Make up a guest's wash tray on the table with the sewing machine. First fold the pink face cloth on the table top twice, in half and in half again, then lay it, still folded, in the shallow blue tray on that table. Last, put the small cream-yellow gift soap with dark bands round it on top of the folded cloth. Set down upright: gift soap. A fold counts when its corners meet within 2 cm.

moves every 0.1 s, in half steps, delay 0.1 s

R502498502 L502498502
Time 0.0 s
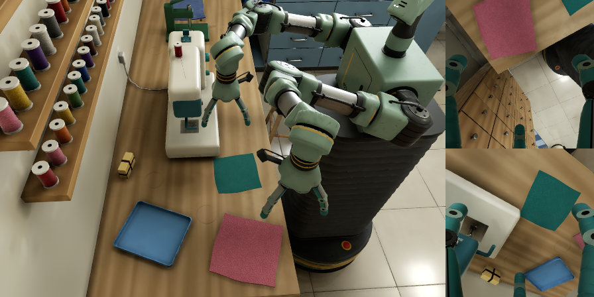C551 R503689448500600500507500400142t500418647i571541647m429541647e529638513 L544669357500600500493500600142t500582647i571459647m429459647e539633423

R502492502 L502492502
R502478502e500484496 L502478502e498486500
R504462502e500466496 L502462502e498470500
R504452500e500456496 L504450502e498458500
R504458500e498460498 L504456502e498464500
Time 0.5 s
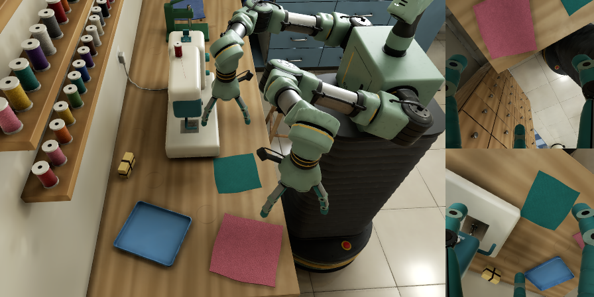C551 R503688448500600500507500400142t500418647i571541647m429541647e529636513 L544667357500600500493500600142t500582647i571459647m429459647e540630423

R504474502
hold
R502496502 L502496500
hold
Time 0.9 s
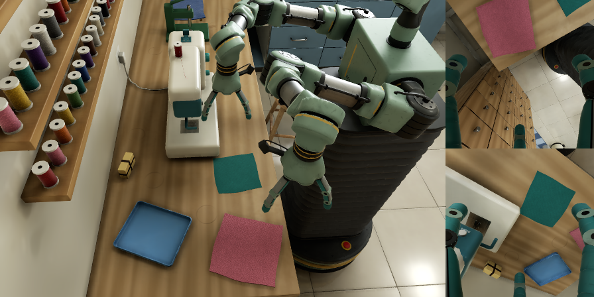C551 R503681448500600500507500400142t500418647i571541647m429541647e529630513 L544661357500600500493500600142t500582647i571459647m429459647e539625423

hold
hold
R504492504t500501500i499500500m501500500 L502498502500502500500t500499500i499501500m501501500
R509480519t500509500i492496500m508496500 L496514500500514500500t500491500i492505500m508505500
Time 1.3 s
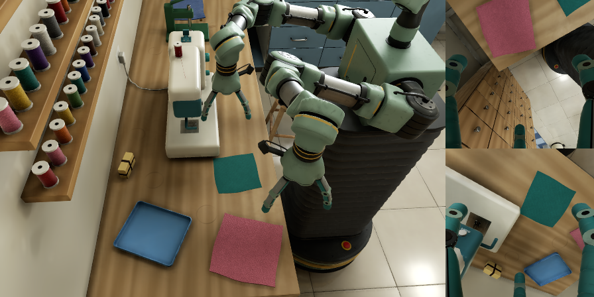C551 R503681448500600500507500400142t500418647i571541647m429541647e529630513 L544661357500600500493500600142t500582647i571459647m429459647e539625423

R513460539t500512500i490494500m510494500 L490536499500530500500t500488500i490506500m510506500
R523434568t500511500i491494500m509494500 L480566497500552500500t500489500i490505500m510505500
R530412590t500507499i491495499m509495499 L472588494500568502500t500492500i491505500m510505500
R537398607t500506500i491495500m509495500 L466606492500582502500t500494500i490506500m510505500
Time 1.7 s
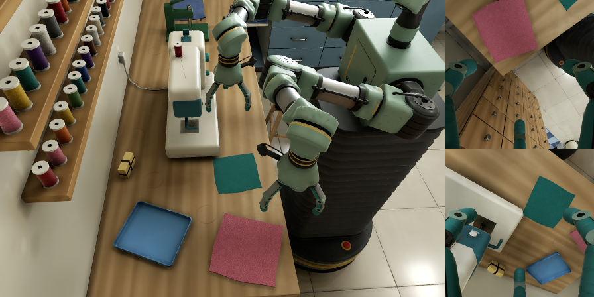C551 R505675454500600500507500400121t500431647i560534647m440534647e529628518 L542668356501600500510500600122t500569647i560465647m440465647e539628423

R538392611t500505500i491495500m509495500 L464614492500588502500t500495500i490506500m509506500
R537398603t500506500i490494500m510494500 L465616490500590502500t500495500i491506500m509506500e492576499
R534410591t500507500i490494500m510494500 L467614490500592500500t500493500i492505500m509505500e496568504
R527428572t500508500i490494500m510494500 L467608490500592502500t500492500i496502500m504502500e496564498
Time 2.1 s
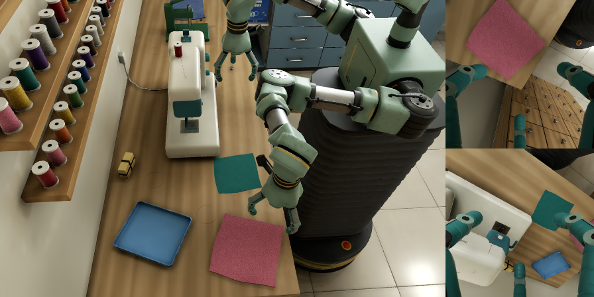C551 R511659470500600499507499400098t500439647i548528647m452528647e534617533 L536686355500600500554500584099t500562647i548473647m452472647e537640423

R520446554t500508500i491495500m509495500 L468602492500592502500t500491500i496502500m503502500e498562496
R512464533t500508500i496498500m504498500 L470592492500590502500t500502500i499501500e498554494
R509482517t500508500i497498500m503498500 L474590492500590502500t500497500i490506499m511506499
Rt500509500i498499500m502499500 L474598492498590502500t500499500i499500500m501500500
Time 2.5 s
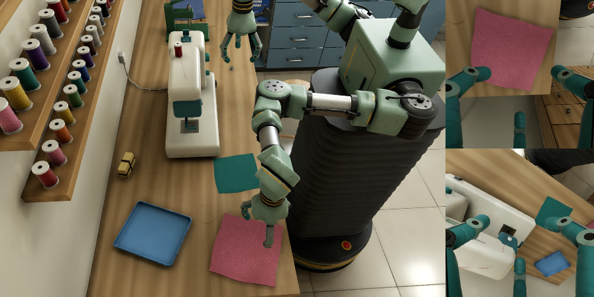C551 R514651479500600500507500400078t500449647i539523647m461523647e539611541 L531702353500600501588500547089t500556647i544475647m456475647e536649422

Rt500502500i494496499m506496499 L471606490498590502500t500495500
Rt500509499i485491497m515491497 L471610490500582502500t500499500i501499500m498499500
Rt500503500i498499500m502499500 L474606492500572500500t500497500i502499500m498499500
Ri505503501m495503501 L480588495500558500500
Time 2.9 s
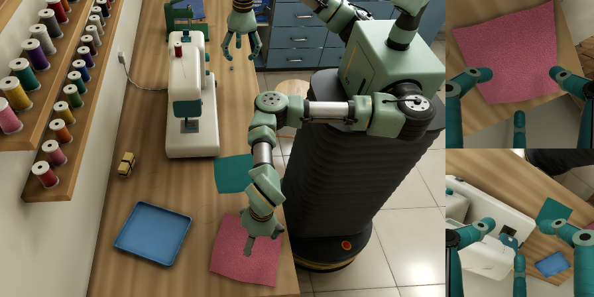C551 R514651479500600500507500400064t500455647i533519646m467519646e540611542 L526717352500600500600500506084t500552647i542476647m458475647e537658421

L486568497500544502500
L492540497500526502500
hold
hold
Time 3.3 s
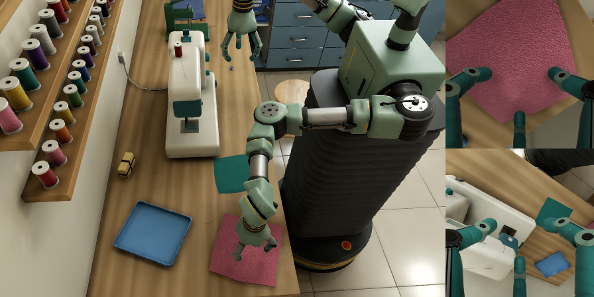C551 R514651479500600500507500400069t500457647i537521647m463521647e540611542 L523730351500600501598500478084t500550647i543475647m457475647e538666419

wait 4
R504496500 L504494500
hold
hold
L502496502500502500500
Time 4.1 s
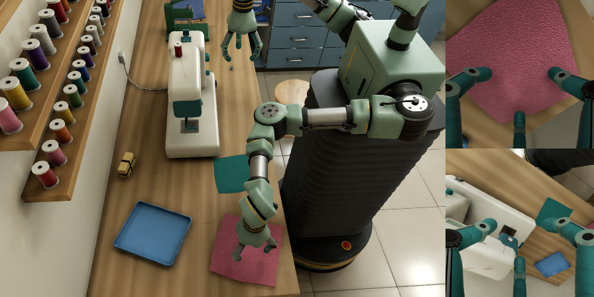C551 R514651479500600500507500400069t500457647i537521647m463521647e540611542 L523730351500600501597500477084t500550647i543475647m457475647e538667419

hold
hold
hold
L502500500
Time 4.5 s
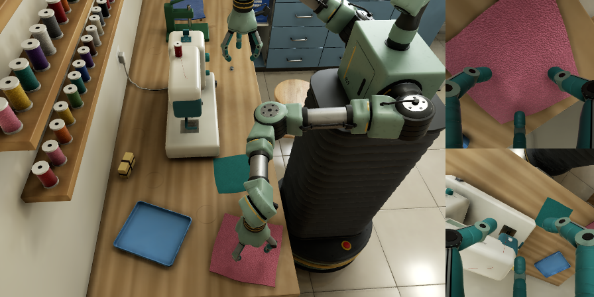C551 R514651479500600500507500400069t500457647i537521647m463521647e540611542 L523730351500600501597500477084t500550647i543475647m457475647e538667420

L500504502
L500508504500498500500
L500510506
L500512506498498500500
L500512506
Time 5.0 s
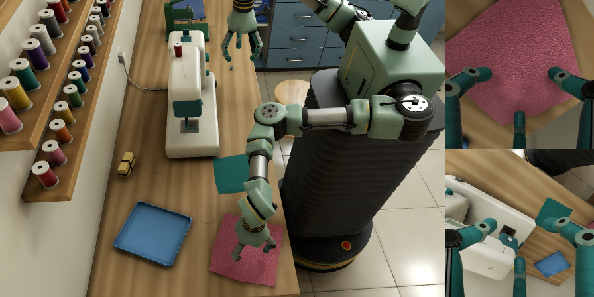C551 R514651479500600500507500400069t500457647i537521647m463521647e540611542 L523731352500600501597500477084t500550647i543475647m457475647e538668420

L500512506
L498512506
L498510506
L498512506
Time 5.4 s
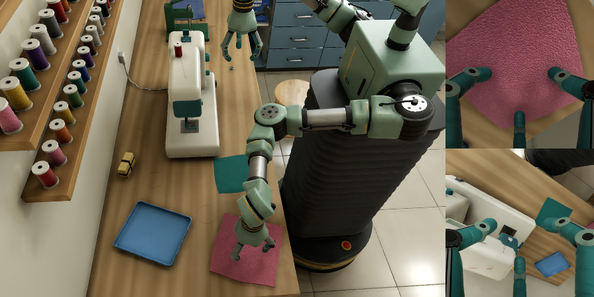C551 R514651479500600500507500400069t500457647i537521647m463521647e540611542 L522733353500600500597500477084t500550647i543475647m457475647e539670421

L500510506
L500512506
L500512506
L500512504
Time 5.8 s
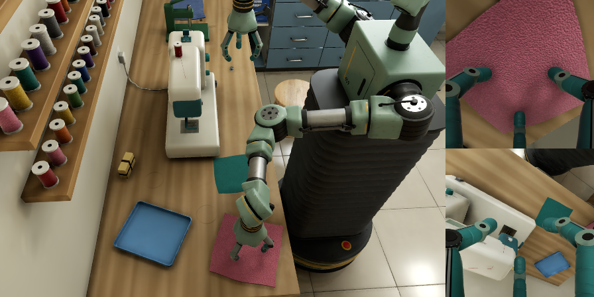C551 R514651479500600500507500400069t500457647i537521647m463521647e540611542 L522735353500600500597500478084t500550647i543475647m457475647e539672422

L500510504
L502510502
L502510500
L502510500
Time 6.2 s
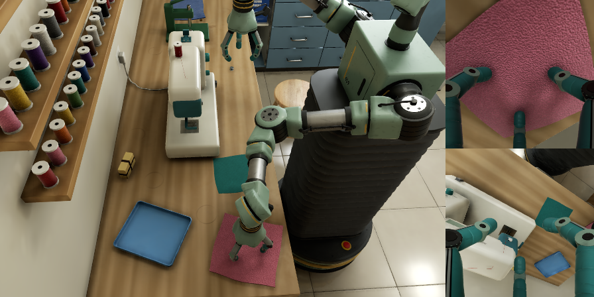C551 R514651479500600500507500400069t500457647i537521647m463521647e540611542 L521738354500600500597500477084t500550647i543475647m457475647e540673422

L502510500
L502510500
L502496500
L502496500t500500499
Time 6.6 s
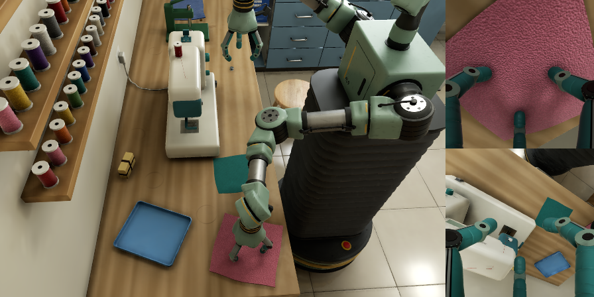C551 R514651479500600500507500400069t500457647i537521647m463521647e540611542 L521739354500600499597500477084t500550647i543475647m457475647e540674422

hold
Lm499500500
hold
hold
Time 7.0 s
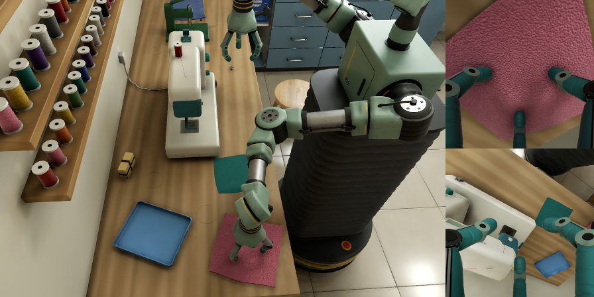C551 R514651479500600500507500400069t500457647i537521647m463521647e540611542 L521739354500600500597500477084t500550646i543475647m457475647e540674422

L502500500
L504502498500498502500
L510502495500496502500i500499500
L521500489500490502500
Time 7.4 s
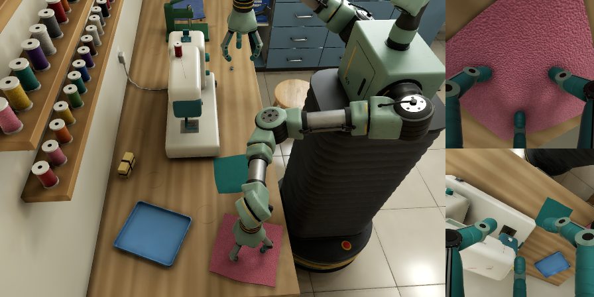C551 R514651479500600500507500400069t500457647i537521647m463521647e540611542 L521739354500600500597500478084t500550646i543475647m457475647e540674422

L535500482500484500500t500500501
L550500473500478498500
L562500468500472498500
L569500465500468500500i500501500m499500500
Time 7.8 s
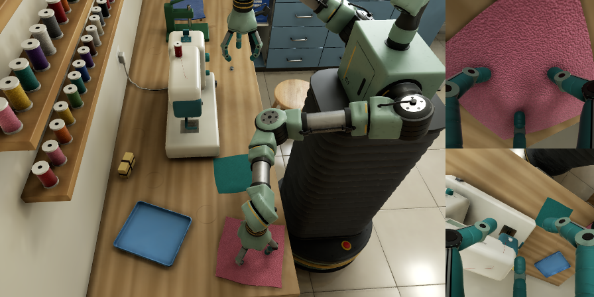C551 R514651479500600500507500400069t500457647i537521647m463521647e540611542 L526739351499600500599501486084t500549647i543474647m457475647e540675421

L566500466500470500500
L560500470500472500500
L548500475500478500500
L537502481500484500500t500502500i500501500
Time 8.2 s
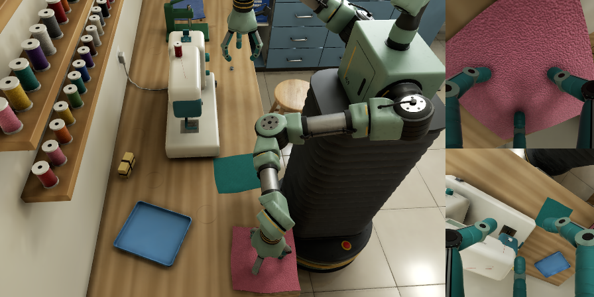C551 R514651479500600500507500400069t500457647i537521647m463521647e540611542 L535739347499600499600501500084t500549647i543474647m457475647e540676417

L525502488m499501500
hold
Li500501500
hold
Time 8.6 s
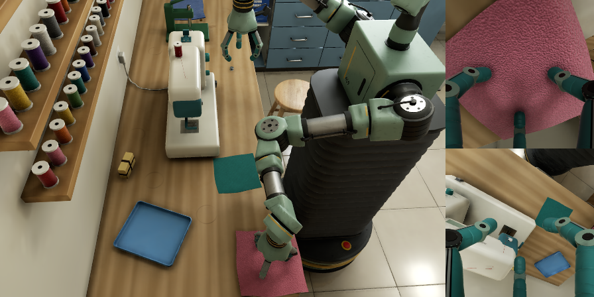C551 R514651479500600500507500400069t500457647i537521647m463521647e540611542 L539739344499600499600501507084t500550647i543475647m457475646e540676415

hold
L516482501502498498500
L528464502502498500500
L548454505501498514500
L565454511498500534500
L589466518496500554500t500499500m500499500
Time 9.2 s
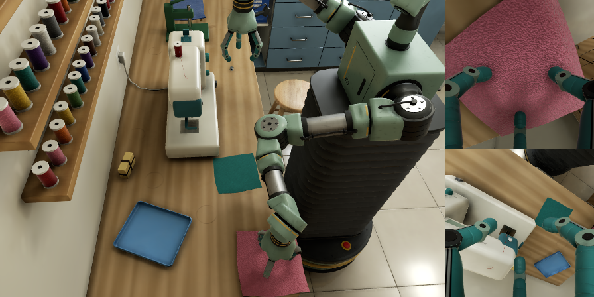C551 R514651479500600500507500400069t500457647i537521647m463521647e540611542 L542735344498600500600502508085t500551647i543475646m456476647e539673414

L603478521493500566500
L601494519493500572500
L591508514493500572500
L568526509493500566500
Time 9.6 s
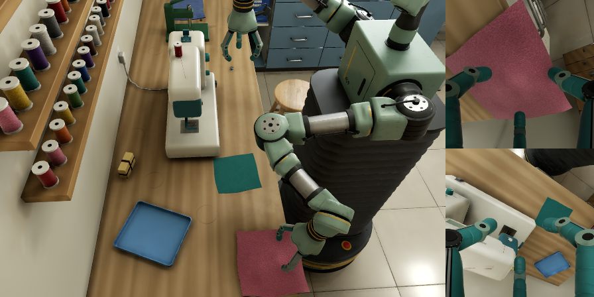C551 R514651479500600500507500400069t500457647i537521647m463521647e540611542 L555731347467594498594533508084t500550647i543475646m456475646e537666405

L546538505494500558500
L522546504493500546500
L508544501496500534500
L500532502497500520500
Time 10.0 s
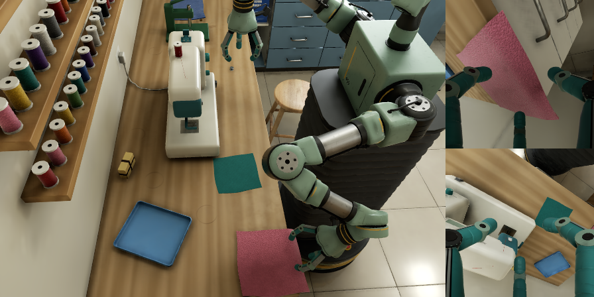C551 R514651479500600500507500400069t500457647i537521647m463521647e540611542 L563736348438578496578562507084t500550647i543475646m456475646e542662376

hold
hold
L502500502
hold
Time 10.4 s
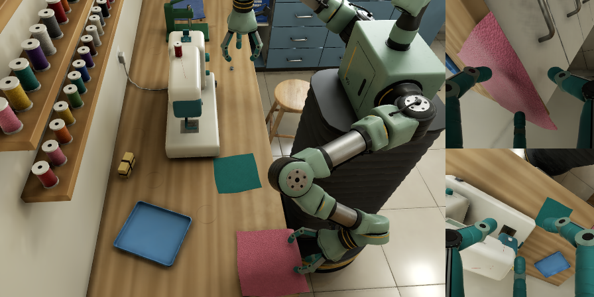C551 R514651479500600500507500400069t500457647i537521647m463521647e540611542 L562741348431572495572569506084t500550647i543475646m456475646e545665370

hold
L488500501500502502500e493500516
L472500502498502504500
L458500501497502508500
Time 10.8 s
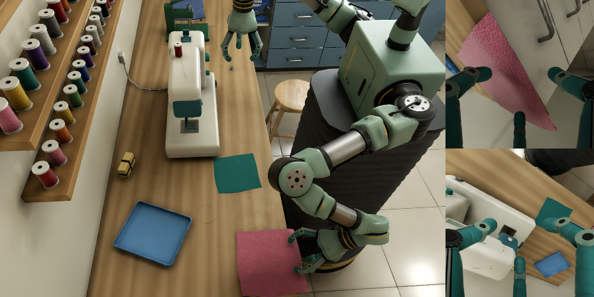C551 R514651479500600500507500400069t500457647i537521647m463521647e540611542 L562741348431572495572569506084t500550647i543475646m456475646e545665370

L454496501
L458494499496498502500
L464490500494494498500
L472484502488488493500
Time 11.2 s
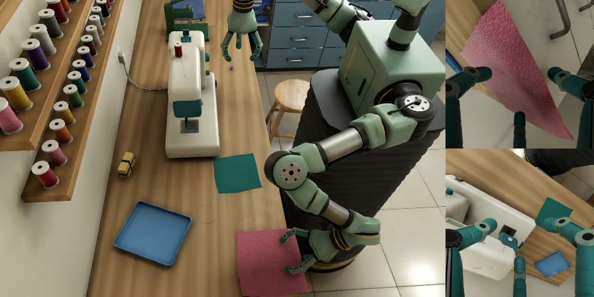C551 R514651479500600500507500400069t500457647i537521647m463521647e540611542 L555741348429570495570571505084t500550647i543475646m456475646e543665377

L480476505483484489500
L488472505479480487500
L492470505477478486500i496502500m504502500
L496470506475476490500t500500499i495502500m504503500
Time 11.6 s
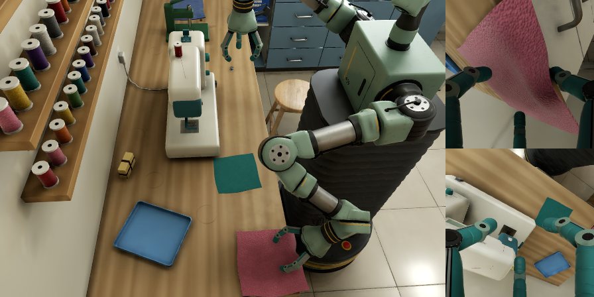C551 R514651479500600500507500400069t500457647i537521647m463521647e540611542 L551739348433573485573568505085t500551647i543475646m456475646e538666392

L500472506474476494500t500499500m504503500
L504476504476478496500t500499500i496502500m504503500
L508480505478480498500t500499500i496503500m504502500
L512486503484486499500i496503500m504502500
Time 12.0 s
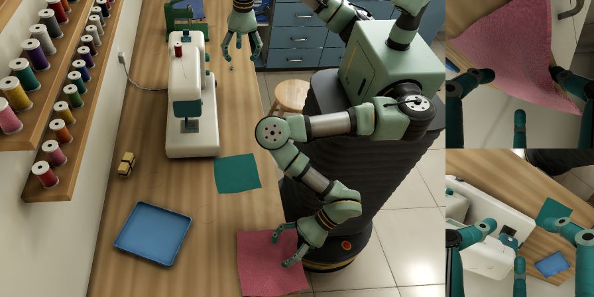C551 R514651479500600500507500400069t500457647i537521647m463521647e540611542 L550735348440573467576565505079t500552647i539478647m461478647e537664407

L516490503i496502500m504502500
L518496501i496502500m504502500
L520498501i496502500m504502500
L518502501i496502500m504502500
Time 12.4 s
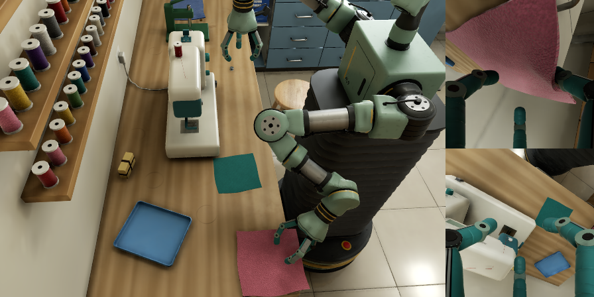C551 R514651479500600500507500400069t500457647i537521647m463521647e540611542 L552733348442570458575565505072t500551646i535480647m465480647e537664412

L518504499i496502500m504502500
L514504499i496502500m504502500
Li496503500m504502500
Li496503500m504502500
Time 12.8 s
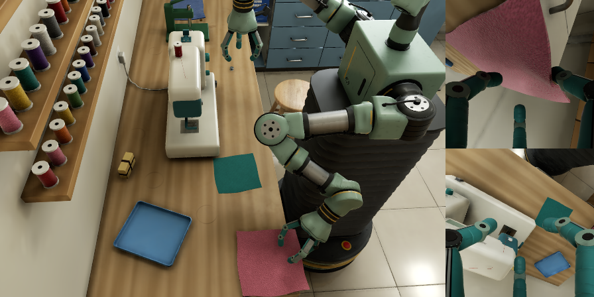C551 R514651479500600500507500400069t500457647i537521647m463521647e540611542 L555734348442570458576565505064t500551646i529483647m470483647e537667412

Li496503500m504503500
Li496502500m504503500
Li496502500m504503500
Li496502500m504502500
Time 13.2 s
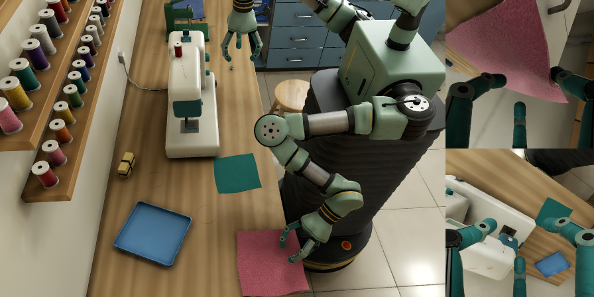C551 R514651479500600500507500400069t500457647i537521647m463521647e540611542 L555734348442570458576565505057t500551646i525486647m474486647e537667411

Li496502500m504502500
Li496502500m504502500
Li496502500m504502500
Li496502500m504502500
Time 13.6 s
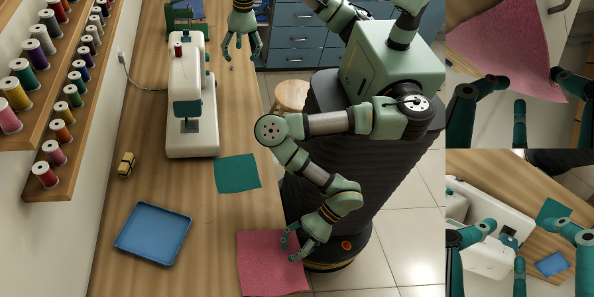C551 R514651479500600500507500400069t500457647i537521647m463521647e540611542 L555734348442570458576565505050t500551646i520488647m479488647e537667411

Li496502500m504502500
Li496503500m504502500
Li496503500m504503500
Li495503500m505503500
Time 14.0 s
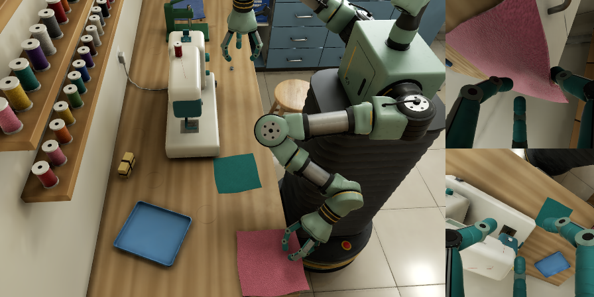C551 R514651479500600500507500400069t500457647i537521647m463521647e540611542 L555734348442570458576565505044t500551646i516491647m483490647e537667411

Li495502500m505503500
Li495502500m505503500
Li495503500m505503500
Li495503500m505503500
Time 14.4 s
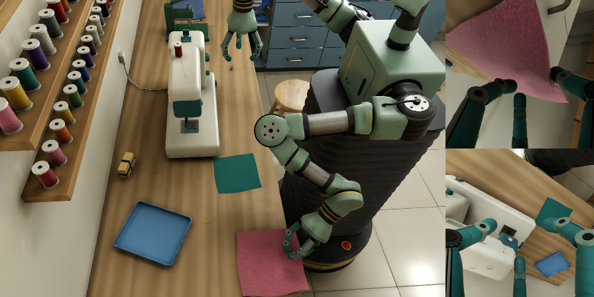C551 R514651479500600500507500400069t500457647i537521647m463521647e540611542 L555734348442570458576565505035t500551646i510494647m489494647e537667411

Li495503499m505503499
Li495503499m505503499
Li495503499m506503499
Li494503499
Lm507502499
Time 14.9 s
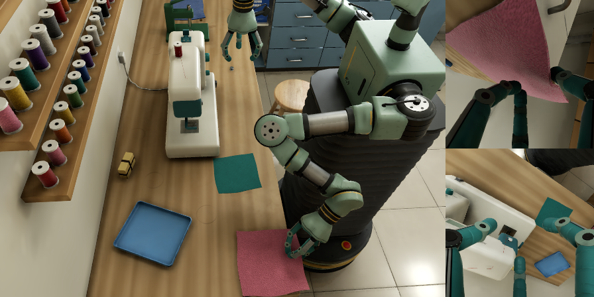C551 R514651479500600500507500400069t500457647i537521647m463521647e540611542 L555734348442570458576565505027t500551646i506498648m493498648e537667411

Lt500495500i493502496m507502496
Lt500499500i495501498m505501498
Lt500495500i494501498m506501498
Lt500495500
hold
Lt500495500
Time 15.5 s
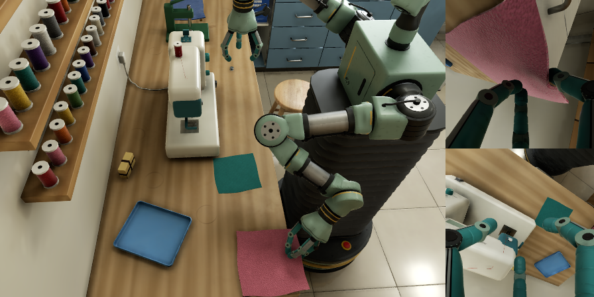C551 R514651479500600500507500400069t500457647i537521647m463521647e540611542 L555734348442570458576565505023t500546646i506499649m494499649e537667411

Lt500495500
Lt500495500
Lt500495500
Lt500495500
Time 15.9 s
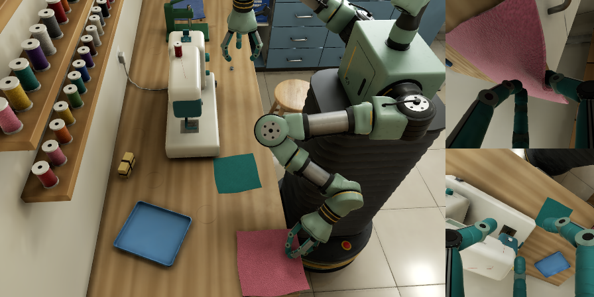C551 R514651479500600500507500400069t500457647i537521647m463521647e540611542 L555734348442570458576565505020t500541647i506499649m494499649e537667411

Lt500495500
Lt500495500
Lt500495500
Lt500495500
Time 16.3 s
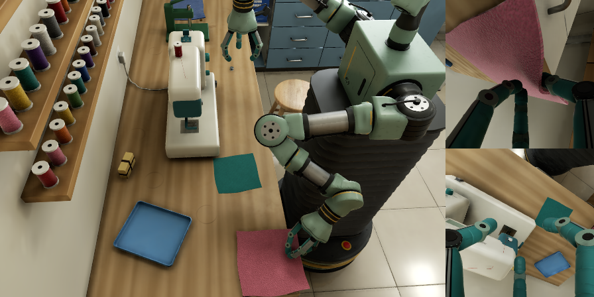C551 R514651479500600500507500400069t500457647i537521647m463521647e540611542 L555734348442570458576565505015t500534647i506499649m494499649e537667411

Lt500495500
Lt500495500
Lt500495500
Lt500495500
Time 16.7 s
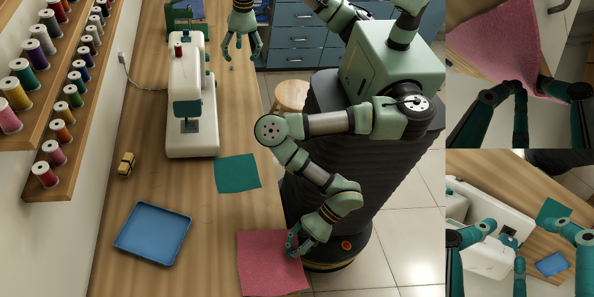C551 R514651479500600500507500400069t500457647i537521647m463521647e540611542 L555734348442570458576565505011t500528647i506499649m494499649e537667411

Lt500495500
Lt500495500
Lt500495500
Lt500495500
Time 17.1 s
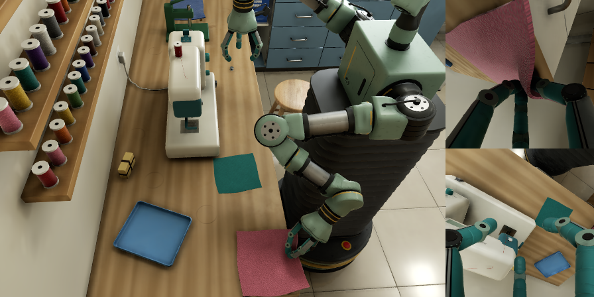C551 R514651479500600500507500400069t500457647i537521647m463521647e540611542 L555734348442570458576565505007t500522647i506499649m494499649e537667411

Lt500495500
Lt500495500
Lt500494500
Lt500494500
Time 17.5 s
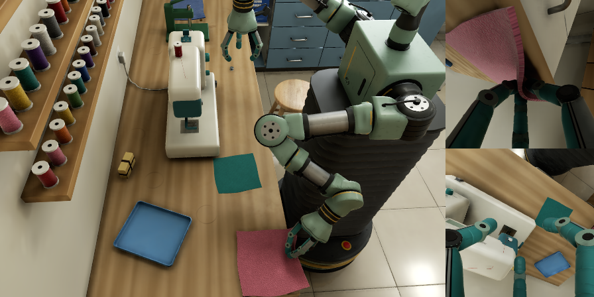C551 R514651479500600500507500400069t500457647i537521647m463521647e540611542 L555734348442570458576565505003t500516647i506498649m494498649e537667411

Lt500497499m507503497
Lt500493496i487507493m513507493
Lt500489494i482510489m518510489
Lt500486493i480511486m520511486
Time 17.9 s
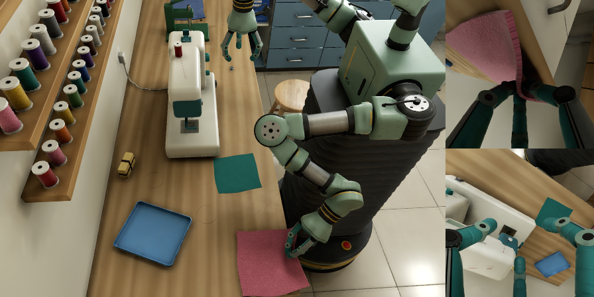C551 R514651479500600500507500400069t500457647i537521647m463521647e540611542 L555734348442570458576565505002t500515648i506497649m495497649e537667411

Li480511487
hold
Lm520510487
hold
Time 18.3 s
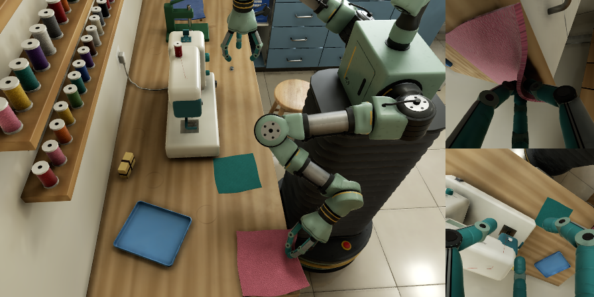C551 R514651479500600500507500400069t500457647i537521647m463521647e540611542 L555734348442570458576565505001t500514647i505498649m494498649e537667411

hold
hold
Li481510487
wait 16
L498492500501500492500
L496486502501500482500
L490476503504500468500
L486470503505500458500e491376541
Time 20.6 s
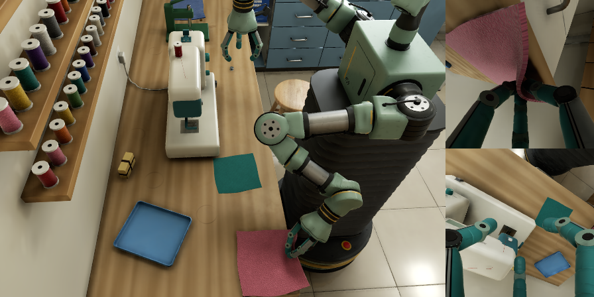C551 R514651479500600500507500400069t500457647i537521647m463521647e540611542 L555734348443571458577564505001t500515647i505498649m494498649e537665412

L482466503505500452500e498364552
L480464501503500450500e506368557
L480466499504500448500
L480468497504500448500
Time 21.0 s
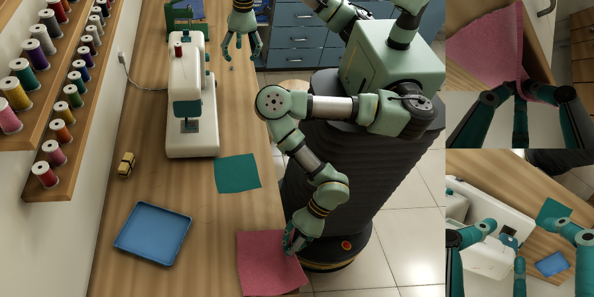C551 R514651479500600500507500400069t500457647i537521647m463521647e539611542 L552730349463584461590543507001t500515647i505498649m494499649e536646418

L478472496504500448500
L478474496504498448500
L480478497503498454500e522398473
L474478494500500464500e523402451
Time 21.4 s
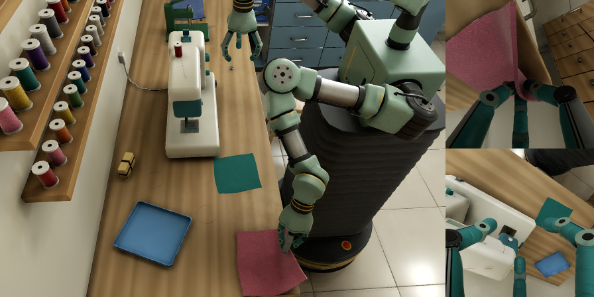C551 R514651479500600500507500400069t500457647i537521647m463521647e540611542 L549726349487592463598516508001t500515647i505499649m494499649e539629423

L472480494500502472500e519426453
L468482494500502476500e512460473
L461484491502502474500e495524520
L451484491502500466500e482574553
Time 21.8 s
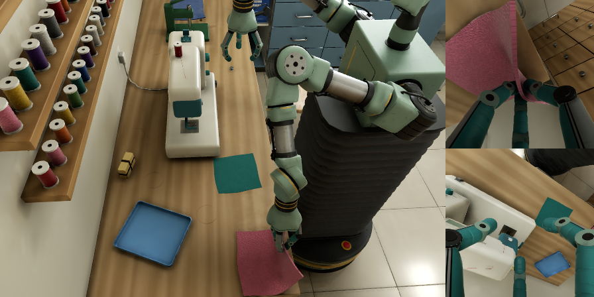C551 R514651479500600500507500400069t500457647i537521647m463521647e540611542 L545723348505593464600498507001t500514647i505499649m494499649e542616417

L440490494503500458500
L434494495501498450500
L432504493502498448500
L434512491502498448500
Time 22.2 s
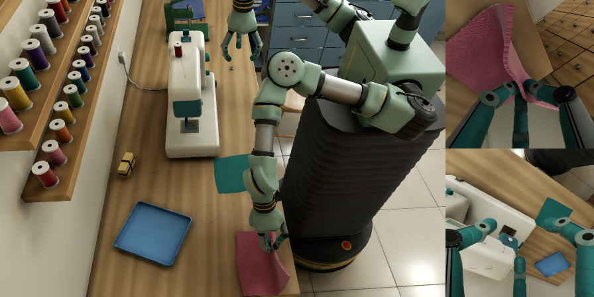C551 R514651479500600500507500400069t500457647i537521647m463521647e540611542 L537722347519592465598482506001t500514647i504499649m494499649e539629424

L441522490504500448500
L442532492503500450500
L448538492503500452500
L454540495503500460500
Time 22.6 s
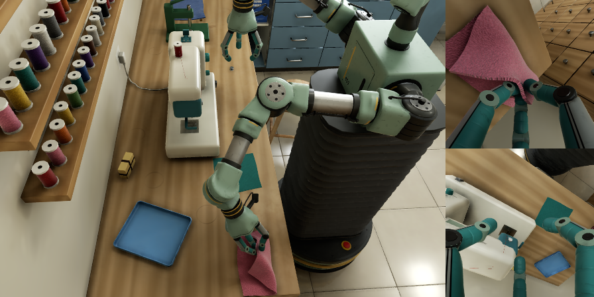C551 R514651479500600500507500400069t500457647i537521647m463521647e540611542 L526725346547582467588452506001t500514647i504499648m494499649e536646418

L460540495502500466500
L468534496504500474500
L480528499501500480500
L492518501
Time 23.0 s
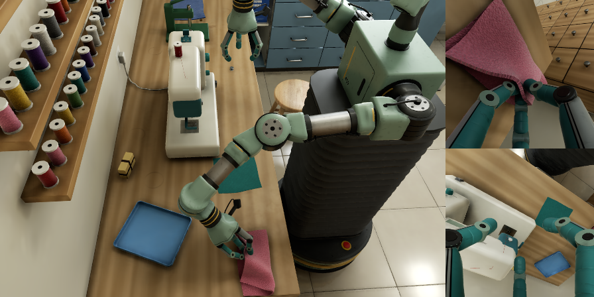C551 R514651479500600500507500400069t500457647i537521647m463521647e540611542 L519731346564570468575434506001t500514647i504499648m494499649e537663401

hold
hold
hold
hold
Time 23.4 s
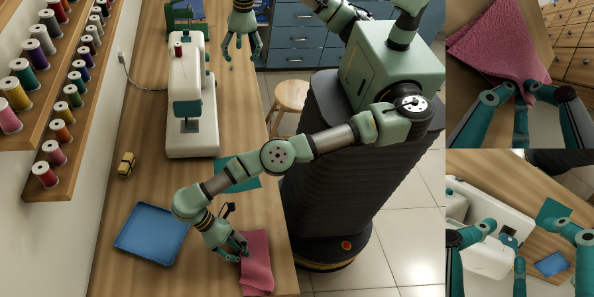C551 R514651479500600500507500400069t500457647i537521647m463521647e540611542 L517734345567567467572431506001t500514647i504499648m494499649e540672390

hold
hold
hold
hold
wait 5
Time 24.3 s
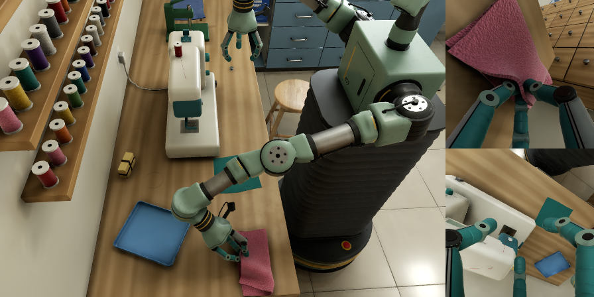C551 R514651479500600500507500400069t500457647i537521647m463521647e540611542 L517734346567567468572431506001t500514647i504499648m494499649e540672389

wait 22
L507494509
L507494515
L507492521
L506492524
L508492523
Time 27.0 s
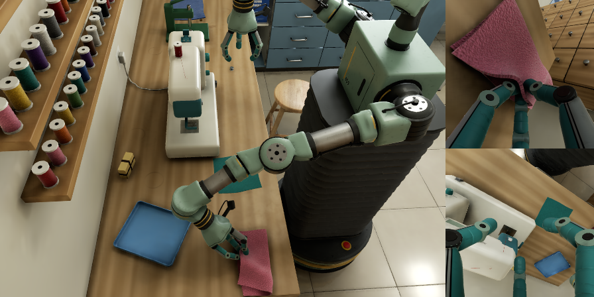C551 R514651479500600500507500400069t500457647i537521647m463521647e540611542 L517734347567567468572431506001t500514647i504499648m494499649e540671391

L507494521
hold
hold
hold
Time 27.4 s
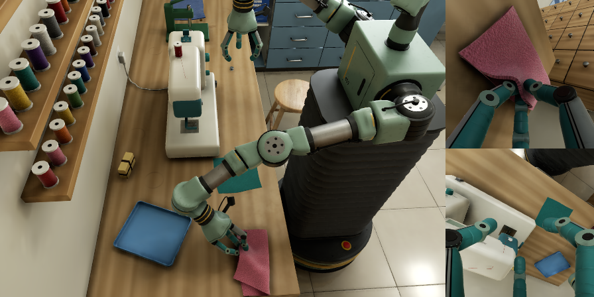C551 R514651479500600500507500400069t500457647i537521647m463521647e540611542 L516733350567567468572431506001t500514647i504499648m494499649e538669396

hold
hold
hold
hold
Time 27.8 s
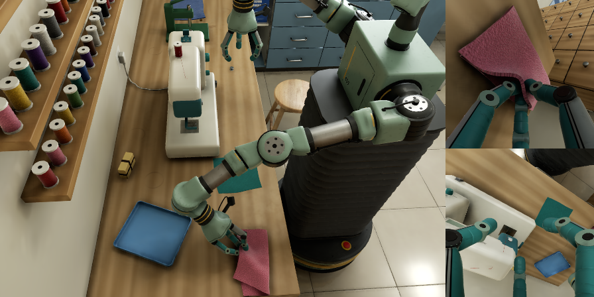C551 R514651479500600500507500400069t500457647i537521647m463521647e540611542 L516734350567567468572431506001t500514647i504499648m494499649e538669396

hold
hold
hold
hold
hold
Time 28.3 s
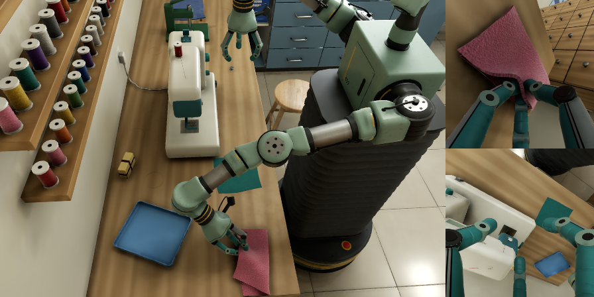C551 R514651479500600500507500400069t500457647i537521647m463521647e540611542 L516734350567567468572431506001t500514647i504499648m494499649e538669396

hold
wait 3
L508496499
L511498493
L511500485
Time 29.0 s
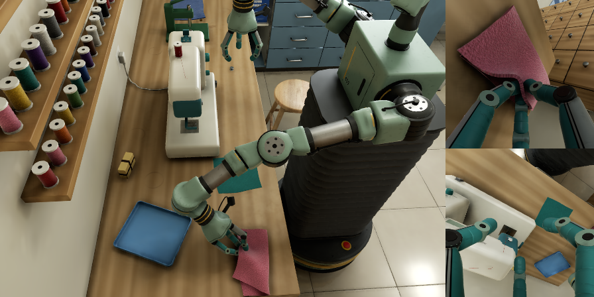C551 R514651479500600500507500400069t500457647i537521647m463521647e540611542 L516734350567567468572431506001t500514647i504499648m494499649e538669396

L513502479
L512502477
L511500479
L511500483
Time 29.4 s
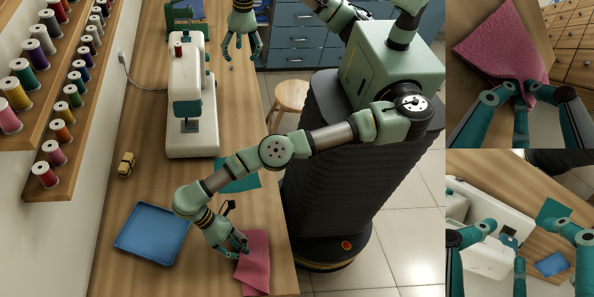C551 R514651479500600500507500400069t500457647i537521647m463521647e540611542 L517734347567567468572431506001t500514647i504499648m494499649e539671392

L511498489
hold
hold
L510496501500500498500
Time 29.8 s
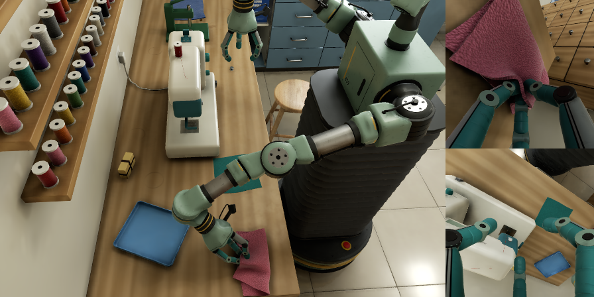C551 R514651479500600500507500400069t500457647i537521647m463521647e540611542 L517735344567567468572431506001t500514647i504499648m494499649e541672388

hold
hold
hold
hold
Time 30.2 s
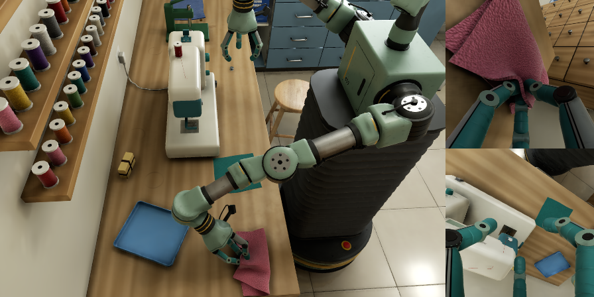C551 R514651479500600500507500400069t500457647i537521647m463521647e540611542 L517735344567566468571430506001t500514647i504499648m494499649e542674385

hold
hold
L508488503500500504500
L514482505499500508500
L519478509499502512500e461426598
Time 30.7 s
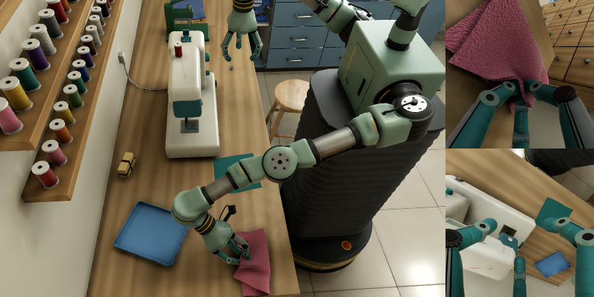C551 R514651479500600500507500400069t500457647i537521647m463521647e540611542 L517735343567567468572431506001t500514647i504499648m494499649e542674386

L523476512499502514500e472428592
L529470512499500520500
L536462508496500526500
L539456509496500534500
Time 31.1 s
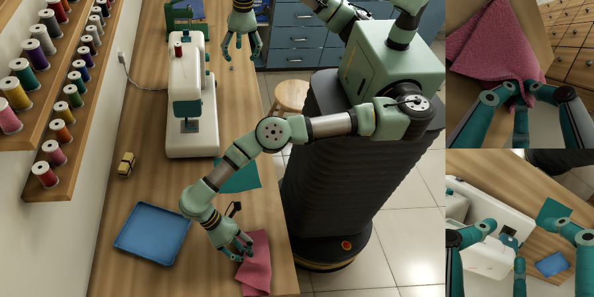C551 R514651479500600500507500400069t500457647i537521647m463521647e540611542 L520732345562571467576436505001t500514647i504499648m494499649e536662401

L545456509495500540500
L549456509495500544500
L549462509495500548500e511402567
L550468507495500550500e515404547
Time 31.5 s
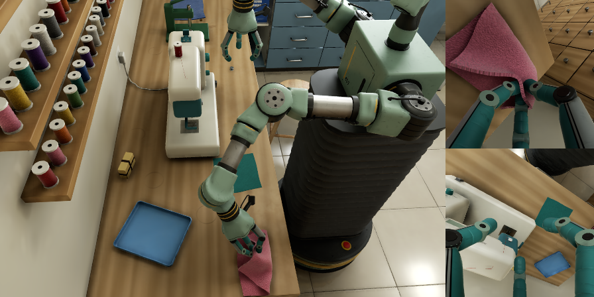C551 R514651479500600500507500400069t500457647i537521647m463521647e540611542 L526726346544583466589455506001t500514647i504499648m494499649e536646416

L550474505495500550500e518402527
L550480505495500550500
L552484504494500552500
L552488506495500550500
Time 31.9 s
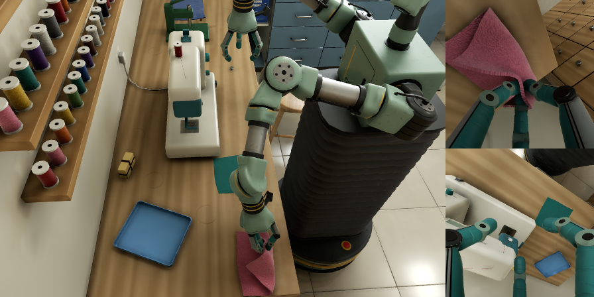C551 R514651479500600500507500400069t500457647i537521647m463521647e540611542 L532722347520591464598481507001t500514647i504499649m494499649e539630423

L548494507497498542500e533392424
L542496507498498530500e524430440
L538498503497498520500e510476475
L538502503497498514500e495512510
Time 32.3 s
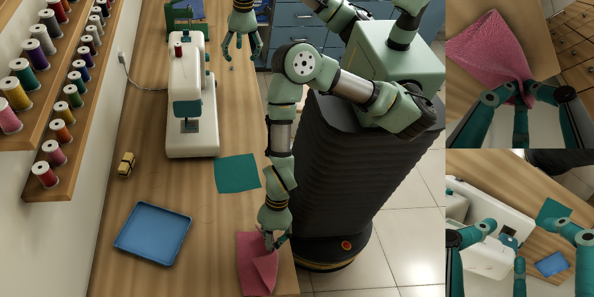C551 R514651479500600500507500400069t500457647i537521647m463521647e540611542 L538722348501593464600502507001t500514647i504499649m494499649e544611413

L534502502497498514500e486536533
L532504502497500518500e481554543
L534504500496500526500
L540506501496502530500
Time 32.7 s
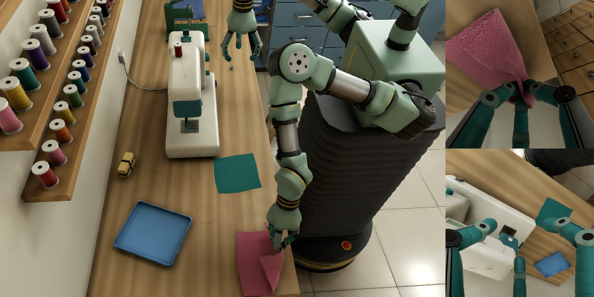C551 R514651479500600500507500400069t500457647i537521647m463521647e540611542 L543722348492592462599512508001t500514647i504499648m493499649e543614416

L536506500496502528500
L528502500496502522500
L516500499497500514500
hold
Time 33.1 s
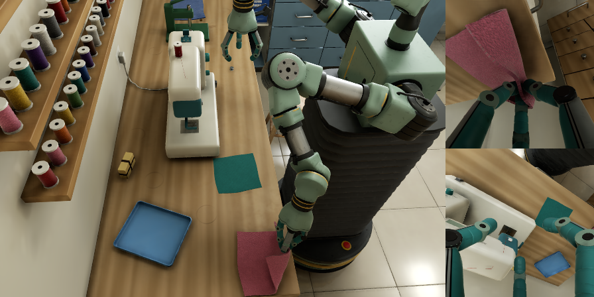C551 R514651479500600500507500400069t500457647i537521647m463521647e540611542 L548723348479590461596526507001t500514647i504498649m493499649e540625421

hold
hold
hold
hold
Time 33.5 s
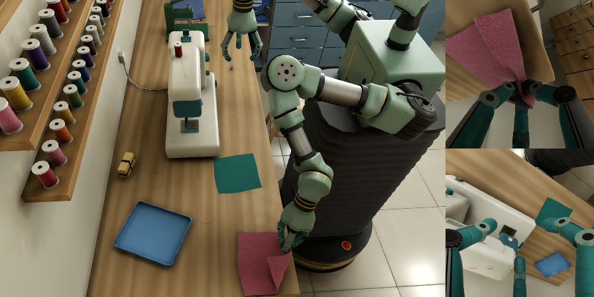C551 R514651479500600500507500400069t500457647i537521647m463521647e540611542 L548723348477589460596528507001t500514647i504498648m493499649e539626421

hold
hold
hold
L508502501500496506500
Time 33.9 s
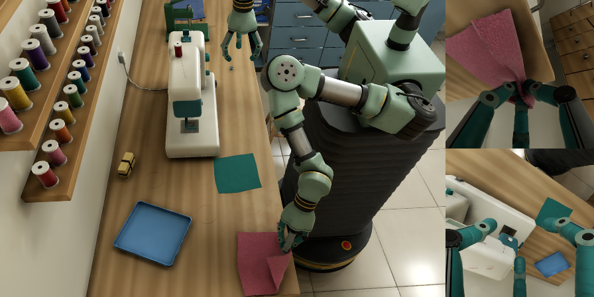C551 R514651479500600500507500400069t500457647i537521647m463521647e540611542 L549723348477589460596528507001t500514647i504498648m493499649e539626421

L512508501497490514500
L520518501496482526500
L524524500494478534500
L528532500493476540500e484592493
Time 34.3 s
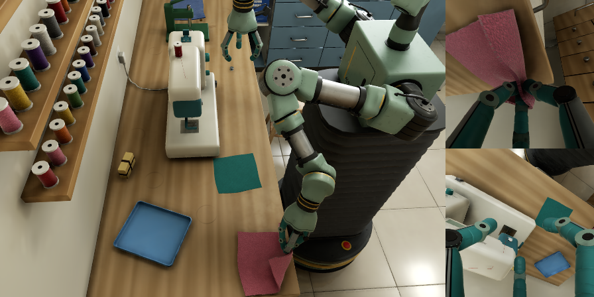C551 R514651479500600500507500400069t500457647i537521647m463521647e540611542 L550725348473587458593535513001t500514647i504498648m493499649e538630421

L530536500491480541500
L530538500491486539500
L528536498492492536500
L524530498492496530500
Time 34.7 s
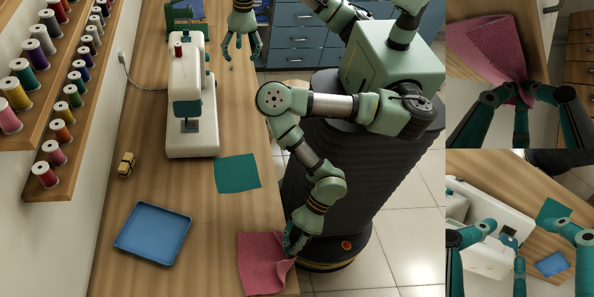C551 R514651479500600500507500400069t500457647i537521647m463521647e540611542 L553730348461579452583553520001t500514647i504498648m493499649e536646420

L518524499494500524500
L512514501495500516500
L508506501
hold
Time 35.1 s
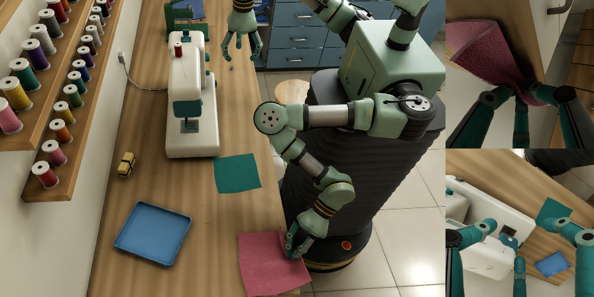C551 R514651479500600500507500400069t500457647i537521647m463521647e540611542 L556735348451570449574565519001t500514647i503497648m493499650e537662418

hold
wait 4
L504500500
hold
hold
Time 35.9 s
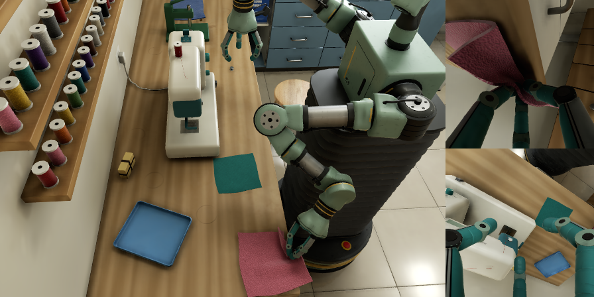C551 R514651479500600500507500400069t500457647i537521647m463521647e540611542 L556735348450570448573566519001t500514647i503497648m493499650e537663418

hold
L496488498503502492500
L488478499505502482500
L474462498508504468500e494366506
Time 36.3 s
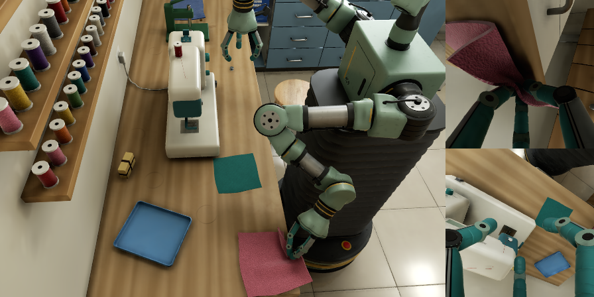C551 R514651479500600500507500400069t500457647i537521647m463521647e540611542 L556735348451570449573565519001t500514647i503497648m493499650e537663418

L464452498513504459500e501336512
L456446497513506453500e511318515
L452448495513506451500
L448454494512504449500
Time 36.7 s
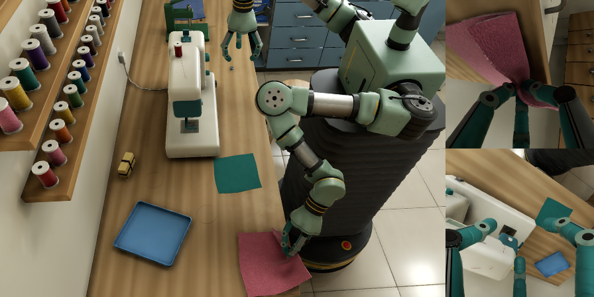C551 R514651479500600500507500400069t500457647i537521647m463521647e540611542 L551730348464581454585549520001t500514647i503498648m493500650e536642419

L444460492512502449500
L451470491509500459500e533382454
L461478491504500470500
L472488494503500480500e519450453
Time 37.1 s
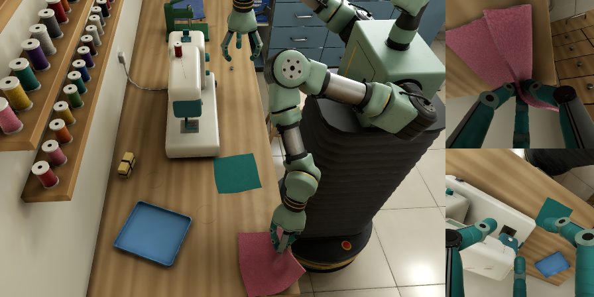C551 R514651479500600500507500400069t500457647i537521647m463521647e540611542 L544725348484590460594526521001t500514647i503498648m492500650e541618417

L480496499503500484500e513466457
L478496496503500486500e511478463
L476496498503500488500
L476496496503500488500e501498486
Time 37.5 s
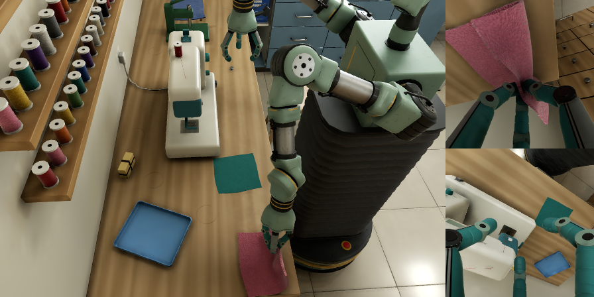C551 R514651479500600500507500400069t500457647i537521647m463521647e540611542 L539723347495592462597514521001t500514647i503498648m493500650e544611411

L474502494503500484500e485534519
L464508494506500474500e466586558
L452516493506500464500
L444524496509500457500
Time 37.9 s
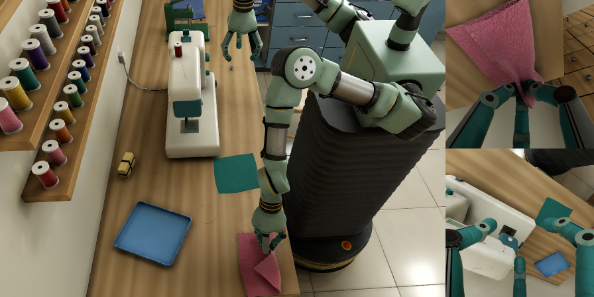C551 R514650479500600500507500400069t500457647i537521647m463521647e540611542 L534723346503593464598505521001t500514647i503497648m493500650e543613411

L442530496509500451500
L450534497510502449500
L460534493510502449500
L472530494510502449500
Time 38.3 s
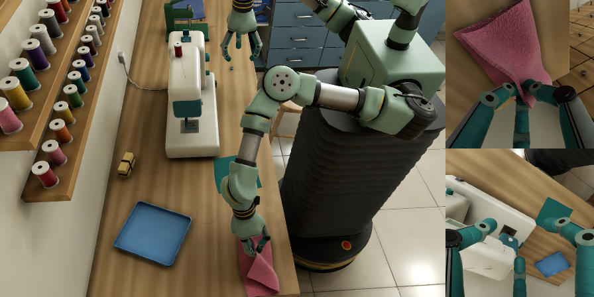C551 R514651479500600500507500400069t500457647i537521647m463521647e540611542 L525727346522592468597484520001t500514647i503497648m492500650e537634417

L478526496509504451500
L484520499507508450500
L486516499507514452500
L490512499507516458500
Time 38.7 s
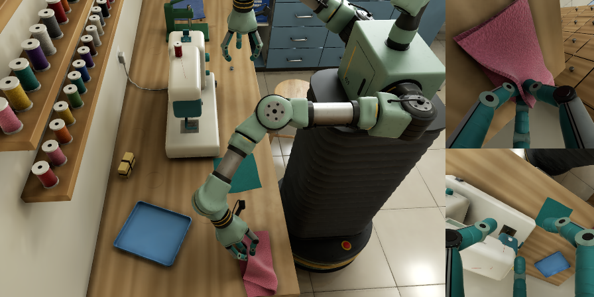C551 R514651479500600500507500400069t500457647i537521647m463521647e540611542 L521732346547584472588456517001t500514647i503497648m492500650e535651407

L492510501506516464500
L496508502504512472500
L500504502504510478500
L504502502
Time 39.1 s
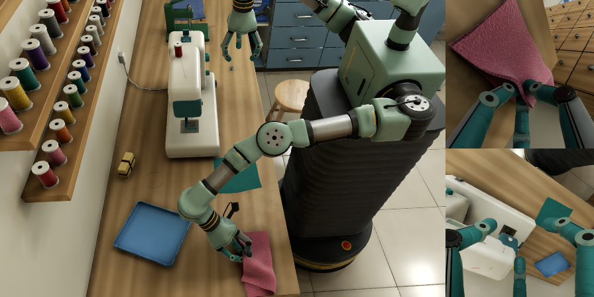C551 R514651479500600500507500400069t500457647i537521647m463521647e540611542 L519734345563572469577436509001t500514647i502497648m492500650e537664397

hold
hold
hold
hold
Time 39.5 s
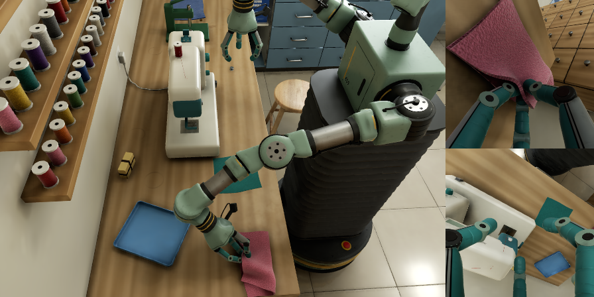C551 R514651479500600500507500400069t500457647i537521647m463521647e540611542 L518735345567567468572431506001t500514647i502497648m492500650e539669392

hold
L512488499500498502500
L516482497500494504500
L524470494499490508500
L531466488497486510500
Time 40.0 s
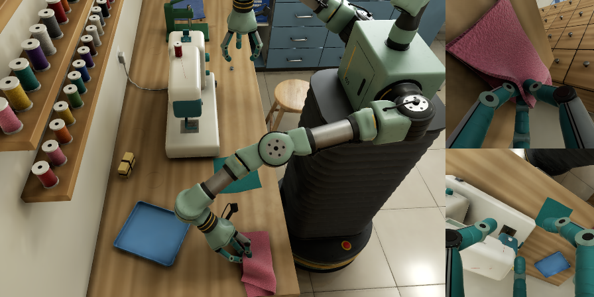C551 R514651479500600500507500400069t500457647i537521647m463521647e540611542 L519734345567568469573431507001t500514647i502497648m492500650e538668394

L533468480497486510500
L530478470497486508500
L525494464502488504500
L519508461506492500500
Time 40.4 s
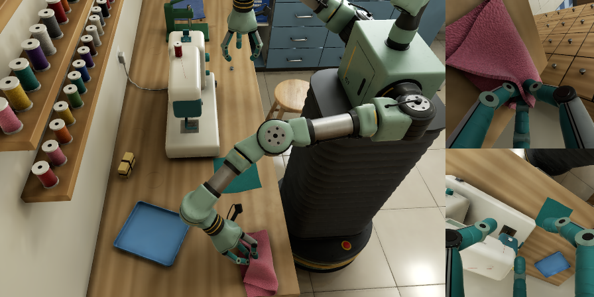C551 R514651479500600500507500400069t500457647i537521647m463521647e540611542 L523730341566571473575435513001t500514647i502497648m492500650e537660397

L508520474512498497500
L496528494516506495500
L489524515518512495500
L484518531518516497500
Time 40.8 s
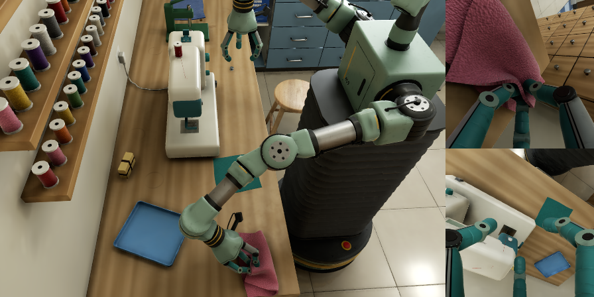C551 R514651479500600500507500400069t500457647i537521647m463521647e540611542 L524733338567571478574433510001t500514647i502497648m492500650e539664388

L485508537516516497500
L488504535514514499500
L492502530512510499500
L496500522508508499500
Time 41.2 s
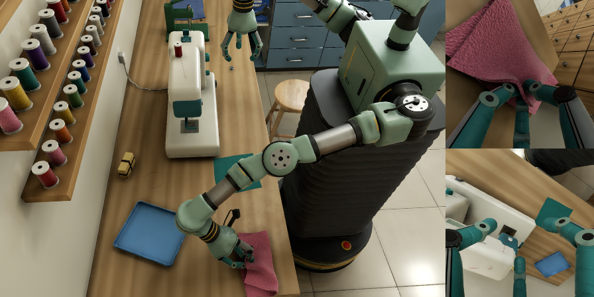C551 R514651479500600500507500400069t500457647i537521647m463521647e540611542 L520736342567572479573432498001t500514647i502497648m492500650e540668386

L501498514
hold
hold
L508496505
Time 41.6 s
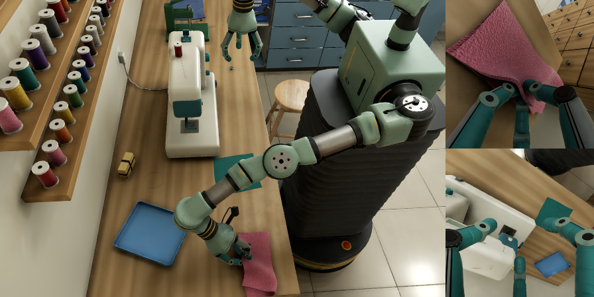C551 R514651479500600500507500400069t500457647i537521647m463521647e540611542 L519736344567572479572431494001t500514647i502497648m492500650e541670385

hold
hold
hold
Lt500489495i486509490m519507488
Lt500497497i499502495m506500493
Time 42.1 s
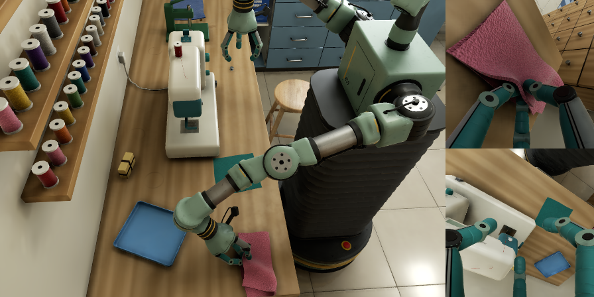C551 R514651479500600500507500400069t500457647i537521647m463521647e540611542 L519736344567572479572431494001t500514647i502497648m492500650e541670385

Lt500507499i513494499m492491497
Lt500510500i519491500m487489498
Lt500511501i519492500m486489499
Lt500505500i510495500m492494500
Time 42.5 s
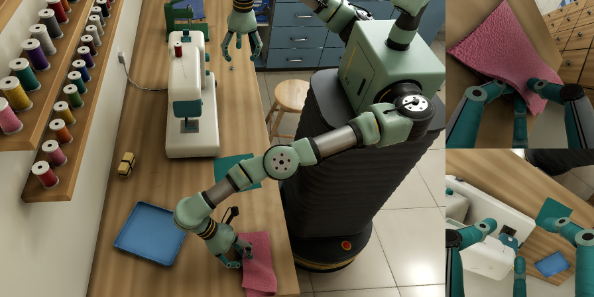C551 R514651479500600500507500400069t500457647i537521647m463521647e540611542 L519736345567572479572431494022t500521646i515491647m484492646e541670385

Lt500501500
hold
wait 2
L504494502502500504500
L492490501499500512500
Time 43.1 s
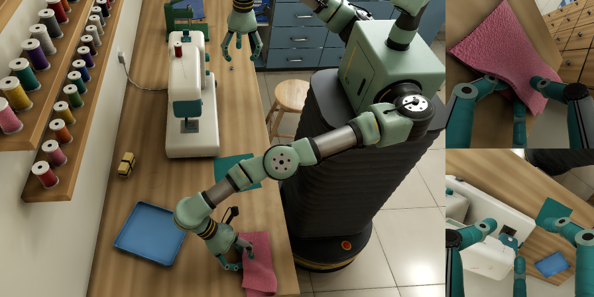C551 R514651479500600500507500400069t500457647i537521647m463521647e540611542 L519736345567572479572431494032t500524647i521488646m479488646e541670385

L478482500498500522500
L466474500498500532500
L462466499497500538500
L466462500495500538500e480428555
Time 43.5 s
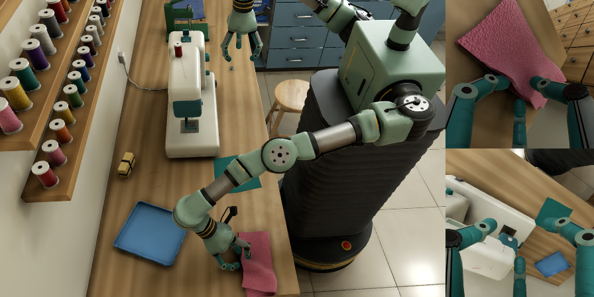C551 R514651479500600500507500400069t500457647i537521647m463521647e540611542 L515735344560577479578438494032t500524647i521488646m479488646e539665389

L472462500496500534500
L480466501496500526500
L486474501499500518500
L494484500
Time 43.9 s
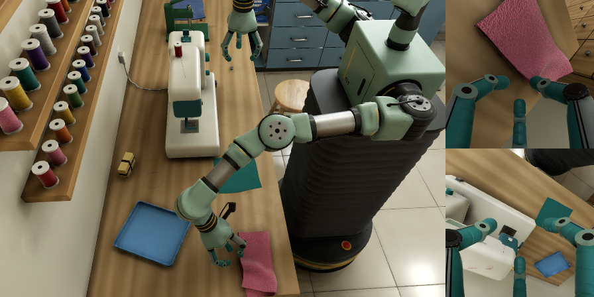C551 R514651479500600500507500400069t500457647i537521647m463521647e540611542 L509730344544587478588453495032t500524647i521488646m479488646e536653397

hold
hold
hold
hold
hold
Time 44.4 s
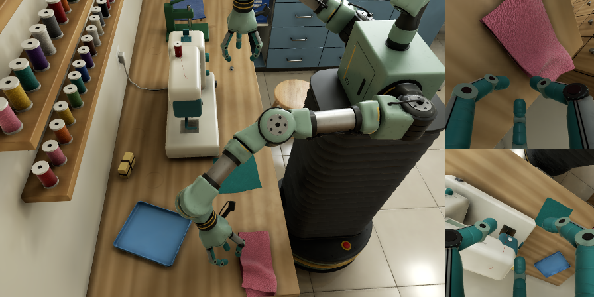C551 R514651479500600500507500400069t500457647i537521647m463521647e540611542 L508728344541589478590457495032t500524647i521488646m479488646e536650398

hold
L506496502
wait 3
L510494503504514500500t500501500m499500500
L516492503510530503500
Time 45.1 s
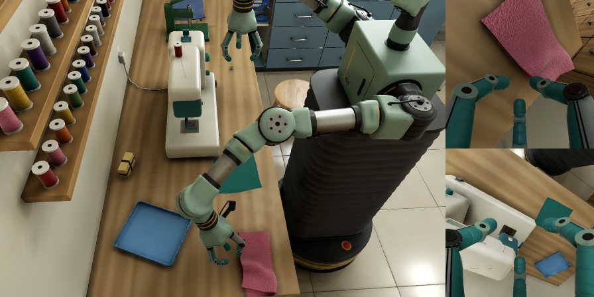C551 R514651479500600500507500400069t500457647i537521647m463521647e540611542 L508728344541589478590457495032t500524647i521488646m479488646e536650399

L524488502516552503500e497460540
L530484502522568506500e499442542
L536484502526578506500e502438536
L538484501528584506500e506432526
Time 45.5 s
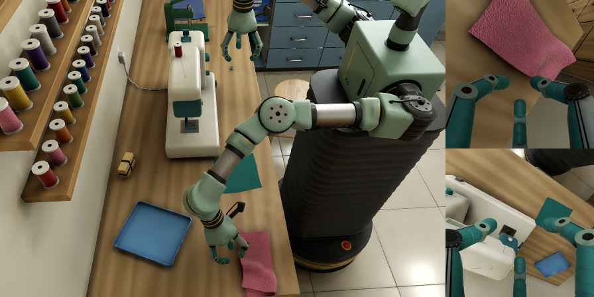C551 R514651479500600500507500400069t500457647i537521647m463521647e540611542 L511728344535591476587459472033t500525647i521488646m478488646e536644404

L540488499528588506500e509440521
L542490499524590506500e509444513
L542492499518592505500e512442507
L542494499514592507500e512444499
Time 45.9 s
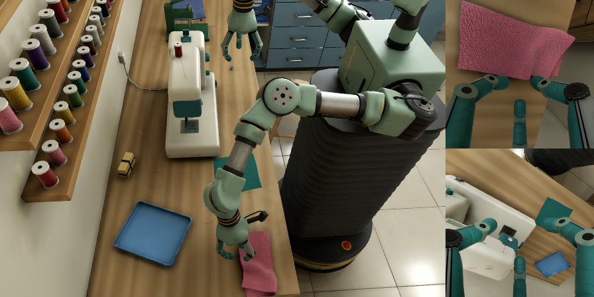C551 R514651479500600500507500400069t500457647i537521647m463521647e540611542 L515726344522595477569468435033t500525647i521488646m478488646e537633408

L538496499512584507500e511456491
L536498498510574505500e509468489
L528500498506560504500e507478488
L522500500504546502500e505488490
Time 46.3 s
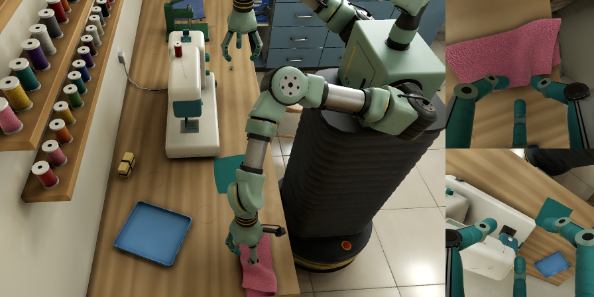C551 R514651479500600500507500400069t500457647i537521647m463521647e540611542 L521726343507597478527477407033t500525647i521488646m478488646e539624408

L514498499502528502500e502494494
L508498501502514500500e500502498
Le498506500
hold
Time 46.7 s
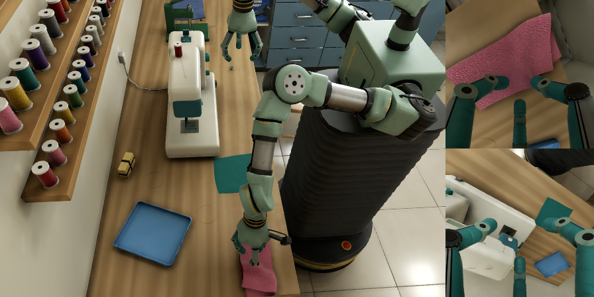C551 R514651479500600500507500400069t500457647i537521647m463521647e540611542 L524726343501598479508479403033t500525647i521488646m478488646e540621406

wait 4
L502498500
hold
hold
L502502494
L503508490e492526497
L503516482e488540497
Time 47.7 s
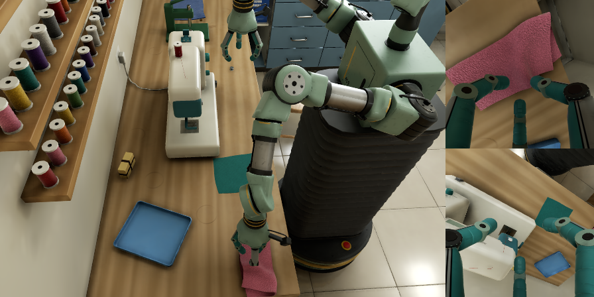C551 R514651479500600500507500400069t500457647i537521647m463521647e540611542 L524726343501598479507479403033t500525647i521488646m478488646e540622406

L504520476e486552497
L504524474e486556495
L504528472e489552487
L506528474e491546481
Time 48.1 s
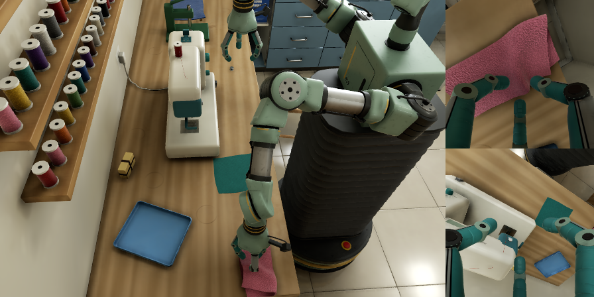C551 R514651479500600500507500400069t500457647i537521647m463521647e540611542 L524729340502598479507479402033t500525647i521488646m478488646e538627405

L508528472e491548479
L510526473e493546485
L512522471e493546479
L514518467
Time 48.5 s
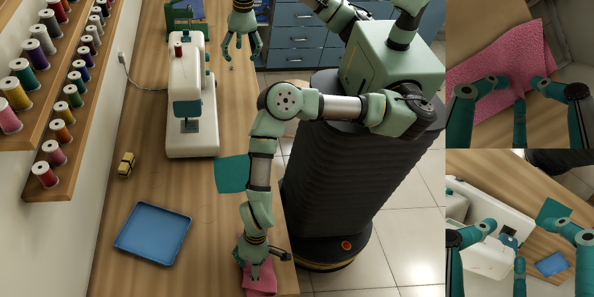C551 R514651479500600500507500400069t500457647i537521647m463521647e540611542 L524734335501598479507479402033t500525647i521488646m479488646e537634403

L514512465m500499501
L515506463
L515500461
L515498463
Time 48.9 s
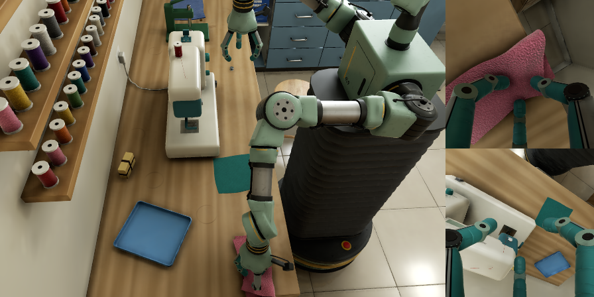C551 R514651479500600500507500400069t500457647i537521647m463521647e540611542 L526737331501598479507479402033t500525647i521488646m479488646e537638398

L512496467
L512488475504500500500m499500500
L509476487508500501500t500503500i503498500m496498500
L506462500514500501500
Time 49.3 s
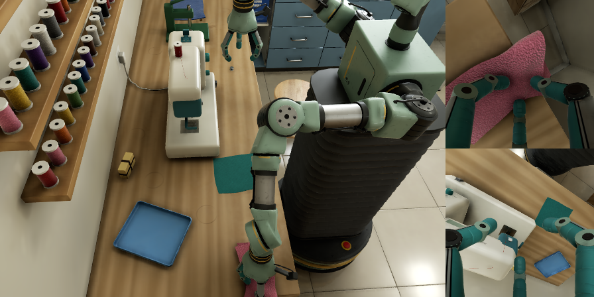C551 R514651479500600500507500400069t500457647i537521647m463521647e540611542 L528736324501598479507479402034t500525647i521488646m479487647e537638393

L503454518518500501500m496498500
L501458538520500501500m499500500
L502468554520500503500
L502480560520500503500m501501500
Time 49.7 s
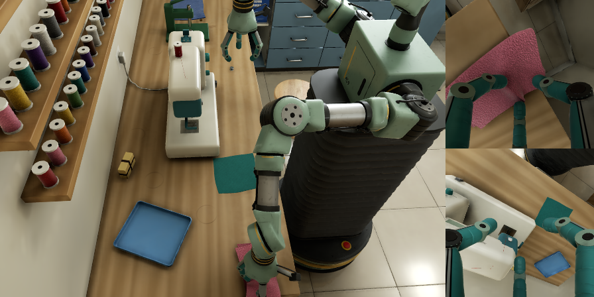C551 R514651479500600500507500400069t500457647i537521647m463521647e540611542 L528731326501599488507488401041t500528647i524486646m475485647e539632390

L500486558516500501500
L501490546514500501500
L502492536510500501500
L502494522e502492500
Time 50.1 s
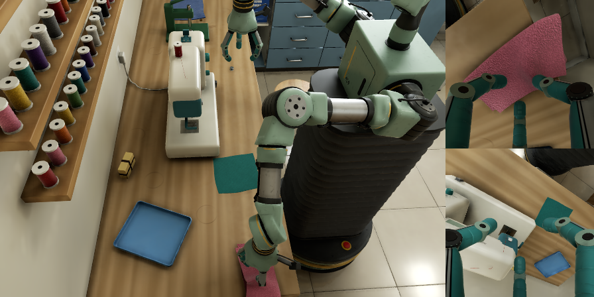C551 R514651479500600500507500400069t500457647i537521647m463521647e540611542 L528728335500600497507497400040t500528647i524486646m476486647e539628393

L501496512
hold
hold
hold
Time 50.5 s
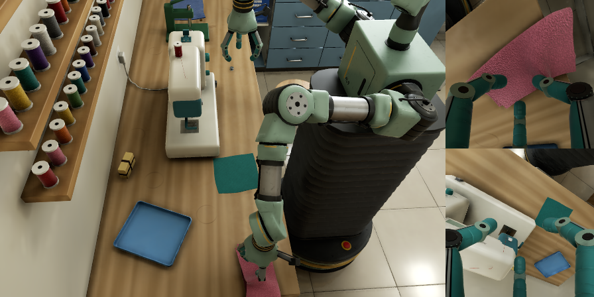C551 R514651479500600500507500400069t500457647i537521647m463521647e540611542 L528728338500600500508500400040t500528647i524486646m476486647e540626393

L498498500500494500500t500509500i507496500m493496500
L494498500500490500500t500517500i515492500m485491500
L490498497500482500500t500523500i521488500m479488500
L486496497500478500500t500521500i519489500m481489500
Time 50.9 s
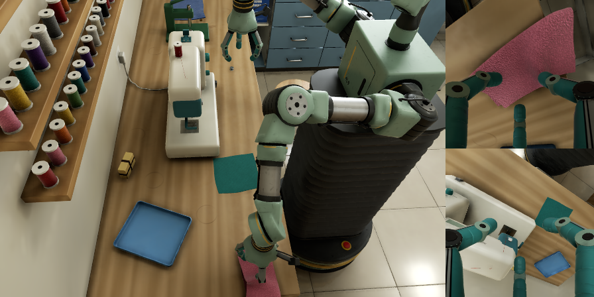C551 R514651479500600500507500400069t500457647i537521647m463521647e540611542 L528728337500600500510500400055t500536647i530482646m470483647e540626393

L482498495500472500500
L482498497500472500500
L480498495500470500500
L480496495500470500500
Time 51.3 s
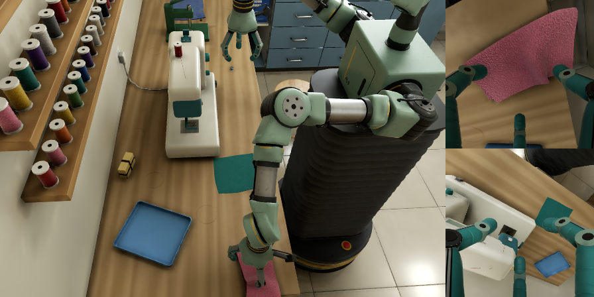C551 R514651479500600500507500400069t500457647i537521647m463521647e540611542 L524728337500600500525500403097t500557647i549472647m451472647e539629393

L480498495500470500500
L482498497500472500500
L482498497500472500500
L482498497500472500500
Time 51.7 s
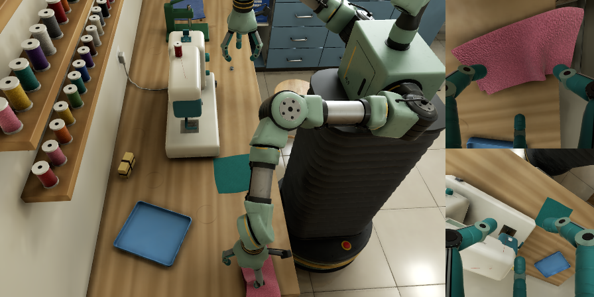C551 R514651479500600500507500400069t500457647i537521647m463521647e540611542 L521728336500600500538500408098t500557647i549472646m451472647e538633394

L480498495500472500500
L480498495500472500500
L482498495500474500500
L486498495500476500500
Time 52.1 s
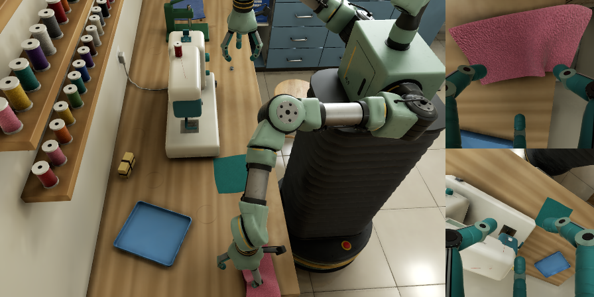C551 R514651479500600500507500400069t500457647i537521647m463521647e540611542 L518728335500600500552500415098t500557647i549472646m451472647e537636394

L490496497500482502500
L494498500500486502500
L498502500
L500508500
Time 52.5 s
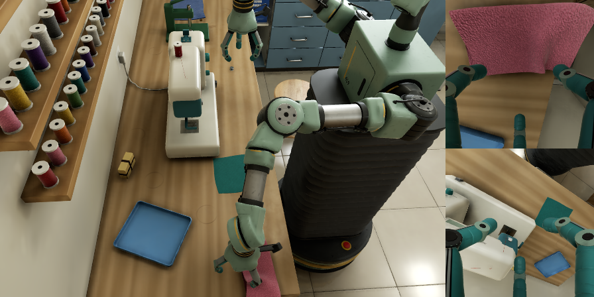C551 R514651479500600500507500400069t500457647i537521647m463521647e540611542 L516729334500600500562500421098t500557647i549472646m451472647e537638394

L500514500
L502520500
L502522502
L502520502
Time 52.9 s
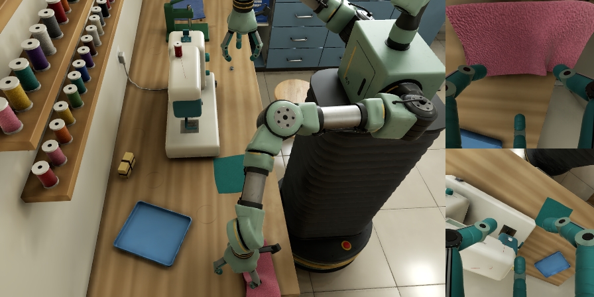C551 R514651479500600500507500400069t500457647i537521647m463521647e540611542 L515731334500600500563500422098t500557647i549472646m451472647e537640394

L502516502
L502510502e501508490
Le500506494
L502500500
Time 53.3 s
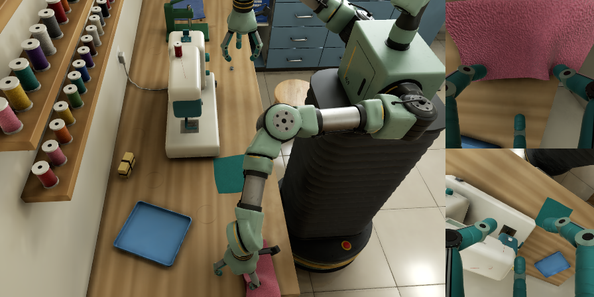C551 R514651479500600500507500400069t500457647i537521647m463521647e540611542 L515734334500600500563500422098t500557647i549472646m451472647e537642393

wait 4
L504498502
L504502500
L506506500
L504510500
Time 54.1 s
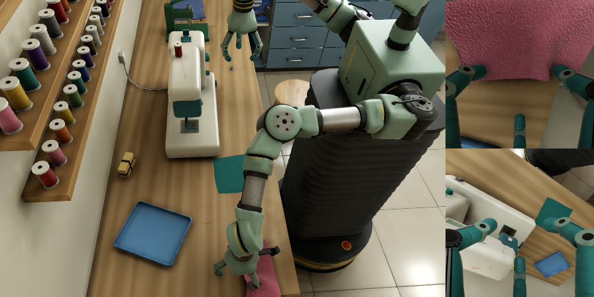C551 R514651479500600500507500400069t500457647i537521647m463521647e540611542 L515735334500600500563500422098t500557647i549472646m451472647e537642393

L504510500
L502508502
L502506502498500498500
L502504502
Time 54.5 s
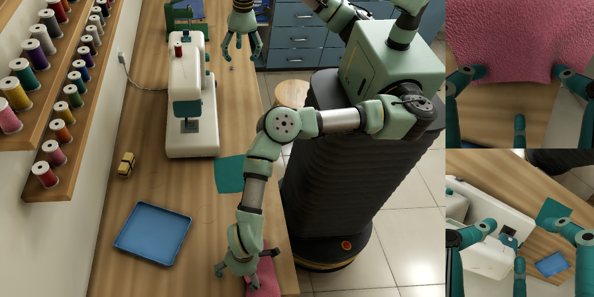C551 R514651479500600500507500400069t500457647i537521647m463521647e540611542 L516737334500600500563500422098t500557647i549472646m451472647e537644392

L502502502
L502502500
L502502500
L502502500i501499500
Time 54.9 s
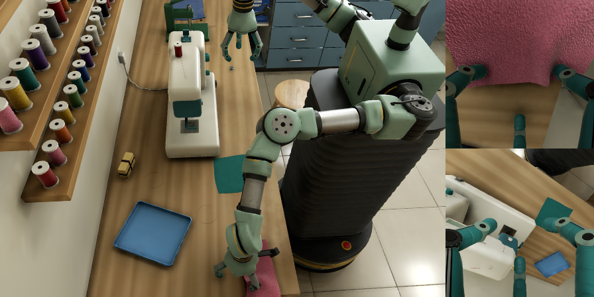C551 R514651479500600500507500400069t500457647i537521647m463521647e540611542 L516738334501600500563499422098t500557647i549472646m451472647e537645393

L504502502
L504502502
L502502502
L502502502
hold
Li501500501
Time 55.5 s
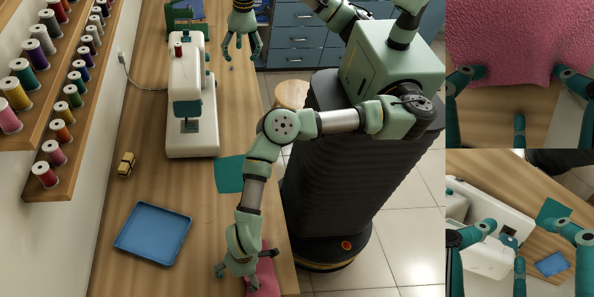C551 R514651479500600500507500400069t500457647i537521647m463521647e540611542 L516738334501600500563499422098t500557647i549471646m451472647e537645393

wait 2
L503502508i502499500
L501502518
L500502532
L499502544
L498500552500498502500
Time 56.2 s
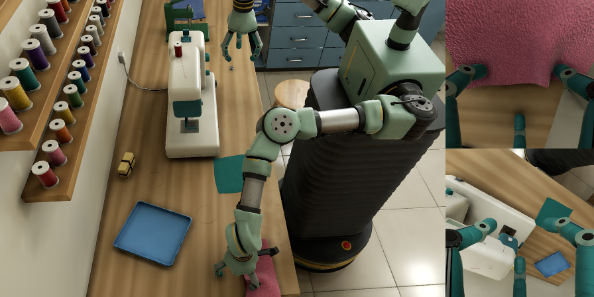C551 R514651479500600500507500400069t500457647i537521647m463521647e540611542 L516738336501600500563499422098t500558647i549472647m451472647e537645394

L498500554i502498500
L497502548
L497502538t500502500i504496500m497498500
Li504496500
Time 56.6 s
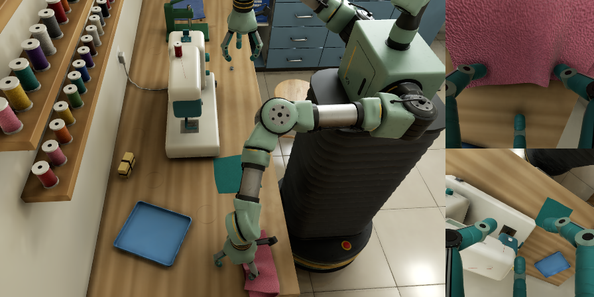C551 R514651479500600500507500400069t500457647i537521647m463521647e540611542 L515738343500600500563499422099t500558647i550472647m451472647e536644401

Lt500502500i504496500
L502502506i504495500
Lt500504500i507494500m497498500
Lt500505499i507494499
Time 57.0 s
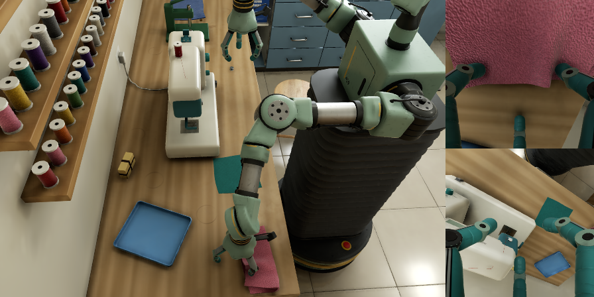C551 R514651479500600500507500400069t500457647i537521647m463521647e540611542 L515738345500600500563499422103t500560647i552471647m448470647e536644403

Li506494499
Li505495499
Lt500505500i507494499m497499500
L502500502t500505500
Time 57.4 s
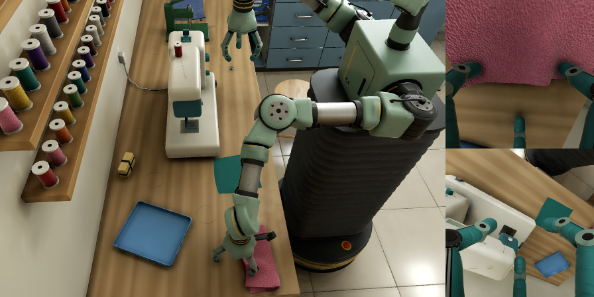C551 R514651479500600500507500400069t500457647i537521647m463521647e540611542 L515738346500600500563500422111t500564646i555468647m446468647e536644403

Lt500505500
hold
Lt500505500i506495499m497498500
hold
L502500502t500504500
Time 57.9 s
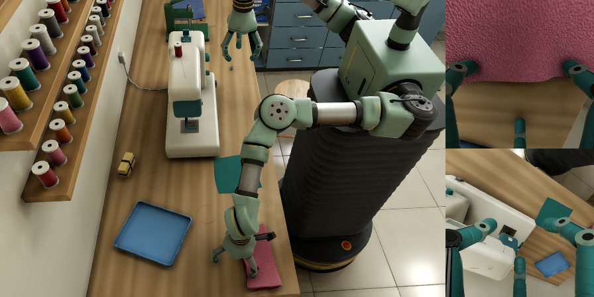C551 R514651479500600500507500400069t500457647i537521647m463521647e540611542 L514738346500600500563500422121t500570646i560465646m442467647e536644403

hold
Lt500504500i505496499m498498500
Lt500504500i505496499
L502500500t500506499i507495499m496498500
Lt500506499
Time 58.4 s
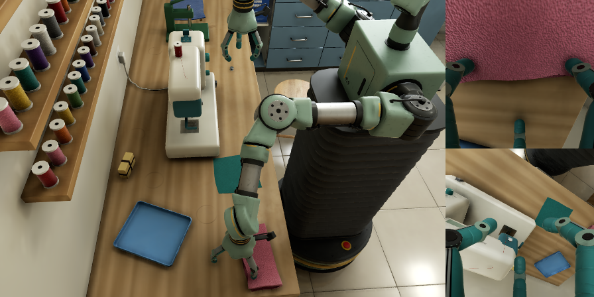C551 R514651479500600500507500400069t500457647i537521647m463521647e540611542 L514738346500600500563500422127t500573646i563463646m440465647e536644403

L502500500t500507499i506496499m496498500
L502500500
Lm498499500
Lt500501500i501500500
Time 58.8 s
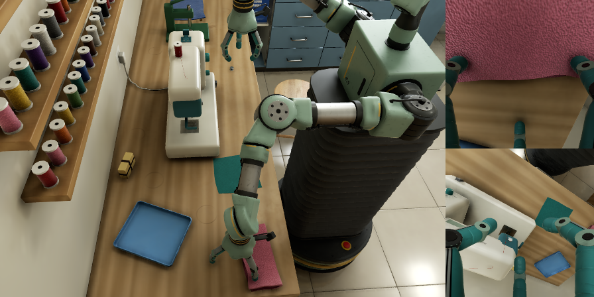C551 R514651479500600500507500400069t500457647i537521647m463521647e540611542 L514738346500600500563499423142t500580646i570458645m435462647e536644403

Lt500502500i502500500m497498500
L500500500
Lt500501500i501500500
Li500500501
Lt500499501i499501501
hold
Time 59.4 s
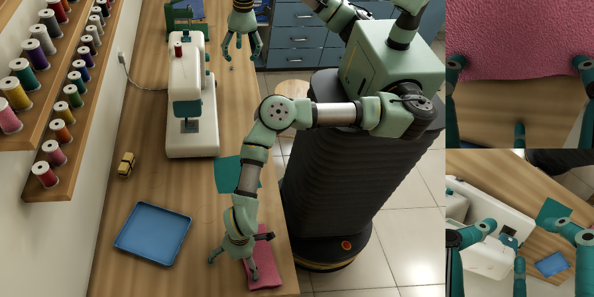C551 R514651479500600500507500400069t500457647i537521647m463521647e540611542 L514738345501600500563499423142t500581646i571459646m431460647e536645403

Lt500498501i498501501m501500500
Lt500494502i493504503m506503502
Lt500490502i488507504m511506503
Li488507504m510506503
hold
Lt500496501i494503501m501501500
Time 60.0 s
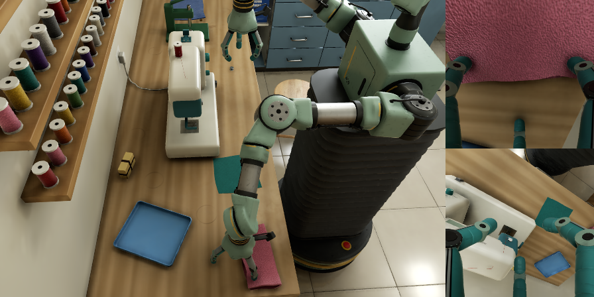C551 R514651479500600500507500400069t500457647i537521647m463521647e540611542 L514738345501600500563499423131t500575648i565462648m440465649e536644403

Lt500499500i497502500m497499499
Li499501500m496498499
Lm496498498
L502502502500504502500t500500499i499500500
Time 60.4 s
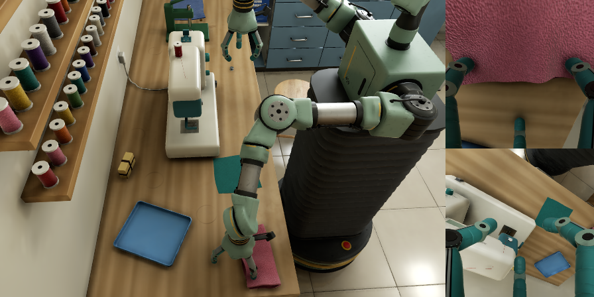C551 R514651479500600500507500400069t500457647i537521647m463521647e540611542 L514738345501600500563499423129t500574648i564463648m440465649e536645403

L501500508500512502500t500503500i502498500m495497499
L503500514500522502500t500507500i505497499m492495499e500492502
L503500520500532502500t500507500i507497499m492495499
L504502526500540502500t500505499i506497499
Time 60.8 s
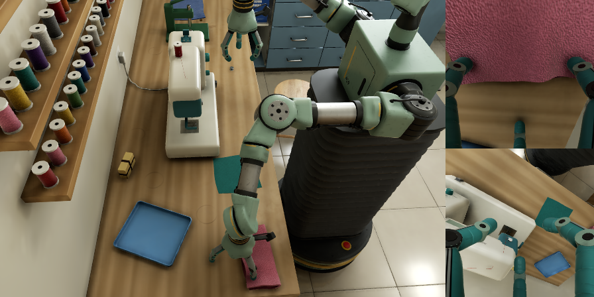C551 R514651479500600500507500400069t500457647i537521647m463521647e540611542 L514738346501600500560499420138t500577647i566461648m433462648e536644403

L504500528500546502500t500503499i504498499
L506500528500548502500
L506500526500550500500i503499499
L508500525500550500500
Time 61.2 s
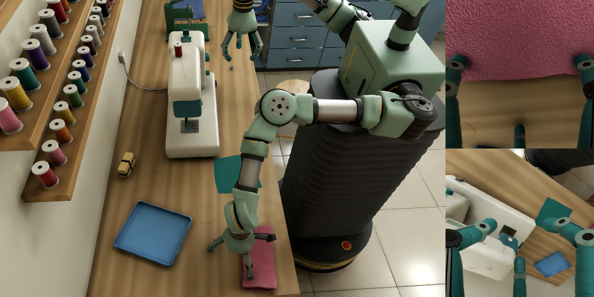C551 R514651479500600500507500400069t500457647i537521647m463521647e540611542 L514738350500600500540500409142t500583646i571459647m429459647e536641406

L508500525500552500500t500499500i502499499
L510500523500552502500
L513500521502552502500e501492512
L515500521502552502500t500499501i501500499e501494514
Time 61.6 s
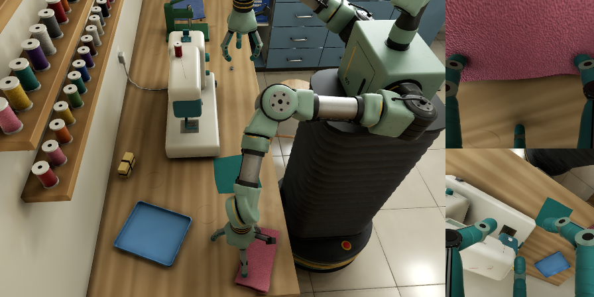C551 R514651479500600500507500400069t500457647i537521647m463521647e540611542 L516738354501600499515499401142t500583646i572458647m429459647e536638408

L519500521500550500500
L521500521500550500500t500498501
L523500520500550500500i501500500
L525500520502552502500
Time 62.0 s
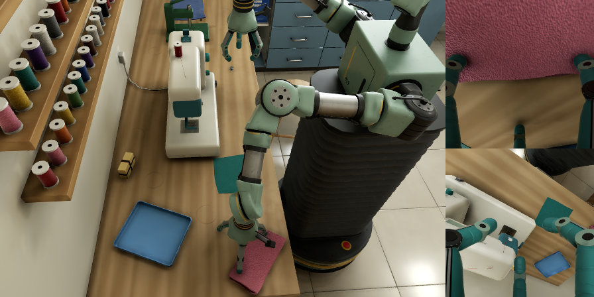C551 R514651479500600500507500400069t500457647i537521647m463521647e540611542 L517738356501600499491499400142t500584646i572458646m429459647e536636410

L527500518502552502500t500498501i500501500
L529500516502552502500e501492508
L531500514502550500500t500497501e499500508
L533500512500552500500i500501500
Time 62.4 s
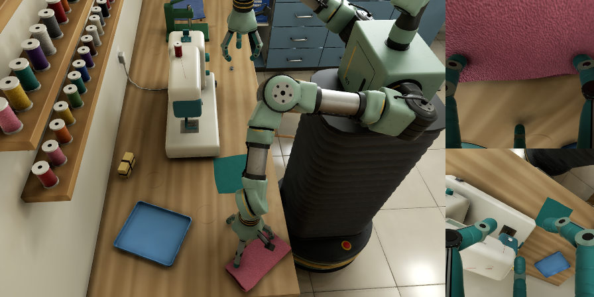C551 R514651479500600500507500400069t500457647i537521647m463521647e540611542 L522738359500600499461499408142t500583646i571459646m429459647e537633410

L539500511502550500500
L541500509502552500500
L542500507502550500500t500498500e502494500
L542500505502548500500e500502502
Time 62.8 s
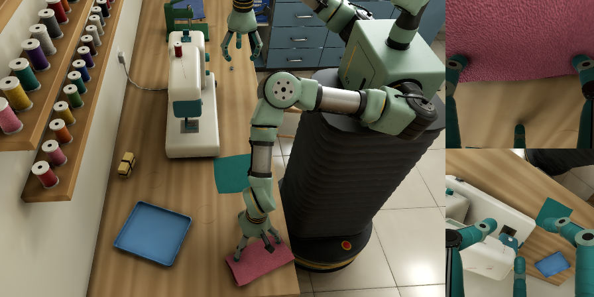C551 R514651479500600500507500400069t500457647i537521647m463521647e540611542 L527738361500600499438499422142t500582647i571459646m429459647e537631411

L546500503502544500500
L548500501502538500500
L546500497500532500500t500498501e501498490
L536500498500522500500e500502494
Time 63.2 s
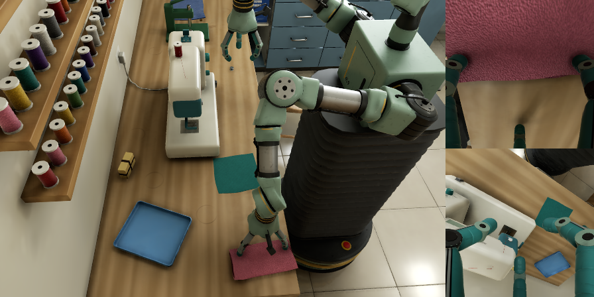C551 R514651479500600500507500400069t500457647i537521647m463521647e540611542 L533738361500600500421500439142t500582646i571459646m429459647e538630411

Li500499501e498510500
L512500501502506500500
L506500500
hold
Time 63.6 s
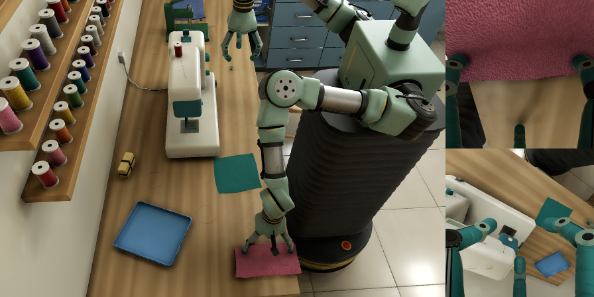C551 R514650479500600500507500400069t500457647i537521647m463521647e540611542 L537738361500600499415500447142t500582646i572459647m429459647e538629411

hold
Lt500499501
hold
L504498500500498500500t500495501i496502500m504502500
L506482500500486500500t500488500i489506499m511506499
L510464499500470502500
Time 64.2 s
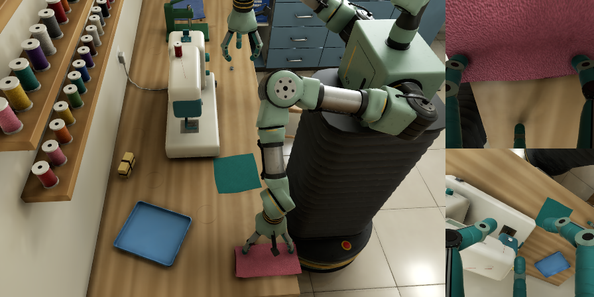C551 R514651479500600500507500400069t500457647i537521647m463521647e540611542 L538738360500600499415500447142t500580647i570460647m432460647e538629411

L512452495502446502500t500490499i491505499m508505499
L517452489500428502500t500494500i490506500m510506500
L515464489502416500500t500495500i489506500m511507500
L513476489500410500500t500495500i489506500m511506500e499506508
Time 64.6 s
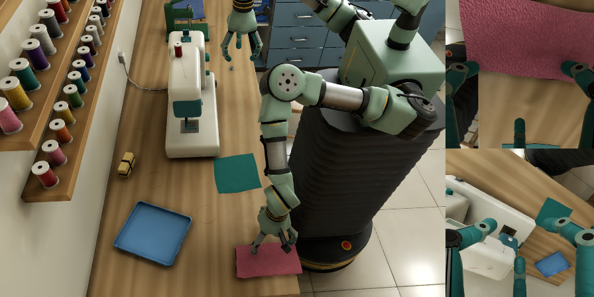C551 R514651479500600500507500400069t500457647i537521647m463521647e540611542 L539732359499600499433499425114t500567647i555468647m445468647e538626412

L511486489500408500500t500494500i490506500m510506500
L511490489500408500500t500492500i496503500m505503500
L513492487500406500500t500492500i496503500m504502500
L515492487500406500500t500491500
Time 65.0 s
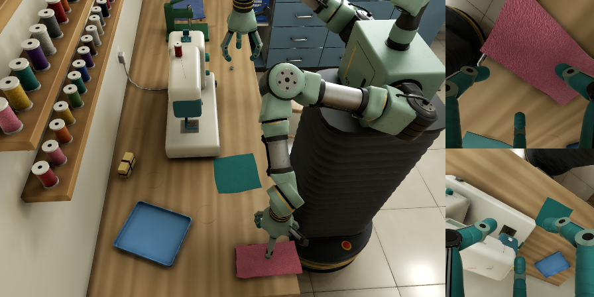C551 R514651479500600500507500400069t500457647i537521647m463521647e540611542 L541730358500600499471499404094t500560647i545474647m455474646e538627413

L515492485500406500500t500501500i495503500m505503500e496518498
L515492485500406502500t500497500i490506499m510506499e496518496
L515492485500406502500t500497500i500499500m499500500
L515492485502406500500i503498500
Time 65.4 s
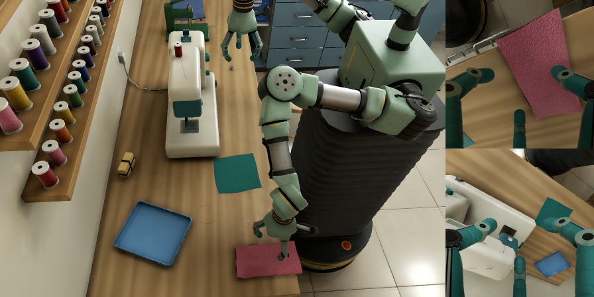C551 R514651479500600500507500400069t500457647i537521647m463521647e540611542 L543729355500600499528499404079t500553647i538478646m462478646e538630414

L515492485502406500500t500498500
L513492485502406500500
L513492485500406500500e496520498
L515492485500406500500e496522498
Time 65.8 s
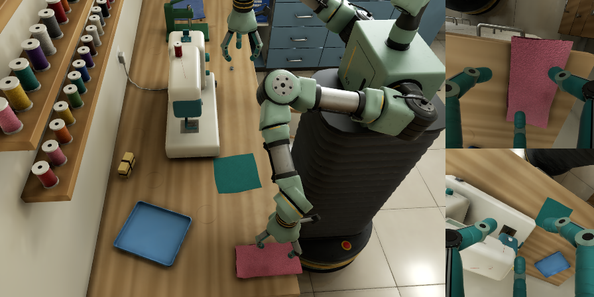C551 R514651479500600500507500400069t500457647i537521647m463521647e540611542 L544728353500600500567500426084t500551647i543475646m457475646e537633413

L515492485500406500500e496522498
L517494487500406500500e496524498
L519496487500408502500e496524494
L525498488501416508500e497516488
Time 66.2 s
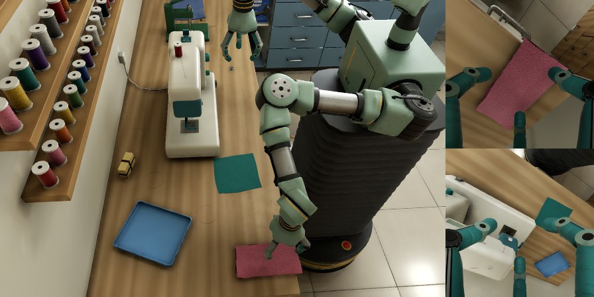C551 R514651479500600500507500400069t500457647i537521647m463521647e540611542 L547727351500600499597500475084t500551647i543475646m457475646e536636413

L539504487502440530500
L557512486502466552500
L571520489497486570500
L577524491495496578500e524524325
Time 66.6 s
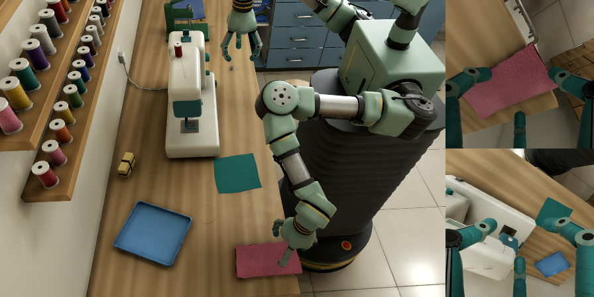C551 R514651479500600500507500400069t500457647i537521647m463521647e540611542 L552728349484599500598516507084t500550647i543475646m457475646e536637407

L573530495491500576500e539560312
L560536496489500571500e555578307
L542542495490500561500e573574317
Re498502496 L520546495491498549500e568568356
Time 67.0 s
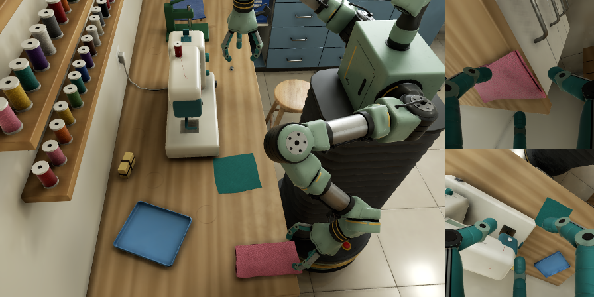C551 R514651479500600500507500400069t500457647i537521647m463521647e540611542 L562734348446584497584554507084t500550647i543475646m457475646e541642378

L506544496494500534500
L500528500497500520500
hold
L500502504
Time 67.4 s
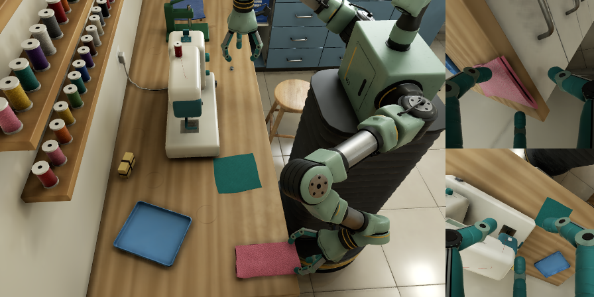C551 R514650479500600500507500400069t500457647i537521647m463521647e540611542 L562740347431572494572569506084t500550647i543475646m457475646e550652358

hold
hold
L490494505t500498500i498501500m502501500
L478492506500502500500t500497500i497502500m504502500
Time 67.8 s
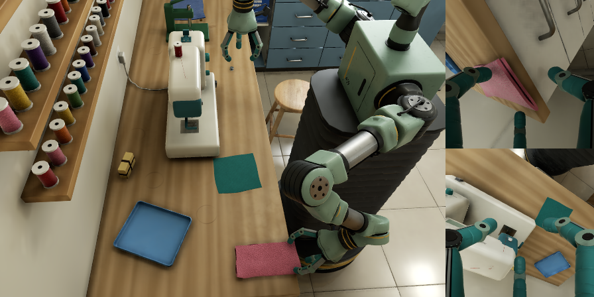C551 R514651479500600500507500400069t500457647i537521647m463521647e540611542 L562740347431572494572569506084t500550647i543475646m457475646e551653357

L465492508t500493499i492505499m509505499e462506564
L462496505t500495500i496503500m505502500e457516575
L468504502t500499500i499501500m501501500e461530573
L480510501t500494500i494504500m506503500e470538562
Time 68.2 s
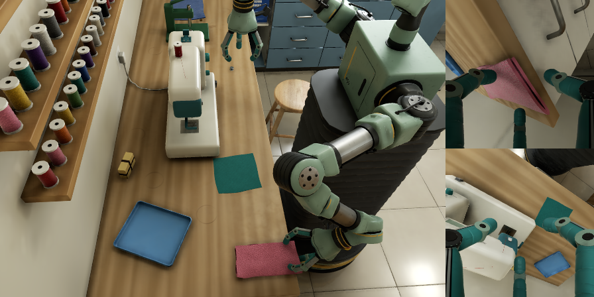C551 R514651479500600500507500400069t500457647i537521647m463521647e540611542 L557740348431572495572569505071t500544647i537479646m463479646e547653364

L492512501t500499500i500500501m500500501e479540549
L498514502t500499500e488538535
Le492528526
L502504500i501499500m499499500
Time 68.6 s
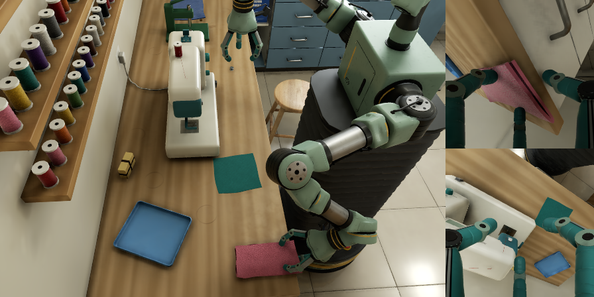C551 R514651479500600500507500400069t500457647i537521647m463521647e540611542 L555742348431572495572569505068t500542647i536479647m464479647e544659372

L508500501
L514498503i501500500m498500500
L522498504
L526498504i502501500
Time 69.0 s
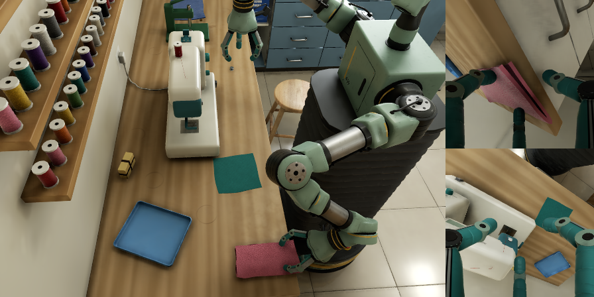C551 R514651479500600500507500400069t500457647i537521647m463521647e540611542 L556743348431572495572570505070t500542647i537478647m463478647e543660372

L522498504m499501499
L514496503m499501499
L508490503
L506482502t500504500i504500500m496499500
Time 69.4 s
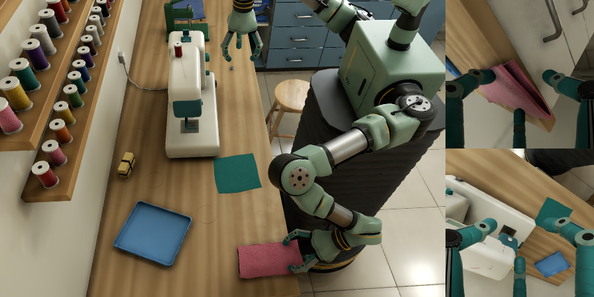C551 R514651479500600500507500400069t500457647i537521647m463521647e540611542 L558743348431572495572569505071t500543647i538477647m463478646e545661369

L510480503m496499500
L514484503t500504500i504498500m497498501
L518490501t500505500i503497500m497498500
L518494501
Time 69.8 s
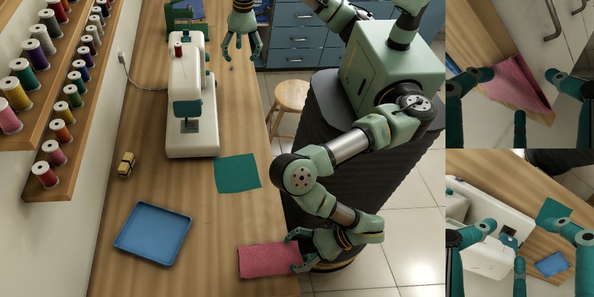C551 R514651479500600500507500400069t500457647i537521647m463521647e540611542 L559740348431572495572569505078t500546647i541477647m459477646e545659368

hold
Lm499499500
hold
hold
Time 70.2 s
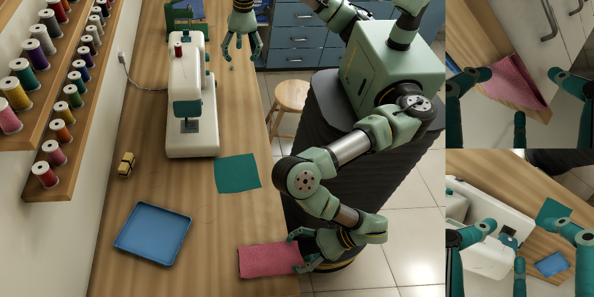C551 R514651479500600500507500400069t500457647i537521647m463521647e540611542 L561740348431572495572569505084t500550647i543475647m457475646e547658365

hold
L492500499500500502500
L480500497500498504500
L466500496500500506500
L460498495500498506500
L460494497496496502500
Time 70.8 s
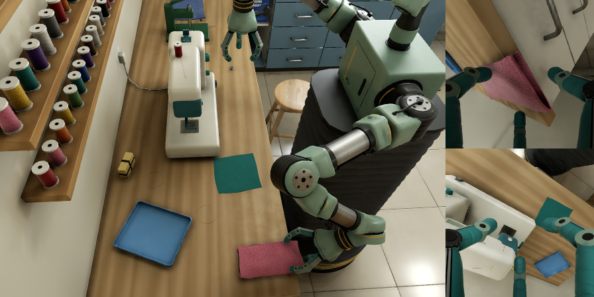C551 R514651479500600500507500400069t500457647i537521647m463521647e540611542 L559741347430571495571571506084t500550647i543475647m457475646e546659367

L464490500494492498500e464510586
L472484502489488491500e458522619
L480478505483484489500e460532640
L488474505479480487500e465534654
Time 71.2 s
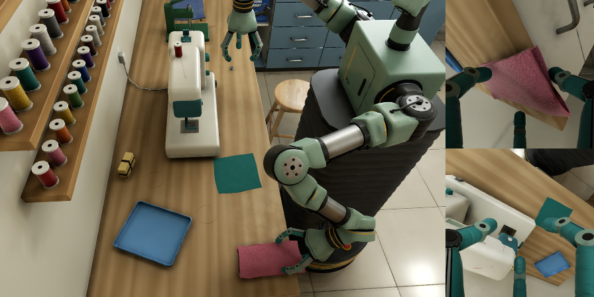C551 R514651479500600500507500400069t500457647i537521647m463521647e540611542 L552740347430571491571570506084t500550647i543475647m457475646e541660378

L491472507477478488500t500496500i496502500m504502500e474518641
L496472506475478490500t500499500i496503500e484504621
L498472506474478494500i496503500m504502500
L502476504476478496500i496503500m504503500
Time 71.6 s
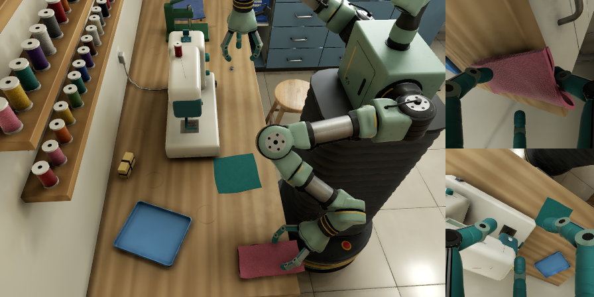C551 R514651479500600500507500400069t500457647i537521647m463521647e540611542 L551737347436574477575566506082t500551647i541476647m458476646e537664399

L508480505478480498500t500499500i496502500m504503500
L512486503484486499500t500499500i495502500m504502500
L516492503i495502500m504502500
L518496501i495503500m504502500
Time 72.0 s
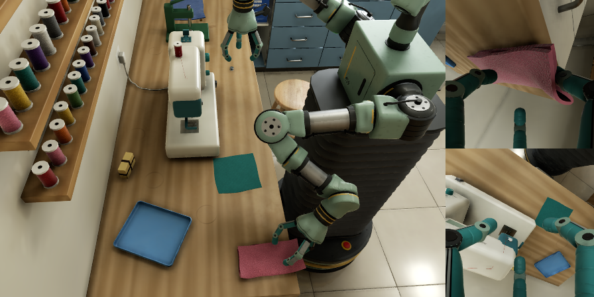C551 R514651479500600500507500400069t500457647i537521647m463521647e540611542 L551733347441571461575565506075t500551647i537479647m463479646e536662411

L520500501i496503500m504502500
L520502499i496503500m504502500
L518504499i495503500m504502500
Li495503500m504502500
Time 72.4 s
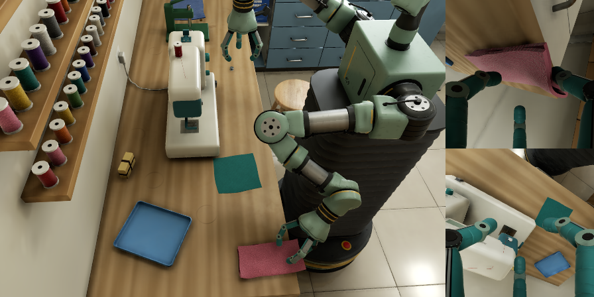C551 R514651479500600500507500400069t500457647i537521647m463521647e540611542 L553733348442570458576565506068t500551647i531482647m467481647e537665411

Li495503500m504502500
Li495503500m504502500
L504498500i495503500m504503500
Li495503500m504503500
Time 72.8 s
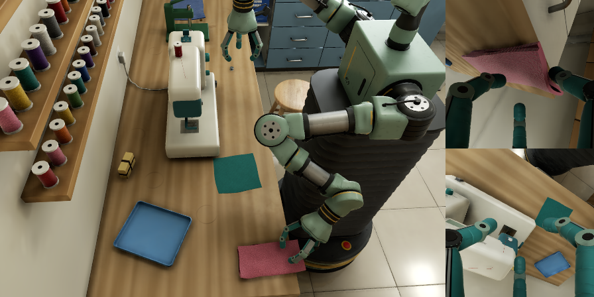C551 R514651479500600500507500400069t500457647i537521647m463521647e540611542 L555734348442570458576565506060t500551647i526485647m472484646e537666411

Li495503500m504502500
Li495503500m504502500
Li495503500m504502500
Li495503500m504502500
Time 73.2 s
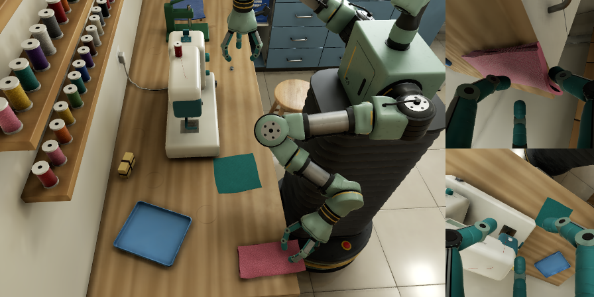C551 R514651479500600500507500400069t500457647i537521647m463521647e540611542 L555734348442570458576565506051t500551647i520489647m477486646e537667411

Li495503500m504502500
Li495503500m504502500
Li495503500m504503500
Li495503500m504503500
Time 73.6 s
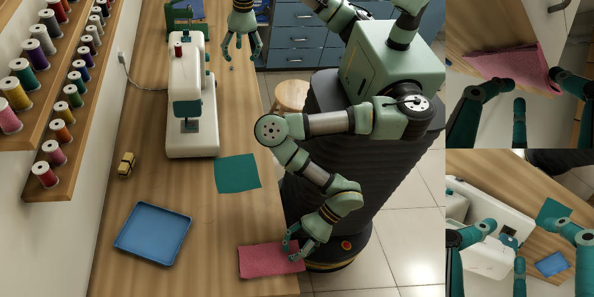C551 R514651479500600500507500400069t500457647i537521647m463521647e540611542 L555734348442570458576565506043t500551647i513493647m482489647e537667411

Li495503499m504503500
Li494503499m504502500
Li495503500m504502500
Li496502500m505502500
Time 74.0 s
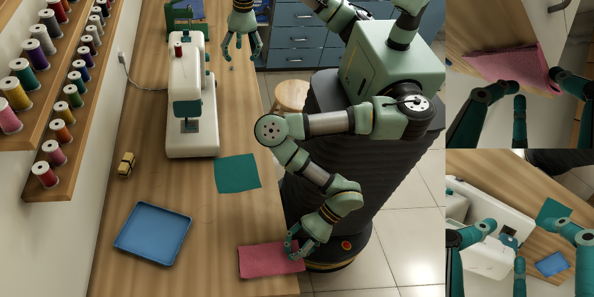C551 R514651479500600500507500400069t500457647i537521647m463521647e540611542 L555734348442570458576565506034t500551647i507496647m486492647e537667411

Li495503500m505503500
Li495503500m505503500
Lm505503500
Lm506503499
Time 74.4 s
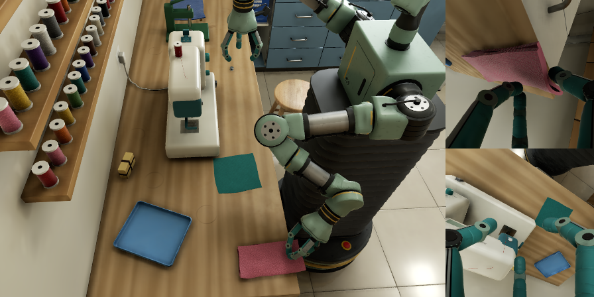C551 R514651479500600500507500400069t500457647i537521647m463521647e540611542 L555734348442570458576565506028t500551647i503499648m490495647e537667411

Lm507503499
Lm508504498
Lt500499500i495500498m506502498
Lt500495500i491503495m509504495
Lt500497500i496499498m507503498
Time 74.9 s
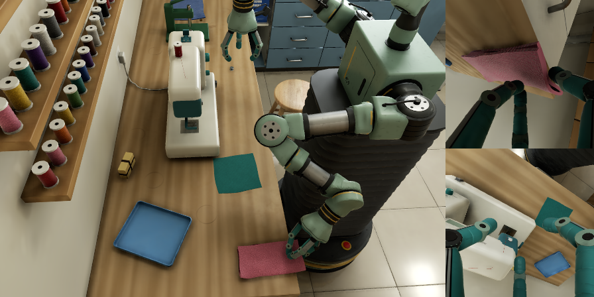C551 R514651479500600500507500400069t500457647i537521647m463521647e540611542 L555734348442570458576565506026t500551647i504501649m493497649e537667411

Lt500495500
Lt500495500m507502498
hold
Lt500495500i494499498
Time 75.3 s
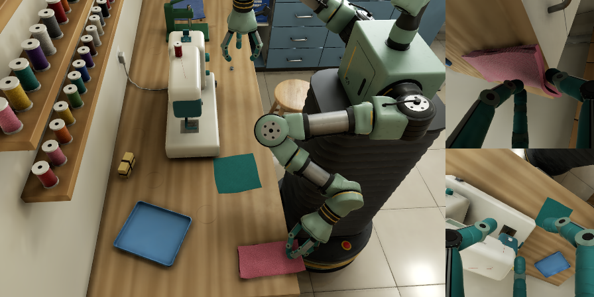C551 R514651479500600500507500400069t500457647i537521647m463521647e540611542 L555734348442570458576565506023t500546647i506501649m494498649e537667411

Lt500495500
Lt500495500
Lt500495500
Lt500495500
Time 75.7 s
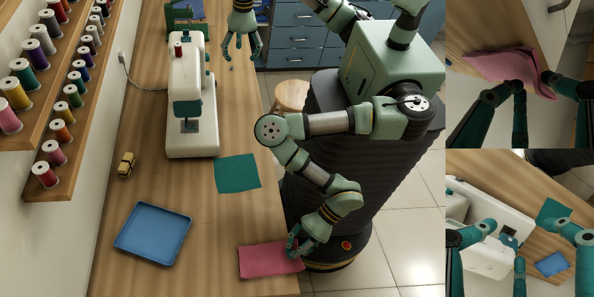C551 R514651479500600500507500400069t500457647i537521647m463521647e540611542 L555734348442570458576565506019t500540647i506501649m494497649e537667411

Lt500495500
Lt500495500
Lt500495500
Lt500495500
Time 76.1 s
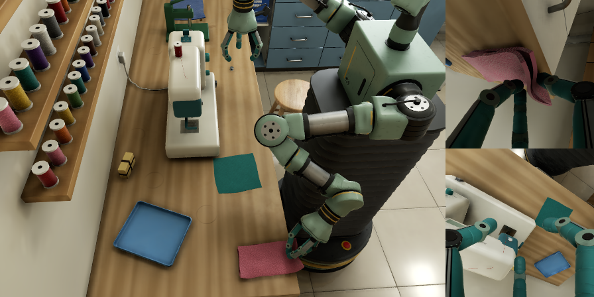C551 R514651479500600500507500400069t500457647i537521647m463521647e540611542 L555734348442570458576565506014t500533647i506501649m494497649e537667411

Lt500494500
Lt500494500
Lt500494500
Lt500494500
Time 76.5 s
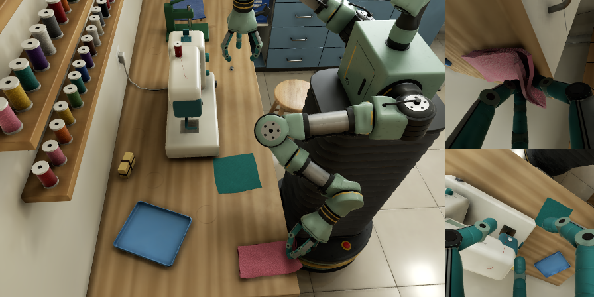C551 R514651479500600500507500400069t500457647i537521647m463521647e540611542 L555734348442570458576565506010t500526647i506501649m494497649e537667411

Lt500494500
Lt500494500
Lt500493499
Lt500492499
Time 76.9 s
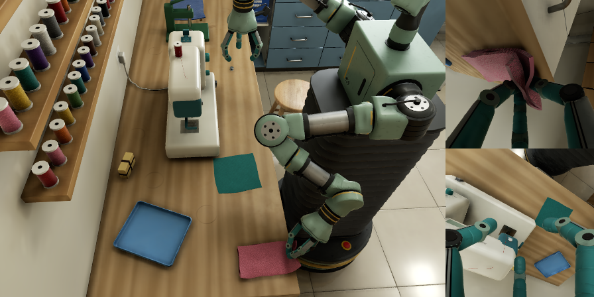C551 R514651479500600500507500400069t500457647i537521647m463521647e540611542 L555734348442570458576565506006t500521648i506500649m494497650e537667411

Lt500496498i493501497m507504496
Lt500492496i488505493m513507492
Lt500488494i483509489m518510488
Lt500486494i480510487m520512487
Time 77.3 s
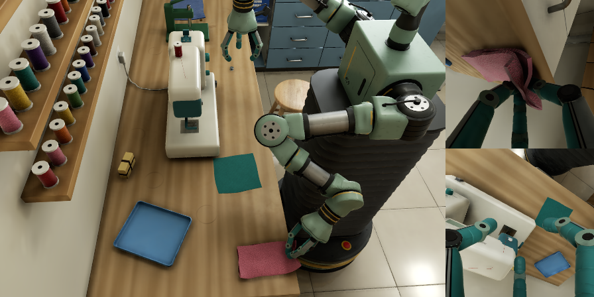C551 R514651479500600500507500400069t500457647i537521647m463521647e540611542 L555734348442570458576565506004t500519647i505499649m494497649e537667411

Lm520511487
hold
hold
hold
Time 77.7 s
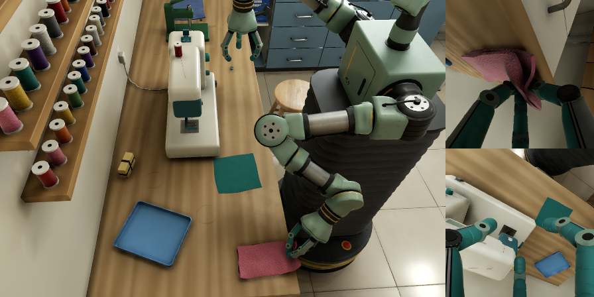C551 R514651479500600500507500400069t500457647i537521647m463521647e540611542 L555734348442570458576565506003t500518647i505500649m495499649e537667411

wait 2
L498492500501500492500
L496486502501500482500
L490476503504500470500
L486470505505498460500e493376546
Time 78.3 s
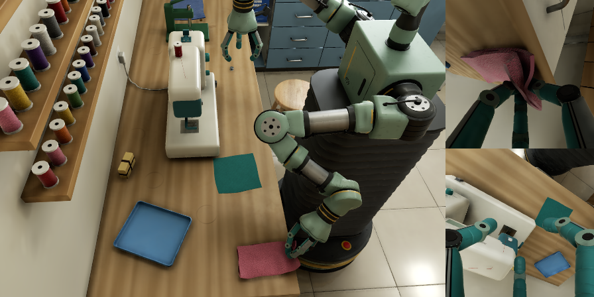C551 R514651479500600500507500400069t500457647i537521647m463521647e540611542 L554733348446573458579561506003t500518647i505500649m495499649e537664411

L482466503505498452500
L480466501503498450500
L480468499504498448500
L480470499504498448500
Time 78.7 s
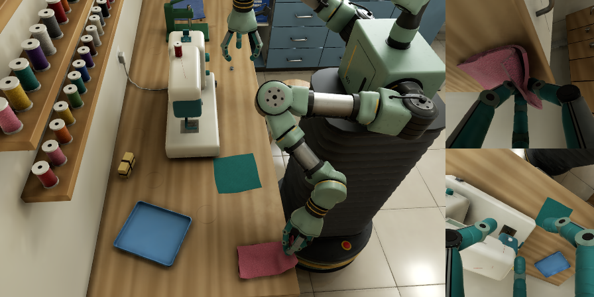C551 R514651479500600500507500400069t500457647i537521647m463521647e539610542 L552729348465585460591541508003t500518647i505500649m495499649e536645418

L478472498504498446500e523390518
L478474496504498448500e525388492
L478476496503498454500e524396470
L476476492502500464500e523410453
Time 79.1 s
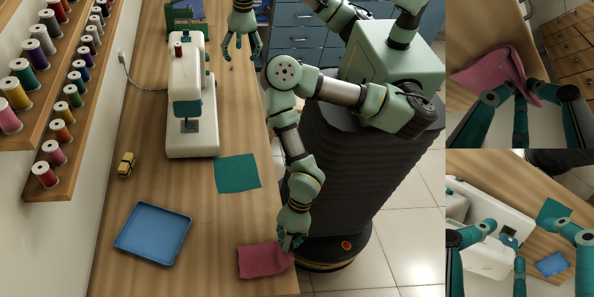C551 R514651479500600500507500400069t500457647i537521647m463521647e539611542 L549726349491592463599513510003t500518647i505500648m495499649e539628423

L472480494502502472500e517438461
L470484492502502476500e507472478
L463486491502500472500e492530524
L455486491502500464500e480580551
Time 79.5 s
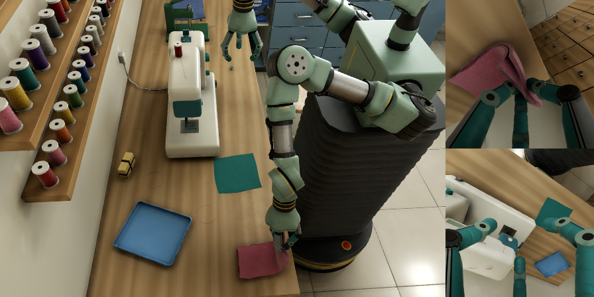C551 R514651479500600500507500400069t500457647i537521647m463521647e540611542 L544723348506593464600497509003t500518647i505500648m495499649e542616417

L446492492503498454500e472616552
L442496494504498448500e474618528
L442504494504498446500
L448510492504500446500
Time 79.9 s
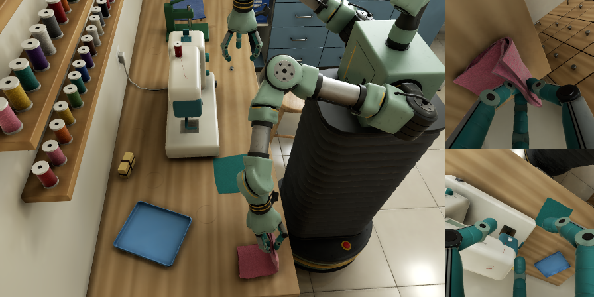C551 R514651479500600500507500400069t500457647i537521647m463521647e540611542 L535722347527590466596474509003t500518647i505500648m495499649e539629424

L452520493504500448500
L454528493504500448500
L456534493503500452500
L460536493503500458500
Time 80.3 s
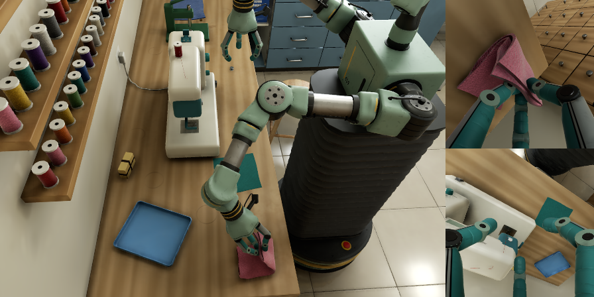C551 R514651479500600500507500400069t500457647i537521647m463521647e540611542 L528725346552579468585448508003t500518647i505500648m494499649e536645418

L466532496502500466500
L476528496502500476500
L486518499501500484500
hold
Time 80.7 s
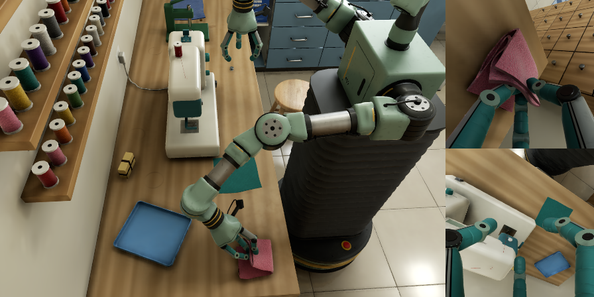C551 R514651479500600500507500400069t500457647i537521647m463521647e540611542 L522731345566568468573432508003t500518647i505500648m494499649e536661404

hold
hold
hold
hold
hold
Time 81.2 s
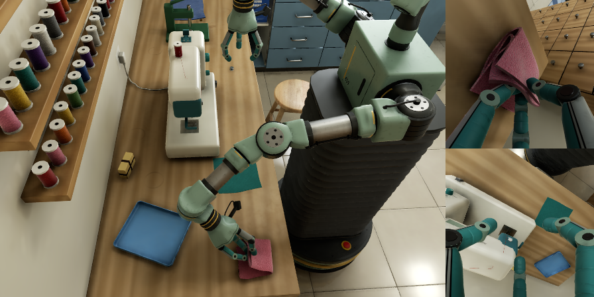C551 R514651479500600500507500400069t500457647i537521647m463521647e540611542 L521732345568566468572431507003t500518647i505500648m494499649e537665399

hold
L508496503
hold
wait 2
L500498500
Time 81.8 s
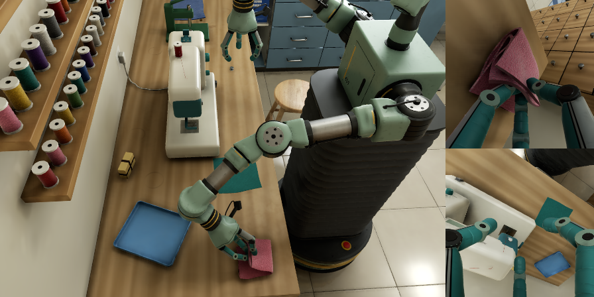C551 R514651479500600500507500400069t500457647i537521647m463521647e540611542 L522731345568567468572431507003t500518647i505500648m494499649e537664400

L496498496502498500500
L492500493502496500500
L491500491502494500500
L493500491
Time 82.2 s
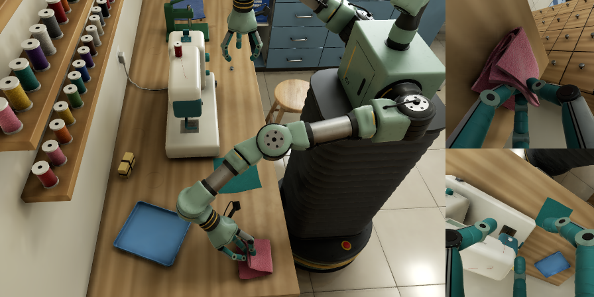C551 R514651479500600500507500400069t500457647i537521647m463521647e540611542 L521732345568567469572431507003t500518647i505500648m494499649e538666397

L496500494
hold
hold
hold
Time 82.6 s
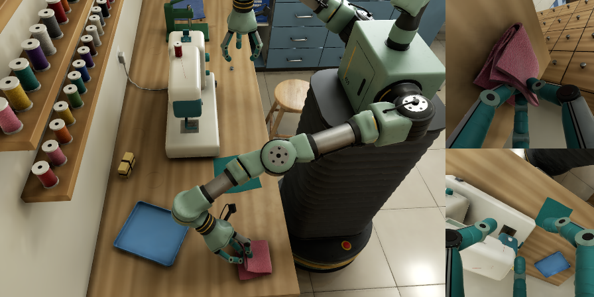C551 R514651479500600500507500400069t500457647i537521647m463521647e540611542 L518732344568567471571430508003t500518647i505500648m494499649e540670388

L508494503
hold
hold
hold
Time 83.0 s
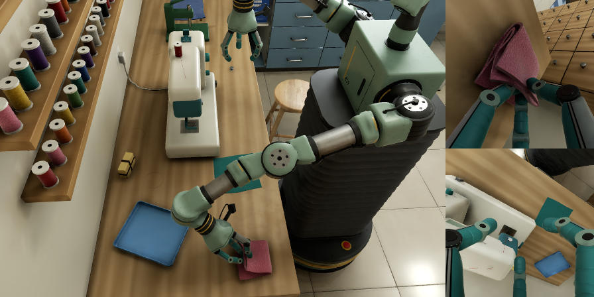C551 R514651479500600500507500400069t500457647i537521647m463521647e540611542 L518732344568567471571431509003t500518647i505500648m494499649e541671386

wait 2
Li481508488
Lt500493496i491502493m510503492
Lt500504498i509492499m492493498
Lt500512499i520486500m486489497
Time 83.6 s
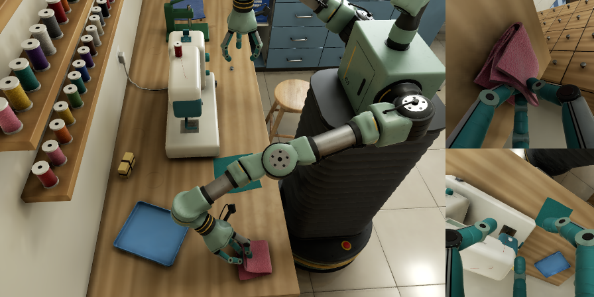C551 R514651479500600500507500400069t500457647i537521647m463521647e540611542 L518732343568567471571430509004t500518647i505499648m494498648e541671386

Lt500513500i519487499m480488499
Li517490499m483490500
Lt500503500i508495499m490494500
Lm496498500
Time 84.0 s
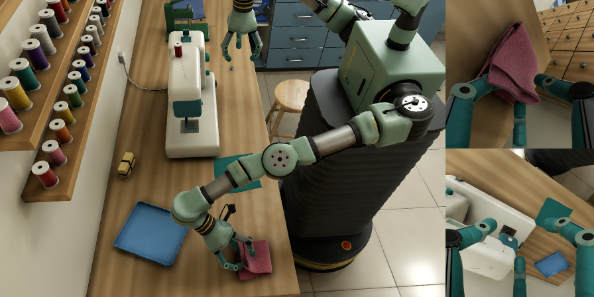C551 R514651479500600500507500400069t500457647i537521647m463521647e540611542 L518732343569567471571430509043t500531646i525486646m475486646e541671386

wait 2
L508494503500498502500
L498492502499500508500
L486488501499500516500
L472478500496500528500
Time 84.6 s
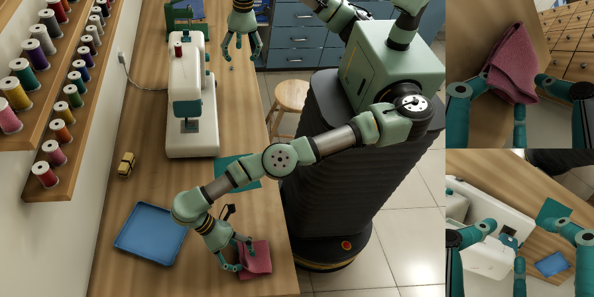C551 R514651479500600500507500400069t500457647i537521647m463521647e540611542 L518732343568567471572431509046t500531646i527484646m473485646e541671386

L464470500496500536500
L464462500495500538500
L470462500496500536500e483422543
L476464498496500528500e492440528
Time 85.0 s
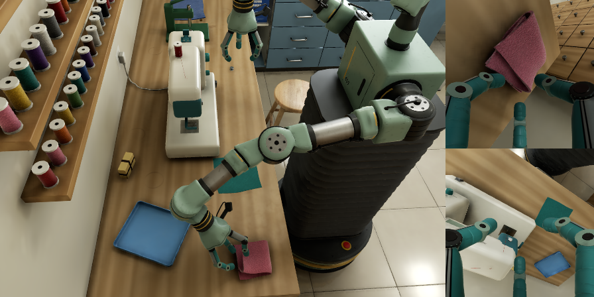C551 R514651479500600500507500400069t500457647i537521647m463521647e540611542 L512729343556577470582444510046t500531646i527484646m473485646e537661394

L484472499496500522500
L490482499
hold
L502494500
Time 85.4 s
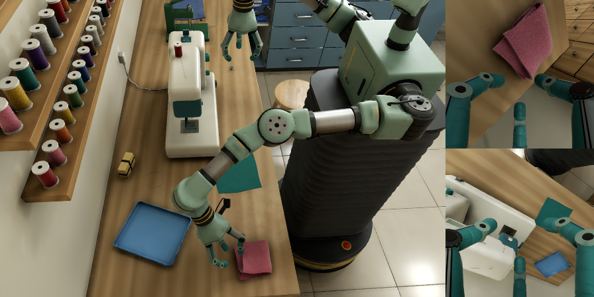C551 R514650479500600500507500400069t500457647i537521647m463521647e540611542 L508725343546583469589455511046t500531646i527484646m473485646e536651399

hold
hold
hold
L526492506508498507500
L551488510515496513500
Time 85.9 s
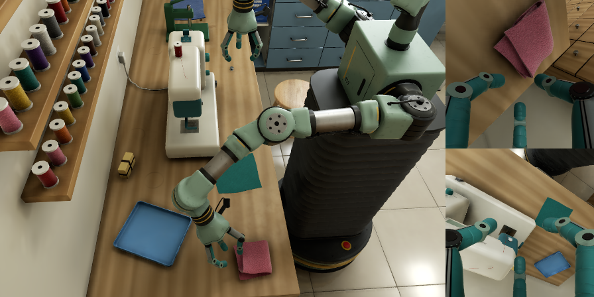C551 R514651479500600500507500400069t500457647i537521647m463521647e540611542 L507725342545584469589456511046t500531646i527484646m473485646e536651400

L583486516527492520500e501418540
L605486521532490526500
L615490522534488526500
L613496522534488526500e515418493
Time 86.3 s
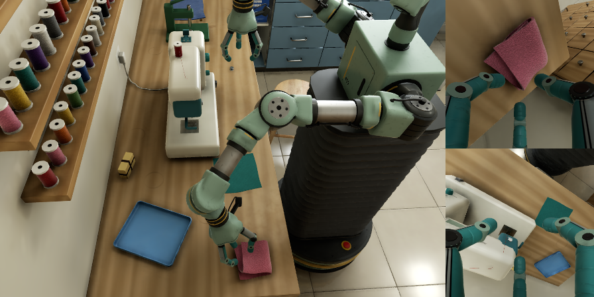C551 R514651479500600500507500400069t500457647i537521647m463521647e540611542 L515724344540589477592461509046t500531646i527484646m473485646e536640405

L601502519531490522500e513442481
L581506516525492518500e509464479
L555504510517494513500e505484482
L532502506e501498488
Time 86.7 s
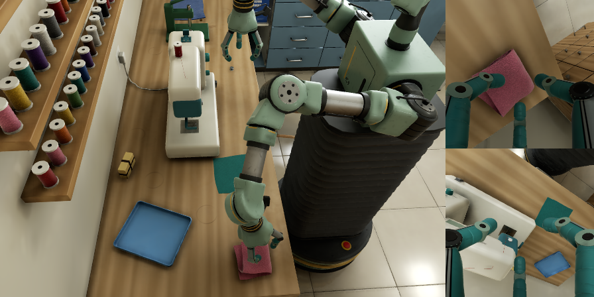C551 R514651479500600500507500400069t500457647i537521647m463521647e540611542 L533724348527596498596474509046t500531646i527484646m473485646e538628404

Le500502494
hold
hold
L502496502
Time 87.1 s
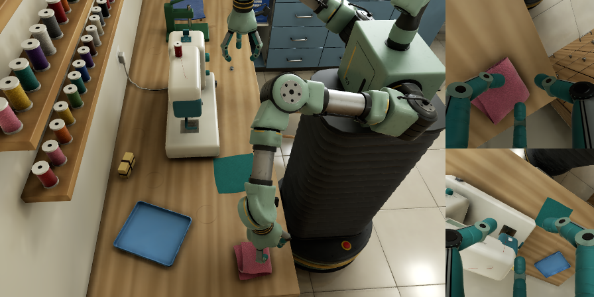C551 R514651479500600500507500400069t500457647i537521647m463521647e540611542 L536725348523597502597476509046t500531646i527484646m473485646e539626402

hold
hold
L500496500
hold
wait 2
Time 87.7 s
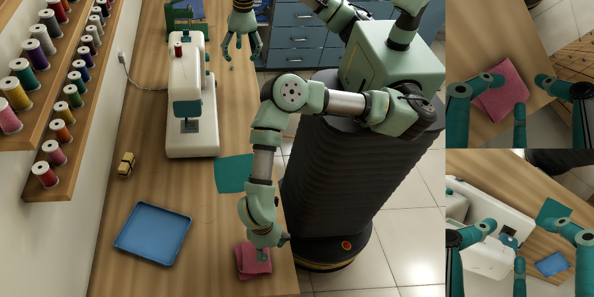C551 R514651479500600500507500400069t500457647i537521647m463521647e540611542 L536724348524597502597476509046t500531646i527484646m473485646e539626402

L504504500
L508510501
L512518501
L514524501
L514528501
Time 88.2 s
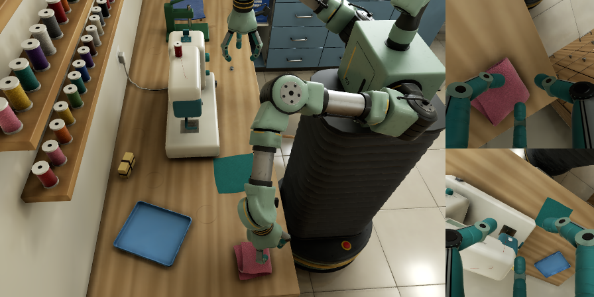C551 R514651479500600500507500400069t500457647i537521647m463521647e540611542 L537726348524597502597476509046t500531646i527484646m473485646e538627402

L512530501500500498500e492536501
L508530501e490546503
L500530500e490550505
L490524499
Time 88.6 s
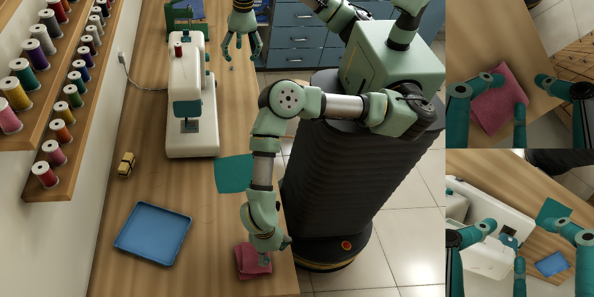C551 R514651479500600500507500400069t500457647i537521647m463521647e540611542 L538731348524597503597476509046t500531646i527484646m473485646e537631402

L480516497
L472506494
L468502492
L470500494m501500501
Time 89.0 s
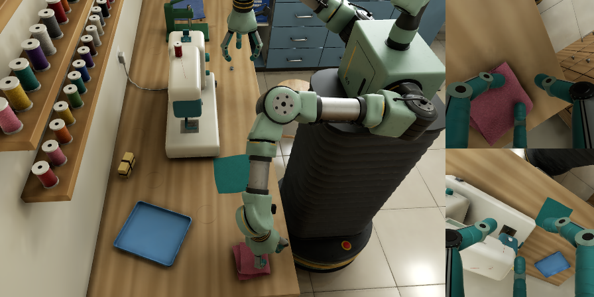C551 R514651479500600500507500400069t500457647i537521647m463521647e540611542 L536734348525597503596475509046t500531646i527485646m473485646e536636402

L474498494i499500501
L482488495m500499501
L490476493
L501462484
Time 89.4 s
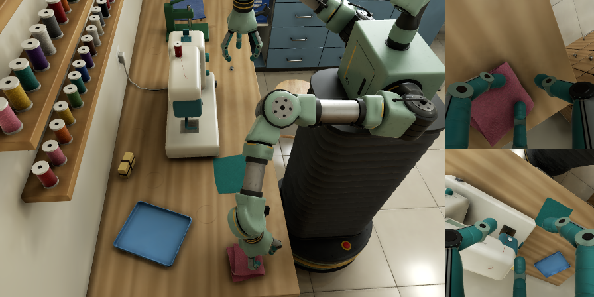C551 R514651479500600500507500400069t500457647i537521647m463521647e540611542 L531734347525597503596475509045t500531646i526485647m474486647e536638401

L510452477
L518452469
L520458467
L520468471
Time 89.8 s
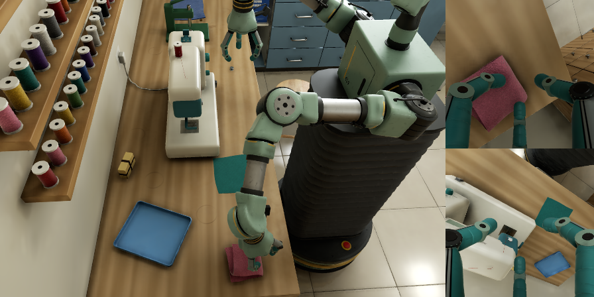C551 R514651479500600500507500400069t500457647i537521647m463521647e540611542 L532728343525597502596475509045t500531646i526485647m474485647e537635400

L516474477
L511484487
hold
hold
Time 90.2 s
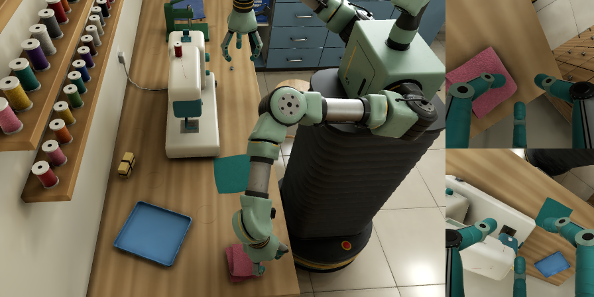C551 R514651479500600500507500400069t500457647i537521647m463521647e540611542 L534724339524597503596475509045t500531646i526485647m474485647e538632397

hold
R505510482496494502500t500496500i503502500m497502500 L485504511499500510500t500496500i496503499m505503499e502494504
R509524459490486501500t500487500i511506500m489506500 L468514522497500520500i495503499
R515546427484476503500t500480500i517510500m483510500 L448524534496500530500t500496501
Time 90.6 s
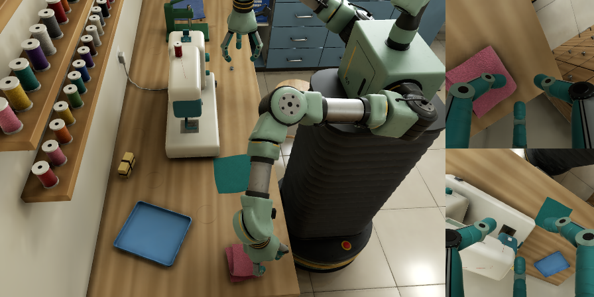C551 R514651478500600499508499400073t500455647i539522647m461522647e539611542 L533724339523597502597477509041t500529646i524486647m476486647e538631396

R517562403478468502500t500474500i522512500m478512500 L439528540496500534500t500498500i499500500m500501500
R520572387474464504500t500484500i517510500m483510500 L441526538496500532500t500497499i496503499m505503499
R520578377470460504500t500489499i509506499 L454522533496500528500t500497499i499501500m501501500e494516536
R521580373470460506500i503502499m497502499 L471512520t500496499i496502499m504502499e494518528
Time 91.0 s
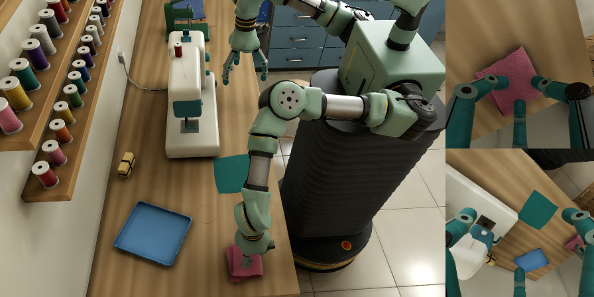C551 R516661463499599488525488404126t500429647i562535647m438535647e534620536 L523729345506600500599494509032t500525646i520488646m480489646e538630400

R521582373470458506500 L487506511t500493498i492504497m508504497e495520518
R519584375470460506500t500501500 L496500504500500504500t500501500i499500500m501500500
R515586377470460506500t500501500 L502498502t500503501i503498501m497498501
R508590378469462510500 Li505497502m495497502
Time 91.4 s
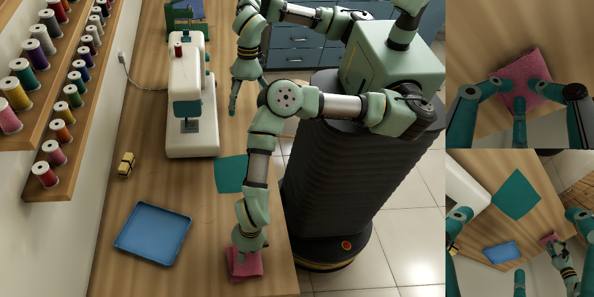C551 R518674442501596472546475415129t500427646i563536647m437536647e529635526 L520730347500600500600500510024t500522645i516490645m484490645e537632404

R502592382469462514500 Lt500501501
R498596384467462518500
R496600387467462520500
R492602389467464520500
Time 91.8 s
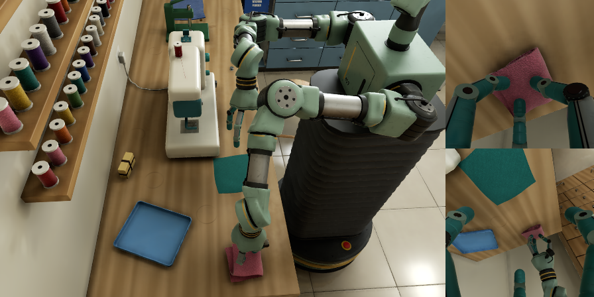C551 R518689422502590457565466432129t500427646i563536647m437536647e527650516 L520730347500600500600500509031t500524646i520488646m480488646e537632404

R489602391466464522500
R491598397464458524500
R491594403460456525500
R492598405468464522500
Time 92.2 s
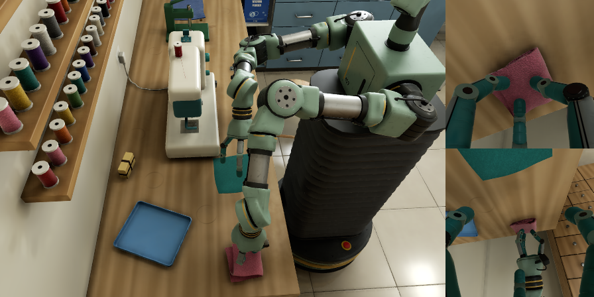C551 R516705404503581442581464454129t500427646i563536647m437536647e529667507 L520730347500600500600500510031t500524646i520488646m480488646e537632404

R492602407479478515500
R498600416489490507500
R499592428
R502576446
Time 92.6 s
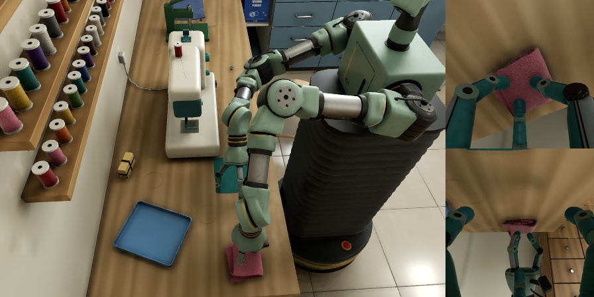C551 R515721389506574433589466470129t500427646i563536647m437536647e535680496 L520730347500600500600500510031t500524646i520488646m480488646e537632404

R503558462
R504534478
hold
hold
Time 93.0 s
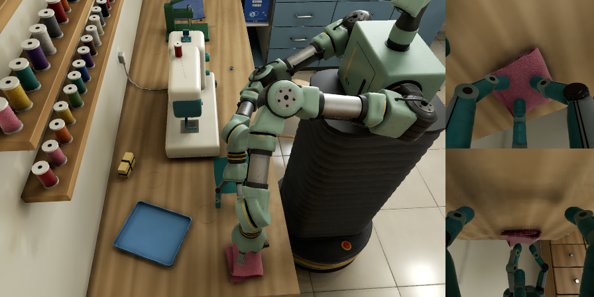C551 R515730383506574433589466470129t500427646i563536647m437536647e539685488 L520730347500600500600500510031t500524646i520488646m480488646e537632404

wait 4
R502496504
hold
hold
L502506502
L504516502
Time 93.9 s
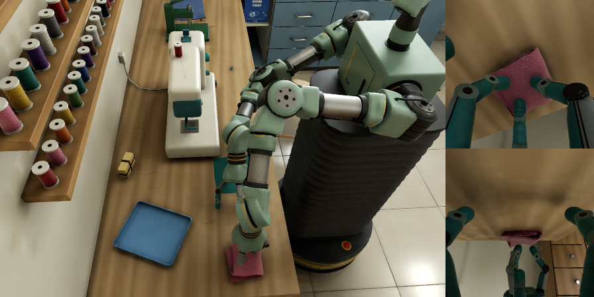C551 R515730383505574433589466469129t500427646i563536647m437536647e540686487 L520730347500600500600500510031t500524646i520488646m480488646e537632404

L502524502500502500500
L500524502
L496520502
L492514501
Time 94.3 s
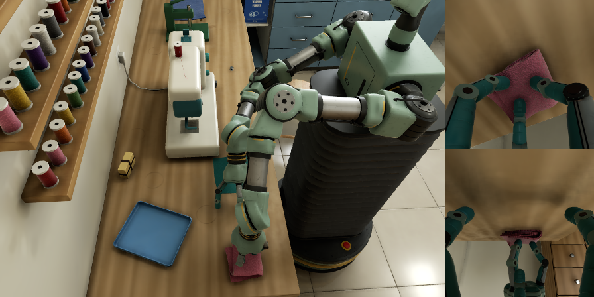C551 R515730383505574433589466469129t500427646i563536647m437536647e540685487 L520734347500600500600500509031t500524646i520488646m480488646e537634403

L490508501
L492504499
L492502497
L492500495m499499501
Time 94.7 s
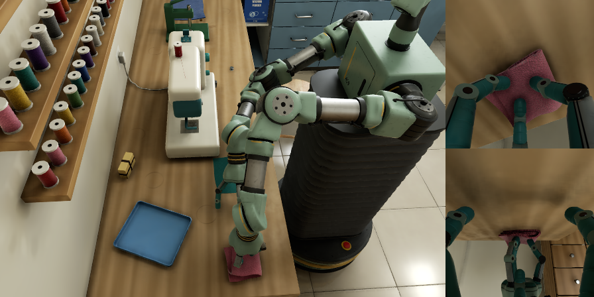C551 R515730383505574433589466469129t500427646i563536647m437536647e540685487 L519736347500600500600500509031t500524646i520488646m480489646e536637403

L492500493i501499501m499498501
L492498493
L492498493
L492498495m498498501
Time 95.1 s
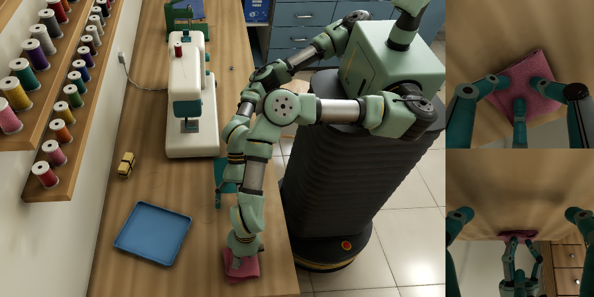C551 R515730383505574433589466469129t500427646i563536647m437536647e540685487 L517736346500600500600500509031t500524646i521488647m480489646e536638402

L492500495
L492500495t500501501m498497501
L492500495
L492500495
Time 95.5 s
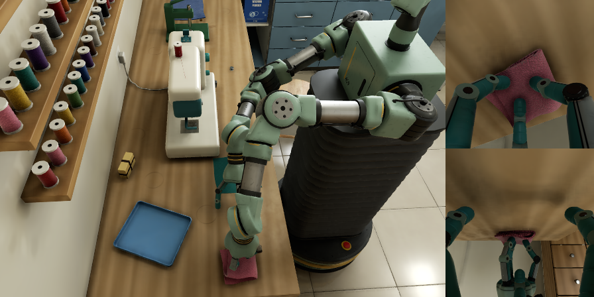C551 R515730383505574433589466469129t500427646i563536647m437536647e540685487 L516736345500600500600500509031t500524646i521488647m480489646e536638401

L494500496m497497501
L492500495
L494500496
L492500495i501498500
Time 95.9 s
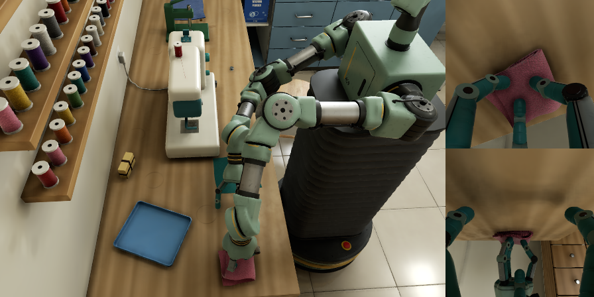C551 R515730383505574433589466469129t500427646i563536647m437536647e540685487 L514736344500600500600500509031t500523647i521489647m479488646e536639400

L492500495t500502500
L492500495
L492498493
L494498494
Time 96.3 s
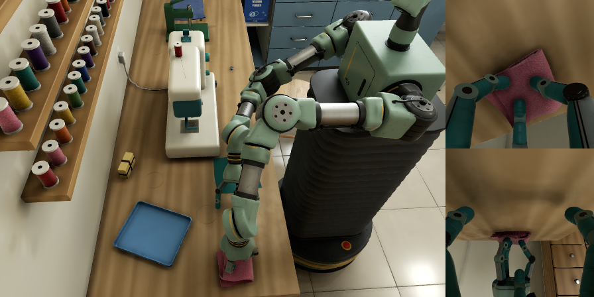C551 R515730383505574433589466469129t500427646i563536647m437536647e540685487 L513736343500600500600500509032t500524646i521488646m479488646e536640400

L492498493
L494500496
L492500495i500499501
L492500495
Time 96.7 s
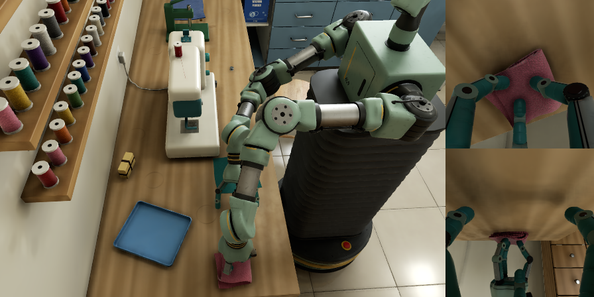C551 R515730383505574433589466469129t500427646i563536647m437536647e540685487 L512736342500600500600500509032t500524646i521488646m479488646e536641398

L492500495
L494500496
L494500496
L494500496t500501501
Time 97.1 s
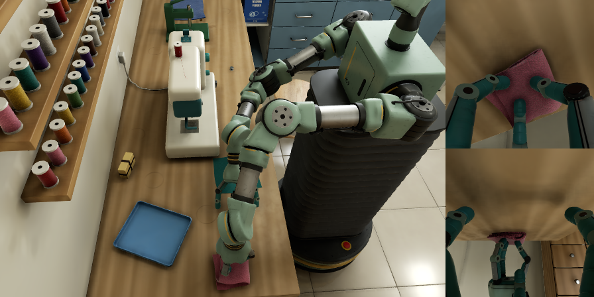C551 R515730383505574433589466469129t500427646i563536647m437536647e540685487 L510736341500600500600500509032t500524646i521488647m479488646e536642397

hold
L498500498
hold
hold
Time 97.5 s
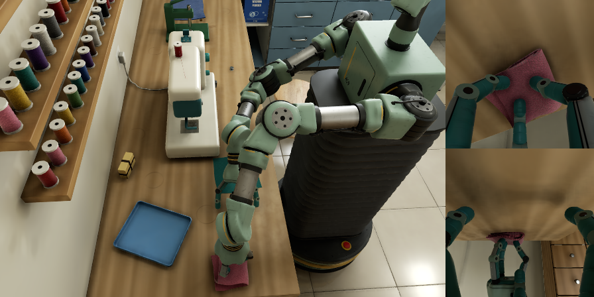C551 R515730383505574433589466469129t500427646i563536647m437536647e540685487 L509736340500600500600500509032t500524647i521488647m479488646e536643397

Li501498500
Lm498497502
L502492502t500495500i495502500m503501501
L502480502i496502500m504502500
L510470505500500498500t500494500i496503500m505503500
L522464507501500492500t500497499i497502499m504502499
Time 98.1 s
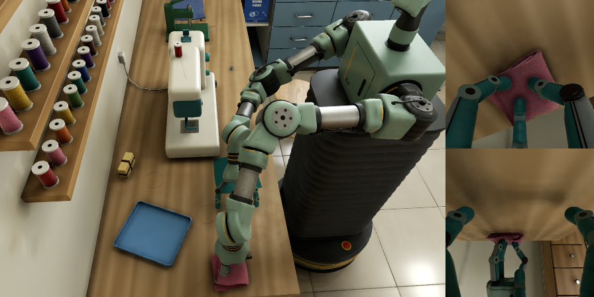C551 R515730383505574433589466469129t500427646i563536647m437536647e540685487 L509735340500600500600500509027t500521647i519489647m481489647e536642397

L539466513501498484500t500493497i492505496m509505496e500484506
L553474516502498478500t500490495i487507493m513508493e499490508
L561486520504498472500t500492497i490506495m511506495
L565496520504500468500t500504502i504498502m497498502
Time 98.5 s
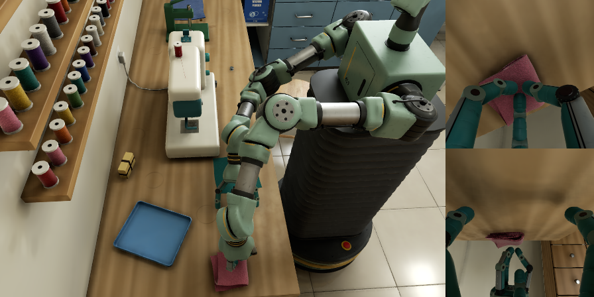C551 R515730383505574433589466470129t500427646i563536647m437536647e540685487 L515730342508600501599492509003t500511643i508495642m492496642e537638398

L559506518504500470500i508496505m492495505
L549520515502500478500t500506503
L537530511i503498502
L524534508
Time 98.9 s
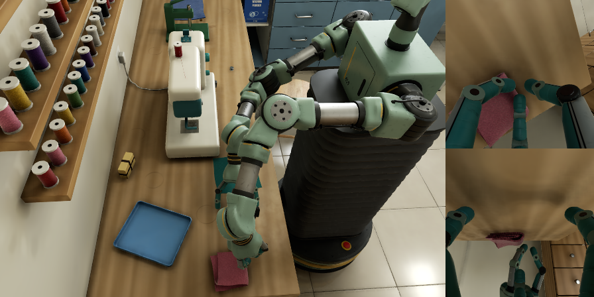C551 R515731383505574433589466469129t500427646i563536647m437536647e540685487 L523731344522598502597478509015t500516646i514492646m487492646e536640400

L510528505
L494518502
L484508501
L478500500
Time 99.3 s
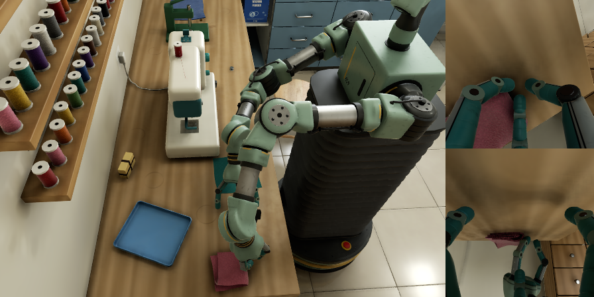C551 R515730383505574433589466469129t500427646i563536647m437536647e540685487 L525736345524597502597476509017t500517647i515492646m486492647e536644401

L478492500
L480484499
L480482499
L480482499
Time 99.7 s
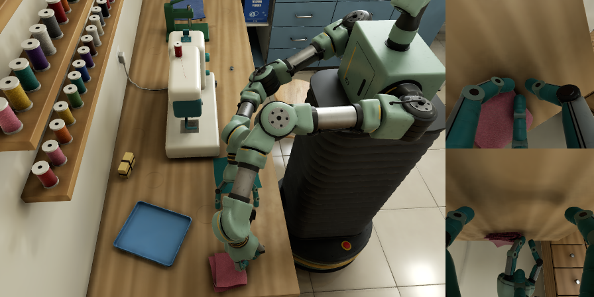C551 R515730383505574433589466469129t500427646i563536647m437536647e540685487 L521736344524597502597476509017t500517647i515492646m486492647e536646400

L476484500
L474490500e502508478
L470494500
L468496498
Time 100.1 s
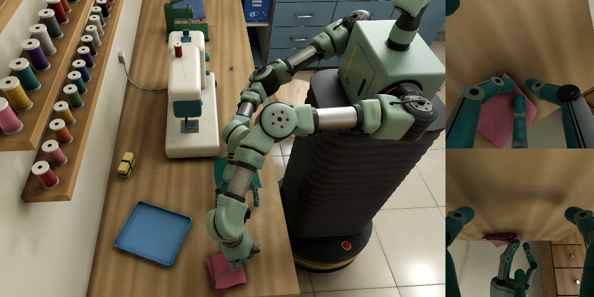C551 R515730383505574433589466469129t500427646i563536647m437536647e540685487 L517734344524597502597476509017t500517647i515492646m486492647e536646398

L470492500
L476486498500500500500
L484472501
L490460501
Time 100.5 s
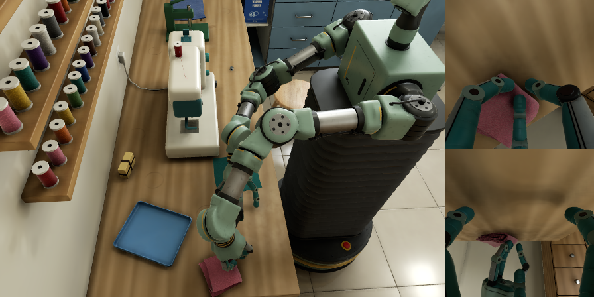C551 R515731383505574433589466469129t500427646i563536647m437536647e540685487 L513734343524597502597476509017t500517647i515492646m486492647e536647395

L496458502
hold
L504484502
L504492502
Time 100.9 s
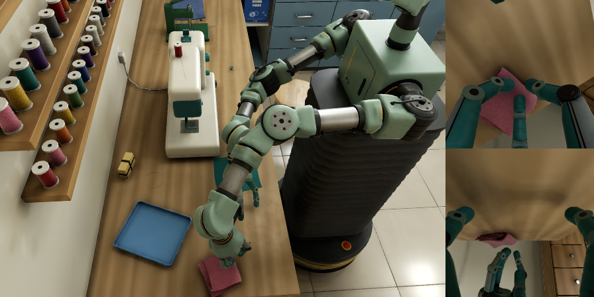C551 R515730383505574433589466470129t500427646i563536647m437536647e540685487 L511728343524597502597476509017t500517647i515492646m486492647e536645395

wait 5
L504496504
hold
hold
hold
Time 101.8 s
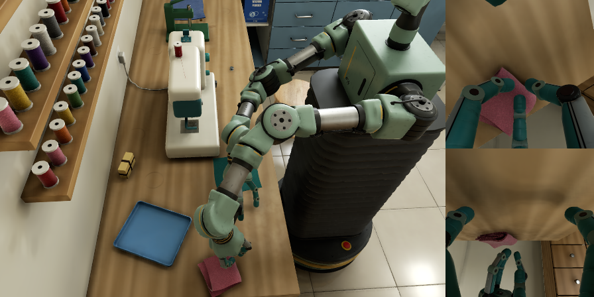C551 R515730383505574433589466469129t500427646i563536647m437536647e540685487 L511728343524597502597476509017t500517647i515492646m486492647e536644396

L498496504500502502500t500504500i504498500m496498500
L492496505500504504500t500512500i511494500m489494500
L485494509502506506500t500520500i517490500m482490500
L481494513501508508500t500524500i522487500m478487500
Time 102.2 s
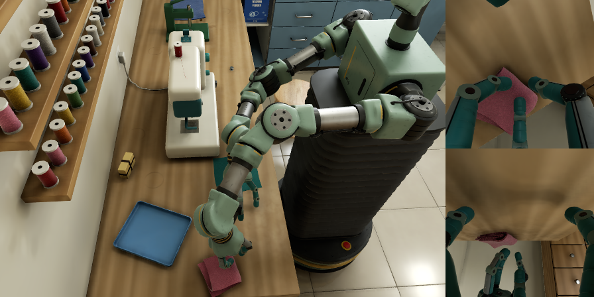C551 R515730383505574433589466469129t500427646i563536647m437536647e540685487 L511728344523597502597477508032t500525647i521488646m479488647e536644396

L479492515501508508500t500526500i523486500m476486500
L477494514501510508500t500526500i524486500m476486500
L477494514499510508500t500526500i524486500m476486500
L475496514499510510500t500521500i522488500m479488499
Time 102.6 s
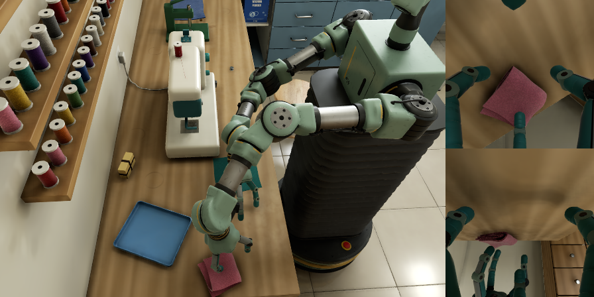C551 R515730383505574433589466469129t500427646i563536647m437536647e540685487 L507728345520598502598480504090t500554647i545474647m455474647e536643397

L475496514499510510500
L477498514501510510500t500508499
L477498512501510510500t500505499
L477500512501510510500
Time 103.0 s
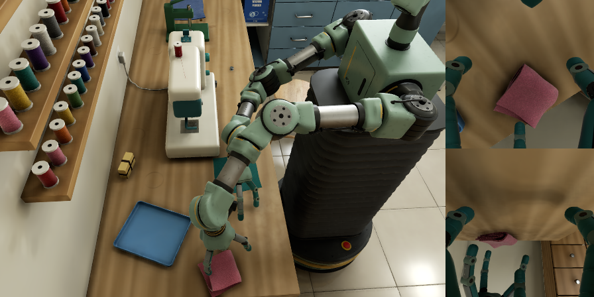C551 R515730383505574433589466469129t500427646i563536647m437536647e540685487 L502728347514599501599486498137t500576647i567462647m434462647e536643398

L475500512501510510500t500500499
L475500514501510510500t500499500
L475502514501510510500
L477502512499510508500e501508492
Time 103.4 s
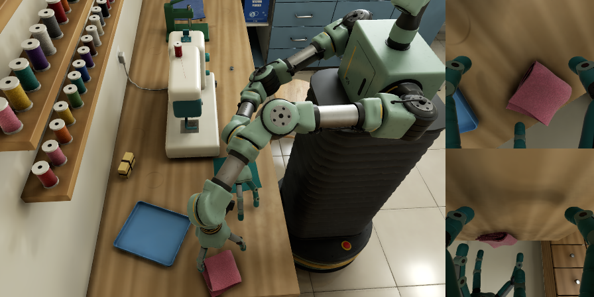C551 R515730383505574433589466469129t500427646i563536647m437536647e540685487 L498728349510600502599490493138t500577646i567462647m434462647e536643398

L481502513499508508500
L483502509500508506500
L487500509502506506500
L489500507
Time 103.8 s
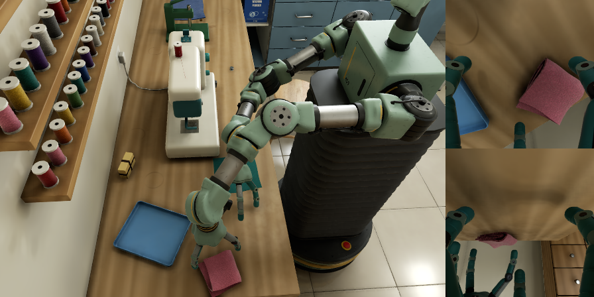C551 R515730383505574433589466470129t500427646i563536647m437536647e540685487 L494729351505600501599495488138t500577646i567462647m434462647e536643398

L496498506500502504500
hold
hold
hold
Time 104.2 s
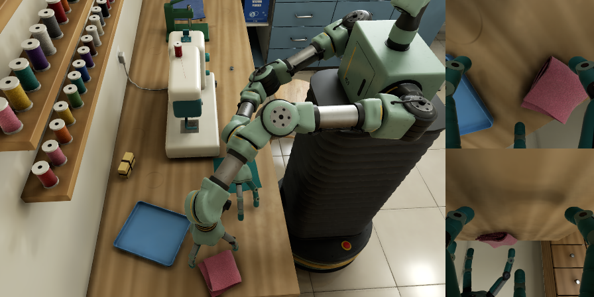C551 R515730383505574433589466469129t500427646i563536647m437536647e540685487 L493730351504600502599497486138t500577646i567462647m434462647e536643398

hold
L504510502
L504524502
L504538502
L502540502500502500500
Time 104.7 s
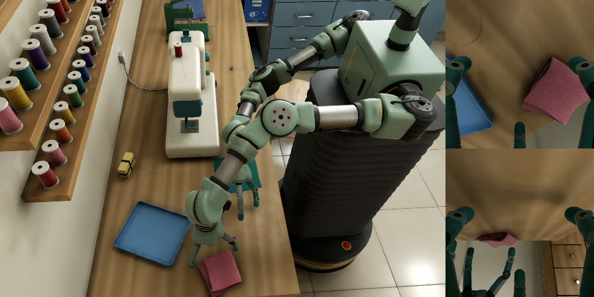C551 R515730383505574433589466469129t500427646i563536647m437536647e540685487 L493731351504600501599497486138t500577646i567462647m434462647e536644398

L502536502
L504526502t500497500i497501500m502501500
L504514500500500500500t500496501i496502501m505503501
Lt500497500i498501500m503501500
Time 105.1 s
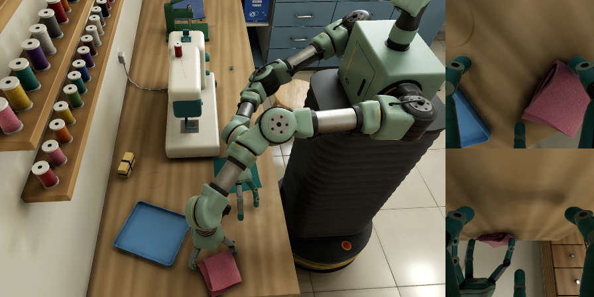C551 R515731383505574433589466469129t500427646i563536647m437536647e540685487 L493737351504600501599496485136t500576646i566462647m434462647e536649397

L504498498t500496500i497502500m503501500
L506498498t500498501i497502501m503502501
L506498498t500499500i499500499m502501500
L506496498t500497499i498501499m503502499
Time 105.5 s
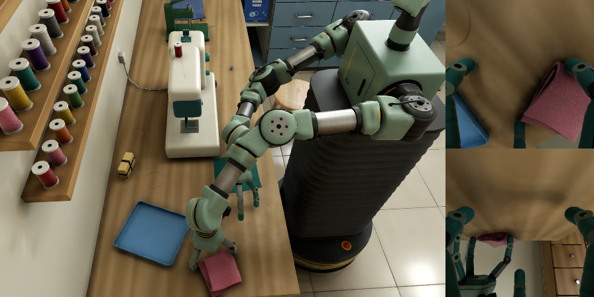C551 R515730383505574433589466469129t500427646i563536647m437536647e540685487 L493738351504600502599496486127t500572647i562464647m439464647e536650397

L504496498t500497499i498501499
L504496498t500496500i497502500m503502500
L504496498t500497500i496502500m503502500
Lt500497500i496502500
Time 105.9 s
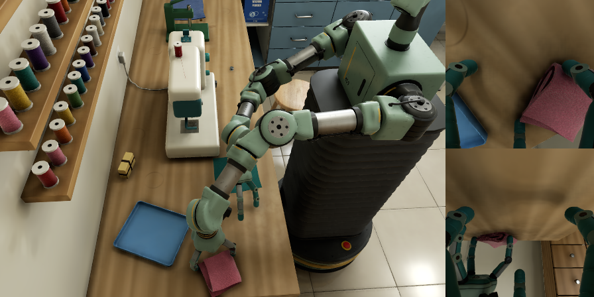C551 R515730383505574433589466469129t500427646i563536647m437536647e540685487 L494738350504600502599496486120t500568646i560466647m442466646e536650396

L504496500t500497500
Lt500499501i497502501m504502501
Lt500495501i492505501m509505501
Lt500493501i490506501m511506501
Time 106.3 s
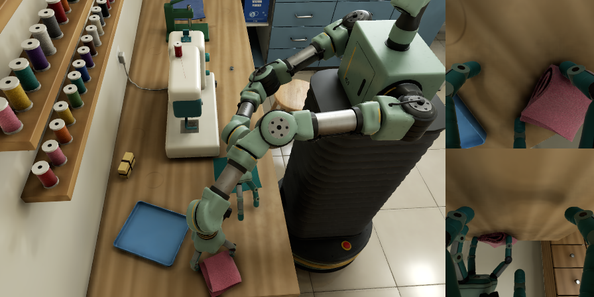C551 R515730383505574433589466469129t500427646i563536647m437536647e540685487 L494738350504600502599496486113t500565647i556468647m445468647e536650396

hold
Lt500496500i496502500m504503500
Lt500497499i499501499m502501499
hold
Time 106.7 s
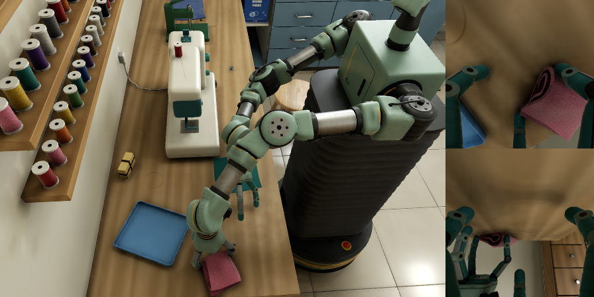C551 R515730383505574433589466469129t500427646i563536647m437536647e540685487 L494738350504600502599496486095t500559648i547473648m454473648e536650396

Lt500497499i499500499m501501499
Lt500497500m501501500
Li499500500
Lt500498500m501501500
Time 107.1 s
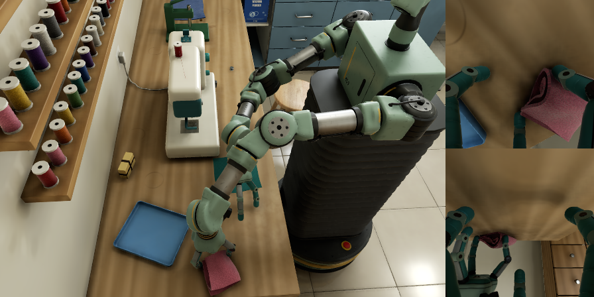C551 R515730383505574433589466469129t500427646i563536647m437536647e540685487 L494738350504600502599496486089t500555647i545474647m456475647e536650396

hold
L504496506
L507496511t500502500i502499500m497498500
L511496515t500506500i507496500m492495500
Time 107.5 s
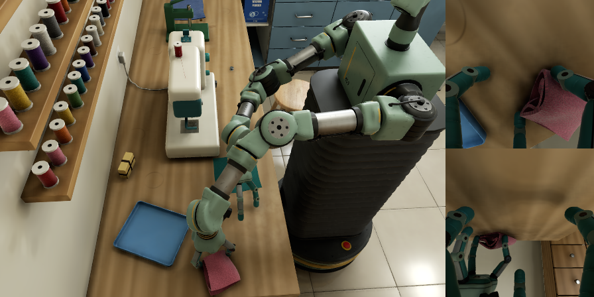C551 R515730383505574433589466469129t500427646i563536647m437536647e540685487 L494738350504600502599496486088t500554647i545474647m457475647e536650396

L511494515t500507500i508496500m491495500
L509494513
L509494511t500505500i505497500m494497500
L509496511t500506500i505497500m495497500
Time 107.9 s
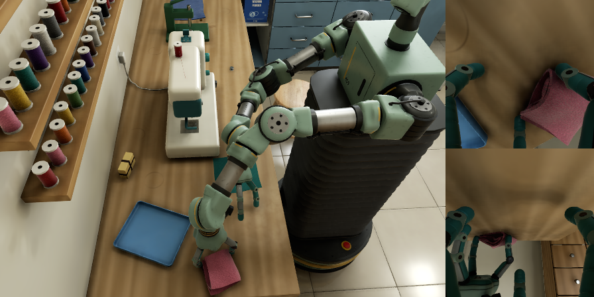C551 R515730383505574433589466469129t500427646i563536647m437536647e540685487 L495738352504600501599496486105t500561647i552470647m448470647e536648399

L509498509t500506500i505497500m495497500
L509498509t500505500i504497500m496497500
L507496509t500504500i504497500m496497500
L507496511t500505500i505497500m495497500
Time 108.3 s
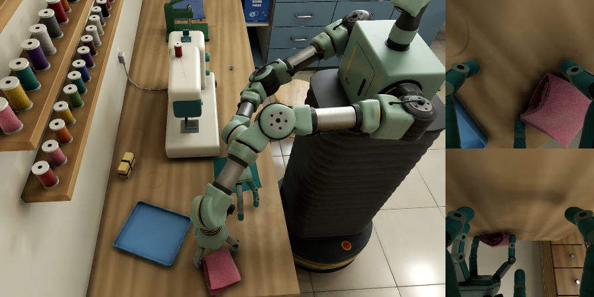C551 R515730383505574433589466469129t500427646i563536647m437536647e540685487 L496738353504600502599496486119t500568647i558466647m442466647e536648400

L507496511t500505500i505498500m495498500
L507496511t500503500
hold
hold
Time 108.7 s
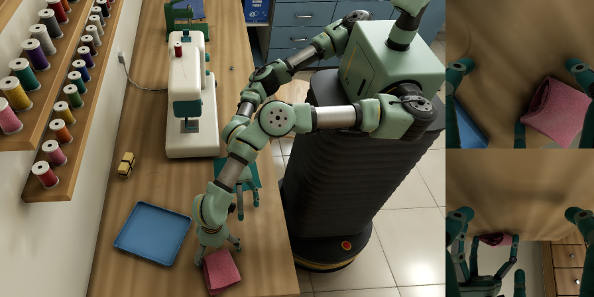C551 R515730383505574433589466469129t500427646i563536647m437536647e540685487 L497738354504600502599496486130t500573647i563464647m437464647e536647402

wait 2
L498496498
L492494495500498500500
L487490491
L483482491
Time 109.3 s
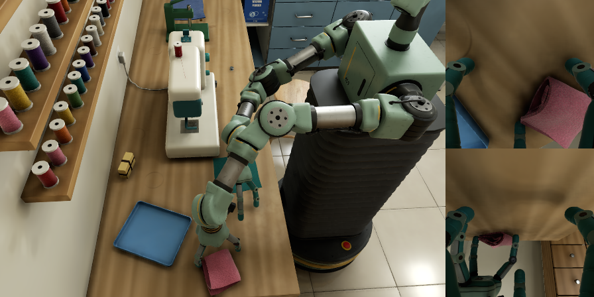C551 R515730383505574433589466469129t500427646i563536647m437536647e540685487 L496738354504600502599496486130t500573647i563464647m436464647e536647401

L484470495
L488458497
L494450500
L498448500
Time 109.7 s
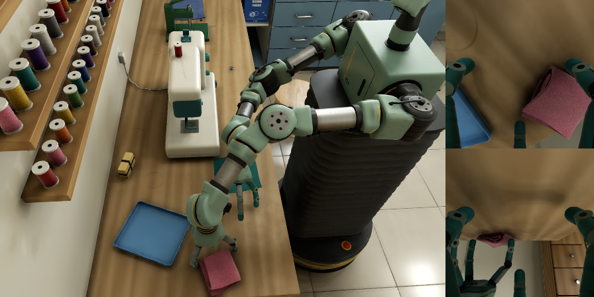C551 R515731382505574433589466469129t500427646i563536647m437536647e540685487 L493735352504600502599496486130t500573647i563464647m436464647e536647399

L502460502
hold
hold
hold
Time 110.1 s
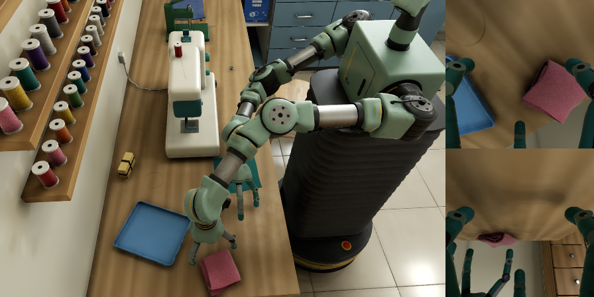C551 R515730383505574433589466469129t500427646i563536647m437536647e540685487 L493729352504600502599496486130t500573647i563464647m436464647e536643400

hold
R507478521500502500500t500509500i493496500m507496500 L504496498502514500500t500491500i494503500m507503500
R509458541500504500500t500512500i489494500m511494500 L508494495502530500500t500487500i491505500m510505500
R513430571500510500500t500511500i490494500m510494500 L515494487504552498500i491505500m510505500
R516408591500512500500t500506500i490494500m510494500 L519492483506568498500t500494500i491505500m509506500
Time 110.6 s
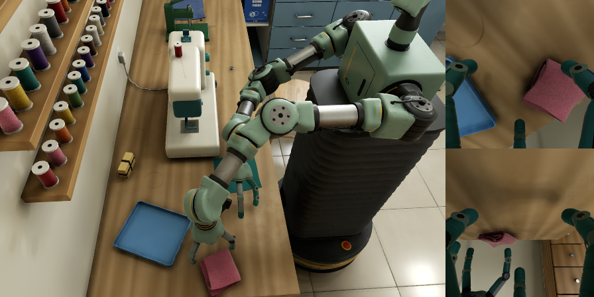C551 R515729385505574433589466469115t500434647i557533647m443533647e539685490 L493729352504600502598496481117t500565647i558466647m442466647e536643399

R519392608500514500500t500504500i490494500m511494500 L522494477508578497500t500497500i491505500m509506500e507508462
R520386614500514500500t500504500i490494500m511494500 L522496477508584497500t500496500i491505500m510506500e504516466
R522384618500514500500t500507500i490494500m511494500 L524498476510586497500t500494500i491505500m510506500e504522464
R522386622500514500500t500508500i496497500m504497500 L524498476510588497500t500492500i490506500m510506500e506518466
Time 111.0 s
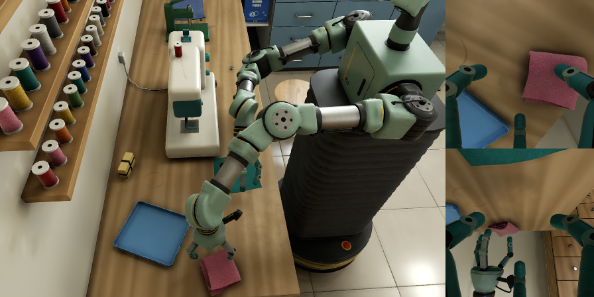C551 R517716397500574433587467463094t500441646i546527647m454526647e533680507 L495728349506600504586496450098t500559647i549472647m452473647e537642395

R521394628500512500500t500509500i496497500m504498500 L524498476512588499500t500492500i490506500m510506500e504522464
R521400634504514498500t500509500i497498500m502499500 L524500476512588499500t500492500i490506500m511506500e508516466
R522414640515526491500t500502500i495498500m505497500 L522502475512590499500t500490500i489506500m511506500e508520464
R524424646527538484500t500509499i485492497m514492497 L524502478514588499500t500488500i494503500m505503500e509520463
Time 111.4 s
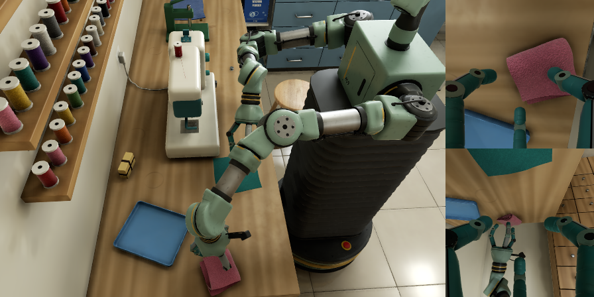C551 R521697419494574433583467456075t500452647i539522647m462522647e530671526 L499728344511599506549500413070t500548647i536479647m466480647e537644390

R524432648536544478500t500502500i497499500m503498500 L519502479512580499500t500488500i495503500m504502500
R524438652538544479500t500502500i504502500m496502500 L519502481512570499500t500498500i496502499m504502499
R521442654535542480500i507504501m493504501 L515502485508556501500t500492497i485509495m514508495e503522480
R521444654533542480500 L513502491506542500500t500498499i497502499m502501499e501524486
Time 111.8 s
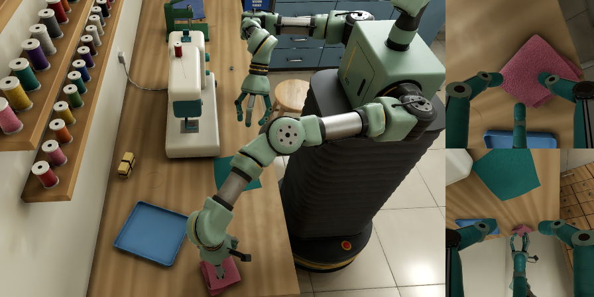C551 R524686442488584447568468434063t500457646i533519646m467519646e530657540 L502729340515599507506506400051t500536647i528484647m473484647e538645385

R521444654533540480500 L508500495504526500500t500490498i492505497m508505497
R521444654533540480500 Lt500500501i506496502m494496502
R523446654533540480500 Lt500499500i500500501m499500500
R521446654533540480500 Lt500502501i506496502m493496502
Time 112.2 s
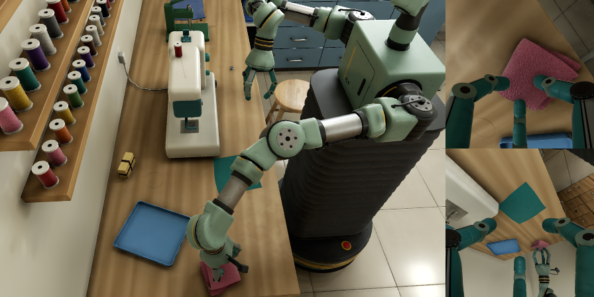C551 R527678466488593465549475416069t500457646i537521646m463521646e535644553 L503730339516598507487509401035t500529645i521488644m480488644e539647384

R523446654533540480500 L504496502t500500501
R522446652533540480500
R521448638531538482500
R518454620527532484500
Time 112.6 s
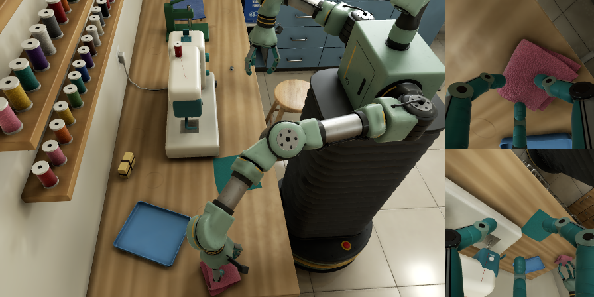C551 R531670491492598484527487405069t500457646i537521646m463521646e544633566 L503730339516598507486509401045t500531646i526485646m474485646e539647384

R515464595521526485500
R511472571517520489500
R507482545
hold
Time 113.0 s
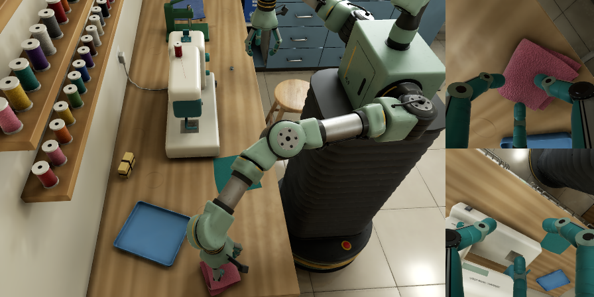C551 R533665507498600496512497401069t500457646i537521646m463521646e552626574 L503730339516598507486509401046t500531647i527484646m473485646e539647384

hold
hold
hold
hold
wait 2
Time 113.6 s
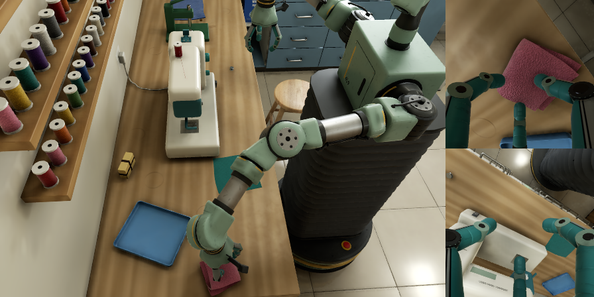C551 R534663511500600500508500400069t500457646i537521646m463521646e553625575 L503730339516598507486509401046t500531647i527484646m473485646e539647384

R502498498 L504498500
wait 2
L506510494
L509522491
L509528491498500502500
L506526494
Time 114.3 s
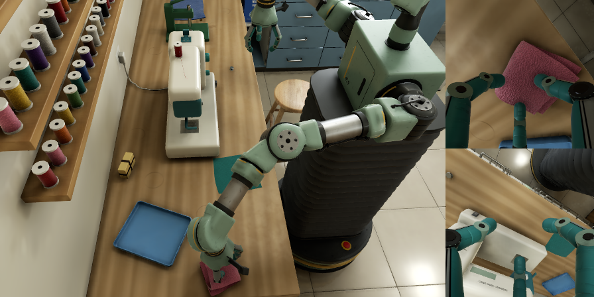C551 R534663511500600500508500400069t500457646i537521646m463521646e553625575 L504732338516598507487509401046t500531647i527484646m473485646e539648383

L504518498
R504498500 L504512502500498500500
L506504504500492500500
L512502505500484500500
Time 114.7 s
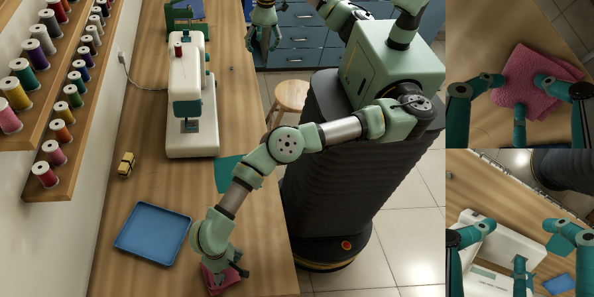C551 R534663511500600500508500400069t500457646i537521646m463521646e553625575 L504735338516599506486508401046t500531646i527484646m473484646e539651383

L520500507500470500500t500501500m500500501
L529500510500458500500
L535500512500446500500
L541500515500438498500
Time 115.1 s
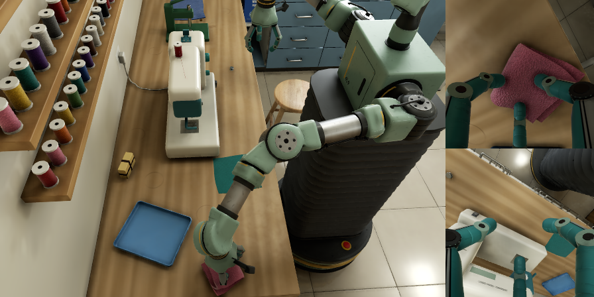C551 R534663511500600500508500400069t500457646i537521646m463521646e553625575 L506735339514599508502508400046t500531646i527484646m473485647e539650385

L543500515500432498500
L543500515502430498500
L543500513502430500500e497488516
L541500513502430500500t500501501
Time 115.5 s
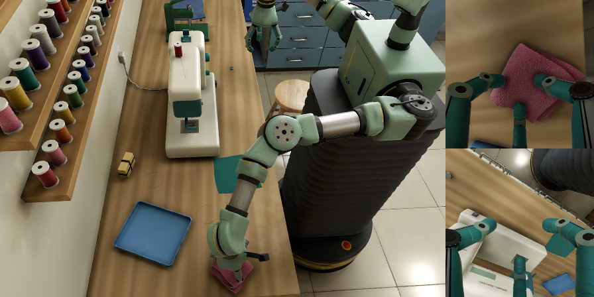C551 R534663511500600500508500400069t500457646i537521646m463521646e553625575 L512735341511599513537508407046t500531646i527484646m473485647e537648389

L541500513500430500500
L541500513500430498500
L541500511500430498500
L541500511502430498500m499500500
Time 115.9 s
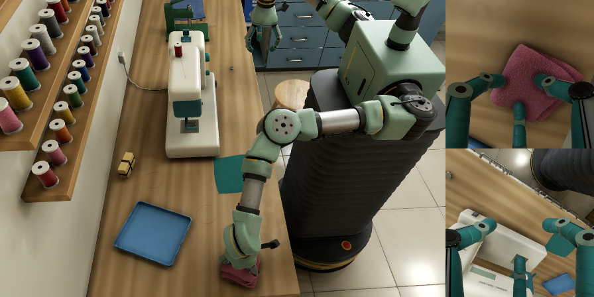C551 R534663511500600500508500400069t500457646i537521646m463521646e553625575 L518735343505599516568508427045t500531647i527484646m474484647e537645392

L541500509502430500500
L541500509502430500500
L539500509500428500500e497504520
L539500509500428498500e497506516
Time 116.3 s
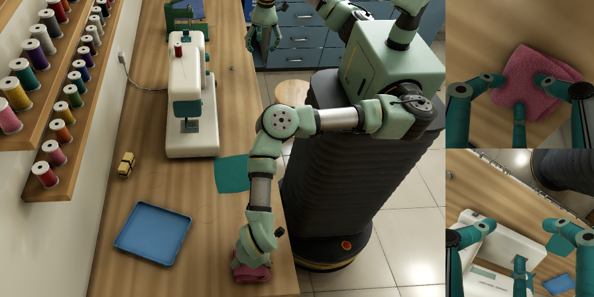C551 R534663511500600500508500400069t500457646i537521646m463521646e553625575 L524735344498599517590509458045t500530647i527484646m474484647e536645395

L540500507500428498500t500502500
L542500507502430500500m498501500
L542500507502430500500
L542500505502430500500
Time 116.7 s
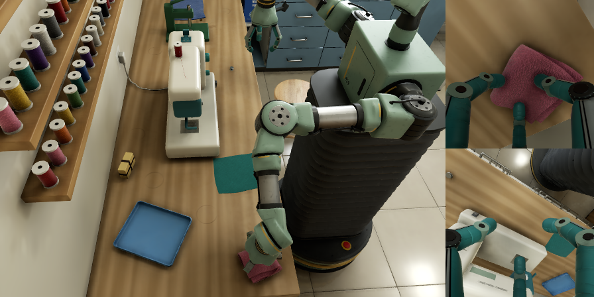C551 R534663511500600500508500400069t500457646i537521646m463521646e553625575 L529735345492599515599509494045t500531646i527484646m474484646e536646399

L542500505500430500500
L542500505500430500500
L542500503500430500500t500502501e497516518
L544500503502430500500e497514514
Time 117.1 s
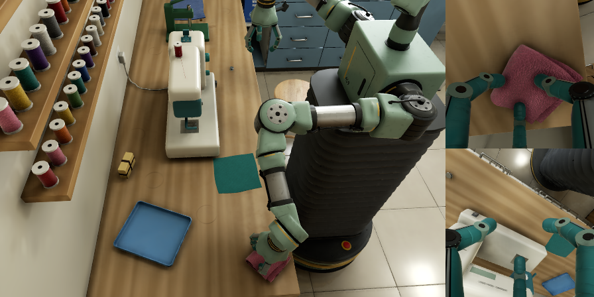C551 R534663511500600500508500400069t500457646i537521646m463521646e553625575 L535735345487599511595509531045t500531646i527484646m474485646e536647402

L544500503502430500500e499512514
L544502503502430500500e499516516
L544500503500430498500m498500501e499516520
L544500501500432498500
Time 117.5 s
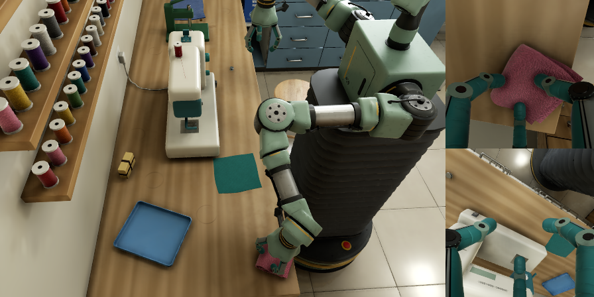C551 R534664511500600500508500400069t500457646i537521646m463521646e553625575 L541735346484598506576509564045t500531647i527484646m474485646e535649404

L542500501500440500500t500503500
L538500501500448500500
L530500500500460500500m497500501
R502498498 L522500502500470500500t500502501
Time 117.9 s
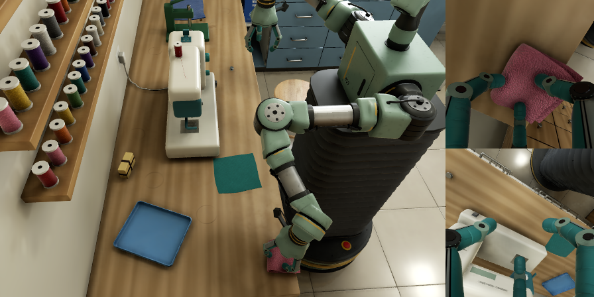C551 R534663511500600500508500400069t500457646i537521646m463521646e553625575 L547735345483599500552509585046t500531646i527484646m474485646e535651406

L514500501500480500500
Lm497499501
hold
hold
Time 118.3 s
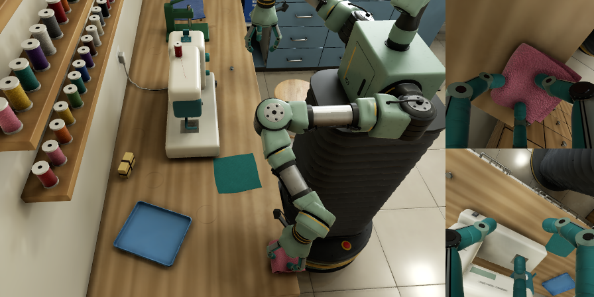C551 R534664511500600500508500400069t500457646i537521646m463521646e553625575 L549735345483599498543509590046t500531647i527484646m473485647e535652407

hold
L508502501502500500500
L512502501
L514492501t500501501m497498501
L512480503t500506500i504498500m493496500
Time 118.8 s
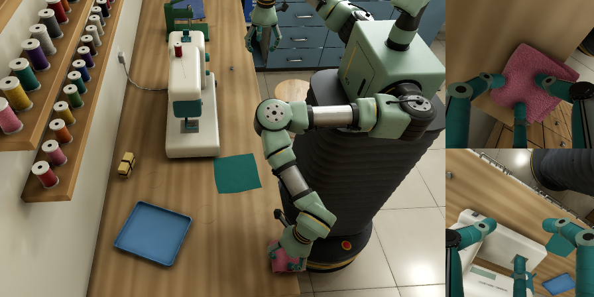C551 R534664511500600500508500400069t500457646i537521646m463521646e553625575 L549735346483599499543509590046t500531647i527484646m473485647e535652407

L514464501500504502500t500516500i511494500m484491500
L516456501498512502500t500527499i518490500m475486499
L514462501492530505500t500526499i522488500m476486499
L512476501485550507500i518489500m485491499e500472498
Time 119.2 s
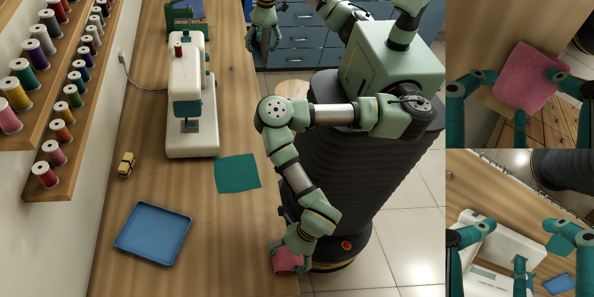C551 R534664511500600500508500400069t500457646i537521646m463521646e553625575 L551730346482598499545509589084t500552647i540477647m455474647e535649406

L508488501481564509500t500507500m494496500
L508494499481570509500t500501500m499499500
L508496501481570509500
L508498499481570511500i501500500
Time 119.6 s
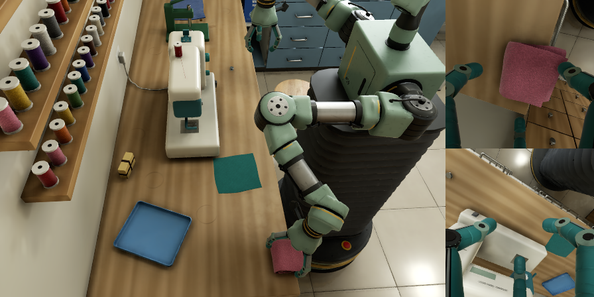C551 R534664511500600500508500400069t500457646i537521646m463521646e553625575 L552728346477597497571519568110t500563646i554468647m445468646e536645405

L510498501479572511500
L512500499479572511500
L514500501479572511500e504488466
L518502499479566515500
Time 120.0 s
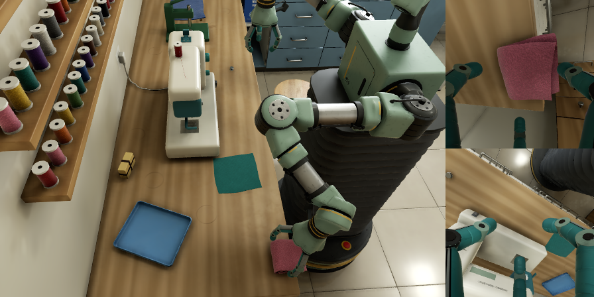C551 R534664511500600500508500400069t500457646i537521646m463521646e553625575 L553728346470595496590529534110t500563646i554469647m445468646e536644402

L532508502482548531500
L546516503487526549500
L548526503492510560500
L542532501492502558500
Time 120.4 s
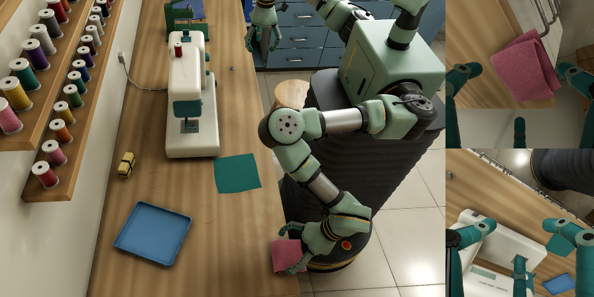C551 R534664511500600500508500400069t500457646i537521646m463521646e553625575 L558730346454588497588547508110t500563646i554469647m445468646e538642389

L526538498493500546500
L512540499494500534500
L504530500497500520500
hold
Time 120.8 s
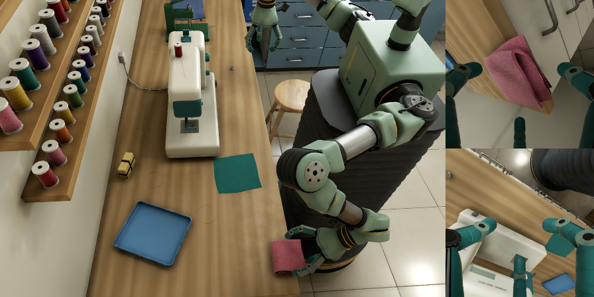C551 R534663510500600500508500400069t500457646i537521646m463521646e553625575 L561735346434575495575566506110t500563646i554469647m445468646e548647363

hold
L502498502
hold
hold
L486500503500500502500
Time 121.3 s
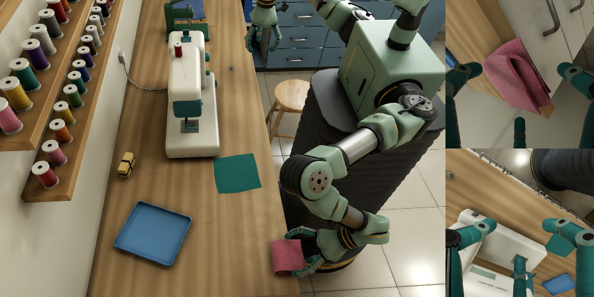C551 R534664511500600500508500400069t500457646i537521646m463521646e553625575 L561737346431572495572569506110t500563646i554469647m445468646e550649359

L468502504500500506500
L454500503e473508548
L452498501500500506500m501500500e466520564
L458494497t500496501i495503501m506503501e461522573
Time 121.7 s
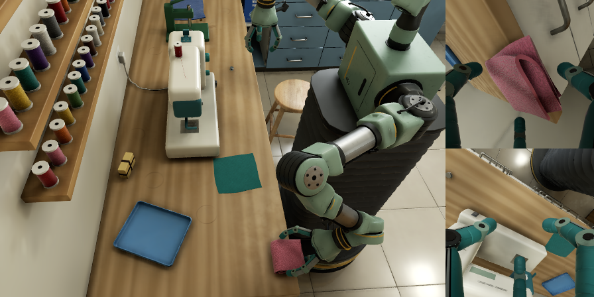C551 R534664511500600500508500400069t500457646i537521646m463521646e553625575 L556738347429571495570571506110t500563646i554469647m445468646e548650362

L466492498500500500500t500497500i498501500m503502500e465524574
L476490498500500496500t500498500i498501500m503502500e470508564
L486486499501500490500t500494500i493504500m507504500
L494484500501500488500t500497500i497502500m504502500
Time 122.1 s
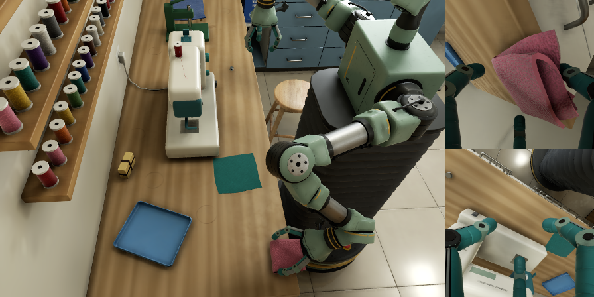C551 R534664511500600500508500400069t500457646i537521646m463521646e553625575 L551737346429571495570571506103t500560646i552470647m449470647e543652372

L498480500501500488500t500502500i497502500m504502500
L502480500i497502499m504502500
L504480500
L508482501i496502500m504503500
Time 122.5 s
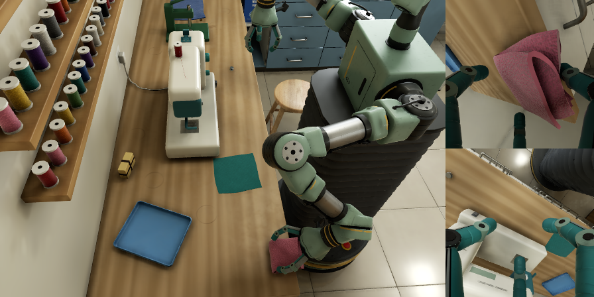C551 R534664511500600500508500400069t500457646i537521646m463521646e553625575 L550735346434575495575566506096t500561647i547473647m454473647e540650378

L510484501i495503500m504503500
L514486501m504503500
L516490501i496502500m504502500
L518494501i496502500m504502500
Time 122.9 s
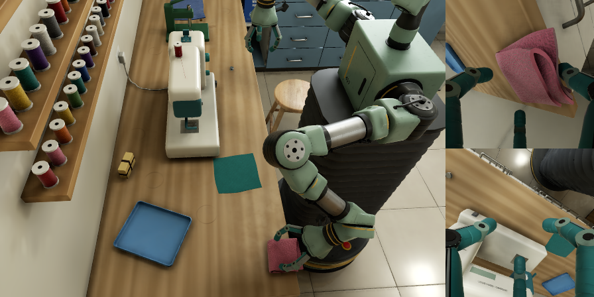C551 R534664511500600500508500400069t500457646i537521646m463521646e553625575 L551732346434575495575566506088t500561647i541476646m459477647e541648378

L518498501i496502500m504502500
L518502503i496503500m504502500
L518502503i496503500m505503500
Li496502500m505503500
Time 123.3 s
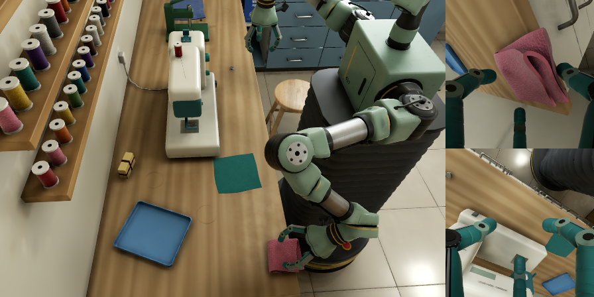C551 R534664511500600500508500400069t500457646i537521646m463521646e553625575 L553732346434575495575566506081t500561647i537479647m464479647e542647375

L510500501i496502500m505503500
Li496502500m505503500
Li496502500m505503500
Li496502500m505503500
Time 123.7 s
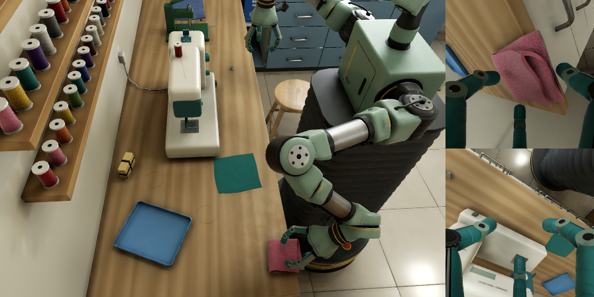C551 R534664511500600500508500400069t500457646i537521646m463521646e553625575 L555733347434575495575566506073t500561646i533481647m470483647e542648373

Li496502500m505503500
Li496503500m505503500
Li496503500m505503500
Li496503500m505503500
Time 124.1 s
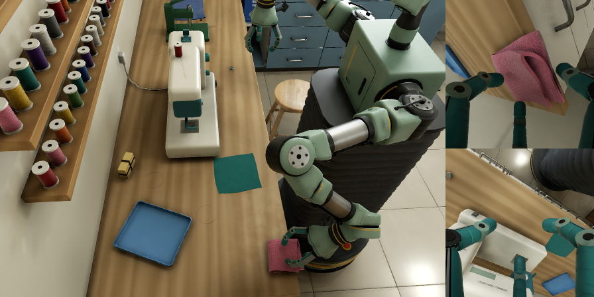C551 R534664511500600500508500400069t500457646i537521646m463521646e553625575 L555733347434575495575566506065t500561646i528484647m476486647e542648373

Li496502500m505503500
Li496502500m505503500
Li496502500m505503500
Li496502500m505503500
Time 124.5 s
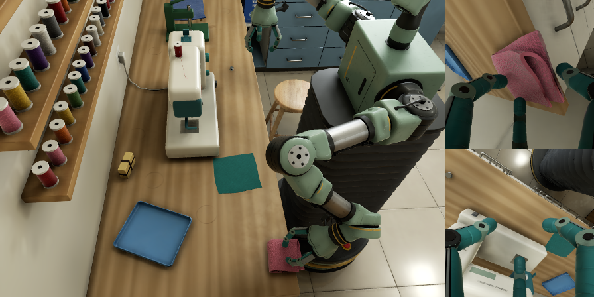C551 R534664511500600500508500400069t500457646i537521646m463521646e553625575 L555733347434575495575566506057t500561646i523487647m481489647e542648373

Li496502500m505503500
Li496502500m505503500
Li496502500m505503499
Li496502500m505503499
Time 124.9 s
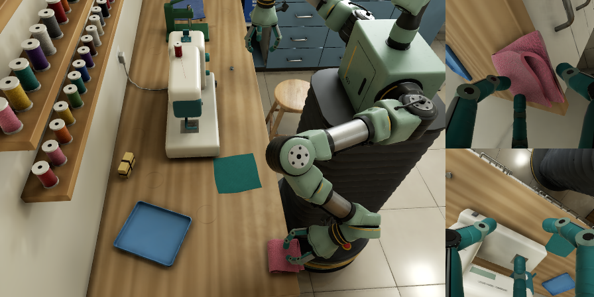C551 R534664511500600500508500400069t500457646i537521646m463521646e553625575 L555733347434575495575566506049t500561646i519489647m487493647e542648373

Li496503500m505503500
Li496503500m504502500
Li495503500m504502500
Li495502500m505503500
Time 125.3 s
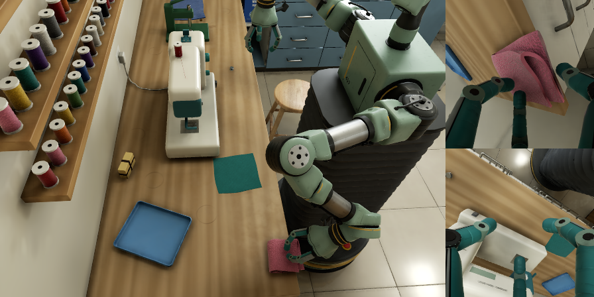C551 R534664511500600500508500400069t500457646i537521646m463521646e553625575 L555733347434575495575566506041t500561646i514492647m493496647e542648373

Li495502500
Li495503500
Li495503499
Li494503499
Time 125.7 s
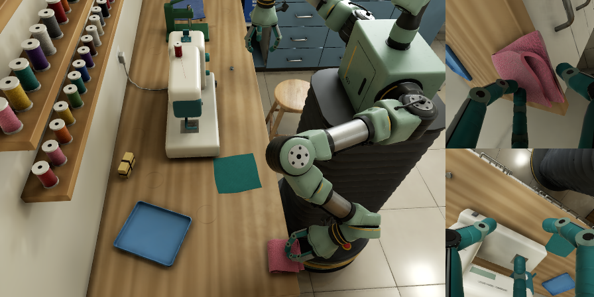C551 R534664511500600500508500400069t500457646i537521646m463521646e553625575 L555733347434575495575566506035t500561646i509495647m496498647e542648373

Lt500494500i497502498m503501498
Lt500489500i493504495m508503495
Lt500492500i494503499m504501499
Lt500494500i495502500m504500500
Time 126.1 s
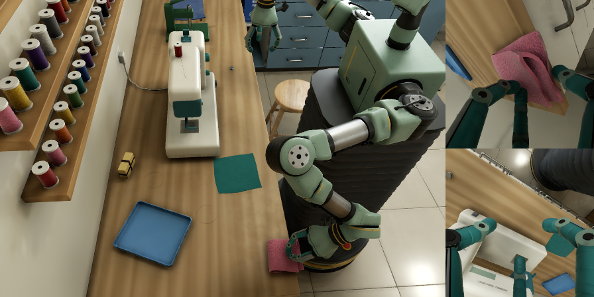C551 R534664511500600500508500400069t500457646i537521646m463521646e553625575 L555733347434575495575566506028t500554647i508497646m496500646e542648373

Lt500495500
Lt500495500i493503499
Lt500495500
Lt500495500i493503498
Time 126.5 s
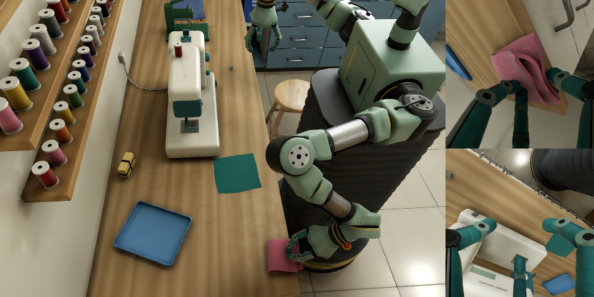C551 R534664511500600500508500400069t500457646i537521646m463521646e553625575 L555733347434575495575566506025t500548647i507497649m495500648e542648373

Lt500495500
Lt500495500
Lt500495500
Lt500495500
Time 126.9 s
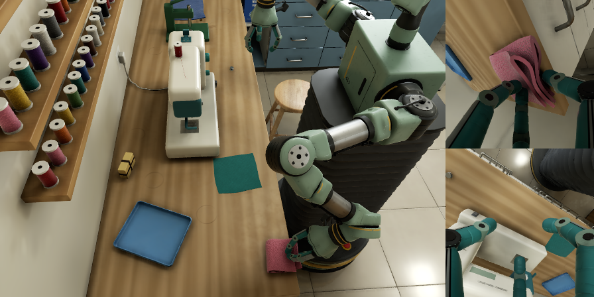C551 R534664511500600500508500400069t500457646i537521646m463521646e553625575 L555733347434575495575566506020t500542647i506498650m494500649e542648373

Lt500495500
Lt500495500
Lt500495500
Lt500495500
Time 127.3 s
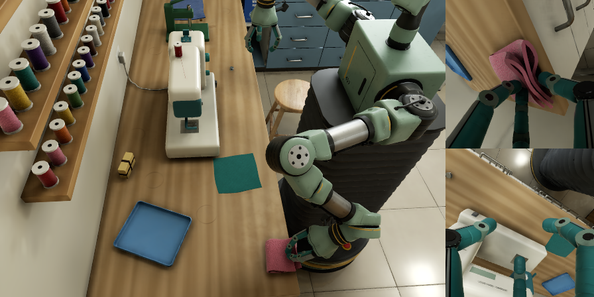C551 R534664511500600500508500400069t500457646i537521646m463521646e553625575 L555733347434575495575566506016t500536647i506498650m494500649e542648373

Lt500495500
Lt500495500
Lt500494500
Lt500494500
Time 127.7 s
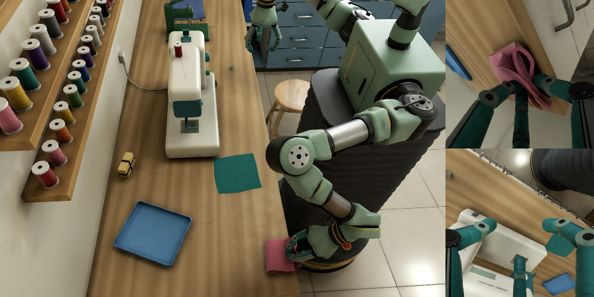C551 R534664511500600500508500400069t500457646i537521646m463521646e553625575 L555733347434575495575566506013t500530647i506498650m494500649e542648373

Lt500494500
Lt500493500
Lt500493499
Lt500492499
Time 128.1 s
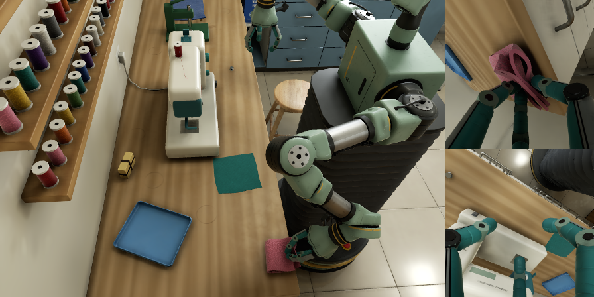C551 R534664511500600500508500400069t500457646i537521646m463521646e553625575 L555733347434575495575566506010t500526648i506497650m494499649e542648373

Lt500494498i490506494m510504495
Lt500490496i485509490m516508491
Lt500486494i480512486m521511487
hold
hold
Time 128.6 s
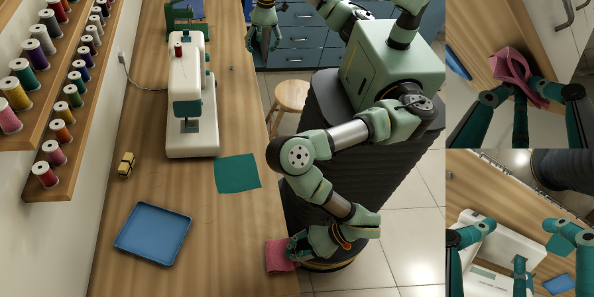C551 R534664511500600500508500400069t500457646i537521646m463521646e553625575 L555733347434575495575566506006t500523647i505497649m495499649e542648373

hold
L496486500
L490472499500500498500
L478454498
L468440498498500496500
L458434497498500496500
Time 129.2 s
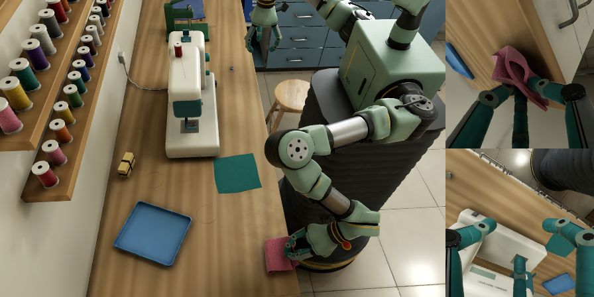C551 R534664511500600500508500400069t500457646i537521646m463521646e553625575 L553730346435576495576565506006t500522647i505497649m495499649e541645376

L454434497498500494500
L454442497500500494500
L458450495
L466460496500500496500
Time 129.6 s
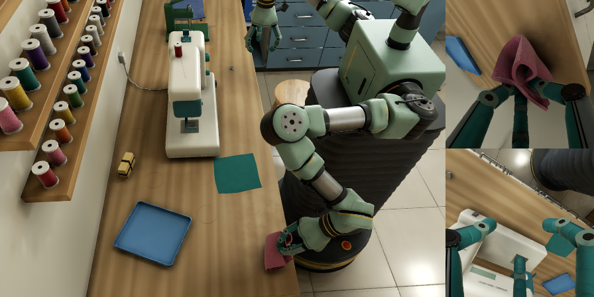C551 R534664511500600500508500400069t500457646i537521646m463521646e553625575 L546720346437578495578563506006t500522647i505497649m494499649e539637387

L476470496e495480540
L486482497e498488524
L494490500
hold
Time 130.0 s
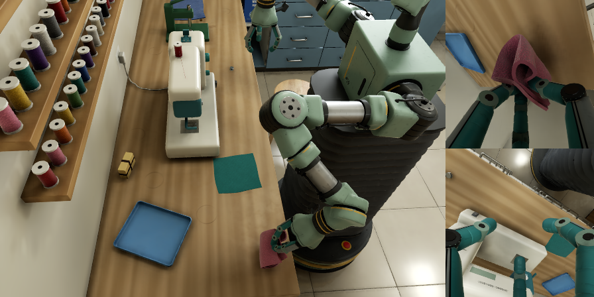C551 R534664511500600500508500400069t500457646i537521646m463521646e553625575 L541715346439579495579561506006t500522647i505497649m495499649e538633394

hold
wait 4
L502500498
hold
hold
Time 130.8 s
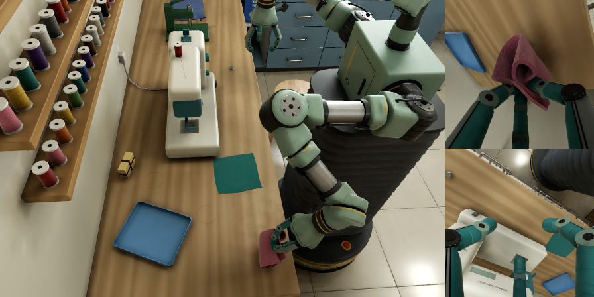C551 R534664511500600500508500400069t500457646i537521646m463521646e553625575 L541715346439579495579561506006t500522647i505497649m494499649e538633394

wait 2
L488496503500502500500
L467496508500504500500
L439494516500508502500
L414492522502510502500
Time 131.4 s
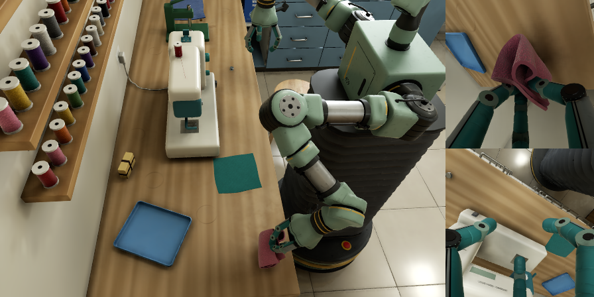C551 R534663511500600500508500400069t500457646i537521646m463521646e553625575 L539715346439579495579561505006t500522647i505497649m494499649e538633395

L396490527502512502500e491516580
L384490530502514502500e493516580
L378490530500514504500e495520574
L376490532500514504500e498522564
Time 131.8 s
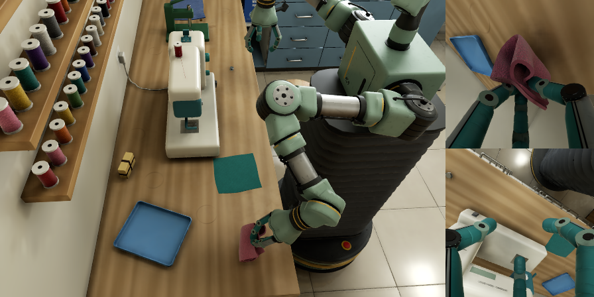C551 R534664511500600500508500400069t500457646i537521646m463521646e553625575 L524714350438579500579562501006t500522647i505497649m494499649e536635407

L374492531500514504500e498524552
L374492531502514504500e499524538
L374494529502516504500e500522530
L376494530500516504500m521509486
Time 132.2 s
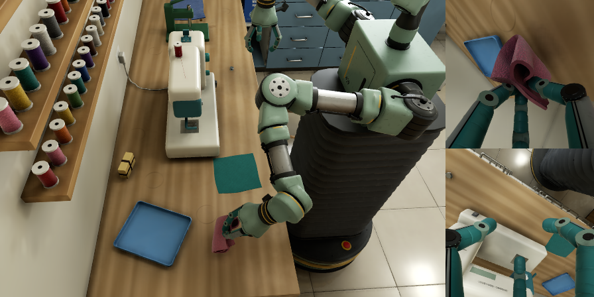C551 R534663511500600500508500400069t500457646i537521646m463521646e553625575 L504713355437578505577563495006t500522647i504497649m494499649e536638416

L376496530500514504500
L376496532500514506500
L374500531502514506500
L376502532502514506500e496532476
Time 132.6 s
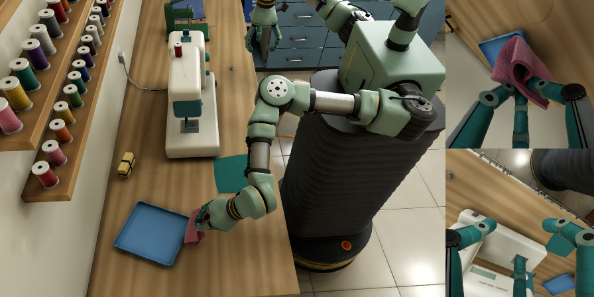C551 R534664511500600500508500400069t500457646i537521646m463521646e553625575 L486713360437577510576564490006t500522647i504497649m494499649e536642418

L374504529500514506500
L376504530500514506500
L378504528500514506500
L382504528500514506500
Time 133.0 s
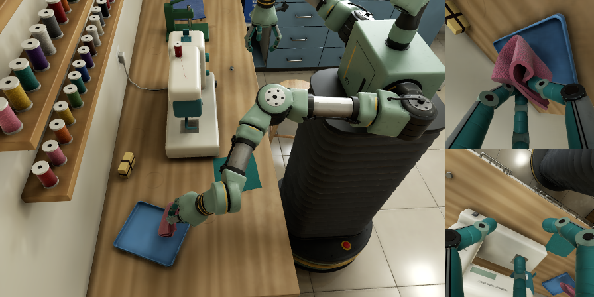C551 R534663511500600500508500400069t500457646i537521646m463521646e553625575 L463714366436575516573566483006t500522647i504497649m493499649e536647414

L392504523500512506500
L408502520500510506500
L431502515502508506500
L451498511
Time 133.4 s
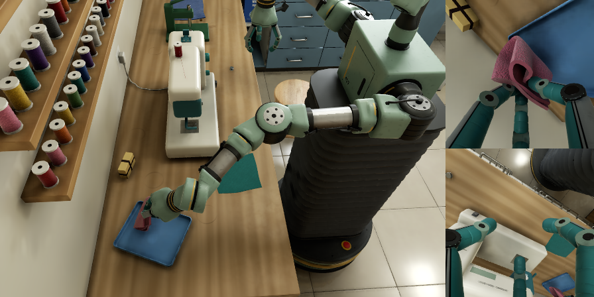C551 R534664511500600500508500400069t500457646i537521646m463521646e553625575 L447715370436574521571568478006t500522647i504497649m493499650e536654403

L474498504
L490496501
hold
hold
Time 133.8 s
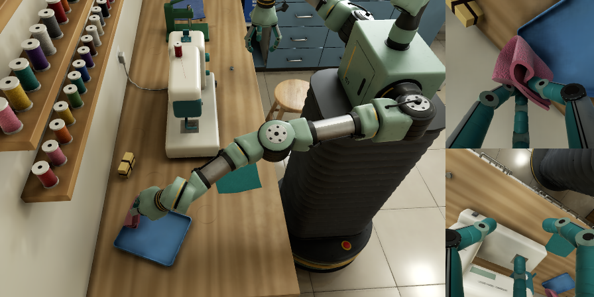C551 R534664511500600500508500400069t500457646i537521646m463521646e553625575 L438715372435572523569569477006t500522647i504497649m493499650e537658393

hold
hold
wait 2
L510496501
L512494501
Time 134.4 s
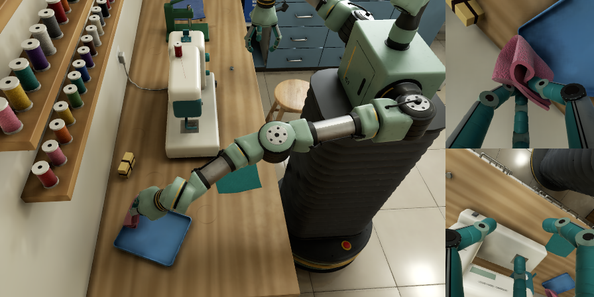C551 R534664511500600500508500400069t500457646i537521646m463521646e553625575 L438715372435572523568569477006t500522647i504497649m493499650e537659392

hold
hold
hold
hold
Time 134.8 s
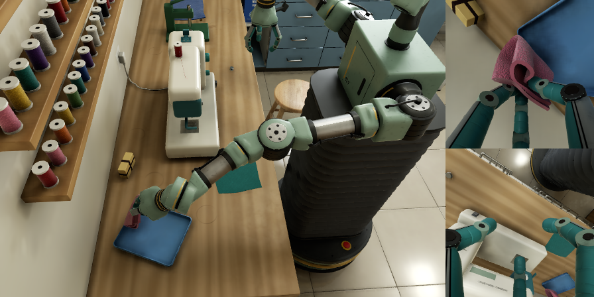C551 R534664511500600500508500400069t500457646i537521646m463521646e553625575 L438715372435572523568569477006t500522647i504497649m493499650e537658394

L506508496
L507520492498502502500
L511540485
L515552481
L525558480498500498500
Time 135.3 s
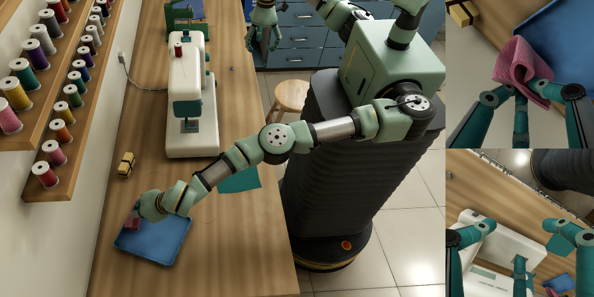C551 R534664511500600500508500400069t500457646i537521646m463521646e553625575 L438719371434572523568569476006t500522647i504497649m493499650e537660392

L531556482498500494500
L537548485497500492500
L539538489497500490500
L537528492497500490500
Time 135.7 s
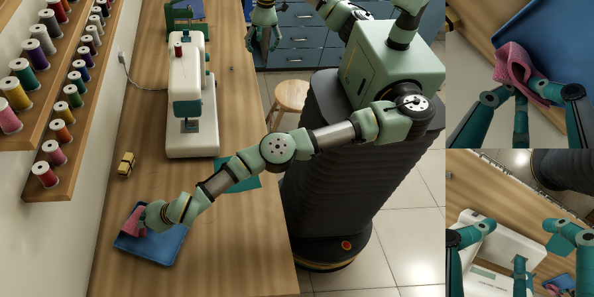C551 R534664511500600500508500400069t500457646i537521646m463521646e553625575 L442728368437574522570567475006t500522647i504497649m493499649e539665389

L530518494497500492500
hold
L514502499498500496500
hold
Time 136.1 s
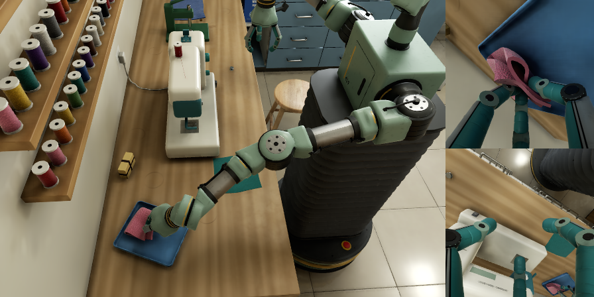C551 R534664511500600500508500400069t500457646i537521646m463521646e553625575 L446732367440577521573564474006t500522647i504498649m494499649e538666392

hold
hold
L510498495500500498500
L515498489498500494500
L521500483497500490500
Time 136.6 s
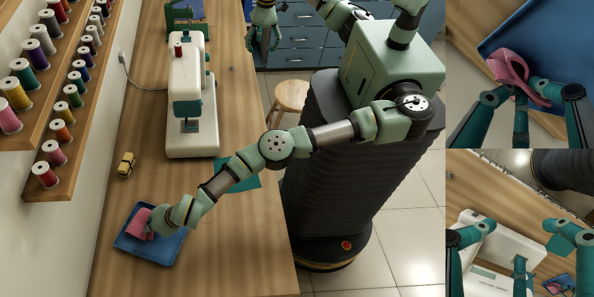C551 R534664511500600500508500400069t500457646i537521646m463521646e553625575 L446732367441578521573563474006t500523647i504498649m494499649e538666392

L523500482495500488500
L525500484495500486500
L523500488497500488500
L519500493
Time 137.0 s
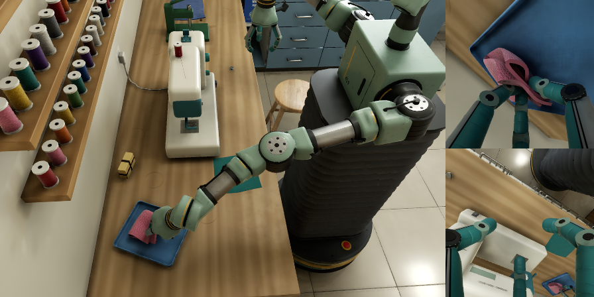C551 R534664511500600500508500400069t500457646i537521646m463521646e553625575 L449732364445582519577558473006t500523647i504498649m494499649e539666390

L514500497498500494500
Lm520509487
hold
L506498500
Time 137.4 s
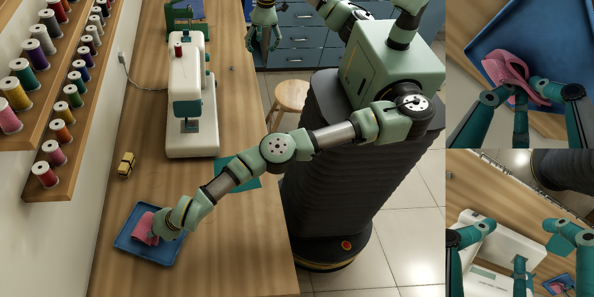C551 R534664511500600500508500400069t500457646i537521646m463521646e553625575 L450733363448584518579555472006t500523648i504498649m494500649e539666389

hold
hold
hold
L508496501500498502500t500489495i485508490m516506490
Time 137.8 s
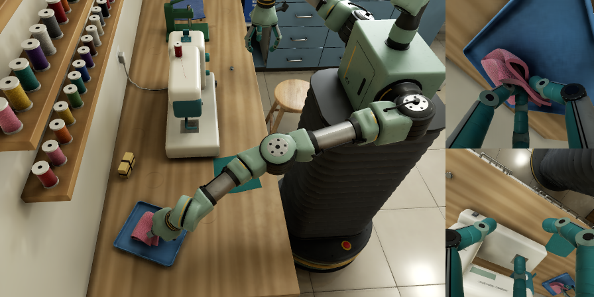C551 R534664511500600500508500400069t500457646i537521646m463521646e553625575 L450733363449584518579554472006t500523648i504498649m494500649e539666388

Lt500499497i502498496m499496496
Lt500511499i521487500m476484501
Lt500514499i524486499m474483499
L510490501502500500500t500514500i528484499m473484498
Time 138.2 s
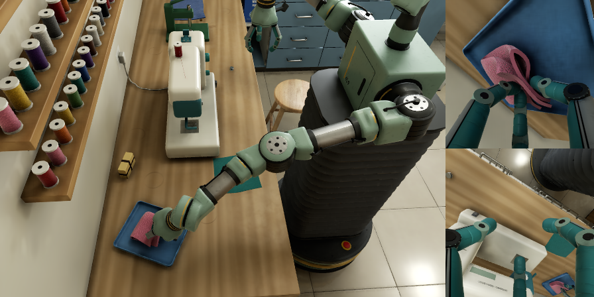C551 R534664511500600500508500400069t500457646i537521646m463521646e553625575 L451733363448584517579555473016t500526646i509495647m490495647e539666390

L514482499t500506500i515491499m487492498
L522468498i507496499m495497499
L526456496t500499500
L528446496m501500500
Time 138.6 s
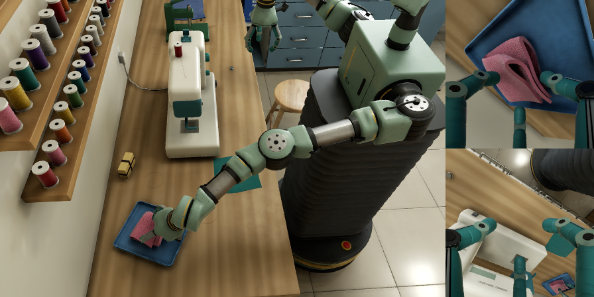C551 R534664511500600500508500400069t500457646i537521646m463521646e553625575 L452731362448584518579555473061t500539646i533481646m466481646e538664392

L526440494
L522448496
L516458495
hold
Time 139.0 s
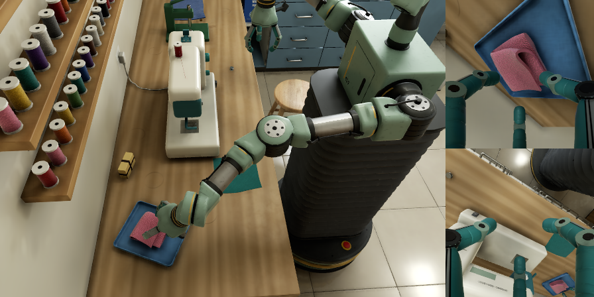C551 R534664511500600500508500400069t500457646i537521646m463521646e553625575 L455723361448583518579555473061t500538646i533481646m467480646e536658398

L508486499
hold
L504496500
hold
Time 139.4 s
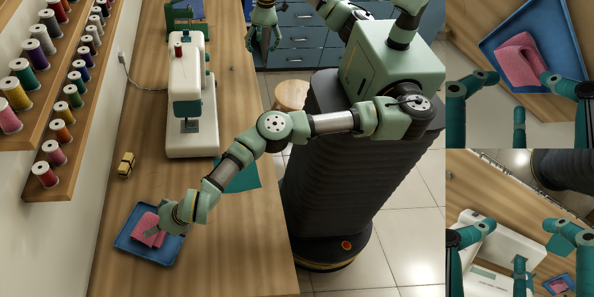C551 R534664511500600500508500400069t500457646i537521646m463521646e553625575 L456720361448584518579555473061t500538646i533481646m467480646e536656399

hold
L500500494500492504500t500509500i508496500m492496500
L497504488499482508500t500512500i511494500m489494500
L491510481501468512500
L487512479501460516500t500505500m495497500
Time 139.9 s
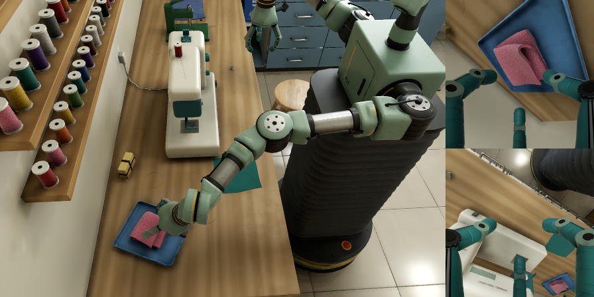C551 R534664511500600500508500400069t500457646i537521646m463521646e553625575 L456720360446583516579556475074t500545646i539478646m461477646e536656400

L486514475501454518500
L486514475501452520500
L488514477501452520500
L489516481501454518500
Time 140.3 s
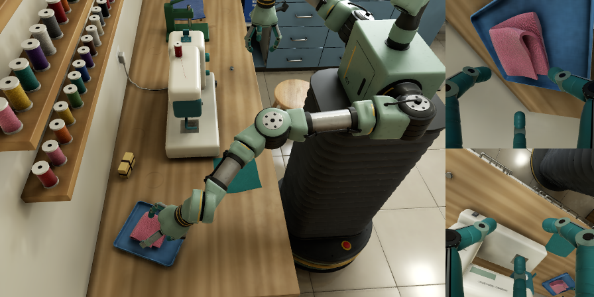C551 R534664511500600500508500400069t500457646i537521646m463521646e553625575 L453723356437578504577563494085t500550646i544475646m457475646e536659405

L489522485501466512500
L487528487
L489530491500492504500
L490526495
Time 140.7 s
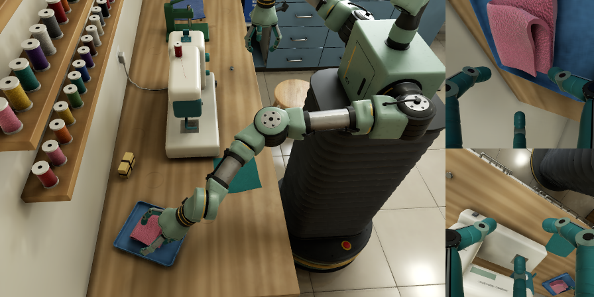C551 R534664511500600500508500400069t500457646i537521646m463521646e553625575 L450725354432573491572569509085t500550646i544475646m457475646e536662408

L490516503
L485506511
L481502519
L476498524
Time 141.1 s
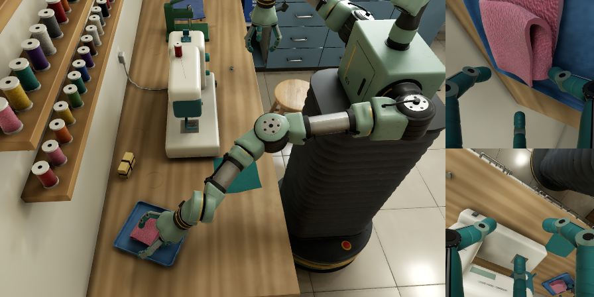C551 R534664511500600500508500400069t500457646i537521646m463521646e553625575 L448730353431572490571569511085t500550646i544475646m457475646e537665406

L474498526
L474496524
L473498518t500501500
L473496512
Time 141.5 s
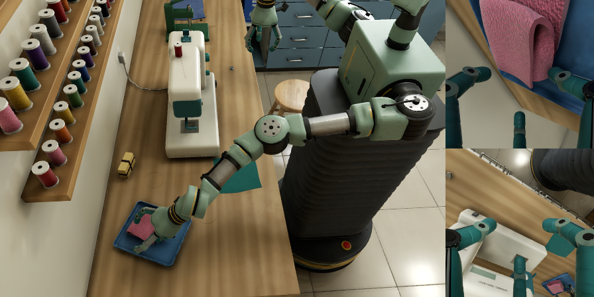C551 R534664511500600500508500400069t500457646i537521646m463521646e553625575 L443730357431572490571569510085t500550646i544475646m457475646e537666405

L476496506
L478496504
L482498503
L486498503
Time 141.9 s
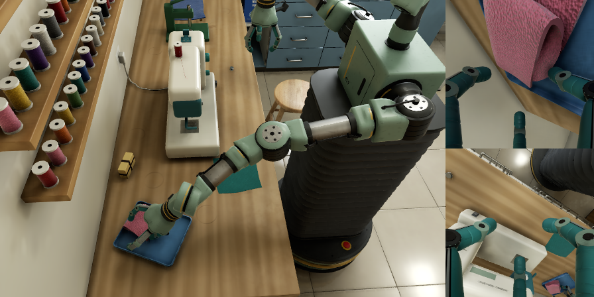C551 R534664511500600500508500400069t500457646i537521646m463521646e553625575 L438730359431572490571569510085t500550646i544475646m457475646e538668400

L492496503
hold
L504496502t500501501
hold
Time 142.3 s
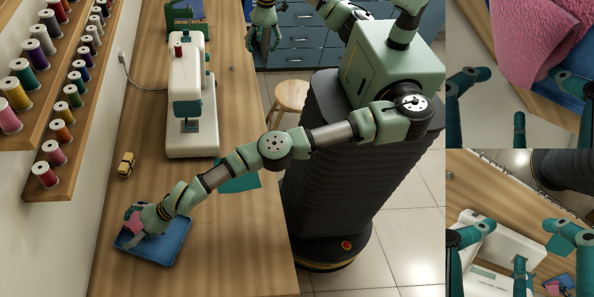C551 R534664511500600500508500400069t500457646i537521646m463521646e553625575 L435730359431572490571569510085t500550646i544475646m457475646e539669393

hold
hold
L516496497
L524496496
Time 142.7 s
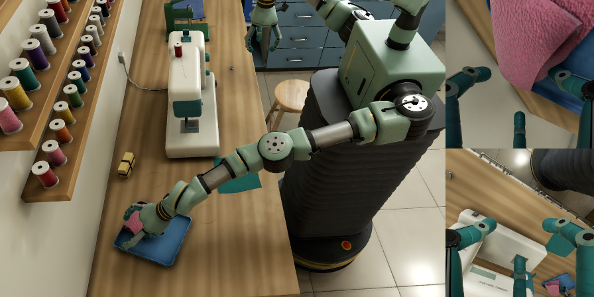C551 R534664511500600500508500400069t500457646i537521646m463521646e553625575 L435730359431572490571569510085t500551647i544475646m457475646e539669392

L530494496t500500499
L534494496
L536492494e491480537
L541492493
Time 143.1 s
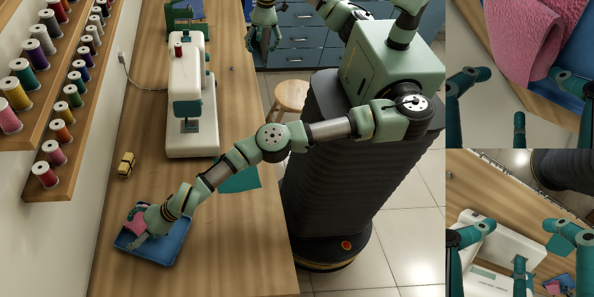C551 R534664511500600500508500400069t500457646i537521646m463521646e553625575 L438730359431572490571570510085t500551647i544475646m457475646e538668399

L542484495
L542476495
L540464497
L534456500
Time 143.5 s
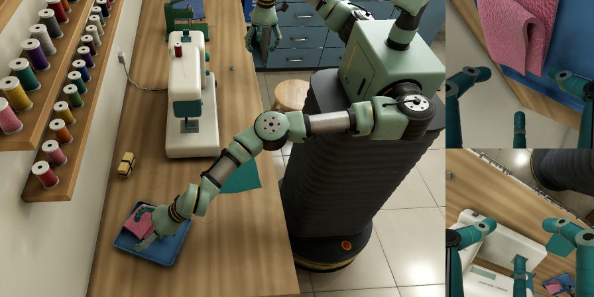C551 R534664511500600500508500400069t500457646i537521646m463521646e553625575 L445728357431572490571570510085t500551646i544475646m457475646e536663406

L526464500
hold
hold
hold
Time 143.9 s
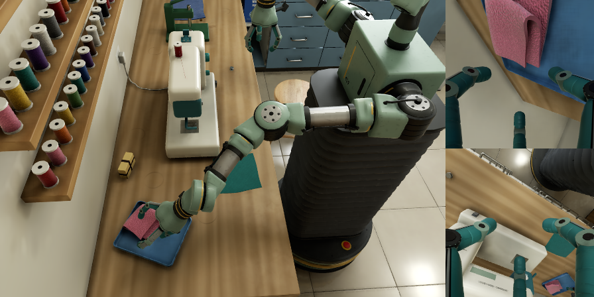C551 R534664511500600500508500400069t500457646i537521646m463521646e553625575 L448723357431572490571570510085t500551646i544475646m457475646e536659412

hold
hold
hold
L500498500
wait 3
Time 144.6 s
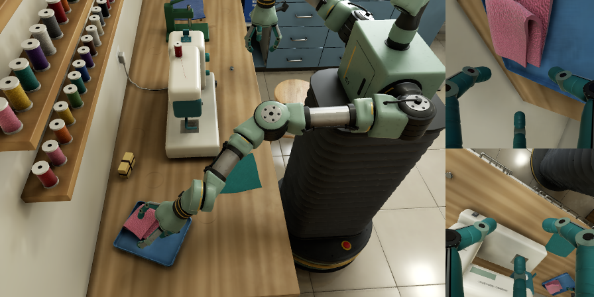C551 R534664511500600500508500400069t500457646i537521646m463521646e553625575 L448723357431572490571570510085t500551646i544475646m457475646e536659411

hold
L502494502488512497500t500496500i496502500m504502500
L498492504472528494500t500488500i489506500m511506500
L493490508451548491500t500488500m510506500
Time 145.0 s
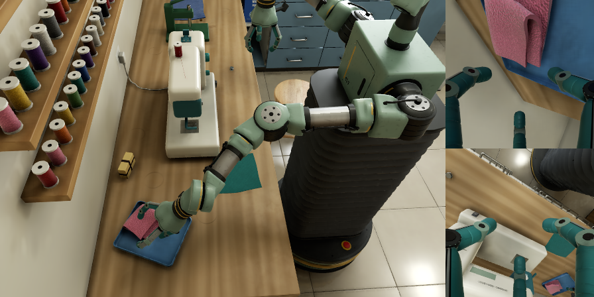C551 R534664511500600500508500400069t500457646i537521646m463521646e553625575 L448723357431572490572569507081t500549646i542476646m458476646e536659411

L493490510435562487500t500488500i490506500m510506500
L493490512423572485500t500488500i490506500m510506500
L493490512417578484500t500497499i496502499m504503499
L491494509415582482500t500490497i487508496m514508496
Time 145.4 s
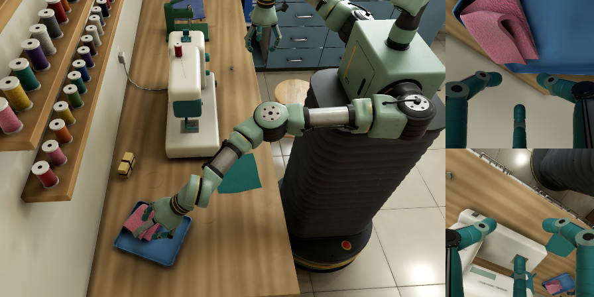C551 R534664511500600500508500400069t500457646i537521646m463521646e553625575 L446722359432572487571559460050t500532646i529483646m471483646e536661413

L493498510415582482500t500499500i499501500m501501500
L495502508415582480500t500492498i491505497m509505497
L498504506415582480500t500501502i502499502m497498502
L498506504413582478500t500497499i495503499m505503499e504526500
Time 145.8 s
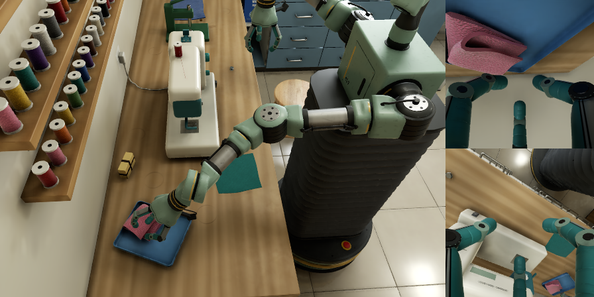C551 R534664511500600500508500400069t500457646i537521646m463521646e553625575 L444722360433572483545522414035t500527645i522487644m479488644e537665415

L498510504413582478500t500503501i504498502m496498502
L498512506413582476500t500502501i503498502
L498514506416582474500
L498516506416582472500
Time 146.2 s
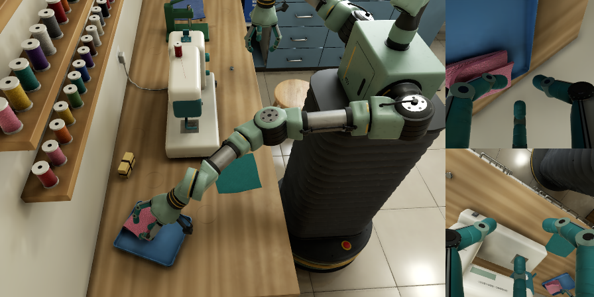C551 R534664511500600500508500400069t500457646i537521646m463521646e553625575 L443724361433571480502475403041t500529646i525486646m476486646e538669416

L498516506418580472500
L498516506424572475500
L498514504433564479500
L500512504447550482500
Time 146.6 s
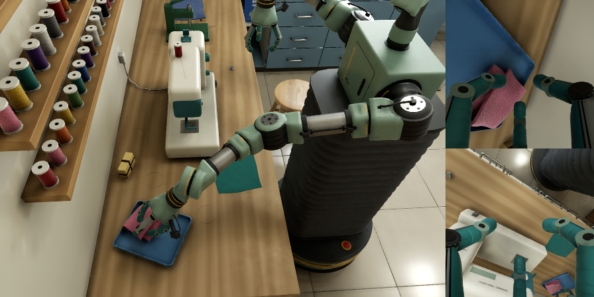C551 R534664511500600500508500400069t500457646i537521646m463521646e553625575 L442727362434571476460440431042t500529646i525485647m475486646e539674416

L500508502459538487500
L502504500474524492500
hold
hold
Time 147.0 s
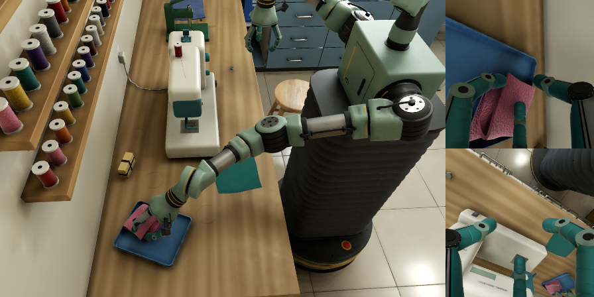C551 R534664511500600500508500400069t500457646i537521646m463521646e553625575 L442728363434570474444431455042t500529646i525485647m475486646e540677416

hold
hold
L510506505502490500500
L516514507502480502500
L515522509502480502500
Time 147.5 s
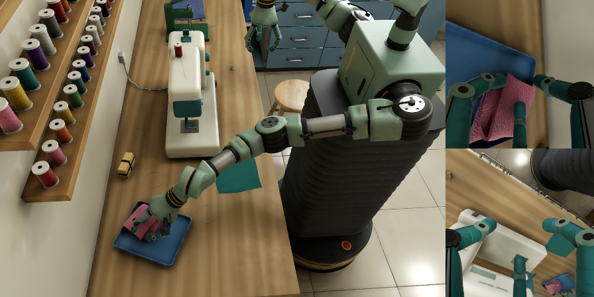C551 R534664511500600500508500400069t500457646i537521646m463521646e553625575 L442728363433570474443430458042t500529646i525485647m475486646e540678416

L512522507
L508520501500494500500
L506516498
hold
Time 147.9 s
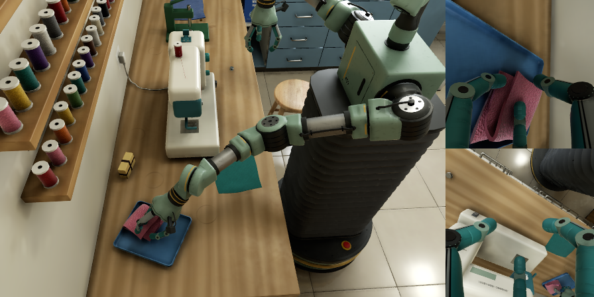C551 R534664511500600500508500400069t500457646i537521646m463521646e553625575 L443732364436570469447430452042t500529646i525486647m475486646e541680419

L504504498
hold
hold
Lm500499501
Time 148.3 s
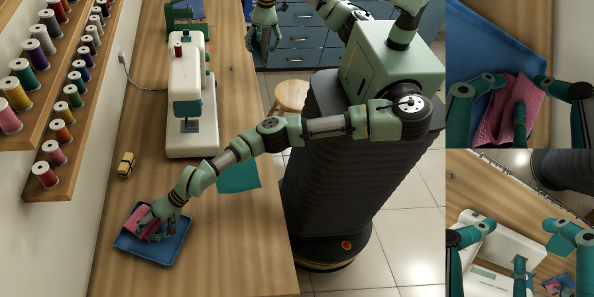C551 R534664511500600500508500400069t500457646i537521646m463521646e553625575 L443734364436570468447430452042t500529646i525486647m475486646e541680418

hold
Li501499500m500498501
hold
L504498498500502500500
L506500498500506500500i501499500m499498500
L508500499500512500500t500498499i497501499m503502499
L510500499502518500500t500494498i493504497m508504497
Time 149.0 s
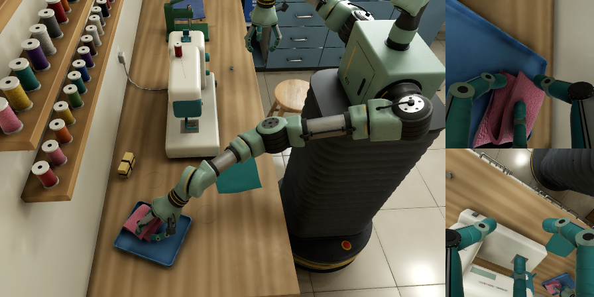C551 R534664511500600500508500400069t500457646i537521646m463521646e553625575 L443734364436570469447430452042t500529647i525486646m475486647e541680418

L510500499502524500500t500499500i498501500m503501500
L510498499502528502500t500497499i496502499m505502498
L508498499500530502500t500502501i504498502m496496501
L508496501500530502500i504497502m496496502
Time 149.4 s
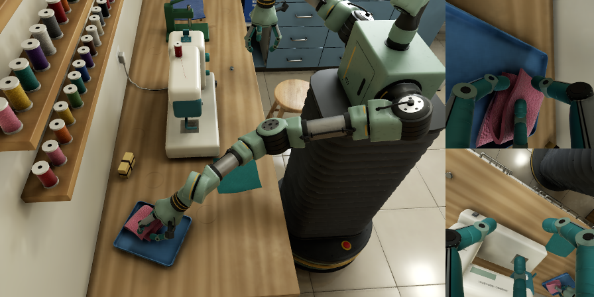C551 R534664511500600500508500400069t500457646i537521646m463521646e553625575 L444734364432570478441430459032t500526645i521488645m480490645e541681417

L508496501500530500500i505497502m495495502
L508496501500526500500m496495502
L508498499500520500500i503498501e498496476
hold
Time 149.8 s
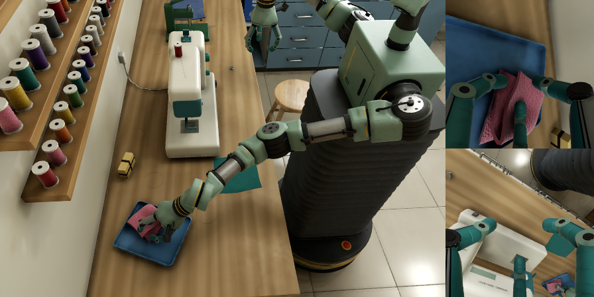C551 R534664511500600500508500400069t500457646i537521646m463521646e553625575 L445734364429570489436430469039t500527646i524487647m475487647e542682415

L504498500i502498501
hold
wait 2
L502498500500494500500i501498500m499496500
L500498500500486500500
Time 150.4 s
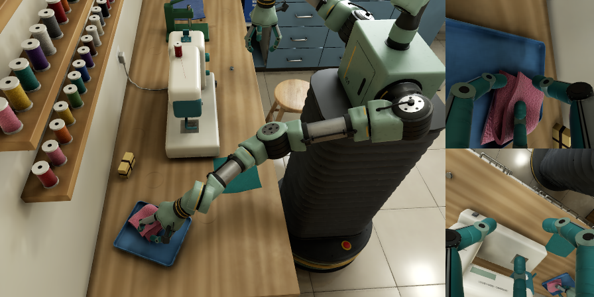C551 R534664511500600500508500400069t500457646i537521646m463521646e553625575 L445734365429570491435430471040t500528646i525486647m475486647e541682414

L498498500500474500500
L496498498500464500500m500497501
L494498498500458500500m500498501
L494498496500456500500m500499501
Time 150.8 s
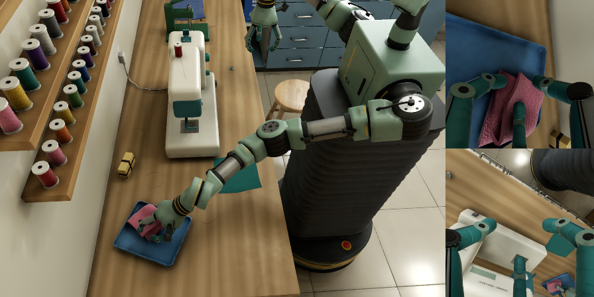C551 R534664511500600500508500400069t500457646i537521646m463521646e553625575 L445734364430570484438430464041t500528646i525486647m475484646e541681416

L494498496500458500500
L496496496500464502500i501499500
L498488498500474502500m499500500
L500480498t500505500i505497500m495497500
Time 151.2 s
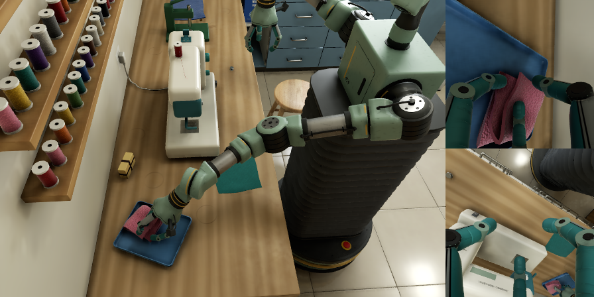C551 R534664511500600500508500400069t500457646i537521646m463521646e553625575 L444734363436570469447431451040t500528646i525486647m476485647e541679418

L502470502500496500500t500508500i509495500m491495500
L504466504498504500500i509495500m490495500
L506470504498518500500i504498500
L506480504498530498500i500501500m499500500
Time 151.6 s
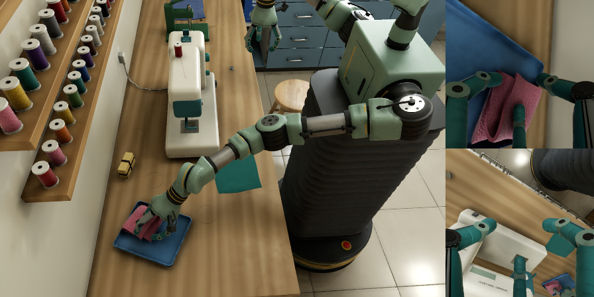C551 R534664511500600500508500400069t500457646i537521646m463521646e553625575 L443731364437570466450430448056t500534646i531482647m469481647e541678419

L506488502498540498500i498501500m502502500
L506492502496544498500
L506494502496546500500
L506494502496546500500
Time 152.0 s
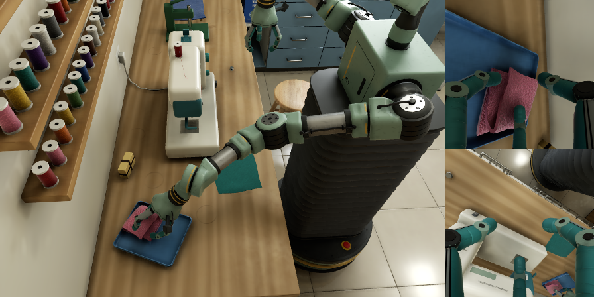C551 R534664511500600500508500400069t500457646i537521646m463521646e553625575 L443729365433570476441430459056t500535646i531482647m468482647e540677419

L504494502498544500500
L504494504498542500500
L504494504498536500500
L504494502498528500500
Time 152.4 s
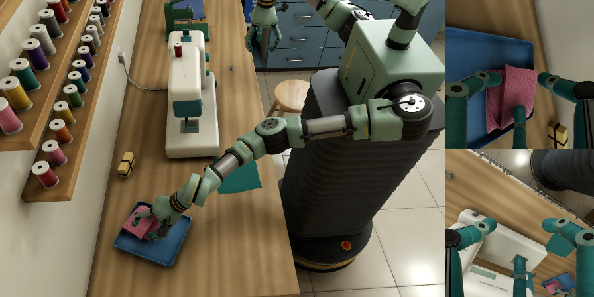C551 R534664511500600500508500400069t500457646i537521646m463521646e553625575 L443728366430570490433430474056t500535646i531482647m469482647e540678414

L504496502500518500500
hold
hold
hold
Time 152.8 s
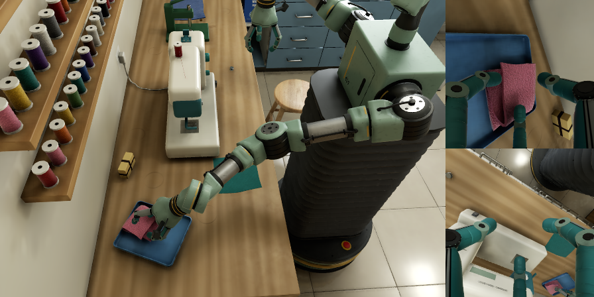C551 R534664511500600500508500400069t500457646i537521646m463521646e553625575 L443728367429571500430430485056t500535646i531482647m469482647e540678411

L504496498
hold
L506502498500506502500t500498500i497502499m503502499
L510510497500516502500t500495499i493504498m508504498
L512518497500518502500t500499500i498501500m503501500
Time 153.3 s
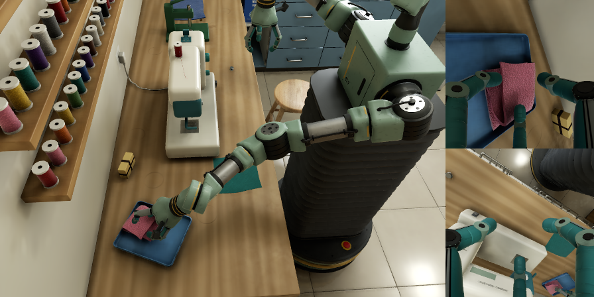C551 R534664511500600500508500400069t500457646i537521646m463521646e553625575 L444728367429570502430430486053t500534646i530483646m470483646e540678410

L510522497500514500500i501499501m499499501
L506522500
L504518500
L504512500i501500500
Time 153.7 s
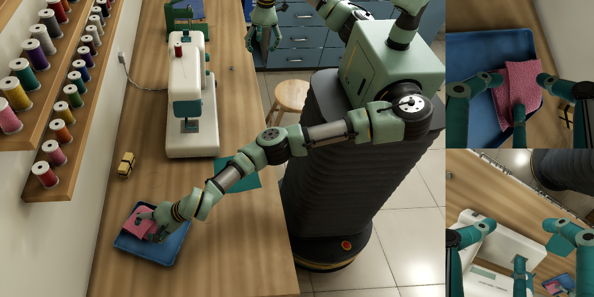C551 R534664511500600500508500400069t500457646i537521646m463521646e553625575 L444732366429570507429430492051t500534646i529483646m471483647e541680407

L504506500
L504502500500502500500t500502500i503499500m497498500
L504500502500506500500i503498500m496498500
L504498502500510500500t500504500i506497500m494496500
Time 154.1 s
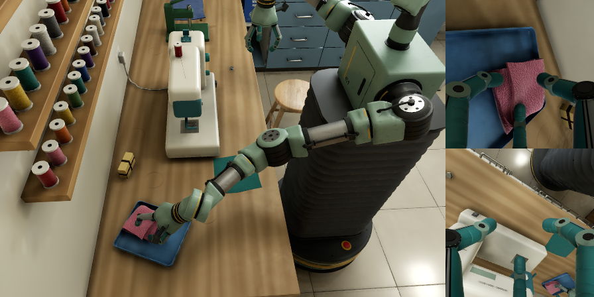C551 R534664511500600500508500400069t500457646i537521646m463521646e553625575 L444733367429570507429430492052t500534646i529483646m471483647e541681406

L506496504498514500500i506496500m494496500
L506496506498514500500t500504500i507495500m493495500
L506496506498514502500i507495500m493495500
L506496506498512502500t500504500i508495500m492494500
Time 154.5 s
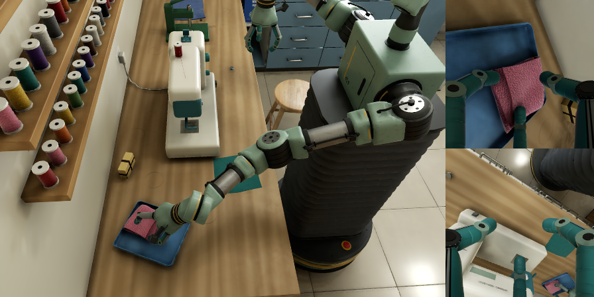C551 R534664511500600500508500400069t500457646i537521646m463521646e553625575 L445733367430570511429430497063t500539646i534480646m466481646e541681404

L506496506498512502500i507496501m492494500
L504496506498510500500
L504496504i503498501m495496501
Li499500500
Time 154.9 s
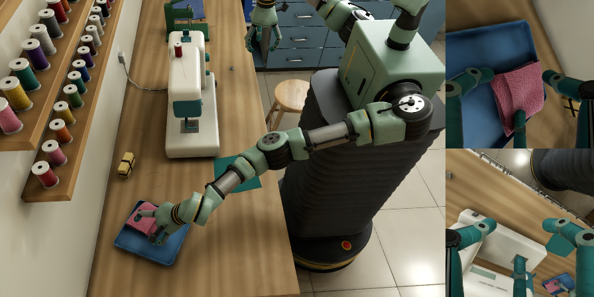C551 R534664511500600500508500400069t500457646i537521646m463521646e553625575 L445733368430570515429429502074t500542646i541476647m460478646e541681403

Li497502500m498497501
Li496502500m500498501
Li497502500
Lm501498501
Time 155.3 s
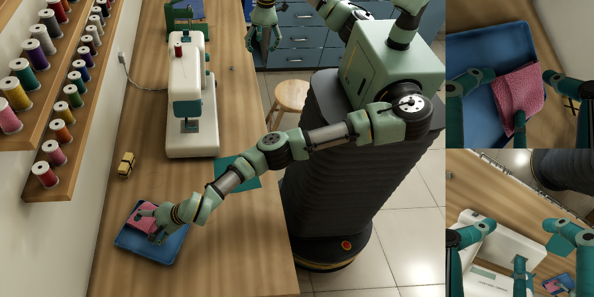C551 R534664511500600500508500400069t500457646i537521646m463521646e553625575 L445733369431570515429430503073t500542646i539478647m459477647e541681403

Lm501499501
L504498500498500500500t500502500i501500500m500498500
L504494502490500501500m500498500
L504490504480500503500t500500501i499500500m501499500
L505490508478500502500m503500500
L507492509480498503500t500496500i496502500m504502500
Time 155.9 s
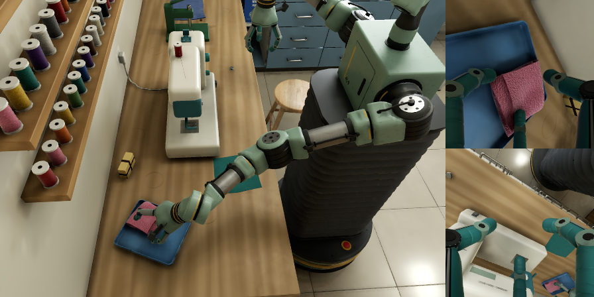C551 R534664511500600500508500400069t500457646i537521646m463521646e553625575 L445732369430571513429429506073t500544646i538478647m460477647e541681405

L509496509488496501500m505502500
L509500509494494502500t500495499i494504499m506503499e500500528
L510502507498494502500t500497500i497502500m503501500
L508502507498494502500t500496499i495503499m505502499
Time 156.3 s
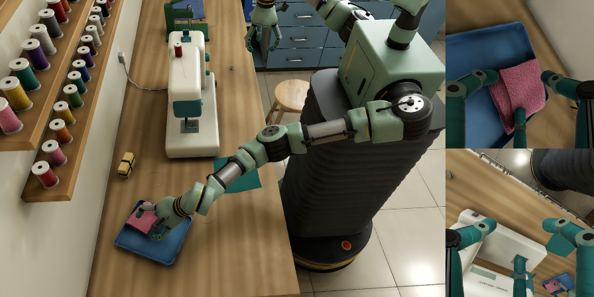C551 R534664511500600500508500400069t500457646i537521646m463521646e553625575 L446732370430571506430429511065t500540647i535480647m464480647e542682412

L508500507500494500500t500489497i486508496m515507496
L508502507502492500500t500496500i496502500m504501500
L510502507508492499500t500498501i498501501m502500501
L508504505514492499500i500500501m500499501
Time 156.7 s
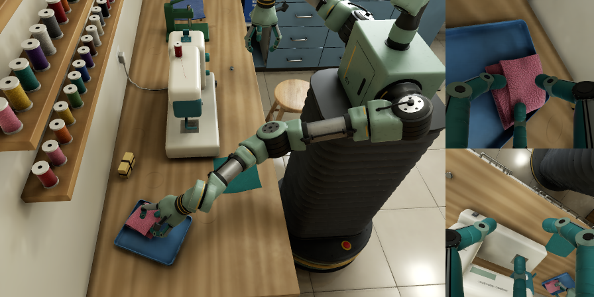C551 R534664511500600500508500400069t500457646i537521646m463521646e553625575 L447732371429571503430429508043t500531645i524486645m475486644e542682415

L508506499524494500500t500494499i492505498m507504498
L504506496530498500500t500498500i500500501m500499501
L504504494526500500500t500497499i497502499m503501500
L502500496516500499500t500502501i504497501m496497502
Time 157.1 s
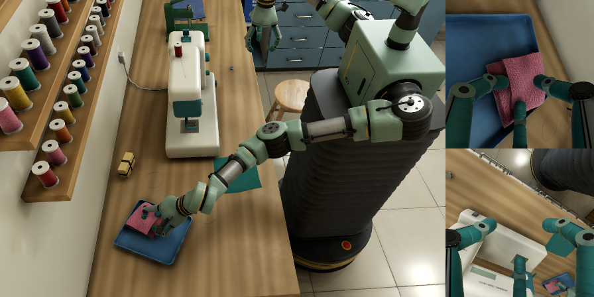C551 R534664511500600500508500400069t500457646i537521646m463521646e553625575 L447734372429570508429429499038t500529646i522488645m477487645e542682414

L505498492506498498500i504497501m496497502
L507498488502494500500i505496502m495496502
L511498479500490500500i505496502
L514500473500488500500m496497501
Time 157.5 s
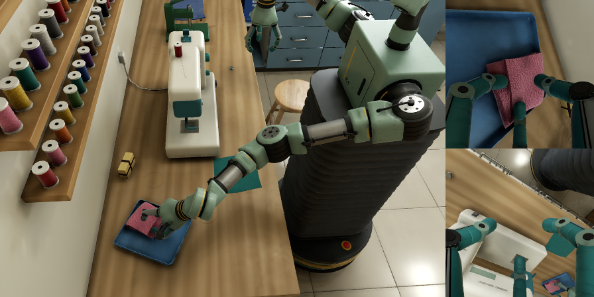C551 R534664511500600500508500400069t500457646i537521646m463521646e553625575 L447734371430570512429430493042t500530646i524486646m474486647e541682410

L514500467500486500500i505497501
L514500467500486500500
L514500467500486500500i506497501
L512500473500488500500m499498500
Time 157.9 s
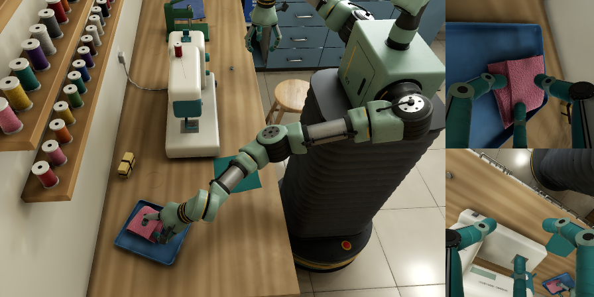C551 R534664511500600500508500400069t500457646i537521646m463521646e553625575 L449734367429570507430430488045t500531646i525485646m473485647e541682411

L509500479
L507500484498494500500i506497502
Lm499498501
hold
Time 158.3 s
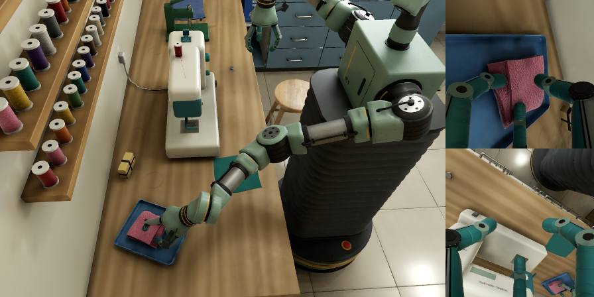C551 R534664511500600500508500400069t500457646i537521646m463521646e553625575 L450734364429570504430430485045t500531646i526485646m473485646e541682410

hold
L504500498i506496502
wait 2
L504498500486500497500
L504496502474500496500t500502500i507496501m496498500
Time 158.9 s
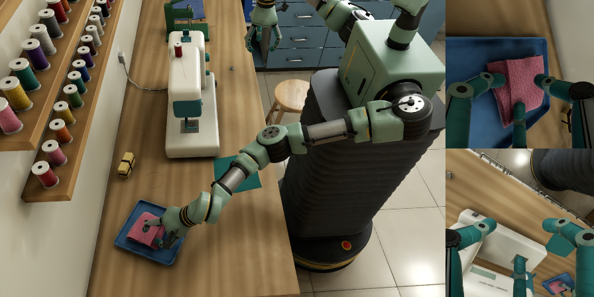C551 R534664511500600500508500400069t500457646i537521646m463521646e553625575 L450734363429570503431430484045t500531646i527485647m474485647e542682411

L504494502474494496500m496497500
L504496500486490499500i506496501
L504500496508488501500m497497501
L505504492524492504500m497497501
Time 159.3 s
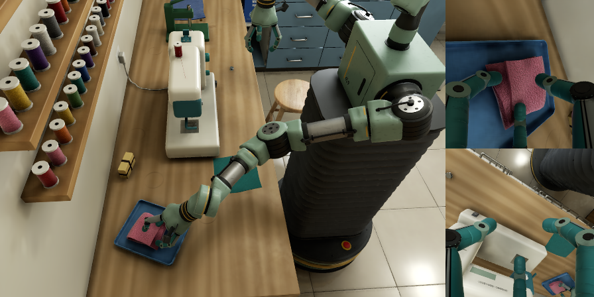C551 R534664511500600500508500400069t500457646i537521646m463521646e553625575 L450733363430571493430429491051t500532646i532482648m472484646e542683416

L505504492524496504500i500499500
L502502494516500503500t500502500i501499499m496496501
L502500500506506500500i501498499
L502500504502510500500t500503500i502496500m495496501
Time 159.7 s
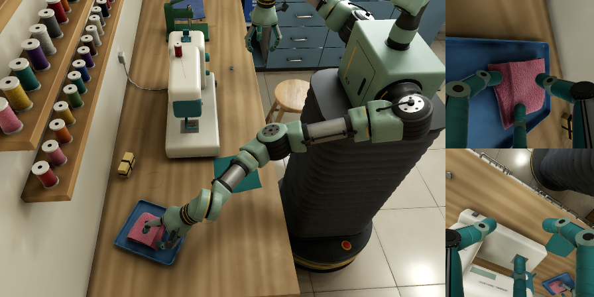C551 R534663511500600500508500400069t500457646i537521646m463521646e553625575 L451734362429570498431430481052t500533646i531483647m471483647e542682413

L504498506500512500500
L504498506500514500500t500503500i504496500m494495500
L504498506498514500500t500502500i504496500m494495500
L504498506498514500500t500503500i505495500m493494500
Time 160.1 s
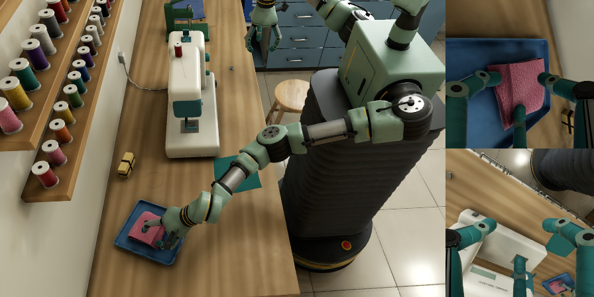C551 R534664511500600500508500400069t500457646i537521646m463521646e553625575 L451733362429570502430430484056t500536647i531482646m469482647e542683411

L504498506498512500500i505495501
L504498506498510500500t500501500i505496501
L504498504500508500500m495496501
Li504498501
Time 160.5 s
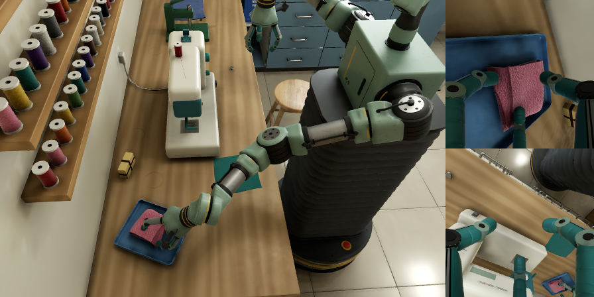C551 R534664511500600500508500400069t500457646i537521646m463521646e553625575 L451733363429570506429430489063t500539647i534479646m466480646e542683410

Lm496497501
Li503499501
hold
Li502500501
L502498502492500501500m497498501
L502494504480500501500
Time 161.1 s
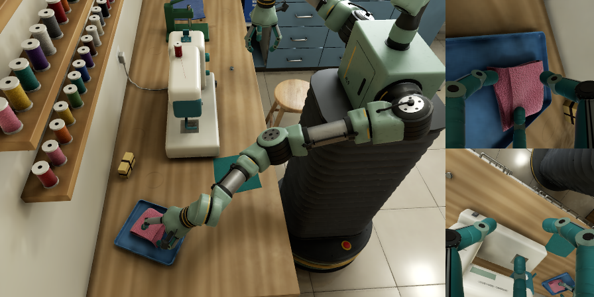C551 R534664511500600500508500400069t500457646i537521646m463521646e553625575 L451733363429570508429430490064t500539647i535479647m465480646e542683409

L503492510472500500500t500498500i498501500m501501500
L503492512474500500500t500493499i490506498m510506498
L505496512482500501500t500495500i495503499m505502500
L503498508492502499500i496502500m504501500
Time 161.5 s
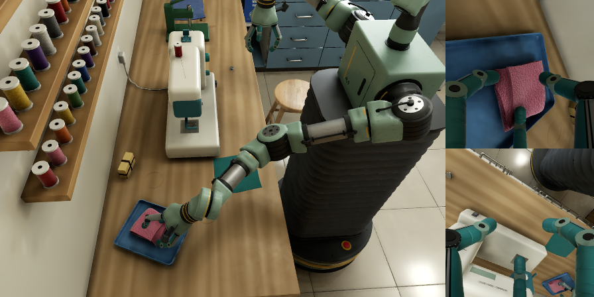C551 R534664511500600500508500400069t500457646i537521646m463521646e553625575 L451733364429571501429429497062t500538647i534480647m465481647e542684414

L503502508500504500500t500496501i497502501m503501501
L504502504508504501500t500497500i496502500m503501500
L504504502518502501500t500490497i488507496m511506497
L504506498528502502500t500497499i497502499m502501500e493490455
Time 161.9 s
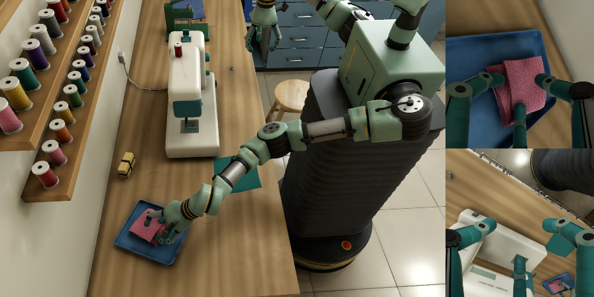C551 R534664511500600500508500400069t500457646i537521646m463521646e553625575 L451733366429571499429429501046t500531647i527484647m473485646e543684416

L504506494528502500500t500501501i502499501m498498502
L505502490520506499500
L507500488510514499500t500503501m495496502
L509498483504522500500i504498501m496496501
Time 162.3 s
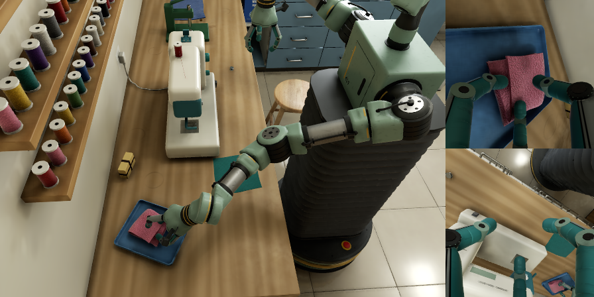C551 R534664511500600500508500400069t500457646i537521646m463521646e553625575 L451734366429570509429430492039t500529647i523487646m476487646e542683410

L510498477502530500500i504497501m496496501
L508498472500536500500
L508498472500536500500i504497502
L508498472500536502500i505497502
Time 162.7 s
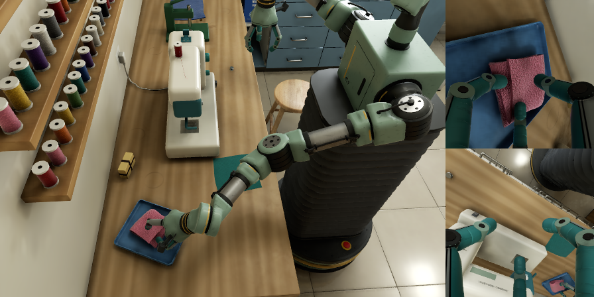C551 R534664511500600500508500400069t500457646i537521646m463521646e553625575 L452734363432570520428430501043t500530647i524486646m473485647e542682401

L509498479500530502500
L509498485500522502500i505497501m499497500
L509494491500514500500
L506486496m500497500
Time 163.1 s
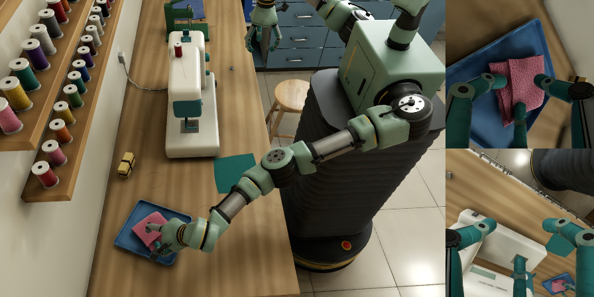C551 R534664511500600500508500400069t500457646i537521646m463521646e553625575 L453734360436570532430430513044t500530647i525486647m473485647e543680386

L504476498i505497501
L504466500i504497501
L504460502
L504458502i499500500m500501500
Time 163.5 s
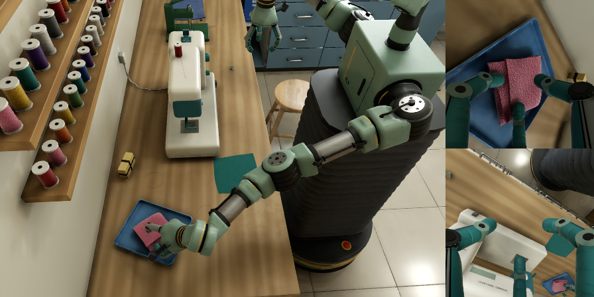C551 R534664511500600500508500400069t500457646i537521646m463521646e553625575 L453732359437570534430430515047t500530647i529483647m474483647e544679384

L504466502i497502499m500502500
L504478502m501502500
hold
Li499501500
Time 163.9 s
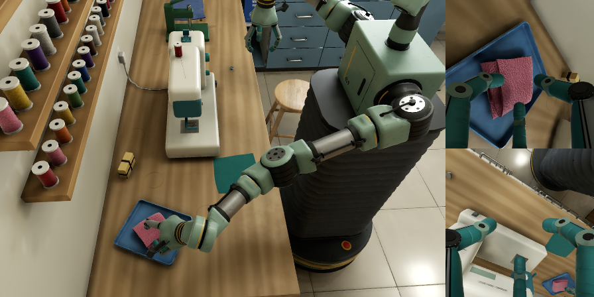C551 R534664511500600500508500400069t500457646i537521646m463521646e553625575 L453727359437570534430430515046t500530647i527484647m473484647e542677386

hold
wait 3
L506496502
hold
hold
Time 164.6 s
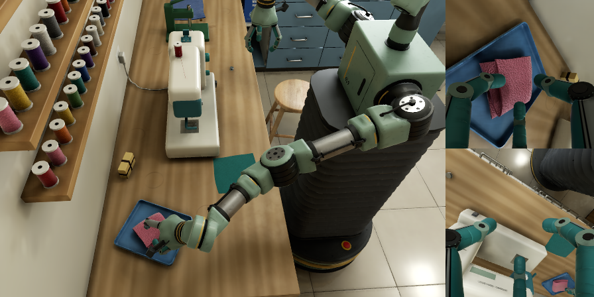C551 R534664511500600500508500400069t500457646i537521646m463521646e553625575 L453726359437570534430430515044t500530647i526485647m474485647e542677386

hold
hold
L500494502498486498500t500508500i507496500m493496500
L494490502494470496500t500517500i514492500m485492500
L486486503490448493500t500523500i520488500m479489500
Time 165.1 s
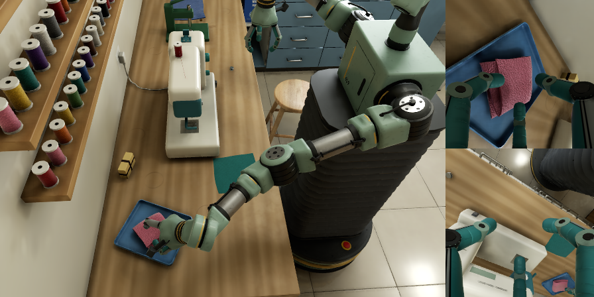C551 R534664511500600500508500400069t500457646i537521646m463521646e553625575 L453726359436570532430430513053t500535647i530483647m471483647e542677387

L480484503487430491500t500525500i523487500m477487500
L476484502487418491500t500527500i524486500m476486500
L472482500484410493500t500522499i521488499m480488499
L470484498484408505500t500513499
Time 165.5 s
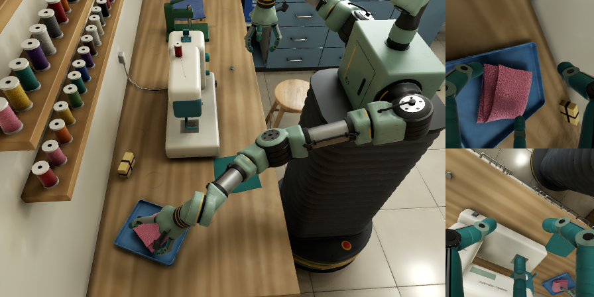C551 R534664511500600500508500400069t500457646i537521646m463521646e553625575 L449725359434575503425434491118t500568647i557467648m443467648e540677403

L468486496483410517500t500506499e501498572
L470488498482420525500t500502500e504504554
L472490498484432525500
L476492500487448521500
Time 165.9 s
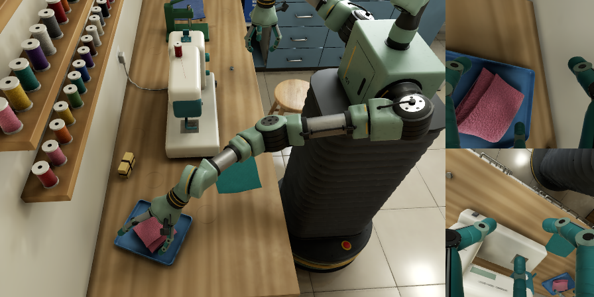C551 R534664511500600500508500400069t500457646i537521646m463521646e553625575 L444723357436569466441428464137t500577646i566462646m434462646e540677416

L482494501489460517500m499500500
L490496499493474514500
hold
hold
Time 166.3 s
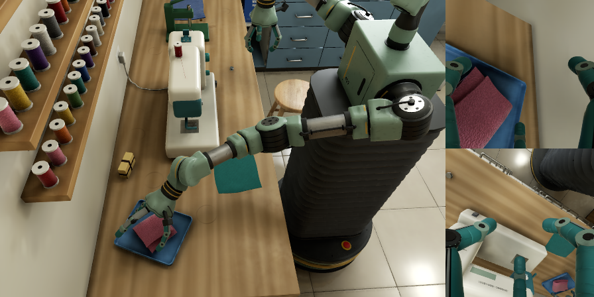C551 R534664511500600500508500400069t500457646i537521646m463521646e553625575 L440722357440561449456421458138t500577647i566462646m433462646e540678417

L504496498500498502500
hold
hold
hold
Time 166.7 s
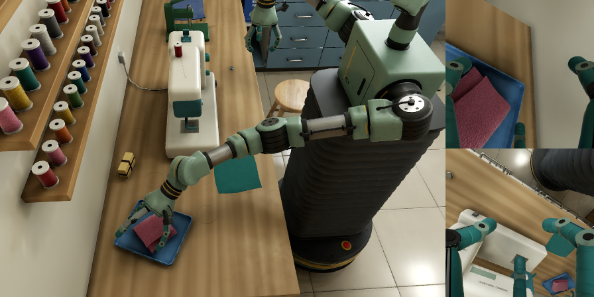C551 R534664511500600500508500400069t500457646i537521646m463521646e553625575 L440722357440560447458420457138t500577647i566462646m433462646e541679416

L506496498
R504500498
R504506498e496510496 Le498502494
R504512498e496518496 Le496506496
R502518498e496524496 Le496510500
R502524498e496528496 Le494514502
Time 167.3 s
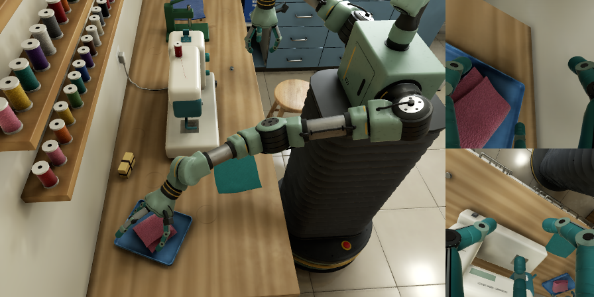C551 R534665511500600500508500400069t500457646i537521646m463521646e553626575 L440722357440560447458420457138t500577647i566462646m433462646e540679416

R502528498e498532496 Le494516504
R502534498e498538496 Le494518504
R502540498e498544496 L506494500e494522504
R502544498e496548496 Le494522504
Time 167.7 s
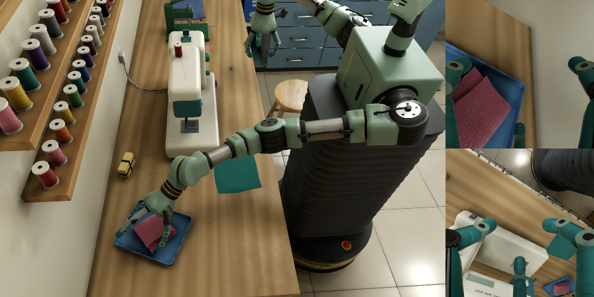C551 R534670511500600500508500400069t500457646i537521646m463521646e553631575 L440723357440560447458420457138t500577647i566462646m433462646e540681418

R504548498e496550498 Le494522502
R504550498e496550498 L504494498e494520500
R504548498e498548498 Le494520498
R502546498e498548498 Le494520498
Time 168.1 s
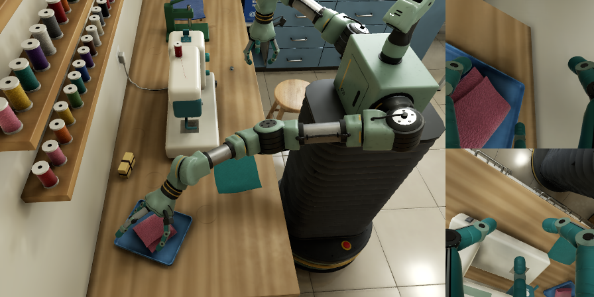C551 R534678511500600500508500400069t500457646i537521646m463521646e552638575 L440722357440560447458420457138t500577647i566462646m433462646e539685420

R502542498e498546498 Le494520498
R502538498e498544496 Le494520498
R502540498e498544496 Le494522498
R502542498e498546496 Le494522496
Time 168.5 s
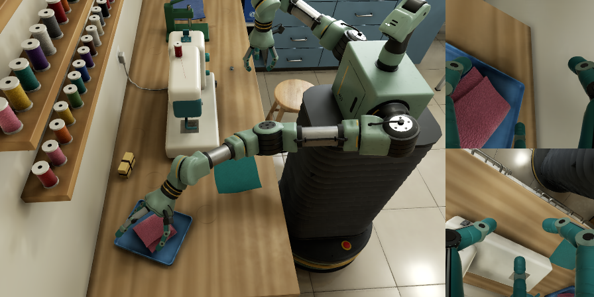C551 R534685511500600500508500400069t500457646i537521646m463521646e552645575 L440722357440560447458420457138t500577647i566462646m433462646e539688421

R502544498e498546496 Le494522496
R502544498e498548496 Le494522496
R502548498e498552496 Le494522494
R504550498e498554496 Le494524494
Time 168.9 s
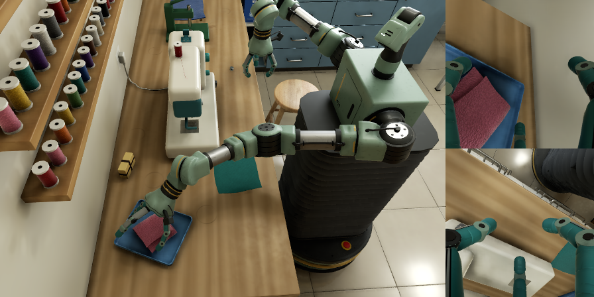C551 R534692511500600500508500400069t500457646i537521646m463521646e552653575 L440722357440560447458420457138t500577647i566462646m433462646e538691422

R504550498e498554496 L504498498e495524492
R502548498e498552496 Le495524492
R502544498e498550496 Le495524490
R502540498e498548496 Le495524490
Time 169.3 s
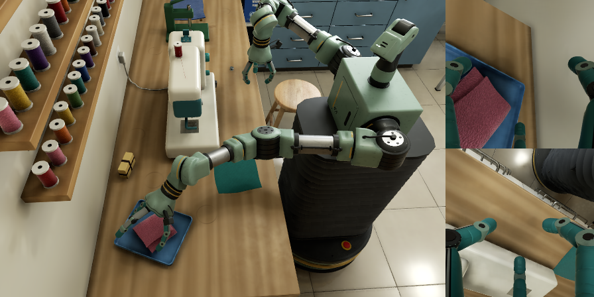C551 R534701511500600500508500400069t500457646i537521646m463521646e553661575 L440722357440560447458420457138t500577647i566462646m433462646e537695423

R502536498e498544496 Le497522490
R502532498e498538496 Le497518490
R502526498e498530496 L504498498e497514490
R504520498e498524496 Le497510490
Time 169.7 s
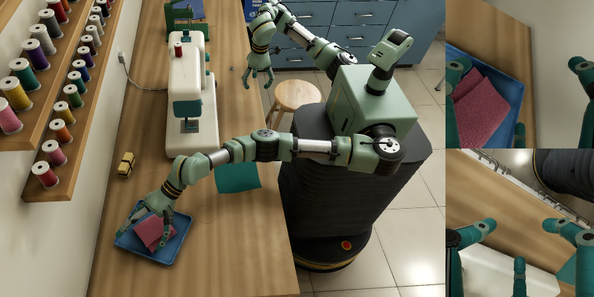C551 R534707511500600500508500400069t500457646i537521646m463521646e553668575 L441722357440560447458420457138t500577647i566462646m433462646e537698422

R504514498
hold
hold
hold
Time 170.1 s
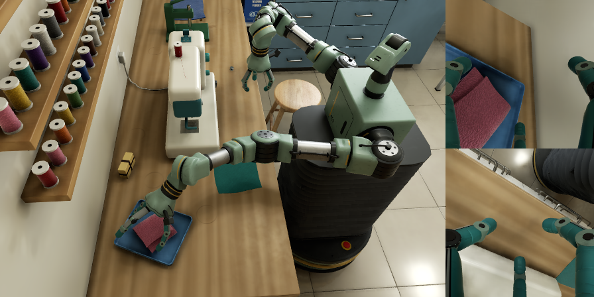C551 R534709511500600500508500400069t500457646i537521646m463521646e553671575 L441722357440560447458420457138t500577647i566462646m433462646e537700422

L498514498
L494528498500498498500
L492540497
L496540498
L500534498
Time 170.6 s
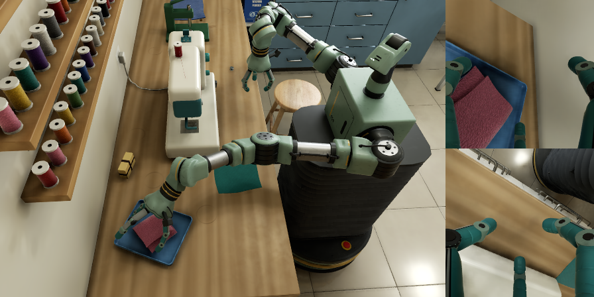C551 R534710511500600500508500400069t500457646i537521646m463521646e553671575 L439725357440560447458420457138t500577647i566462646m433462646e536701420

L504524500t500497500i498501500m503501500
L506516500t500495501i494504502m506503502
Lt500497500i497502500m503502500
L506504500t500498501i496502501m504502501
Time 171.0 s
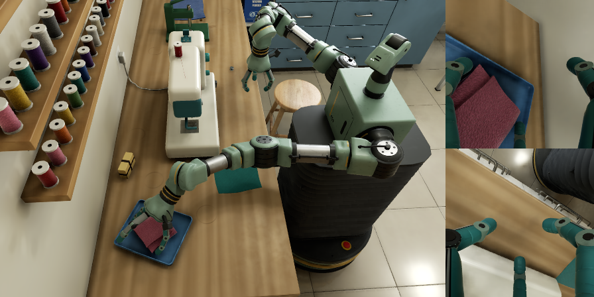C551 R534710511500600500508500400069t500457646i537521646m463521646e553671575 L439730357441560447458420457134t500575647i565462646m435463647e537704420

L506502500502500502500t500491502i488507502m513507502
L506502500t500497499i497502499m503502499
L506502500t500499499i499501499m501501499
Lt500500498i501499498m499499498
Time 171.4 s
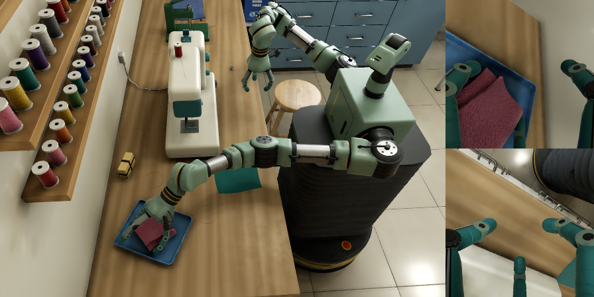C551 R534710511500600500508500400069t500457646i537521646m463521646e553671575 L439731357440560447458420457116t500568648i557467648m444467648e537704421

L506502500t500497499i497501499m503501499
L506502500t500495500m503502500
Lt500494500i495503500m504503500
L506502500
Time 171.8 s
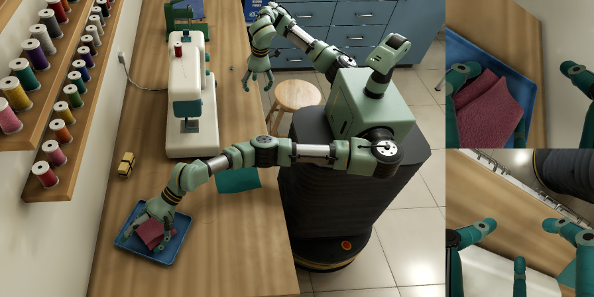C551 R534710511500600500508500400069t500457646i537521646m463521646e553671575 L440732357440560447458420456114t500567646i555468646m445468646e537705422

Lt500497500i495503500m504502500
L506502500t500498500m503502500
Lt500497500i496502500m504502500
L506500500t500496500
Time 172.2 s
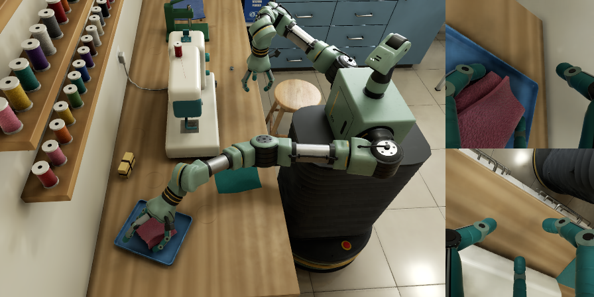C551 R534710511500600500508500400069t500457646i537521646m463521646e553671575 L440732357440560447458420456102t500561646i550471646m449471646e537705422

L506500500502500502500t500496500
Lt500499500i496502500m504502500
Lt500495500i491505500m509505500
L502498500500500500500t500498500i501500500m500499500
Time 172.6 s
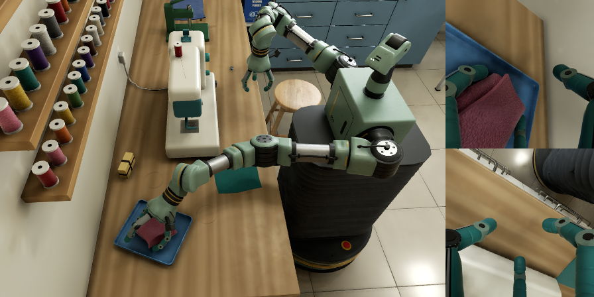C551 R534710511500600500508500400069t500457646i537521646m463521646e553671575 L440733358440560448459420456095t500557646i547473646m452473646e537706423

Li503498500m498498500
hold
Lm498499500
hold
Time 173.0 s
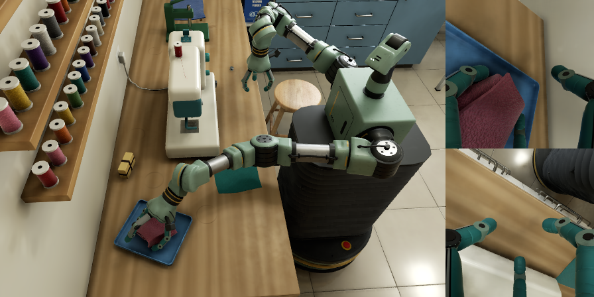C551 R534710511500600500508500400069t500457646i537521646m463521646e553671575 L440733358440560447459420456094t500555646i547473646m453472647e537706423

L504496496t500501500i501499500
L504494494500502500500m499500500
L507492492t500504500i503498500m497498500
L507492492
L507494492t500505500i505498500m495497500
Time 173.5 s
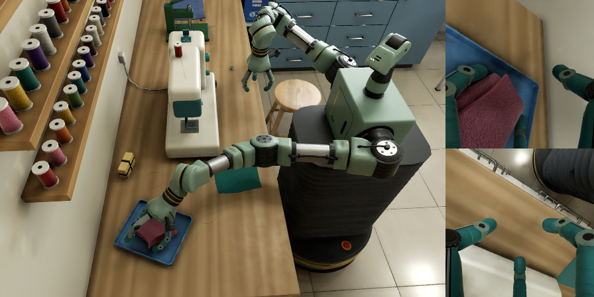C551 R534710511500600500508500400069t500457646i537521646m463521646e553671575 L440733357440560448458420456097t500556646i549472646m452472647e537705422

L507494492
L507494490t500505500i505497500m495497500
L507494490
L507494490t500506500i505497500m495498500
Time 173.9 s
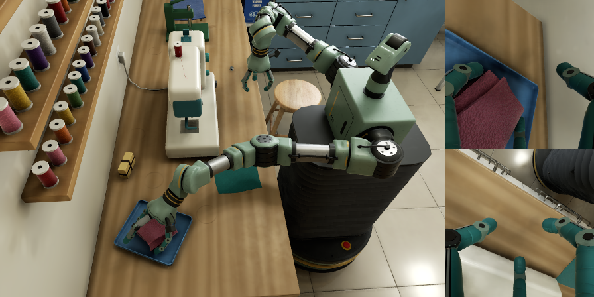C551 R534710511500600500508500400069t500457646i537521646m463521646e553671575 L441732356440560448458420456110t500563647i554469647m446468647e537705422

L509494491t500504500
L509494491t500505500i505497500m495498500
L509494491m497498500
L507494492t500505500i504498500m496497500
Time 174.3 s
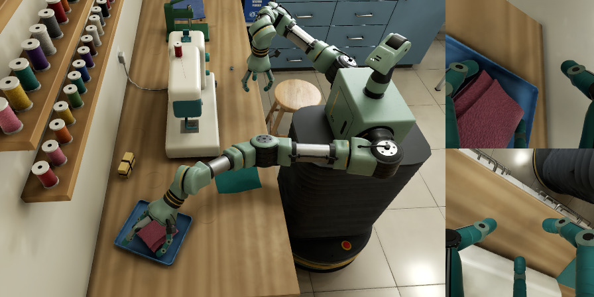C551 R534710511500600500508500400069t500457646i537521646m463521646e553671575 L442731355440560448458420456121t500569647i560466647m440466647e537705422

L507494490
Li502499500
hold
L504498496502500502500
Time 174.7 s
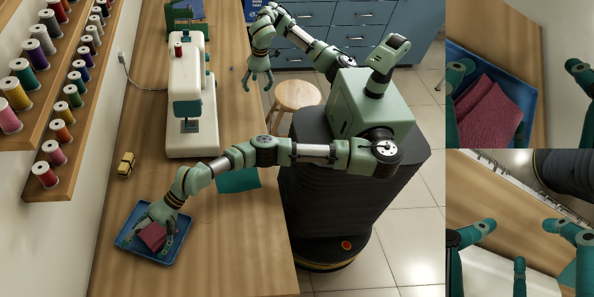C551 R534710511500600500508500400069t500457646i537521646m463521646e553671575 L442731354440560448458420456129t500573647i562464647m437464647e537705422

hold
hold
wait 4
L502500496
hold
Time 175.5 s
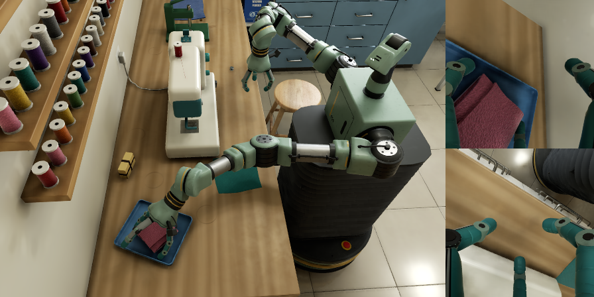C551 R534710511500600500508500400069t500457646i537521646m463521646e553671575 L442731353439560448459420456129t500573647i563464647m437464647e537705422

hold
hold
L506500504500492500500t500496500i497501500m503502500
L507500511498486500500t500494501i494502501m505503501
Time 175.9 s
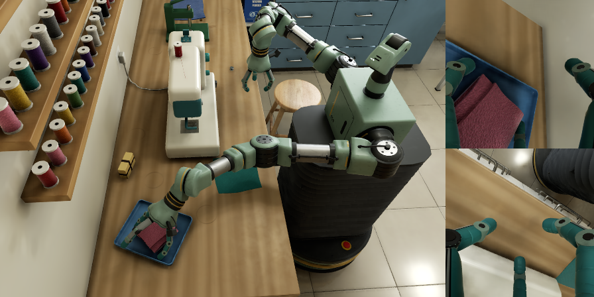C551 R534710511500600500508500400069t500457646i537521646m463521646e553671575 L442731353439560448459420456129t500573647i563464647m437464647e537705421

L505500514t500486501i483509502m516509502
L503500512500492502500t500483501i480511502m520511502
L501500508t500478500i473515499m527515499
L502502506t500481499i478513497m522513497
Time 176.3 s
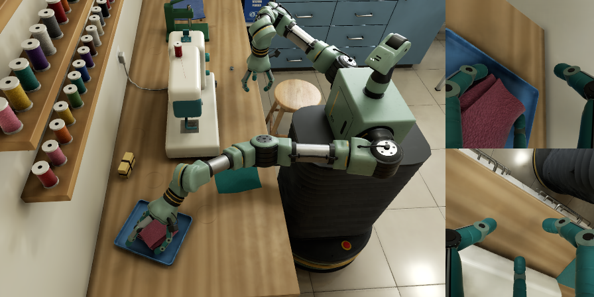C551 R534710511500600500508500400069t500457646i537521646m463521646e553671575 L442731355442560444462420454091t500556648i545474649m454474649e537706422

L500500504498500498500t500510499i512493498m488493498
L500498506496500496500t500511499i516491499m484491499
L500496504494500494500t500513499i518490499m483490499
L498494506494500494500t500501499i505497499m496497499
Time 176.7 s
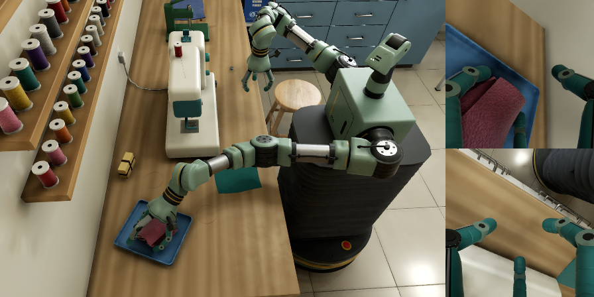C551 R534710511500600500508500400069t500457646i537521646m463521646e553671575 L442732356443560444461420454094t500556647i547473647m453473647e537706423

L500494504494500494500t500501500m499499500
L500496506t500498500i499500500
L500498506498500496500t500494500i494503500m505503500
L500498506498500498500t500498500i498501500m502501500
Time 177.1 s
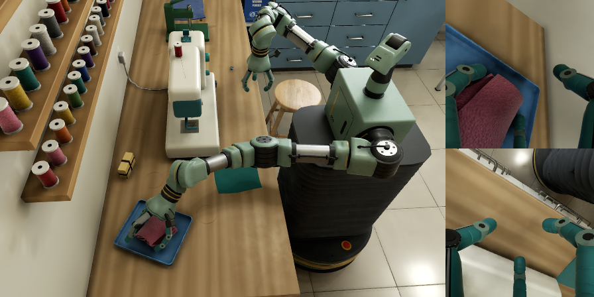C551 R534710511500600500508500400069t500457646i537521646m463521646e553671575 L441732357445560442458420457099t500557647i550471646m450471647e537705421

Lt500497500i495503500m504503500
L502498500t500501500i501499500m499500500
Lt500501500i501499500
hold
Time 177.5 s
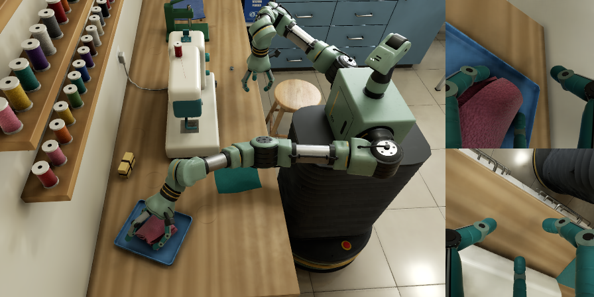C551 R534710511500600500508500400069t500457646i537521646m463521646e553671575 L441732358446560441458420457092t500554647i546473646m453473647e537705421

hold
L506498498t500503500i502499500m498499500
L506496496t500504500i504498500m496498500
L508496495t500505500i504498500m496497500
L509494493502500502500i503498500
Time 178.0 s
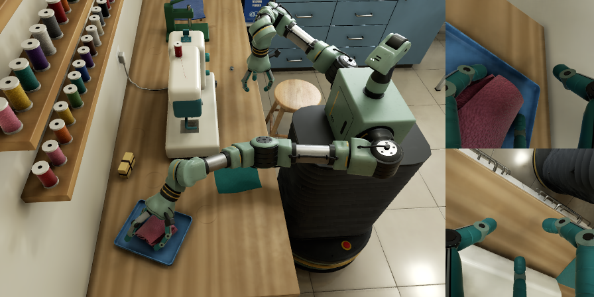C551 R534710511500600500508500400069t500457646i537521646m463521646e553671575 L441732358446560441457420457099t500558647i550471647m450471647e537705421

L509494493t500504500i504498500m496497500
L507492492i503498500m497499500
L507492492500500500500t500505500i505497500m495497500
L507492490t500502500i502499500m498499500
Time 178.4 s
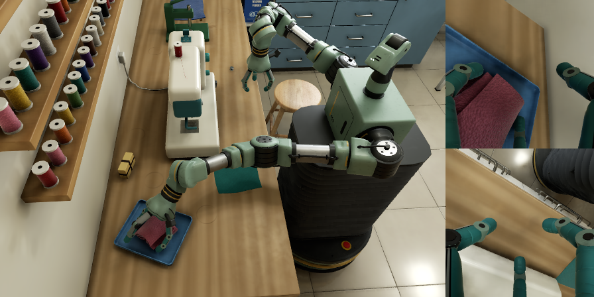C551 R534710511500600500508500400069t500457646i537521646m463521646e553671575 L441731357445560442458420457108t500562647i554469647m446469647e537705422

L509494491498500498500t500505500i505497500m495497500
L507492492t500503500i502499500m498499500
L504488494498500498500t500506500i505497500m495497500
L502482498498500498500
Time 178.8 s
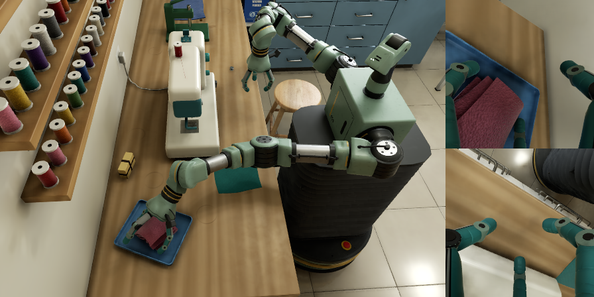C551 R534710511500600500508500400069t500457646i537521646m463521646e553671575 L442731356446560441457420457118t500567647i558467647m442467647e537705421

L500472500
L500462502500500500500
L502458500502500502500
L504462498
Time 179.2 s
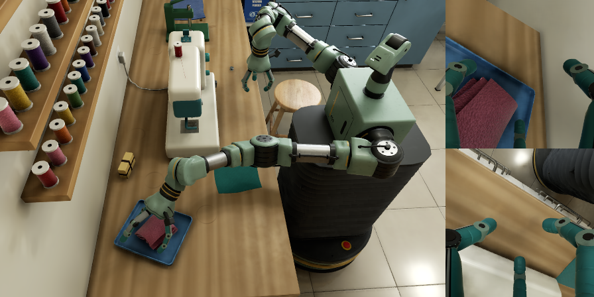C551 R534710511500600500508500400069t500457646i537521646m463521646e553671575 L441727356446560441457420458125t500571647i561465647m439465647e536703420

hold
L504486498
hold
L504496498
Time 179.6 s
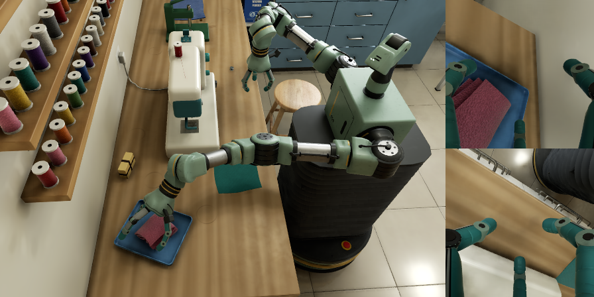C551 R534710511500600500508500400069t500457646i537521646m463521646e553671575 L442723356446560441457420457125t500571647i561465647m439465647e536700420

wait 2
L506496498506500504500t500491500i493504500m506504500
L510496497509498511500t500487500i490506500m509505500
L514496495515498515500i490506500m509505500
L516498495517498517500t500494500i490506500m509505500
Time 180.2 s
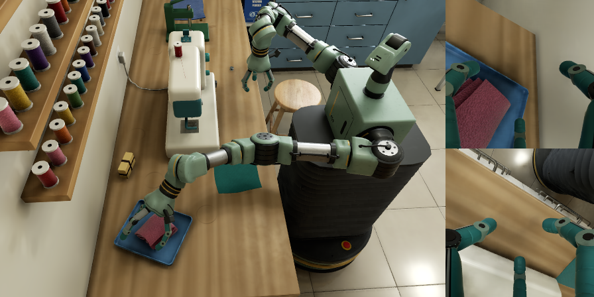C551 R534710511500600500508500400069t500457646i537521646m463521646e553671575 L442723355445560442459420456112t500563647i555468647m444468647e536700421

L517498493519496519500t500497500i492505500m509505500
L517496491519496519500t500496500i496502500m503502500
L517496493521496519500t500494500i497502500m503502500
L519496491521498519500t500501500i495503500m504503500
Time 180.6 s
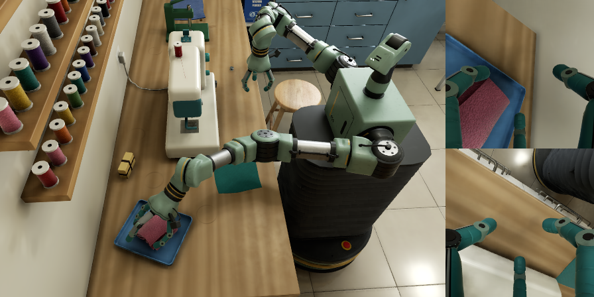C551 R534710511500600500508500400069t500457646i537521646m463521646e553671575 L444723355440560447467421447093t500556647i546474647m453473647e537701424

L517496493521498521500t500493500i484509498m516509498
L517496493521496521500t500498500i500500499m502501500
L517498493521496521500t500496500i499500500m502501500
L517498491521496519500t500500499i508496501m494496501
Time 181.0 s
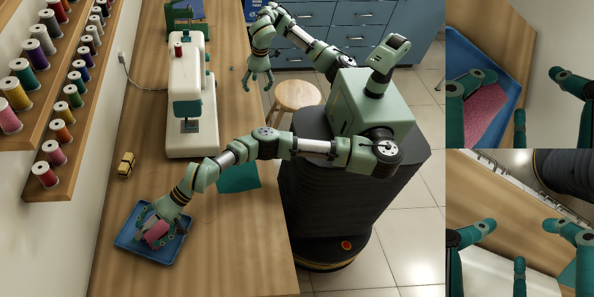C551 R534710511500600500508500400069t500457646i537521646m463521646e553671575 L446722354434559453477425438074t500551647i536479646m463479646e537700427

L517498491521498519500t500499500m496498500
L517498493519498519500t500501500
L514496495517498517500i501499500
L512500495515498513500
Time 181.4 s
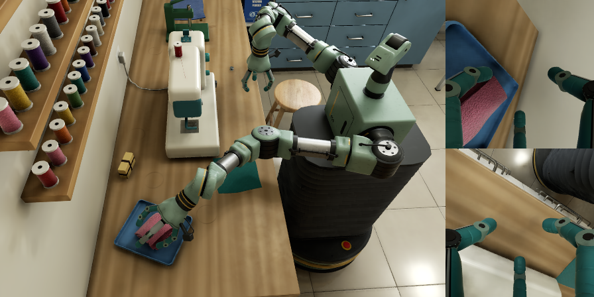C551 R534710511500600500508500400069t500457646i537521646m463521646e553671575 L448722353429557458486430430084t500550647i543476647m457475647e538701428

L508508497509498509500
L506518496
L504528498
L504532498
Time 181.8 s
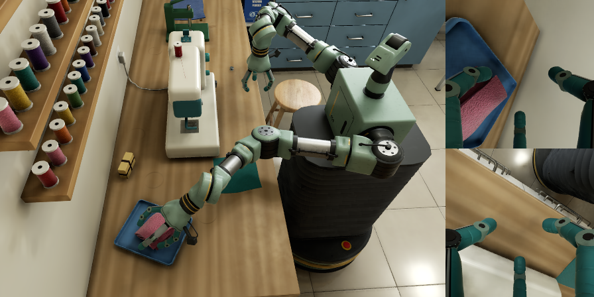C551 R534710511500600500508500400069t500457646i537521646m463521646e553671575 L449723353426555461490434425085t500551647i543475647m456475647e538702428

L502528498
L504524498
L502518500496500494500t500496500i495503500m505503500
L500512502491500489500i497501500m503501500e498500496
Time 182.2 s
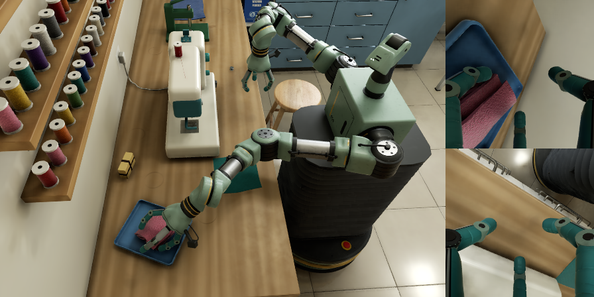C551 R534710511500600500508500400069t500457646i537521646m463521646e553671575 L449728353426555461491434425085t500551647i543475647m456475647e538705428

L500508504487502483500t500495499i494503499m506503499e498494496
L502506504485502483500t500488498i486508497m514508497
L502506504487504483500t500499500i498501500m502501500
L504508504487504483500t500492500i492505499m508505499
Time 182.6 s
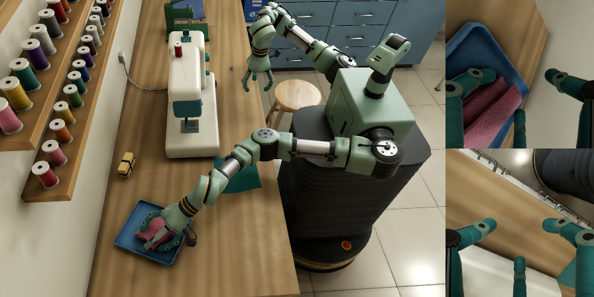C551 R534710511500600500508500400069t500457646i537521646m463521646e553671575 L449730353430558458485431429068t500544646i536479646m464479646e538705429

L504508502489506485500t500500501i503499501m497499501
L506508502489506487500t500498501i500500501m500500501
L506506500491506489500t500499501
L506506500491506489500
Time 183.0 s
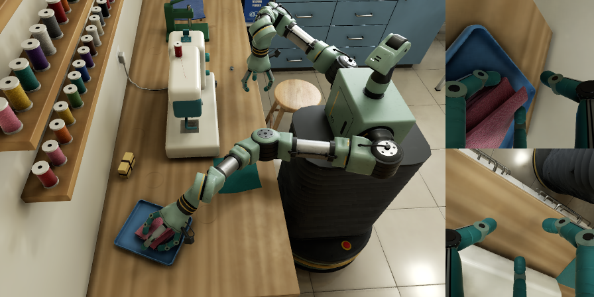C551 R534710511500600500508500400069t500457646i537521646m463521646e553671575 L449732354433560456478428434062t500540646i533481646m466481646e538705429

Lt500499500
L504502500496504496500
hold
hold
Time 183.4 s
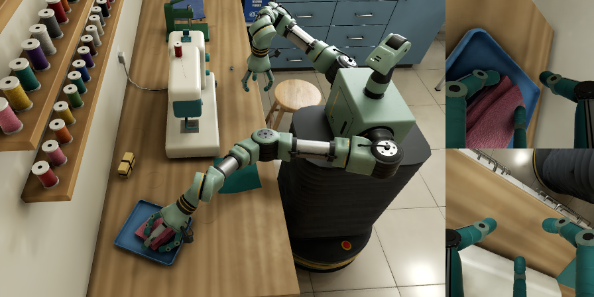C551 R534710511500600500508500400069t500457646i537521646m463521646e553671575 L449733354435561455473426438061t500538647i534481647m466481647e538705429

hold
hold
L504496496506500502500m501499500
L504494494512502505500t500499500i499501500m502500500
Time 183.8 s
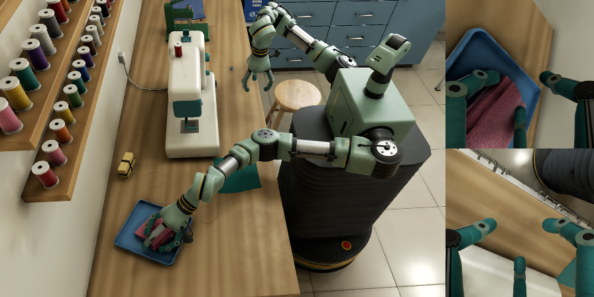C551 R534710511500600500508500400069t500457646i537521646m463521646e553671575 L449733354435561456472426439061t500538647i534481647m466481647e538705429

L509494491519506509500i498501500
L509494489523510512500i499500500m501500500
L511494489527514512500t500495499i495503499m505503499
L511494491527516512500t500499500i499500500m501501500
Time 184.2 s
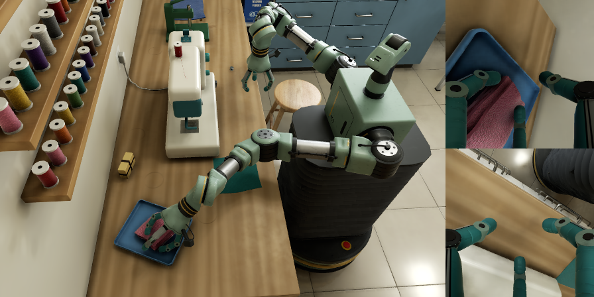C551 R534710511500600500508500400069t500457646i537521646m463521646e553671575 L450733354432562462473430433059t500538647i533481647m468481647e538704427

L511492491525518514500t500496499i495503499m505503499
L509492493523516514500t500501500i501499500m499499500
L509490493521512513500
L506490494517508511500
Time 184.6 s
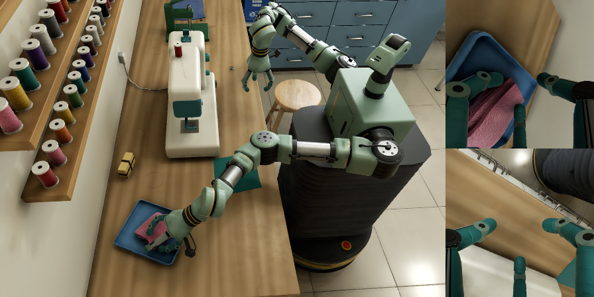C551 R534710511500600500508500400069t500457646i537521646m463521646e553671575 L451732353425562477471438427052t500534646i529483646m471483646e537702422

L506490496
hold
L502494500502502502500
L502496500
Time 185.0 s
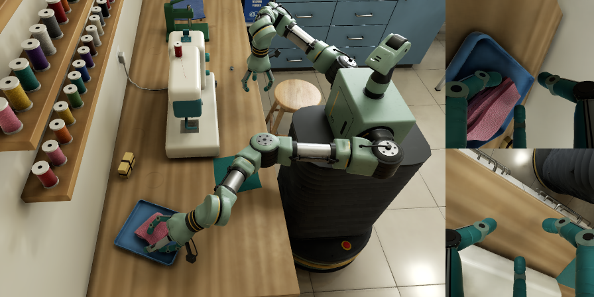C551 R534710511500600500508500400069t500457646i537521646m463521646e553671575 L451731352421560484471443423056t500536646i531482646m469482646e536701420

hold
hold
L505494492502500502500
L505488486
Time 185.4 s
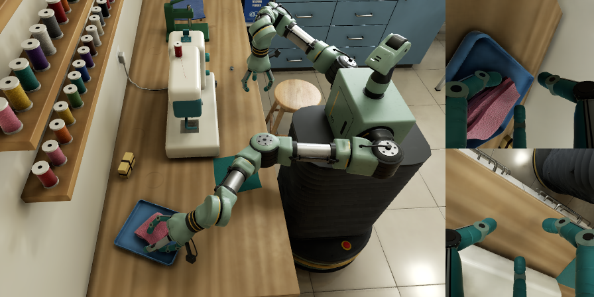C551 R534710511500600500508500400069t500457646i537521646m463521646e553671575 L451731352421560485471443423056t500536646i531482646m469482646e536701420

L507478484
L509466487t500505500i504498500m496498500e497478486
L511454487t500513500i511494500m488494500e499472490
L513450483498502502500t500521500i518490500m482490500e497466486
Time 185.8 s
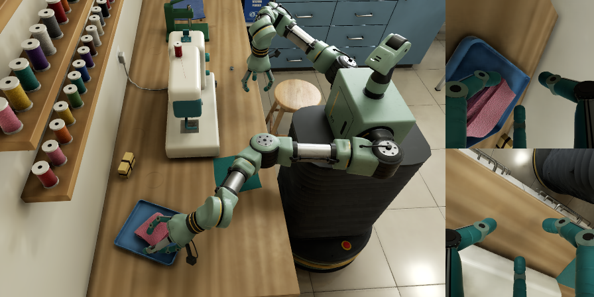C551 R534710511500600500508500400069t500457646i537521646m463521646e553671575 L452728350421559486472443423061t500539646i533481646m467481646e536700418

L513460479488518501500t500522500i519489500m480489500e498480474
L514474475474534502500i514492500e499498460
L516490471462550503500m493496500
L516496469456560505500
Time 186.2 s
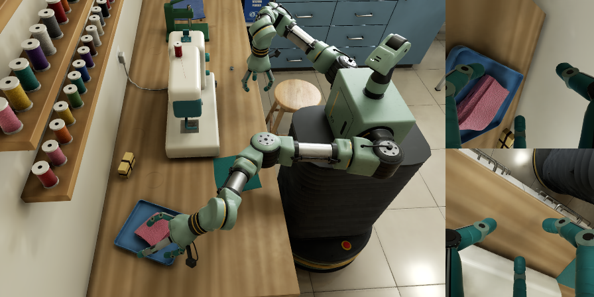C551 R534710511500600500508500400069t500457646i537521646m463521646e553671575 L453722347419557489465437431107t500562647i553469647m447469647e536696415

L518502465454564505500
L521502461454566505500
L521502459452566505500
L521502459454564505500
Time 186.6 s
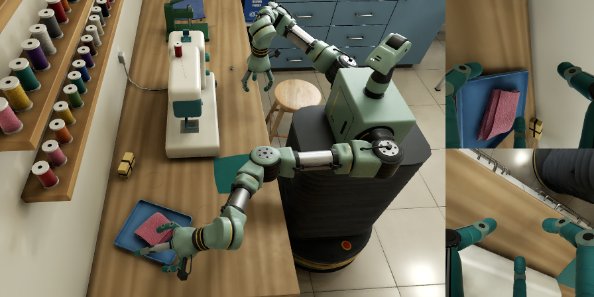C551 R534710511500600500508500400069t500457646i537521646m463521646e553671575 L456723342416555504448423464110t500563646i555469647m446469647e536699405

L519500463456560505500
L518500467462554505500
L516500475468544504500
L511498481476534504500
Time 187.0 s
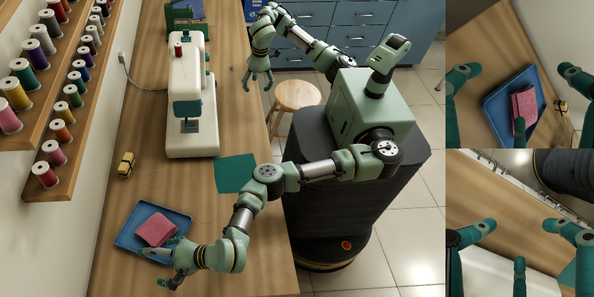C551 R534710511500600500508500400069t500457646i537521646m463521646e553671575 L458723337418555518444417501110t500563646i555469647m446469647e538702390

L509498489484520503500
L506498494492510501500
hold
hold
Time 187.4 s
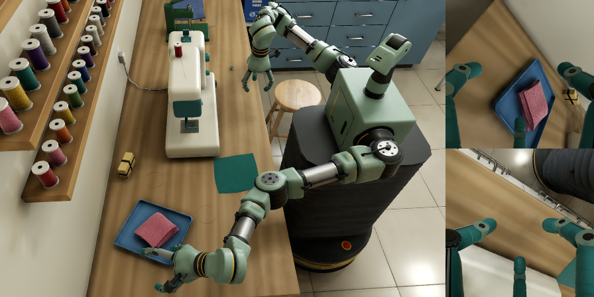C551 R534710511500600500508500400069t500457646i537521646m463521646e553671575 L459723335420556522446417515110t500563646i555469647m446469647e539702383

hold
L502496500
L500496504t500503500i503498500m497498500
L491490519500500502500t500507500i506496500m494496500
L475486542500500504500
L457478573502498506500
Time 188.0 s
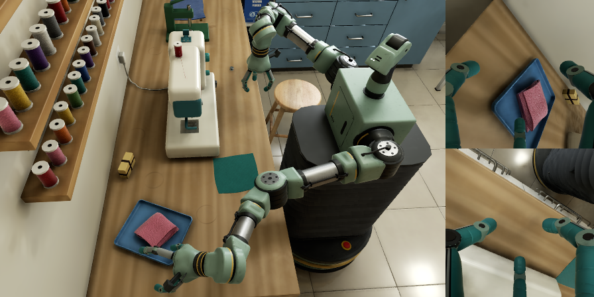C551 R534710511500600500508500400069t500457646i537521646m463521646e553671575 L458723336420556522446417515119t500568647i559466647m442466647e539702383

L441472598502496506500
L430468617501496508500
L425468625501496508500
L425470629501496508500
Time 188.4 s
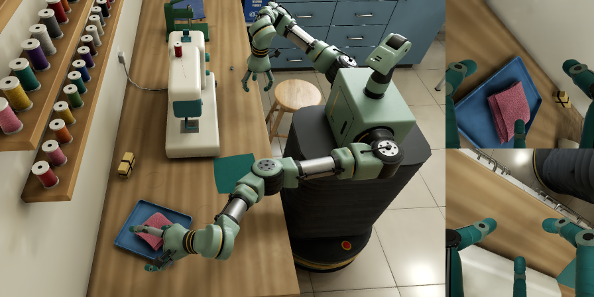C551 R534710511500600500508500400069t500457646i537521646m463521646e553671575 L449719351418553522449415513124t500570647i560465647m440465647e537701394

L429472631501494508500
L431474636501494510500
L434478638501494510500e500490590
L440484640501496510500e504488588
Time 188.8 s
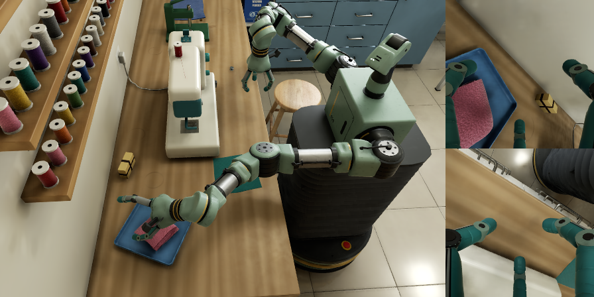C551 R534710511500600500508500400069t500457646i537521646m463521646e553671575 L437715372415549520453413511124t500570647i560465647m440465647e535699409

L444488640501496510500
L450494643501496510500
L454494641501494510500
L461498634501496508500
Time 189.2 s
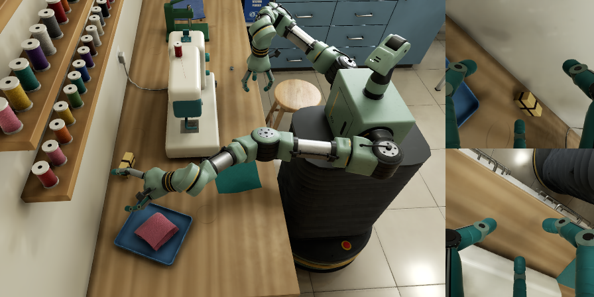C551 R534710511500600500508500400069t500457646i537521646m463521646e553671575 L428714394412544518457410509124t500570647i560465647m440465647e537697423

L466498618501496508500e511532543
L469498606501496508500e510548525
L471500598e508556507
L476504593502498506500e504544502
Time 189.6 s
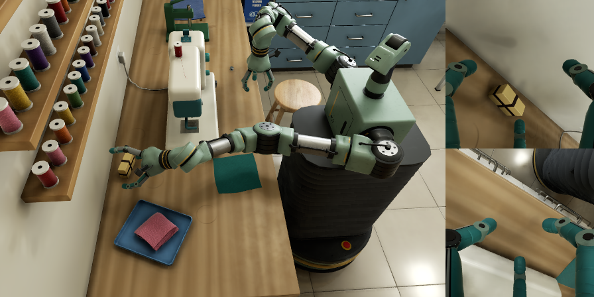C551 R534709511500600500508500400069t500457646i537521646m463521646e553671575 L422713413410540516461408508124t500570647i560465647m440465647e539701432

L481502575e504528496
L488500553502500504500e500512496
L494496530502500504500e498504494
R502496498 Le498500494
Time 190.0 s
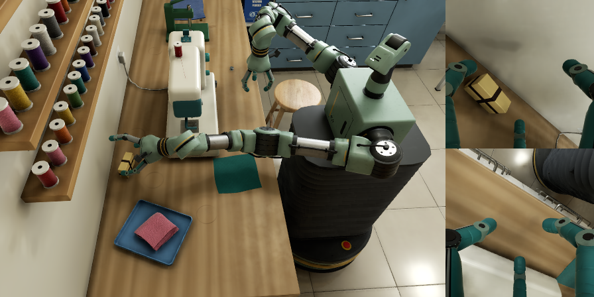C551 R534710511500600500508500400069t500457646i537521646m463521646e553671575 L419714425409538516462408507124t500570647i560465647m440465647e539706433

hold
hold
hold
L498510500500500502500t500496500i500501500
L492524501502500504500t500491501i493504501m507504501
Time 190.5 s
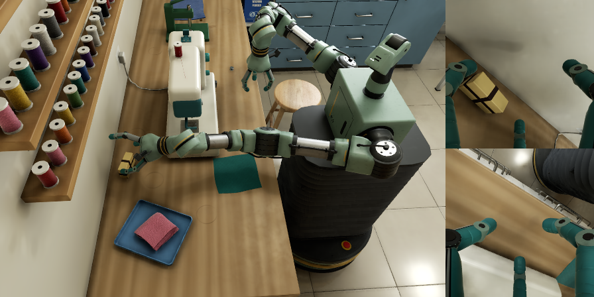C551 R534710511500600500508500400069t500457646i537521646m463521646e553671575 L418714426409537516463407507124t500570647i560465647m440465647e540707433

L484542503502500506500t500495500i498502500m502502500
L482552503501500508500i497502500m503502500
L484554505t500497501i492504501m507504501
L488550503t500487501i480511501m520511501
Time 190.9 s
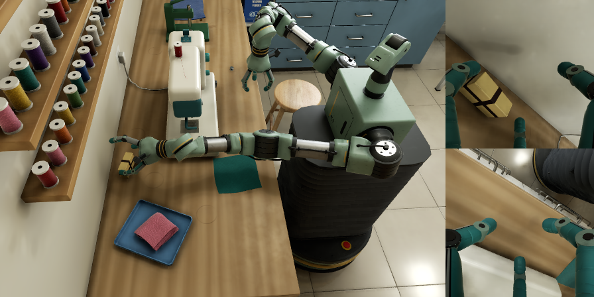C551 R534710511500600500508500400069t500457646i537521646m463521646e553671575 L416719427408535516465406506114t500564647i557467647m443467647e539708431

L494538502t500501500i498501500m502501500
L498528500t500505499i507496499m494496499
L502520498i510492498m491493498
Li506496498
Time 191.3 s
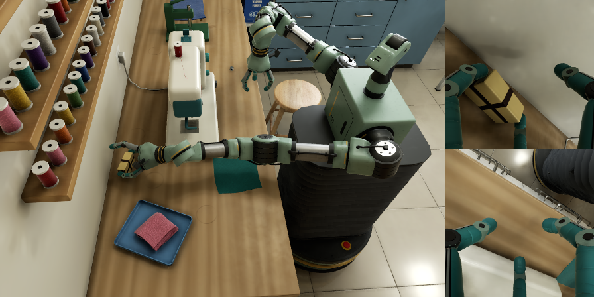C551 R534709511500600500508500400069t500457646i537521646m463521646e553671575 L413727428407533516467406506103t500561647i551471648m449471648e539710427

Li502499499m498499499
L506496498t500496500i496502500m503502500
Lt500493500m504502501
Lt500489500i490506501m510506501
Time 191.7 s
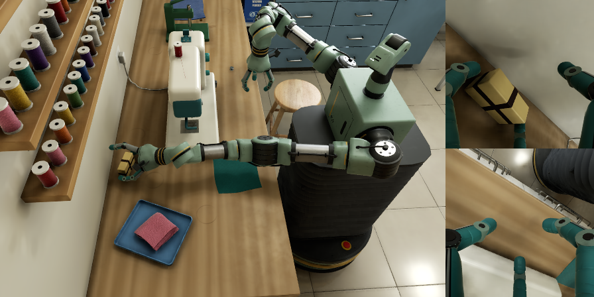C551 R534710511500600500508500400069t500457646i537521646m463521646e553671575 L413728428407533516467406506111t500563647i556468646m445468646e538710427

Lt500501500i497502500m503502500
Lt500497500i491505500m509505500
Lt500504500i503498500m497498500
Lt500500499i499500500m499500500
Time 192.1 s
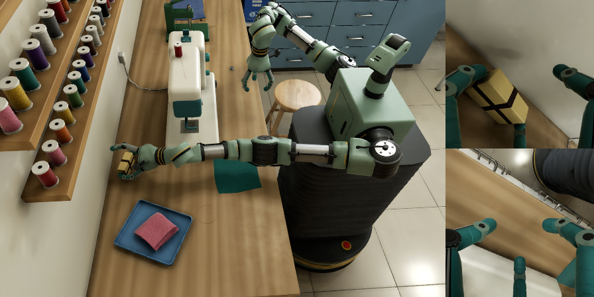C551 R534710511500600500508500400069t500457646i537521646m463521646e553671575 L413728428407533516467406506095t500556647i548472647m452473647e538710427

Lt500497500i500500499
Lt500495500i501500500m499499500
Lt500495500i501500500
Lt500498500i495503500m504502500
Lt500491500i484509499m515509499
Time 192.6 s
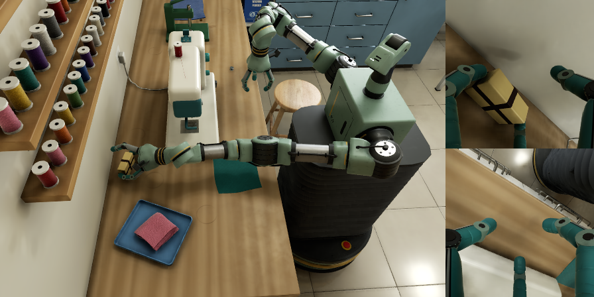C551 R534710511500600500508500400069t500457646i537521646m463521646e553671575 L413728428407533516467406506096t500553647i550472647m450471647e538710427

Lt500499500i496502500m503502499
Lt500498500i493503500m507503500
Lt500503500i498499500m504499500
Lt500502500
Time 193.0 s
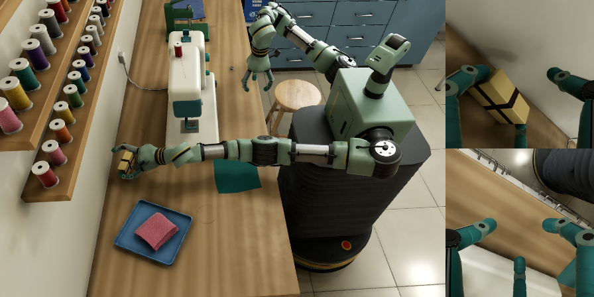C551 R534710511500600500508500400069t500457646i537521646m463521646e553671575 L413728428407534516467406506089t500549647i546475647m452474647e538710427

Li497499500m505501500
Li496500500m506501499
Li495500500m506502499
hold
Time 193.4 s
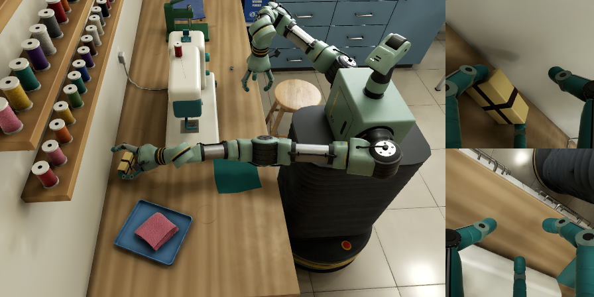C551 R534710511500600500508500400069t500457646i537521646m463521646e553671575 L413728428407533516467406506091t500551647i547473647m453473647e538710427

Li494501500m506502500
Li493501500m507502500
hold
Li492502500m508503500
hold
L508494497i491502500m508503500
Lm509503500
Li490503500
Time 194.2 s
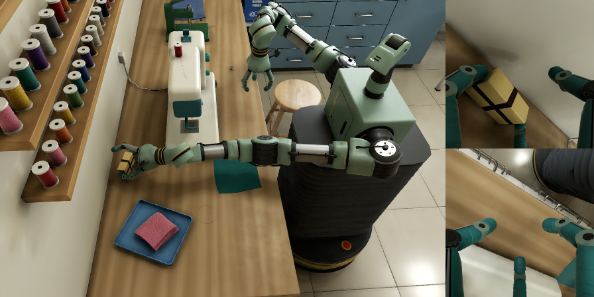C551 R534710511500600500508500400069t500457646i537521646m463521646e553671575 L413728428407533516467406506090t500551647i547473647m453474646e538710427

hold
Li489503500m510503500
hold
Li489503499
L506494498m511502500
L506490498i488503499m512502500
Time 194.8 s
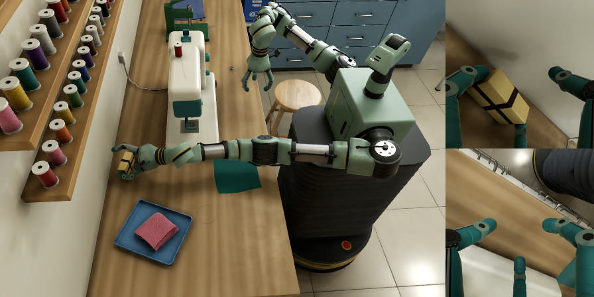C551 R534710511500600500508500400069t500457646i537521646m463521646e553671575 L413728428407533516467406506090t500551647i547474647m453474647e539710427

L506484498
L508478499m513503499
L510474497i488503499
L510472497m514503499
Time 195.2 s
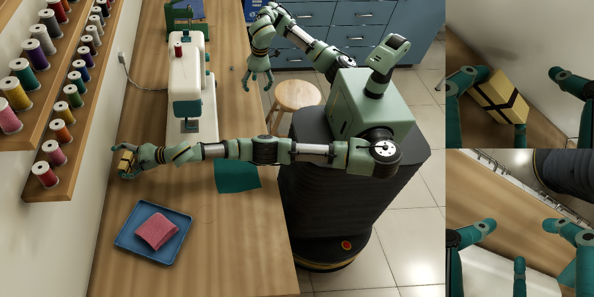C551 R534710511500600500508500400069t500457646i537521646m463521646e553671575 L413727428407533516467406506089t500551647i546474647m453474647e539710427

L510476497i487503499m514503499
Lm515503499
hold
L506494498i486503499
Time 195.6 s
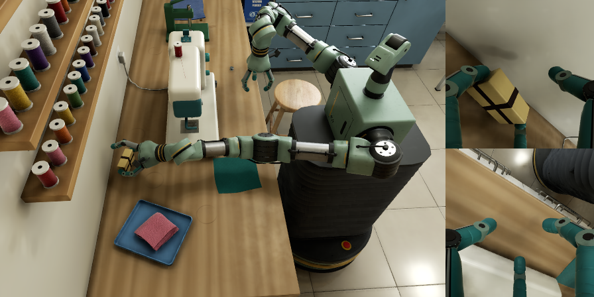C551 R534710511500600500508500400069t500457646i537521646m463521646e553671575 L414723428407533516467406506089t500551647i546474647m453474647e539709429

Lm516503499
hold
L506494496i485503499m516503498
L511486489m517503498
L518476477500502500500
L529458458m517503498
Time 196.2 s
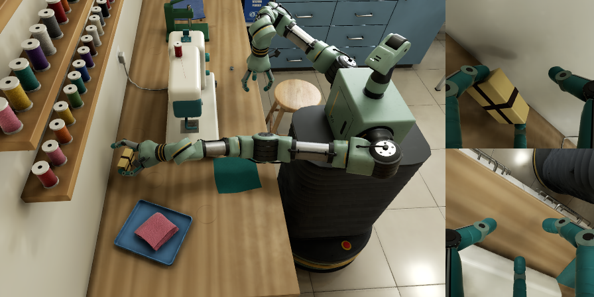C551 R534710511500600500508500400069t500457646i537521646m463521646e553671575 L415722427407533516467406506089t500551647i546474647m454474647e539709429

L538446440502504500500i484503498
L550444421502508500500m518503498
L558450408500510500500i483504498
L563466396500516500500
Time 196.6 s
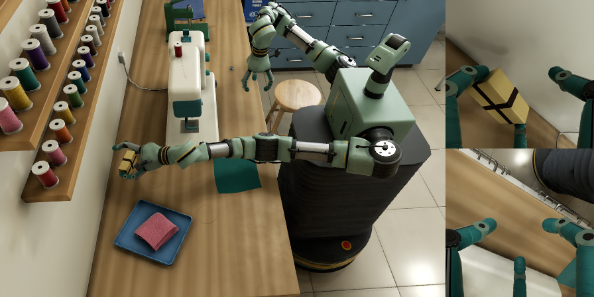C551 R534710511500600500508500400069t500457646i537521646m463521646e553671575 L420715418408534519467406506089t500551647i547474646m454474646e539711431

L566480392500518500500i482504498
L566490390500520500500m518503498
L568492390500520502500i481504498
L568494390500520502500m519503498e496516416
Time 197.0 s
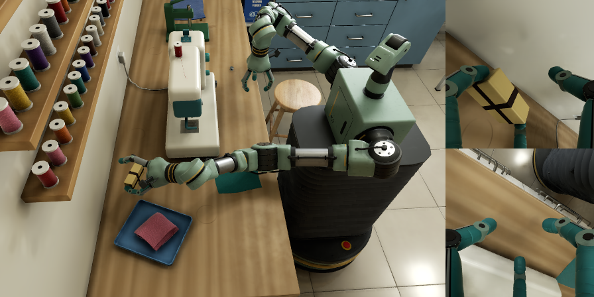C551 R534710511500600500508500400069t500457646i537521646m463521646e553671575 L430712402410534527468406510089t500551647i547474646m454474646e539715423

L568494390500520500500e496498420
L568494390500520500500i480504498e491478421
L568496390500522500500e494466419
L565502394502522500500m520503498e496464416
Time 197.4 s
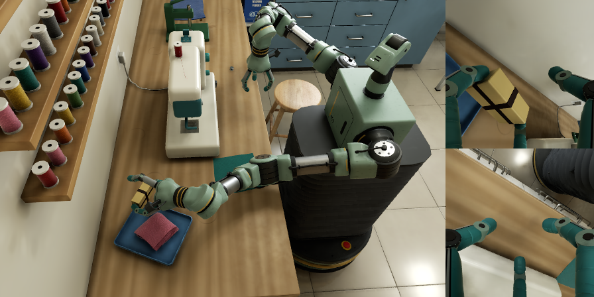C551 R534710511500600500508500400069t500457646i537521646m463521646e553671575 L440712385413534536469406513089t500551647i547474646m454474646e538716411

L561510398502520500500i479504498e502472412
L554518412502516500500e504478420
L547524425500512500500e507488434
L536522446500508500500i478504498m521503498
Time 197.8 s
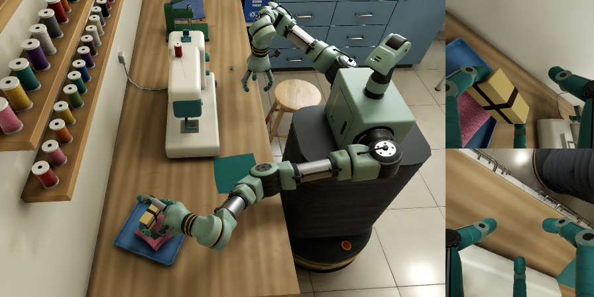C551 R534709511500600500508500400069t500457646i537521646m463521646e553671575 L449714369417533545471406516089t500551647i546474646m454474646e537712399

L527520462500506500500
L518514477
Li477504498
Lm522503497
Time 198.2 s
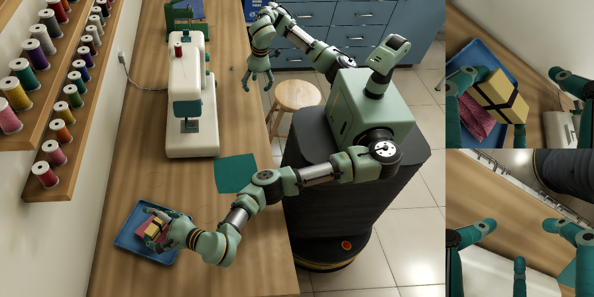C551 R534709511500600500508500400069t500457646i537521646m463521646e553671575 L452717363419533548471406516089t500551647i546474646m454474647e538712392

Li477504497
Lm522504497
Li476504497
Lm523504497
hold
L500496504
Li475504497
Lm524504497
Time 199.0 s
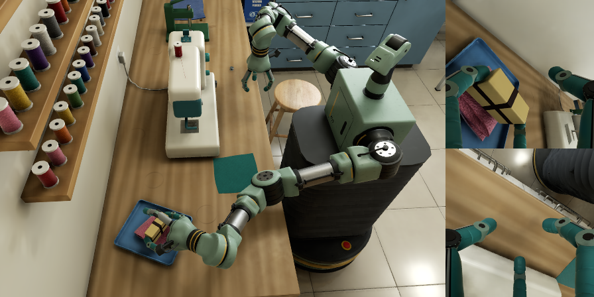C551 R534709511500600500508500400069t500457646i537521646m463521646e553671575 L452718362419533548471406516089t500551647i546474647m454474647e539713391

Li475504496
Lm524505496
hold
Li474504496m525505496
L502498502
L502502504498500500500
L501504508i474505496
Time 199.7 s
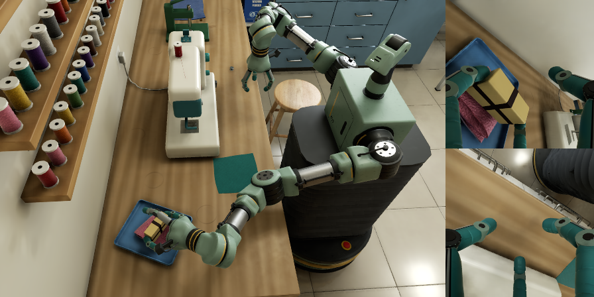C551 R534709511500600500508500400069t500457646i537521646m463521646e553671575 L452718363419533548471406516089t500551647i546474647m454474646e539712392

L501508508i473505496
L502508506m526505496
L502510502i473505495
L502510500
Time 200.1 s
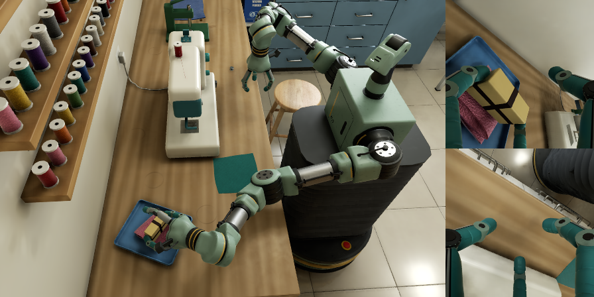C551 R534709511500600500508500400069t500457646i537521646m463521646e553671575 L452719364419534548471406517089t500551647i546474647m454474646e538713393

L504510500
L504508500i472504495m527505496
L504508500
L504506500
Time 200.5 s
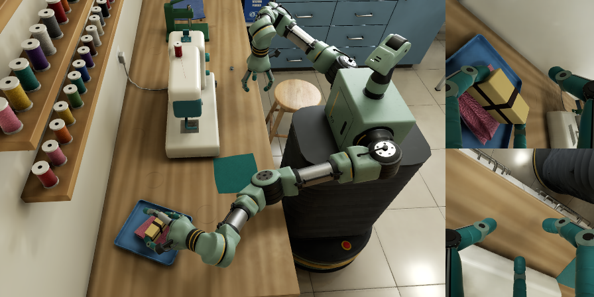C551 R534709511500600500508500400069t500457646i537521646m463521646e553671575 L452721364419533548471406517089t500551647i546474646m454474646e539714393

L502506500m527506495
L502506500m528506495
L502506500
L504506500i471504495e498494500
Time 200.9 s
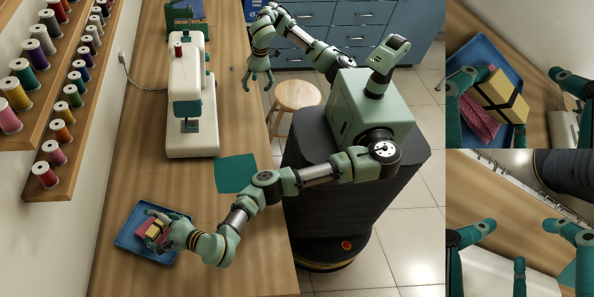C551 R534709511500600500508500400069t500457646i537521646m463521646e553671575 L452722364419533548471406517088t500551647i546474646m454474646e539715393

L504506500e498492502
Lm529505495e496486502
L502504500m529504495
L502496500e500500494
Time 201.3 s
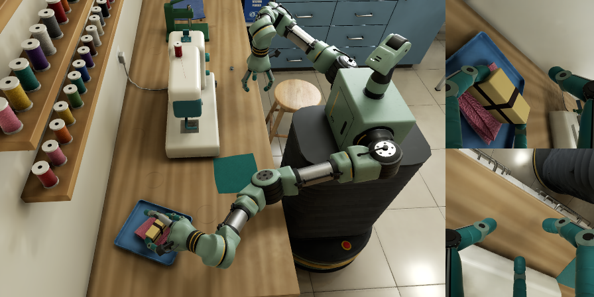C551 R534709511500600500508500400069t500457646i537521646m463521646e553671575 L452723364419533548472406517088t500551647i546475646m454475646e539714393

Le502504496
Li470503494m530503495
hold
hold
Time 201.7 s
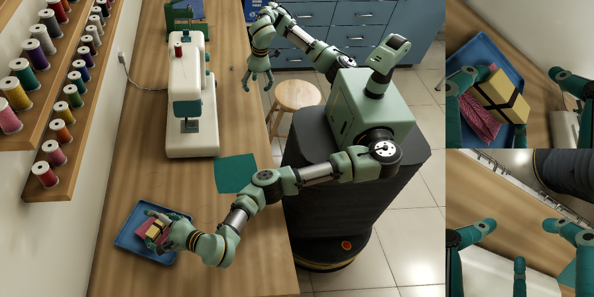C551 R534710511500600500508500400069t500457646i537521646m463521646e553671575 L452723364419534548471406517088t500551647i546475646m454475646e539714393

Lm531503495
Lt500506500i475500497m526500497
Lt500507500i476499497m525499497
L502496500t500505500m525499497
L502494500t500510500i484494500m517494500
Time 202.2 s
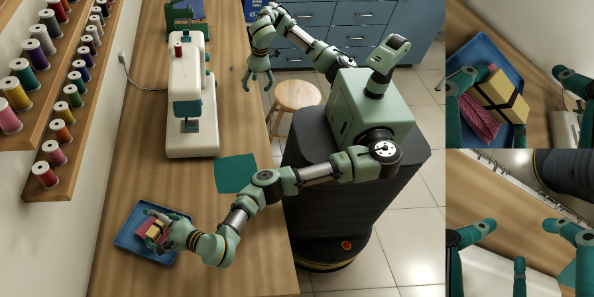C551 R534709511500600500508500400069t500457646i537521646m463521646e553671575 L452723364419533548471406517092t500556647i546474646m454474647e539715393

Lt500511500i488491501m513492501
Li490491501m510492501
L506498496i493493501m508494501
L515496493i494493501m506494501
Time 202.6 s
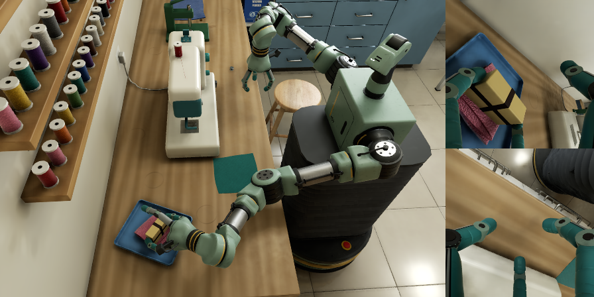C551 R534709511500600500508500400069t500457646i537521646m463521646e553671575 L452722364419533548472406517105t500568647i546467648m453467648e539714393

L527490484i496493500m505494500
L544478475i500497500m503496500
L558464466i502499499m501498499
L569450463i503501499m498499499
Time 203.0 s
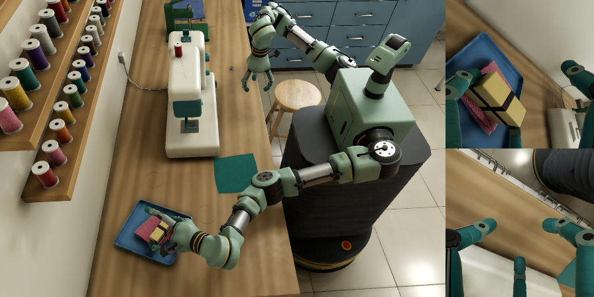C551 R534710511500600500508500400069t500457646i537521646m463521646e553671575 L456721362419534548471406517111t500568647i548461648m453462648e539715393

L571442463i504502499m496501499
L564442466i505502499m494502499
L556448470500502500500i507503499m492504499
L546456475i507503500m492504500
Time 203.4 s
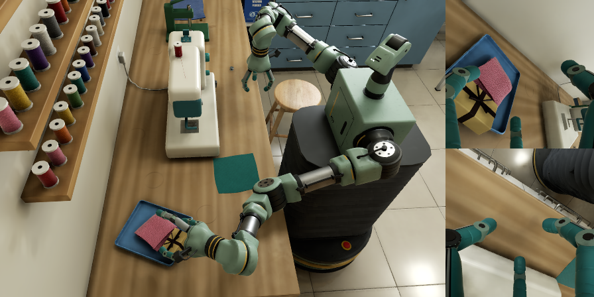C551 R534709511500600500508500400069t500457646i537521646m463521646e553671575 L466713356419534547471406517115t500568647i553463647m448463647e541718388

L535466480i505502500m495502500
L523478490
hold
L506494498
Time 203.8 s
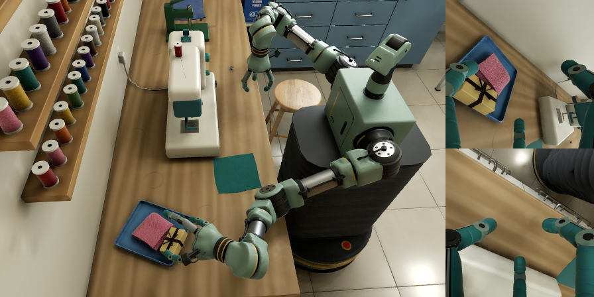C551 R534709511500600500508500400069t500457646i537521646m463521646e553671575 L471708353419534548471406518120t500568647i559466647m442466647e542719383

hold
hold
hold
R502496500
R502490500e498494498 Le498492506
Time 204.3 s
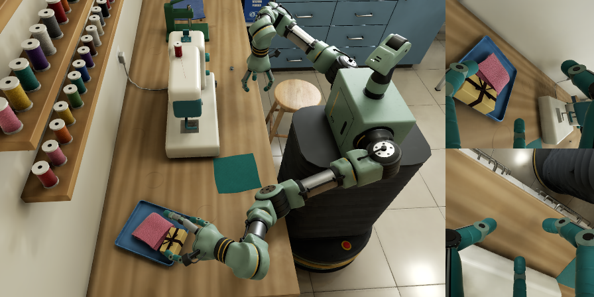C551 R534709511500600500508500400069t500457646i537521646m463521646e553671575 L471708352419534548471406518120t500568647i559466647m442466647e542719382

R502482500e498486498 L502498502e499490508
R502474500e498478498 L502498502e499486508
R502466500e498470498 Le501484508
R502460500e498464498 L504500500e503480510
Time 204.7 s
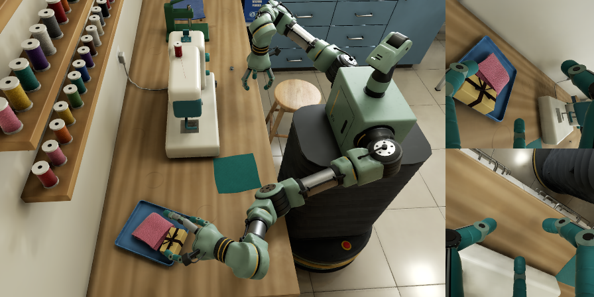C551 R534707511500600500508500400069t500457646i537521646m463521646e553669575 L471708353419534548471406518120t500568647i559466647m442466647e542718383

R502454500e498456498 Le503474510
R502448500e498450500 Le505472512
R504446500e498448500 Le505468512
R504442500e498446500 Le505466512
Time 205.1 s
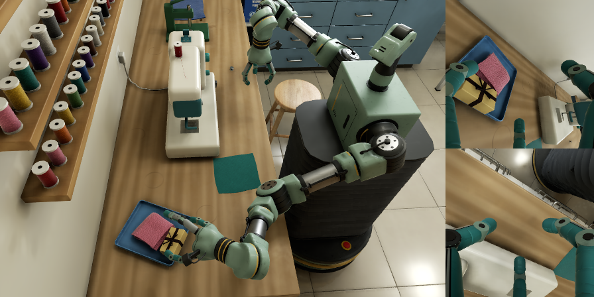C551 R534700511500600500508500400069t500457646i537521646m463521646e553663575 L471708353419534548471406518120t500568647i559466647m442466647e543715384

R502442500e498444498 Le505466510
R502442500e498444498 Le505466510
R502442500e498446498 Le505464508
R502444500e498448498 Le505464508
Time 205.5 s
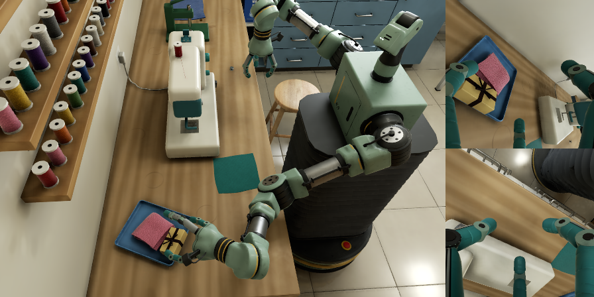C551 R534691511500600500508500400069t500457646i537521646m463521646e553654575 L471708353419534548471406518120t500568647i559466647m442466647e544710386

R502448500e498452498 L502496500e506466506
R502454500e498458498 Le504468506
R502462500e498464498 Le504472504
R502468500e498470498 Le502476504
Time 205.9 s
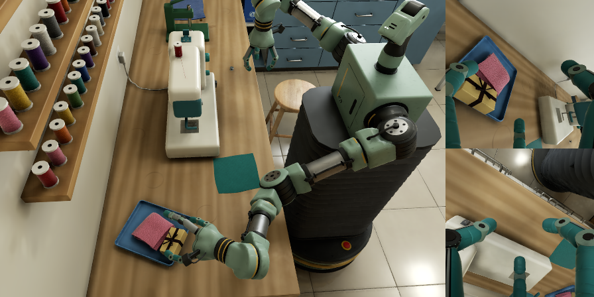C551 R534683511500600500508500400069t500457646i537521646m463521646e553646575 L471708352419534548471406518120t500568647i559466647m442466647e545705387

R502476500e498478498
R504484500
hold
hold
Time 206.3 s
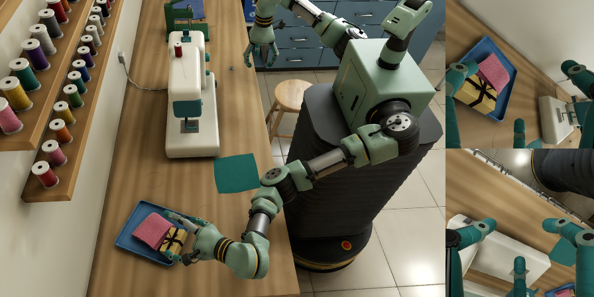C551 R534680511500600500508500400069t500457646i537521646m463521646e553642575 L471708353419534548471406518120t500568647i559466647m442466647e546703387

hold
R502496500 L498506504500492498500t500495500i497502500m503502500
L493516508498484496500
L487532515498472494500i497502500m503502500
L483540517496466494500m502502500
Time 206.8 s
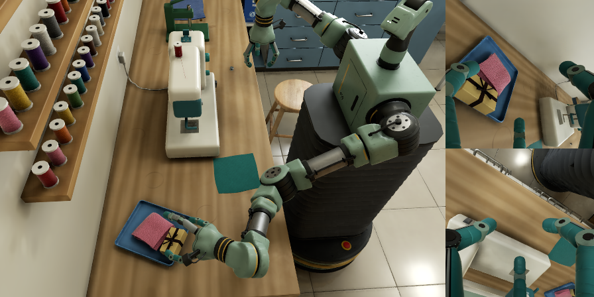C551 R534680511500600500508500400069t500457646i537521646m463521646e553641575 L471709353418534546470406517114t500564647i557467647m444467647e545703389

L483550517498470496500t500492501i489506501m511507501
L485552513t500501500i498501500m502501500
L489550509t500494500i490506500m510506500
L492540503t500503499i504498499m495497499
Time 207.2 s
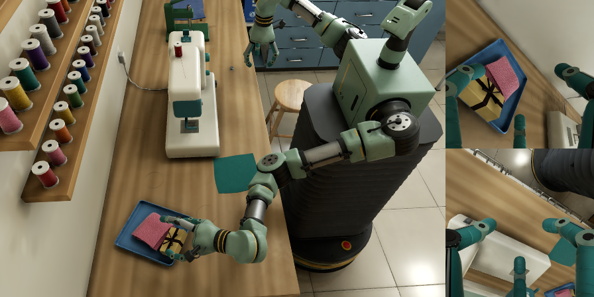C551 R534680511500600500508500400069t500457646i537521646m463521646e553641575 L467717355413537532465407513101t500560647i550471648m450471648e543703401

L496526502
hold
hold
Lt500501500
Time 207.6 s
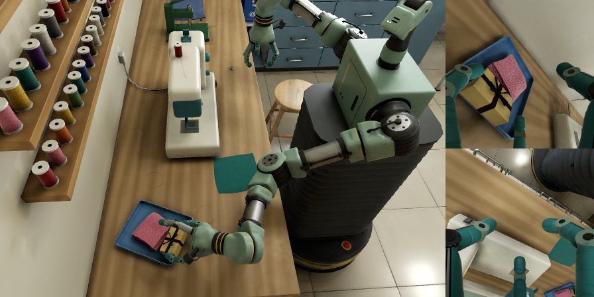C551 R534680511500600500508500400069t500457646i537521646m463521646e553641575 L466722355412537531465407512108t500562646i553469647m447469647e544704402

hold
hold
L502506498500500498500
L502514498
L504524496
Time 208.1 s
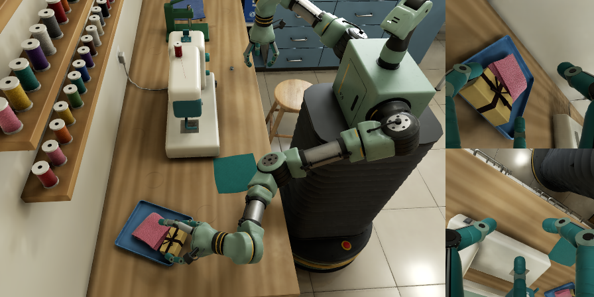C551 R534680511500600500508500400069t500457646i537521646m463521646e553641575 L466723356413537531465407513109t500563646i554469647m446469647e544704402

L504526496
L504524496
L502518498t500495500i496502500m504502500
L502512498t500489500i491506500m510506500
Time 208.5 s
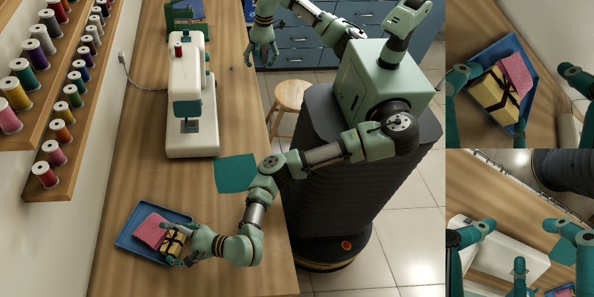C551 R534680511500600500508500400069t500457646i537521646m463521646e553641575 L466727355413538531464407513109t500563646i554469647m446469647e545705402

L502506500t500493501i492505501m508505501
L504504500t500501500i498501500m502501500e498492500
Lt500502500e496488500
L504500500t500500499
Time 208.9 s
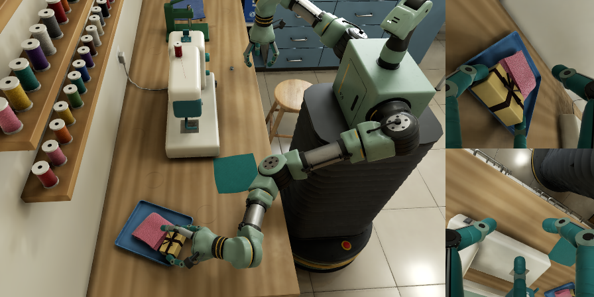C551 R534680511500600500508500400069t500457646i537521646m463521646e553641575 L466729355413538531464407513096t500557647i548473647m452473647e545706401

Lt500496500
Lt500495500
Lt500493500i490506500m510506500
Lt500485498i477513497m522513497
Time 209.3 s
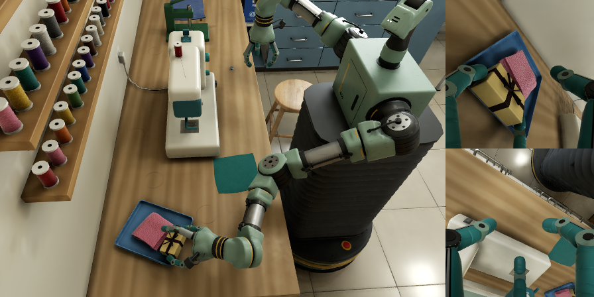C551 R534680511500600500508500400069t500457646i537521646m463521646e553641575 L466729355413538531464407513094t500553647i548472647m452472647e544705402

Lt500479496i469517493m531518493
Lt500505501i498498500m502498500
Lt500512502i500495500m501496500
Lm502492500
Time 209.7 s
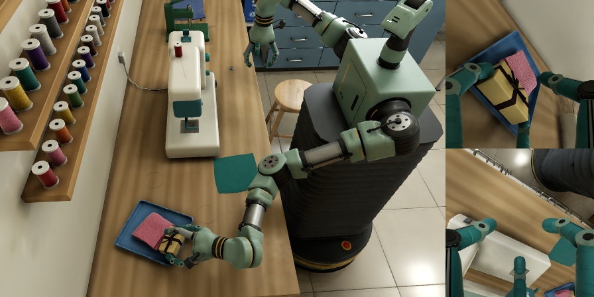C551 R534680511500600500508500400069t500457646i537521646m463521646e553641575 L466729355413538531464407513076t500538645i546481646m453481646e544705402

Li496496500m504496500
Li495497500m504497500
Lt500501500m505498500
L504490500i494499500m505499500
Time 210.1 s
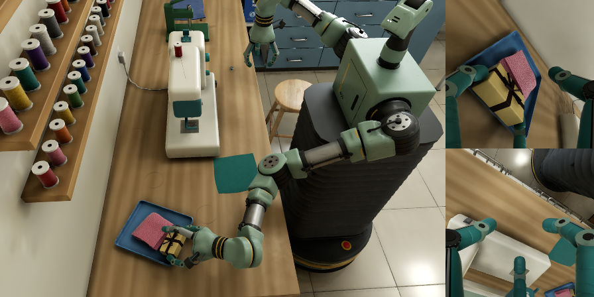C551 R534680511500600500508500400069t500457646i537521646m463521646e553641575 L466729355413538531464407513091t500551647i547473646m453473646e544705402

L504476498500500498500m506500500
L508458499498498494500i494500500m506501500
L512442499497492490500i493501500
L516440501495486484500i493503500m507503500
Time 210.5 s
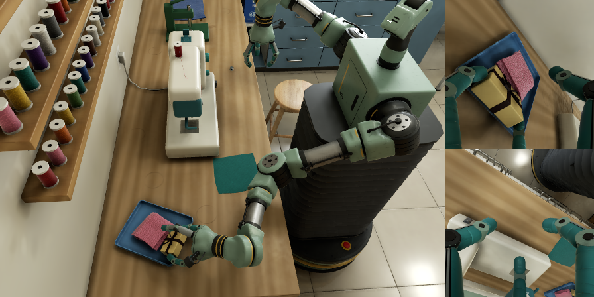C551 R534680511500600500508500400069t500457646i537521646m463521646e553641575 L467726355413540531463408513092t500551647i547471647m453471647e544704402

L516452503496476476500i492503500
L516468505496470470500i492504500m508504500
L516480505496464466500i491504500
L518484505496464466500i491504500m509504500
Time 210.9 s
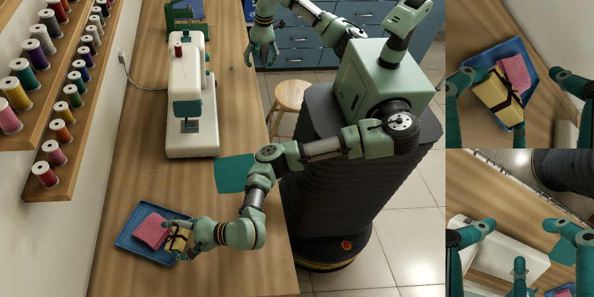C551 R534680511500600500508500400069t500457646i537521646m463521646e553641575 L469720355416551519450414509091t500552647i547472647m453472647e542700408

L520486503496462466500i491504500e488460559
L522488502496462466500m510504500
L522490500500462466500i490504499
L522492500504462466500m511504499
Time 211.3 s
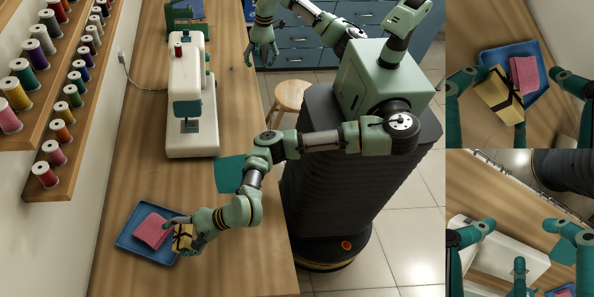C551 R534680511500600500508500400069t500457646i537521646m463521646e553641575 L472719355425566501434425499090t500552647i547474647m453474647e540694417

L520494497508462468500i489503499m511503499
L520496497510462469500m512503499
L520498495512462469500i489502499
L520500497512462469500i488502499m512502499
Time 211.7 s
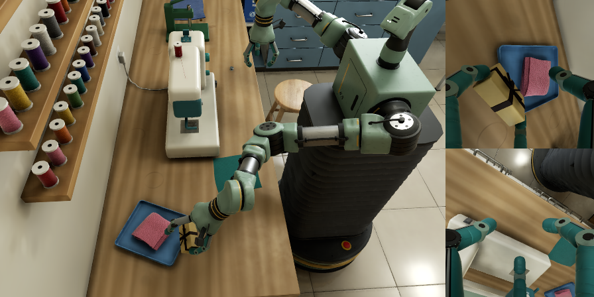C551 R534680511500600500508500400069t500457646i537521646m463521646e553641575 L475718354437577491425436484089t500552647i547475647m453475647e540689422

L520500497512462469500
L520500495512462469500m513502499
L520500495512462469500i487502499
L519500493512462469500m514502499
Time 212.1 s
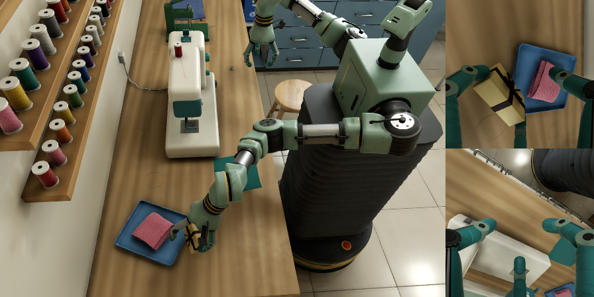C551 R534680511500600500508500400069t500457646i537521646m463521646e553641575 L478719354454587485420452464089t500552647i547475647m453475647e539686422

L518502495512462467500i486502499
L520504495514462469500
L522506494516460471500i486501499m515502499
L527510492520460475500i485501499
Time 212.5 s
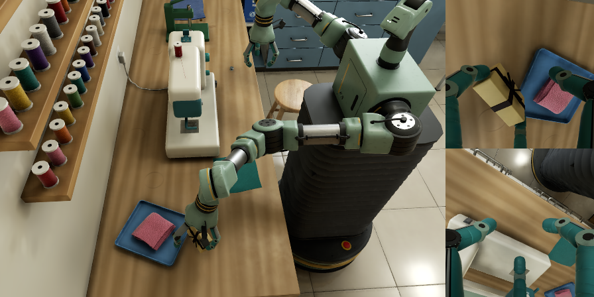C551 R534680511500600500508500400069t500457646i537521646m463521646e553641575 L482720353476596483424471442089t500552647i547475647m454475647e537682418

L529512492522460477500
L531516492523460482500
L533518492523460482500i484502499m516502499
L531520492523460484500m516502498
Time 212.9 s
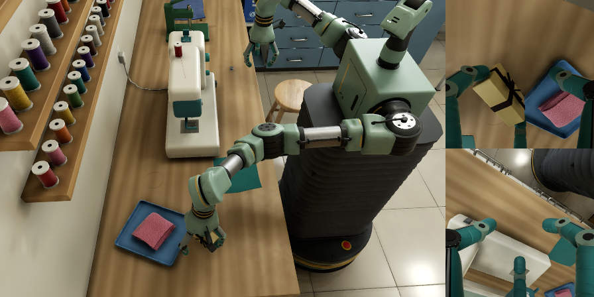C551 R534680511500600500508500400069t500457646i537521646m463521646e553641575 L486723352491599491436487424089t500552647i546474647m454475647e536679411

L529516492521464485500i484502498m517502498
L524514494519470487500
L520510495515476489500i483502498m517501498
L514506497511482493500
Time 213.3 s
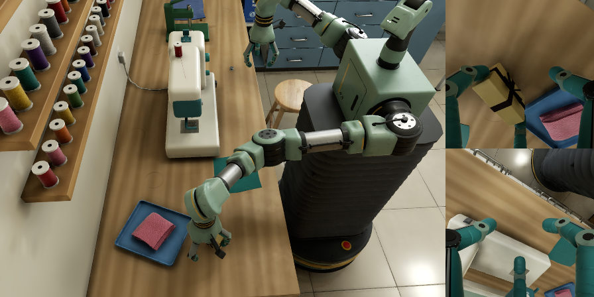C551 R534680511500600500508500400069t500457646i537521646m463521646e553641575 L490726351500600501451501413089t500552647i546474646m454475646e536678404

Li482502498m518501498
L506498500
Lm518502498
Li481502498
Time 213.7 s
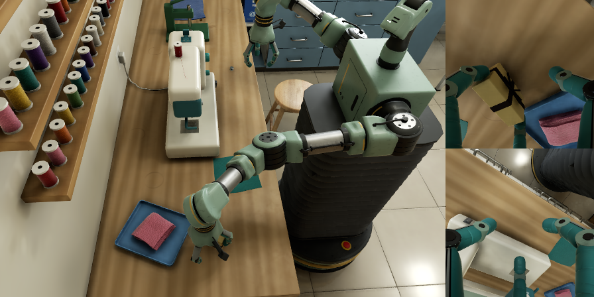C551 R534680511500600500508500400069t500457646i537521646m463521646e553641575 L492727351502600504457505410089t500552647i546474646m454474646e536678401

Lm519502498
hold
L502502500502500498500i480502498
L502506500504500498500
L502510498506500498500i480503498
L504512498506502498500i479503498m520503498
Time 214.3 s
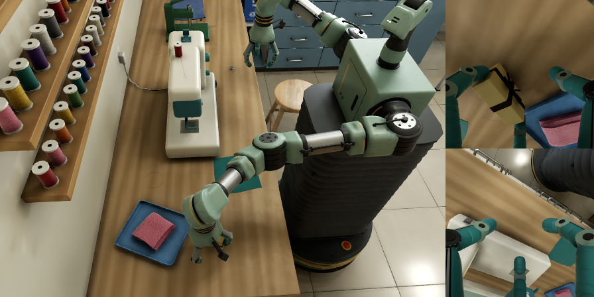C551 R534680511500600500508500400069t500457646i537521646m463521646e553641575 L492728351503600505457506410089t500552647i546474646m454474646e537678400

L504512498
L504512500
L502512500502500500500i478503498m521503498
L502510500
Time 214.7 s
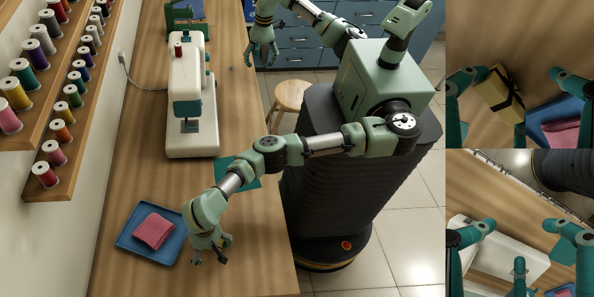C551 R534680511500600500508500400069t500457646i537521646m463521646e553641575 L492731351504600507456508410089t500552647i546474646m454474646e537679398

L504510500
L504508500
L504508500i477503498
L504506500i477503497m522503497
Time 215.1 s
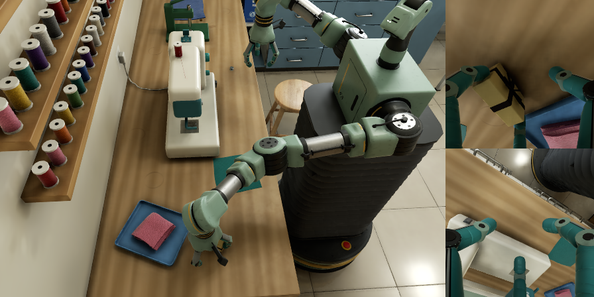C551 R534680511500600500508500400069t500457646i537521646m463521646e553641575 L492732351504600508457509410089t500552647i546474647m454474647e537680398

L504506500
L504506500t500503500i479502498m521502498
Lt500511500i487498500m513497500
L504498500t500512500i490496501m510496501
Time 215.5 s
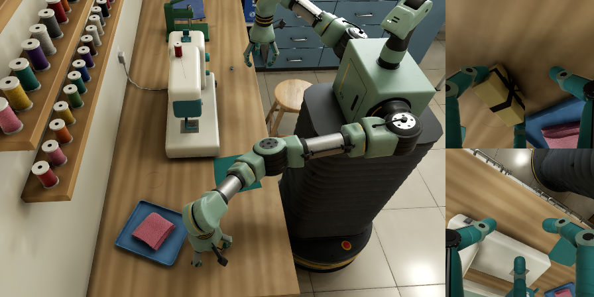C551 R534680511500600500508500400069t500457646i537521646m463521646e553641575 L492734351504600508457509410090t500552647i546473647m454474646e537681397

Li492496501m509495501
Li493496501m507496501
L502498502i495498500m506498500
Li496498500m505498500
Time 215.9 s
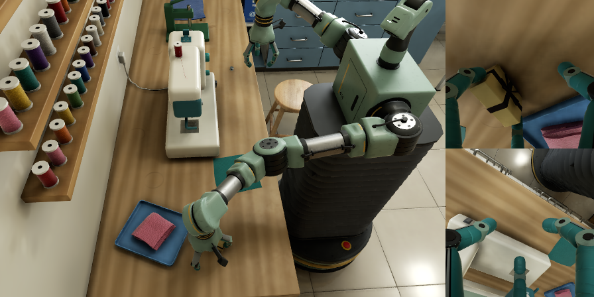C551 R534680511500600500508500400069t500457646i537521646m463521646e553641575 L492733350504600508457509410103t500564647i547468648m453467648e537680397

Li497498500m504498500
L504498500i498498500m502498500
Li499499500m501498500
Li500499500m500499500
Li501499500m499500500
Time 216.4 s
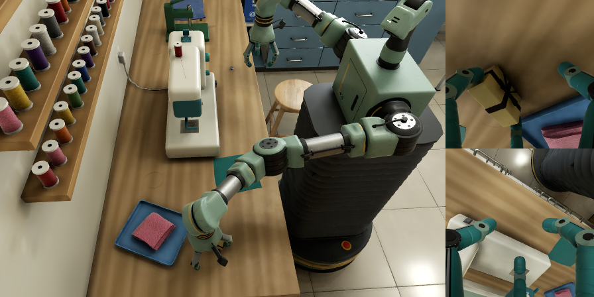C551 R534680511500600500508500400069t500457646i537521646m463521646e553641575 L492734351504600508457509410106t500564647i548466647m452465647e537680397

Lt500501500i504498500m497500500
Lt500503500i506498499m494499499
L502496498t500502500i507502499m492502499
L500496496t500505499i509501499m490500499
Lt500502500i505501500m495501500
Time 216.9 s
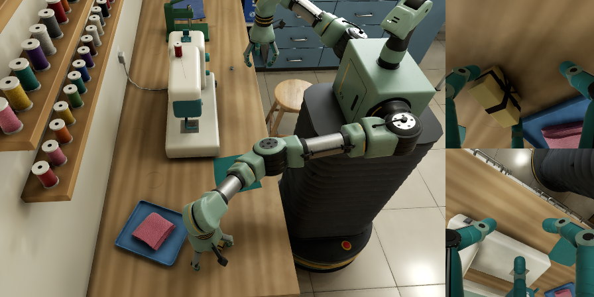C551 R534680511500600500508500400069t500457646i537521646m463521646e553641575 L492734351504600508457509410113t500566647i554465647m447465647e537681398

L500496496t500506500i507498500m493498500
L502496496t500501500i502499500m498500500
L502496496t500506500i506497500m494497500
L502496496t500502500i502499500m498499500
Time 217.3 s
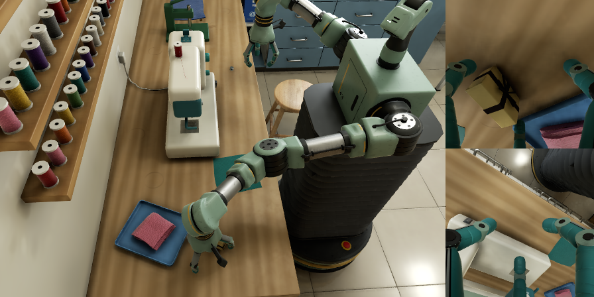C551 R534680511500600500508500400069t500457646i537521646m463521646e553641575 L491734350504600508457509410125t500571647i561465647m439465647e537680396

L500496496t500507500i506497500m494496500
L500496496
hold
Li501499500
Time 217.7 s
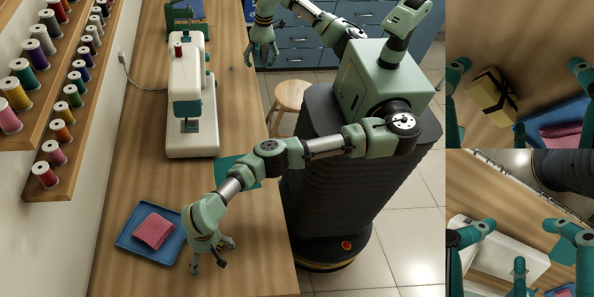C551 R534680511500600500508500400069t500457646i537521646m463521646e553641575 L491733349504600508457509410137t500577647i566462647m433462647e537680395

L504496500
L504496500
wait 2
L504498502t500497501i498502501m502502501
L506498506498500500500t500492502i491505503m509505503
L509498513498500502500t500495500i496502500m504502500
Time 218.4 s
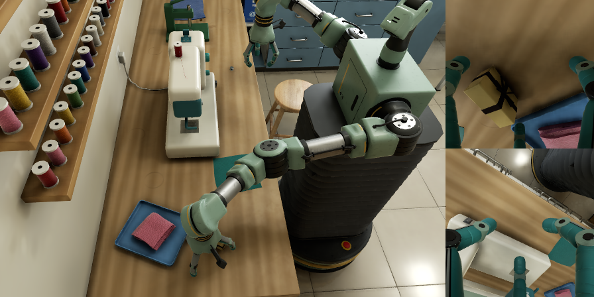C551 R534680511500600500508500400069t500457646i537521646m463521646e553641575 L491733349504600508457509410139t500577647i567461647m433461647e537680395

L511496517498500504500i498501499m502501499
L514496523497500508500t500500499i500500498m500500498
L516496527497500510500t500499499i498501499m502501499
L518498529499500512500t500497500i497502500m503502500
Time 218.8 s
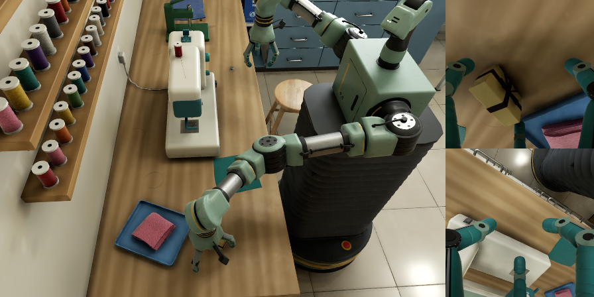C551 R534680511500600500508500400069t500457646i537521646m463521646e553641575 L492733352501600507456507410129t500573647i563464647m437464647e537681400

L520498531501500514500t500496500i496502500m504502500
L520498531501500516500t500496500i496502500m504502500
L520498529503498518500t500497500i496502500m504502500
L518498527503498520500t500498500i496503500m504502500
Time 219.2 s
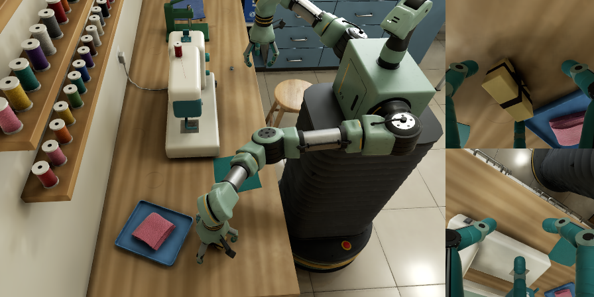C551 R534680511500600500508500400069t500457646i537521646m463521646e553641575 L494733356494600507456504410120t500569647i559466647m441466647e537683410

L516498523504500522500t500494500i496503500m504503500
L515498517506500522500t500497500i496503500m504503500
L513498511508500523500t500494500i496502500m504503500
L510498505510500523500t500498500i496502500m504502500
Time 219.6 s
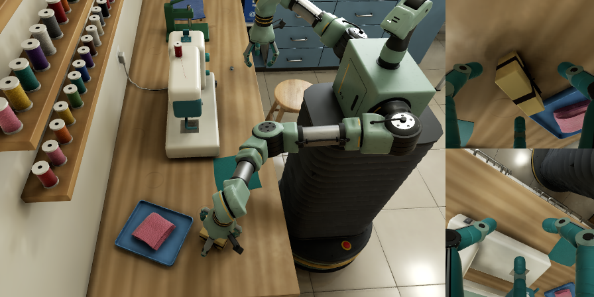C551 R534680511500600500508500400069t500457646i537521646m463521646e553641575 L496733360481598509456500410108t500563647i553469647m447469647e538684417

L508498501510500523500t500494500i496502500m504502500
L506498498510500523500t500493500i496502500m504502500
L506498496510500523500i496502500m504502500
L506496496510500523500t500499500i496503500m504502500
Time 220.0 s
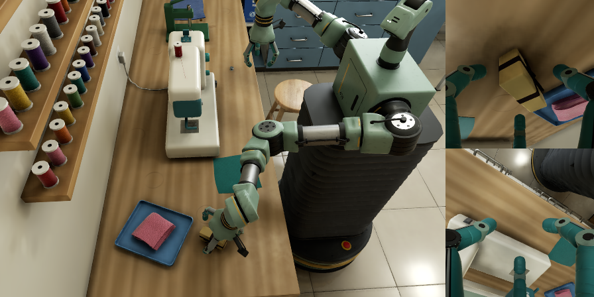C551 R534680511500600500508500400069t500457646i537521646m463521646e553641575 L497733361470594515456500410097t500556647i549472647m451472647e538684418

L506494496510500523500t500496500i496503500m504502500
L506494498509500521500t500493500i496503500m504503500
L504496498509500521500t500494500i495502500m504503500
L504496498509500519500i495502500m504503500
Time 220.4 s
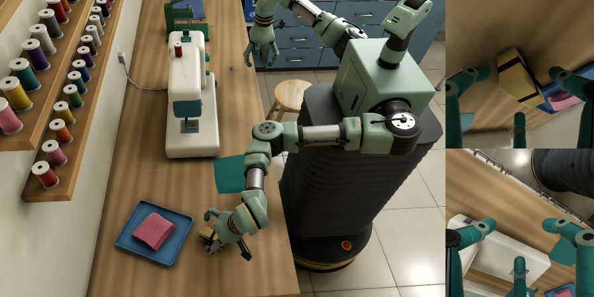C551 R534680511500600500508500400069t500457646i537521646m463521646e553641575 L497733361459589520456500410085t500550647i544475647m456475647e538684417

L504498498509500517500t500496500i495502500m504502500
L504498498507500513500t500495500i496503500m505502500
L504498500505500510500t500495500i496503500m505502500
L504500498503500508500t500495500i496503500m504502500
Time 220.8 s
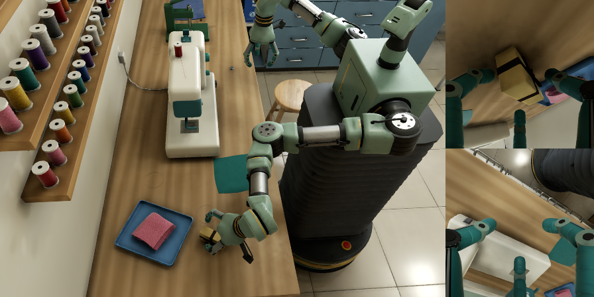C551 R534680511500600500508500400069t500457646i537521646m463521646e553641575 L497733361451584524456500410074t500545647i539478647m461477647e537684416

Lt500495500i496502500m504503500
L502502498t500495500i496502500m504503500
L502504500t500495500i496502500m504503500
L502506500t500495500i496502500m504502500
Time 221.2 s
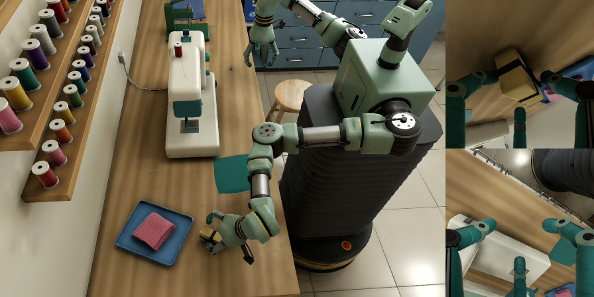C551 R534680511500600500508500400069t500457646i537521646m463521646e553641575 L497733361449582525456500410063t500539647i534480647m465480647e537684415

L504506500t500494500i496503500m505502500
L502504498t500494500i496503500m505502500
L502504498i496502500m504503500
Lt500496499i495503499m505503499
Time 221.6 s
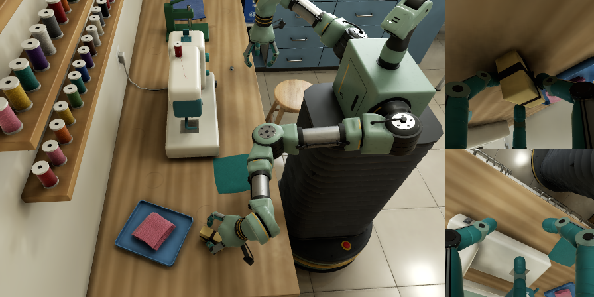C551 R534680511500600500508500400069t500457646i537521646m463521646e553641575 L497734361449582525456500410052t500533647i530483647m470482647e538685415

Lt500492498i490505497m510506497
Lt500501500i499500500m501500500
Lt500501501i499501501m501501501
Li503499501m502502501
hold
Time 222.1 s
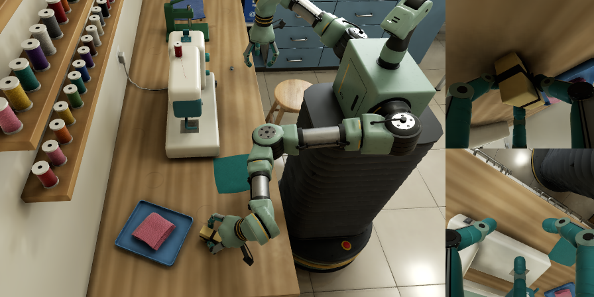C551 R534680511500600500508500400069t500457646i537521646m463521646e553641575 L497735361449582525456500410041t500529646i524485646m476485646e538686415

Lm504503500
Lt500495499i495503499m504503499
Lt500486495i484509494m515509493
Lt500478490i474515486m524514485
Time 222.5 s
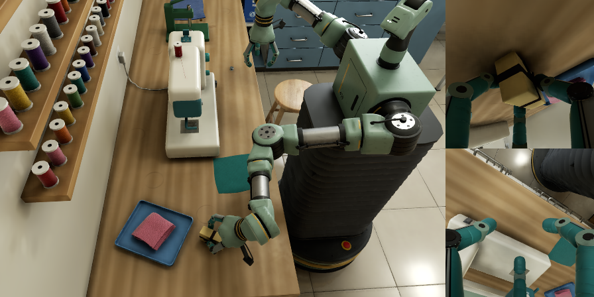C551 R534680511500600500508500400069t500457646i537521646m463521646e553641575 L497735361449582525456500410039t500529647i525485646m479487647e538685415

Lt500476489i476515486m525516483
Lt500474488i484514490m518517487
Lt500473487i493514494m508517493
Lt500475488i495515495m504518494
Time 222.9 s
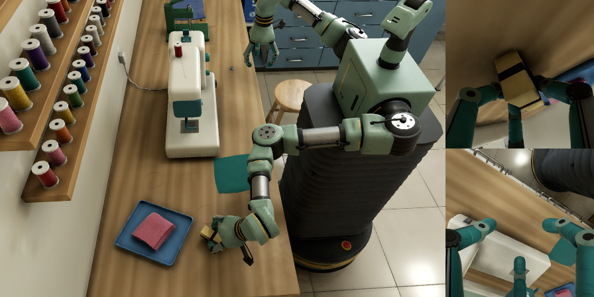C551 R534680511500600500508500400069t500457646i537521646m463521646e553641575 L497735361449582525456500410020t500527646i508489640m495488640e538686415

Li495516494m504519493
Li496516494m503520493
hold
Li498516495m502521494
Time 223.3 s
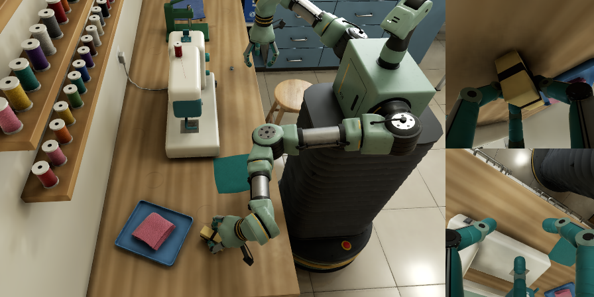C551 R534680511500600500508500400069t500457646i537521646m463521646e553641575 L497735361449582525456500410019t500527646i508489641m494489641e538686415

hold
Lt500474487i499517495m501521493
L502484500m500522493
L498464500t500473487i500517496m499522494
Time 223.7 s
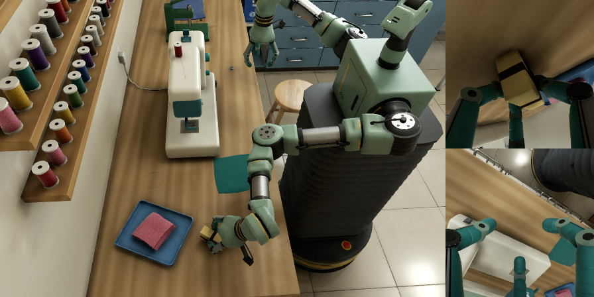C551 R534680511500600500508500400069t500457646i537521646m463521646e553641575 L497735361449582525456500410019t500528646i509490641m494490641e538686415

L482440503
L462422505i501517496m498522495
L433424509502500502500
L409442512502502504500t500472486i502518495m498521494
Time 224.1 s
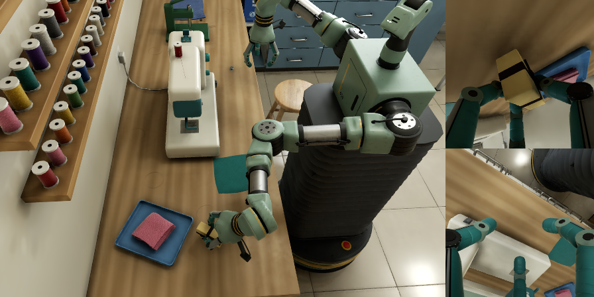C551 R534680511500600500508500400069t500457646i537521646m463521646e553641575 L493726361449582525456500410019t500528646i509491642m493490642e537681415

L391464515504502506500
L383482516504504506500
L378490518i503518496m498520495
L379494516502502506500
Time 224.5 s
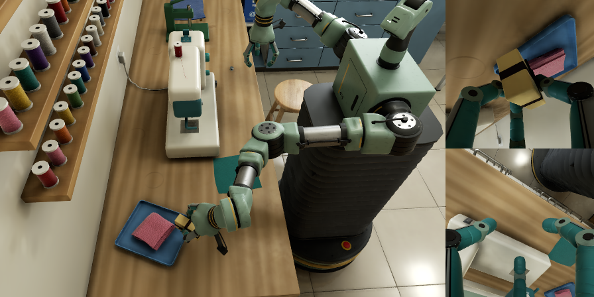C551 R534680511500600500508500400069t500457646i537521646m463521646e553641575 L476721364447581527455500411019t500529646i509491642m494491642e536680412

L387500516502502506500
L399508515
L417516512
L437518510
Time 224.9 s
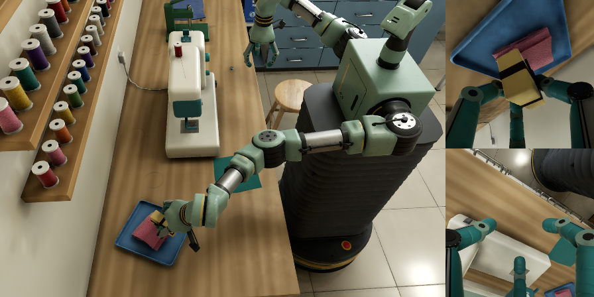C551 R534680511500600500508500400069t500457646i537521646m463521646e553641575 L458722366447580529453501412019t500529646i509491642m494491642e536679403

L459516507
hold
L494502502
hold
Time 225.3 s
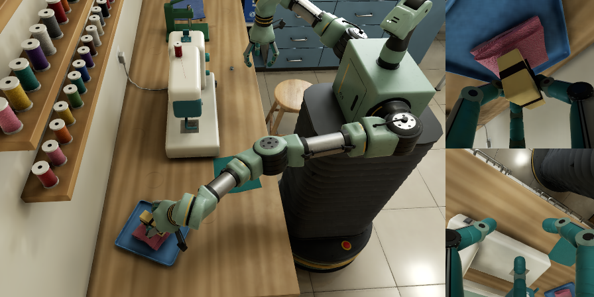C551 R534680511500600500508500400069t500457646i537521646m463521646e553641575 L451724368446579529453500412019t500529646i509491642m494491642e537678397

Lt500470485i503517496m497520495
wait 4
L506496500
hold
hold
hold
L504498500
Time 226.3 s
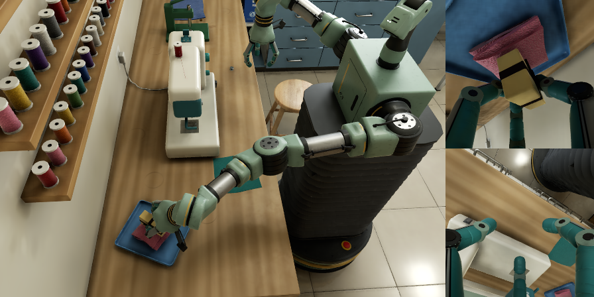C551 R534680511500600500508500400069t500457646i537521646m463521646e553641575 L451724368446579528454500411019t500528646i509491642m494491642e537678397

L502500502
L500504504
L500506506
L500508506
L500508504
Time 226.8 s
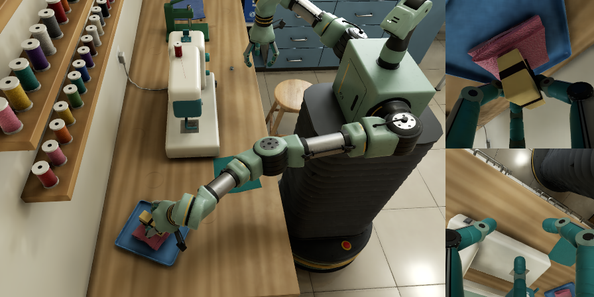C551 R534680511500600500508500400069t500457646i537521646m463521646e553641575 L450725368446579528454500411019t500528646i509491642m494491642e537679396

L502510502
L504508500
L504508500
L504506500
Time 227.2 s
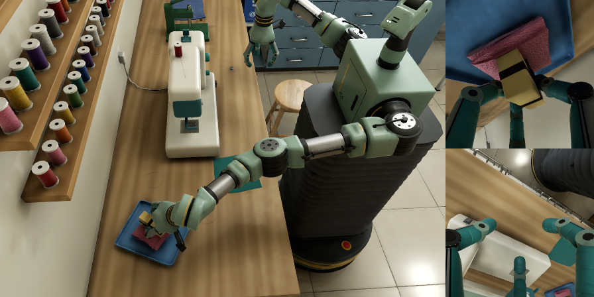C551 R534680511500600500508500400069t500457646i537521646m463521646e553641575 L450728368446579529454500411019t500528646i509491642m494491642e537679396

L504506500
L506506500
L506506500
L506506500
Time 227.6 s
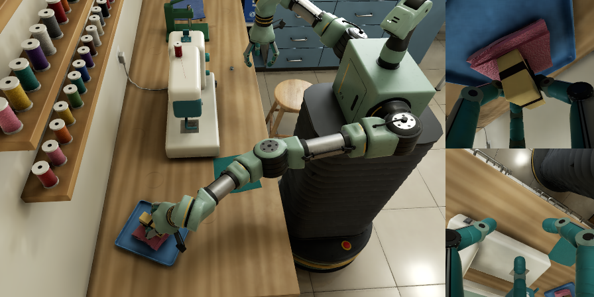C551 R534680511500600500508500400069t500457646i537521646m463521646e553641575 L450729368446579528454500411019t500528646i509491642m494491642e537680396

L504506500
L504496500
hold
hold
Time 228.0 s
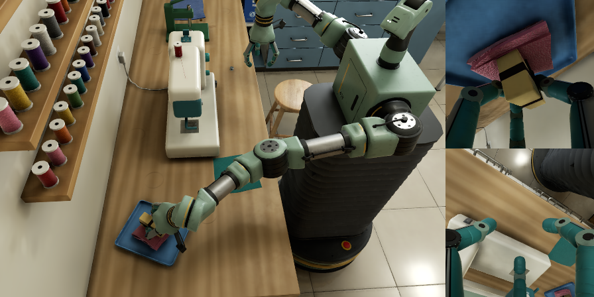C551 R534680511500600500508500400069t500457646i537521646m463521646e553641575 L450729369446579528454500411019t500528646i509491642m494491642e537681396

hold
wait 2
Lt500480491i501510498m498513497
Lt500495499i501503500m500503500
Lt500501500i501500500m499500500
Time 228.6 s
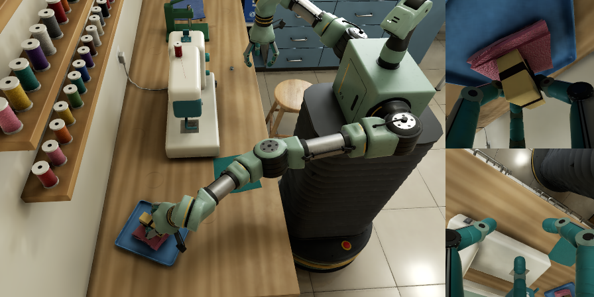C551 R534680511500600500508500400069t500457646i537521646m463521646e553641575 L450729369446579528454500411020t500529646i509491642m493490642e537680396

Lt500502500i503499500m498499500
Lt500503499i504498500m496498500
Lt500504499i508497501m492497501
Lt500508500i516494503m480492503
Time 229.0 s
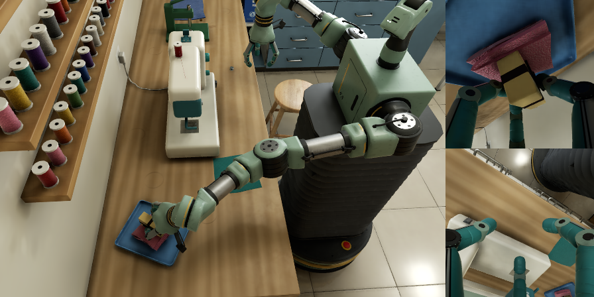C551 R534680511500600500508500400069t500457646i537521646m463521646e553641575 L450729369446579528454500411026t500532646i512489642m491488642e537680396

Lt500505501i515494504m482494504
Lt500500501i512496503m487496503
Lt500497500m494499502
Lm497500501
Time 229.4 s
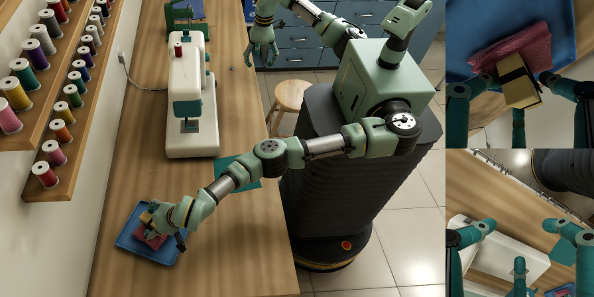C551 R534680511500600500508500400069t500457646i537521646m463521646e553641575 L450729368446579528454500411052t500537647i528483646m473482646e537680396

Li502499501m498500500
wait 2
L504494500t500504500i504498500m495498500
L506488502m496498500
L506480502t500506500i506497500m494497500
L506472504t500503500i503498500m497498500
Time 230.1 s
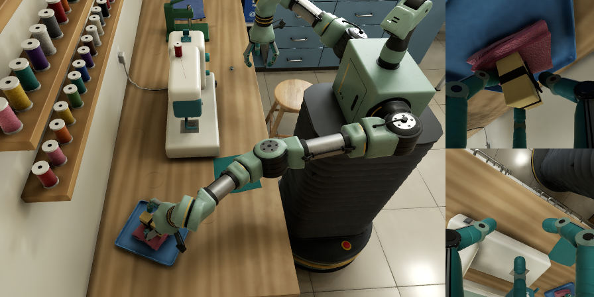C551 R534680511500600500508500400069t500457646i537521646m463521646e553641575 L450729369446579528454500411058t500537647i532482647m468482647e537680396

L508462501t500506500i506497500m494497500
L512450499
L519434493
L529420488t500503500i503498500m497498500
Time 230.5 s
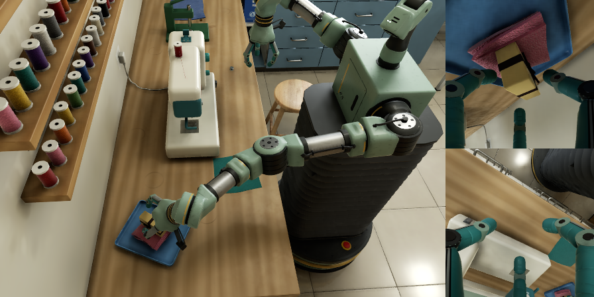C551 R534680511500600500508500400069t500457646i537521646m463521646e553641575 L450724369446579528454500411072t500544647i538478647m462478647e537678397

L548418479497500492500t500505500i505497500m495497500
L564424468493500485500t500505500
L579438461490500477500
L585452458488500475500
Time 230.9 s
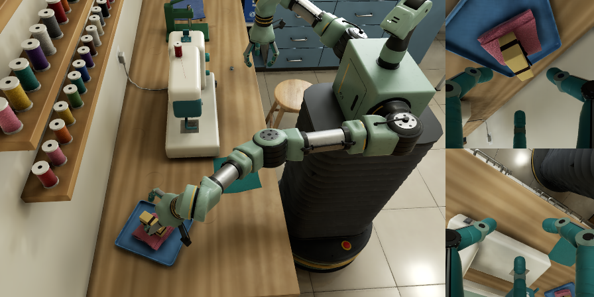C551 R534680511500600500508500400069t500457646i537521646m463521646e553641575 L456712366448581527454500411082t500549647i543476647m457475647e536673400

L583462458490500475500
L575470463489500479500
L560476470493502483500
L548482477495502488500
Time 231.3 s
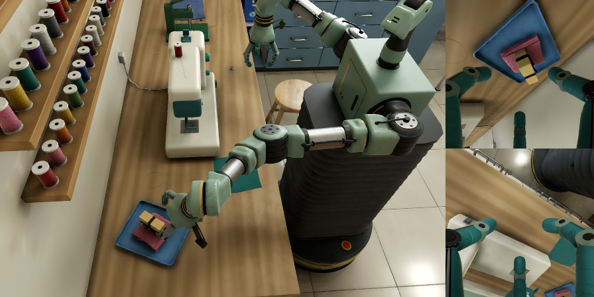C551 R534680511500600500508500400069t500457646i537521646m463521646e553641575 L469706359458588521454500411085t500550647i544475647m456475646e536669400

L531488486497502492500
L519494491498500494500
hold
hold
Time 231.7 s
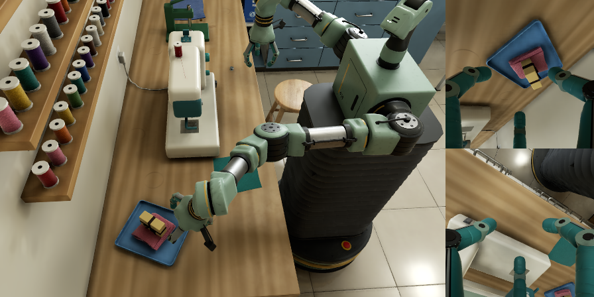C551 R534680511500600500508500400069t500457646i537521646m463521646e553641575 L474704356463591519453500411085t500550647i544475647m456475646e536667400

hold
hold
hold
hold
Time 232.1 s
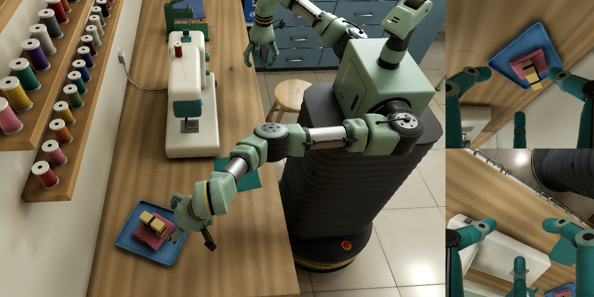C551 R534680511500600500508500400069t500457646i537521646m463521646e553641575 L474704356464591519454500411085t500550647i544475647m456475646e536667400

hold
hold
hold
hold
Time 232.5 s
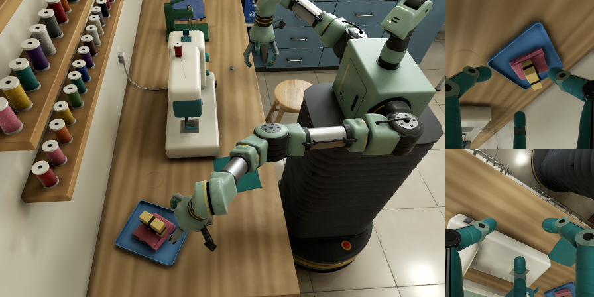C551 R534680511500600500508500400069t500457646i537521646m463521646e553641575 L474704356464591519454500411085t500550647i544475647m456475646e536667400

done
